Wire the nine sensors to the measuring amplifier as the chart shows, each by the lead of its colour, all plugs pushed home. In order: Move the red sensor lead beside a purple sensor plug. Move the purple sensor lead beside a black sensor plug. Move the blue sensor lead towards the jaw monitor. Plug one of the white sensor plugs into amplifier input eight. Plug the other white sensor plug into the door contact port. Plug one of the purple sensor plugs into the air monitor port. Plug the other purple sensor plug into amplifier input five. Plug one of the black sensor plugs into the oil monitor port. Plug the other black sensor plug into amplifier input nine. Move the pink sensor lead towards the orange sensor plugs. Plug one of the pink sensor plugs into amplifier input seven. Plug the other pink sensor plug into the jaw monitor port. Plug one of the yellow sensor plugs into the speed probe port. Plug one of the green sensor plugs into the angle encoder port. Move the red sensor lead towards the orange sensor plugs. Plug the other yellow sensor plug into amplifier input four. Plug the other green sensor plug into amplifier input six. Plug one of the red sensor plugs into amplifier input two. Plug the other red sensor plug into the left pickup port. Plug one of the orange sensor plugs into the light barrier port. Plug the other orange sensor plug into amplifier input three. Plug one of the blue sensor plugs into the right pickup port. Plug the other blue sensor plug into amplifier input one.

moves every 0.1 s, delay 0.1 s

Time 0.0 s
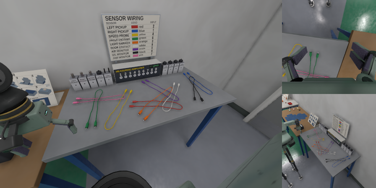C540 R427584287500600500411500455120e423547200 E473540

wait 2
R503500502501500499500
R508501506502499497500
R513501511504498495500e498500503
R519501515505498493500e498499503
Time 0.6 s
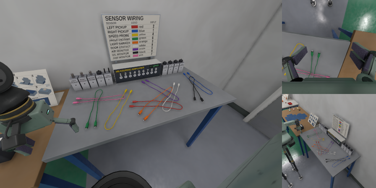C540 R429584289503600502411503454120e422547201 E473540

R524500518506497491500e497501504
R530499521507496488500e496502506
R536497524508494485500e495503506
R542494525508493482500e495503507
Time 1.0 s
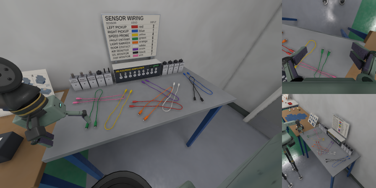C540 R440584297516598511415520451120e421547203 E473540

R548491527508492479500e494504508
R553486528507491476500e493504510
R557480528505489472500e492504511
R558474528503487469500e492505511
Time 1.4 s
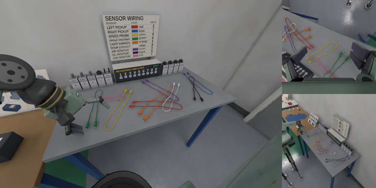C540 R460579308542588524432547444120e419548206 E473540

R559467527501486466500e492506512
R558460526498485463500e492506513
R556454525495484460500e491508514
R549450525490483458500e491508515
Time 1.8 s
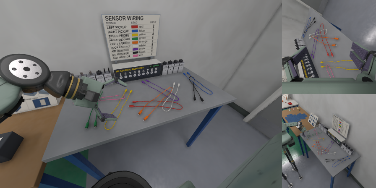C540 R483565319571561535473570433120e416548212 E473540

R543446525485482455500e491508517
R535445526481482454500e491508517
R526446529477483452500e490509519
R516452531472483451500e491509520
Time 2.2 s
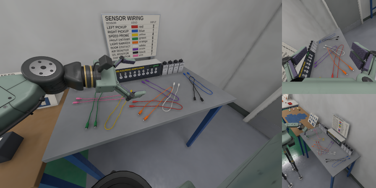C540 R500543329586521546531550419120e413549219 E473540

R506460534467484450500e491509521
R498471536464484451500
R491484538462484452500
R482493533465482456500
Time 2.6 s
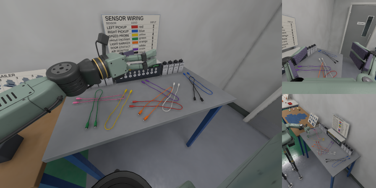C540 R502529343577490563560478423120e410551227 E473540

R470493522472479463500
R458490508481475471500e498514486
R452492499484473475500e499515481
R455505499481476473500e498515489
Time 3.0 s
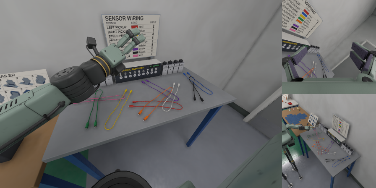C540 R489526351547485587554426459120e408556228 E473540

R466525508472480464500
R480544517465484456500
R494556518462485454500
R501561513462484456500
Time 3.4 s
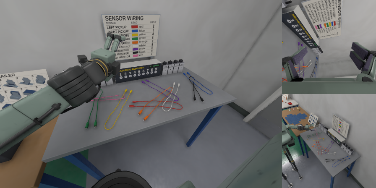C540 R478537354520508598512401506120e408558228 E473540

R503560504463481460500e501487535
R502556499465478463500e503488536
R499546498467475466500e503488535
R496536498470472469500e505488535
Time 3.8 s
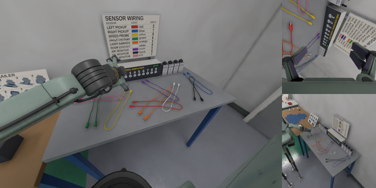C540 R478561356510548587451426546120e407554242 E473540

R496528497472471473500e506488534
R497524495474471476500e507491533
R499520492475471479500e508490531
R501517488477473483500e508492528
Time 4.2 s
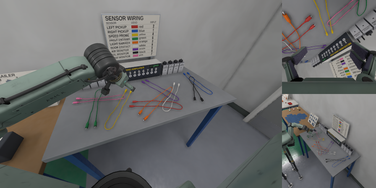C540 R477572354502576565412471538120e409550256 E473540

R503513486478474486500e509493527
R503510485479475489500e509494526
R504507485481477492500e510493524
R504504485483479494500e510493521
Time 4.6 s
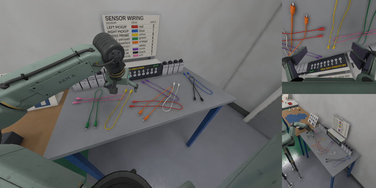C540 R478577349499592539400496508120e413548267 E473540

R504503485484480496500e509495520
R504501486485482498500e509496519
R503498488487484498500e509495516
R502496491489486499500e507497513
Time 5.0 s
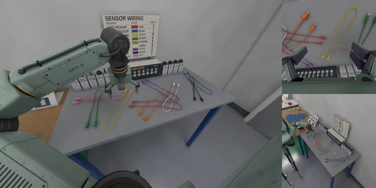C540 R480578342497598518402500480120e416546275 E473540

R500495494491488499500e506498511
R498494498493490499500e504500509
R496494502496492498500e502501506
R496495504499495498500e501501504
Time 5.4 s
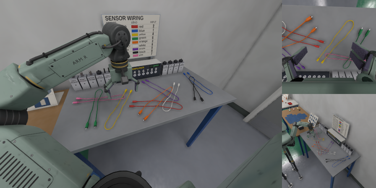C540 R479576341497600506407499464120e418545279 E473540

R497497503500497499500e500502502
R499498502e501500501
hold
hold
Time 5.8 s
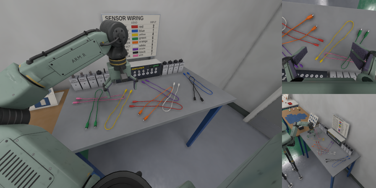C540 R478575342498600505408500461120e419545280 E473540

hold
E510500
E535500
E564499
E585499
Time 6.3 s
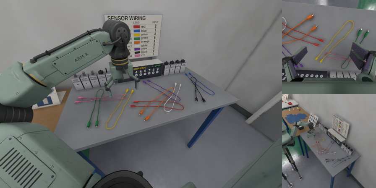C540 R482575343498600505407500464120e421545283 E475540

E585499
E562499
hold
hold
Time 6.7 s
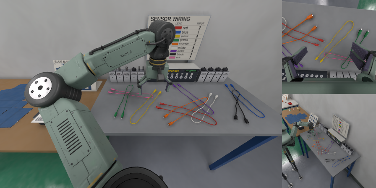C539 R520575342500600506400500496120e442545306 E494540

hold
hold
hold
hold
R506502499500499500460
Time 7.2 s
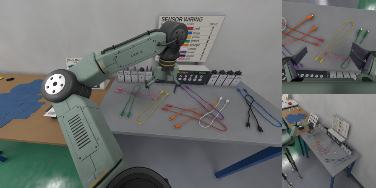C539 R526575341500600506400500501120e446545309 E497539

R513504497500498500460
R523506495500496500460
R532508493500495500460
R541511492500494500460
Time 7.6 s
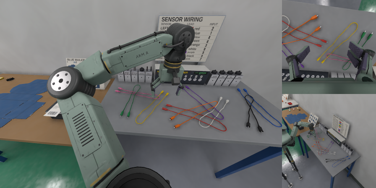C539 R532577340500600505400500497105e449544311 E497539

R548513491500493500460e535487515
R551513490500492500460e540496521
R551513489500492500460e544504524
R551514489500492499460e544505521
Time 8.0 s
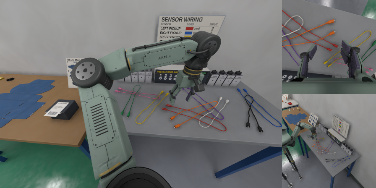C539 R552582336498600505401499487069e463541318 E497539

R551514490500492499463e545501516
R552513489500492499500e548509518
R552514490500492499500e550511516
R551514490500492499500
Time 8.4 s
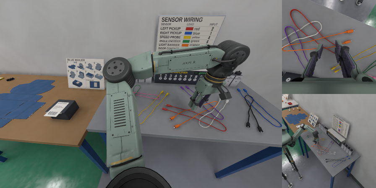C539 R573588332498600504403499475032e483543326 E497539

R552513489501492499500
R551513489501492499500
R550514490500492499500
R544512492500493499500e542504497
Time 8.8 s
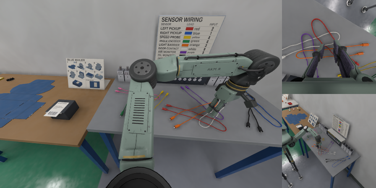C539 R594593327497600505407499464027e504545329 E497539

R538510493500494499500e536502495
R528507495501496499500
R520505496500497499500
R511503498
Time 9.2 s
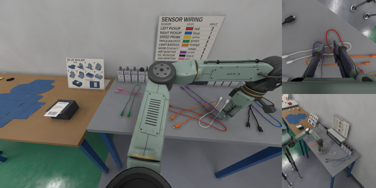C539 R608597325497600505410499457027e519547327 E497539

R506501499500499500500
hold
R501500500
hold
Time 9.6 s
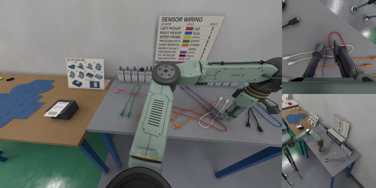C539 R611598324497600504410499456027e523547327 E497539

hold
R499505500500500499493
R499511499
R498519499
R499523499
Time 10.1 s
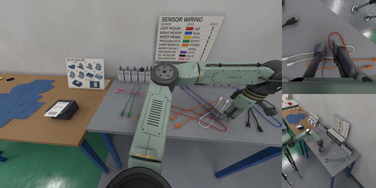C539 R610601324498600504410500456020e522548327 E497539

R499523499500499500500e499507503
R500520500
R500514500
R500511500
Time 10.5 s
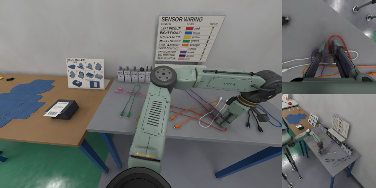C539 R610609324498600505411500455020e521551329 E497539

hold
hold
R500501500500500500480
hold
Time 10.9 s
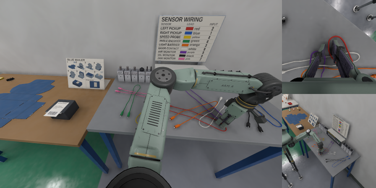C539 R610611324498600504411500455020e521553329 E497539

hold
hold
hold
hold
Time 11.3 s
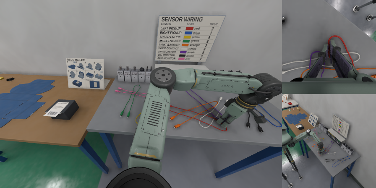C539 R610612324498600504411500455003e521553329 E497539

hold
hold
hold
hold
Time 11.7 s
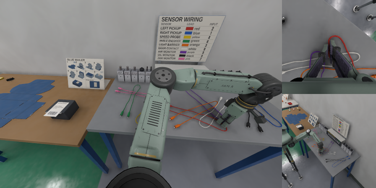C539 R610612324498600504411500455003e521553329 E497539

R499493500
R499485501
R499474501
R498464501e500482493
R498453502e501477490
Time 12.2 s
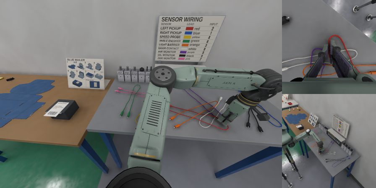C539 R610606324498600504411500455003e521551328 E497539

R497447502e501476489
R497444501502500498500e499483492
R497444501505500495500e495488495
R496444501507500491500e488484494
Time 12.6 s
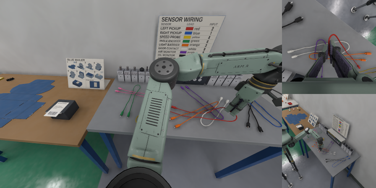C539 R609585325499600505411502455003e521542325 E497539

R496445501509500488500e484485495
R495444500510500487500e484489497
R495443500511500487500e485490497
R496445500511500486500e488493498
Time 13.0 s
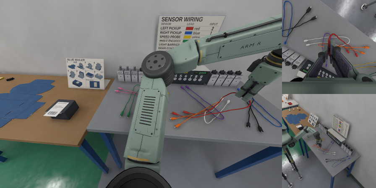C539 R607562325515597517412521457003e515537323 E497539

R495446501512500484500e484492498
R494448501514500482500e478492498
R491450502516499480500e478500502
R484459504515499483500e477505504
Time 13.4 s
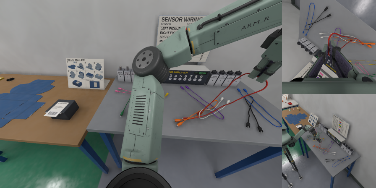C539 R605539325536587533420547462003e508533322 E497539

R477468509513499488500
R474477511511499493500
R473480510510498495500
R477479508511498494500
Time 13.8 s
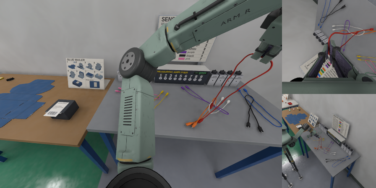C539 R596525328550571549431567473003e497535323 E497539

R482474506512499492500
R490471503512499490500
R496470501511499489500
R499476500508500492500
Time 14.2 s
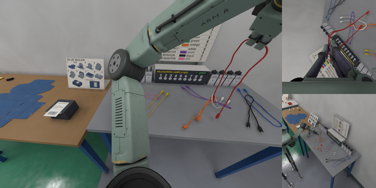C539 R589515330556557560440578483003e489535323 E497539

R499483499505500495500e495496497
R500492500502500498500
hold
hold
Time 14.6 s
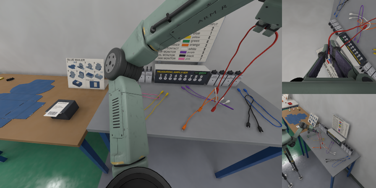C539 R588507330560547565446584489003e487534321 E497539

hold
hold
hold
hold
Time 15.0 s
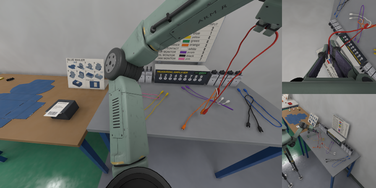C539 R588507330560547564446584489003e487534322 E497539

hold
hold
hold
hold
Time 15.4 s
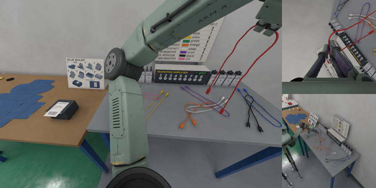C539 R588507330560547564446584489003e487534322 E497539

hold
hold
hold
hold
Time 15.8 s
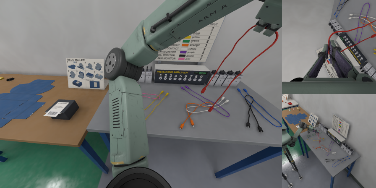C539 R588507330560547564446584489003e487534322 E497539

hold
hold
hold
hold
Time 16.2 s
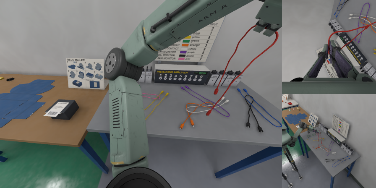C539 R588507330560547564446584489003e487534322 E497539

hold
hold
hold
hold
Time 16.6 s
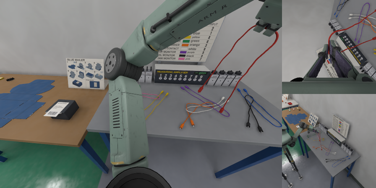C539 R588507330560547564446584489003e487534322 E497539

hold
hold
hold
hold
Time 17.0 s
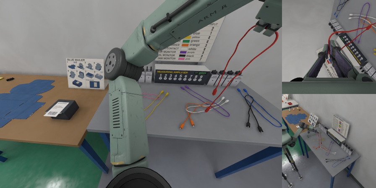C539 R588507330560547564446584489003e487534322 E497539

hold
hold
hold
hold
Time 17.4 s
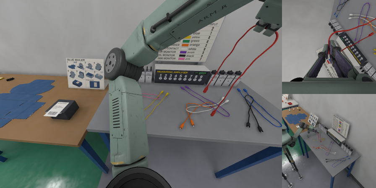C539 R588507330560547564446584489003e487534322 E497539

hold
hold
hold
hold
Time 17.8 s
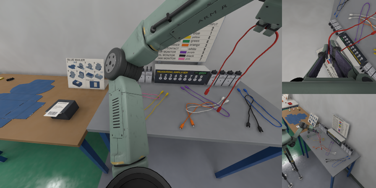C539 R588507330560547564446584489003e487534322 E497539

hold
hold
hold
hold
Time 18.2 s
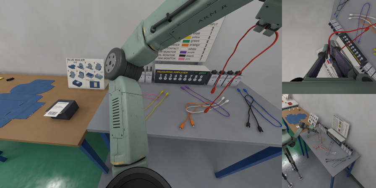C539 R588507330560547564446584489003e487534322 E497539

hold
hold
hold
hold
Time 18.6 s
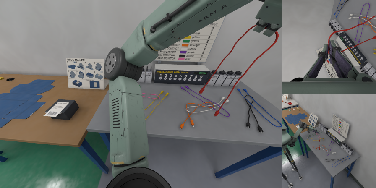C539 R588507330560547564446584489003e487534322 E497539

hold
hold
hold
hold
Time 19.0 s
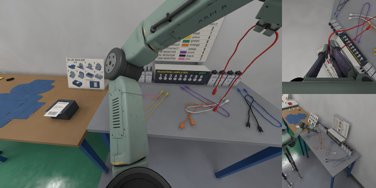C539 R588507330560547564446584489003e487534322 E497539

hold
hold
hold
hold
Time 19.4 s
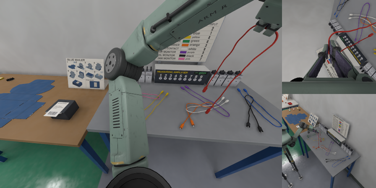C539 R588507330560547564446584489003e487534322 E497539

hold
hold
hold
hold
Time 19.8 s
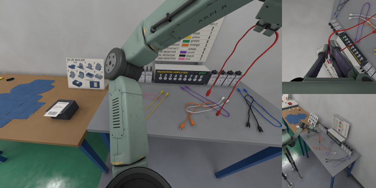C539 R588507330560547564446584489003e487534322 E497539

hold
hold
hold
hold
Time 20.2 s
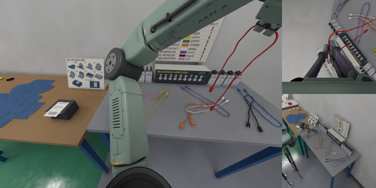C539 R588507330560547564446584489003e487534322 E497539

hold
hold
hold
hold
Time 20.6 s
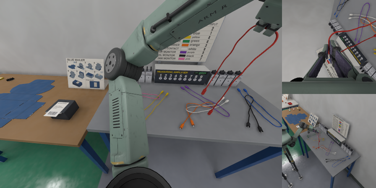C539 R588507330560547564446584489003e487534322 E497539

hold
hold
hold
hold
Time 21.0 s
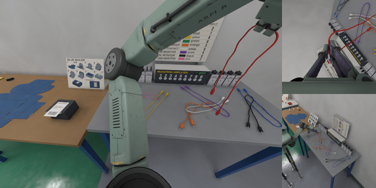C539 R588507330560547564446584489003e487534322 E497539

hold
hold
hold
hold
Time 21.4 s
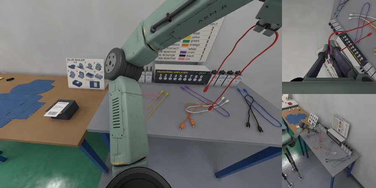C539 R588507330560547564446584489003e487534322 E497539

hold
hold
hold
hold
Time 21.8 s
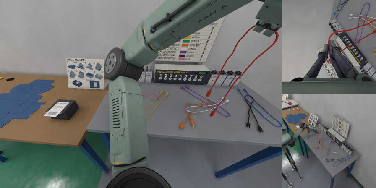C539 R588507330560547564446584489003e487534322 E497539

hold
hold
hold
hold
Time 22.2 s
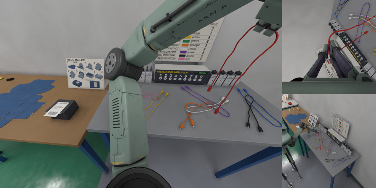C539 R588507330560547564446584489003e487534322 E497539

hold
hold
hold
hold
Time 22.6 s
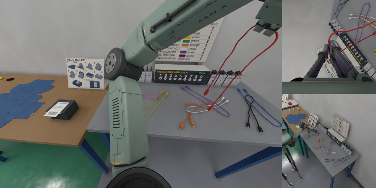C539 R588507330560547564446584489003e487534322 E497539

hold
hold
hold
hold
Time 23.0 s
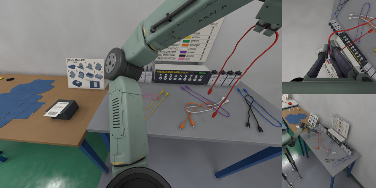C539 R588507330560547564446584489003e487534322 E497539

hold
hold
hold
hold
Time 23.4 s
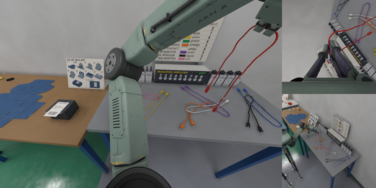C539 R588507330560547564446584489003e487534322 E497539

hold
hold
hold
hold
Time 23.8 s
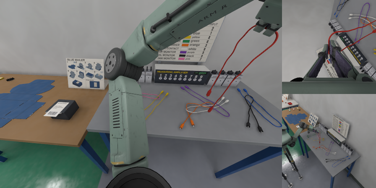C539 R588507330560547564446584489003e487534322 E497539

hold
hold
hold
hold
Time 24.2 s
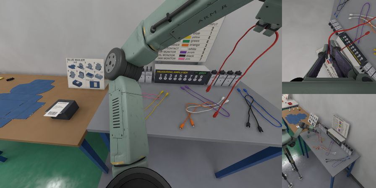C539 R588507330560547564446584489003e487534322 E497539

hold
hold
hold
hold
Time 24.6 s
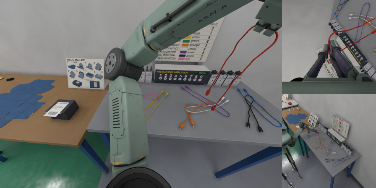C539 R588507330560547564446584489003e487534322 E497539

hold
hold
hold
hold
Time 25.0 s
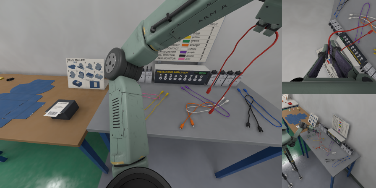C539 R588507330560547564446584489003e487534322 E497539

hold
hold
hold
hold
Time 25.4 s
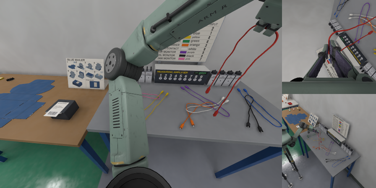C539 R588507330560547564446584489003e487534322 E497539

hold
hold
hold
hold
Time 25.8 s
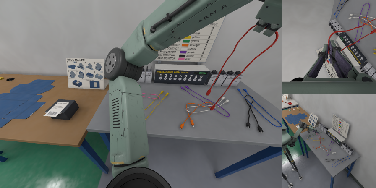C539 R588507330560547564446584489003e487534322 E497539

hold
hold
hold
hold
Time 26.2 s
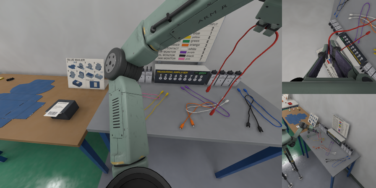C539 R588507330560547564446584489003e487534322 E497539

hold
hold
hold
hold
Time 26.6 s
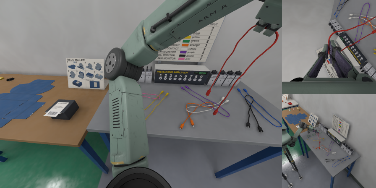C539 R588507330560547564446584489003e487534322 E497539

hold
hold
hold
hold
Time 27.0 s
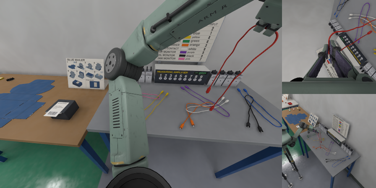C539 R588507330560547564446584489003e487534322 E497539

hold
hold
hold
hold
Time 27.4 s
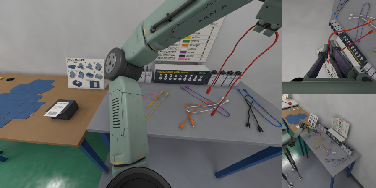C539 R588507330560547564446584489003e487534322 E497539

hold
hold
hold
hold
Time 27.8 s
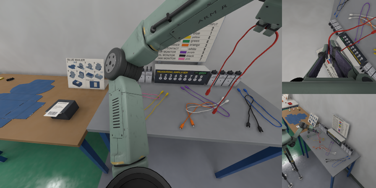C539 R588507330560547564446584489003e487534322 E497539

R496500499
R492500499500499500500
R486500499501498500500
R482500498501498501500
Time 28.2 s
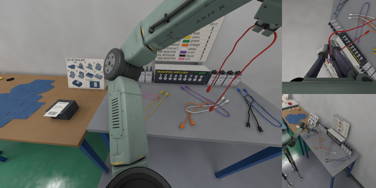C539 R587508330560547565446584489003e486534322 E497539

R476500497501497501500
R471500497501496501500
R465500497501495502500e478500494
R461500496501494503500e475500492
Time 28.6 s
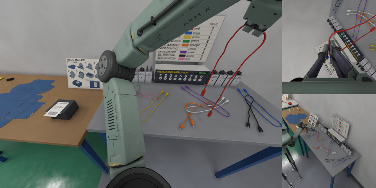C539 R578508329557546568446584488003e480535321 E497539

R455499495502493503500e474500491
R452500494502492504500e471501489
R447500494503492505500e460495478
R447502494502491506500e453492469
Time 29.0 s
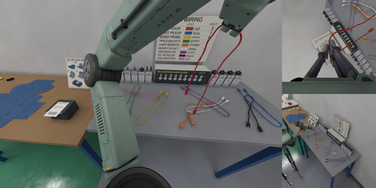C539 R560507327549546574444582486003e469536317 E497539

R452509495500491508500e453492464
R460518496497492509500e459494464
R469523500493494509500e470496471
R476525503489495509500e478495475
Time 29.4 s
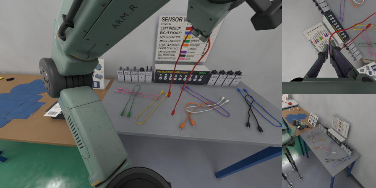C539 R540511325535550579439576480003e451533304 E497539

R483526509487495508500e487496484
R489527513486495507500
R497533517483497507500
R505539519480498507500
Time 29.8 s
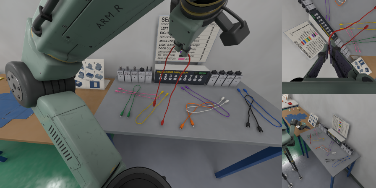C539 R532522328524566572433564463003e445533298 E497539

R513542523478498506500
R519542526478498506500
R523541529480498505500
R526541532482498505500e532510530
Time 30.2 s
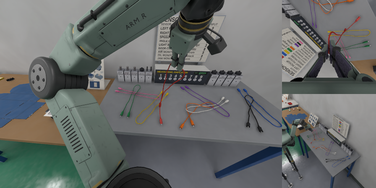C539 R537538337515586549429544445003e451534305 E497539

R527540533486497504500
R527540533488497503500
R527539533489497503500
R526539533490497503500
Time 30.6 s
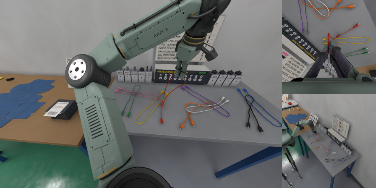C539 R547555350507596529429525434003e464538316 E497539

R527540533490497504500
R527541533490497504500e537512518
R527541533490497504500e541511516
R527539533491497504500e542515514
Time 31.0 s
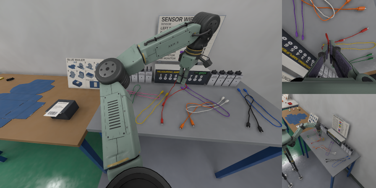C539 R558572364500599513431509428003e480543325 E497539

R527540531495498502500
R525540530498498501500
R522538527501498500500
R519536524501498500500
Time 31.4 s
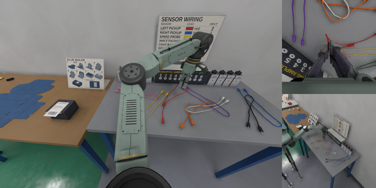C539 R568588376496600503434499425003e496551331 E497539

R517531520
R515528518501499499500e517513503
R513523515501498499500
R510518512
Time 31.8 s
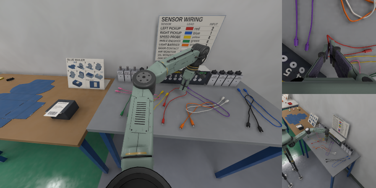C539 R576601385495600502435499424003e505558333 E497539

R507515509
R505513506
R503510504
R502506502501500500524
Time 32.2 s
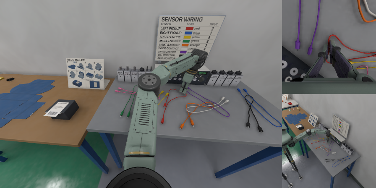C539 R579608389496600503436500423003e510562334 E497539

hold
hold
hold
hold
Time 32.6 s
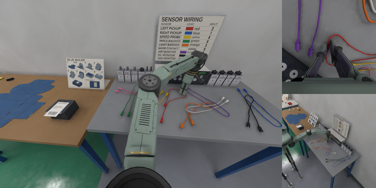C539 R579610389496600504436500423014e510563334 E497539

hold
R500499500
R500495500
R500490500
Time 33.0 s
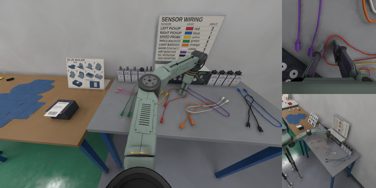C539 R579610389496600504436500423027e510563334 E497539

R500481500
R500474500
R500469500
R500471500e509484494
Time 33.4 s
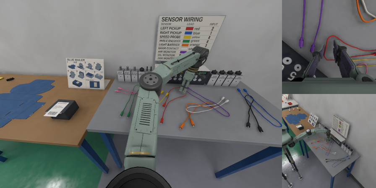C539 R579602389496600504436500423027e512560333 E497539

R500476500e509485495
R500481500
R500489500
R500495500
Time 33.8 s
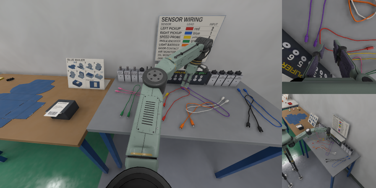C539 R579592389496600504436500423027e515554331 E497539

R500499500
hold
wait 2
R499500500
R498500500 B500499500
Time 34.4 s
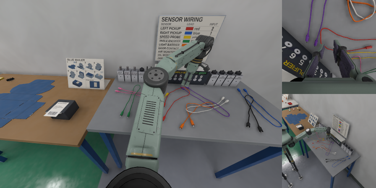C539 R579591389496600504436500423027e515554331 E497539

R497500500 B500498500
R496500500 B501497499
R495500499 B501496499
R495500499 B501495499
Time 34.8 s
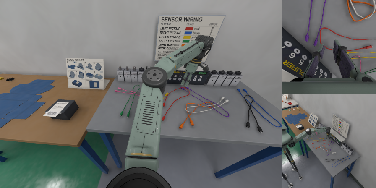C539 R578591389496600504436500423027e514554331 E497539

R494500499 B501495499
R493500499 B501494499
R491500500 B501494499
R491500499499499500500 B501493499
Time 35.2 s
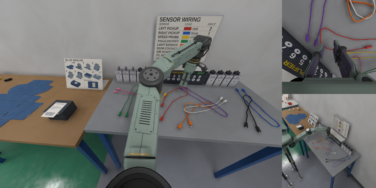C539 R576591389496600504436500423027e511554331 E497539

R490500499 B502492498
R489501499 B502491498
R489501499 B502491498
R488500498 B501490498
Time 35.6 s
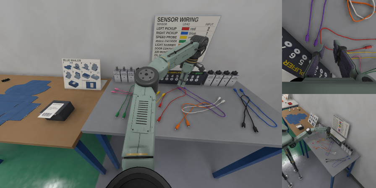C539 R571591389496600503437500422027e506554332 E497539

R487499498500499500500 B502490498
R486500498e484496499 B502489498
R485501499 B502489498
R484500499 B502487497
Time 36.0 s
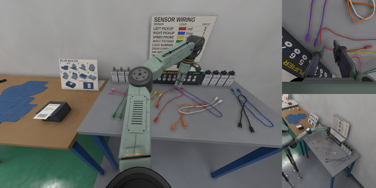C539 R566591388496600503438500422027e500553332 E497539

R485499498 B502487497
R484500498500499500500 B503487497
R482500498 B503486497
R481500498 B503486497
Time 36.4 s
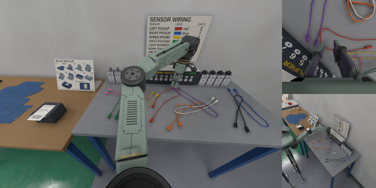C539 R560591387496600503438500421027e493553332 E497539

R482500497 B503485497
R481500497 B503485497
R481500498500499500500e483497496 B503485497
R480500497e481497495 B503484497
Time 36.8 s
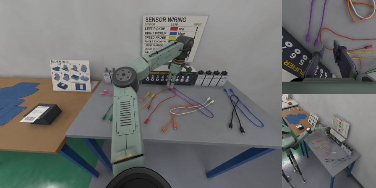C539 R552591386496600504438500421027e485553331 E497539

R479500497e481498495 B503483497
R479500497499499500500e481500495 B503483497
R479500497 B503483496
R478499497 B503483496
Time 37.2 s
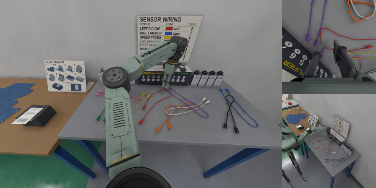C539 R544591385496600504439500420027e477552329 E497539

R478500496500499500500 B503483496
R479501496 B503483497
R478501496 B503482497
R477500497e483499493 B503481497
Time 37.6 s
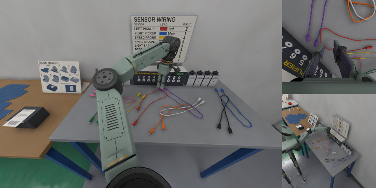C539 R535591383496600504440501420027e469553326 E497539

R478500497500499501500e483497491 B504482496
R477500496 B504482496
R477500496499499500500 B504482496
R476500496 B503481496
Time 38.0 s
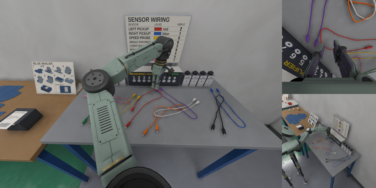C539 R526591382496600504441501419027e462553323 E497539

R478500496500499500500 B503482496
R478500496 B503482496
R477499496500499500500e484498489 B503481496
R477500496 B503481497
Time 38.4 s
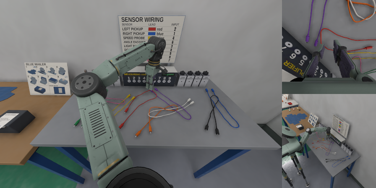C539 R516591380496600504442501418027e455554319 E497539

R477500496 B504482497
R478500496500499500500 B504483496
R478500496 B503483496
R478500496 B503482496
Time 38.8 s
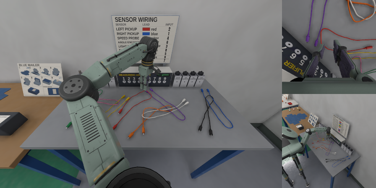C539 R507591379496600503443501418027e448554315 E497539

R479500496 B503482497
R479501496499499500500e488499489 B503483497
R478500495 B503483497
R480499495 B503483496
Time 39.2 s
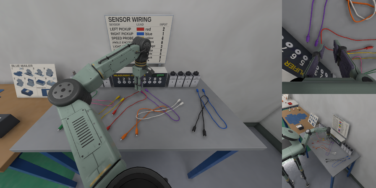C539 R498591377496600503444500417027e442555310 E497539

R481500496500499501500 B503484496
R480501497 B503484497
R481500496 B503485497
R480500496 B503485497
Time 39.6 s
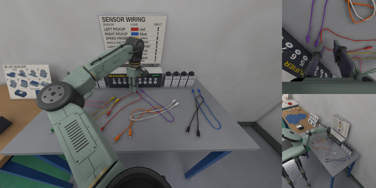C539 R490591375495600503445500417027e438555306 E497539

R483500496 B503485497
R483500496500499500500e491499490 B503486497
R484500496e492498490 B503487497
R484500496 B502487497
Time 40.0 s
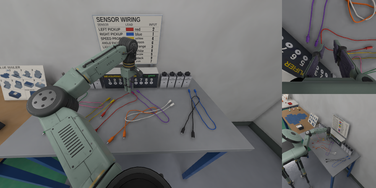C539 R482591374495600503445500416027e434556302 E497539

R484500497 B502487498
R485499497500499500500 B502488498
R486499497 B502489498
R486501497 B502489498
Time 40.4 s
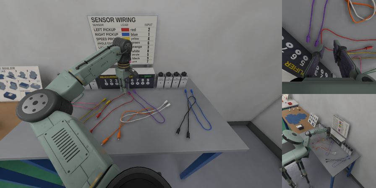C539 R476591372495600503446500416027e431556298 E497539

R489500497 B502490498
R489500497 B502491498
R488500497500499500500 B502491498
R490500498 B502492498
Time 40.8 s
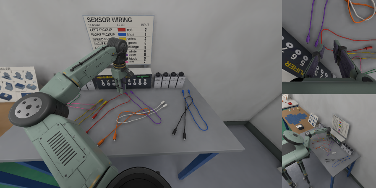C539 R471591371495600503446500416027e429557296 E497539

R492500498 B501492498
R492500498 B501493499
R492500498 B501494499
R493500499e498498496 B501495499
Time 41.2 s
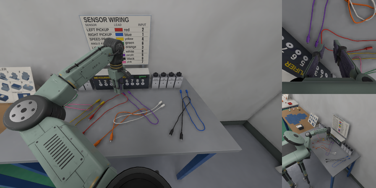C539 R467591370496600503447500415027e427558294 E497539

R494501499e498497495 B501495499
R495500499 B501496499
R497500499 B501497499
R496500499 B500498499
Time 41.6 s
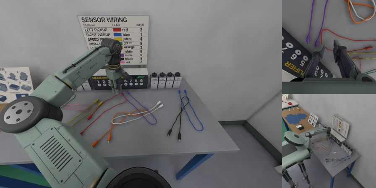C539 R464591370495600503447500415027e426557292 E497539

B500498500
hold
R499500500
hold
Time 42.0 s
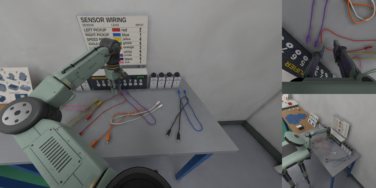C539 R464591369495600503447500415027e426557292 E497539

hold
hold
R502500499500504500500e501493498
R504501498500509500500e501488494
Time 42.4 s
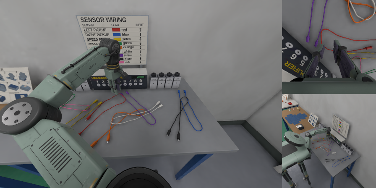C539 R463591369495600503447500415027e426557291 E497539

R508501496500515500500e500491495
R512502494500521500500e499500498
R515503493500527500500e498506500
R516503492500531500500e498506500
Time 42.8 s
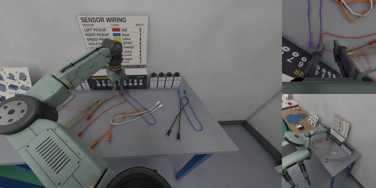C539 R467591367496600504428500431027e426555290 E497539

R517503491500533500500e499497497
R518503490499534500500e500495497
R517503491499534500500e499501499
R518504491499535499500e499509504
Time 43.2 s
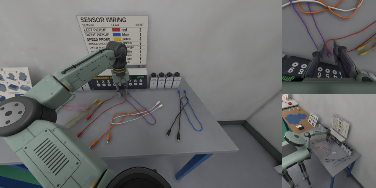C539 R474593364498600505404499471027e425555289 E497539

R518504492500534499500e499508503
R518503491500534500500e501496499
R517503491500533500500e501497500
R517503491500534500500e501502503
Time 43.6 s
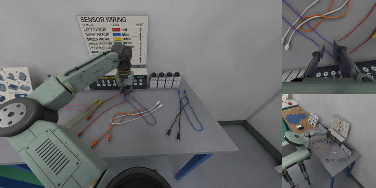C539 R482594360501600505402500520027e425556289 E497539

R518503491500533500500
R518503491500534500500e502507507
R518503491499534500500e503498504
R518503491499534500500e503496503
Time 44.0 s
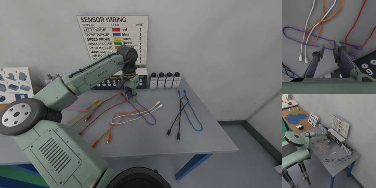C539 R489595356503600505423500563027e425558291 E497539

R517503491500533500500e503503506
R517504492500532499500e502511509
R515503493500529499500e503511510
R513502493500525500500e504498505
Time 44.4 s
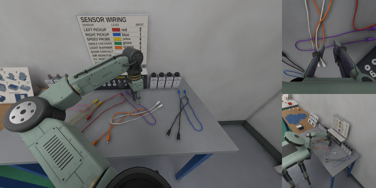C539 R496597353505600502459500591027e427559294 E497539

R510502494500519500500e503489499
R507501496499514500500e503489499
R504501498500508500500e502497501
R502501499500504500500
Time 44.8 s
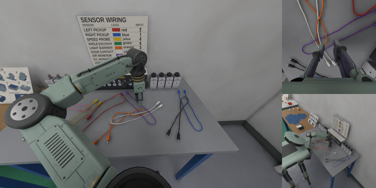C539 R500597351505600501484500599027e428557295 E497539

R501500500500502500500
hold
R500500500
hold
R500501500500499500488
R500505499
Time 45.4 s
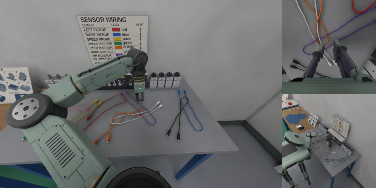C539 R500597351505600501487500599027e428557295 E497539

R501511498
R501518497500499500500
R501523497
R500522497500499500500e496509498
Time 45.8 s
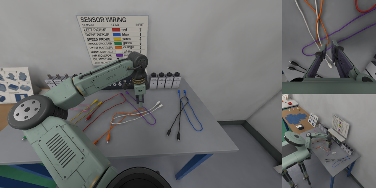C539 R500602350505600501485500599015e428559295 E497539

R500520498e496508498
R500515500e498505499
R500511500
hold
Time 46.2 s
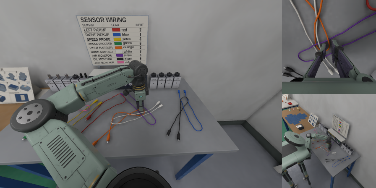C539 R500610349505600501484500599015e426563295 E497539

hold
hold
R500501500500500500485
hold
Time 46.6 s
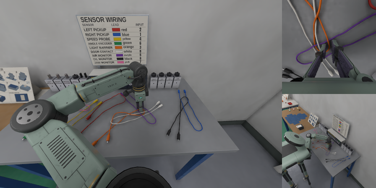C539 R500611349505600501485500599015e426563295 E497539

hold
hold
hold
hold
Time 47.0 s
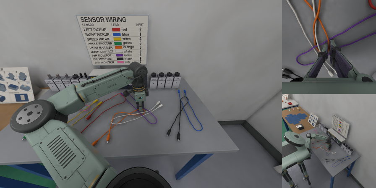C539 R500611349505600501484500599003e426563295 E497539

hold
hold
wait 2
R499493500
R498485499
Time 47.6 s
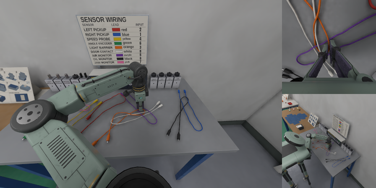C539 R500611349505600501485500599003e426563295 E497539

R497472498
R496461497e503481496
R495452497e504477495
R495446496e505474494
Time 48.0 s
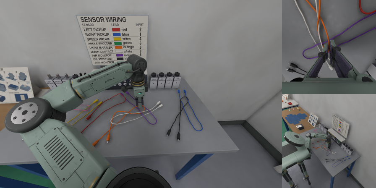C539 R499601348505600501485500599003e427559293 E497539

R495444495504500500500e504474490
R495442495509500500500e502475485
R494443494513500501500e500477481
R494442494515500501500e500477478
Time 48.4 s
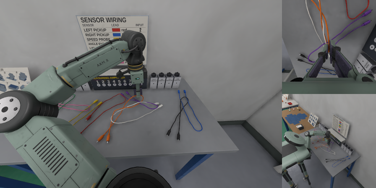C539 R497578347505600507484494599003e428549289 E497539

R494442494517500501500e500478478
R494443494517500501500e500481479
R494443493520500502500e500483478
R494445493522499503500e499486477
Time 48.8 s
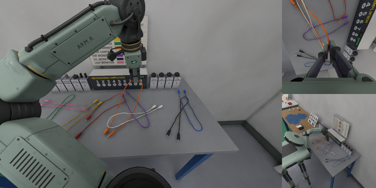C539 R495554344504595529485471595003e428540280 E497539

R492449491524499503500e496491475
R488455490522499504500e494495475
R484464488519499505500
R482469487517499506500e493505485
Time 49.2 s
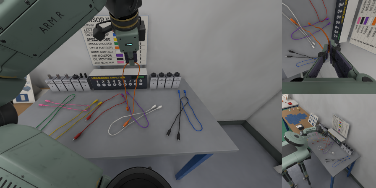C539 R491533340500582558486443581003e426536270 E497539

R484471488516499506500e494506489
R489470491516499506500
R494468495517499505500e498500494
R498469497516499504500e499501501
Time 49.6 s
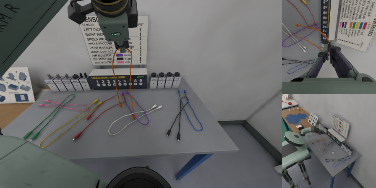C539 R485520335493565575490424565003e424537265 E497539

R500476499512500502500
R500484500507500501500
R500491500
hold
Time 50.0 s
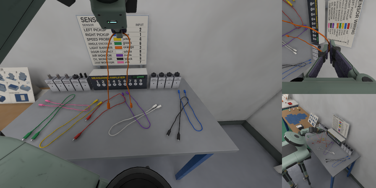C539 R484510335490551585493414551003e424537265 E497539

R500500500501500500500
hold
hold
hold
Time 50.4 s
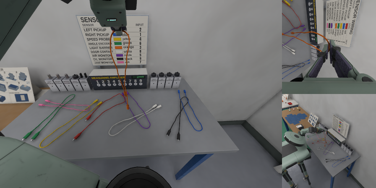C539 R484509335490550586493413549003e424537265 E497539

hold
hold
hold
hold
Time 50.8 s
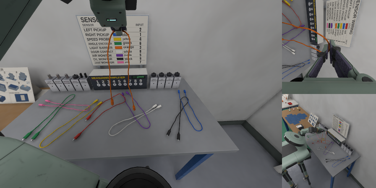C539 R484509335490550586493413549003e424537265 E497539

hold
hold
hold
hold
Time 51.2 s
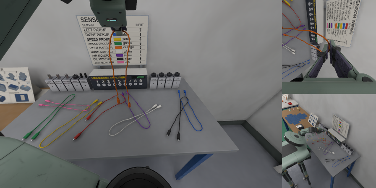C539 R484509335490550586493413549003e424537265 E497539

hold
hold
hold
hold
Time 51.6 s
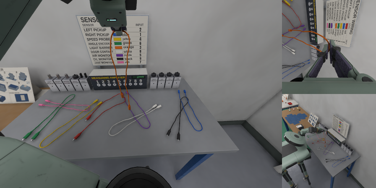C539 R484509335490550586493413549003e424537265 E497539

hold
hold
hold
hold
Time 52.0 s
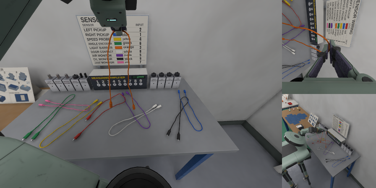C539 R484509335490550586493413549003e424537265 E497539

hold
hold
hold
hold
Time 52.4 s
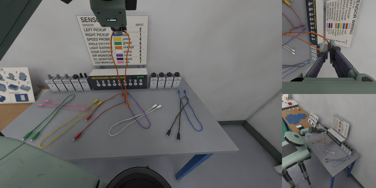C539 R484509335490550586493413549003e424537265 E497539

hold
hold
hold
hold
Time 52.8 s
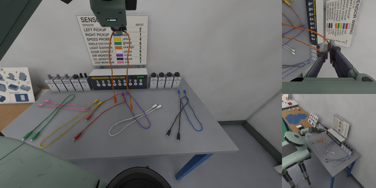C539 R484509335490550586493413549003e424537265 E497539

hold
hold
hold
hold
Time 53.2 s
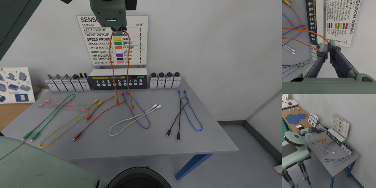C539 R484509335490550586493413549003e424537265 E497539

hold
hold
hold
hold
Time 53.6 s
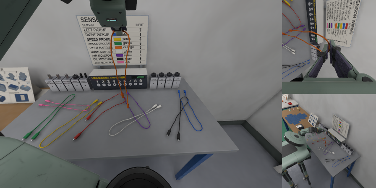C539 R484509335490550586493413549003e424537265 E497539

hold
hold
hold
hold
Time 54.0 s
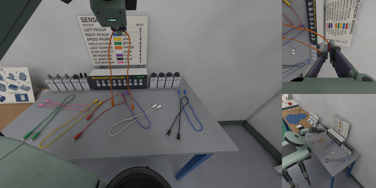C539 R484509335490550586493413549003e424537265 E497539

hold
hold
hold
hold
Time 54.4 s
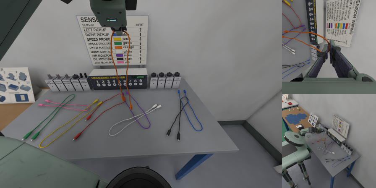C539 R484509335490550586493413549003e424537265 E497539

hold
hold
hold
hold
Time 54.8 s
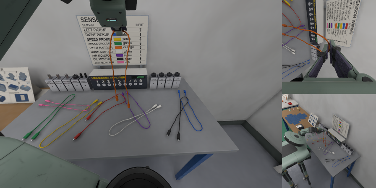C539 R484509335490550586493413549003e424537265 E497539

hold
hold
hold
hold
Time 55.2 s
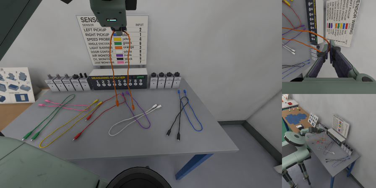C539 R484509335490550586493413549003e424537265 E497539

hold
hold
hold
hold
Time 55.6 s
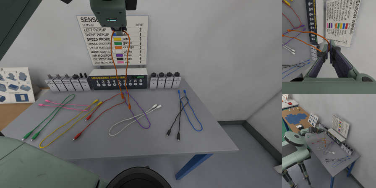C539 R484509335490550586493413549003e424537265 E497539

hold
hold
hold
hold
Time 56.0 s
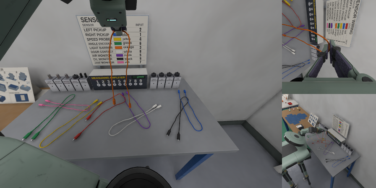C539 R484509335490550586493413549003e424537265 E497539

hold
hold
hold
hold
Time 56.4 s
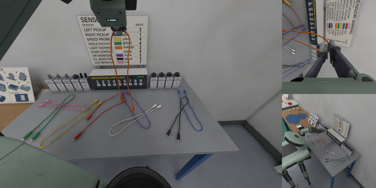C539 R484509335490550586493413549003e424537265 E497539

hold
hold
hold
hold
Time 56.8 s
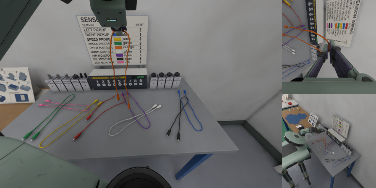C539 R484509335490550586493413549003e424537265 E497539

hold
hold
hold
hold
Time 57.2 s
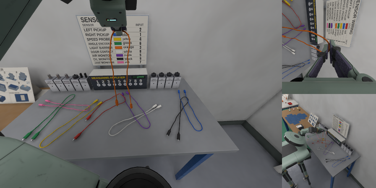C539 R484509335490550586493413549003e424537265 E497539

hold
hold
hold
hold
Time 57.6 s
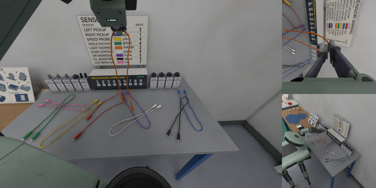C539 R484509335490550586493413549003e424537265 E497539

hold
hold
hold
hold
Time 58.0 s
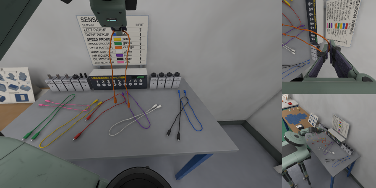C539 R484509335490550586493413549003e424537265 E497539

hold
hold
hold
hold
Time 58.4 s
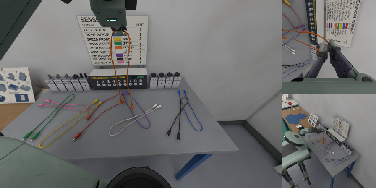C539 R484509335490550586493413549003e424537265 E497539

hold
hold
hold
hold
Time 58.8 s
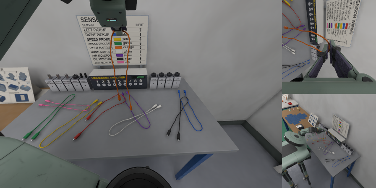C539 R484509335490550586493413549003e424537265 E497539

hold
hold
hold
hold
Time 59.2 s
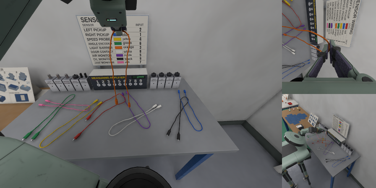C539 R484509335490550586493413549003e424537265 E497539

hold
hold
hold
hold
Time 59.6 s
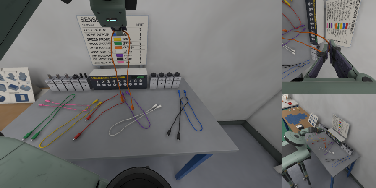C539 R484509335490550586493413549003e424537265 E497539

hold
hold
hold
hold
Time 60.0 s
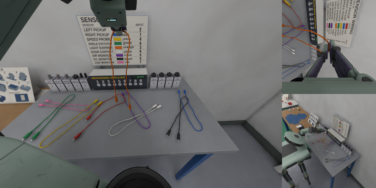C539 R484509335490550586493413549003e424537265 E497539

hold
hold
hold
hold
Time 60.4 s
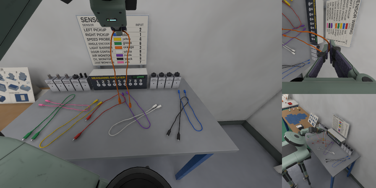C539 R484509335490550586493413549003e424537265 E497539

hold
hold
hold
hold
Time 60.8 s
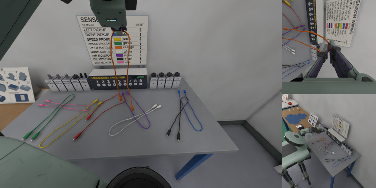C539 R484509335490550586493413549003e424537265 E497539

hold
hold
hold
hold
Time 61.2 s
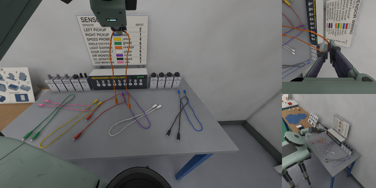C539 R484509335490550586493413549003e424537265 E497539

hold
hold
hold
hold
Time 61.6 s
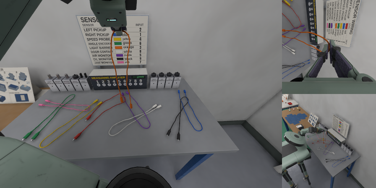C539 R484509335490550586493413549003e424537265 E497539

hold
Re501503510
Re503506522
Re504508527
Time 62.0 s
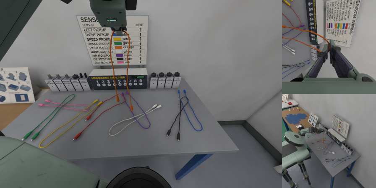C539 R484509335490550586493413549003e424538266 E497539

hold
R500500500
hold
hold
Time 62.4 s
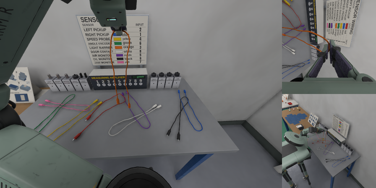C539 R484509335490550586493413549003e425540273 E497539

hold
B499502500
B495507500
B489514500
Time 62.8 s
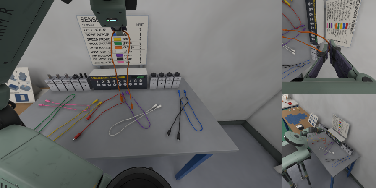C539 R484509335490550586493413549003e425540273 E497539

B483522500
R499499499500500500500 B478529500
B474535500
B471539500
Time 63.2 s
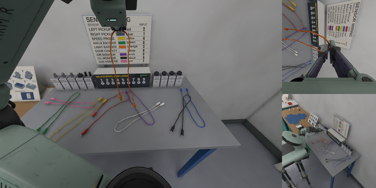C539 R485509335490550586493413549003e425540272 E497539

B470542500
B470542499
B471539499
B473535500
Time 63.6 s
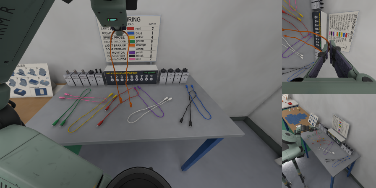C539 R485509335490550586493413549003e425540273 E497539

B477530500
R500500500 B483524500
B488516500
B494508500
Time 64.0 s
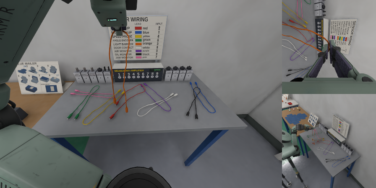C539 R485509335490550586493413549003e425540273 E497539

hold
hold
hold
hold
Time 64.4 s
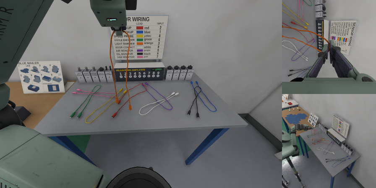C539 R484509335490550586493413550003e425540273 E497539

hold
hold
R501501500
R504505500499499497500e499498493
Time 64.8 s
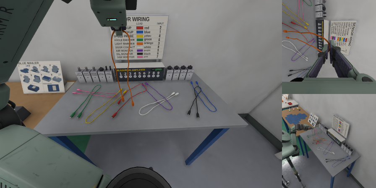C539 R484509335490550586493413550003e425540273 E497539

R510511500497499493500e498494485
R517520499492497487500e500489480
R523529498487496481500e503490488
R529537499482494478500e506492502
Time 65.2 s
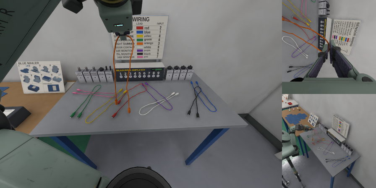C539 R488514335493555583484417553003e425538268 E497539

R533540500479492477500e508494514
R535543499477489479500e511493521
R536544499476487481500e513496527
R536544499475486484500
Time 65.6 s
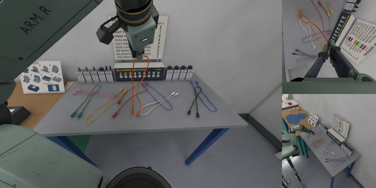C539 R501530334504576565454444569003e428534271 E497539

R535543500476485487500
R535543499479484490500e517499532
R536544498483483492500e517507539
R536544499485483494500e518512542
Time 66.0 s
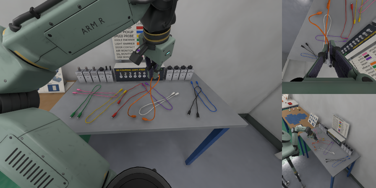C539 R516548334509592538431478569003e434532283 E497539

R536545498486482495500e521513542
R537546498486481497500e526515544
R537545499486481500500e530512540
R537545499487481502500e534514541
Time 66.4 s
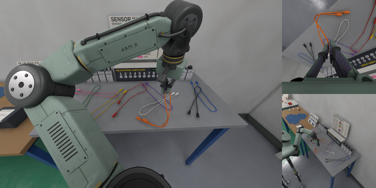C539 R531567333508598520415496552003e443537300 E497539

R537544498489481503500e535514537
R537545497493481501500e533521535
R535544497497482500500e528518527
R533544497500483499500e526514521
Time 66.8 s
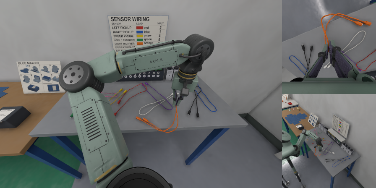C539 R546585333501600505404499527003e458543316 E497539

R531542497501485499500e525521522
R525537498501490499500e520523519
R519533499500494499500
R511524500
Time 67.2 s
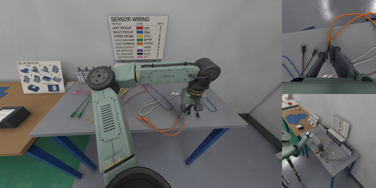C539 R558602331500600505400499507003e469551325 E497539

R507516500501500499524
R503507500
hold
hold
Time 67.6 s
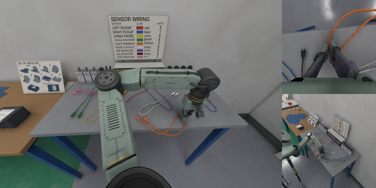C539 R562610331500600506400500505003e472554327 E497539

hold
hold
hold
hold
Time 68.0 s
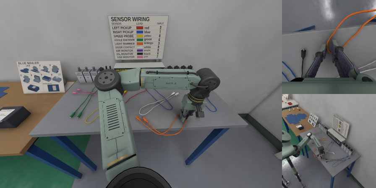C539 R562610331500600506400500505019e471554327 E497539

hold
R500495500
R500489500
R500481500
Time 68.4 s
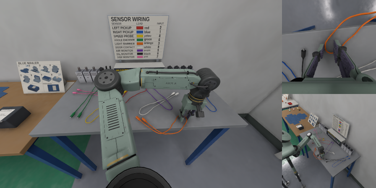C539 R562609331500600506400500505027e471554327 E497539

R500475500
R500470500
R500469500
R500475500e503486495
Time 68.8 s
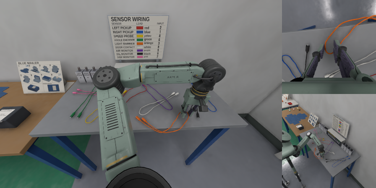C539 R562599331501600506400500505027e472550326 E497539

R500482500
R500490500
R500495500
hold
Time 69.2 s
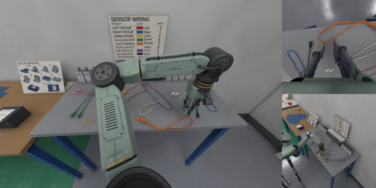C539 R562591331500600506400500505027e473546325 E497539

hold
hold
B501498500
B505493500
B510486500
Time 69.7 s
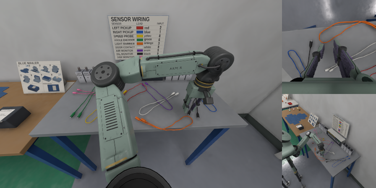C539 R562591331500600506400500505027e473546325 E497539

B514478500
B518471500
B522466501
B525462501
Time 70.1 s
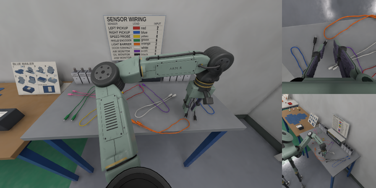C539 R562591331501600506400500505027e473546325 E497539

B527460500
B528458500
B527459500
B526460501
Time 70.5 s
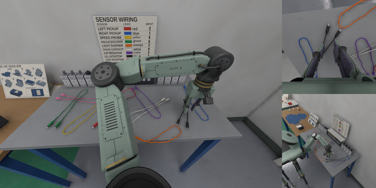C539 R562591331500600506400500505027e473546325 E497539

B524463501
B521468500
B517475500
B512481500
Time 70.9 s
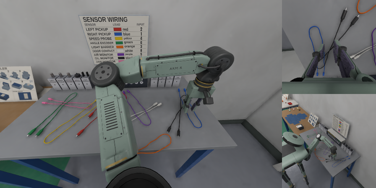C539 R562591331500600506400500505027e473546324 E497539

B507489500
hold
hold
hold
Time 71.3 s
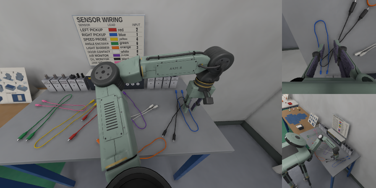C539 R562591331500600506400500505027e472546324 E497539

hold
hold
R501501497500496500500
R502503493500491500500
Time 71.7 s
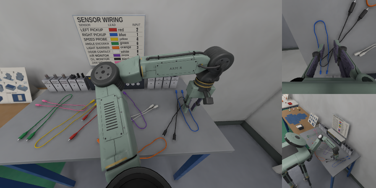C539 R562591331500600506400500505027e473546324 E497539

R503505488500485500500
R504506485500480500500e505499501
R505507480500474500500e508503504
R507509478499470500500e510507507
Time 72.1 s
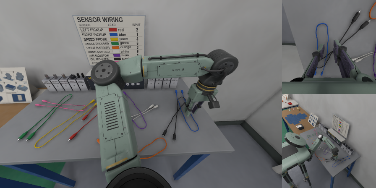C539 R563593327499600506401500486027e474545324 E497539

R506509478499472500500e511507507
R505508481500475500500e509503504
R504506486500481500500e505497500
R503504491500487500500
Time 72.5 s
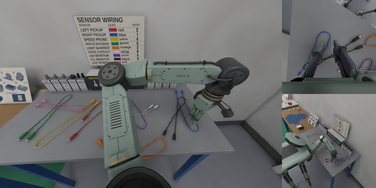C539 R565596318497600505414500449027e478547326 E497539

R502502494499492500500
R501501496500496499500
R500500499500498499500
R500500500
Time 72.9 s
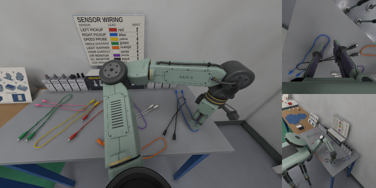C539 R566597315497600504422500438027e479545326 E497539

hold
hold
R500505500500500500493
R500511500
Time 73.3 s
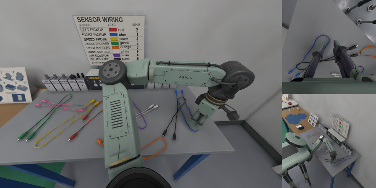C539 R566597315497600504422500437027e479545326 E497539

R501519500500501501500
R501523500
R501523500
R500520500
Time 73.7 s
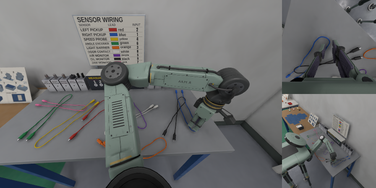C539 R567604315496600504422500438020e480548327 E497539

R500515500
R500511499
R500506500
R500502500
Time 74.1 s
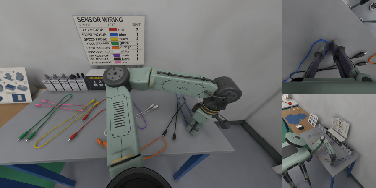C539 R567611315496600504421500438020e480551329 E497539

hold
R500501500500500500480
hold
hold
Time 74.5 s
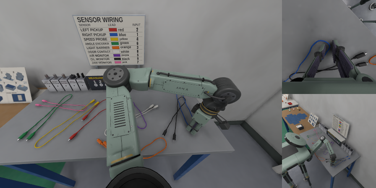C539 R567611315496600504421500438018e480551329 E497539

hold
hold
R500500500
hold
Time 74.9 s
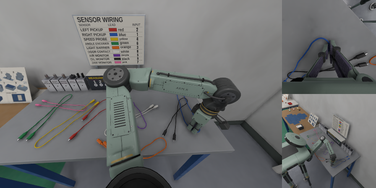C539 R567611315496600504421500438003e480551329 E497539

hold
hold
hold
R500494503
R501487506
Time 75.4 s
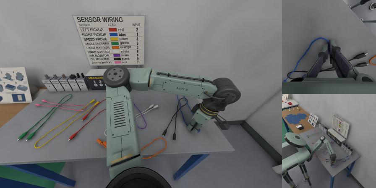C539 R567611315496600504421500438003e480551329 E497539

R501477510e499490496
R501469513e499486494
R501460517
R502453520
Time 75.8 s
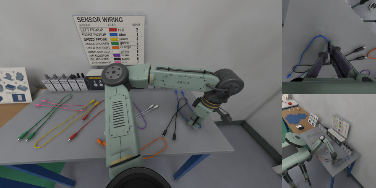C539 R567603319497600504421500438003e479548327 E497539

R502452521501500499500
R502451521502500498500
R501451520506500496500e500481490
R501449520510500493500e494479487
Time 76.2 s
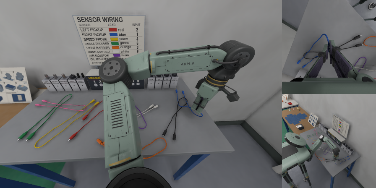C539 R568583327498600505421502438003e480542325 E497539

R500449520513500491500e492483488
R500450520513500491500e496496496
R501452520512500492500e499497498
R501451520513500492500
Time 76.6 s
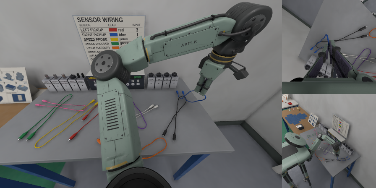C539 R568563335509598520423520440002e478536321 E497539

R501452520515500491500
R501452520517500490500
R500460523516499490500
R500467524515499491500e497505502
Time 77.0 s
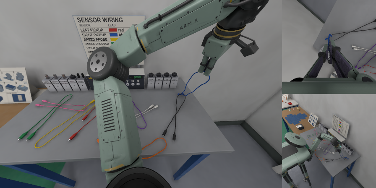C539 R568543344521590538426540446002e477533318 E497539

R500475526513499493500e500508505
R501479527511499495500
R500480525511499496500
R500478523512500495500e499504503
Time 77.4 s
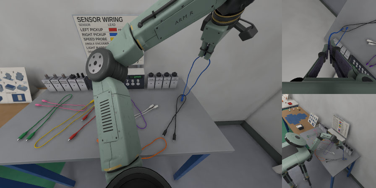C539 R568531354529579554432557454002e476534318 E497539

R500475518513500494500e500509506
R500473512514500493500e497507504
R500471505515499492500e493503500
R499471501515499492500e494505501
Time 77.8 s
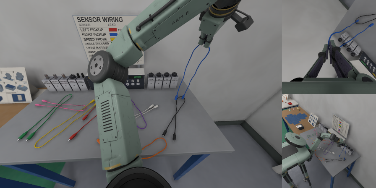C539 R568521361535566567437569465002e475536320 E497539

R499478499511500494500e499508504
R500486500506500496500e502507505
R500492500503500498500e502504503
hold
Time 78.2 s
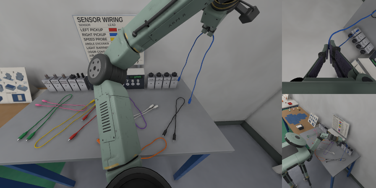C539 R568512362539551576444579476002e474538321 E497539

hold
hold
hold
hold
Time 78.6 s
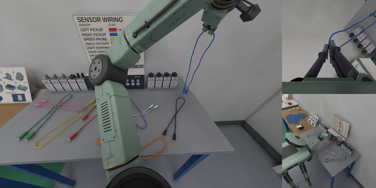C539 R568511362540550577444580477002e475538321 E497539

hold
hold
hold
hold
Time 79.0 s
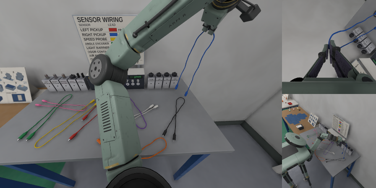C539 R568511362540550577444580477002e475538321 E497539

hold
hold
hold
hold
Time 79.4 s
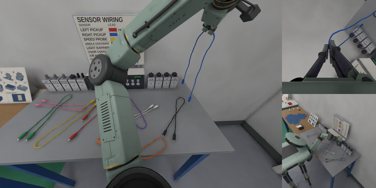C539 R568511362540550577444580477002e475538321 E497539

hold
hold
hold
hold
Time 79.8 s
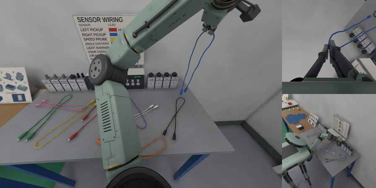C539 R568511362540550577444580477002e475538321 E497539

hold
hold
hold
hold
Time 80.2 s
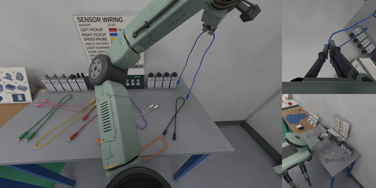C539 R568511362540550577444580477002e475538321 E497539

hold
hold
hold
hold
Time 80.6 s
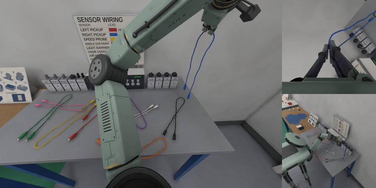C539 R568511362540550577444580477002e475538321 E497539

hold
hold
R501500497500500499500
R502500493499500498500
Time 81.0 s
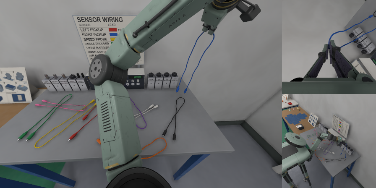C539 R568511362540550577444580477002e475538321 E497539

R502500487498499497500
R503500482497499496500
R503500476496499494500
R504500472495499493500
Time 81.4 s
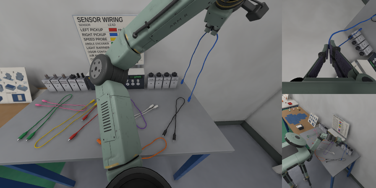C539 R569511357541550576448581474002e475538321 E497539

R505500466494499491500e502497499
R507499462493500490500e503496499
R507500456491499489500e506495499
R507500452490499488500e509496500
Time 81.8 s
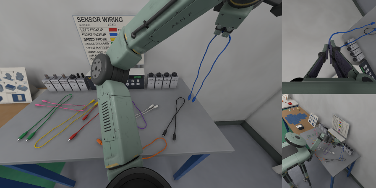C539 R571511344546551573458585467002e476537321 E497539

R508500449489500487500e511495500
R508501448487500487500e512494500
R508509452484500491500
R507517460483500497500
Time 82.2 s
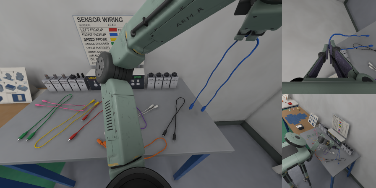C539 R574511323555552565474585454002e480536321 E497539

R506522469484501503500
R506525477487502507500
R506526487489502509500e505496498
R506527496489501511500e498492494
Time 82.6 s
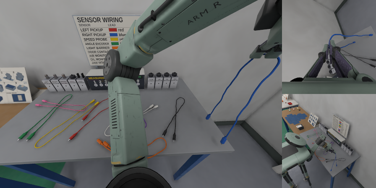C539 R576519310555565552473573438002e486534322 E497539

R505531506487499513500e500495497
R505537514485497515500
R505542524484493516500
R504542530485491515500
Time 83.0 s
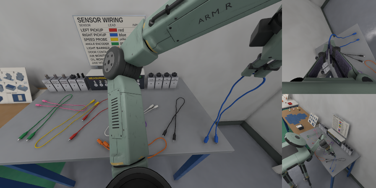C539 R578532311541582540462555426002e487533321 E497539

R503540535486489512500
R502539539488489510500
R502538542490488508500
R503538542491489507500e507513507
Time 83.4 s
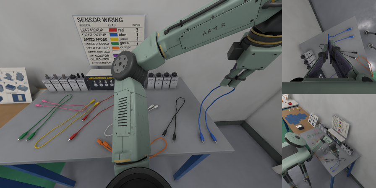C539 R580549325520595525466531411002e492538325 E497539

R503538542492490507500e505505503
R503538542492492507500e507505503
R503537542492493507500e513511506
R503539543492494507500e518519509
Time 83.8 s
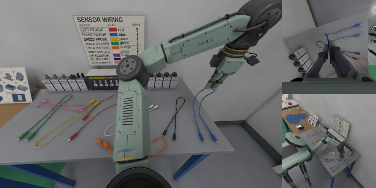C539 R581565342506599514477515404002e495542327 E497539

R503539543492494506500e521520509
R503539542493494506500e524520508
R502538540496494504500e518519506
R502538538499494501500e512519506
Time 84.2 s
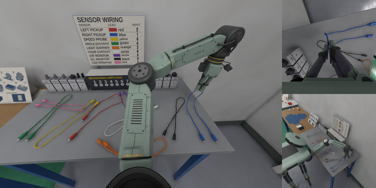C539 R582581359496600502485501401002e504550331 E497539

R502536534501495499500e508518506
R501534530501496499500
R502530525501497499500
R501526522501497500500
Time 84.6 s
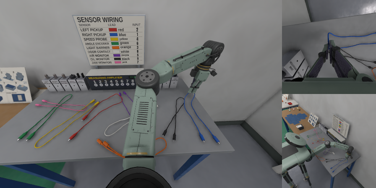C539 R583596373494600499492499400002e509558333 E497539

R501521519
R501518516501498500500
R501514511
R501512507
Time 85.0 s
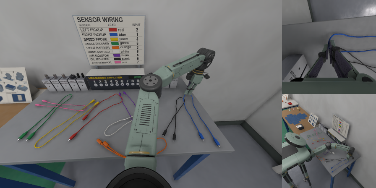C539 R583606381494600499496499400002e512563334 E497539

R500508504
R500506503500500500525
hold
hold
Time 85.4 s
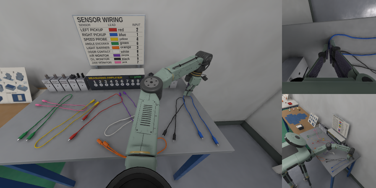C539 R583609384494600500496499400004e513565334 E497539

hold
hold
hold
hold
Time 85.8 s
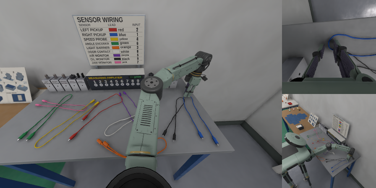C539 R583610384494600500496499400027e513565334 E497539

R500495500
R500489500
R500481500e502488496
R500475500e505484495
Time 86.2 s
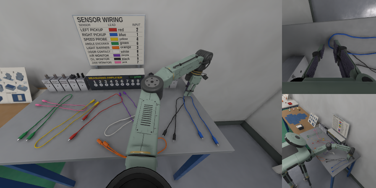C539 R583607384494600500496499400027e513564334 E497539

R500470500
R501470499
R500475500
R500481500
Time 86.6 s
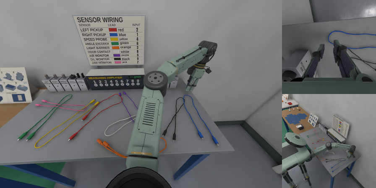C539 R583595384495600500496499400027e516558332 E497539

R500489500
R500495500
hold
hold
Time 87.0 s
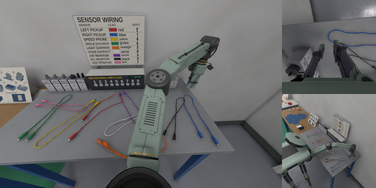C539 R583591384494600500496499400027e518556331 E497539

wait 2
R496501498501504500500
R490501496501509500500
R482501493500517500500
R477502490499523500500e464500503
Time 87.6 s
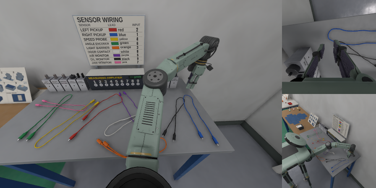C539 R581591383494600501490501400027e514556332 E497539

R471503487499529500500e458500503
R466503485500533500500e453502502
R464503485499535500500e452503499
R463504485499536500500e452496494
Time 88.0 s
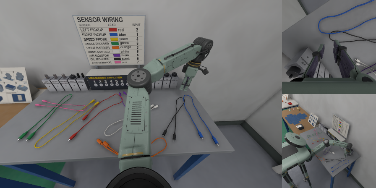C539 R570592378495600503453501411027e498556333 E497539

R464504484499536500500e454495491
R464504483499536500500e456501491
R464503484499536500500
R463503485499536501500e459502487
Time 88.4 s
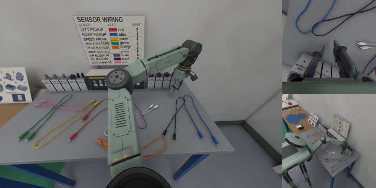C539 R555594371498600505416501445027e478555330 E497539

R463504484499536501500e460497483
R464503484499536501500e461501483
R463503484499536500500e461508483
R464504485499535500500e463501479
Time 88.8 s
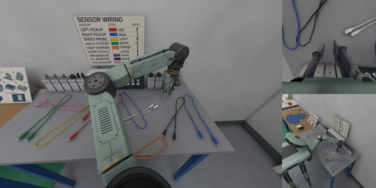C539 R540595365500600506400500494027e461556324 E497539

R464504484499535500500e464502477
R465503484499535501500e468507479
R467503486499533501500e471503478
R472503488500528501500e475498478
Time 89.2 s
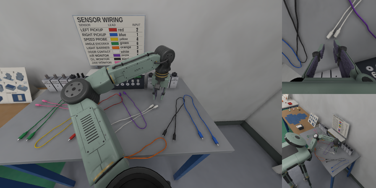C539 R526596358503600505409500542027e446558315 E497539

R479502490500521500500e482501484
R485501493499515500500
R491501496499509500500
R495501498500505501500
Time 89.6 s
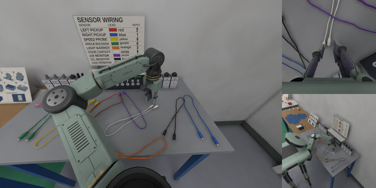C539 R516597354504600504428500569027e438560308 E497539

R498500499500502501500
hold
hold
hold
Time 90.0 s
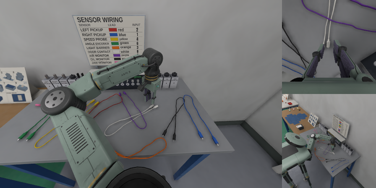C539 R515598354504600504431500572027e437560307 E497539

R500505501500501500500
R499511503500503500500
R498518504500505500500
R498521505500505500500
R499521503
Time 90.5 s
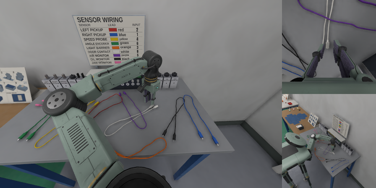C539 R515601355504600504434500575027e437563308 E497539

R499518502500502500500e497507499
R500514500
R500510500
R500506500
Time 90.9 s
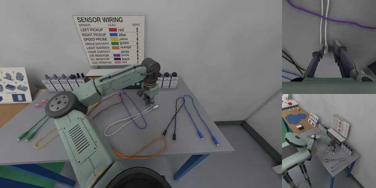C539 R514609355504600503437500577027e436567308 E497539

R499505501500499500479
hold
hold
hold
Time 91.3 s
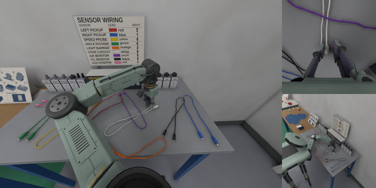C539 R515609355505600503436501577022e436567308 E497539

hold
hold
hold
hold
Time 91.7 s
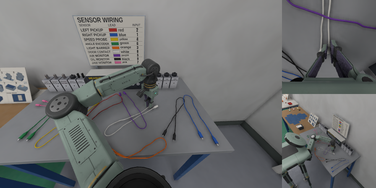C539 R514610355505600503436500577008e436567308 E497539

R500501501500500500500
hold
hold
R500502500
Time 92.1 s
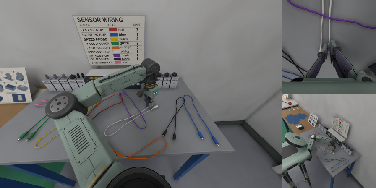C539 R515609355505600503436501577005e436567308 E497539

R500500500
hold
hold
hold
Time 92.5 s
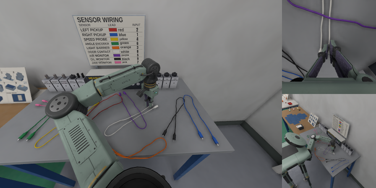C539 R514609355505600503436500577002e436567308 E497539

hold
R500502500500500500521
hold
hold
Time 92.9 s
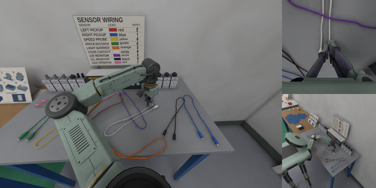C539 R515609355505600503436500577005e436567308 E497539

R500502500
hold
hold
hold
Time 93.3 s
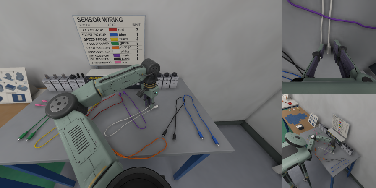C539 R515609355505600503436500577027e436567308 E497539

hold
R498504500
R496508500500500501480
R496508500
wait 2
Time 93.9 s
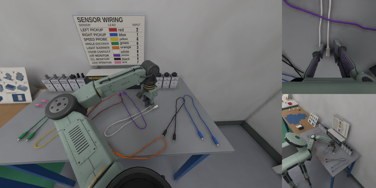C539 R514611355504600503436500577027e435568308 E497539

hold
hold
hold
hold
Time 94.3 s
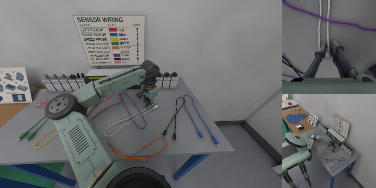C539 R513611355503600504436499577014e435568308 E497539

R501501500
hold
hold
hold
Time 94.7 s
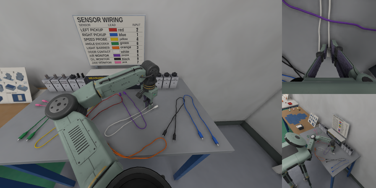C539 R513611355503600503436499577012e435568308 E497539

R499496501
R498489501499499500500
R497476502500498500500
R496466504500496500500e504470495
R488461513500489500500e503459489
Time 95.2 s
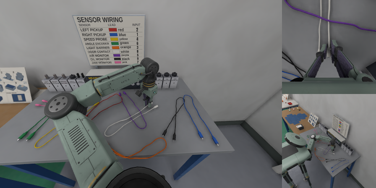C539 R512607356504600503435500576012e436566307 E497539

R479464522500480500500e503465489
R471478530501471500500e500481491
R466492535502466500500e499491494
R465499536502465500500e499495496
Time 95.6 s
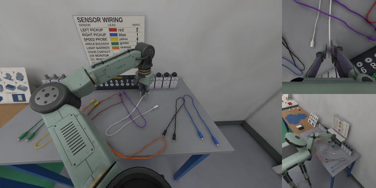C539 R505593364503600504418500557012e437553304 E497539

R465501536502466500500e500502501
R467504536502467500500
R471510534502471500500
R481516527502482501500
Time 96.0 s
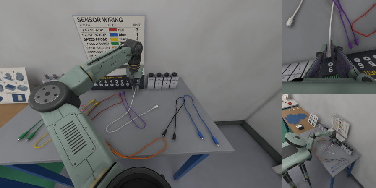C539 R491593378501600507401500513012e437553304 E497539

R491521520501492501500
R498519516
R499514514
R500506510
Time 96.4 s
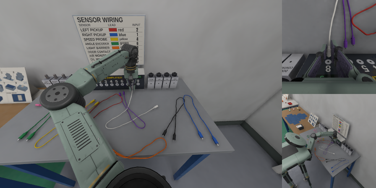C539 R486601388499600507400499495012e439557308 E497539

R500502506
hold
hold
hold
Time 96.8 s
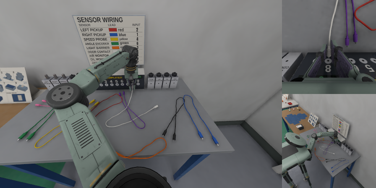C539 R485602391499600508400499496012e440558310 E497539

R501498500
R502496501
R502496501
R501498502
R500499504
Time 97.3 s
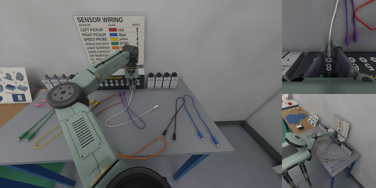C539 R486601391499600508400499496012e441558310 E497539

R499500505
R499500506
R499500506e503497501
R500500506
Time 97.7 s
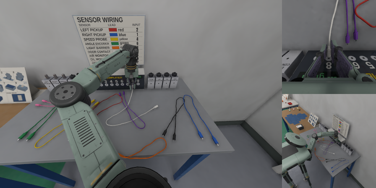C539 R486601393499600508400499496012e442558311 E497539

R500500506
R500500508
R500500509
R500501509
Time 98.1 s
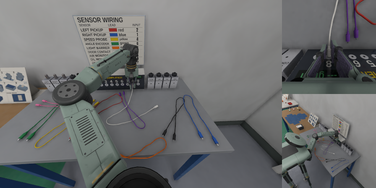C539 R486601394499600507400499496012e444557313 E497539

R500501508
hold
hold
R500501502
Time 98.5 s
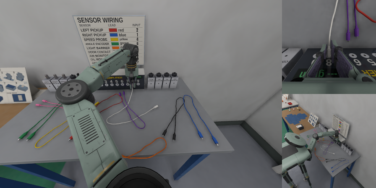C539 R486601396499600506400499496012e445558314 E497539

R500501499
hold
R500500499
R500500499
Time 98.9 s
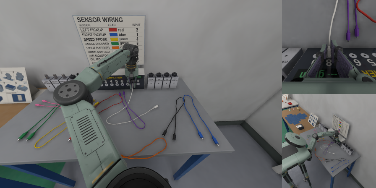C539 R486601395499600508400499495012e444557312 E497539

hold
R500500499500500500515
hold
hold
hold
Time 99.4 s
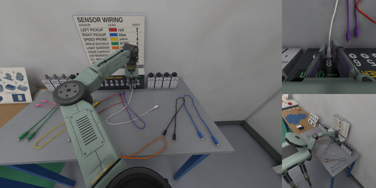C539 R486601395499600508400499495021e444558312 E497539

hold
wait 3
R500494498
R501487496500500499500
R502478493
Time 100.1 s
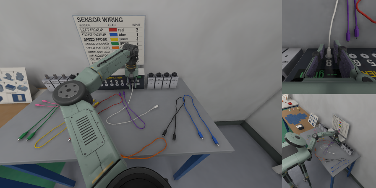C539 R486600395499600508400499496027e444557312 E497539

R505474488500503499500e499486493
R515478477500511500500e496487491
R525488467500519500500e492493490
R532499463499524500500e491501492
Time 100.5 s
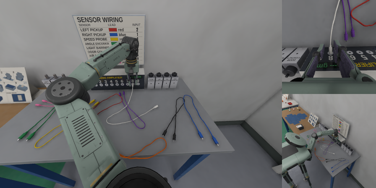C539 R489591389500600508400500502027e443553309 E497539

R534505463499526500500e493504495
R535508462498527500500e496506499
R535510462498527500500e498507501
R536510463498527500500
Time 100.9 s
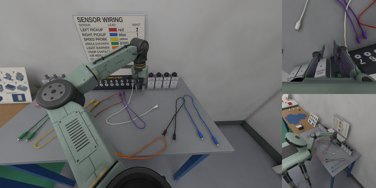C539 R502592374503600507407500537027e439553307 E497539

R535510465499526500500
R531509468499523500500
R526508473499520500500
R518505481499514500500e504502505
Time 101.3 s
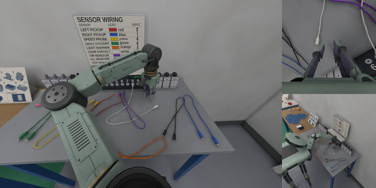C539 R516595359504600505426499567027e440557309 E497539

R513504486499510500500e503500503
R508503491499506500500
R505502495499504500500
hold
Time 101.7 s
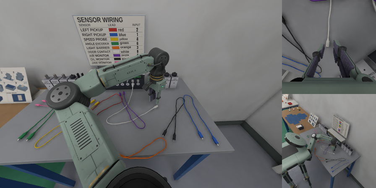C539 R522597353504600504438500578027e441557310 E497539

hold
hold
R500505500500501500500
R500511500500503500500
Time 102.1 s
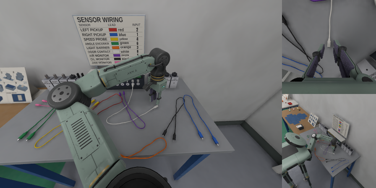C539 R522598353504600503439500579027e442557311 E497539

R500517500500504500500
R499521500500504500500
R499521500500503500500
R500518500
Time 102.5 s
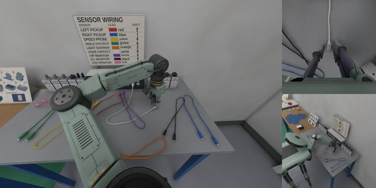C539 R522605353504600503443500582027e441561311 E497539

R500514500e497505499
R500510500e498502499
R500505500
hold
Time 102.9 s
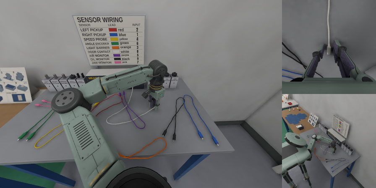C539 R522610353504600503444500583027e440564311 E497539

hold
R500500500500501500480
hold
hold
hold
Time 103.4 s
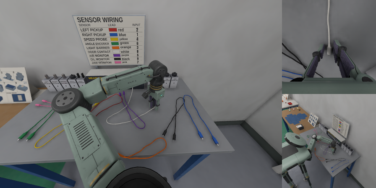C539 R522611353504600503445500583027e440565311 E497539

hold
hold
hold
hold
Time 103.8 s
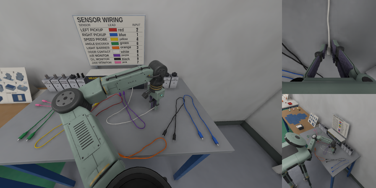C539 R522611353504600503445500583014e440565311 E497539

hold
hold
hold
hold
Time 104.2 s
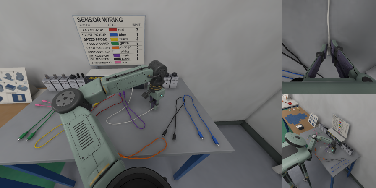C539 R522611353504600503445500583012e440565311 E497539

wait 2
R500493501501499500500
R500485502
R500472502500498500500
R500464505499495500500e507480500
R500463516500485499500e511476501
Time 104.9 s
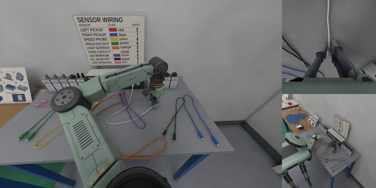C539 R522605353504600504443500582012e440562311 E497539

R499468527501475499500e514477503
R499481536501468499500e516482506
R499492540501465499500e517486508
R499500540502465500500e517490509
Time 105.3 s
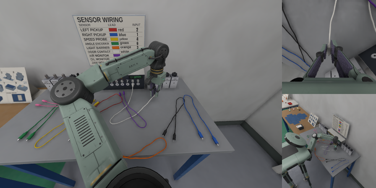C539 R522592363504600505421500561012e446553312 E497539

R498501540502465500500e518492509
R498503539502466500500e519494510
R498506539502468500500e519498511
R499513532502478500500e515503511
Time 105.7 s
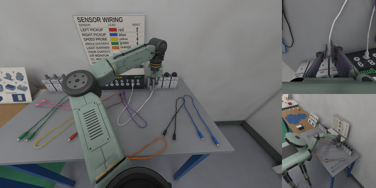C539 R521592379502600507401500516012e454550317 E497539

R499519524502489500500e509508509
R499519518501496500500
R499513515
R500506511
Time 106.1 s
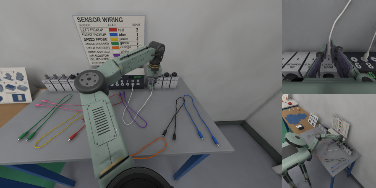C539 R521598390500600509400500495012e459552321 E497539

R500502506
hold
hold
R500500500
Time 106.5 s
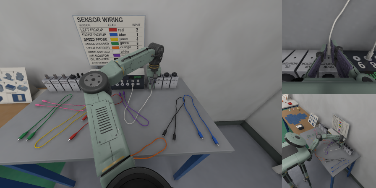C539 R521600393500600509400500495012e460554322 E497539

hold
R500500501
R500501502
R500501504
R500501506
R500500507
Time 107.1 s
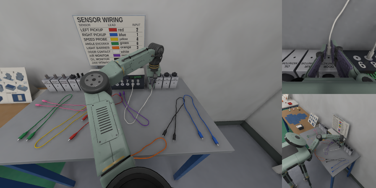C539 R521600394500600509400500495012e461554323 E497539

R500500506
R500500506
R499500506
R499500507501500500500
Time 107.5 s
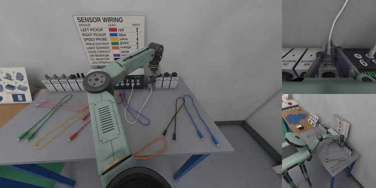C539 R521600396500600508400500495012e463555324 E497539

R499500508
R499500509
R499501510
hold
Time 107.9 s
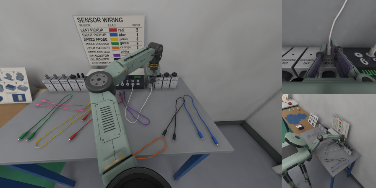C539 R521600398500600508400500495012e464555325 E497539

hold
R500501503
R500501500
R500501499
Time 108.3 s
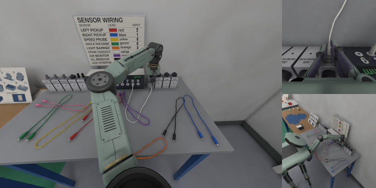C539 R521600398500600508400500495012e464555325 E497539

hold
hold
R500500500500500500515
hold
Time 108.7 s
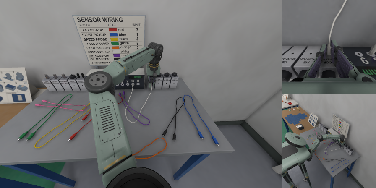C539 R521600398500600509400500495012e463555324 E497539

hold
hold
hold
hold
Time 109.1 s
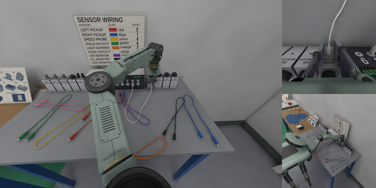C539 R521600398500600509400500495027e463555324 E497539

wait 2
R500494498e501493498
R499486496
R493476492500499500500
R485473489499498500500
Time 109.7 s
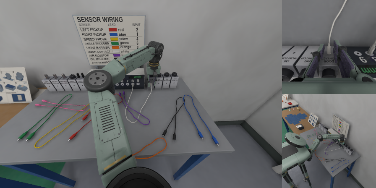C539 R521597397500600509400500495027e463553323 E497539

R468481489499497500500
R454493490499495500500e471495481
R443500490498494500500e466497477
R443501490498494500500e468499477
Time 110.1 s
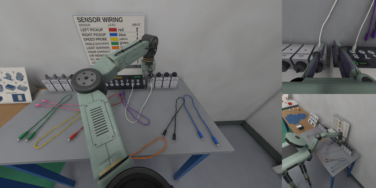C539 R509590393499600509400500490027e456549318 E497539

R443502490498494500500e469503478
R444504490498494500500e471504477
R449506491499495500500e475506480
R456508493499496500500e480505483
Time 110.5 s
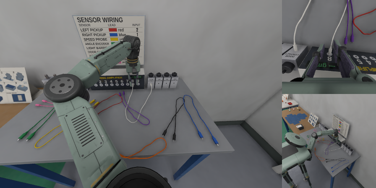C539 R486591389499600506402500482027e443550308 E497539

R467508495499497500500
R478507496499497500500
R487505497
R493503499
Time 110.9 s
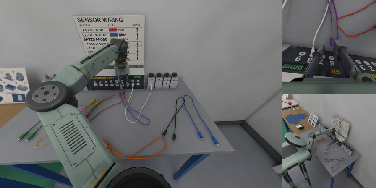C539 R471594386500600506403501477027e436552302 E497539

R497501500
hold
hold
R501507500500499501500
R501515500500498501500
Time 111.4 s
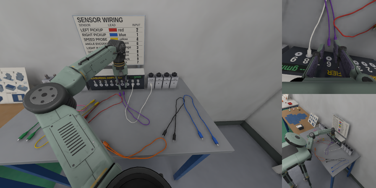C539 R469595386499600505403500477027e435553302 E497539

R502524500500497500500
R502528501500497500500e496510500
R502525501500498500500
R501517500500499500500
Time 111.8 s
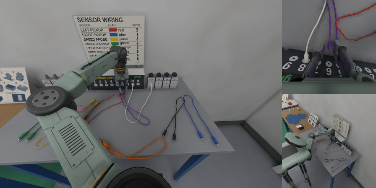C539 R470603386498600505404500473027e434557302 E497539

R501508500
hold
hold
hold
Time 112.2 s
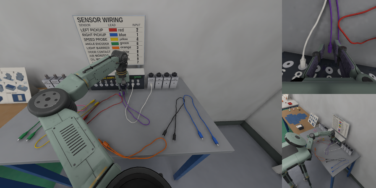C539 R470608386498600505404500472027e433558302 E497539

R500500500
R500502500
R500504500
R499505500
R500505500
R500505499
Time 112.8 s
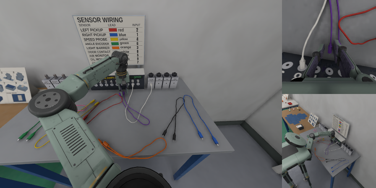C539 R470609386498600505404500472027e433559302 E497539

R500505500
R499504500
hold
hold
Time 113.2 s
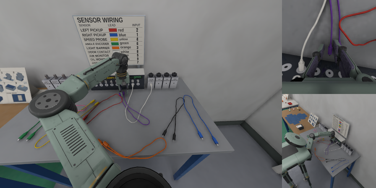C539 R470611386498600505404500472027e433560302 E497539

hold
R500500500500500500480
hold
hold
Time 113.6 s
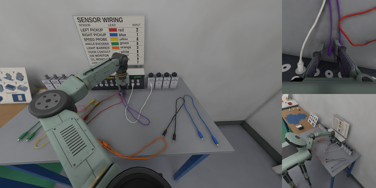C539 R470611386498600505404500472023e433560302 E497539

hold
hold
hold
hold
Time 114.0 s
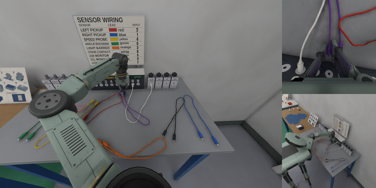C539 R470611386498600505404500472012e433560302 E497539

hold
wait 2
R501494499
R502486498
R504474496e504486498
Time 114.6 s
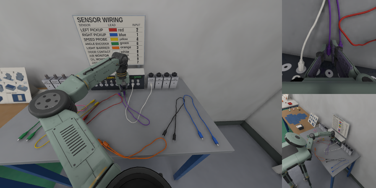C539 R471609386498600505404500472012e433560302 E497539

R508467495500501499500e506482499
R519463496500502500500e511480503
R533466497500503500500e516482509
R545479499500505500500e519487514
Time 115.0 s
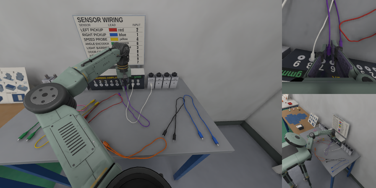C539 R476596384499600505403500474012e435553302 E497539

R552491501501505500500e521493518
R554499502501505500500e523497520
R556500502501506500500e525498521
R556500502501506500500e527497521
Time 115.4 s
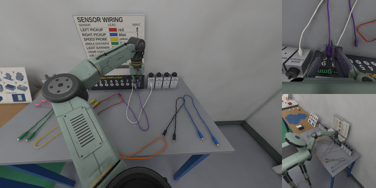C539 R497592385499600506402500481012e444549309 E497539

R556500502501506500500e529497520
R555500502501505500500e531499520
R554500503501506499500e532500519
R551503504501505499500e532501518
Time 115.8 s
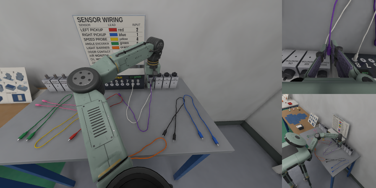C539 R520592385499600507401499489012e456548317 E497539

R546507505501505500500e531503516
R530514509501503500500
R514519512
R502517515
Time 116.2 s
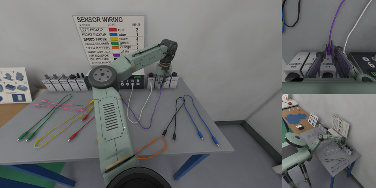C539 R536596389499600508400499495012e468549324 E497539

R500511514
R499504510
R500501506
hold
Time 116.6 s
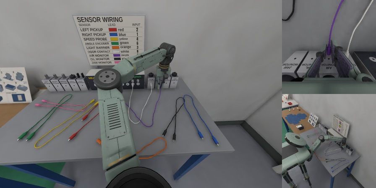C539 R536600393500600508400500495012e471553327 E497539

hold
hold
hold
R499500501
R499500503
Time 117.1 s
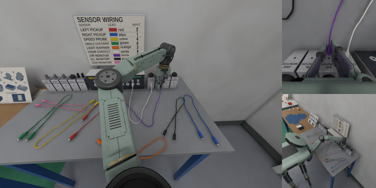C539 R536600394500600509400500495012e472553327 E497539

R499500504
R500500505
R500500506
R500500507
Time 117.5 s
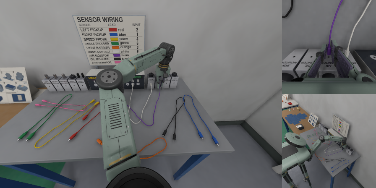C539 R536600396500600509400500495012e472554327 E497539

R499500506
R499500506
R500500508
R500500509
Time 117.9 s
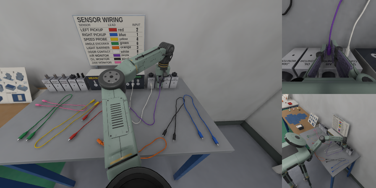C539 R536600397500600508400500495012e474554328 E497539

R500500509
R499500509
Re501496499
hold
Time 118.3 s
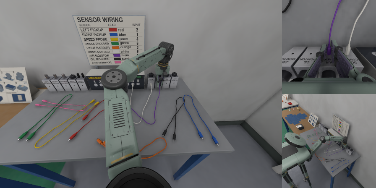C539 R536600399500600507400500495012e476555329 E497539

hold
hold
R500500502
R500500499
hold
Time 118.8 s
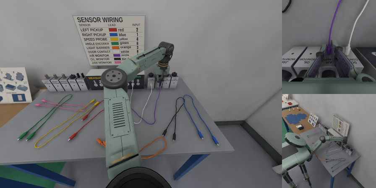C539 R536600399499600507400500495012e476554329 E497539

R499500499
hold
hold
R500500499500500500515
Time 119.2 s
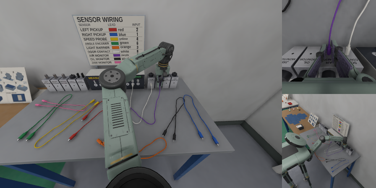C539 R536600399500600509400500495012e475554328 E497539

hold
hold
hold
hold
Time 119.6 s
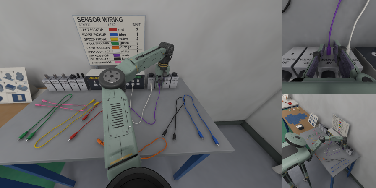C539 R536600398500600509400500495027e474554328 E497539

hold
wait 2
R500493498
R499486496
R494477492
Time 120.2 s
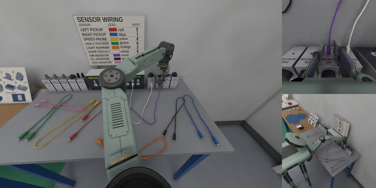C539 R536598398500600509400500495027e475553328 E497539

R486474490500498500500
R470480489499496500500e478487487
R454491490499494500500e467492484
R446500490499493500500e461497481
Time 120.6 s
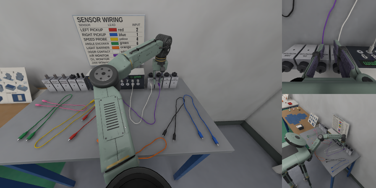C539 R527590394499600509400500491027e470549325 E497539

R443502490499492500500e461500480
R444501490499492500500e464500478
R445500490498492500500e467500477
R445500490498492500500e470500477
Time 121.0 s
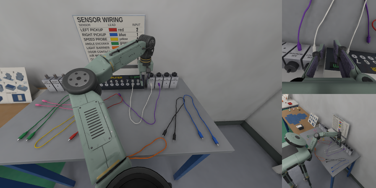C539 R504590390499600508402500480027e454548316 E497539

R446500491499493500500e472501478
R445502491499493500500e473503477
R446504491499493500500e476503478
R450507491499493500500e478504479
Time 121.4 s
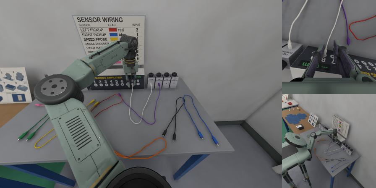C539 R482590386499600506405501470027e441549306 E497539

R459508492499494500500
R469508494499496501500
R478507496499497501500
R487505498
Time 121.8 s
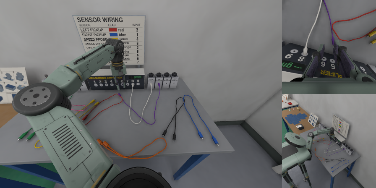C539 R466593383498600505407500463027e434551299 E497539

R493502499500499500500
R497501500
hold
R500500500
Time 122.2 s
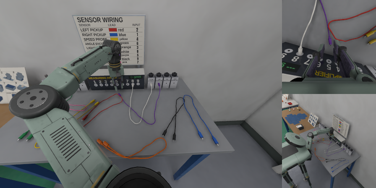C539 R463595383498600505408500462027e432552297 E497539

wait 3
R501505500500498500500
R501511499500495500500
R501519498500491500500e497504498
R502525498500489500500e496505497
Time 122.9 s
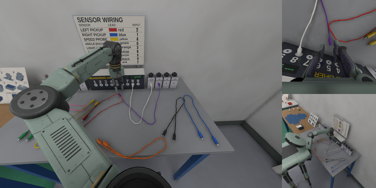C539 R464596382498600505409500459027e432553297 E497539

R502526498500491500500
R502525499500494500500
R500520500500497500500
R500514500
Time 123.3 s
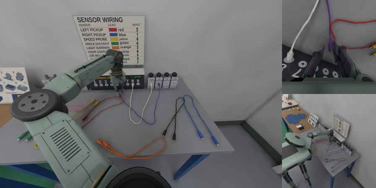C539 R464607382497600504415500448027e430556297 E497539

R500507500
R500503500
hold
R500501500500500500480
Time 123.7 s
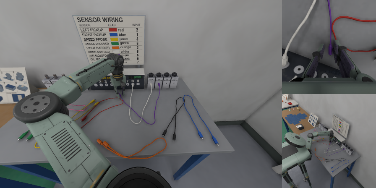C539 R464610382497600504415500447027e429558297 E497539

hold
hold
hold
hold
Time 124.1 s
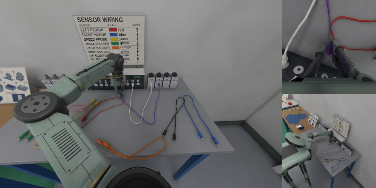C539 R464610382497600504415500447013e429558297 E497539

R500500500
hold
hold
hold
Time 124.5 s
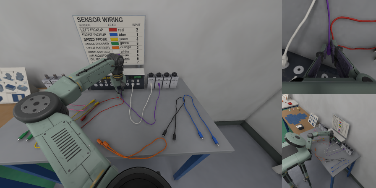C539 R464610382497600504415500447012e429558297 E497539

hold
R500493500
R500485500
R499473500500501500500e505486499
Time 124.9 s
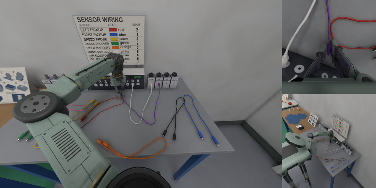C539 R464609382497600504415500447012e429558297 E497539

R498465501500504500500e506483499
R492462501501514500500e504485497
R487469501501524500500e500492495
R483484502502530501500e496501495
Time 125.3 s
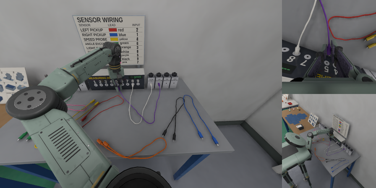C539 R462595382498600506409500459012e431552296 E497539

R483498505502530501500e494508496
R488513509501521501500e496513501
R493520513501512500500e499513506
R498519515
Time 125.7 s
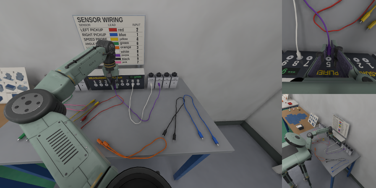C539 R457595385500600508400500493012e430554295 E497539

R499512514
R499506510
R500502506
R500499503
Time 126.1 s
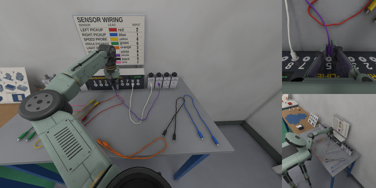C539 R456600389500600509400500495012e431557299 E497539

R500499501
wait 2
R500500501
R500500503
R500500505
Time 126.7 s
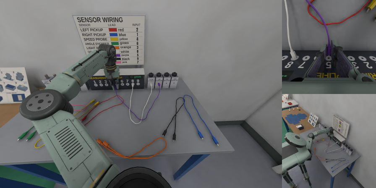C539 R456600390500600509400500495012e432558300 E497539

R500500506
R500500507
R500500506
R500500506
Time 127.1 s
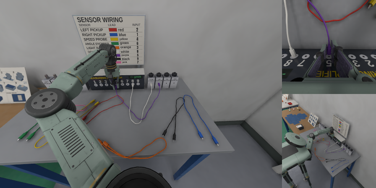C539 R456600392500600509400500495012e433558302 E497539

R500500507
R499500508
R499500509
R500500510
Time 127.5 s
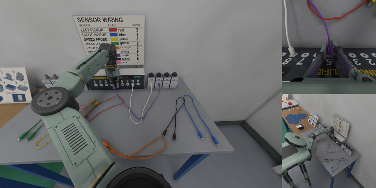C539 R456600394500600507400500495012e435558304 E497539

R500500509502500501500
R500500507
hold
hold
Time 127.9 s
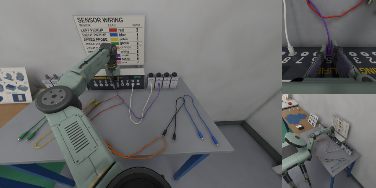C539 R456600395499600506400500495012e436558306 E497539

R500501503
R500501499
R500501498
R500500499
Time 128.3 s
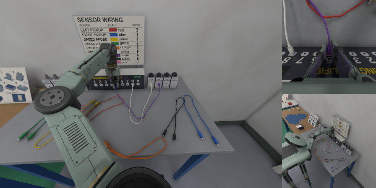C539 R456600395499600508400499495012e435558304 E497539

hold
hold
hold
R500500499500500500515
hold
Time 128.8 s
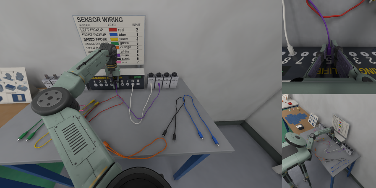C539 R456600395499600509400500495012e435558304 E497539

hold
hold
hold
hold
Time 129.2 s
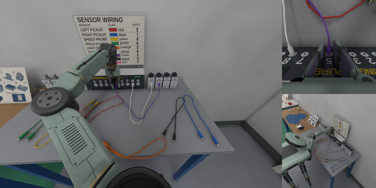C539 R456600395499600509400500495027e434558304 E497539

R500494498e501494499
R501486496500501500500e501490496
R503477490500504500500e499487493
R508473485500509500500e497488490
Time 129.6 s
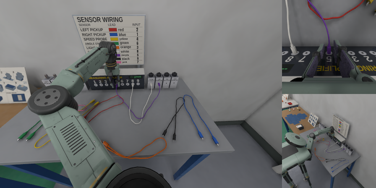C539 R456596393499600509400500496027e435556303 E497539

R516481479500519500500e493494488
R525492475499529500500e492499489
R528499473499533500500e490503489
R530500472499535500500e491505491
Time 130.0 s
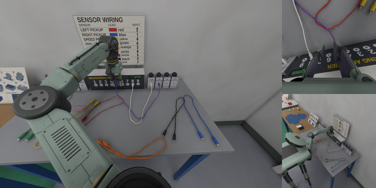C539 R464590384502600509404499526027e432553298 E497539

R529501471499535499500e492507493
R530502472499535499500e494507495
R529502472499535500500e495508497
R530502472499535500500e497508500
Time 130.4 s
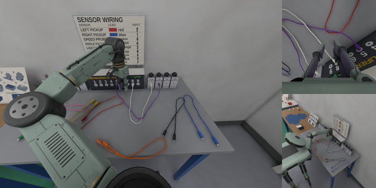C539 R476590373505600507427499569027e429555295 E497539

R530503472499536500500e498506500
R529503472499535500500e500495497
R530503471499535500500e501494498
R529503472499535500500e501500502
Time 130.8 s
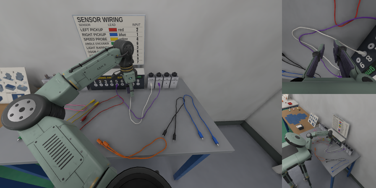C539 R488591361507600503470499595027e428557294 E497539

R529504473499535500500e502507507
R529504472499535500500e503500505
R529503472499534500500e505493503
R530503472500535500500e506497507
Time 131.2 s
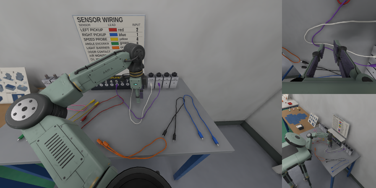C539 R500593349507600499519500598027e428557295 E497539

R529503473500534500500e507505512
R528504472500534500500e508508515
R529504472499535500500e510499513
R529503472499535500500e513490511
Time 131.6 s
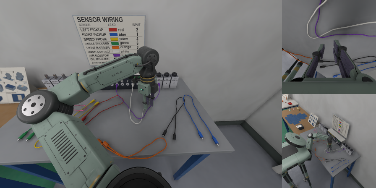C539 R512594338505600497564500577027e431557299 E497539

R529503472500534500500e514494513
R529503472500534500500e516502519
R528504473500534500500e518508523
R528504473500534500500e521507524
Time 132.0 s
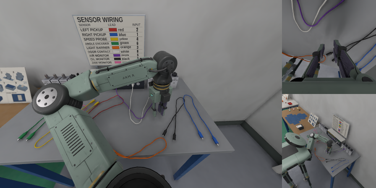C539 R524595327502600495593500537027e437555305 E497539

R529504472500534500500e524505524
R529503473500534500500e526502523
R526503476499531499500e523493515
R522502479499527499500e520488510
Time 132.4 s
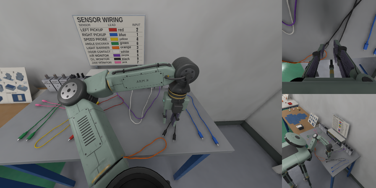C539 R535597315499600495599501489027e447557315 E497539

R516502484500519500500e516492508
R512502489500514500500e513498508
R507501494500508499500e508502505
R504500496500504499500
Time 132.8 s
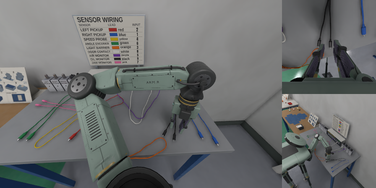C539 R542597309498600495593501464027e454553318 E497539

hold
R501500500499501500500
R500500501
R500500500500500500500
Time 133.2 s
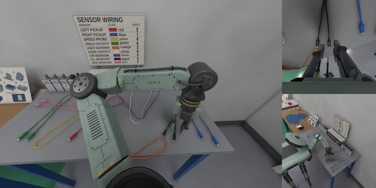C539 R542597309498600495592500461027e455554319 E497539

hold
hold
R499505500500499500500
R499511500500498500500
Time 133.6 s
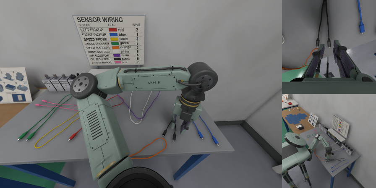C539 R542597309498600495592500462027e455554319 E497539

R499518500500498500500
R500521500500497500500
R500521500e497505500
R500518500
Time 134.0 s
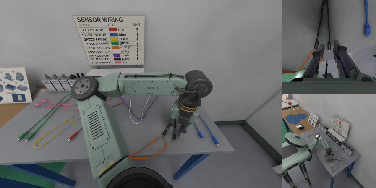C539 R542605309498600495594500465027e454557320 E497539

R500514500
R500510500
R500506500
hold
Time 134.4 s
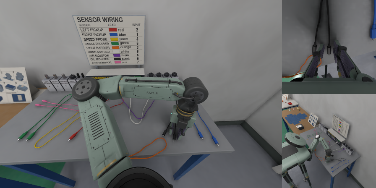C539 R542610309498600495594500465027e454559320 E497539

R500500500
R500500500500500500480
hold
R500500500
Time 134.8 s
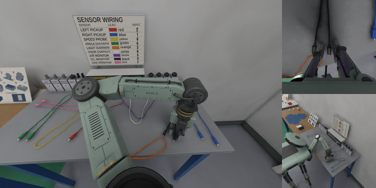C539 R542611309498600495594500465023e454559320 E497539

hold
hold
hold
hold
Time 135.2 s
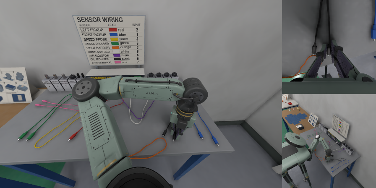C539 R542611309498600495594500465012e454559320 E497539

hold
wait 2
R500499500500496500500
R500498501500491500500
R501496502500484500500
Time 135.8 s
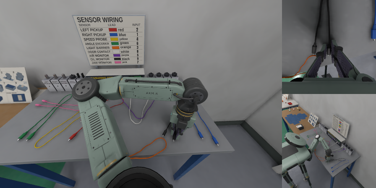C539 R542610309498600495594500467012e454559320 E497539

R501495503500478500500e497488494
R502494503500472500500e497482491
R502493504500468500500e496480490
R502492504500466500500e497484491
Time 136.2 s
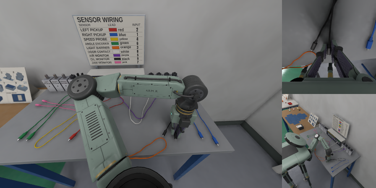C539 R543609310500600495600500496012e453554318 E497539

R502493504500465499500e498497497
R503493504500464499500e499499498
R502492504500466500500e499499499
R502492504500465500500e500499499
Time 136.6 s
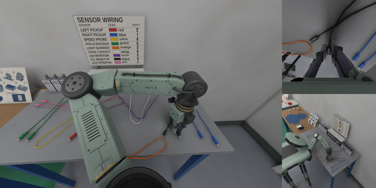C539 R544606311503600495590500544012e452551316 E497539

R502492504500465500500e500504502
R502493505499465500500e501502501
R503493504499465500500e500495498
R502493504500465500500e501498500
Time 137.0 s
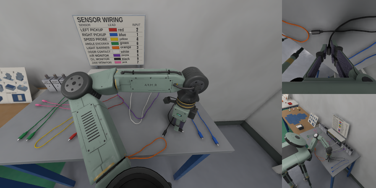C539 R544602313505600497558500581012e452551316 E497539

R502493504501466500500e501495499
R502493505500464500500e501498500
R502492505500464500500e502496499
R502492504500465500500e503501502
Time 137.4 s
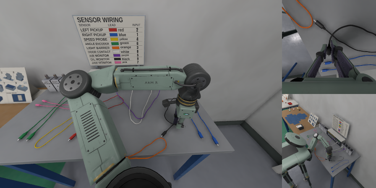C539 R545600315506600500511500599012e452549315 E497539

R502492504500465500500e504498502
R503493504500465500500e503492499
R502493505500466500500e504496501
R502493510500465500500e505498502
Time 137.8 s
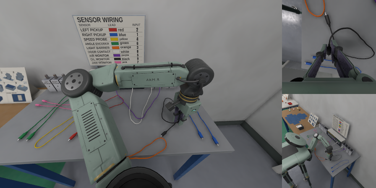C539 R546596317505600502462500593012e453548316 E497539

R503493518500466499500e506504506
R504494531501466500500e508501506
R504496543501469500500e509495503
R503498551501475500500e510493502
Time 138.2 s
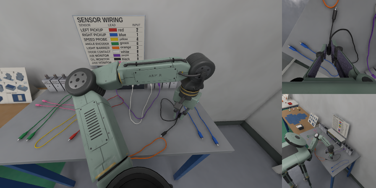C539 R547593324504600505423500564012e456548318 E497539

R503498555501480499500e511495504
R503499555501483499500
R504499557502483500500
R504500556502484500500e520499509
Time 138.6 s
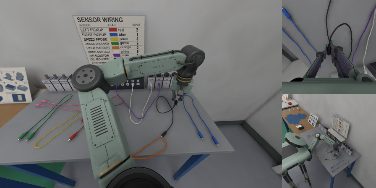C539 R549593346503600505407501536012e461547320 E497539

R504499557502484500500e522499509
R503499556502484500500e524500510
R503499555502484500500e526502511
R503502553502485500500e527504511
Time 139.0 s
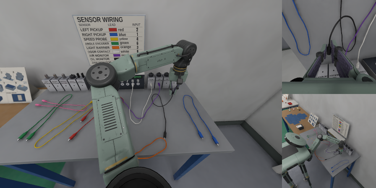C539 R550592368501600506401500514012e470547324 E497539

R503507547502488500500e525507510
R502514537502492500500
R501519525
R500517518
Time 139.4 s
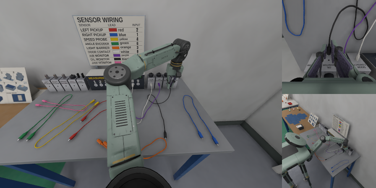C539 R551595387499600507400500496012e481550328 E497539

R499511515
R500505510
R500501506
hold
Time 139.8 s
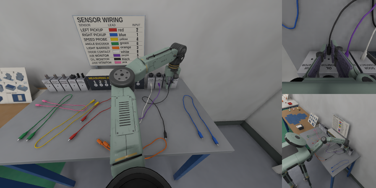C539 R551600394500600508400500496012e483553330 E497539

hold
hold
R500500501
R499500504
R499501505
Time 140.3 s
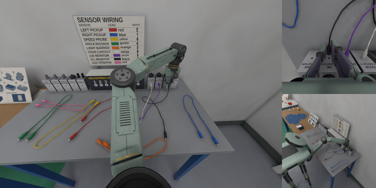C539 R551600395500600509400500496012e484554330 E497539

R499501506
R500500506
R500500506
R500500506
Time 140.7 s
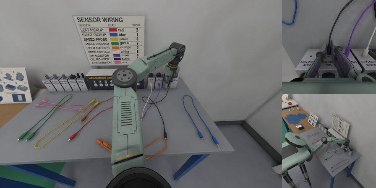C539 R551600397500600508400500496012e485554331 E497539

R499500507
R499500508
R500500508
R500500509502499500500
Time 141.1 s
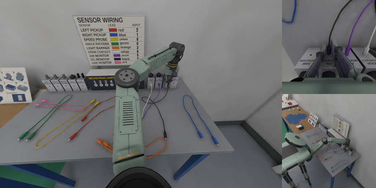C539 R550600399500600507400500496012e487555332 E497539

R499501510
hold
hold
R499501502
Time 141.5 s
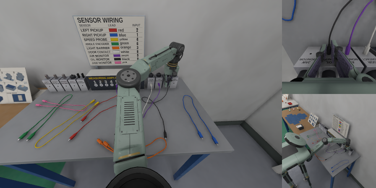C539 R551600400499600507400500495012e489555332 E497539

R499501499e493495497
R499500498
hold
R499500499
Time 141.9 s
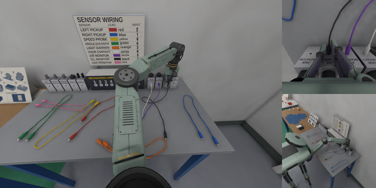C539 R551600399500600509400500495012e487554331 E497539

hold
R500500500500500500500
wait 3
R500500499500500500515
hold
hold
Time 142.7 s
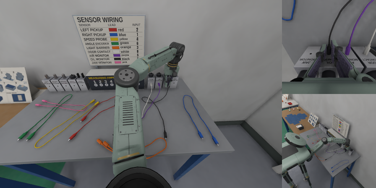C539 R551600399500600509400500495013e487554331 E497539

hold
hold
hold
R500493498
R499485495
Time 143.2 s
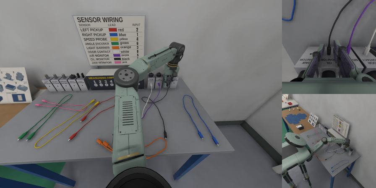C539 R551600399500600509400500495027e487554331 E497539

R499476488500505500500
R498473482500511500500
R496481475499521500500e481489492
R494493471499530501500e474496492
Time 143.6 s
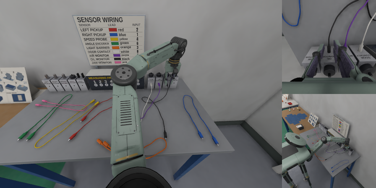C539 R550592395501600510400500503027e485550329 E497539

R492500468499536501500e471501493
R493501467499537500500e472504493
R493501467499537500500e473506493
R492502467499537500500e476507494
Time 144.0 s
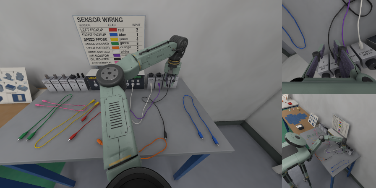C539 R547590382504600508412500547027e473549326 E497539

R492503467498537501500e478509495
R493503468498536501500e481511496
R493503467499536500500e482512496
R492504467499536500500e483513496
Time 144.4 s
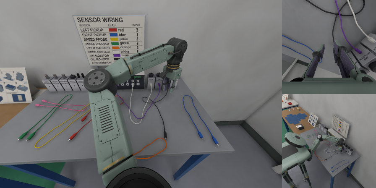C539 R544591369507600505447499585027e464553324 E497539

R492505468499536501500e485512496
R493505468499537501500e487510496
R493504467499537501500e485499491
R492504467499536501500e486498491
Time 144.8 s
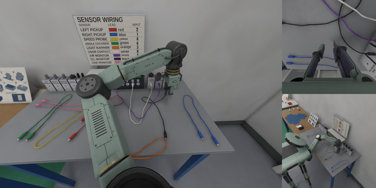C539 R541592355507600501497499600027e457557321 E497539

R492504466499536501500e488502493
R492504467499537500500e488499491
R492504468499537500500e489499492
R492503467499537501500e490504495
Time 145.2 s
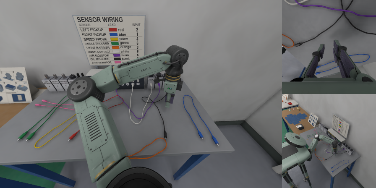C539 R538594342506600497546500589027e451557318 E497539

R492504467500537501500e491499493
R493505468500536500500e491500493
R493503468500536500500e491497492
R492504468499536500500e492497492
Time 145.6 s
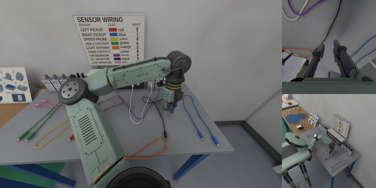C539 R535595328503600496584500554027e447557315 E497539

R493504470499533501500e494501496
R494503474500529500500e495501496
R496502481500522500500e495493493
R496501486499516500500e496494494
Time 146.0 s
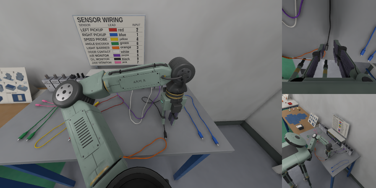C539 R532597316501600495600500509027e444557312 E497539

R498501491499509500500
R499501495499505500500
R500500498500502500500
R500500499
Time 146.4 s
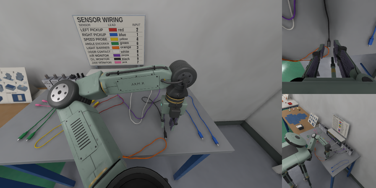C539 R531597312500600494600500493027e443555311 E497539

hold
hold
R500505500
R500510500
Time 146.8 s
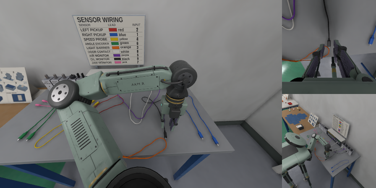C539 R531597311500600495600500492027e443555311 E497539

R500517500500499500500
R500521500e497507500
R500522500
R500519501
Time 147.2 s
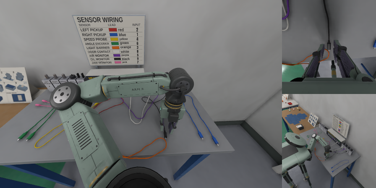C539 R531605311500600494600500493027e442558311 E497539

R500514500
R500510500
R500506500
hold
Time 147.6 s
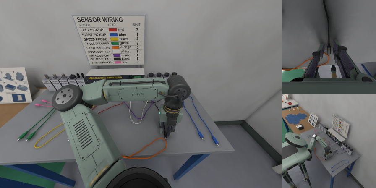C539 R531610311500600494600500493027e442561312 E497539

hold
R500500500500500500480
hold
hold
hold
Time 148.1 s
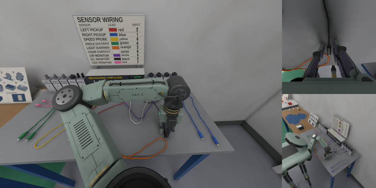C539 R531610312500600495600500493023e442562312 E497539

hold
hold
hold
hold
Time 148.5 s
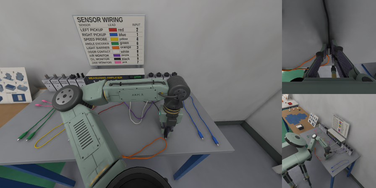C539 R531610312500600495600500493012e442562312 E497539

hold
hold
R504494497500498500500
R508488494500497500500
R514480489500495500500e515479504
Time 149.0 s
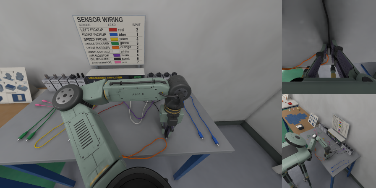C539 R532609311500600495600500495012e442561312 E497539

R519473485499493500500e519473505
R525465482499491500500e525467505
R529460480499489500500e530467506
R530458478500488500500e535476511
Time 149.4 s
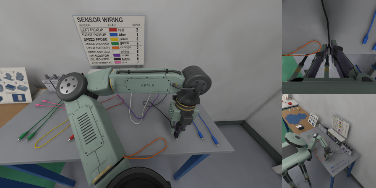C539 R540597305500600494600500505012e449551314 E497539

R530457477499488500500e540485516
R530459478499489500500e541489516
R530458478499489500500e544488514
R530457479499486500500e544486510
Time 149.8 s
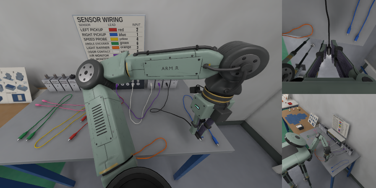C539 R553579295501600494598500522012e465542319 E497539

R528457481500482500500e544489509
R520464490500476500500e531491504
R511472498500469500500e517493500
R500482508499465500500e496492494
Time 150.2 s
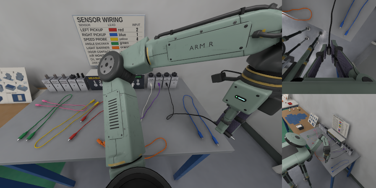C539 R562563289503600494587500549012e482537322 E497539

R493491514500464499500e485498495
R488497518500465499500e480502496
R487499519500464500500e477499492
R486498519500464501500e476493487
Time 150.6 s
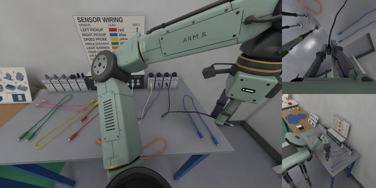C539 R560560295506600496552500585012e478536320 E497539

R486498519500465501500e481499492
R486498520500465500500e481499492
R487499519500465500500e481496489
R487498519501464500500e484499492
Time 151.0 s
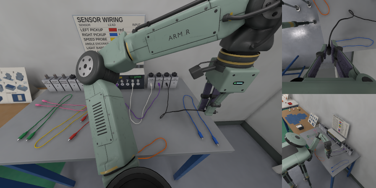C539 R554559303507600499505501600012e469535317 E497539

R486499520501464500500e485500492
R483502524500465500500e481497487
R479504528500465500500e477494481
R475509535501467500500e474498482
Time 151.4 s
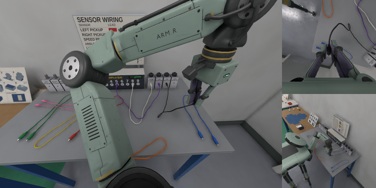C539 R547559312506600503455500589012e462534312 E497539

R472514540501471500500e475503485
R470518543500476500500e476509489
R468520544500480500500e478512491
R469520543501483500500e482512494
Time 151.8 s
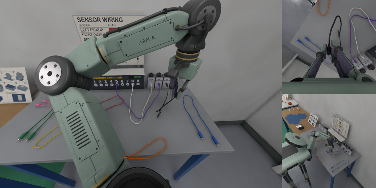C539 R536565328505600505424501566012e452535306 E497539

R469521544501483501500e484512495
R470521543501484500500e487511496
R470521544501483500500
R470520543502483500500
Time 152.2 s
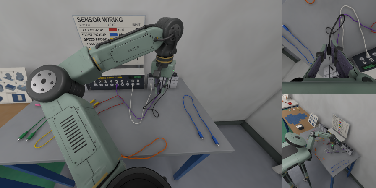C539 R523574346504600506411501545012e445540304 E497539

R470520542501484501500
R470521543501484501500e496508501
R470521544501483500500e498508503
R470520543502483500500e499508504
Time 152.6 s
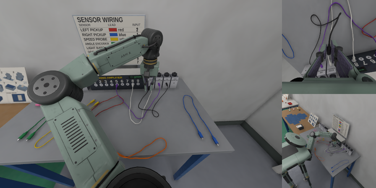C539 R511582364502600507403500523012e442545304 E497539

R471520542501484500500e501510507
R474522541501486500500e504510510
R478523537501488500500
R486523529502492501500
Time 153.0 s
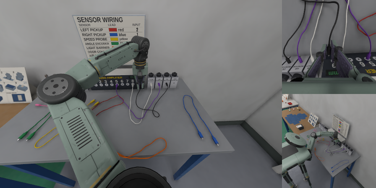C539 R499591380500600507400500501012e442549307 E497539

R494522522
R499518517501499500500
R500511514
R501505510
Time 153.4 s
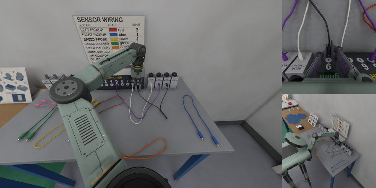C539 R496599389500600508400500495012e444554311 E497539

R501502506
R500500503
hold
hold
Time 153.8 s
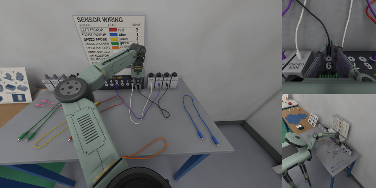C539 R496600392500600509400500495012e446555313 E497539

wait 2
R500500501
R500499503
R500499505
R500500506
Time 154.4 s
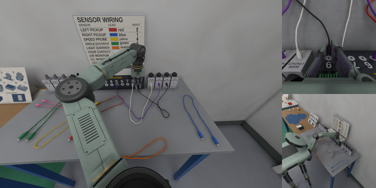C539 R496600392500600509400500495012e446555313 E497539

R500500506
R500500506e505497503
R500500506
R500500507
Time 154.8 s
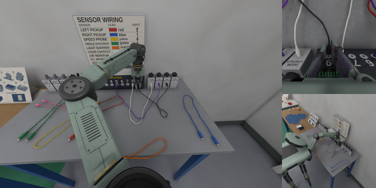C539 R496600395500600508400500495012e448555315 E497539

R500500508
R500500508
R500500509
R500500509
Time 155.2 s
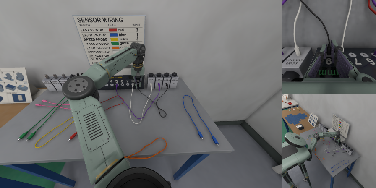C539 R496600396500600507400500495012e450555316 E497539

hold
hold
R500500502
R500500499
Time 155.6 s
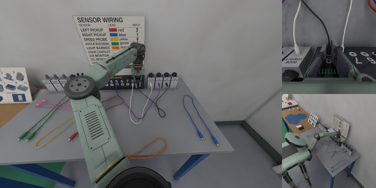C539 R496600397500600507400500495012e450555317 E497539

R500500498
hold
hold
R500500499500500500515
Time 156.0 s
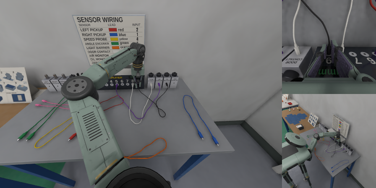C539 R496600397500600509400500495012e449555316 E497539

hold
hold
hold
hold
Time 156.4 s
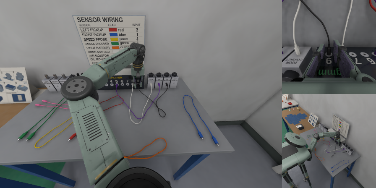C539 R496600397500600509400500495027e449555316 E497539

hold
R501493498
R501485495
R501475488e499485493
R500472480e495482488
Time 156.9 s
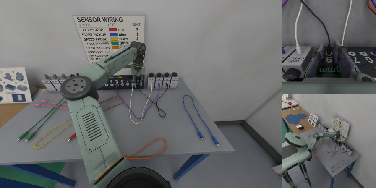C539 R496597396500600509400500495027e449554315 E497539

R501476470e488484483
R502486466e484490482
R501494473
R501498482499500500500
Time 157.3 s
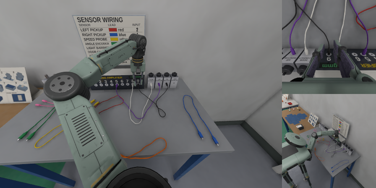C539 R496588385499600510400500495027e444548309 E497539

R501499491
hold
hold
hold
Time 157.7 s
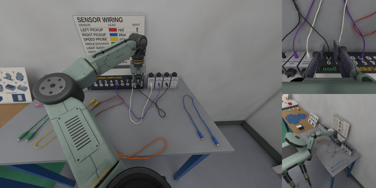C539 R497587380499600509400500495027e442547306 E497539

hold
hold
B500502500
B500507500
B500512500
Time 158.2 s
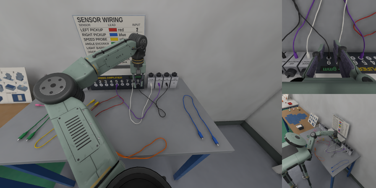C539 R497587380499600509400500495027e442547306 E497539

B500517500
R499500500 B500522500
B500527500
B500531500
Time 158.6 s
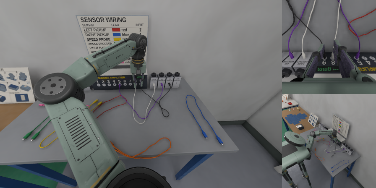C539 R497587380499600509400500495027e442547306 E497539

B500535500
B500538500
B500540500
B500543499
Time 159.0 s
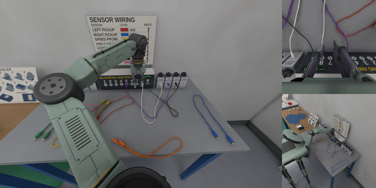C539 R496587380499600509400500495027e442547306 E497539

B500545499
B500545500
B500545500
B500545500
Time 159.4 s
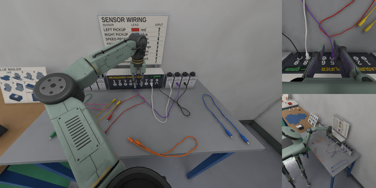C539 R497587380499600509400500495027e442547306 E497539

B500545500
B500544500
B500542500
B500539500
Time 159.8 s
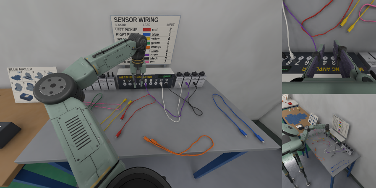C539 R497587380499600509400500495027e442547306 E497539

B500536500
B501532500
B501529499
B500525500
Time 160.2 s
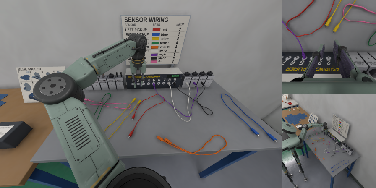C539 R497587380499600509400500495027e442547306 E497539

B499519500
B500515500
B500510500
hold
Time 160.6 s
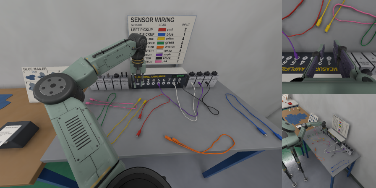C539 R497587380499600509400500495027e442547306 E497539

hold
hold
hold
hold
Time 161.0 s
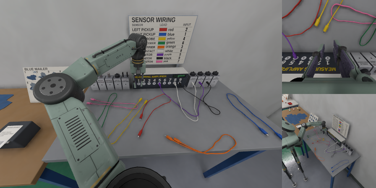C539 R496587380499600509400500495027e442547306 E497539

hold
hold
R499501498500504500500
R497502495500509500500
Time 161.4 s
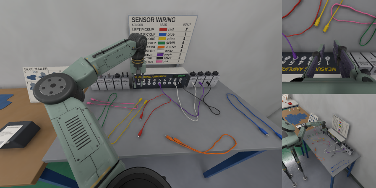C539 R497587380499600509400500495027e442547306 E497539

R495503491500517500500
R493504488499523500500
R491506485499529500500e485511490
R491507482499533500500e484512489
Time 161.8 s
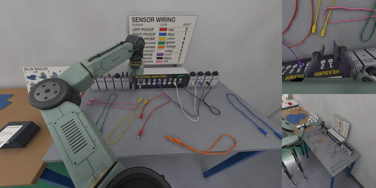C539 R494589376501600508402500521027e438550304 E497539

R490507481499534500500e484513488
R490507481499534500500e486515490
R489507482499535500500e487516491
R489507482499536501500e488507487
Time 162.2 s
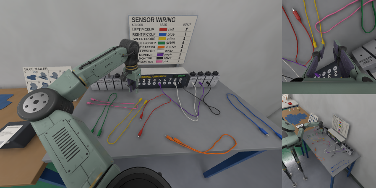C539 R490592368505600506423500564027e432556299 E497539

R490507481499536501500e489499484
R490507480499535501500e489503485
R490507481499535500500e489502484
R489507482499535500500e490499483
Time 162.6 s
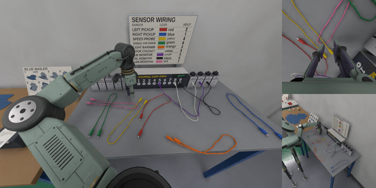C539 R486594360506600502464500593027e427558294 E497539

R491506483500532501500e492501487
R492505485500528501500e493500487
R494504490500520501500e496493488
R495503493499514500500e498492491
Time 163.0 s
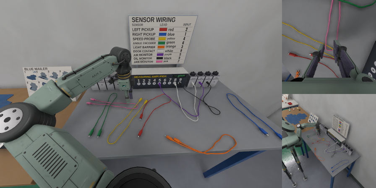C539 R482597354505600500507500600027e423558287 E497539

R498501495499508500500e498499496
R499501497500505500500e499502499
hold
hold
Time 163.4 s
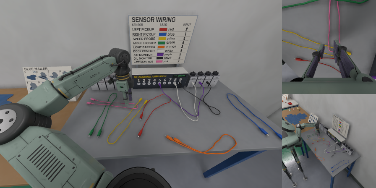C539 R481597352505600499518500598027e422557285 E497539

hold
R499505500500499500493
R499512500
R498519499500498500500
R498523499
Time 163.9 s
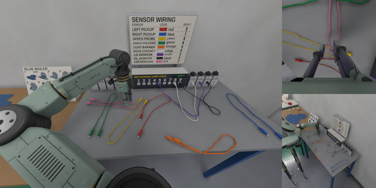C539 R481599352505600499517500599022e422558285 E497539

R498523499e496509497
R500520500500499500500
R500515500
R500511500
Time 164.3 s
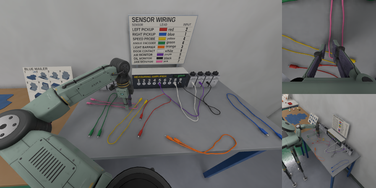C539 R481609352505600499515500599020e420562284 E497539

R500506500
hold
hold
R500501500500500499480
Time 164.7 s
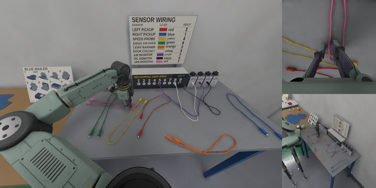C539 R480611352505600499515500599020e420564284 E497539

hold
hold
R501501500499500500500
hold
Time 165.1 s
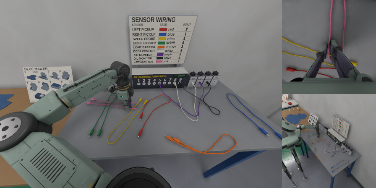C539 R480611352506600500515500599006e420564284 E497539

R500500500
hold
hold
hold
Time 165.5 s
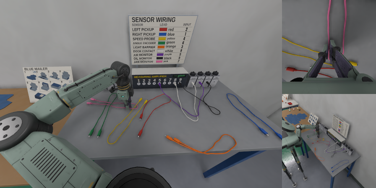C539 R481612352505600499515500599003e420564284 E497539

hold
R500493500
R500484501
R500472502e504484500
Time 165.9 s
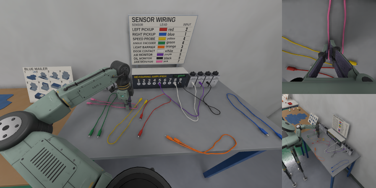C539 R481610352506600499515500599003e420564284 E497539

R500463503e507479502
R500452504e509476503
R500446504501500500500e511474504
R500444503504500501500e510473499
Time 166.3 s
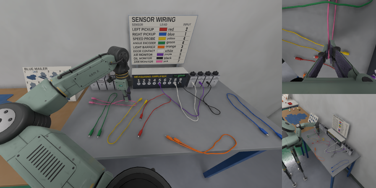C539 R480593353506600499515500599003e423556285 E497539

R500443502507500502500e509473495
R500443502512500502500e507474490
R500442502515500503500e506475486
R500443502517500503500e505476484
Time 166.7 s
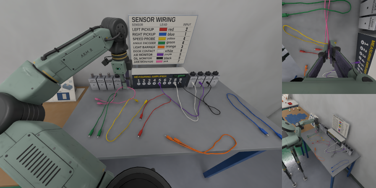C539 R480569354503599512515487598003e426545283 E497539

R500445502517500503500e506478485
R500444502518500503500e505480484
R501444501521500504500e503485484
R501445501524500505500e498497491
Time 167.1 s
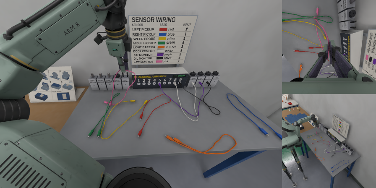C539 R481546355499593536516465592003e428536276 E497539

R499446501527500505500e495502491
R494453502525500505500e494502486
R488459502523499506500e494501484
R485465503519499507500e494508496
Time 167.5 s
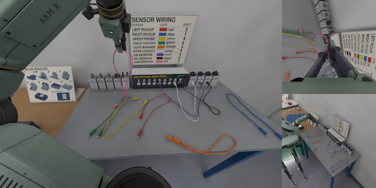C539 R479525355493575566520436574003e428535272 E497539

R484468503517498507500e494510501
R486470503515498506500e496506498
R490468502514499505500e498499493
R494467500513499504500
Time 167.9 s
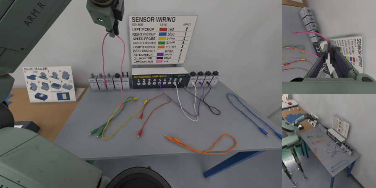C539 R473512356485556581525423558003e426537270 E497539

R498468500512499504500
R500475500509500503500
R500483500506500502500e501501505
R499492500
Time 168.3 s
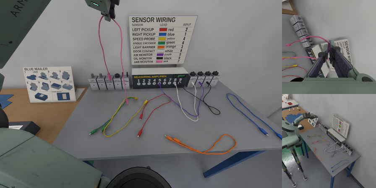C539 R473500356483543588528416547003e426535268 E497539

R500498500501500500500
hold
hold
hold
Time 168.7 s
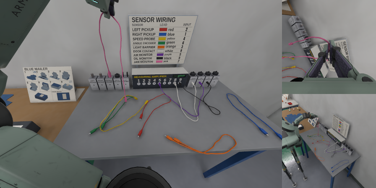C539 R472499356483542589528416545003e426536270 E497539

hold
hold
hold
hold
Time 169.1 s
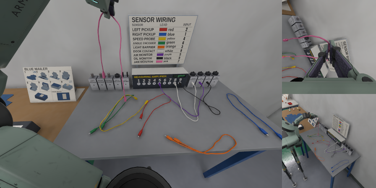C539 R472499356483542589528416545003e426536270 E497539

hold
hold
hold
hold
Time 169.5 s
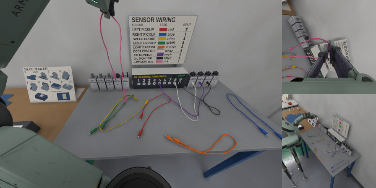C539 R473499356483542589528416545003e426536270 E497539

hold
hold
hold
hold
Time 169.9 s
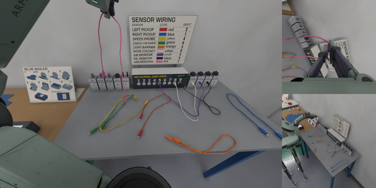C539 R473499356483542589528416545003e426536270 E497539

hold
hold
hold
hold
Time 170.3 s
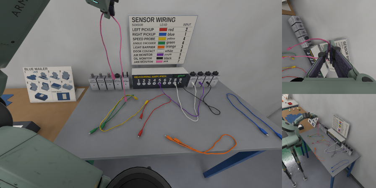C539 R473499356483542589528416545003e426536270 E497539

hold
hold
hold
hold
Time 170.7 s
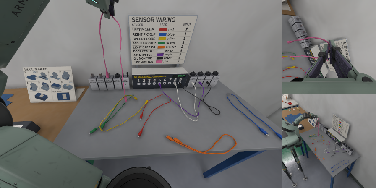C539 R473499356483542589528416545003e426536270 E497539

hold
hold
hold
hold
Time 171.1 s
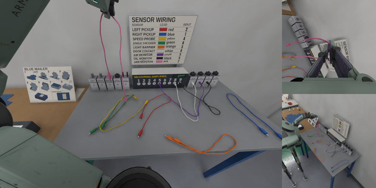C539 R473499356483542589528416545003e426536270 E497539

hold
R500499500e500505509
Re501507515
hold
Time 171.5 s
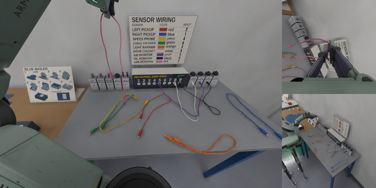C539 R473499356483542589529416545003e426537271 E497539

hold
hold
hold
hold
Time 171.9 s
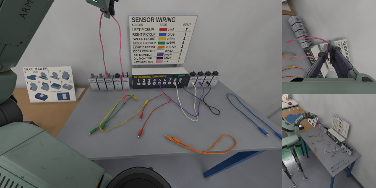C539 R473499356483542589528416545003e426538274 E497539

B500499500
B500496500
R500500500 B499492500
B499488500
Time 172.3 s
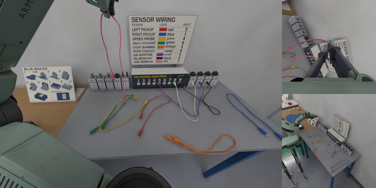C539 R472499356483542589528416545003e426538274 E497539

B499484500
B499480500
B498475500
B497471499
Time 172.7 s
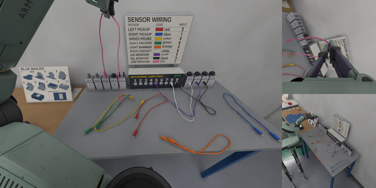C539 R472499356483542589528416545003e425538273 E497539

B497468499
R500500500 B497465499
B498462500
B497460500
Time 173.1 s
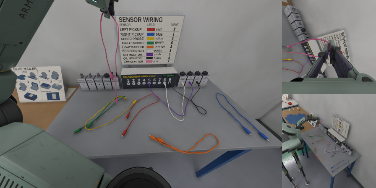C539 R472499356483542589528416545003e424538273 E497539

B497458500
B497456500
B497454499
B496455499
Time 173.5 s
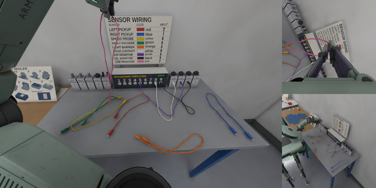C539 R472499356483542589528416545003e424538274 E497539

B496454499
B496453500
B497454500
B497454500
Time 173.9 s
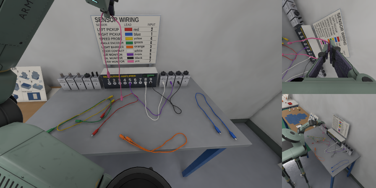C539 R472499356483542589528416545003e424538274 E497539

B497456499
B496457499
B497460499
B497462500
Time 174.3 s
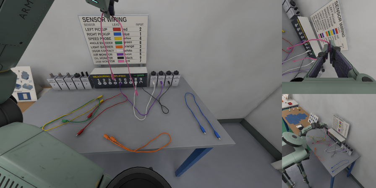C539 R472499356483542589529416545003e424538274 E497539

B497464500
B497467500
B498471500
B498475500
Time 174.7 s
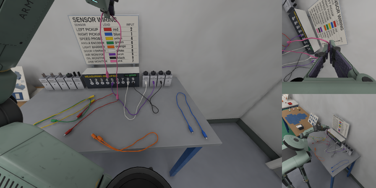C539 R472499356483542589529416545003e425538274 E497539

B499479499
B499482499
B499486500
B499491500
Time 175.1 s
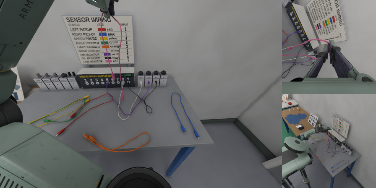C539 R472499356483542589529416545003e425538273 E497539

B499495500
hold
hold
hold
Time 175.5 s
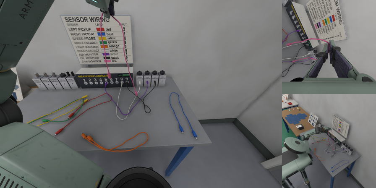C539 R472499356483542589528416545003e426538274 E497539

hold
hold
R503500498501500498500
R506500497501499496500
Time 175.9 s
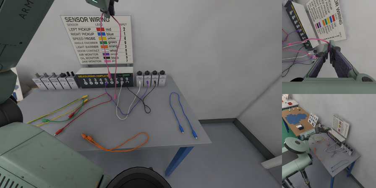C539 R472499356483542589528415545003e426538274 E497539

R512500494502499493500
R517500491502499490500
R521500488503499487500
R525500486503499485500
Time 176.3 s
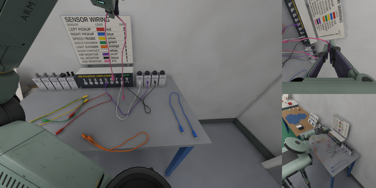C539 R478499353486541590518411543003e427538275 E497539

R529500484503499482500
R533500482502499479500e505497507
R538500479502500475500e506496508
R541500478502500472500e507496510
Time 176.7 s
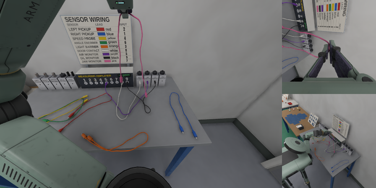C539 R490499346496540592492408539003e428537278 E497539

R544500476500500469500e509496513
R546502475498500468500e511495514
R545506476495501469500e510496514
R541512478493501471500
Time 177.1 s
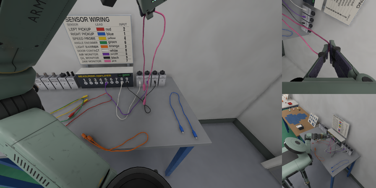C539 R509500336512538592454420539003e432535282 E497539

R532520482490500476500
R524525485488499481500
R515526488486497486500
R507527489485494488500
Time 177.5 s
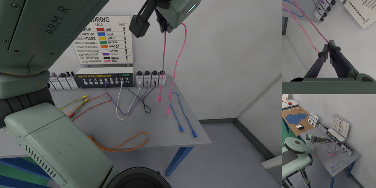C539 R521508329525545586432445548003e434535287 E497539

R500531491483493492500
R494536493480492496500
R485540497477492501500e497502497
R478542500476491504500e491500485
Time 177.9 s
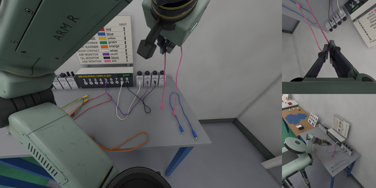C539 R520522326521563575422465552003e435536288 E497539

R470542501476490504500e487500477
R466541500477488504500e487504481
R464540500479488503500e487509485
R464540501480488502500e485506476
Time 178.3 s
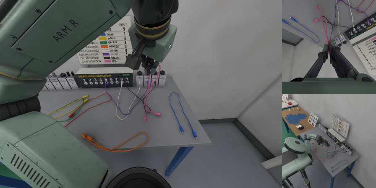C539 R508539326508585552416477549003e430537281 E497539

R462541500483487501500e483509473
R463540499486487500500e483515478
R463542499487488500500e484515475
R463541500487488499500e486510469
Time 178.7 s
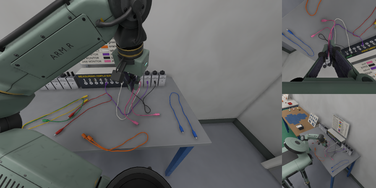C539 R493556326500595532408487537003e424542272 E497539

R461541499488487498500e486514472
R461541500488487497500e487518478
R461542500488488497500e491511474
R462542500489488497500e493509474
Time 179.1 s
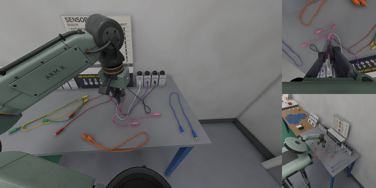C539 R477573326499599514403496522003e418548262 E497539

R463540498493488498500e492515476
R466539498497489499500e491520478
R469538499499491500500e495510473
R473535499500492501500e498503474
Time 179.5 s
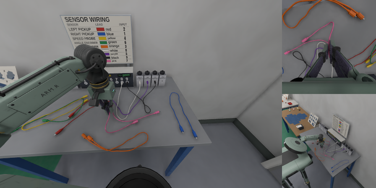C539 R463590325501600505400501506003e414554251 E497539

R476531498501493501500e498507478
R479528498501494500500e497513484
R483523499500496500500
R486519500500497501500
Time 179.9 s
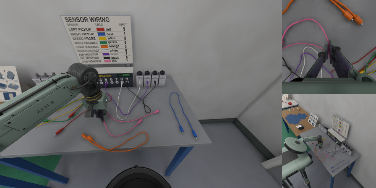C539 R453603325500600505400501497003e413558242 E497539

R489516500500498501500
R493513500
R496509500500499500500
R498505500500499500524
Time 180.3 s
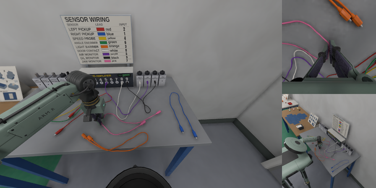C539 R449609325500600505400500495003e412562240 E497539

hold
hold
hold
hold
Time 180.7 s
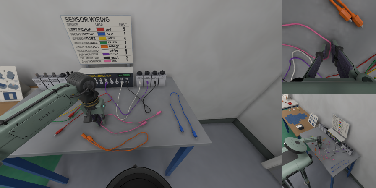C539 R449610325500600505400500494018e412563240 E497539

hold
hold
R500495500
R500489500
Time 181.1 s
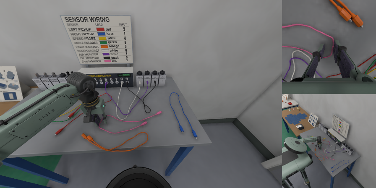C539 R449610325500600505400500494027e412563240 E497539

R500481500e502489498
R500475500e503486499
R500470500e504485501
R500470500e504486502
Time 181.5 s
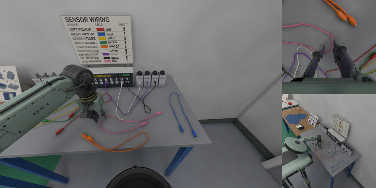C539 R449601325500600505400500494027e413559240 E497539

R500475500e503489502
R500482500e502492502
R500489500e502494502
R500495500
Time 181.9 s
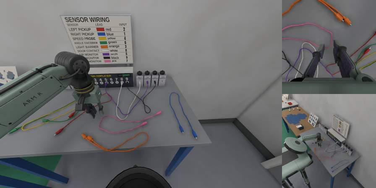C539 R449592325500600505400500494027e414554241 E497539

hold
hold
R506501502500503500500
R513501503500506500500
R524502505500510500500
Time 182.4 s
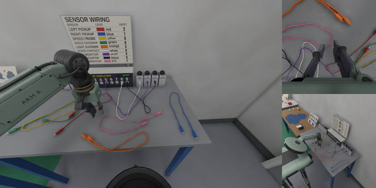C539 R449591325500600505400500495027e415553242 E497539

R533503507500513500500e501497522
R543504509500518500500e502496529
R550504510500521500500e504495536
R553504511500522500500e505497542
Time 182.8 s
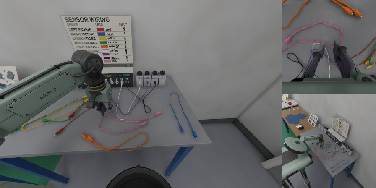C539 R462592327500600505401500513027e415553250 E497539

R553504511500522499500e508497544
R553505511500522499500e511498546
R553505511500522499500e514497546
R553504511500522500500e518497548
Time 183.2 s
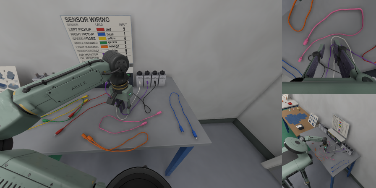C539 R484594332502600504410500544027e418551268 E497539

R552504511501522500500e521498547
R553505511501522499500e524499547
R551504510500522499500e527499545
R547504509500520499500e527499540
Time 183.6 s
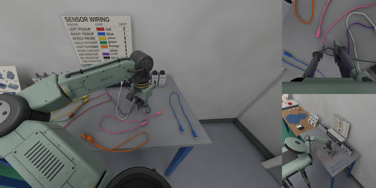C539 R505596336503600504428499569027e427549288 E497539

R539503508500516499500
R529502506501512499500
R520502504501509500500
R512501503500505500500
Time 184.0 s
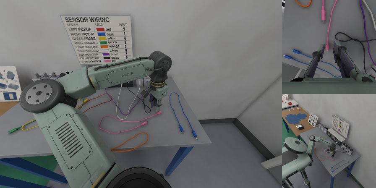C539 R522597340504600503447500585027e437549302 E497539

R506500502
R502500501500501499500
hold
hold
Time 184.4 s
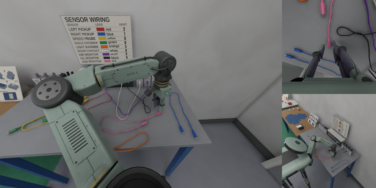C539 R525597340504600502451500587027e440550305 E497539

hold
R499505500500499500500
R499511500500498500500
R499518500500497500500
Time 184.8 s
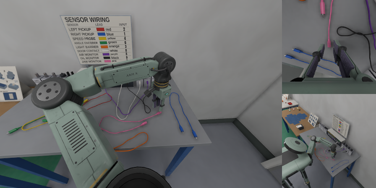C539 R525599340505600502451500587027e440550305 E497539

R499521500500497500500e497504499
R499521499500498500500
R499518500
R500514500500499500500
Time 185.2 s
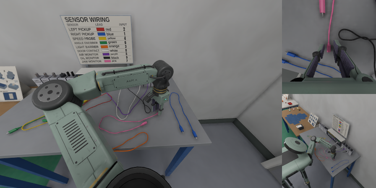C539 R525607340504600503448500585027e438552305 E497539

R500510500
R500505499
hold
R500500500
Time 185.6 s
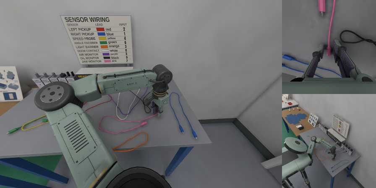C539 R525611340504600503447500585027e438555306 E497539

R500500501500500500480
hold
R500500500
hold
hold
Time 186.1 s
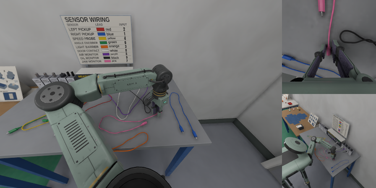C539 R525611340504600503447500585014e438555306 E497539

hold
hold
hold
hold
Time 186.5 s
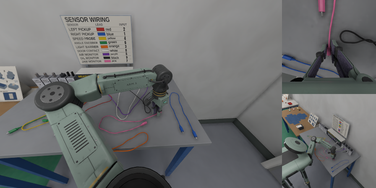C539 R525611340504600503447500585012e438555306 E497539

hold
R499493501
R496485503500498500500
R491475506500496500500
R485470510500493500500e496486488
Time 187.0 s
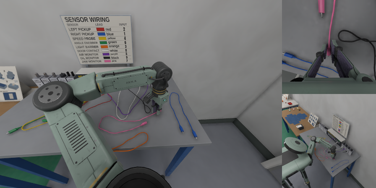C539 R524607341504600503446500584012e438554305 E497539

R473472519501488500500
R462480527501484500500
R456489531501481499500
R455494532501480499500e488499484
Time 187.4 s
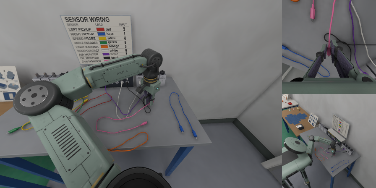C539 R512596350504600504431500573012e435550299 E497539

R454496533501479500500e491497486
R453496534501479500500e493497489
R453497534501479500500e495499492
R454497533501480500500e497500495
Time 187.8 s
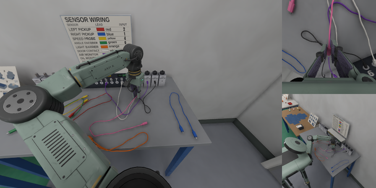C539 R493595363504600506413501550012e431550294 E497539

R453497533502479500500e499500498
R453497533502479501500e500500500
R453496533502479501500e503499504
R454497533502480501500e505500507
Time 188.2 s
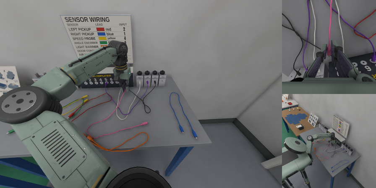C539 R473593377502600508403500522012e430550293 E497539

R456500533502481500500e507500511
R463504531502484500500
R475512526501489501500
R488519520501495501500
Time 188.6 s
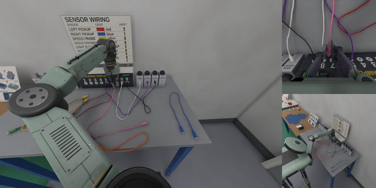C539 R456594390501599510400501497012e432551297 E497539

R497518517501498501500
R500512515
R500506511
R500502506
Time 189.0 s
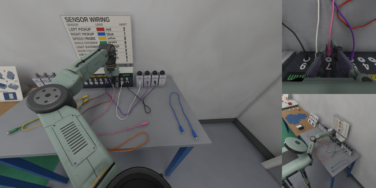C539 R455600396500599510400500494012e435555302 E497539

R500500503
hold
hold
hold
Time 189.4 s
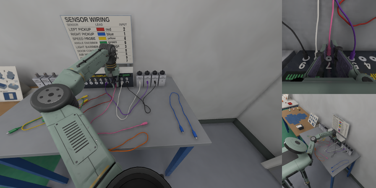C539 R454600397499599511400500494012e436555304 E497539

hold
R500500502
R500499504
R500500505
R500500506
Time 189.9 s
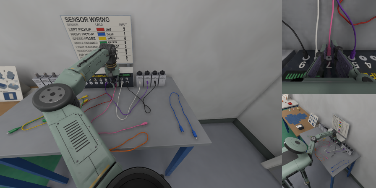C539 R455600398500599511400500494012e436555304 E497539

R500500506
R500500506
R500499507
R500499507
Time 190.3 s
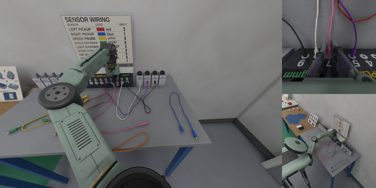C539 R454600400499599510400500494012e438556307 E497539

R500500508
R500500509
R500500510
hold
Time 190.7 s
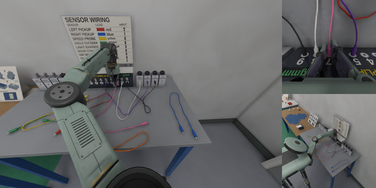C539 R454600402499600509400500494012e440556309 E497539

hold
R500500503
R501500499e495496494
Re496495495
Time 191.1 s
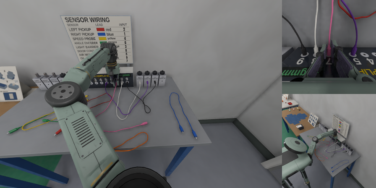C539 R454600402499600509400500494012e440557309 E497539

R501500499
hold
hold
R501499499500501500515
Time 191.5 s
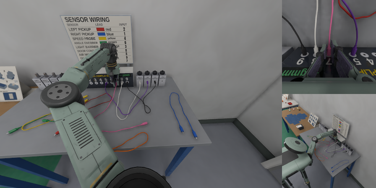C539 R454600402499599511400500494012e439555308 E497539

hold
hold
hold
hold
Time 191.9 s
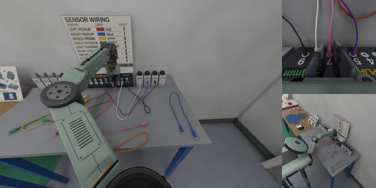C539 R454600402499599511400500495027e439555307 E497539

hold
R500494499
R500487496
R502478491500501500500
R506474484500504500500
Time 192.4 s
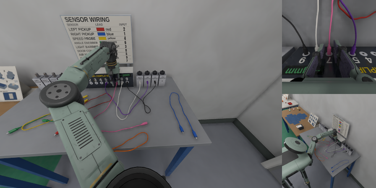C539 R454598401499599511400500495027e439554307 E497539

R514480472499511500500
R522490462499517500500e482491474
R527499455499521500500e479494471
R529501455498521500500e482498474
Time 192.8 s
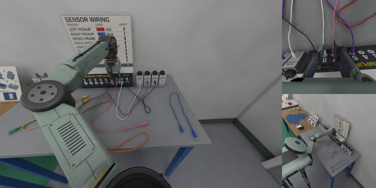C539 R460590390500599511400499509027e435550300 E497539

R530503454498522499500e483501476
R529505455498522499500e486503480
R529506454498522500500e487504480
R529506454498522500500e489506484
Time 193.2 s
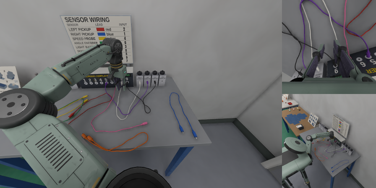C539 R471591372503600509407499538027e427550289 E497539

R529506455498522500500e490506486
R529506455498522500500e491506488
R529507455498522500500e493506490
R530507454498523500500e494506492
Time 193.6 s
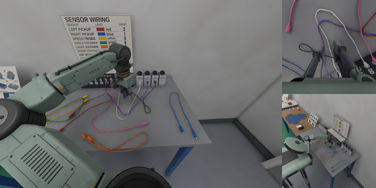C539 R483593354504600507423499564027e423552282 E497539

R528506455498522500500
R527506456498521500500
R525506460498519500500
R521505467498516500500e500503502
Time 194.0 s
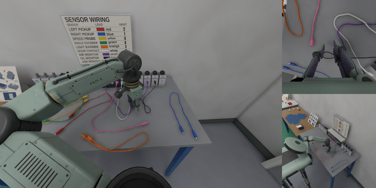C539 R495596335505600504447499585027e421554280 E497539

R516503476499512500500
R512502482499509500500
R508501490499505499500
R504501495499503500500
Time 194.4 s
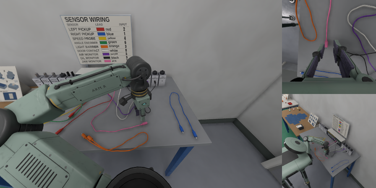C539 R502597324504600503463499593027e421555281 E497539

R501501498
hold
R500500500
hold
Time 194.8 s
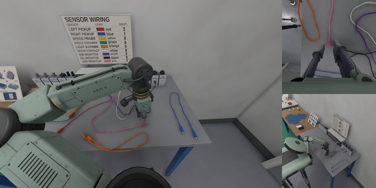C539 R503597322504600502466500594027e421555281 E497539

R500501500
R500505500
R499510500
R499517500
R499522500500499499500
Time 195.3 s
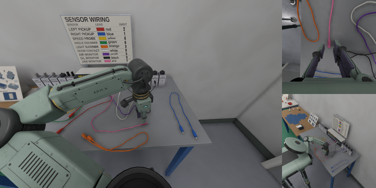C539 R503599322504600502466500594027e421556281 E497539

R500522500e497508498
R500518500
R500513500
R500510500
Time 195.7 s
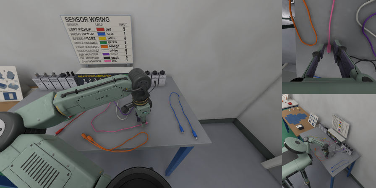C539 R503608322505600502465500594027e420560281 E497539

R500506500
hold
hold
R500500500500500500480
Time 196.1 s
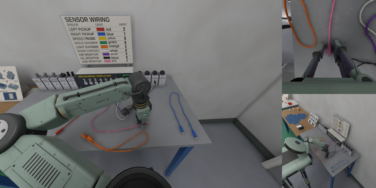C539 R503610322505600502465500594027e419561281 E497539

hold
hold
hold
hold
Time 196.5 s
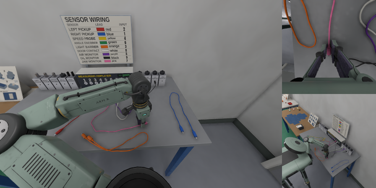C539 R503610322505600502465500594013e419561281 E497539

hold
hold
hold
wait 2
R504494502500499500500
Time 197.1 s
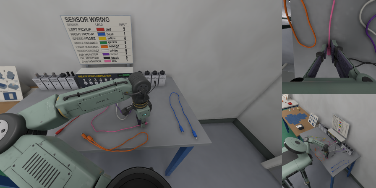C539 R503610322505600502465500594012e419561281 E497539

R509488506500496500500
R517479510500493500500
R523472514500491500500
R529464518501489500500e525467523
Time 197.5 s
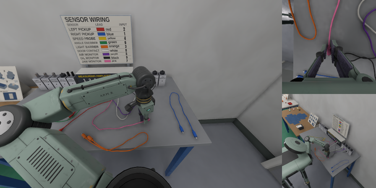C539 R507604325505600502459500591012e422558285 E497539

R533460520501487499500e529473528
R534458520501486499500e531481532
R533459520500486499500e533482530
R534458521500486499500e537484531
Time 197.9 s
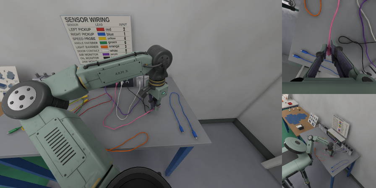C539 R520588333505600504443500582012e434547296 E497539

R535458521501486500500e538482526
R534460524501485500500e541485526
R533464528501483500500e542487524
R529478537501480499500e539489520
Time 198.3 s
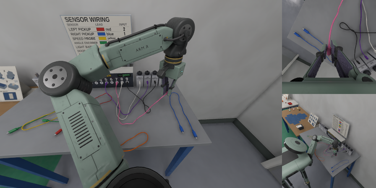C539 R534571343504600504427500568012e450539308 E497539

R524493546501478499500e536498521
R515511551501477499500e528511523
R508525551502478500500
R503532551502479500500
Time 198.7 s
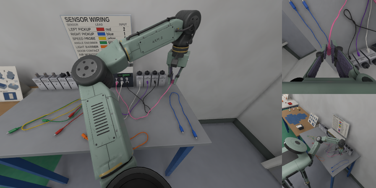C539 R543569361503600506409501542012e465539317 E497539

R502533550502479500500
R501534550501479500500
R501535550502480500500e520514514
R500533546502482500500e519513512
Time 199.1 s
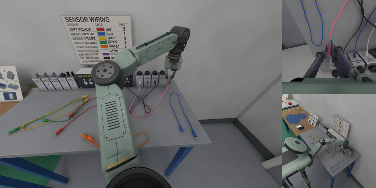C539 R545582381501600507401500514012e473545324 E497539

R500532542502484500500e520515512
R500531532501490500500e515516510
R499529524501495500500
R497522519
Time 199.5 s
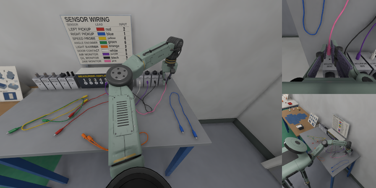C539 R545595396500600508400500496012e482551329 E497539

R498515516
R498507511
R499503507
hold
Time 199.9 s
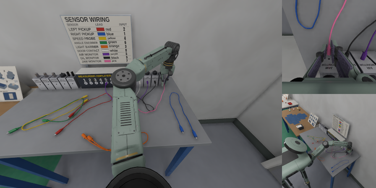C539 R544600402500600508400500495012e484555331 E497539

R500500501
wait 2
R500500501
R500500503
R500500505
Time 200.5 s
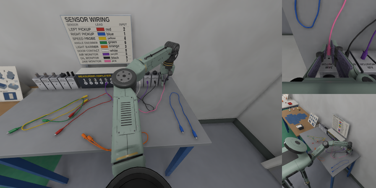C539 R544600403500600509400500495012e485555331 E497539

R499500506
R499500506
R499500506
R500500506
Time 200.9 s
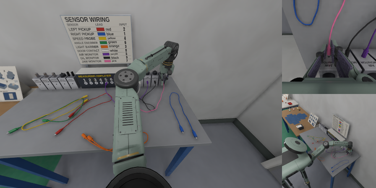C539 R544600405500600508400500495012e487556332 E497539

R500500506
R500500507
R500500508
R500500509
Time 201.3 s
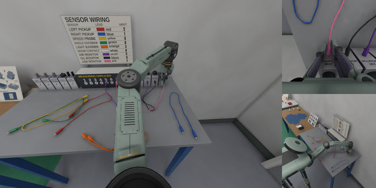C539 R544600406499600507400500495012e489556332 E497539

R500500509
R500500507
hold
hold
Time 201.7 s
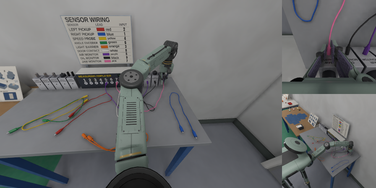C539 R544600408499600507400500495012e492557333 E497539

R500500502
R500500499
R500500498
R500500498501500500500
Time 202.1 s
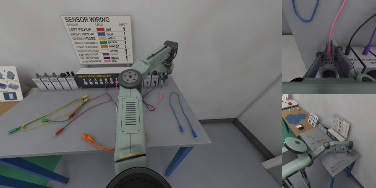C539 R544600407499600508400500495012e490557332 E497539

hold
hold
R500500500500500500500
hold
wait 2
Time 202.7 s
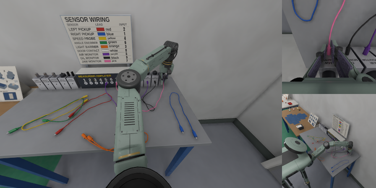C539 R544600407500600509400500494012e489557332 E497539

R500500499500500500515
hold
hold
hold
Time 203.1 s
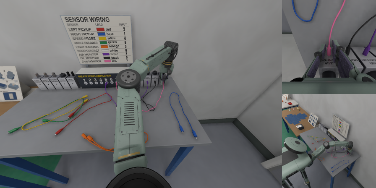C539 R544600407500600509400500494023e489557332 E497539

hold
hold
R500494498
R501487495
R501478490
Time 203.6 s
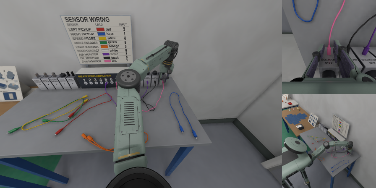C539 R544598407499600509400500494027e489556332 E497539

R501473483
R501477470e482484492
R503484459e473485489
R502491458e473489490
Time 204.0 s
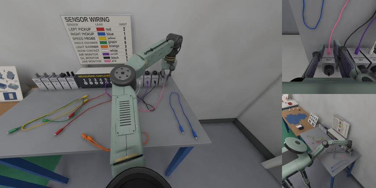C539 R545589397499600510400500494027e485551330 E497539

R502495464e479492491
R502498475
R502499484
hold
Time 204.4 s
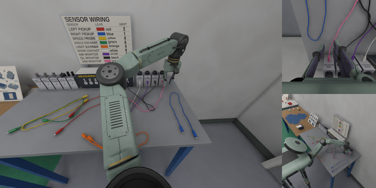C539 R545587384499599510400500494027e476547326 E497539

R500500498
hold
hold
hold
B500502500
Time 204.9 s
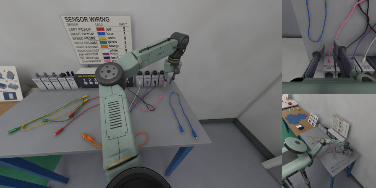C539 R545587383500600509400500494027e475547326 E497539

B501506500
B501511500
R499500500 B502516500
B502520500
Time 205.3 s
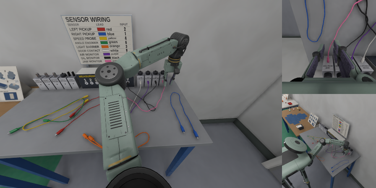C539 R545587383499600509400500494027e475547326 E497539

B502524500
B502528500
B502532500
B503535501
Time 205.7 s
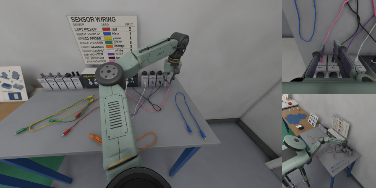C539 R545587383499600509400500494027e475547326 E497539

B503537501
B503541500
B503543500
B504544500
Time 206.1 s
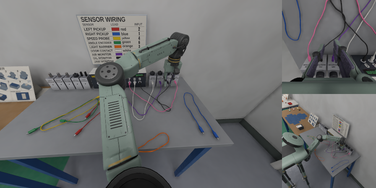C539 R545587383499600509400500494027e475547326 E497539

B504546500
B504546500
B504547500
B504546501
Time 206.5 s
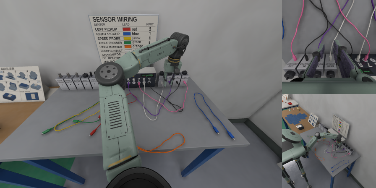C539 R545587383499600509400500494027e475547326 E497539

B503545501
B503545500
B503543500
B504541500
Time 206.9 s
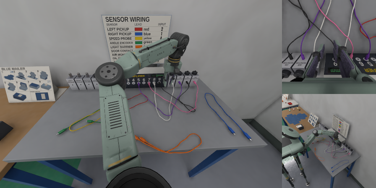C539 R545587383500600509400500494027e475547326 E497539

B504538500
B503536500
B502532500
B502529501
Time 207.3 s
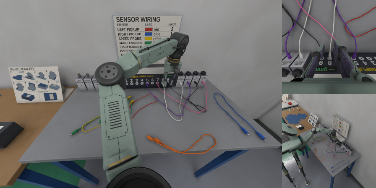C539 R545587383500600509400500494027e475547325 E497539

B502525500
B502521500
B501516500
B501511500
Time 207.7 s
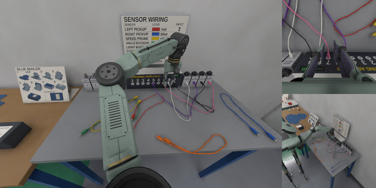C539 R545587383500600509400500494027e475547326 E497539

B501507500
hold
hold
hold
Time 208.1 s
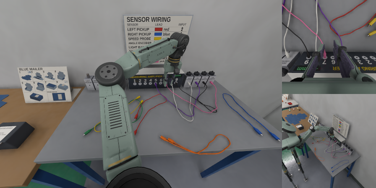C539 R545587383500600509400500494027e475547326 E497539

hold
hold
R494501499500503500500
R487502498500506500500
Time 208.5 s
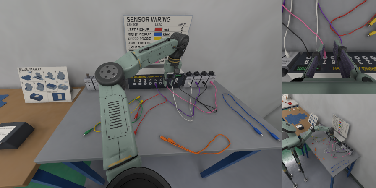C539 R545587383500600509400500495027e475547326 E497539

R477503496499510500500
R469504494499514500500
R460506493499519500500e464508487
R453507492499523500500e459509483
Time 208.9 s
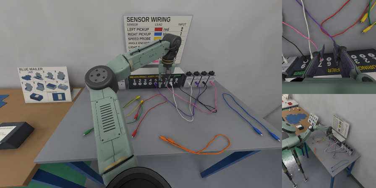C539 R535588381501600509401500511027e467549323 E497539

R450507491498524500500e460511482
R450507491498524501500e462514481
R450508491498523501500e465514480
R451507491499523501500e468513479
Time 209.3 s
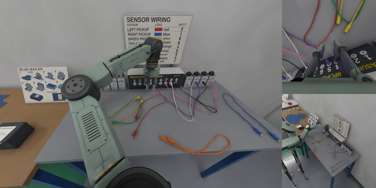C539 R515591378503600507410500544027e450554316 E497539

R455507492499521501500e473512481
R464505494499517501500e480508484
R474504495499513501500e486499486
R482502496499509501500e491491487
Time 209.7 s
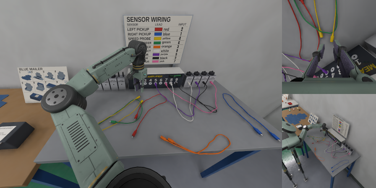C539 R498594375504600505425500567027e438559308 E497539

R488501498499505501500e495491491
R493501499500503500500
R497501500500501500500
hold
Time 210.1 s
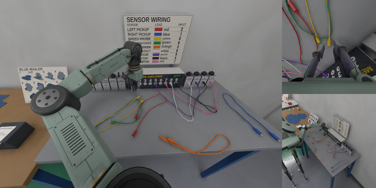C539 R493594374504600504431500572027e435557304 E497539

hold
hold
hold
R500506500500501500500
R501513501500502500500
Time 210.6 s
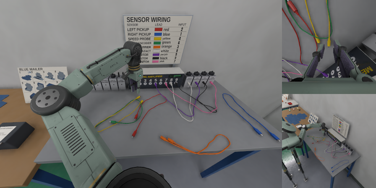C539 R493595374504600504431500572027e435557304 E497539

R501522502500503500500
R502527502500504500500
R502526501e497510500
R501523501
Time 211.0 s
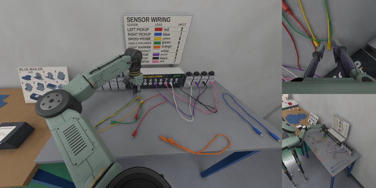C539 R494604374504600503434500575027e434561305 E497539

R500516500500501500500
R500512500
R500507500
hold
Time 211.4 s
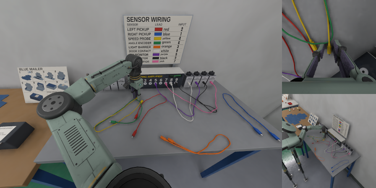C539 R494610374504600503435500576027e434564305 E497539

hold
R500500500500500500480
hold
hold
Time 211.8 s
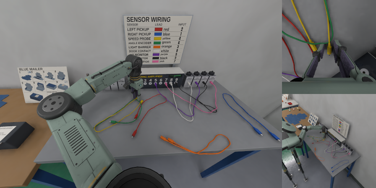C539 R494610374504600503435500576026e434565305 E497539

hold
hold
hold
hold
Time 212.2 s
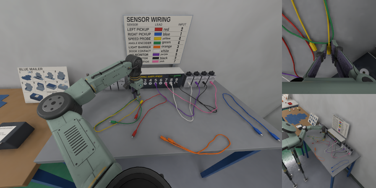C539 R494610374504600503435500576012e434565305 E497539

hold
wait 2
R499493500500499500500
R498485500
R495473501500498500500
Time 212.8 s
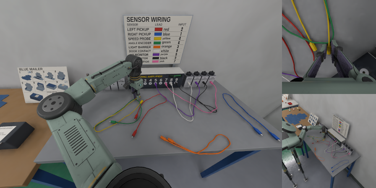C539 R494609374504600503434500575012e434564305 E497539

R491464501500496500500e503480496
R478463503500490500500
R463469504501484500500
R451482506501479499500
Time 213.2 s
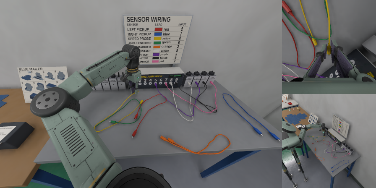C539 R489596375504600504429500571012e434557303 E497539

R445492507501476500500e487495480
R443500507500475500500e488496481
R443500507501474500500e489497483
R442500507501474500500e490499484
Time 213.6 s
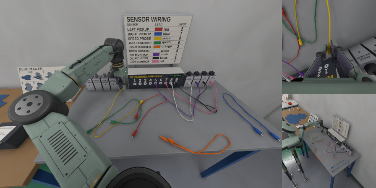C539 R468592378503600506410500544012e429555295 E497539

R444501507501475500500e493500489
R446503508501476501500e495502492
R451505509501478501500e497503495
R466512511501485501500e500504503
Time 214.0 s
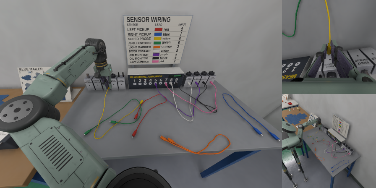C539 R445592381501600508400501509012e426556291 E497539

R481519514501492501500
R494518516
R498513515
R500506511500500500500
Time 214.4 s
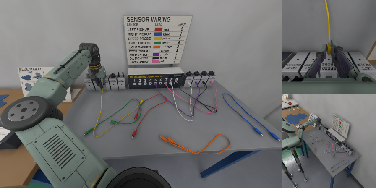C539 R435598386500600508400500495012e427559293 E497539

R500502507
R500500503
hold
hold
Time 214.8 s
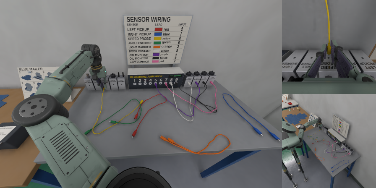C539 R435600389500600508400500495012e428560296 E497539

R500500501
R500500504
R500500506
R500500506
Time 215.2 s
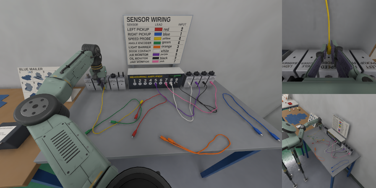C539 R435600390500600508400500495012e429560297 E497539

R500500506
R500500506
R500500506
R500500507
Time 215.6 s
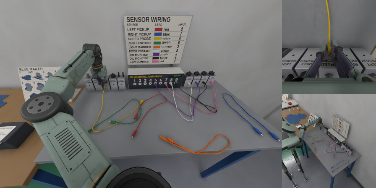C539 R435600392500600508400500495012e430560299 E497539

R500501508
R500501509
R500501509
R499501509
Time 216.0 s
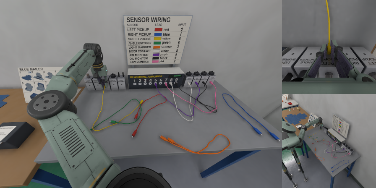C539 R434600394500600507400500495012e432560302 E497539

hold
hold
R500501502
R500501499
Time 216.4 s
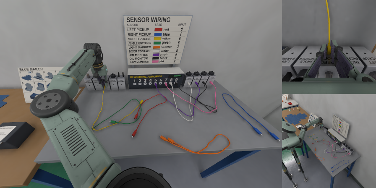C539 R434600395500600506400500495012e433560303 E497539

R500501498
R500501499501500500500e498497496
hold
hold
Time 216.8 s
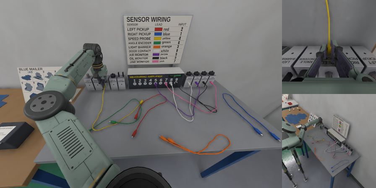C539 R434599394499600509400500495012e431560301 E497539

R500500499500500500515
hold
hold
hold
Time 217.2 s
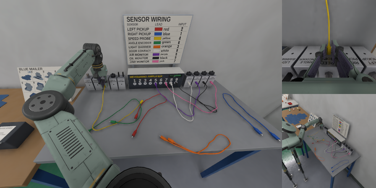C539 R434599394499600509400500495019e431559300 E497539

hold
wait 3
R500494498
R501486495
R503477489500497500500
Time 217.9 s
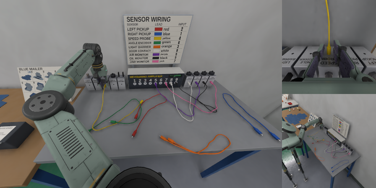C539 R434599393499600509400500495027e431559300 E497539

R506473481500493500500
R512481468499484500500e487486473
R520492457499476499500e482487464
R524501450499472499500e481489460
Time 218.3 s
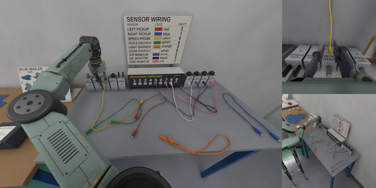C539 R437590386498600509401500484027e429554294 E497539

R524504449499470499500e484490461
R524505450498470499500e487492464
R525507449498470498500e490491465
R525508449498470498500e492490465
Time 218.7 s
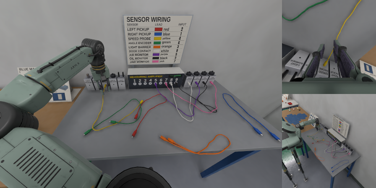C539 R447591366495600507416500446027e422550278 E497539

R525508450499470498500e495489466
R525508449499470498500e494497469
R525508450498471498500e493504473
R522507456498474498500e495502477
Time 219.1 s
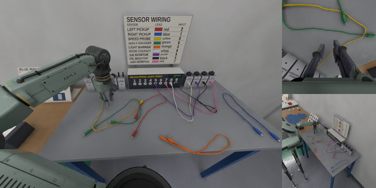C539 R457594345494600505446501416027e419546263 E497539

R519507461499477499500
R515505470499482499500
R511504479499487499500
R507502488499492499500
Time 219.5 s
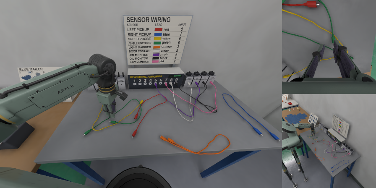C539 R465597329494600502475501403027e418546254 E497539

R503501494499496499500e497506499
R501500497e497508502
hold
hold
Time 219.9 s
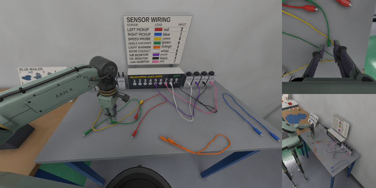C539 R467597325495600501482500402027e417547252 E497539

hold
R501505501500499500500
R501511501
R501518501500498500500
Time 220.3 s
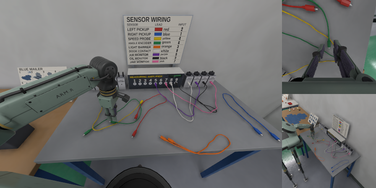C539 R467598326495600501483500401027e417547252 E497539

R500521501
R500521500500499500500
R500518500
R500514500
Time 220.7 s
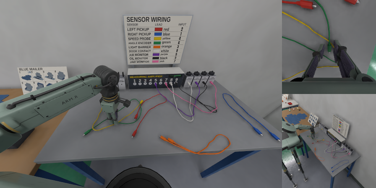C539 R467607326495600500485500401027e416550253 E497539

R500510500
R501505500
hold
hold
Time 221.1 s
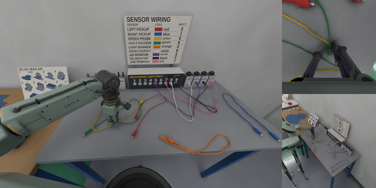C539 R467610326495600500485500401027e415552254 E497539

R500500500500499500480
hold
R500500500500500500500
hold
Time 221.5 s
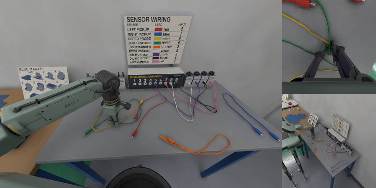C539 R467610326495600500486500401015e415552254 E497539

hold
hold
hold
hold
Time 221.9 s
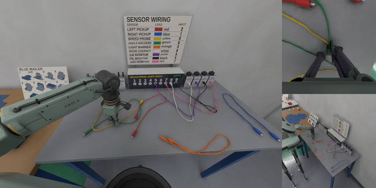C539 R467610326495600500485500401012e415552254 E497539

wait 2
R500494501500501500500
R500486502501502500500
R501475504501504500500e504489500
R501466504500506500500
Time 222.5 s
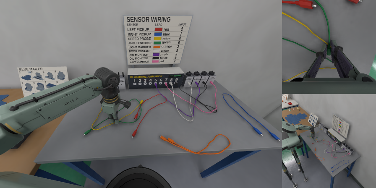C539 R467606326495600502483501401012e416551254 E497539

R501456506500508501500
R500451507500510501500
R496449509500512501500
R491449511499515500500e505494515
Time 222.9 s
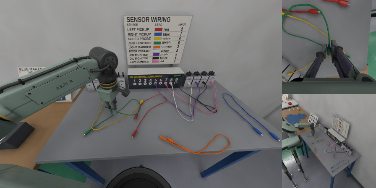C539 R467588329494600502471501404012e418546256 E497539

R482453515499519500500
R474457518500524501500
R465465520500527501500e503498511
R460471522500529501500e503497508
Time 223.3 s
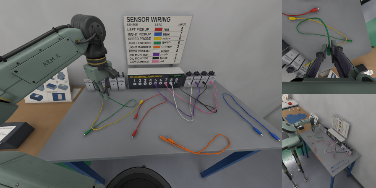C539 R459569335495600504445501416012e419544261 E497539

R457477525501530501500e505492506
R458483529501532501500e505495511
R466496536501531502500e504504522
R479511541501529502500e503513530
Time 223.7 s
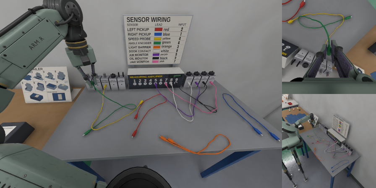C539 R443560346498600506415501447012e421543265 E497539

R494525543501524502500e503516532
R506534541502517501500
R514538538502513501500
R516540537501511500500
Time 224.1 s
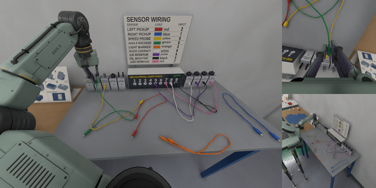C539 R441570362498600507403500474012e422548278 E497539

R517540537501511500500e506519527
R516539535501510500500e507517525
R515537532501509501500
R512535529501507500500
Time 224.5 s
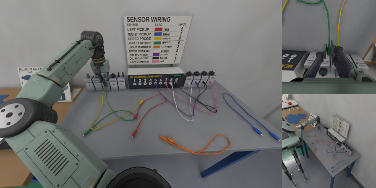C539 R448586377500600508401500489012e425556289 E497539

R507531523501504500500
R502526518501502500500
R500519515
R500511514
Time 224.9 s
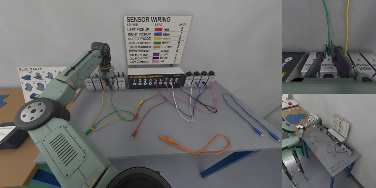C539 R450598385500600508400500494012e427563296 E497539

R500505510
R500502506
R499500503
hold
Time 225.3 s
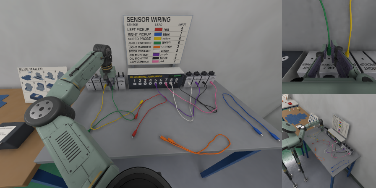C539 R450600389500600509400500494012e429564300 E497539

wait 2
R500500501
R499500503e502496501
R499500505
R499500506
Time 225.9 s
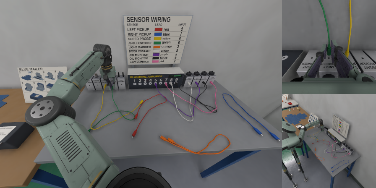C539 R450600390500600509400500495012e430564300 E497539

R500500506
R500500506
R500500506
R499500507
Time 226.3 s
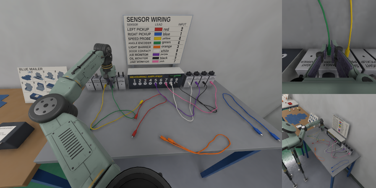C539 R450600392500600508400500495012e431563302 E497539

R499500508
R499500509
R499500510
R499500508
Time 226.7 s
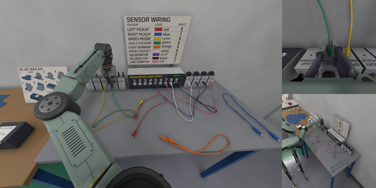C539 R449599394500600507400501495012e433563304 E497539

hold
R499500507503500501500
hold
hold
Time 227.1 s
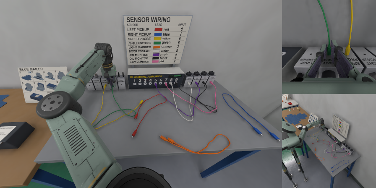C539 R449599394500600507400500495012e434563305 E497539

R499501502
R500501498
R500500498
R500500498
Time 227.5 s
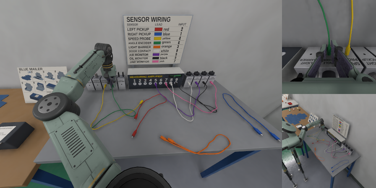C539 R450600394499600509400500495012e433563303 E497539

hold
hold
R500500500500500500500
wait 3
R500500499500500500515
hold
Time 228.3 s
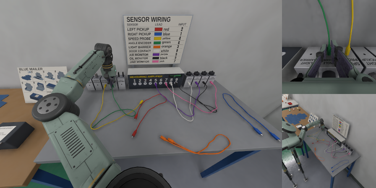C539 R450600394499600510400500495012e432564303 E497539

hold
hold
hold
hold
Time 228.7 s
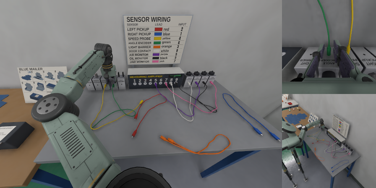C539 R450600394499600510400500495027e432564303 E497539

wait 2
R500493498
R501486495
R504477490500502500500
R510474486500504500500
R524480480499510500500e497490492
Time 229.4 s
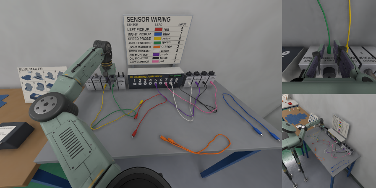C539 R450595392499600510400500496027e432562302 E497539

R538491476499516500500e496488489
R549499476499521500500e498487492
R552502481499523500500e503491500
R553504486498524500500e507500509
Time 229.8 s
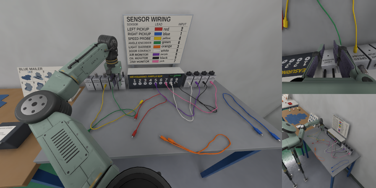C539 R464589383501600509401499515027e430557298 E497539

R554505490498524500500e512503516
R556505493498524499500e515504520
R555505495498524500500e518502521
R555505495499525500500e521502523
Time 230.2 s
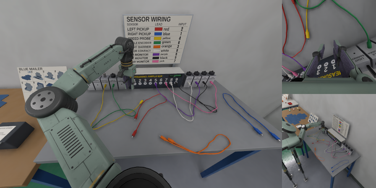C539 R486591378503600507412500547027e435557303 E497539

R553505495499524500500e523504524
R549504496499522500500e522503521
R541504497499518500500e521503519
R530503498500513500500e516501513
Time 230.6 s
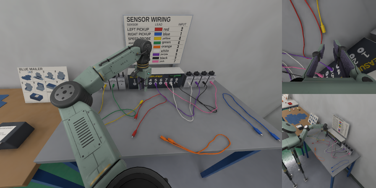C539 R507593376504600504433500574027e444558313 E497539

R522503498500509500500
R513501499500506500500
R507501499
hold
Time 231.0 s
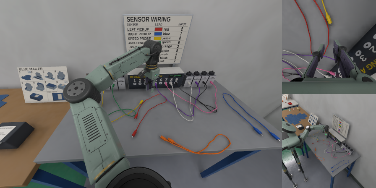C539 R517594376504600503444500583027e449558317 E497539

hold
R500500500500501500500
hold
hold
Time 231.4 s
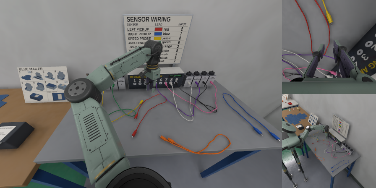C539 R518594375504600503445500584027e450558317 E497539

R500506500500500500493
R500513500
R500523500
R500529501e494514500
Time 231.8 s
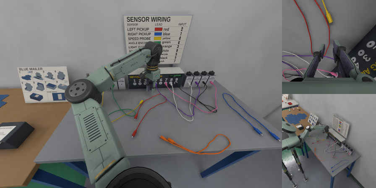C539 R518596375504600503446500584021e449560318 E497539

R500529501e494512499
R500524500
R500518500
R500513500
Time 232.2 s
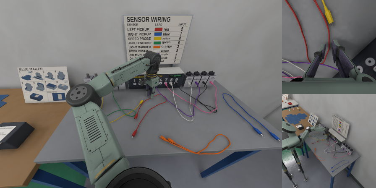C539 R518608376504600503446500584020e447565318 E497539

R500507500
R500502500500499499500
R500501500
R500501500500500500480
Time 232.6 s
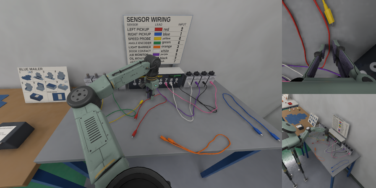C539 R518611376504600503446500584020e447567318 E497539

hold
R500501500500500500500
hold
hold
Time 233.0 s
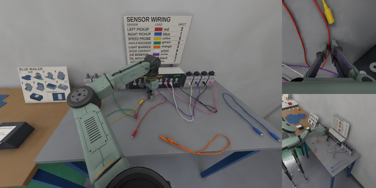C539 R518611376504600503446500584007e447567318 E497539

hold
hold
hold
hold
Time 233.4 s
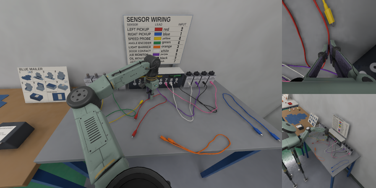C539 R518611376504600503445500584003e447567318 E497539

hold
R503495496
R506489492500501500500
R511482486
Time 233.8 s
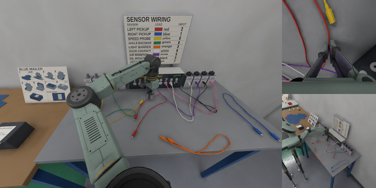C539 R519610375505600503445500584003e447567318 E497539

R515478481500502500500e503487499
R518479477500502500500e504485499
R520482474499503500500e505487500
R522489471499503500500
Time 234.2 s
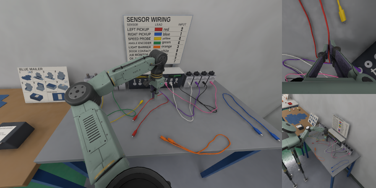C539 R525602367505600503447499585003e448562317 E497539

R523495470
R524499469500502500500
R524499470499503500500e508495504
R524500470499503500500e509494504
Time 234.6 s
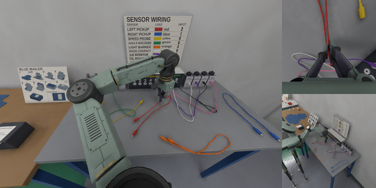C539 R535600354504600503451499587003e450560318 E497539

R524500470499503500500e510494505
R523500469500503499500e511495505
R523499470500503499500e512494505
R524499470
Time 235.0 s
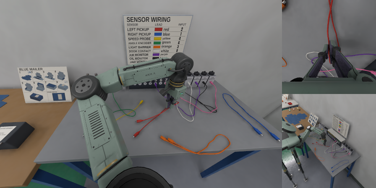C539 R544600342505600503454500589003e455557320 E497539

R524499470499502500500
R522503471499503500500
R521507473499503500500
R519511475500502500500
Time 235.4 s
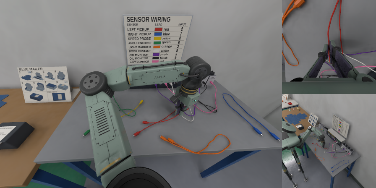C539 R554600330505600502458500591003e461554323 E497539

R516515479500502500500e513499506
R513518482e510501505
R512518485499502499500e510504505
R510516487
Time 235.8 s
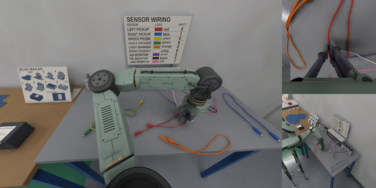C539 R560606321504600502460500592003e467554326 E497539

R507511491500501500524
hold
R501502499
hold
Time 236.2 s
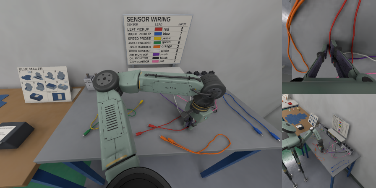C539 R562610318504600502461500592012e470555327 E497539

hold
hold
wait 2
R500492500
R500484500
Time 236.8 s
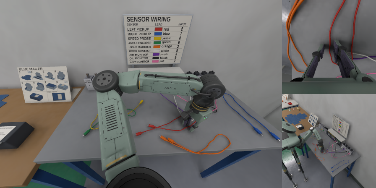C539 R562610318505600502461500592027e470555327 E497539

R497472502500499500500
R492467506500497500500
R477474516500493500500e478492488
R462486526500489500500e464499483
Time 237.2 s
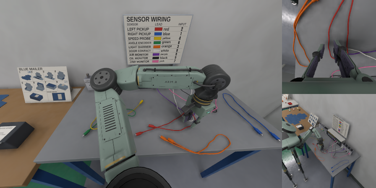C539 R561600319505600502459500591027e469552326 E497539

R453495533500487500500e457505480
R452498534500487500500e460509480
R452498535500486500500e464508479
R452497534500486501500e468506479
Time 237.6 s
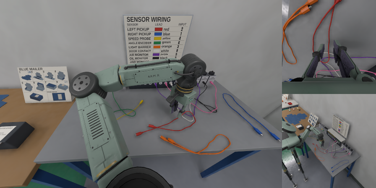C539 R544597331505600503445500583027e453554318 E497539

R452498533500486501500e472505479
R452498534500486501500e475505480
R452498534500486500500e478504481
R453497534500486500500
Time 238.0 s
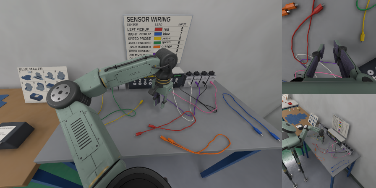C539 R524595345504600503429501571027e441556309 E497539

R456498531501487501500
R462498526501489501500
R471498521501492501500
R480499515500494501500
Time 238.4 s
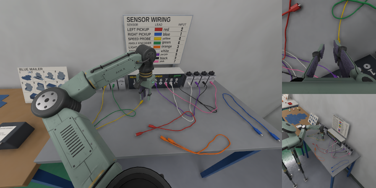C539 R506595358504600504418501557027e434559303 E497539

R488500509e499497497
R494500505500498500500
R498499502
hold
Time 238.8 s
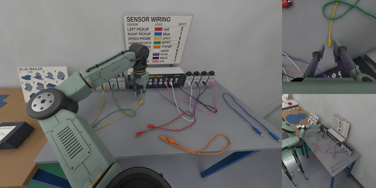C539 R500594362503600504414501552027e433558302 E497539

R500500500
hold
R500501500
R500506499
R500513499
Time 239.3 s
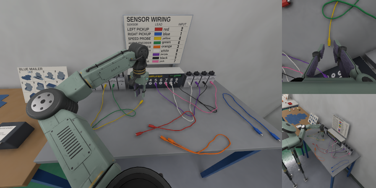C539 R500594362503600504414501552027e433558302 E497539

R500521500500501501500
R500527500
R500527500501501500500e495511498
R499523500
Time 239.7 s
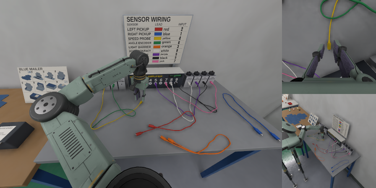C539 R500603362502600504415500553027e432562302 E497539

R500516500
R500512500
R500506500
hold
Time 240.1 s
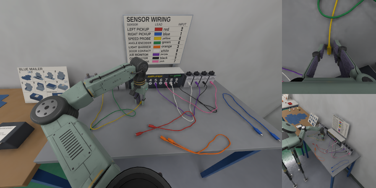C539 R500610362503600505415500553027e431566302 E497539

hold
R500500500500500500480
hold
hold
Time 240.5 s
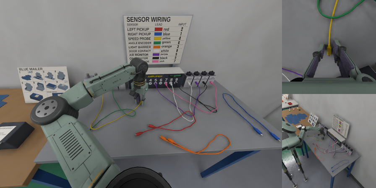C539 R500610362503600505415500553023e431566302 E497539

hold
hold
hold
hold
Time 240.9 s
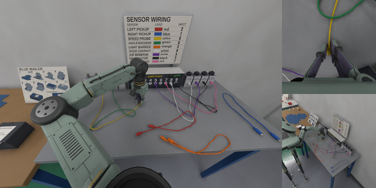C539 R500610362503600505415500553012e431566302 E497539

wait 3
R500494500
R501486501
R502473502500499500500
R504465505500496500500e509480504
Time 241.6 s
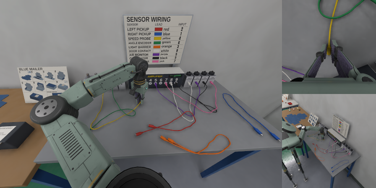C539 R500608362503600505415500553012e431565302 E497539

R512464514500489500500e517475510
R522468525501481499500e527475519
R530481535501475500500e535480526
R534493540502471500500e539486529
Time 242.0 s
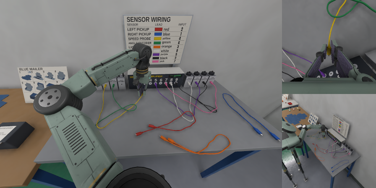C539 R505593368503600505408500540012e438556307 E497539

R533502540502472500500e539492527
R528507537503475500500e535497523
R517514530503483500500e524503517
R508519522502492500500e513509512
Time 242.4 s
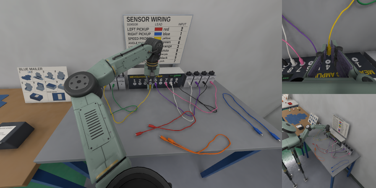C539 R518593383500600507400500502012e454552318 E497539

R501518517e506509507
R500513515
R499506511
R500502506
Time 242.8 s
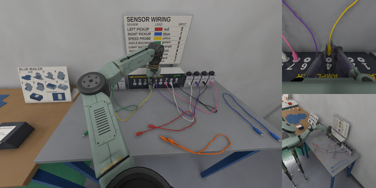C539 R520599391499600508400500495012e459555322 E497539

R499500503
hold
R500500500
hold
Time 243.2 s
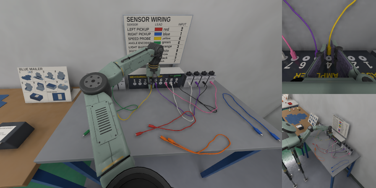C539 R520600393499600509400500495012e460555323 E497539

R500500500
R499500502
R499500504
R499500505
R499500506
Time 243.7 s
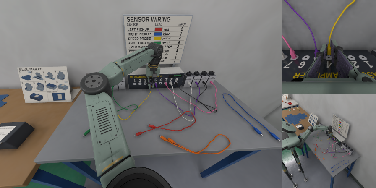C539 R520600394499600509400500495012e460555323 E497539

R500500506
R500500506
R499500506
R499500507
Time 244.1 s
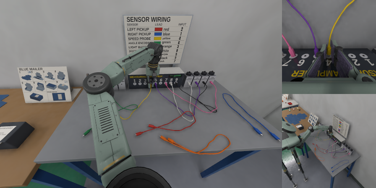C539 R519599396499600508400500495012e462556324 E497539

R500500508
R499500509
R499500510
R499500508502499499500
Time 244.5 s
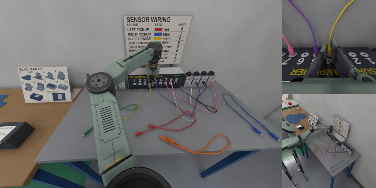C539 R519599398499600507400500495012e464556325 E497539

hold
hold
R500501502
R500501499
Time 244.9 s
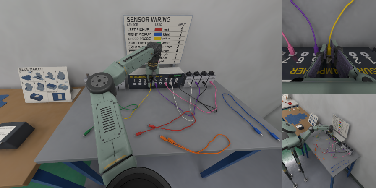C539 R519599398500600507400500494012e464557325 E497539

hold
R499500499
hold
hold
R500500499500500501515
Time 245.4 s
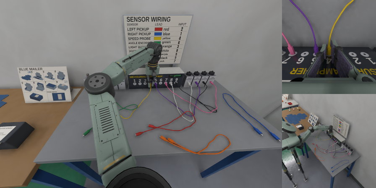C539 R519599398500600509400501494012e462556324 E497539

hold
R500500499500500500500
hold
hold
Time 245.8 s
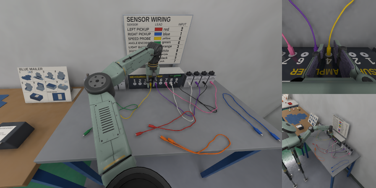C539 R519599398500600509400500494027e463556324 E497539

hold
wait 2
R500494498e500494498
R500487496e500490497
R497477490500497500500e497486494
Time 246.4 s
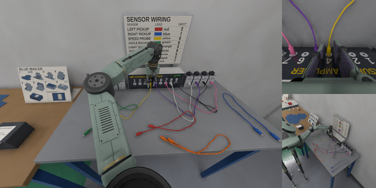C539 R519598397500600509400500494027e462556324 E497539

R492473484500492500500e492485490
R480480475500483500500e479486482
R468490466499473500500e467487474
R461499462499467500500e461490469
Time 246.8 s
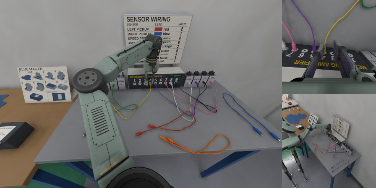C539 R514589389498600509402500478027e458550320 E497539

R460501461499465499500e462490466
R460502462499465499500e464491464
R460502462498466500500e467491462
R460503461498466500500e470492460
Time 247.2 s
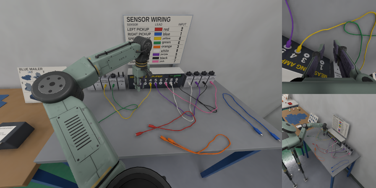C539 R497590373495600507424501434027e442546306 E497539

R461505462499466499500e470502462
R461505462499466499500e470510464
R460505462499466499500
R459505461499465500500
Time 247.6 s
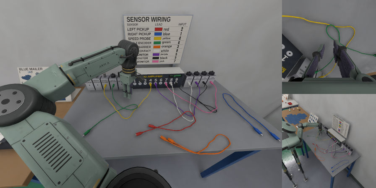C539 R482591358494600504463501407027e430546289 E497539

R460505461499465500500
R461505462499465499500e485495450
R461505462499465499500e488495448
R460505461499465499500e489500448
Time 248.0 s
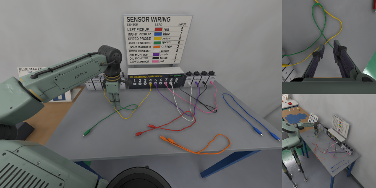C539 R465593342494600500512501401027e421545270 E497539

R461505462499466500500e490506451
R461505462499466500500
R462505463499468500500
R465504466500470499500
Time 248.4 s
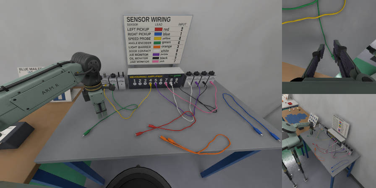C539 R449595326495600497557500418027e417547248 E497539

R470504471500474500500
R478503479500481500500
R484502485499487500500
R491501491499492500500
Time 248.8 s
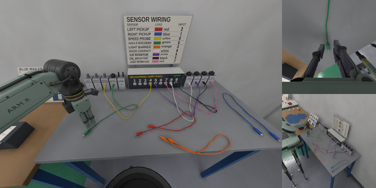C539 R438597315497600496581500441027e418548232 E497539

R495501495499495500500
R498500498
R499500500
hold
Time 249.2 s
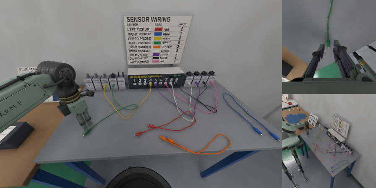C539 R436597313498600495584499446027e418548229 E497539

hold
R500505500500500501500
R500510500e500501498
R499518501e499503498
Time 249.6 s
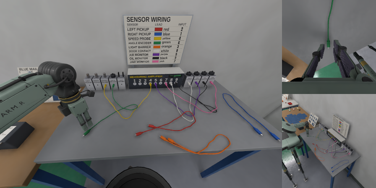C539 R436598313497600495584500446027e418548229 E497539

R499521502
R499521501
R500518501501500500500
R500514500
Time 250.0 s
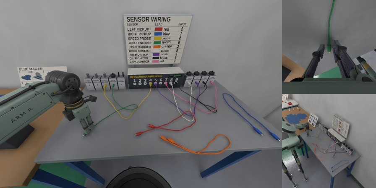C539 R436606314497600495584500446027e418550229 E497539

R500510500
R500505500
R500502500
hold
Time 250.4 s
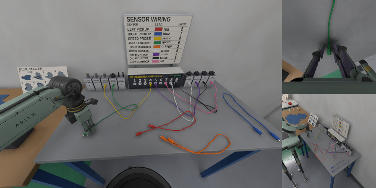C539 R436610314497600496584500446027e417552229 E497539

R500500500500500500480
hold
hold
hold
hold
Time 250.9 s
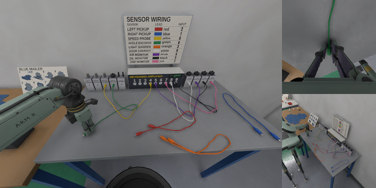C539 R436610314497600496584500446013e417552229 E497539

hold
hold
hold
hold
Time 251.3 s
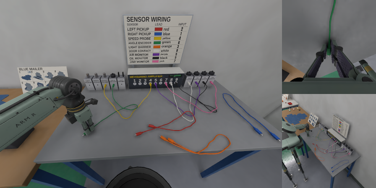C539 R436610314497600496584500446012e417552229 E497539

hold
R501493498500503500500
R503485496500507500500
R507474494500513500500
R513466494499519500500
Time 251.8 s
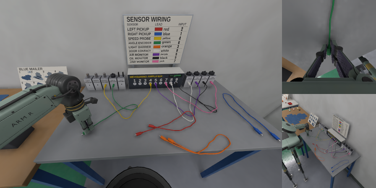C539 R437606313497600496580501441012e417552228 E497539

R523461496499524500500
R533460498499527500500e503486512
R543466502499528500500e503484520
R549473505499527500500e499491532
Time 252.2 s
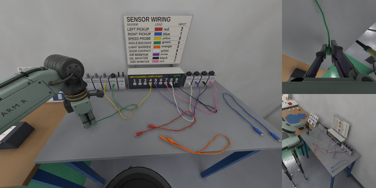C539 R447590311495600497556501417012e418548230 E497539

R553478507499526500500e498494540
R554480508499526500500e498497547
R554482510500526500500e501497552
R554483512500526499500e505497557
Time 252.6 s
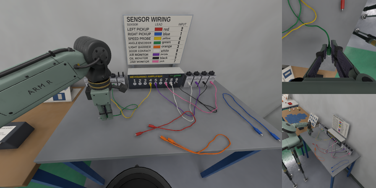C539 R468581314493600499521500402012e418544245 E497539

R553486514499526499500e511493557
R554488518500527500500
R552492521500527500500
R553494523500527500500e525497561
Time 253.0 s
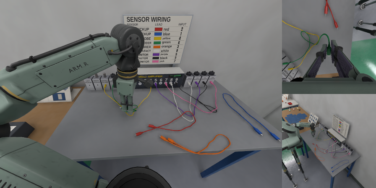C539 R490575321492600501483500401012e423541268 E497539

R552497525500527499500
R551498527501528499500
R550498528501528500500
R548500530501527500500
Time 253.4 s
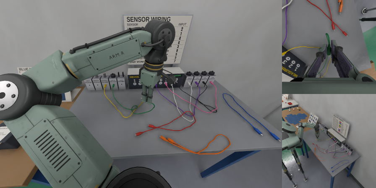C539 R511574331493600503447499415012e435540292 E497539

R545504536501528499500
R539508541501527499500
R531513546501526499500e531513532
R523516549502523500500e526509523
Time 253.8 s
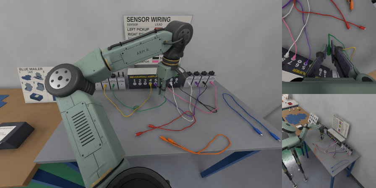C539 R529575346495600505419499442012e450542310 E497539

R516519552502521500500e521510519
R512521553502520500500e520515520
R510523554501520499500e520519520
R509523553501519499500e521520519
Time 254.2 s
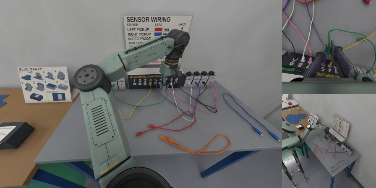C539 R536583366497600507405499469012e461547320 E497539

R508523550502517500500e521517516
R506523545502515500500e520516514
R503524535502510500500e513515510
R500524525502505500500
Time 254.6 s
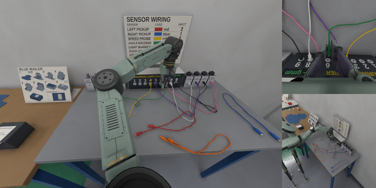C539 R540592386499600507400500492012e471554327 E497539

R498519519
R497513517
R498506512
R499502507
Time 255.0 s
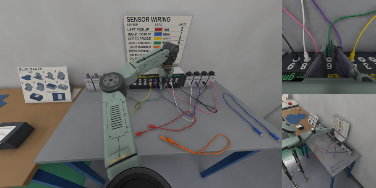C539 R540599393499600509400500495012e474559329 E497539

R499500503
hold
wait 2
R500500501
R499500503
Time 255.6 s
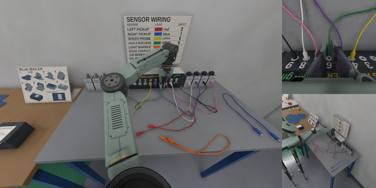C539 R540600394499600509400500495012e475559330 E497539

R499500505
R499500506
R499500506
R500500506
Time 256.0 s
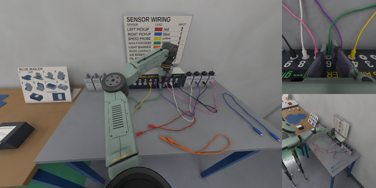C539 R539600396499600509400500495012e476559330 E497539

R500500506
R500500507
R499500508
R499500509
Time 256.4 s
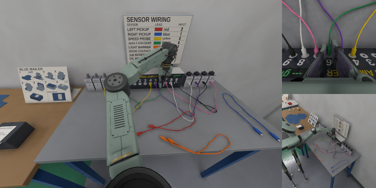C539 R539600398499600508400500495012e478560331 E497539

R499501509
R499501508
hold
hold
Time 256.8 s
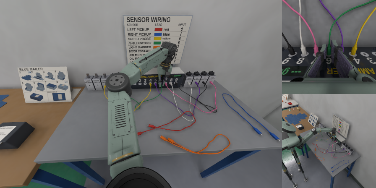C539 R539600399499600507400500495012e479560332 E497539

R500501502
R500501499
hold
hold
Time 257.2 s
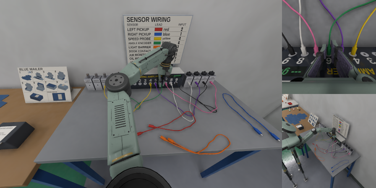C539 R539600399499600509400500495012e478560331 E497539

R499500499499500500515
hold
hold
hold
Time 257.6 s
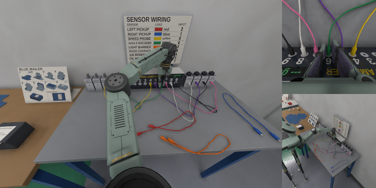C539 R539600399500600508400500495019e478560331 E497539

hold
hold
R500493498e500493498
R500486495e500489497
R501476488e497486495
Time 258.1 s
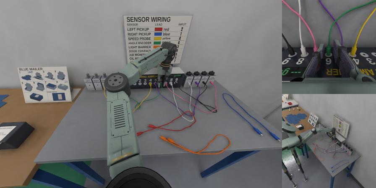C539 R539599398499600508400500495027e478559331 E497539

R501471480e494485494
R502475472e487486491
R502485467
R501494472
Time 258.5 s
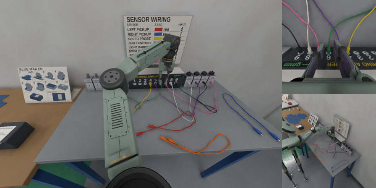C539 R540589391499600509400500495027e475553328 E497539

R501497482
R501499492
hold
hold
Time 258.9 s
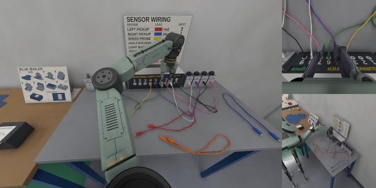C539 R540587383499600509400500495027e471552326 E497539

hold
hold
hold
B499495500
B496485500
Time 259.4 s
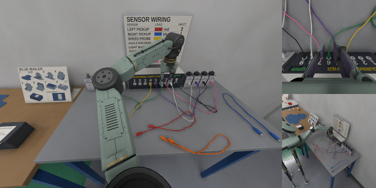C539 R540587383499600508400500495027e471552326 E497539

B493475500
R502500499 B491468500
B491467500
B492469500
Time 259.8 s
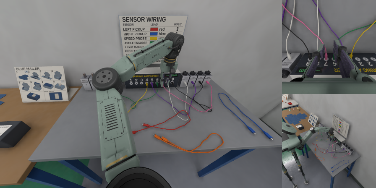C539 R540587383500600508400500495027e471552326 E497539

B494475500
B496485500
hold
hold
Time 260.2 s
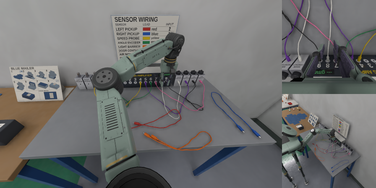C539 R540587382499600508400500495027e470552326 E497539

hold
hold
hold
hold
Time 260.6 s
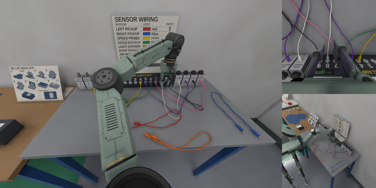C539 R540587382499600508400500495027e471552326 E497539

R496501495500496500500
R491502490500492500500
R484503481500486500500
R479503475499480500500
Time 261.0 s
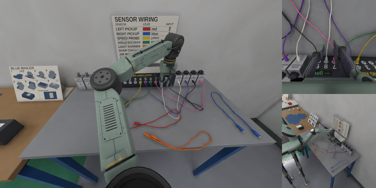C539 R538587380499600508401500489027e468552325 E497539

R472505467499474500500e465495480
R468505462499470499500e462493475
R465506459499468499500
R465506459499468500500
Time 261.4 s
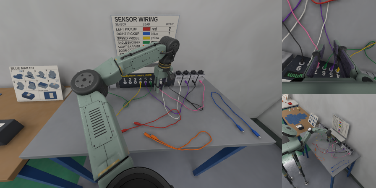C539 R528589368497600508410501456027e455551318 E497539

R465506458498467500500
R466506459498468500500e466492464
R466506459499468499500
R465506459499468500500
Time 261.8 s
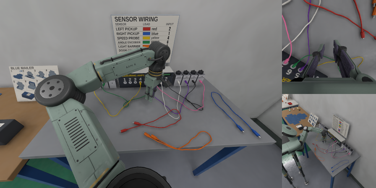C539 R514592351495600505438501421027e440548304 E497539

R465505458499467499500
R465506458498467499500
R465506458498467499500
R465506459499468500500e478495445
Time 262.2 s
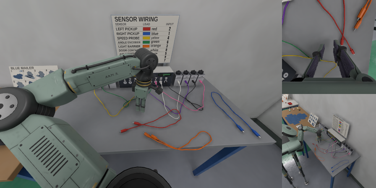C539 R500594334494600503479501402027e427547286 E497539

R469505464499471500500e483495447
R475504470499476500500
R481503477499482500500
R487502484499488500500
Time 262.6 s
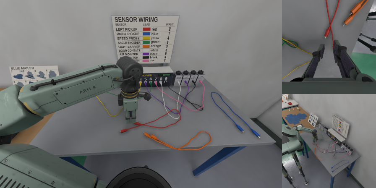C539 R487597319495600500520501402027e419546265 E497539

R492501491499493500500
R495501495499496500500
R498500498500498500500
hold
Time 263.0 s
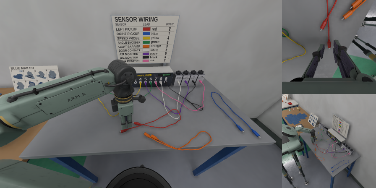C539 R483597315495600498532500405027e418546257 E497539

hold
hold
R500505501
R500511501
R500518501
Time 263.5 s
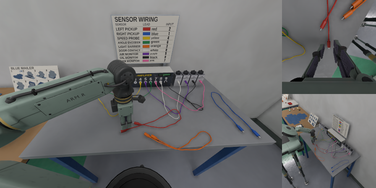C539 R483598315495600499533500405027e418547257 E497539

R499521501
R499521500
R500518500
R500514500
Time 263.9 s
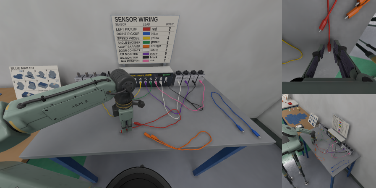C539 R483606315495600498532500405027e417550258 E497539

R500511500
hold
hold
R500500500
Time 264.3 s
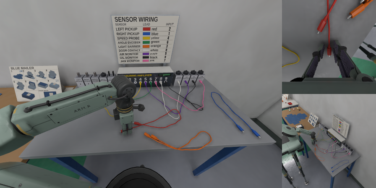C539 R483610315495600498532500405027e416551259 E497539

R500500500500499500480
hold
hold
hold
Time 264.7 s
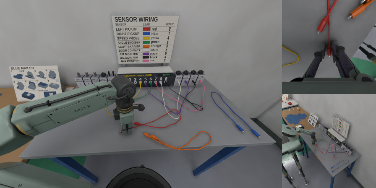C539 R483610315495600498533500406015e416551258 E497539

hold
hold
hold
hold
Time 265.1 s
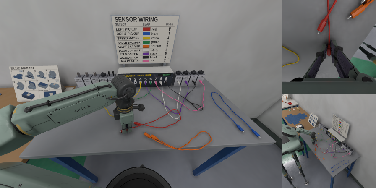C539 R483610315495600498533500406012e416551259 E497539

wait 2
R500494502500501500500
R500486504499503500500
R500475509499507500500
R500469516500512500500
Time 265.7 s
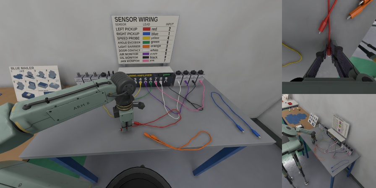C539 R483606316495600498531500405012e416551259 E497539

R499472529500521500500
R499481540500529501500e507502534
R499489547500534501500e508507539
R499494549501535501500e509511539
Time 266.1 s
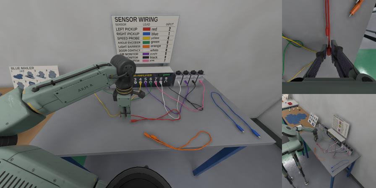C539 R483596329495600499498499400012e419550268 E497539

R499497548501535501500e509513536
R499497550501536501500
R499497549501536501500e513503529
R499498549502536501500e515496525
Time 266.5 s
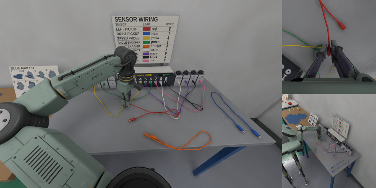C539 R482594349495600502451499413012e423555284 E497539

R498497550502536501500e515498525
R499497549502535500500e515505527
R499497550502536500500e517508529
R499498549502535501500e518510528
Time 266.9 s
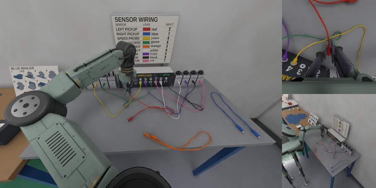C539 R482593369497600505415500448012e429555295 E497539

R499500547502533501500e520509528
R499504544502529500500e519508524
R499512534502520500500e514509518
R499518525502510501500e509510513
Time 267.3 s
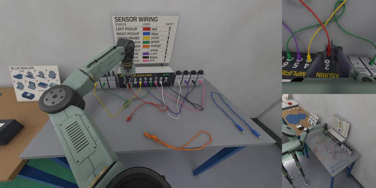C539 R481593387500600507401501489012e437558307 E497539

R499518519e506509509
R499512515e506505507
R499506510
R499502506500500500500
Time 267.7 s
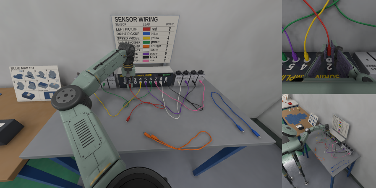C539 R481600395499600509400500495012e441562312 E497539

hold
R500500501
hold
hold
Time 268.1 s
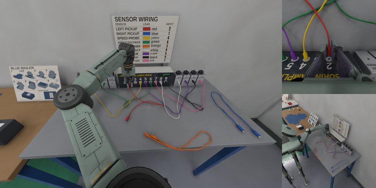C539 R481600396499600508400500495012e442562312 E497539

hold
R500500502
R500500504
R499500506
R499500506
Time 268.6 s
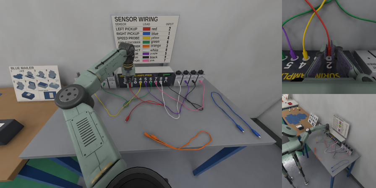C539 R481600397499600508400500495012e443562313 E497539

R499500506
R500500506
R500500506
R500500507
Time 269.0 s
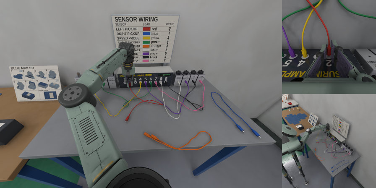C539 R480600399499600508400500495012e444562315 E497539

R500500508
R500500509
R500501510
hold
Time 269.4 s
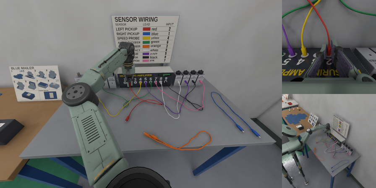C539 R480600401499600507400500495012e446562316 E497539

hold
R500501503
R500501500
R500501499
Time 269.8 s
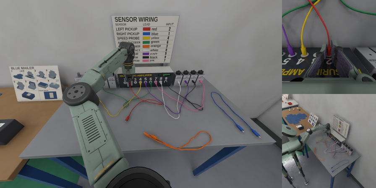C539 R480600401499600507400500495012e447562316 E497539

hold
hold
R501500500500500500515
hold
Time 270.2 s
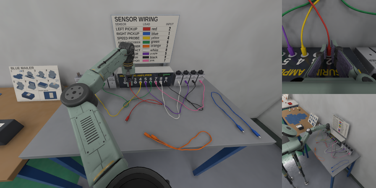C539 R480600400499600509400500495012e445562315 E497539

hold
hold
hold
hold
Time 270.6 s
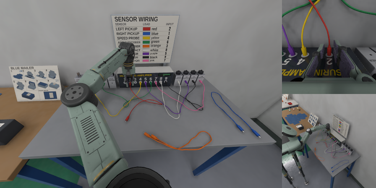C539 R481600400499600509400500495027e446562316 E497539

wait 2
R500493498
R500486495500500499500
R501476488e496486493
R501472481e493483489
R502475472e487486484
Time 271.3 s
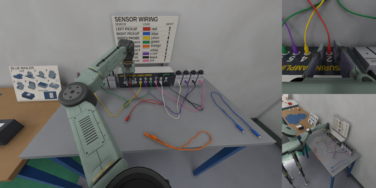C539 R481595398500600509400501494027e445560314 E497539

R501485467e483493482
R501493473
R501497482
R501499491
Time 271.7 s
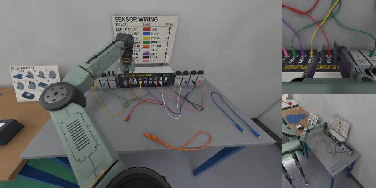C539 R481587387500600509400500495027e439556307 E497539

hold
hold
hold
hold
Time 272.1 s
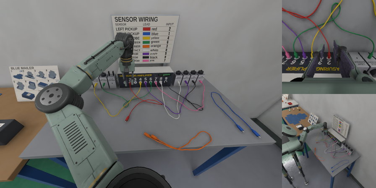C539 R481587384500600509400501495027e437556306 E497539

hold
R499500500 B500499500
R497500500 B501498500
R496500499 B501496500
R495500499 B501495500
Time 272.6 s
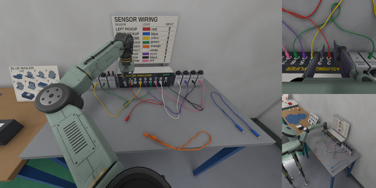C539 R481587384500600509400501495027e437556306 E497539

R495500498 B501494500
R494500498 B501494500
R492500498 B501493500
R491500498 B502492500
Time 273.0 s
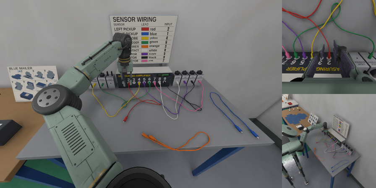C539 R478587384500600509400501495027e436556305 E497539

R491500498 B502491500
R490500498 B502490500
R490500498 B502489500
R488499497 B502488500
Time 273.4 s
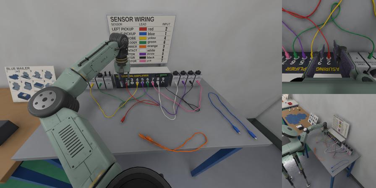C539 R474587383500600509400501495027e434557303 E497539

R487501497e495497493 B502487500
R487500497 B503487500
R487500496 B503486500
R486500496 B503485500
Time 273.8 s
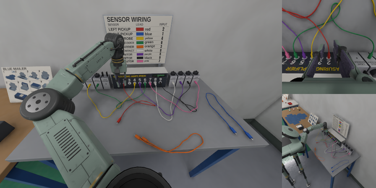C539 R469587382500600509400501495027e432557300 E497539

R485500496 B503485500
R484499496 B503484499
R483501496 B503484499
R484501496 B503483500
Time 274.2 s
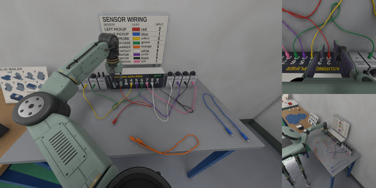C539 R463587380500600509400501495027e429557297 E497539

R483500496 B503483500
R482500496 B503483500
R483500496e495498491 B503483500
R482500495 B504482500
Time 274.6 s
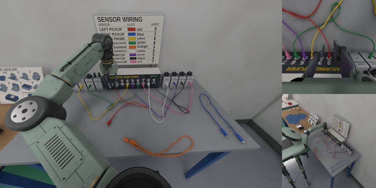C539 R456587378500600509400501495027e426559294 E497539

R482499495 B504482500
R482500496 B504482500
R482500496 B503482500
R483500496 B503482500
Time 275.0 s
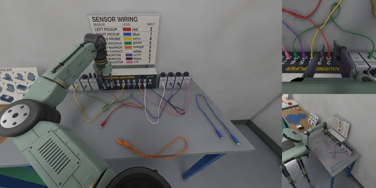C539 R448587376500600509400501495027e424558290 E497539

R483500495 B503482500
R482500495 B504482500
R483500496 B504483500
R482500496e497497494 B503483500
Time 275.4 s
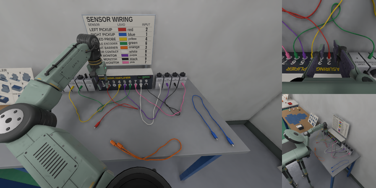C539 R441587374500600509400501495027e422560287 E497539

R483500496 B503483500
R483500496 B503483500
R485500496 B503484499
R484501496 B503484499
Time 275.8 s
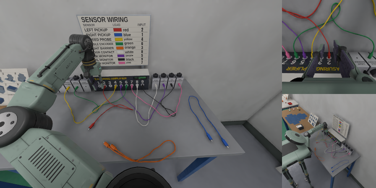C539 R434587373500600509400501495027e421559285 E497539

R485500496 B503485500
R486500497 B503486500
R487500497 B503486500
R487500497 B502487500
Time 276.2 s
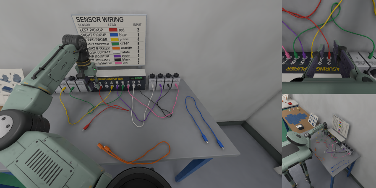C539 R428587371500600509400501495027e420560283 E497539

R488500497 B502487500
R488500497 B502488500
R489500497e499496497 B503489500
R490500498 B502490500
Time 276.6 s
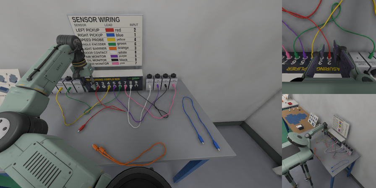C539 R423587370500600509400501495027e419561281 E497539

R491500498 B502491500
R492500498 B501492500
R493500498 B501493500
R494500498 B501493500
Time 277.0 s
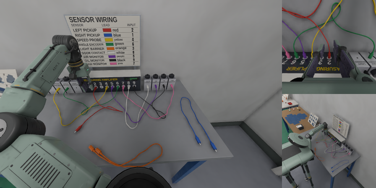C539 R420587369500600509400501495027e419560280 E497539

R495500498 B501494500
R495500499 B501495500
R496500499
B501498500
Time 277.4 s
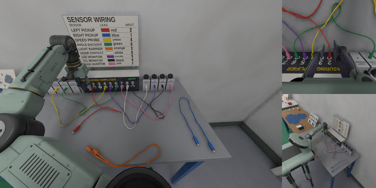C539 R418587369500600509400501495027e419560280 E497539

R498500500
hold
hold
hold
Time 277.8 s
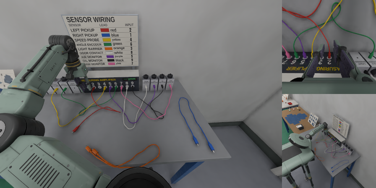C539 R417587369500600509400501495027e419560280 E497539

R500500498500496500500e500494495
R500501495500491501500e499489490
R500502490500485501500e498489486
R501503486500479500500e496494484
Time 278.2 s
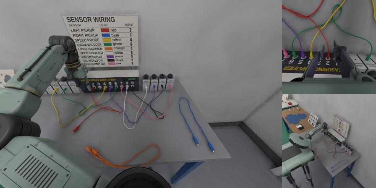C539 R417587367499600508401500486027e419558278 E497539

R501504482500473499500e495497482
R501503479500468499500e494498481
R500504478499466499500e495498481
R500504478499466499500e496496481
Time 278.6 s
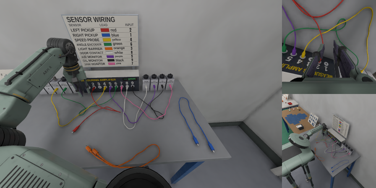C539 R418589360496600507414500448027e417556270 E497539

R500505479499466500500e498494481
R501504478499466500500e498494481
R501505478500466499500e498495481
R501504478500465499500e499494481
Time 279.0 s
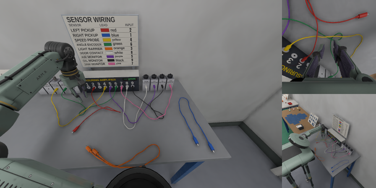C539 R418591351493600504448500414027e416554262 E497539

R501504478500466499500e499496482
R500504479499466499500e500494482
R500505479500466499500e501493482
R501505478500466499500e501494481
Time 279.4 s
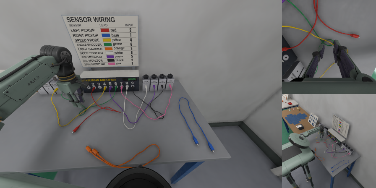C539 R418593342493600501494500400027e415552254 E497539

R501504477500466499500e502493480
R501504478500466499500e500499482
R501505478500466499500e499503483
R501505478500465499500e501499482
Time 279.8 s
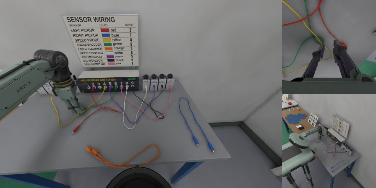C539 R419594333494600498542501409027e416550246 E497539

R501504478500466499500e504493480
R501504479500467500500
R501504481500470500500
R500503484500474499500
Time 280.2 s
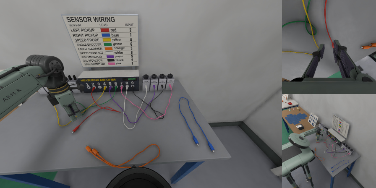C539 R419596324496600496579501439027e417548238 E497539

R501502488500481499500
R500502491500486500500e500502493
R500501495500492500500e499504497
hold
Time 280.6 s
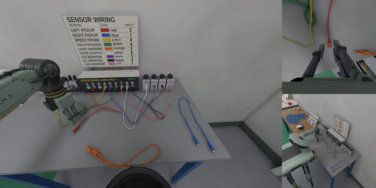C539 R419597319498600496592501461027e418548232 E497539

R500500499499499500500
hold
hold
hold
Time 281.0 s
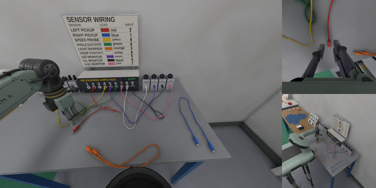C539 R419597319498600495593500463027e418548232 E497539

R500505500
R500511500
R500518499
R500521499
R500521500
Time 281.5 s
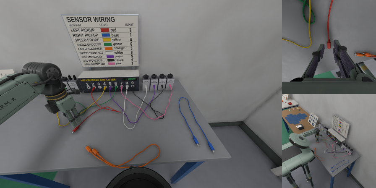C539 R419601319498600495593500463027e417550232 E497539

R500518500
R500514500
R500510500
R500506500
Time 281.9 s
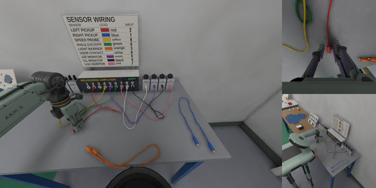C539 R419609318498600495593500463027e416554232 E497539

hold
hold
R500500500501500499480
hold
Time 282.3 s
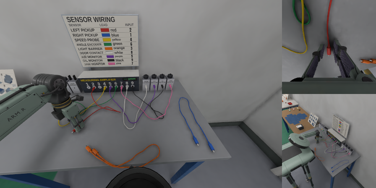C539 R419610318498600495593500463027e415555232 E497539

R500500500500500500500
hold
hold
hold
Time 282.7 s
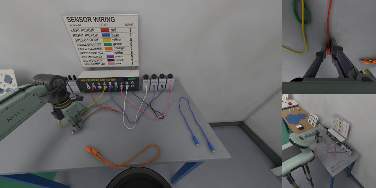C539 R419610319498600495593500463013e415555231 E497539

hold
hold
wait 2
R500494499500501500500
R500486499500504500500
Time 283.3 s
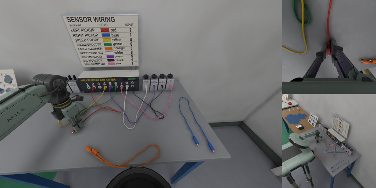C539 R419610318498600495593500463012e415555231 E497539

R500476499500510500500e504489499
R501469500500517500500
R503468503500525500500
R505473507500530500500
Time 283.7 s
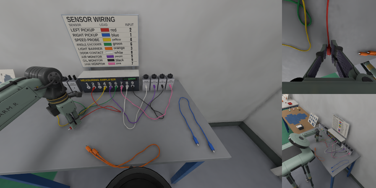C539 R419601318497600496587500450012e417551231 E497539

R506482510500533500500
R507488511500534500500e497502513
R508491512499534500500
R508491512500534500500
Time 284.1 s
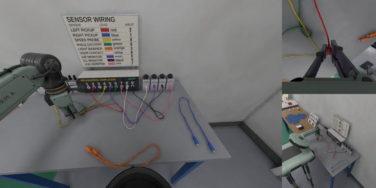C539 R422593322496600498556500417012e416552235 E497539

R508492512500534500500
R508492512500534500500e501496510
R508492512500534500500e504488508
R508492512500533500500e502493509
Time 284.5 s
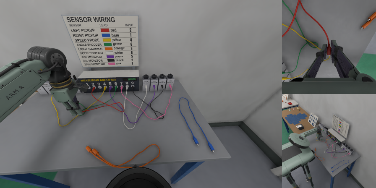C539 R425589327495600499510500401012e415553241 E497539

R507492511501530500500e499502511
R506494509500525500500e498505510
R505495507500519500500e498504509
R503496505500513500500e499502506
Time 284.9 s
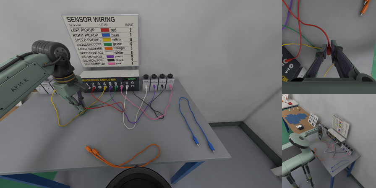C539 R428586331495600502468500405012e415552245 E497539

R502498503500508500500
R501499501500505500500
hold
R500500500
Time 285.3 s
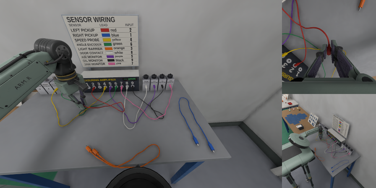C539 R429585332496600502456500410012e415553247 E497539

hold
hold
B500501500
B500504500
B499508500
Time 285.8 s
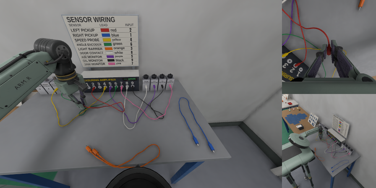C539 R429585332496600502455500411012e415553247 E497539

B499513500
B499517500
B499521500
B498525500
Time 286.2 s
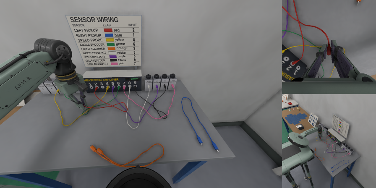C539 R429585332496600502455500411012e416553247 E497539

B497529500
B497533500
B497536500
B497538500
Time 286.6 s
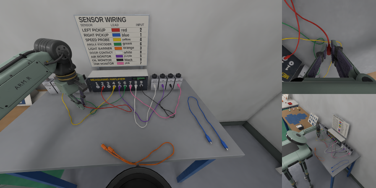C539 R429585332496600502455500411012e416553247 E497539

B497541501
B497543501
B497545500
B497546500
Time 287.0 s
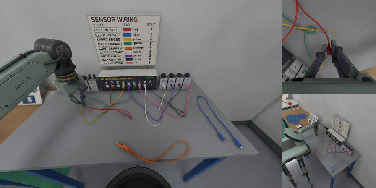C539 R429585332496600502455500411012e417553247 E497539

B496547500
B496547500
B496546500
B497545500
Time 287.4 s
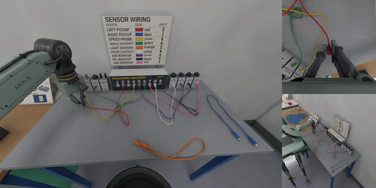C539 R429585333496600502455500411012e417553247 E497539

B497545500
B497544500
B496542501
B497539501
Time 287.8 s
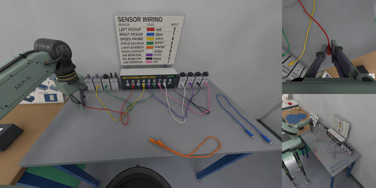C539 R429585332496600502455500411012e417553247 E497539

B497537500
B498534500
B497531500
B498527500
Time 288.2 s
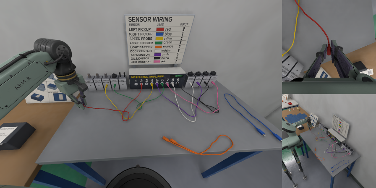C539 R429585332496600502455500411012e416553247 E497539

B498523500
B499519500
B499515500
B499511500
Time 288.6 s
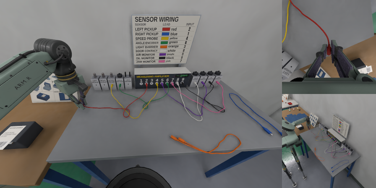C539 R429585332496600502455500411012e416553247 E497539

B499507500
hold
hold
hold
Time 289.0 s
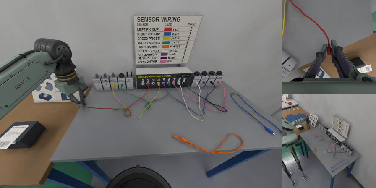C539 R429585332496600502455500411012e415553247 E497539

R500506501500501500500
R499514504500502500500
R498523511500507500500e500500504
R496526521500513501500e501498511
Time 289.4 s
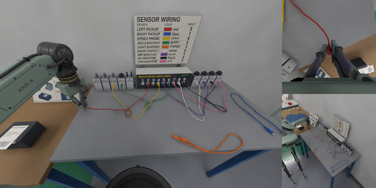C539 R429589334496600502453500412012e414554247 E497539

R494517534500522501500e501502526
R493508547501529501500e501508540
R492499554502533501500e504508547
R491496556502535501500e508506549
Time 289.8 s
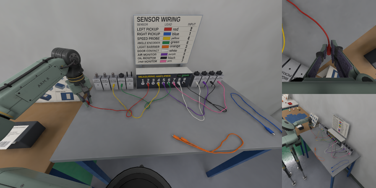C539 R426595349496600504427500432012e415555257 E497539

R491494555502534501500e512504549
R491494555502534501500e515504548
R492497552502532501500e517505545
R493502547502527501500e518505542
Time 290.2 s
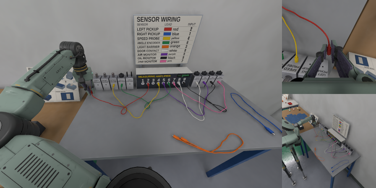C539 R423593371499600506404501473012e419557278 E497539

R495511536502518501500e514507531
R497517526502509501500
R498516518
R499510514
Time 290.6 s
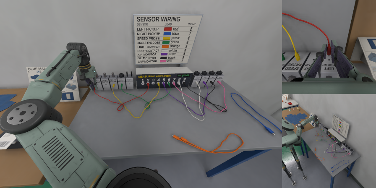C539 R421598384500600508400500495012e425560292 E497539

R499505510
R500502506
hold
R500499501
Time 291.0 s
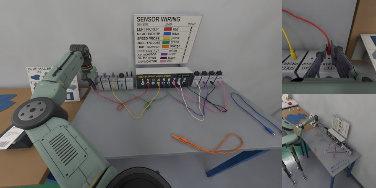C539 R420600388500600509400500494012e427562295 E497539

hold
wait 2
R500500502
R500501505
R500501506
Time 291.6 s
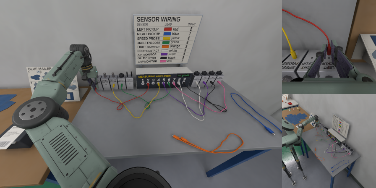C539 R420599388500600509400500494012e427562296 E497539

R499501506
R499500506
R499500506
R500500507
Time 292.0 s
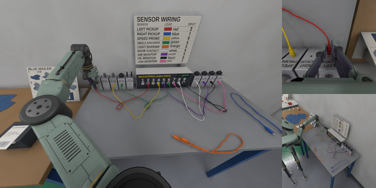C539 R420600391500600509400500494012e429562299 E497539

R500500508
R500500509
R500500509
R500500510
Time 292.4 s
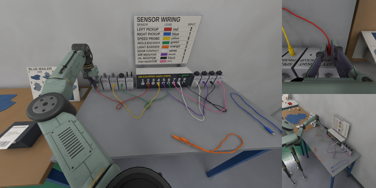C539 R420600393500600507400500495012e431562302 E497539

hold
hold
R500501503
R500501499
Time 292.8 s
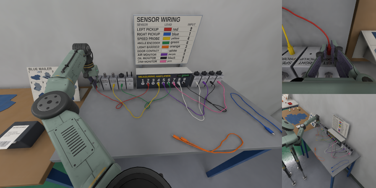C539 R420600393500600506400500494012e433562303 E497539

hold
R501500499
hold
hold
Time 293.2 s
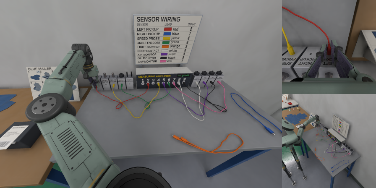C539 R420600393499600509400500494012e431562301 E497539

R501500499500501500515
hold
hold
hold
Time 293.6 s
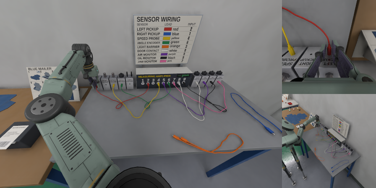C539 R420600393499600509400500495020e431562300 E497539

hold
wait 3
R500493499
R501486496e501490498
R505477491500499500500e499486493
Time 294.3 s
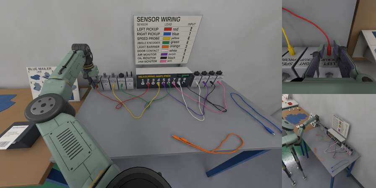C539 R420599392499600509400500495027e431562300 E497539

R510473485499498500500e497485488
R524479477499495500500e490488480
R537491471499492500500e485493473
R544498468500491499500e483498472
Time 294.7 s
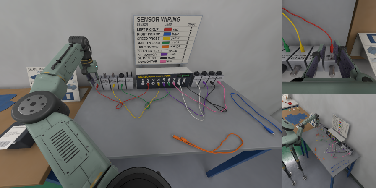C539 R425590387499600508400500492027e429556295 E497539

R546500468499490499500e487498475
R547501468499490499500e491496480
R548502468499490499500e494495484
R547502468499490499500e495495486
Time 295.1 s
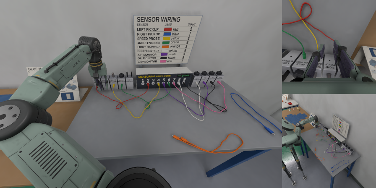C539 R443589374497600508402499478027e423555285 E497539

R547502468499490499500e497494489
R546502468499490499500e499493492
R547503468499490499500e501492494
R547504468499490498500e502491496
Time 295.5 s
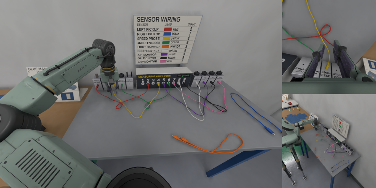C539 R462590361496600508406499465027e422552280 E497539

R546504469499491498500e504490499
R546504468499491499500e506488501
R547504468499490499500e508487504
R548503468499490499500e508494512
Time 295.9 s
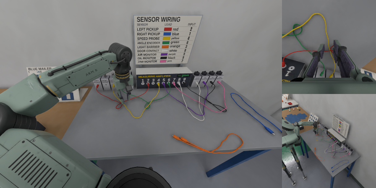C539 R481592348496600507412500453027e423547278 E497539

R548503468499490499500e507501518
R547504469499490499500e510499520
R547504468499490499500e513502526
R547503468499490499500e517496526
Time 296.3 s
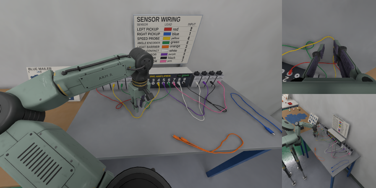C539 R500593335495600506420500440027e427545284 E497539

R546504469499491499500e520497529
R548504468499491499500e525498534
R547504469499490498500e529504539
R546504469499490498500e533499536
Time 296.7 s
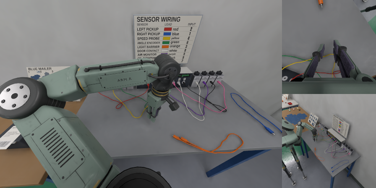C539 R519595321495600505429499430027e435544296 E497539

R547504468499491499500e539498537
R543503471500492499500e540494530
R536502476500493499500e536497525
R526502482499494499500e529503521
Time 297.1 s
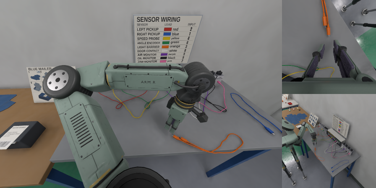C539 R538596309495600504438500421027e451542310 E497539

R520502487499496499500e522503516
R512501493e512500508
R506500496500499499500e506498502
Re502500500
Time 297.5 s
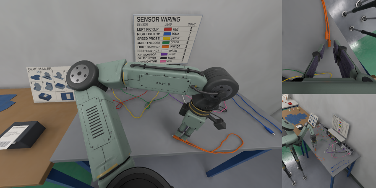C539 R546597303495600503443500418027e460542317 E497539

R501500500
hold
hold
R496505501500500500505
R492510503500501500500
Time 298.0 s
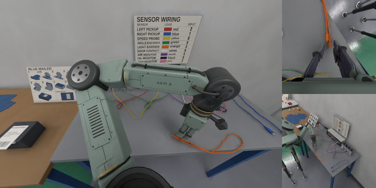C539 R547597303496600503444500417027e461542317 E497539

R488517504500502500500
R487520504500503500500
R490519502
R495514501
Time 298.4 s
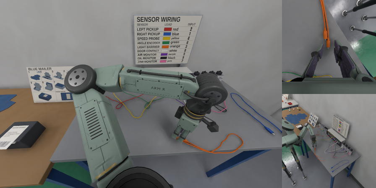C539 R543603304496600503442500419032e456546317 E497539

R500507500
hold
hold
hold
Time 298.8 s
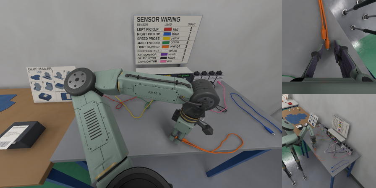C539 R542607304496600503441500419032e455548317 E497539

R499501500
R499504500
R500506500
R500506500
R500505500
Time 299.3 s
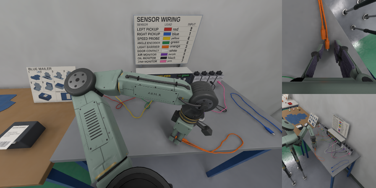C539 R542608304496600503441500419032e455549317 E497539

R500505500
hold
R500502500
hold
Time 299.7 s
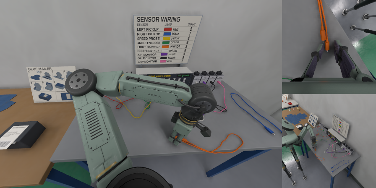C539 R541610304496600503441500419032e455549317 E497539

R500500500
hold
R502500499
R505500496
R508500494
R510500492
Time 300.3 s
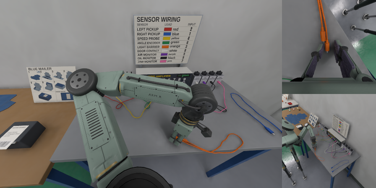C539 R542610303496600503441500419032e456549318 E497539

R509500495
R507500500
R503500504
R501500504
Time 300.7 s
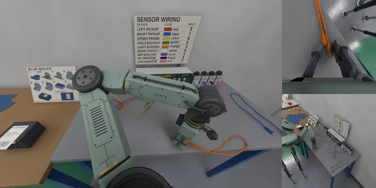C539 R546610302496600503441500419032e460547320 E497539

R500500503
hold
hold
hold
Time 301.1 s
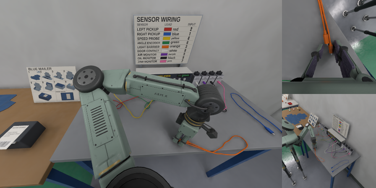C539 R546610303496600503441500419032e460548320 E497539

R497500500500498500500
R494500501500495500500
R493500501500495500500
R494500501500496500500
R496500500
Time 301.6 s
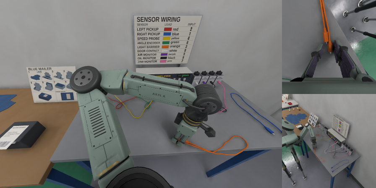C539 R544610303496600503446500416032e458548318 E497539

R498500500500499500500
hold
R500500500500499500475
hold
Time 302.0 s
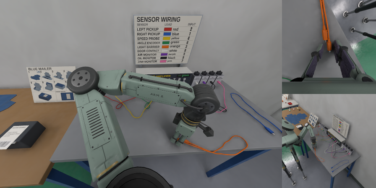C539 R543610303496600503447500415032e457548318 E497539

hold
hold
hold
hold
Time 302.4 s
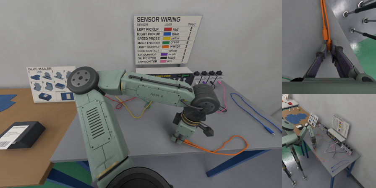C539 R543610303496600503448500415013e457548318 E497539

hold
hold
hold
hold
R497494502500502500500
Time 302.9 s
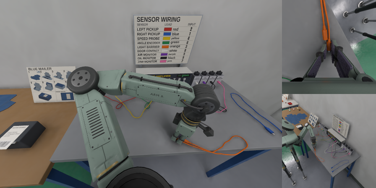C539 R543610303496600503448500415012e457548318 E497539

R493488505500503500500
R488484511500506500500
R485484518500510501500
R485489526500513501500
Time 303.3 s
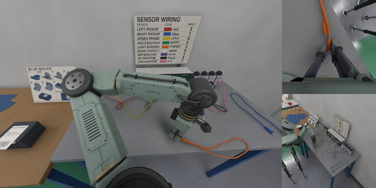C539 R540605306496600503442500418012e454549316 E497539

R486495532500514501500
R486502533500514500500
R487506530501513500500
R489511525501511500500
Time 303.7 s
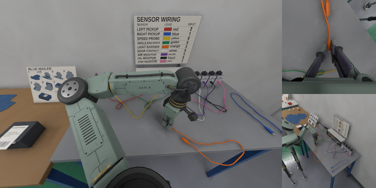C539 R534604319497600503428500431012e447556315 E497539

R491514520501509501500
R493514514500507501500
R495511509500504500500
R497506505
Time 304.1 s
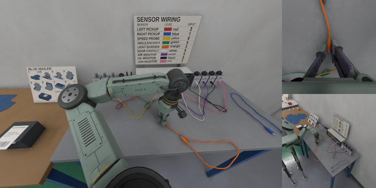C539 R530609326496600504420499440012e444562314 E497539

R499502501501501500500
R500500500
hold
R501500501e500496499
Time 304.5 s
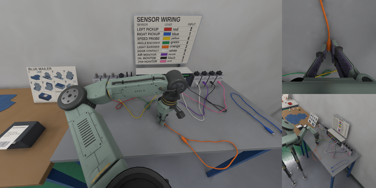C539 R530610327496600505419500441012e443564314 E497539

R502497505500502500500e501487497
R503494512500504500500e503481496
R505492521500507500500e506487501
R508493528500510499500e510497507
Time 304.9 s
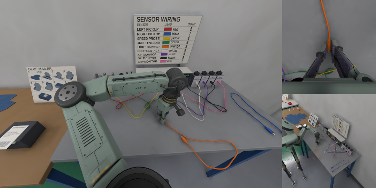C539 R531608330496600505417500444012e444559313 E497539

R509496532500511500500
R509499533500511500500
R509500533501511500500
R509502532501511500500
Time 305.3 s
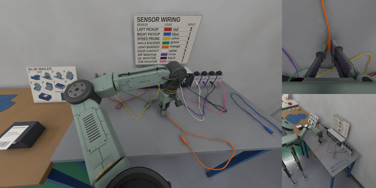C539 R534607343498600504409500458012e449560317 E497539

R508504529501510500500
R508506527500509500500
R506507520500507500500
R504506514501505500500e505501503
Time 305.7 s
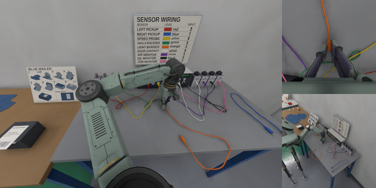C539 R538609355498600504404499471012e454563322 E497539

R502503507
R500501502
hold
hold
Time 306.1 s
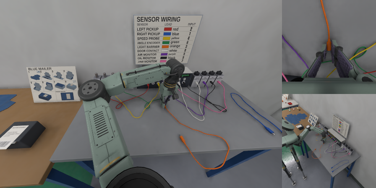C539 R538610358498600505404500474012e456563323 E497539

R500500500500500500510
R500500500500500500506
hold
hold
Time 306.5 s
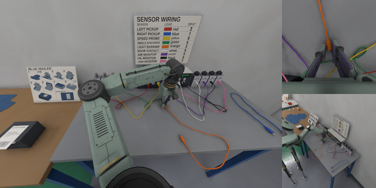C539 R538610358498600505404500474018e456563323 E497539

R501500498
R502500492
R504500486
R503500489
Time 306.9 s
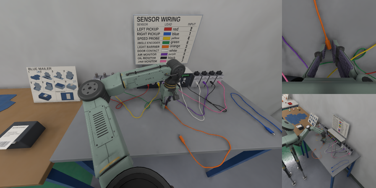C539 R539610356498600505404500474018e456563323 E497539

hold
hold
R500500500499500500489
hold
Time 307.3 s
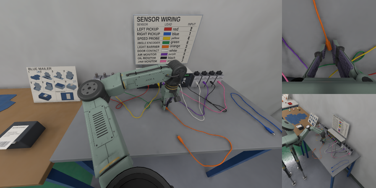C539 R539610354498600505404500474018e456563323 E497539

hold
hold
hold
hold
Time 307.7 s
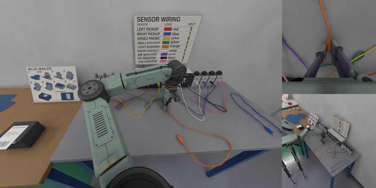C539 R539610353498600505404500474012e456563323 E497539

hold
hold
R500500500500500500511
hold
hold
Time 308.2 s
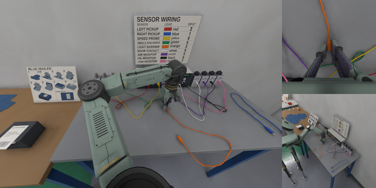C539 R539610353498600505404500474015e456563323 E497539

hold
hold
hold
R501500496
R503500488
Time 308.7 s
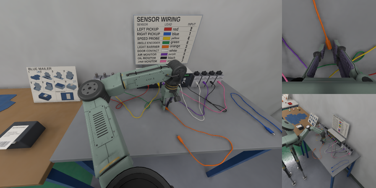C539 R540610353498600505404500474023e456563323 E497539

R504499485
hold
R501500498
hold
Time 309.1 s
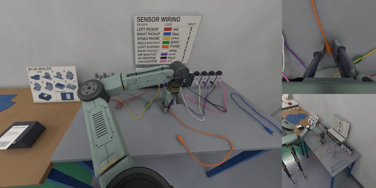C539 R541610349498600505404500474023e456563323 E497539

R500501500500500500484
R500500500
hold
hold
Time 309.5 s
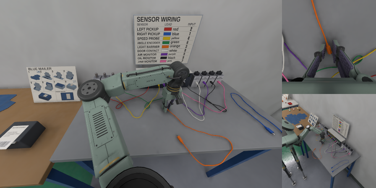C539 R541610349498600505404500474016e456563323 E497539

hold
hold
hold
hold
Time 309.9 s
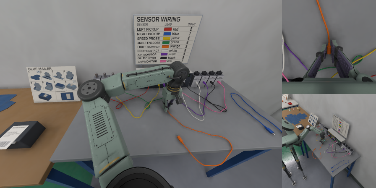C539 R541610349498600505404500474012e456563323 E497539

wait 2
R499493500
R498485501
R496473503500501500500e498485495
R492465505
R481463511500502500500
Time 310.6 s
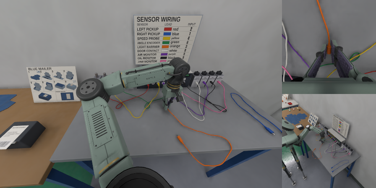C539 R540604350498600505403500474012e456560322 E497539

R469469518501503500500e485490487
R458482525501504500500e478485479
R453493528501505500500e476491479
R450499530501505501500e477501482
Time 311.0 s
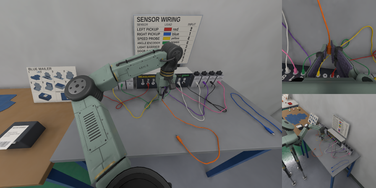C539 R529592356499600506402500478012e450554316 E497539

R451500529501505501500e480509487
R451501529501505501500e482509488
R451500529501505500500e484509489
R451500529501505500500e487507490
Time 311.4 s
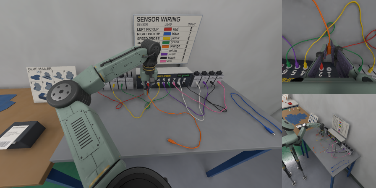C539 R508592368499600507401500485012e441556310 E497539

R451501530502505501500e490498489
R454503529502505501500e494491490
R460505527502504501500e496496494
R472512524e499505501
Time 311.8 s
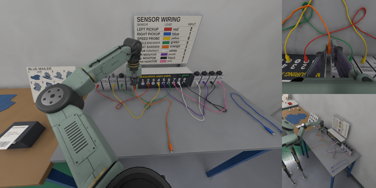C539 R489592380500600508400500493012e437556306 E497539

R485519521e501510505
R495518517500501501500
R499512515
R500506511
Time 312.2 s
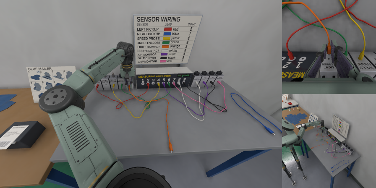C539 R480598389500600508400500495012e438559307 E497539

R501502507
hold
hold
hold
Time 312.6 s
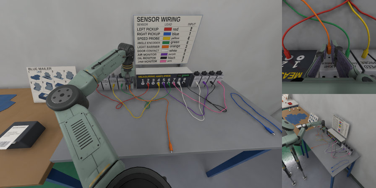C539 R480600392499600508400500495012e440560310 E497539

R500500501
R500500504
R500500506
R500500506
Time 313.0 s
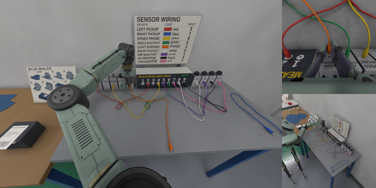C539 R480600393499600508400500495012e440560310 E497539

R500500506
R499500506
R501500506501500499500
R501500507
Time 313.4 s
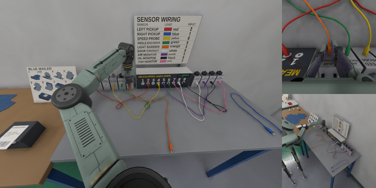C539 R480600395499600508400500495012e442560312 E497539

R500500508
R500500509
R500500510
R501500508
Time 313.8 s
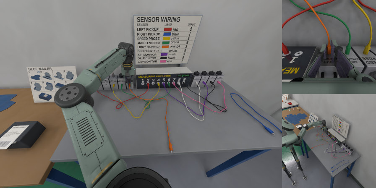C539 R480599397500600507400500495012e443561313 E497539

hold
R501501507
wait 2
R501501503
R501501499
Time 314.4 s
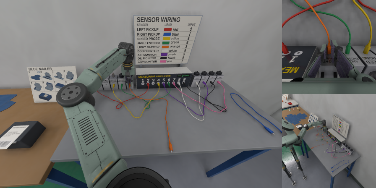C539 R480599398500600507400500495012e444561314 E497539

R501501498
hold
hold
R501500499499500500515
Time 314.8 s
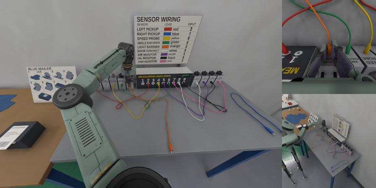C539 R480600397500600509400500495012e442561312 E497539

Re501496499
hold
hold
hold
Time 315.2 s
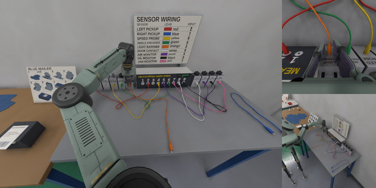C539 R480599397500600509400500495027e442560312 E497539

hold
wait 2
R500493498
R501485495500501500500
R503476489500505500500
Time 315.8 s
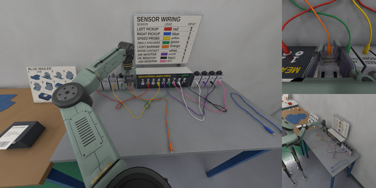C539 R480598396500600508400500495027e442559312 E497539

R507473482500511500500
R512481473500521500500
R518492466500530500500e485499485
R520500463499535500500e485503486
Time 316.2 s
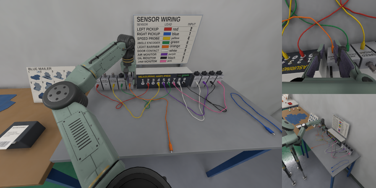C539 R484589388501600509401500516027e440556309 E497539

R522501462499537500500e487506489
R521501463499537500500e489501488
R521502463499537500500e491494487
R522503461499537500500e492497489
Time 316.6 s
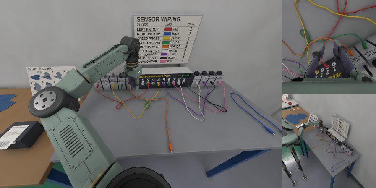C539 R493589372505600507422499562027e434557303 E497539

R522503462499537500500e493504493
R521504463499537500500e495498492
R521504463499537500500e496497493
R521504462499536500500e497503498
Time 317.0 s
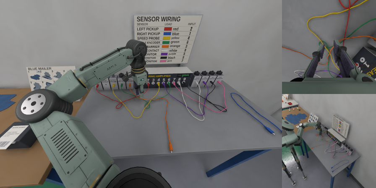C539 R501590357507600504464499593027e431556299 E497539

R521505463499536501500e499506502
R521505462499537501500e500497499
R522504462499538500500e501497500
R521504462499537500500e503503505
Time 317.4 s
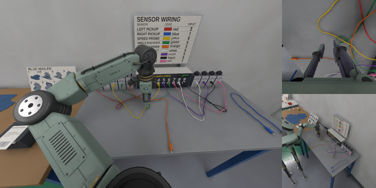C539 R510593341506600500514499599027e431556298 E497539

R521505463499537500500e505508510
R521504464499536500500e505496505
R521504463500537500500e508494507
R521504463500536500500e511501513
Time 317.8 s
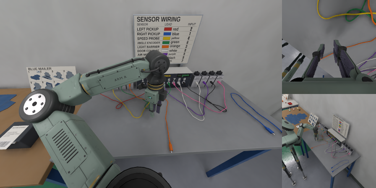C539 R518594326505600497562499578027e432556300 E497539

R521504462499536500500e515508520
R521504463499536500500e517508522
R520504464500535500500
R519504466500533500500
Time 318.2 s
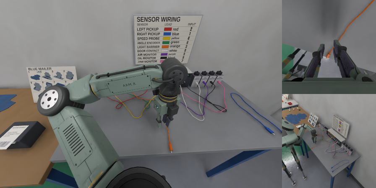C539 R527596310502600495593500536027e437557306 E497539

R517503471500529500500e520496516
R513502477499523500500e514485506
R509502484500516500500e509487502
R505501490499509500500
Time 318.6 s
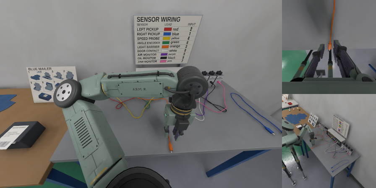C539 R533597299500600495600500499027e445556313 E497539

R503501495499505500500
hold
hold
hold
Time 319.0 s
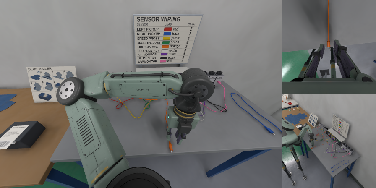C539 R534597297499600495600500492027e447555314 E497539

R500505500500499500500
R500511500
R499517500500498500500
R499521501500498499500e494507498
R500521500500498499500e496507499
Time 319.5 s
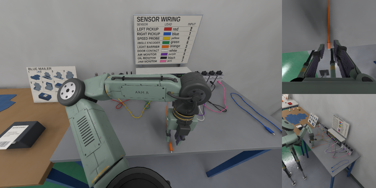C539 R534601297499600495600500494027e447557315 E497539

R500518500
R500514500
R500510501
R500505500
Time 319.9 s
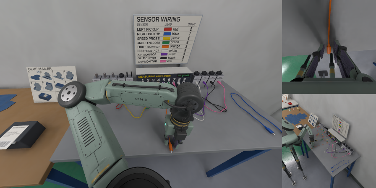C539 R534609297500600495600500496027e445560315 E497539

hold
hold
R500500500500500500480
hold
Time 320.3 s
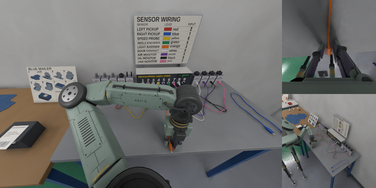C539 R534610297500600495600499496027e445561315 E497539

hold
hold
hold
hold
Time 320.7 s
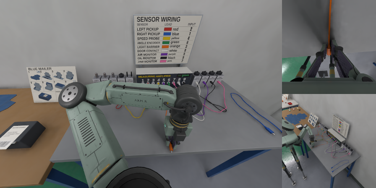C539 R534610297500600495600500496012e445561315 E497539

hold
hold
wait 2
R500493502500498500500
R500485504500496500500
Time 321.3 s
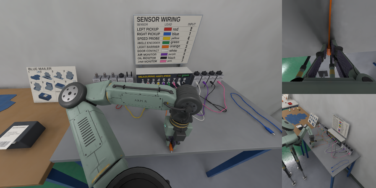C539 R534610297500600495600500496012e445561315 E497539

R499475509500490500500e498484492
R498469515500484501500e496479489
R498472523500476500500e494479486
R498482530499469500500e493482486
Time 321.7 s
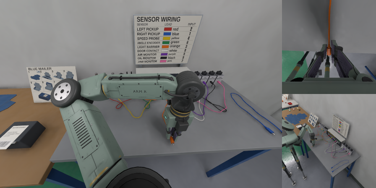C539 R534599302501600495599500513012e444555312 E497539

R497490534499464500500e493483485
R497496534500464500500e494485487
R497498534501465500500e496496494
R497498535501464500500e498503500
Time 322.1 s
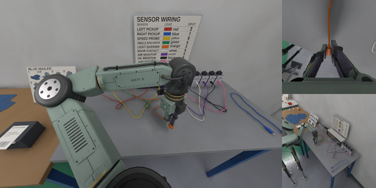C539 R532596316504600495581500559012e442548307 E497539

R497498533500465500500e499499499
R497498534500465500500e500500501
R497498534501465499500e501503503
R497498534501465499500
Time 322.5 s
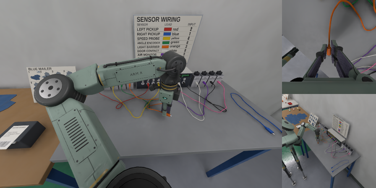C539 R531595330506600497542500591012e442548307 E497539

R497498533501465500500e503500503
R497498533501464500500e505503506
R497498534501464500500e506499505
R497497535500464499500e507500506
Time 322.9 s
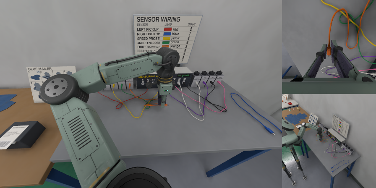C539 R530594344507600501492500600012e443549308 E497539

R497498534501465499500e507504508
R497498534501464500500
R496498533501465500500
R497497534501464500500e512497508
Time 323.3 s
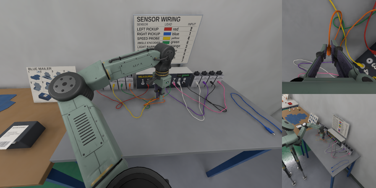C539 R529593358506600504444500583012e447549311 E497539

R496498535501464500500e512503511
R497499534501464500500
R496498534501464500500
R497498534501464500500
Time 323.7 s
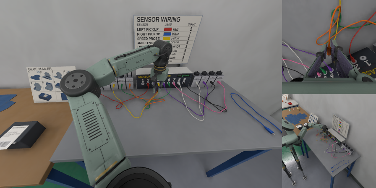C539 R527593372503600507411500545012e452549315 E497539

R497500534501466499500e518493507
R497504532501469500500
R498511527501478500500
R499517521501489500500
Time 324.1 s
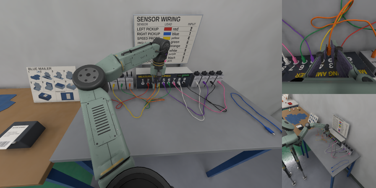C539 R526593385500600508400500500012e460547319 E497539

R499518518
R499512516
R500506511
R499502506
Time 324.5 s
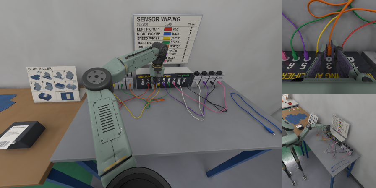C539 R525599393500600508400500495012e463551323 E497539

hold
R500500501
hold
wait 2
R500500502
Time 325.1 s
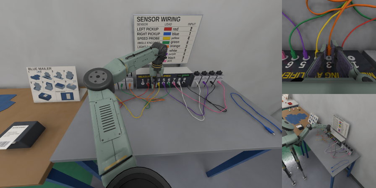C539 R525599394500600509400500495012e464551323 E497539

R499501504
R499501505
R500501505
R500500506
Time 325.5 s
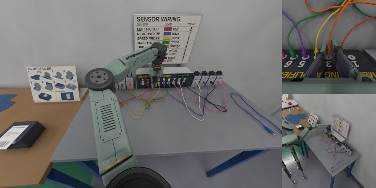C539 R525599395500600509400500495012e465552324 E497539

R500500506e504497501
R500499507
R500499508
R500499509
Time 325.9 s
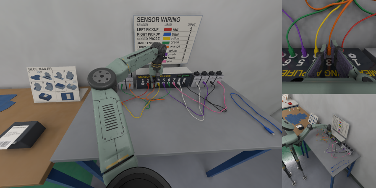C539 R525600397500600508400500495012e467552325 E497539

R500500509
R500500510
hold
hold
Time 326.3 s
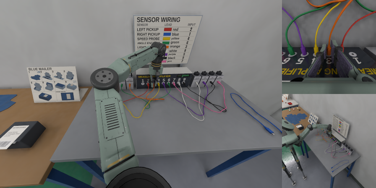C539 R525600399499600507400500495012e468552326 E497539

R500500502
R500500499
hold
R500500499501500500500
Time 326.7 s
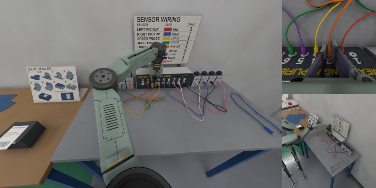C539 R525600398500600509400500495012e467552325 E497539

hold
hold
R500499499500500500515
hold
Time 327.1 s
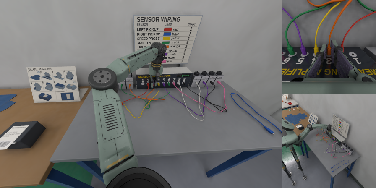C539 R525600398500600509400500495012e467552325 E497539

hold
hold
hold
hold
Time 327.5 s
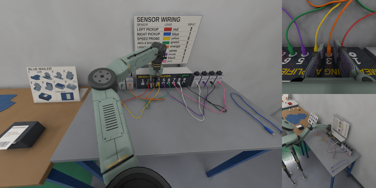C539 R525600398500600509400500495027e467552325 E497539

R500495499
R500489497
R501480493
R501476488
R501477477e491484488
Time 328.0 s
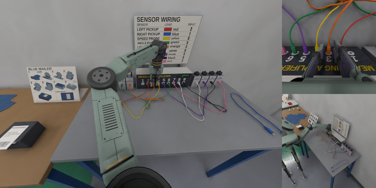C539 R525596397500600509400500495027e467550324 E497539

R501482468e484489487
R501489467e482500491
R501494472e484504494
R501498480e490501495
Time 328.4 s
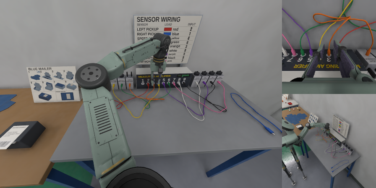C539 R526587386499600510400500495027e461546320 E497539

R501498486
hold
hold
hold
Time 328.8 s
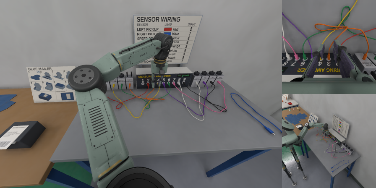C539 R526587379499600509400500495027e458546318 E497539

B500498500
B501491500
B503480500
B504471500
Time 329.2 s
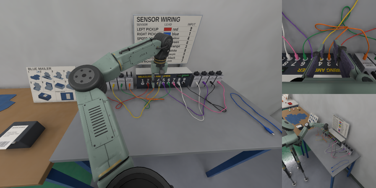C539 R526587380500600509400500495027e459546318 E497539

R502501500 B504467499
B504467499
B504471500
B503479500
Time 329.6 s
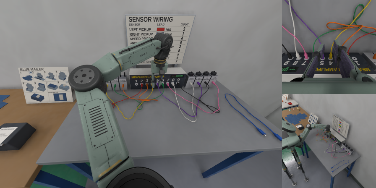C539 R526587379500600509400500495027e458546318 E497539

hold
hold
hold
hold
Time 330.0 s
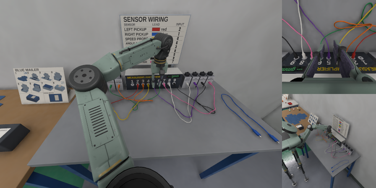C539 R526587379499600509400500495027e458546318 E497539

hold
hold
hold
R506501497500504500500
R513501493500510500500
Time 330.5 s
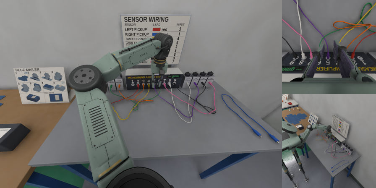C539 R526587379500600509400500495027e458546318 E497539

R523502487500517500500
R531503483500524500500
R539504479499530500500e515504510
R544504476499534500500e520504512
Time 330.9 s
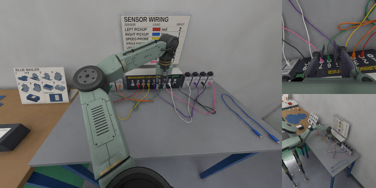C539 R534588375501600509401500517027e461548320 E497539

R548503474499536500500e524505513
R548504473500536500500e526508514
R547504474500536500500e528508514
R548504473500537500500e530508513
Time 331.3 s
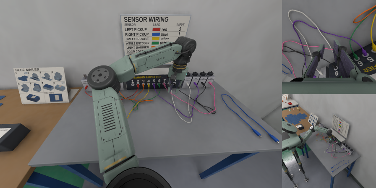C539 R553589365505600507421500561027e470550325 E497539

R548504474499537500500e535506512
R548504473499536500500
R547504474500536500500
R547504474500536500500
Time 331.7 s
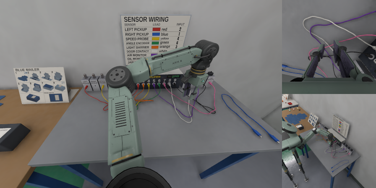C539 R572591354507600503462500593027e484553330 E497539

R547505474500536500500e543506506
R547505473500536500500e544505503
R546504474500535500500e545505500
R547504474500536500500e548506498
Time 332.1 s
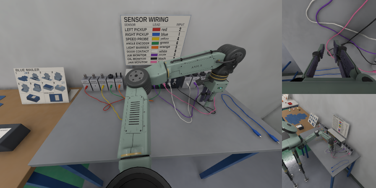C539 R592593343506600499513500599027e501556333 E497539

R547504475500536500500e548505495
R547504474500536500500e548504491
R546504474501535500500
R547504473501536499500
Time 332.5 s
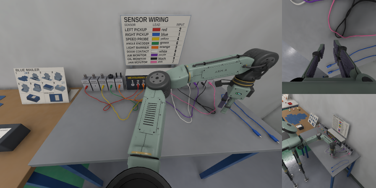C539 R611594332504600496560501580027e522558331 E497539

R547504474501536499500
R546505474500536500500e549502477
R543504477501533500500
R537503480501528499500
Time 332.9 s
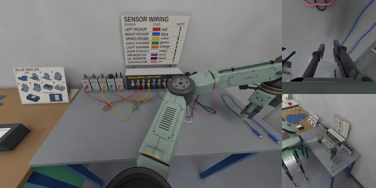C539 R630596321501600494592501540027e543560323 E497539

R528502485501522499500
R520502490500516499500
R512501494500509499500
R507500497500505499500
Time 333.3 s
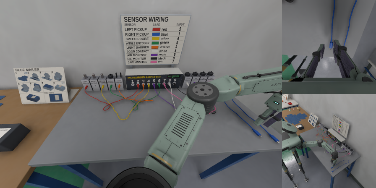C539 R643597315500600494600501508027e556560314 E497539

hold
hold
hold
R500505500
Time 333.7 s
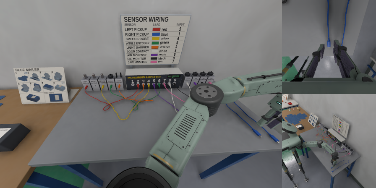C539 R644597314500600494600500503027e558561313 E497539

R500511500
R500518500500499500500
R499522501e497507506
R499522501e496508506
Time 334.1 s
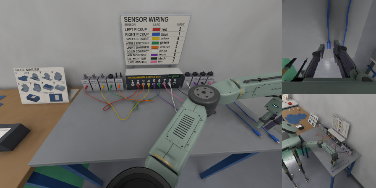C539 R644602314500600494600500504027e557563314 E497539

R500518500
R500513500
R500510500
hold
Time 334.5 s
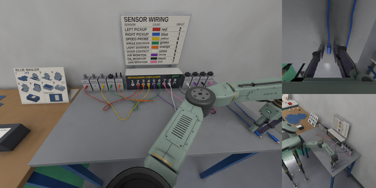C539 R644609314500600494600500504027e556566316 E497539

R500502500
R500500500501500500500
R500500500501500500480
hold
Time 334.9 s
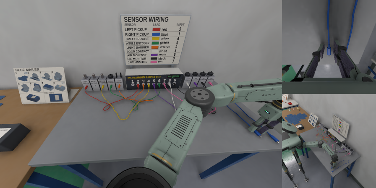C539 R644610314500600495600500504027e555567316 E497539

hold
hold
hold
hold
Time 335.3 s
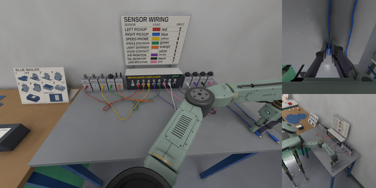C539 R644610314500600495600500504012e555567316 E497539

hold
hold
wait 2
R500493500500499500500
R498485500500498500500
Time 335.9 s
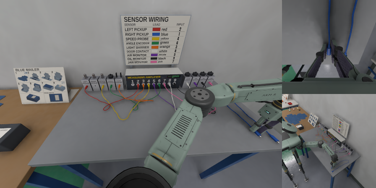C539 R644610314500600495600500504012e555567316 E497539

R495473500500495500500
R489465501500491500500
R480459501500487500500e484477505
R470457500499483500500e474476511
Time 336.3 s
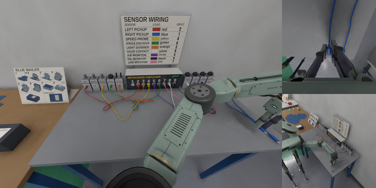C539 R641598314501600495599500514012e554563316 E497539

R461461499499479501500e466479515
R455467499499477501500e460482517
R451472498499476501500e456484517
R450473498499476501500e455485514
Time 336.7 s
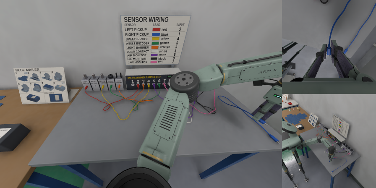C539 R625583314503600496591499542012e541554322 E497539

R449473498499475501500e454484511
R450474498499475501500e454484507
R448475498499475501500e452484505
R448477498499476501500e452486502
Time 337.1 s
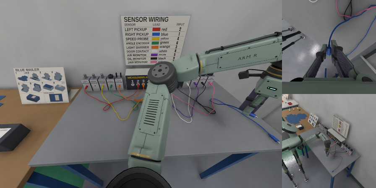C539 R604572313505600497570499571012e521547327 E497539

R447481499499476501500e450488500
R445485499499475500500e446490498
R443491500499476500500e443494497
R443497501499477501500e443497494
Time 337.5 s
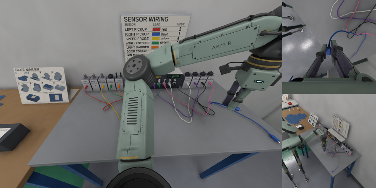C539 R583565312506600498543499590012e500542327 E497539

R443503502499477501500e442502492
R443507502499478501500e442506489
R443508502499479500500e441508485
R443508502499479500500e443509481
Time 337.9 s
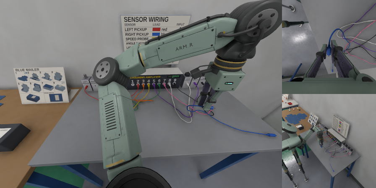C539 R559566313507600500512499599012e476542324 E497539

R443508502499479501500e445511478
R444508502499479501500e447513475
R444508502499479501500e447512469
R442508502500479500500e444504454
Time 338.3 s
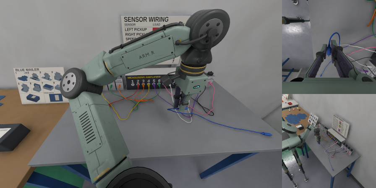C539 R536570314507600502482500598012e453547315 E497539

R442508502500479500500e447504449
R442508502500479500500e451504443
R443507502499480500500e458504441
R443507502499480501500e464501437
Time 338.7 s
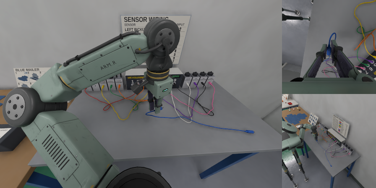C539 R513573315507600504454500589012e431550295 E497539

R445507502500481501500e471502438
R444507503500481501500e478499436
R443507504500482500500e483502439
R444506504500483500500e489499442
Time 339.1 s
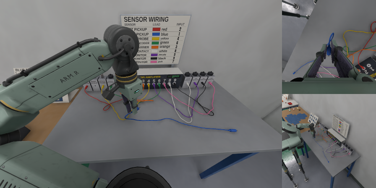C539 R490576316506600505432501573012e419551269 E497539

R443506505501483501500e494499446
R444505504501483501500e497501454
R443506504500483501500e502495456
R444506505500484501500e503495464
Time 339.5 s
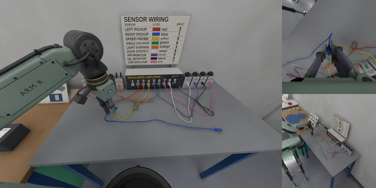C539 R467578317505600506416501555012e415551247 E497539

R443506505500483501500e502501473
R444506507501483501500e499508482
R446507513501483501500e499506493
R450508522500484501500e498502505
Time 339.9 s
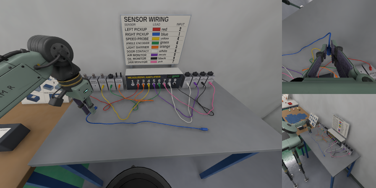C539 R443581320503600507406501534012e416552235 E497539

R459509534500486501500e498499521
R467509544501488501500e498498533
R478508551501490501500e500497541
R484508555501492501500e502497547
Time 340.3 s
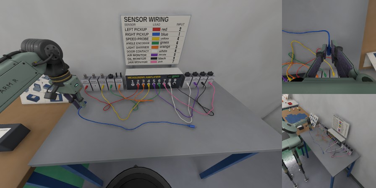C539 R427585333502600507401501515012e415552242 E497539

R488509557501493501500e504499550
R489509558501493501500e507500551
R490508558501493501500
R490509557502493501500
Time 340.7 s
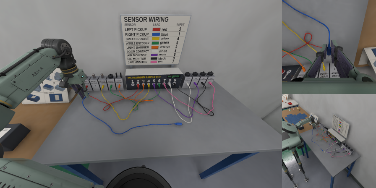C539 R421588356501600507400501504012e417552262 E497539

R491511553502493501500
R492513547501494501500e515506543
R496517538e513507534
R499520528501499501500e509508523
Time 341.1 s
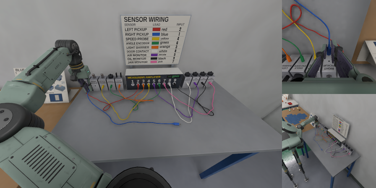C539 R416593376500600508400501495012e422554282 E497539

R501518520
R501512517
R502506513
R501502507
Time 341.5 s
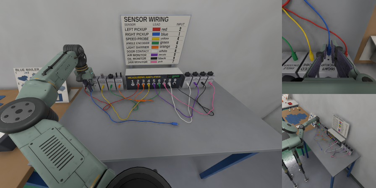C539 R416599384500600508400500494012e425557290 E497539

R501500503
hold
hold
hold
hold
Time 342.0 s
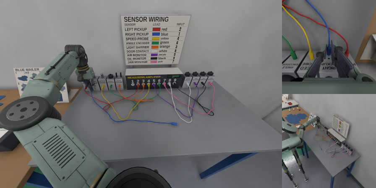C539 R416599385499600509400500495012e426558292 E497539

R500500502
R499500504
R499500506
R500500506
R500500506
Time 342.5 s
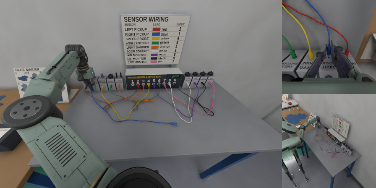C539 R416599386500600508400500495012e427558293 E497539

R500500506
R499500506
R500500507
R500500508
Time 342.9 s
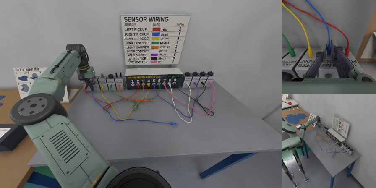C539 R416599388500600508400500495012e429558296 E497539

R500500509
R500500509
R500500508
hold
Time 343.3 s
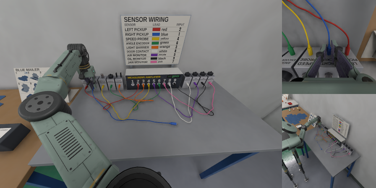C539 R416599390500600507400500495012e430559299 E497539

hold
R500500506
R500500508
hold
hold
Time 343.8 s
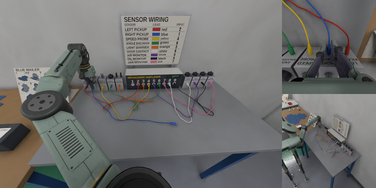C539 R416599390500600506400500495012e431559300 E497539

R500501501500500500500
hold
hold
hold
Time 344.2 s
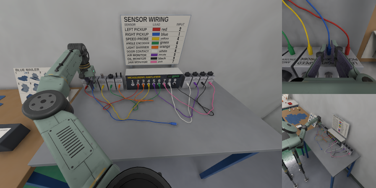C539 R416599390500600505400500494012e431559300 E497539

hold
hold
R500501500
R500501499
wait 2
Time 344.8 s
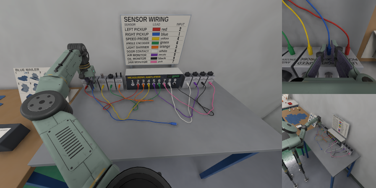C539 R416599390500600506400500494012e431559299 E497539

R500501499499500500515
hold
hold
hold
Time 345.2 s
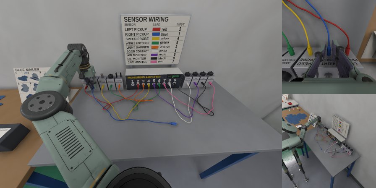C539 R416599390500600505400500494022e431559299 E497539

hold
hold
R500500500
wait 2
R500494498
R501487496
R505478492500502500500
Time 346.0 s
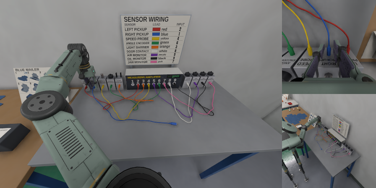C539 R416599389500600505400500495027e431558299 E497539

R511474487500505500500
R526480481500510500500e490488479
R540491477500516500500e486492474
R548499475500519500500e486496475
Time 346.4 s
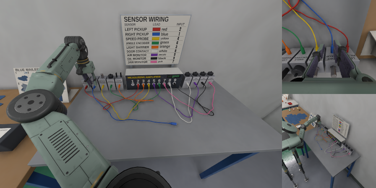C539 R421590384500600506400500502027e429554294 E497539

R550501475499520499500e489499479
R550501475499520499500e491501483
R551501475499520499500e493502488
R550502475499520499500e495502491
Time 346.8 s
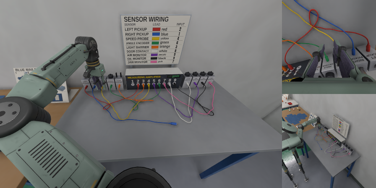C539 R441589374501600506404499529027e424553285 E497539

R549503475499520499500e496502493
R550504475499520499500e498503498
R550504476499520499500e499503501
R550505476499520499500e501503504
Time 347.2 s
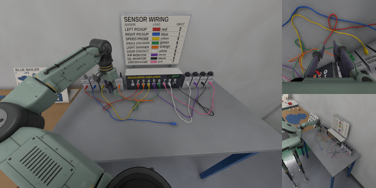C539 R461591364502600505416499554027e422553282 E497539

R550505475499520499500e502502506
R551504475499520499500e504503510
R551504475500520499500e506503514
R550504476500520499500e508502516
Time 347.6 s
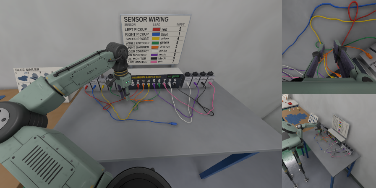C539 R482592353503600504434499576027e423554284 E497539

R550504476499520499500e510500519
R550504475499520500500e513499522
R550504475499520500500e515499524
R549505475500520499500e519498525
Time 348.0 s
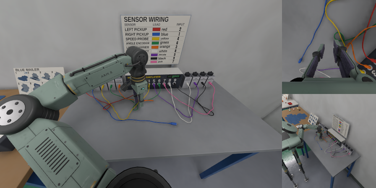C539 R502594343504600503458499591027e427554291 E497539

R549504476500520499500e521498527
R550504475500520499500e525497529
R548504476499519500500e528496529
R544504478499517500500e529496527
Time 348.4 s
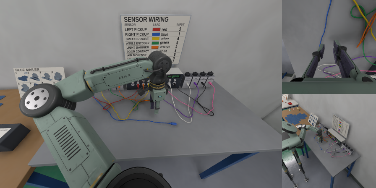C539 R522596333505600502486499599027e436552302 E497539

R539503481499515499500e527497524
R529502486500512499500
R520501490500508499500
R512501494500505499500
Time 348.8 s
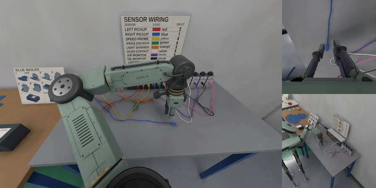C539 R538597325505600500507500600027e447551312 E497539

R507501497
R503500499500501500500
hold
hold
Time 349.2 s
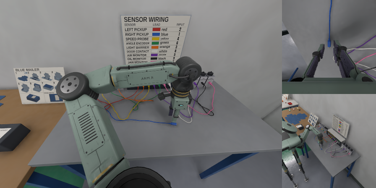C539 R542598323505600500512500599027e450551314 E497539

hold
R500505500
R499511500500501500500
R499518501500502500500
R499521501
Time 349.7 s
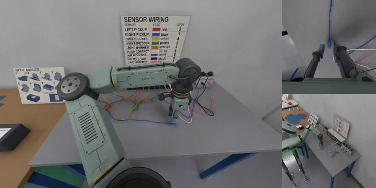C539 R541599323505600500513500599027e449552315 E497539

R499521501500501500500e497509501
R499518500e497506500
R499514500e498504500
R500510500
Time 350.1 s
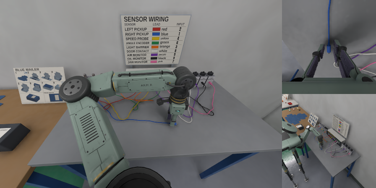C539 R541607324505600499514500599027e449555315 E497539

hold
R500502500
hold
R500500500500500500480
hold
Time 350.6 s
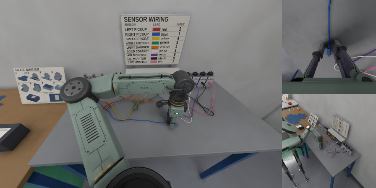C539 R541610324505600500514500599027e448556316 E497539

hold
hold
hold
hold
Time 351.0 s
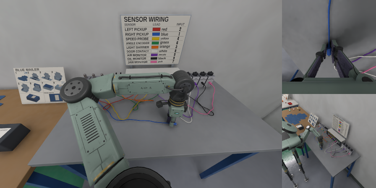C539 R541610324505600499514500599013e448556316 E497539

hold
hold
hold
hold
R499494501500499500500
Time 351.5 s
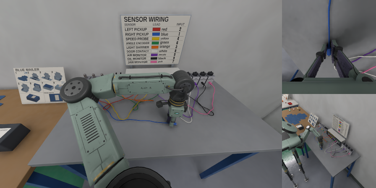C539 R541610324505600500514500599012e448556316 E497539

R497486501500497500500
R491475504500492499500
R484468507500487499500e487485483
R474465511499481500500
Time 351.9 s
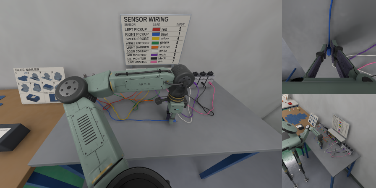C539 R539603325506600500507499600012e447554314 E497539

R464466515499475500500
R456473519500471500500
R451479521500469500500e472490463
R451484521500469500500e476490463
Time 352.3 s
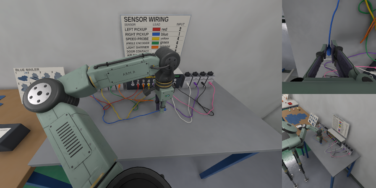C539 R524591331506600502471500596012e438549303 E497539

R450485522500468500500e479491464
R450485522500469500500e484493468
R450486523500469500500e488492472
R453490529501467500500e493491479
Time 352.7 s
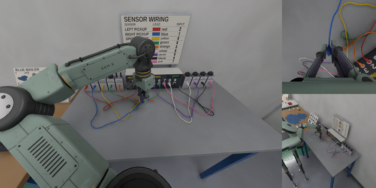C539 R503584340506600504433501574012e429546288 E497539

R459494537501466501500e499492491
R470502545501467501500e504504512
R481510551501469501500e510508525
R492517553501473500500e515505530
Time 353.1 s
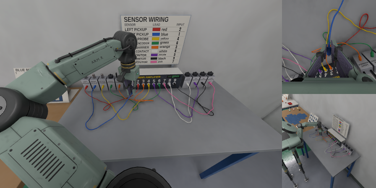C539 R488583356504600506406501535012e428545285 E497539

R499519553502476501500e520502531
R502520550502478501500e520504531
R502522545502482501500e519506528
R502523534502489500500e513509521
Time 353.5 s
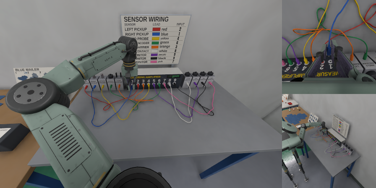C539 R486590377500600507400500502012e435546297 E497539

R502524524501495500500e508511515
R501519518501499500500
R501512516
R501505511
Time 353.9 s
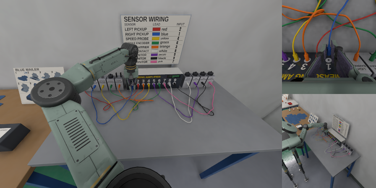C539 R486599386500600508400500494012e439550305 E497539

R501502506
R500501502
hold
hold
hold
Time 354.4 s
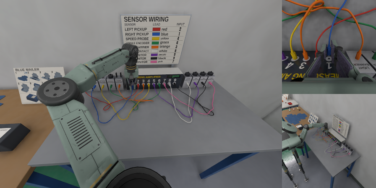C539 R486600389500600509400500495012e440552307 E497539

R500500501
R500500502
R499500504
R499500505
R499500506
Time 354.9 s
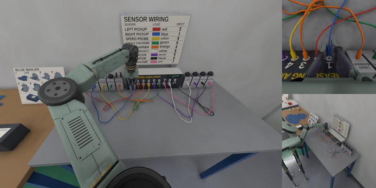C539 R486600390500600509400500495012e441552307 E497539

R500500506
R500500506
R500500506
R500500507
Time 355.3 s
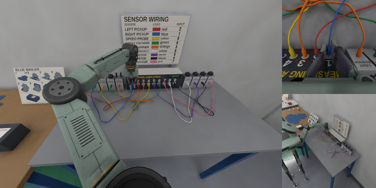C539 R486600392500600508400500495012e442552309 E497539

R500500508
R500500509
R500500509
R500501508
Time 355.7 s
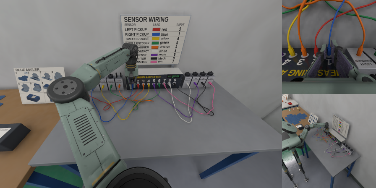C539 R486600394500600507400500495012e444553311 E497539

hold
hold
R500501502
R500501499
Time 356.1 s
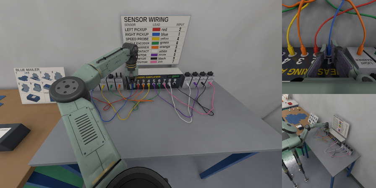C539 R486600394500600507400500495012e444553312 E497539

R500501498
hold
R500500499
hold
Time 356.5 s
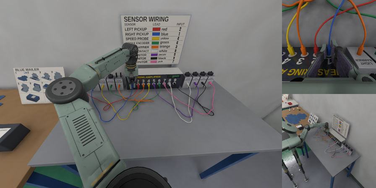C539 R486600394500600509400500495012e443553310 E497539

R500500499500500500515
Re500497499
hold
hold
hold
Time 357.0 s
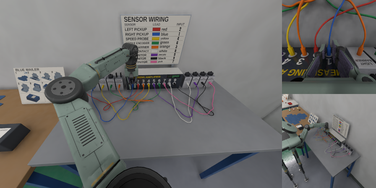C539 R486600393500600509400500495022e443552310 E497539

hold
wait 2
R500494498
R501486496
R503475492501500500500
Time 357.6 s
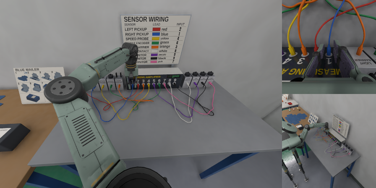C539 R486598393500600509400500495027e443552309 E497539

R506468488502500500500
R515465480506500501500e493489487
R524466473510500501500e490489483
R530467469512500501500e489493484
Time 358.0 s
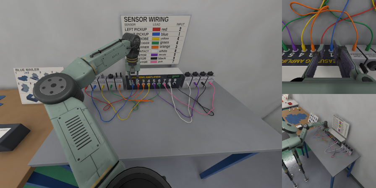C539 R490585386499599515400500495027e442547306 E497539

R531468469512500500500e491496488
R533468469513500500500
R533469469513500500500e498492492
R533468468513500501500e501494497
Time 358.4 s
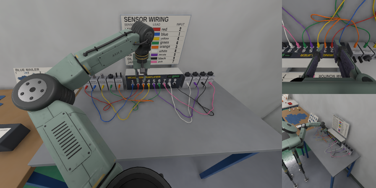C539 R503572374498594533400500495027e438544300 E497539

R532469469513500500500
R528472473511500500500
R525476476510500500500
R519482482507500500500e508493502
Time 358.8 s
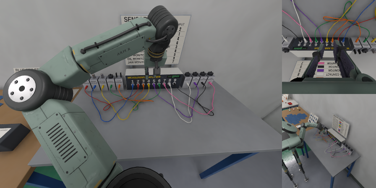C539 R515560362497587550400500494027e439540298 E497539

R513488488505500500500e507502509
R508493493e505504509
R505496496501500500500e503501504
hold
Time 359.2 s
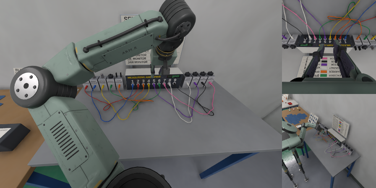C539 R520555357497583555400500494027e442538299 E497539

hold
hold
hold
hold
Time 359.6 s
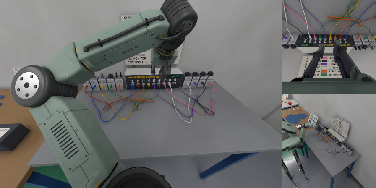C539 R521555357497583556400500494027e442538300 E497539

hold
hold
hold
hold
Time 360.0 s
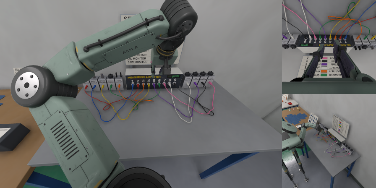C539 R521555357497583556400500494027e442538300 E497539

done
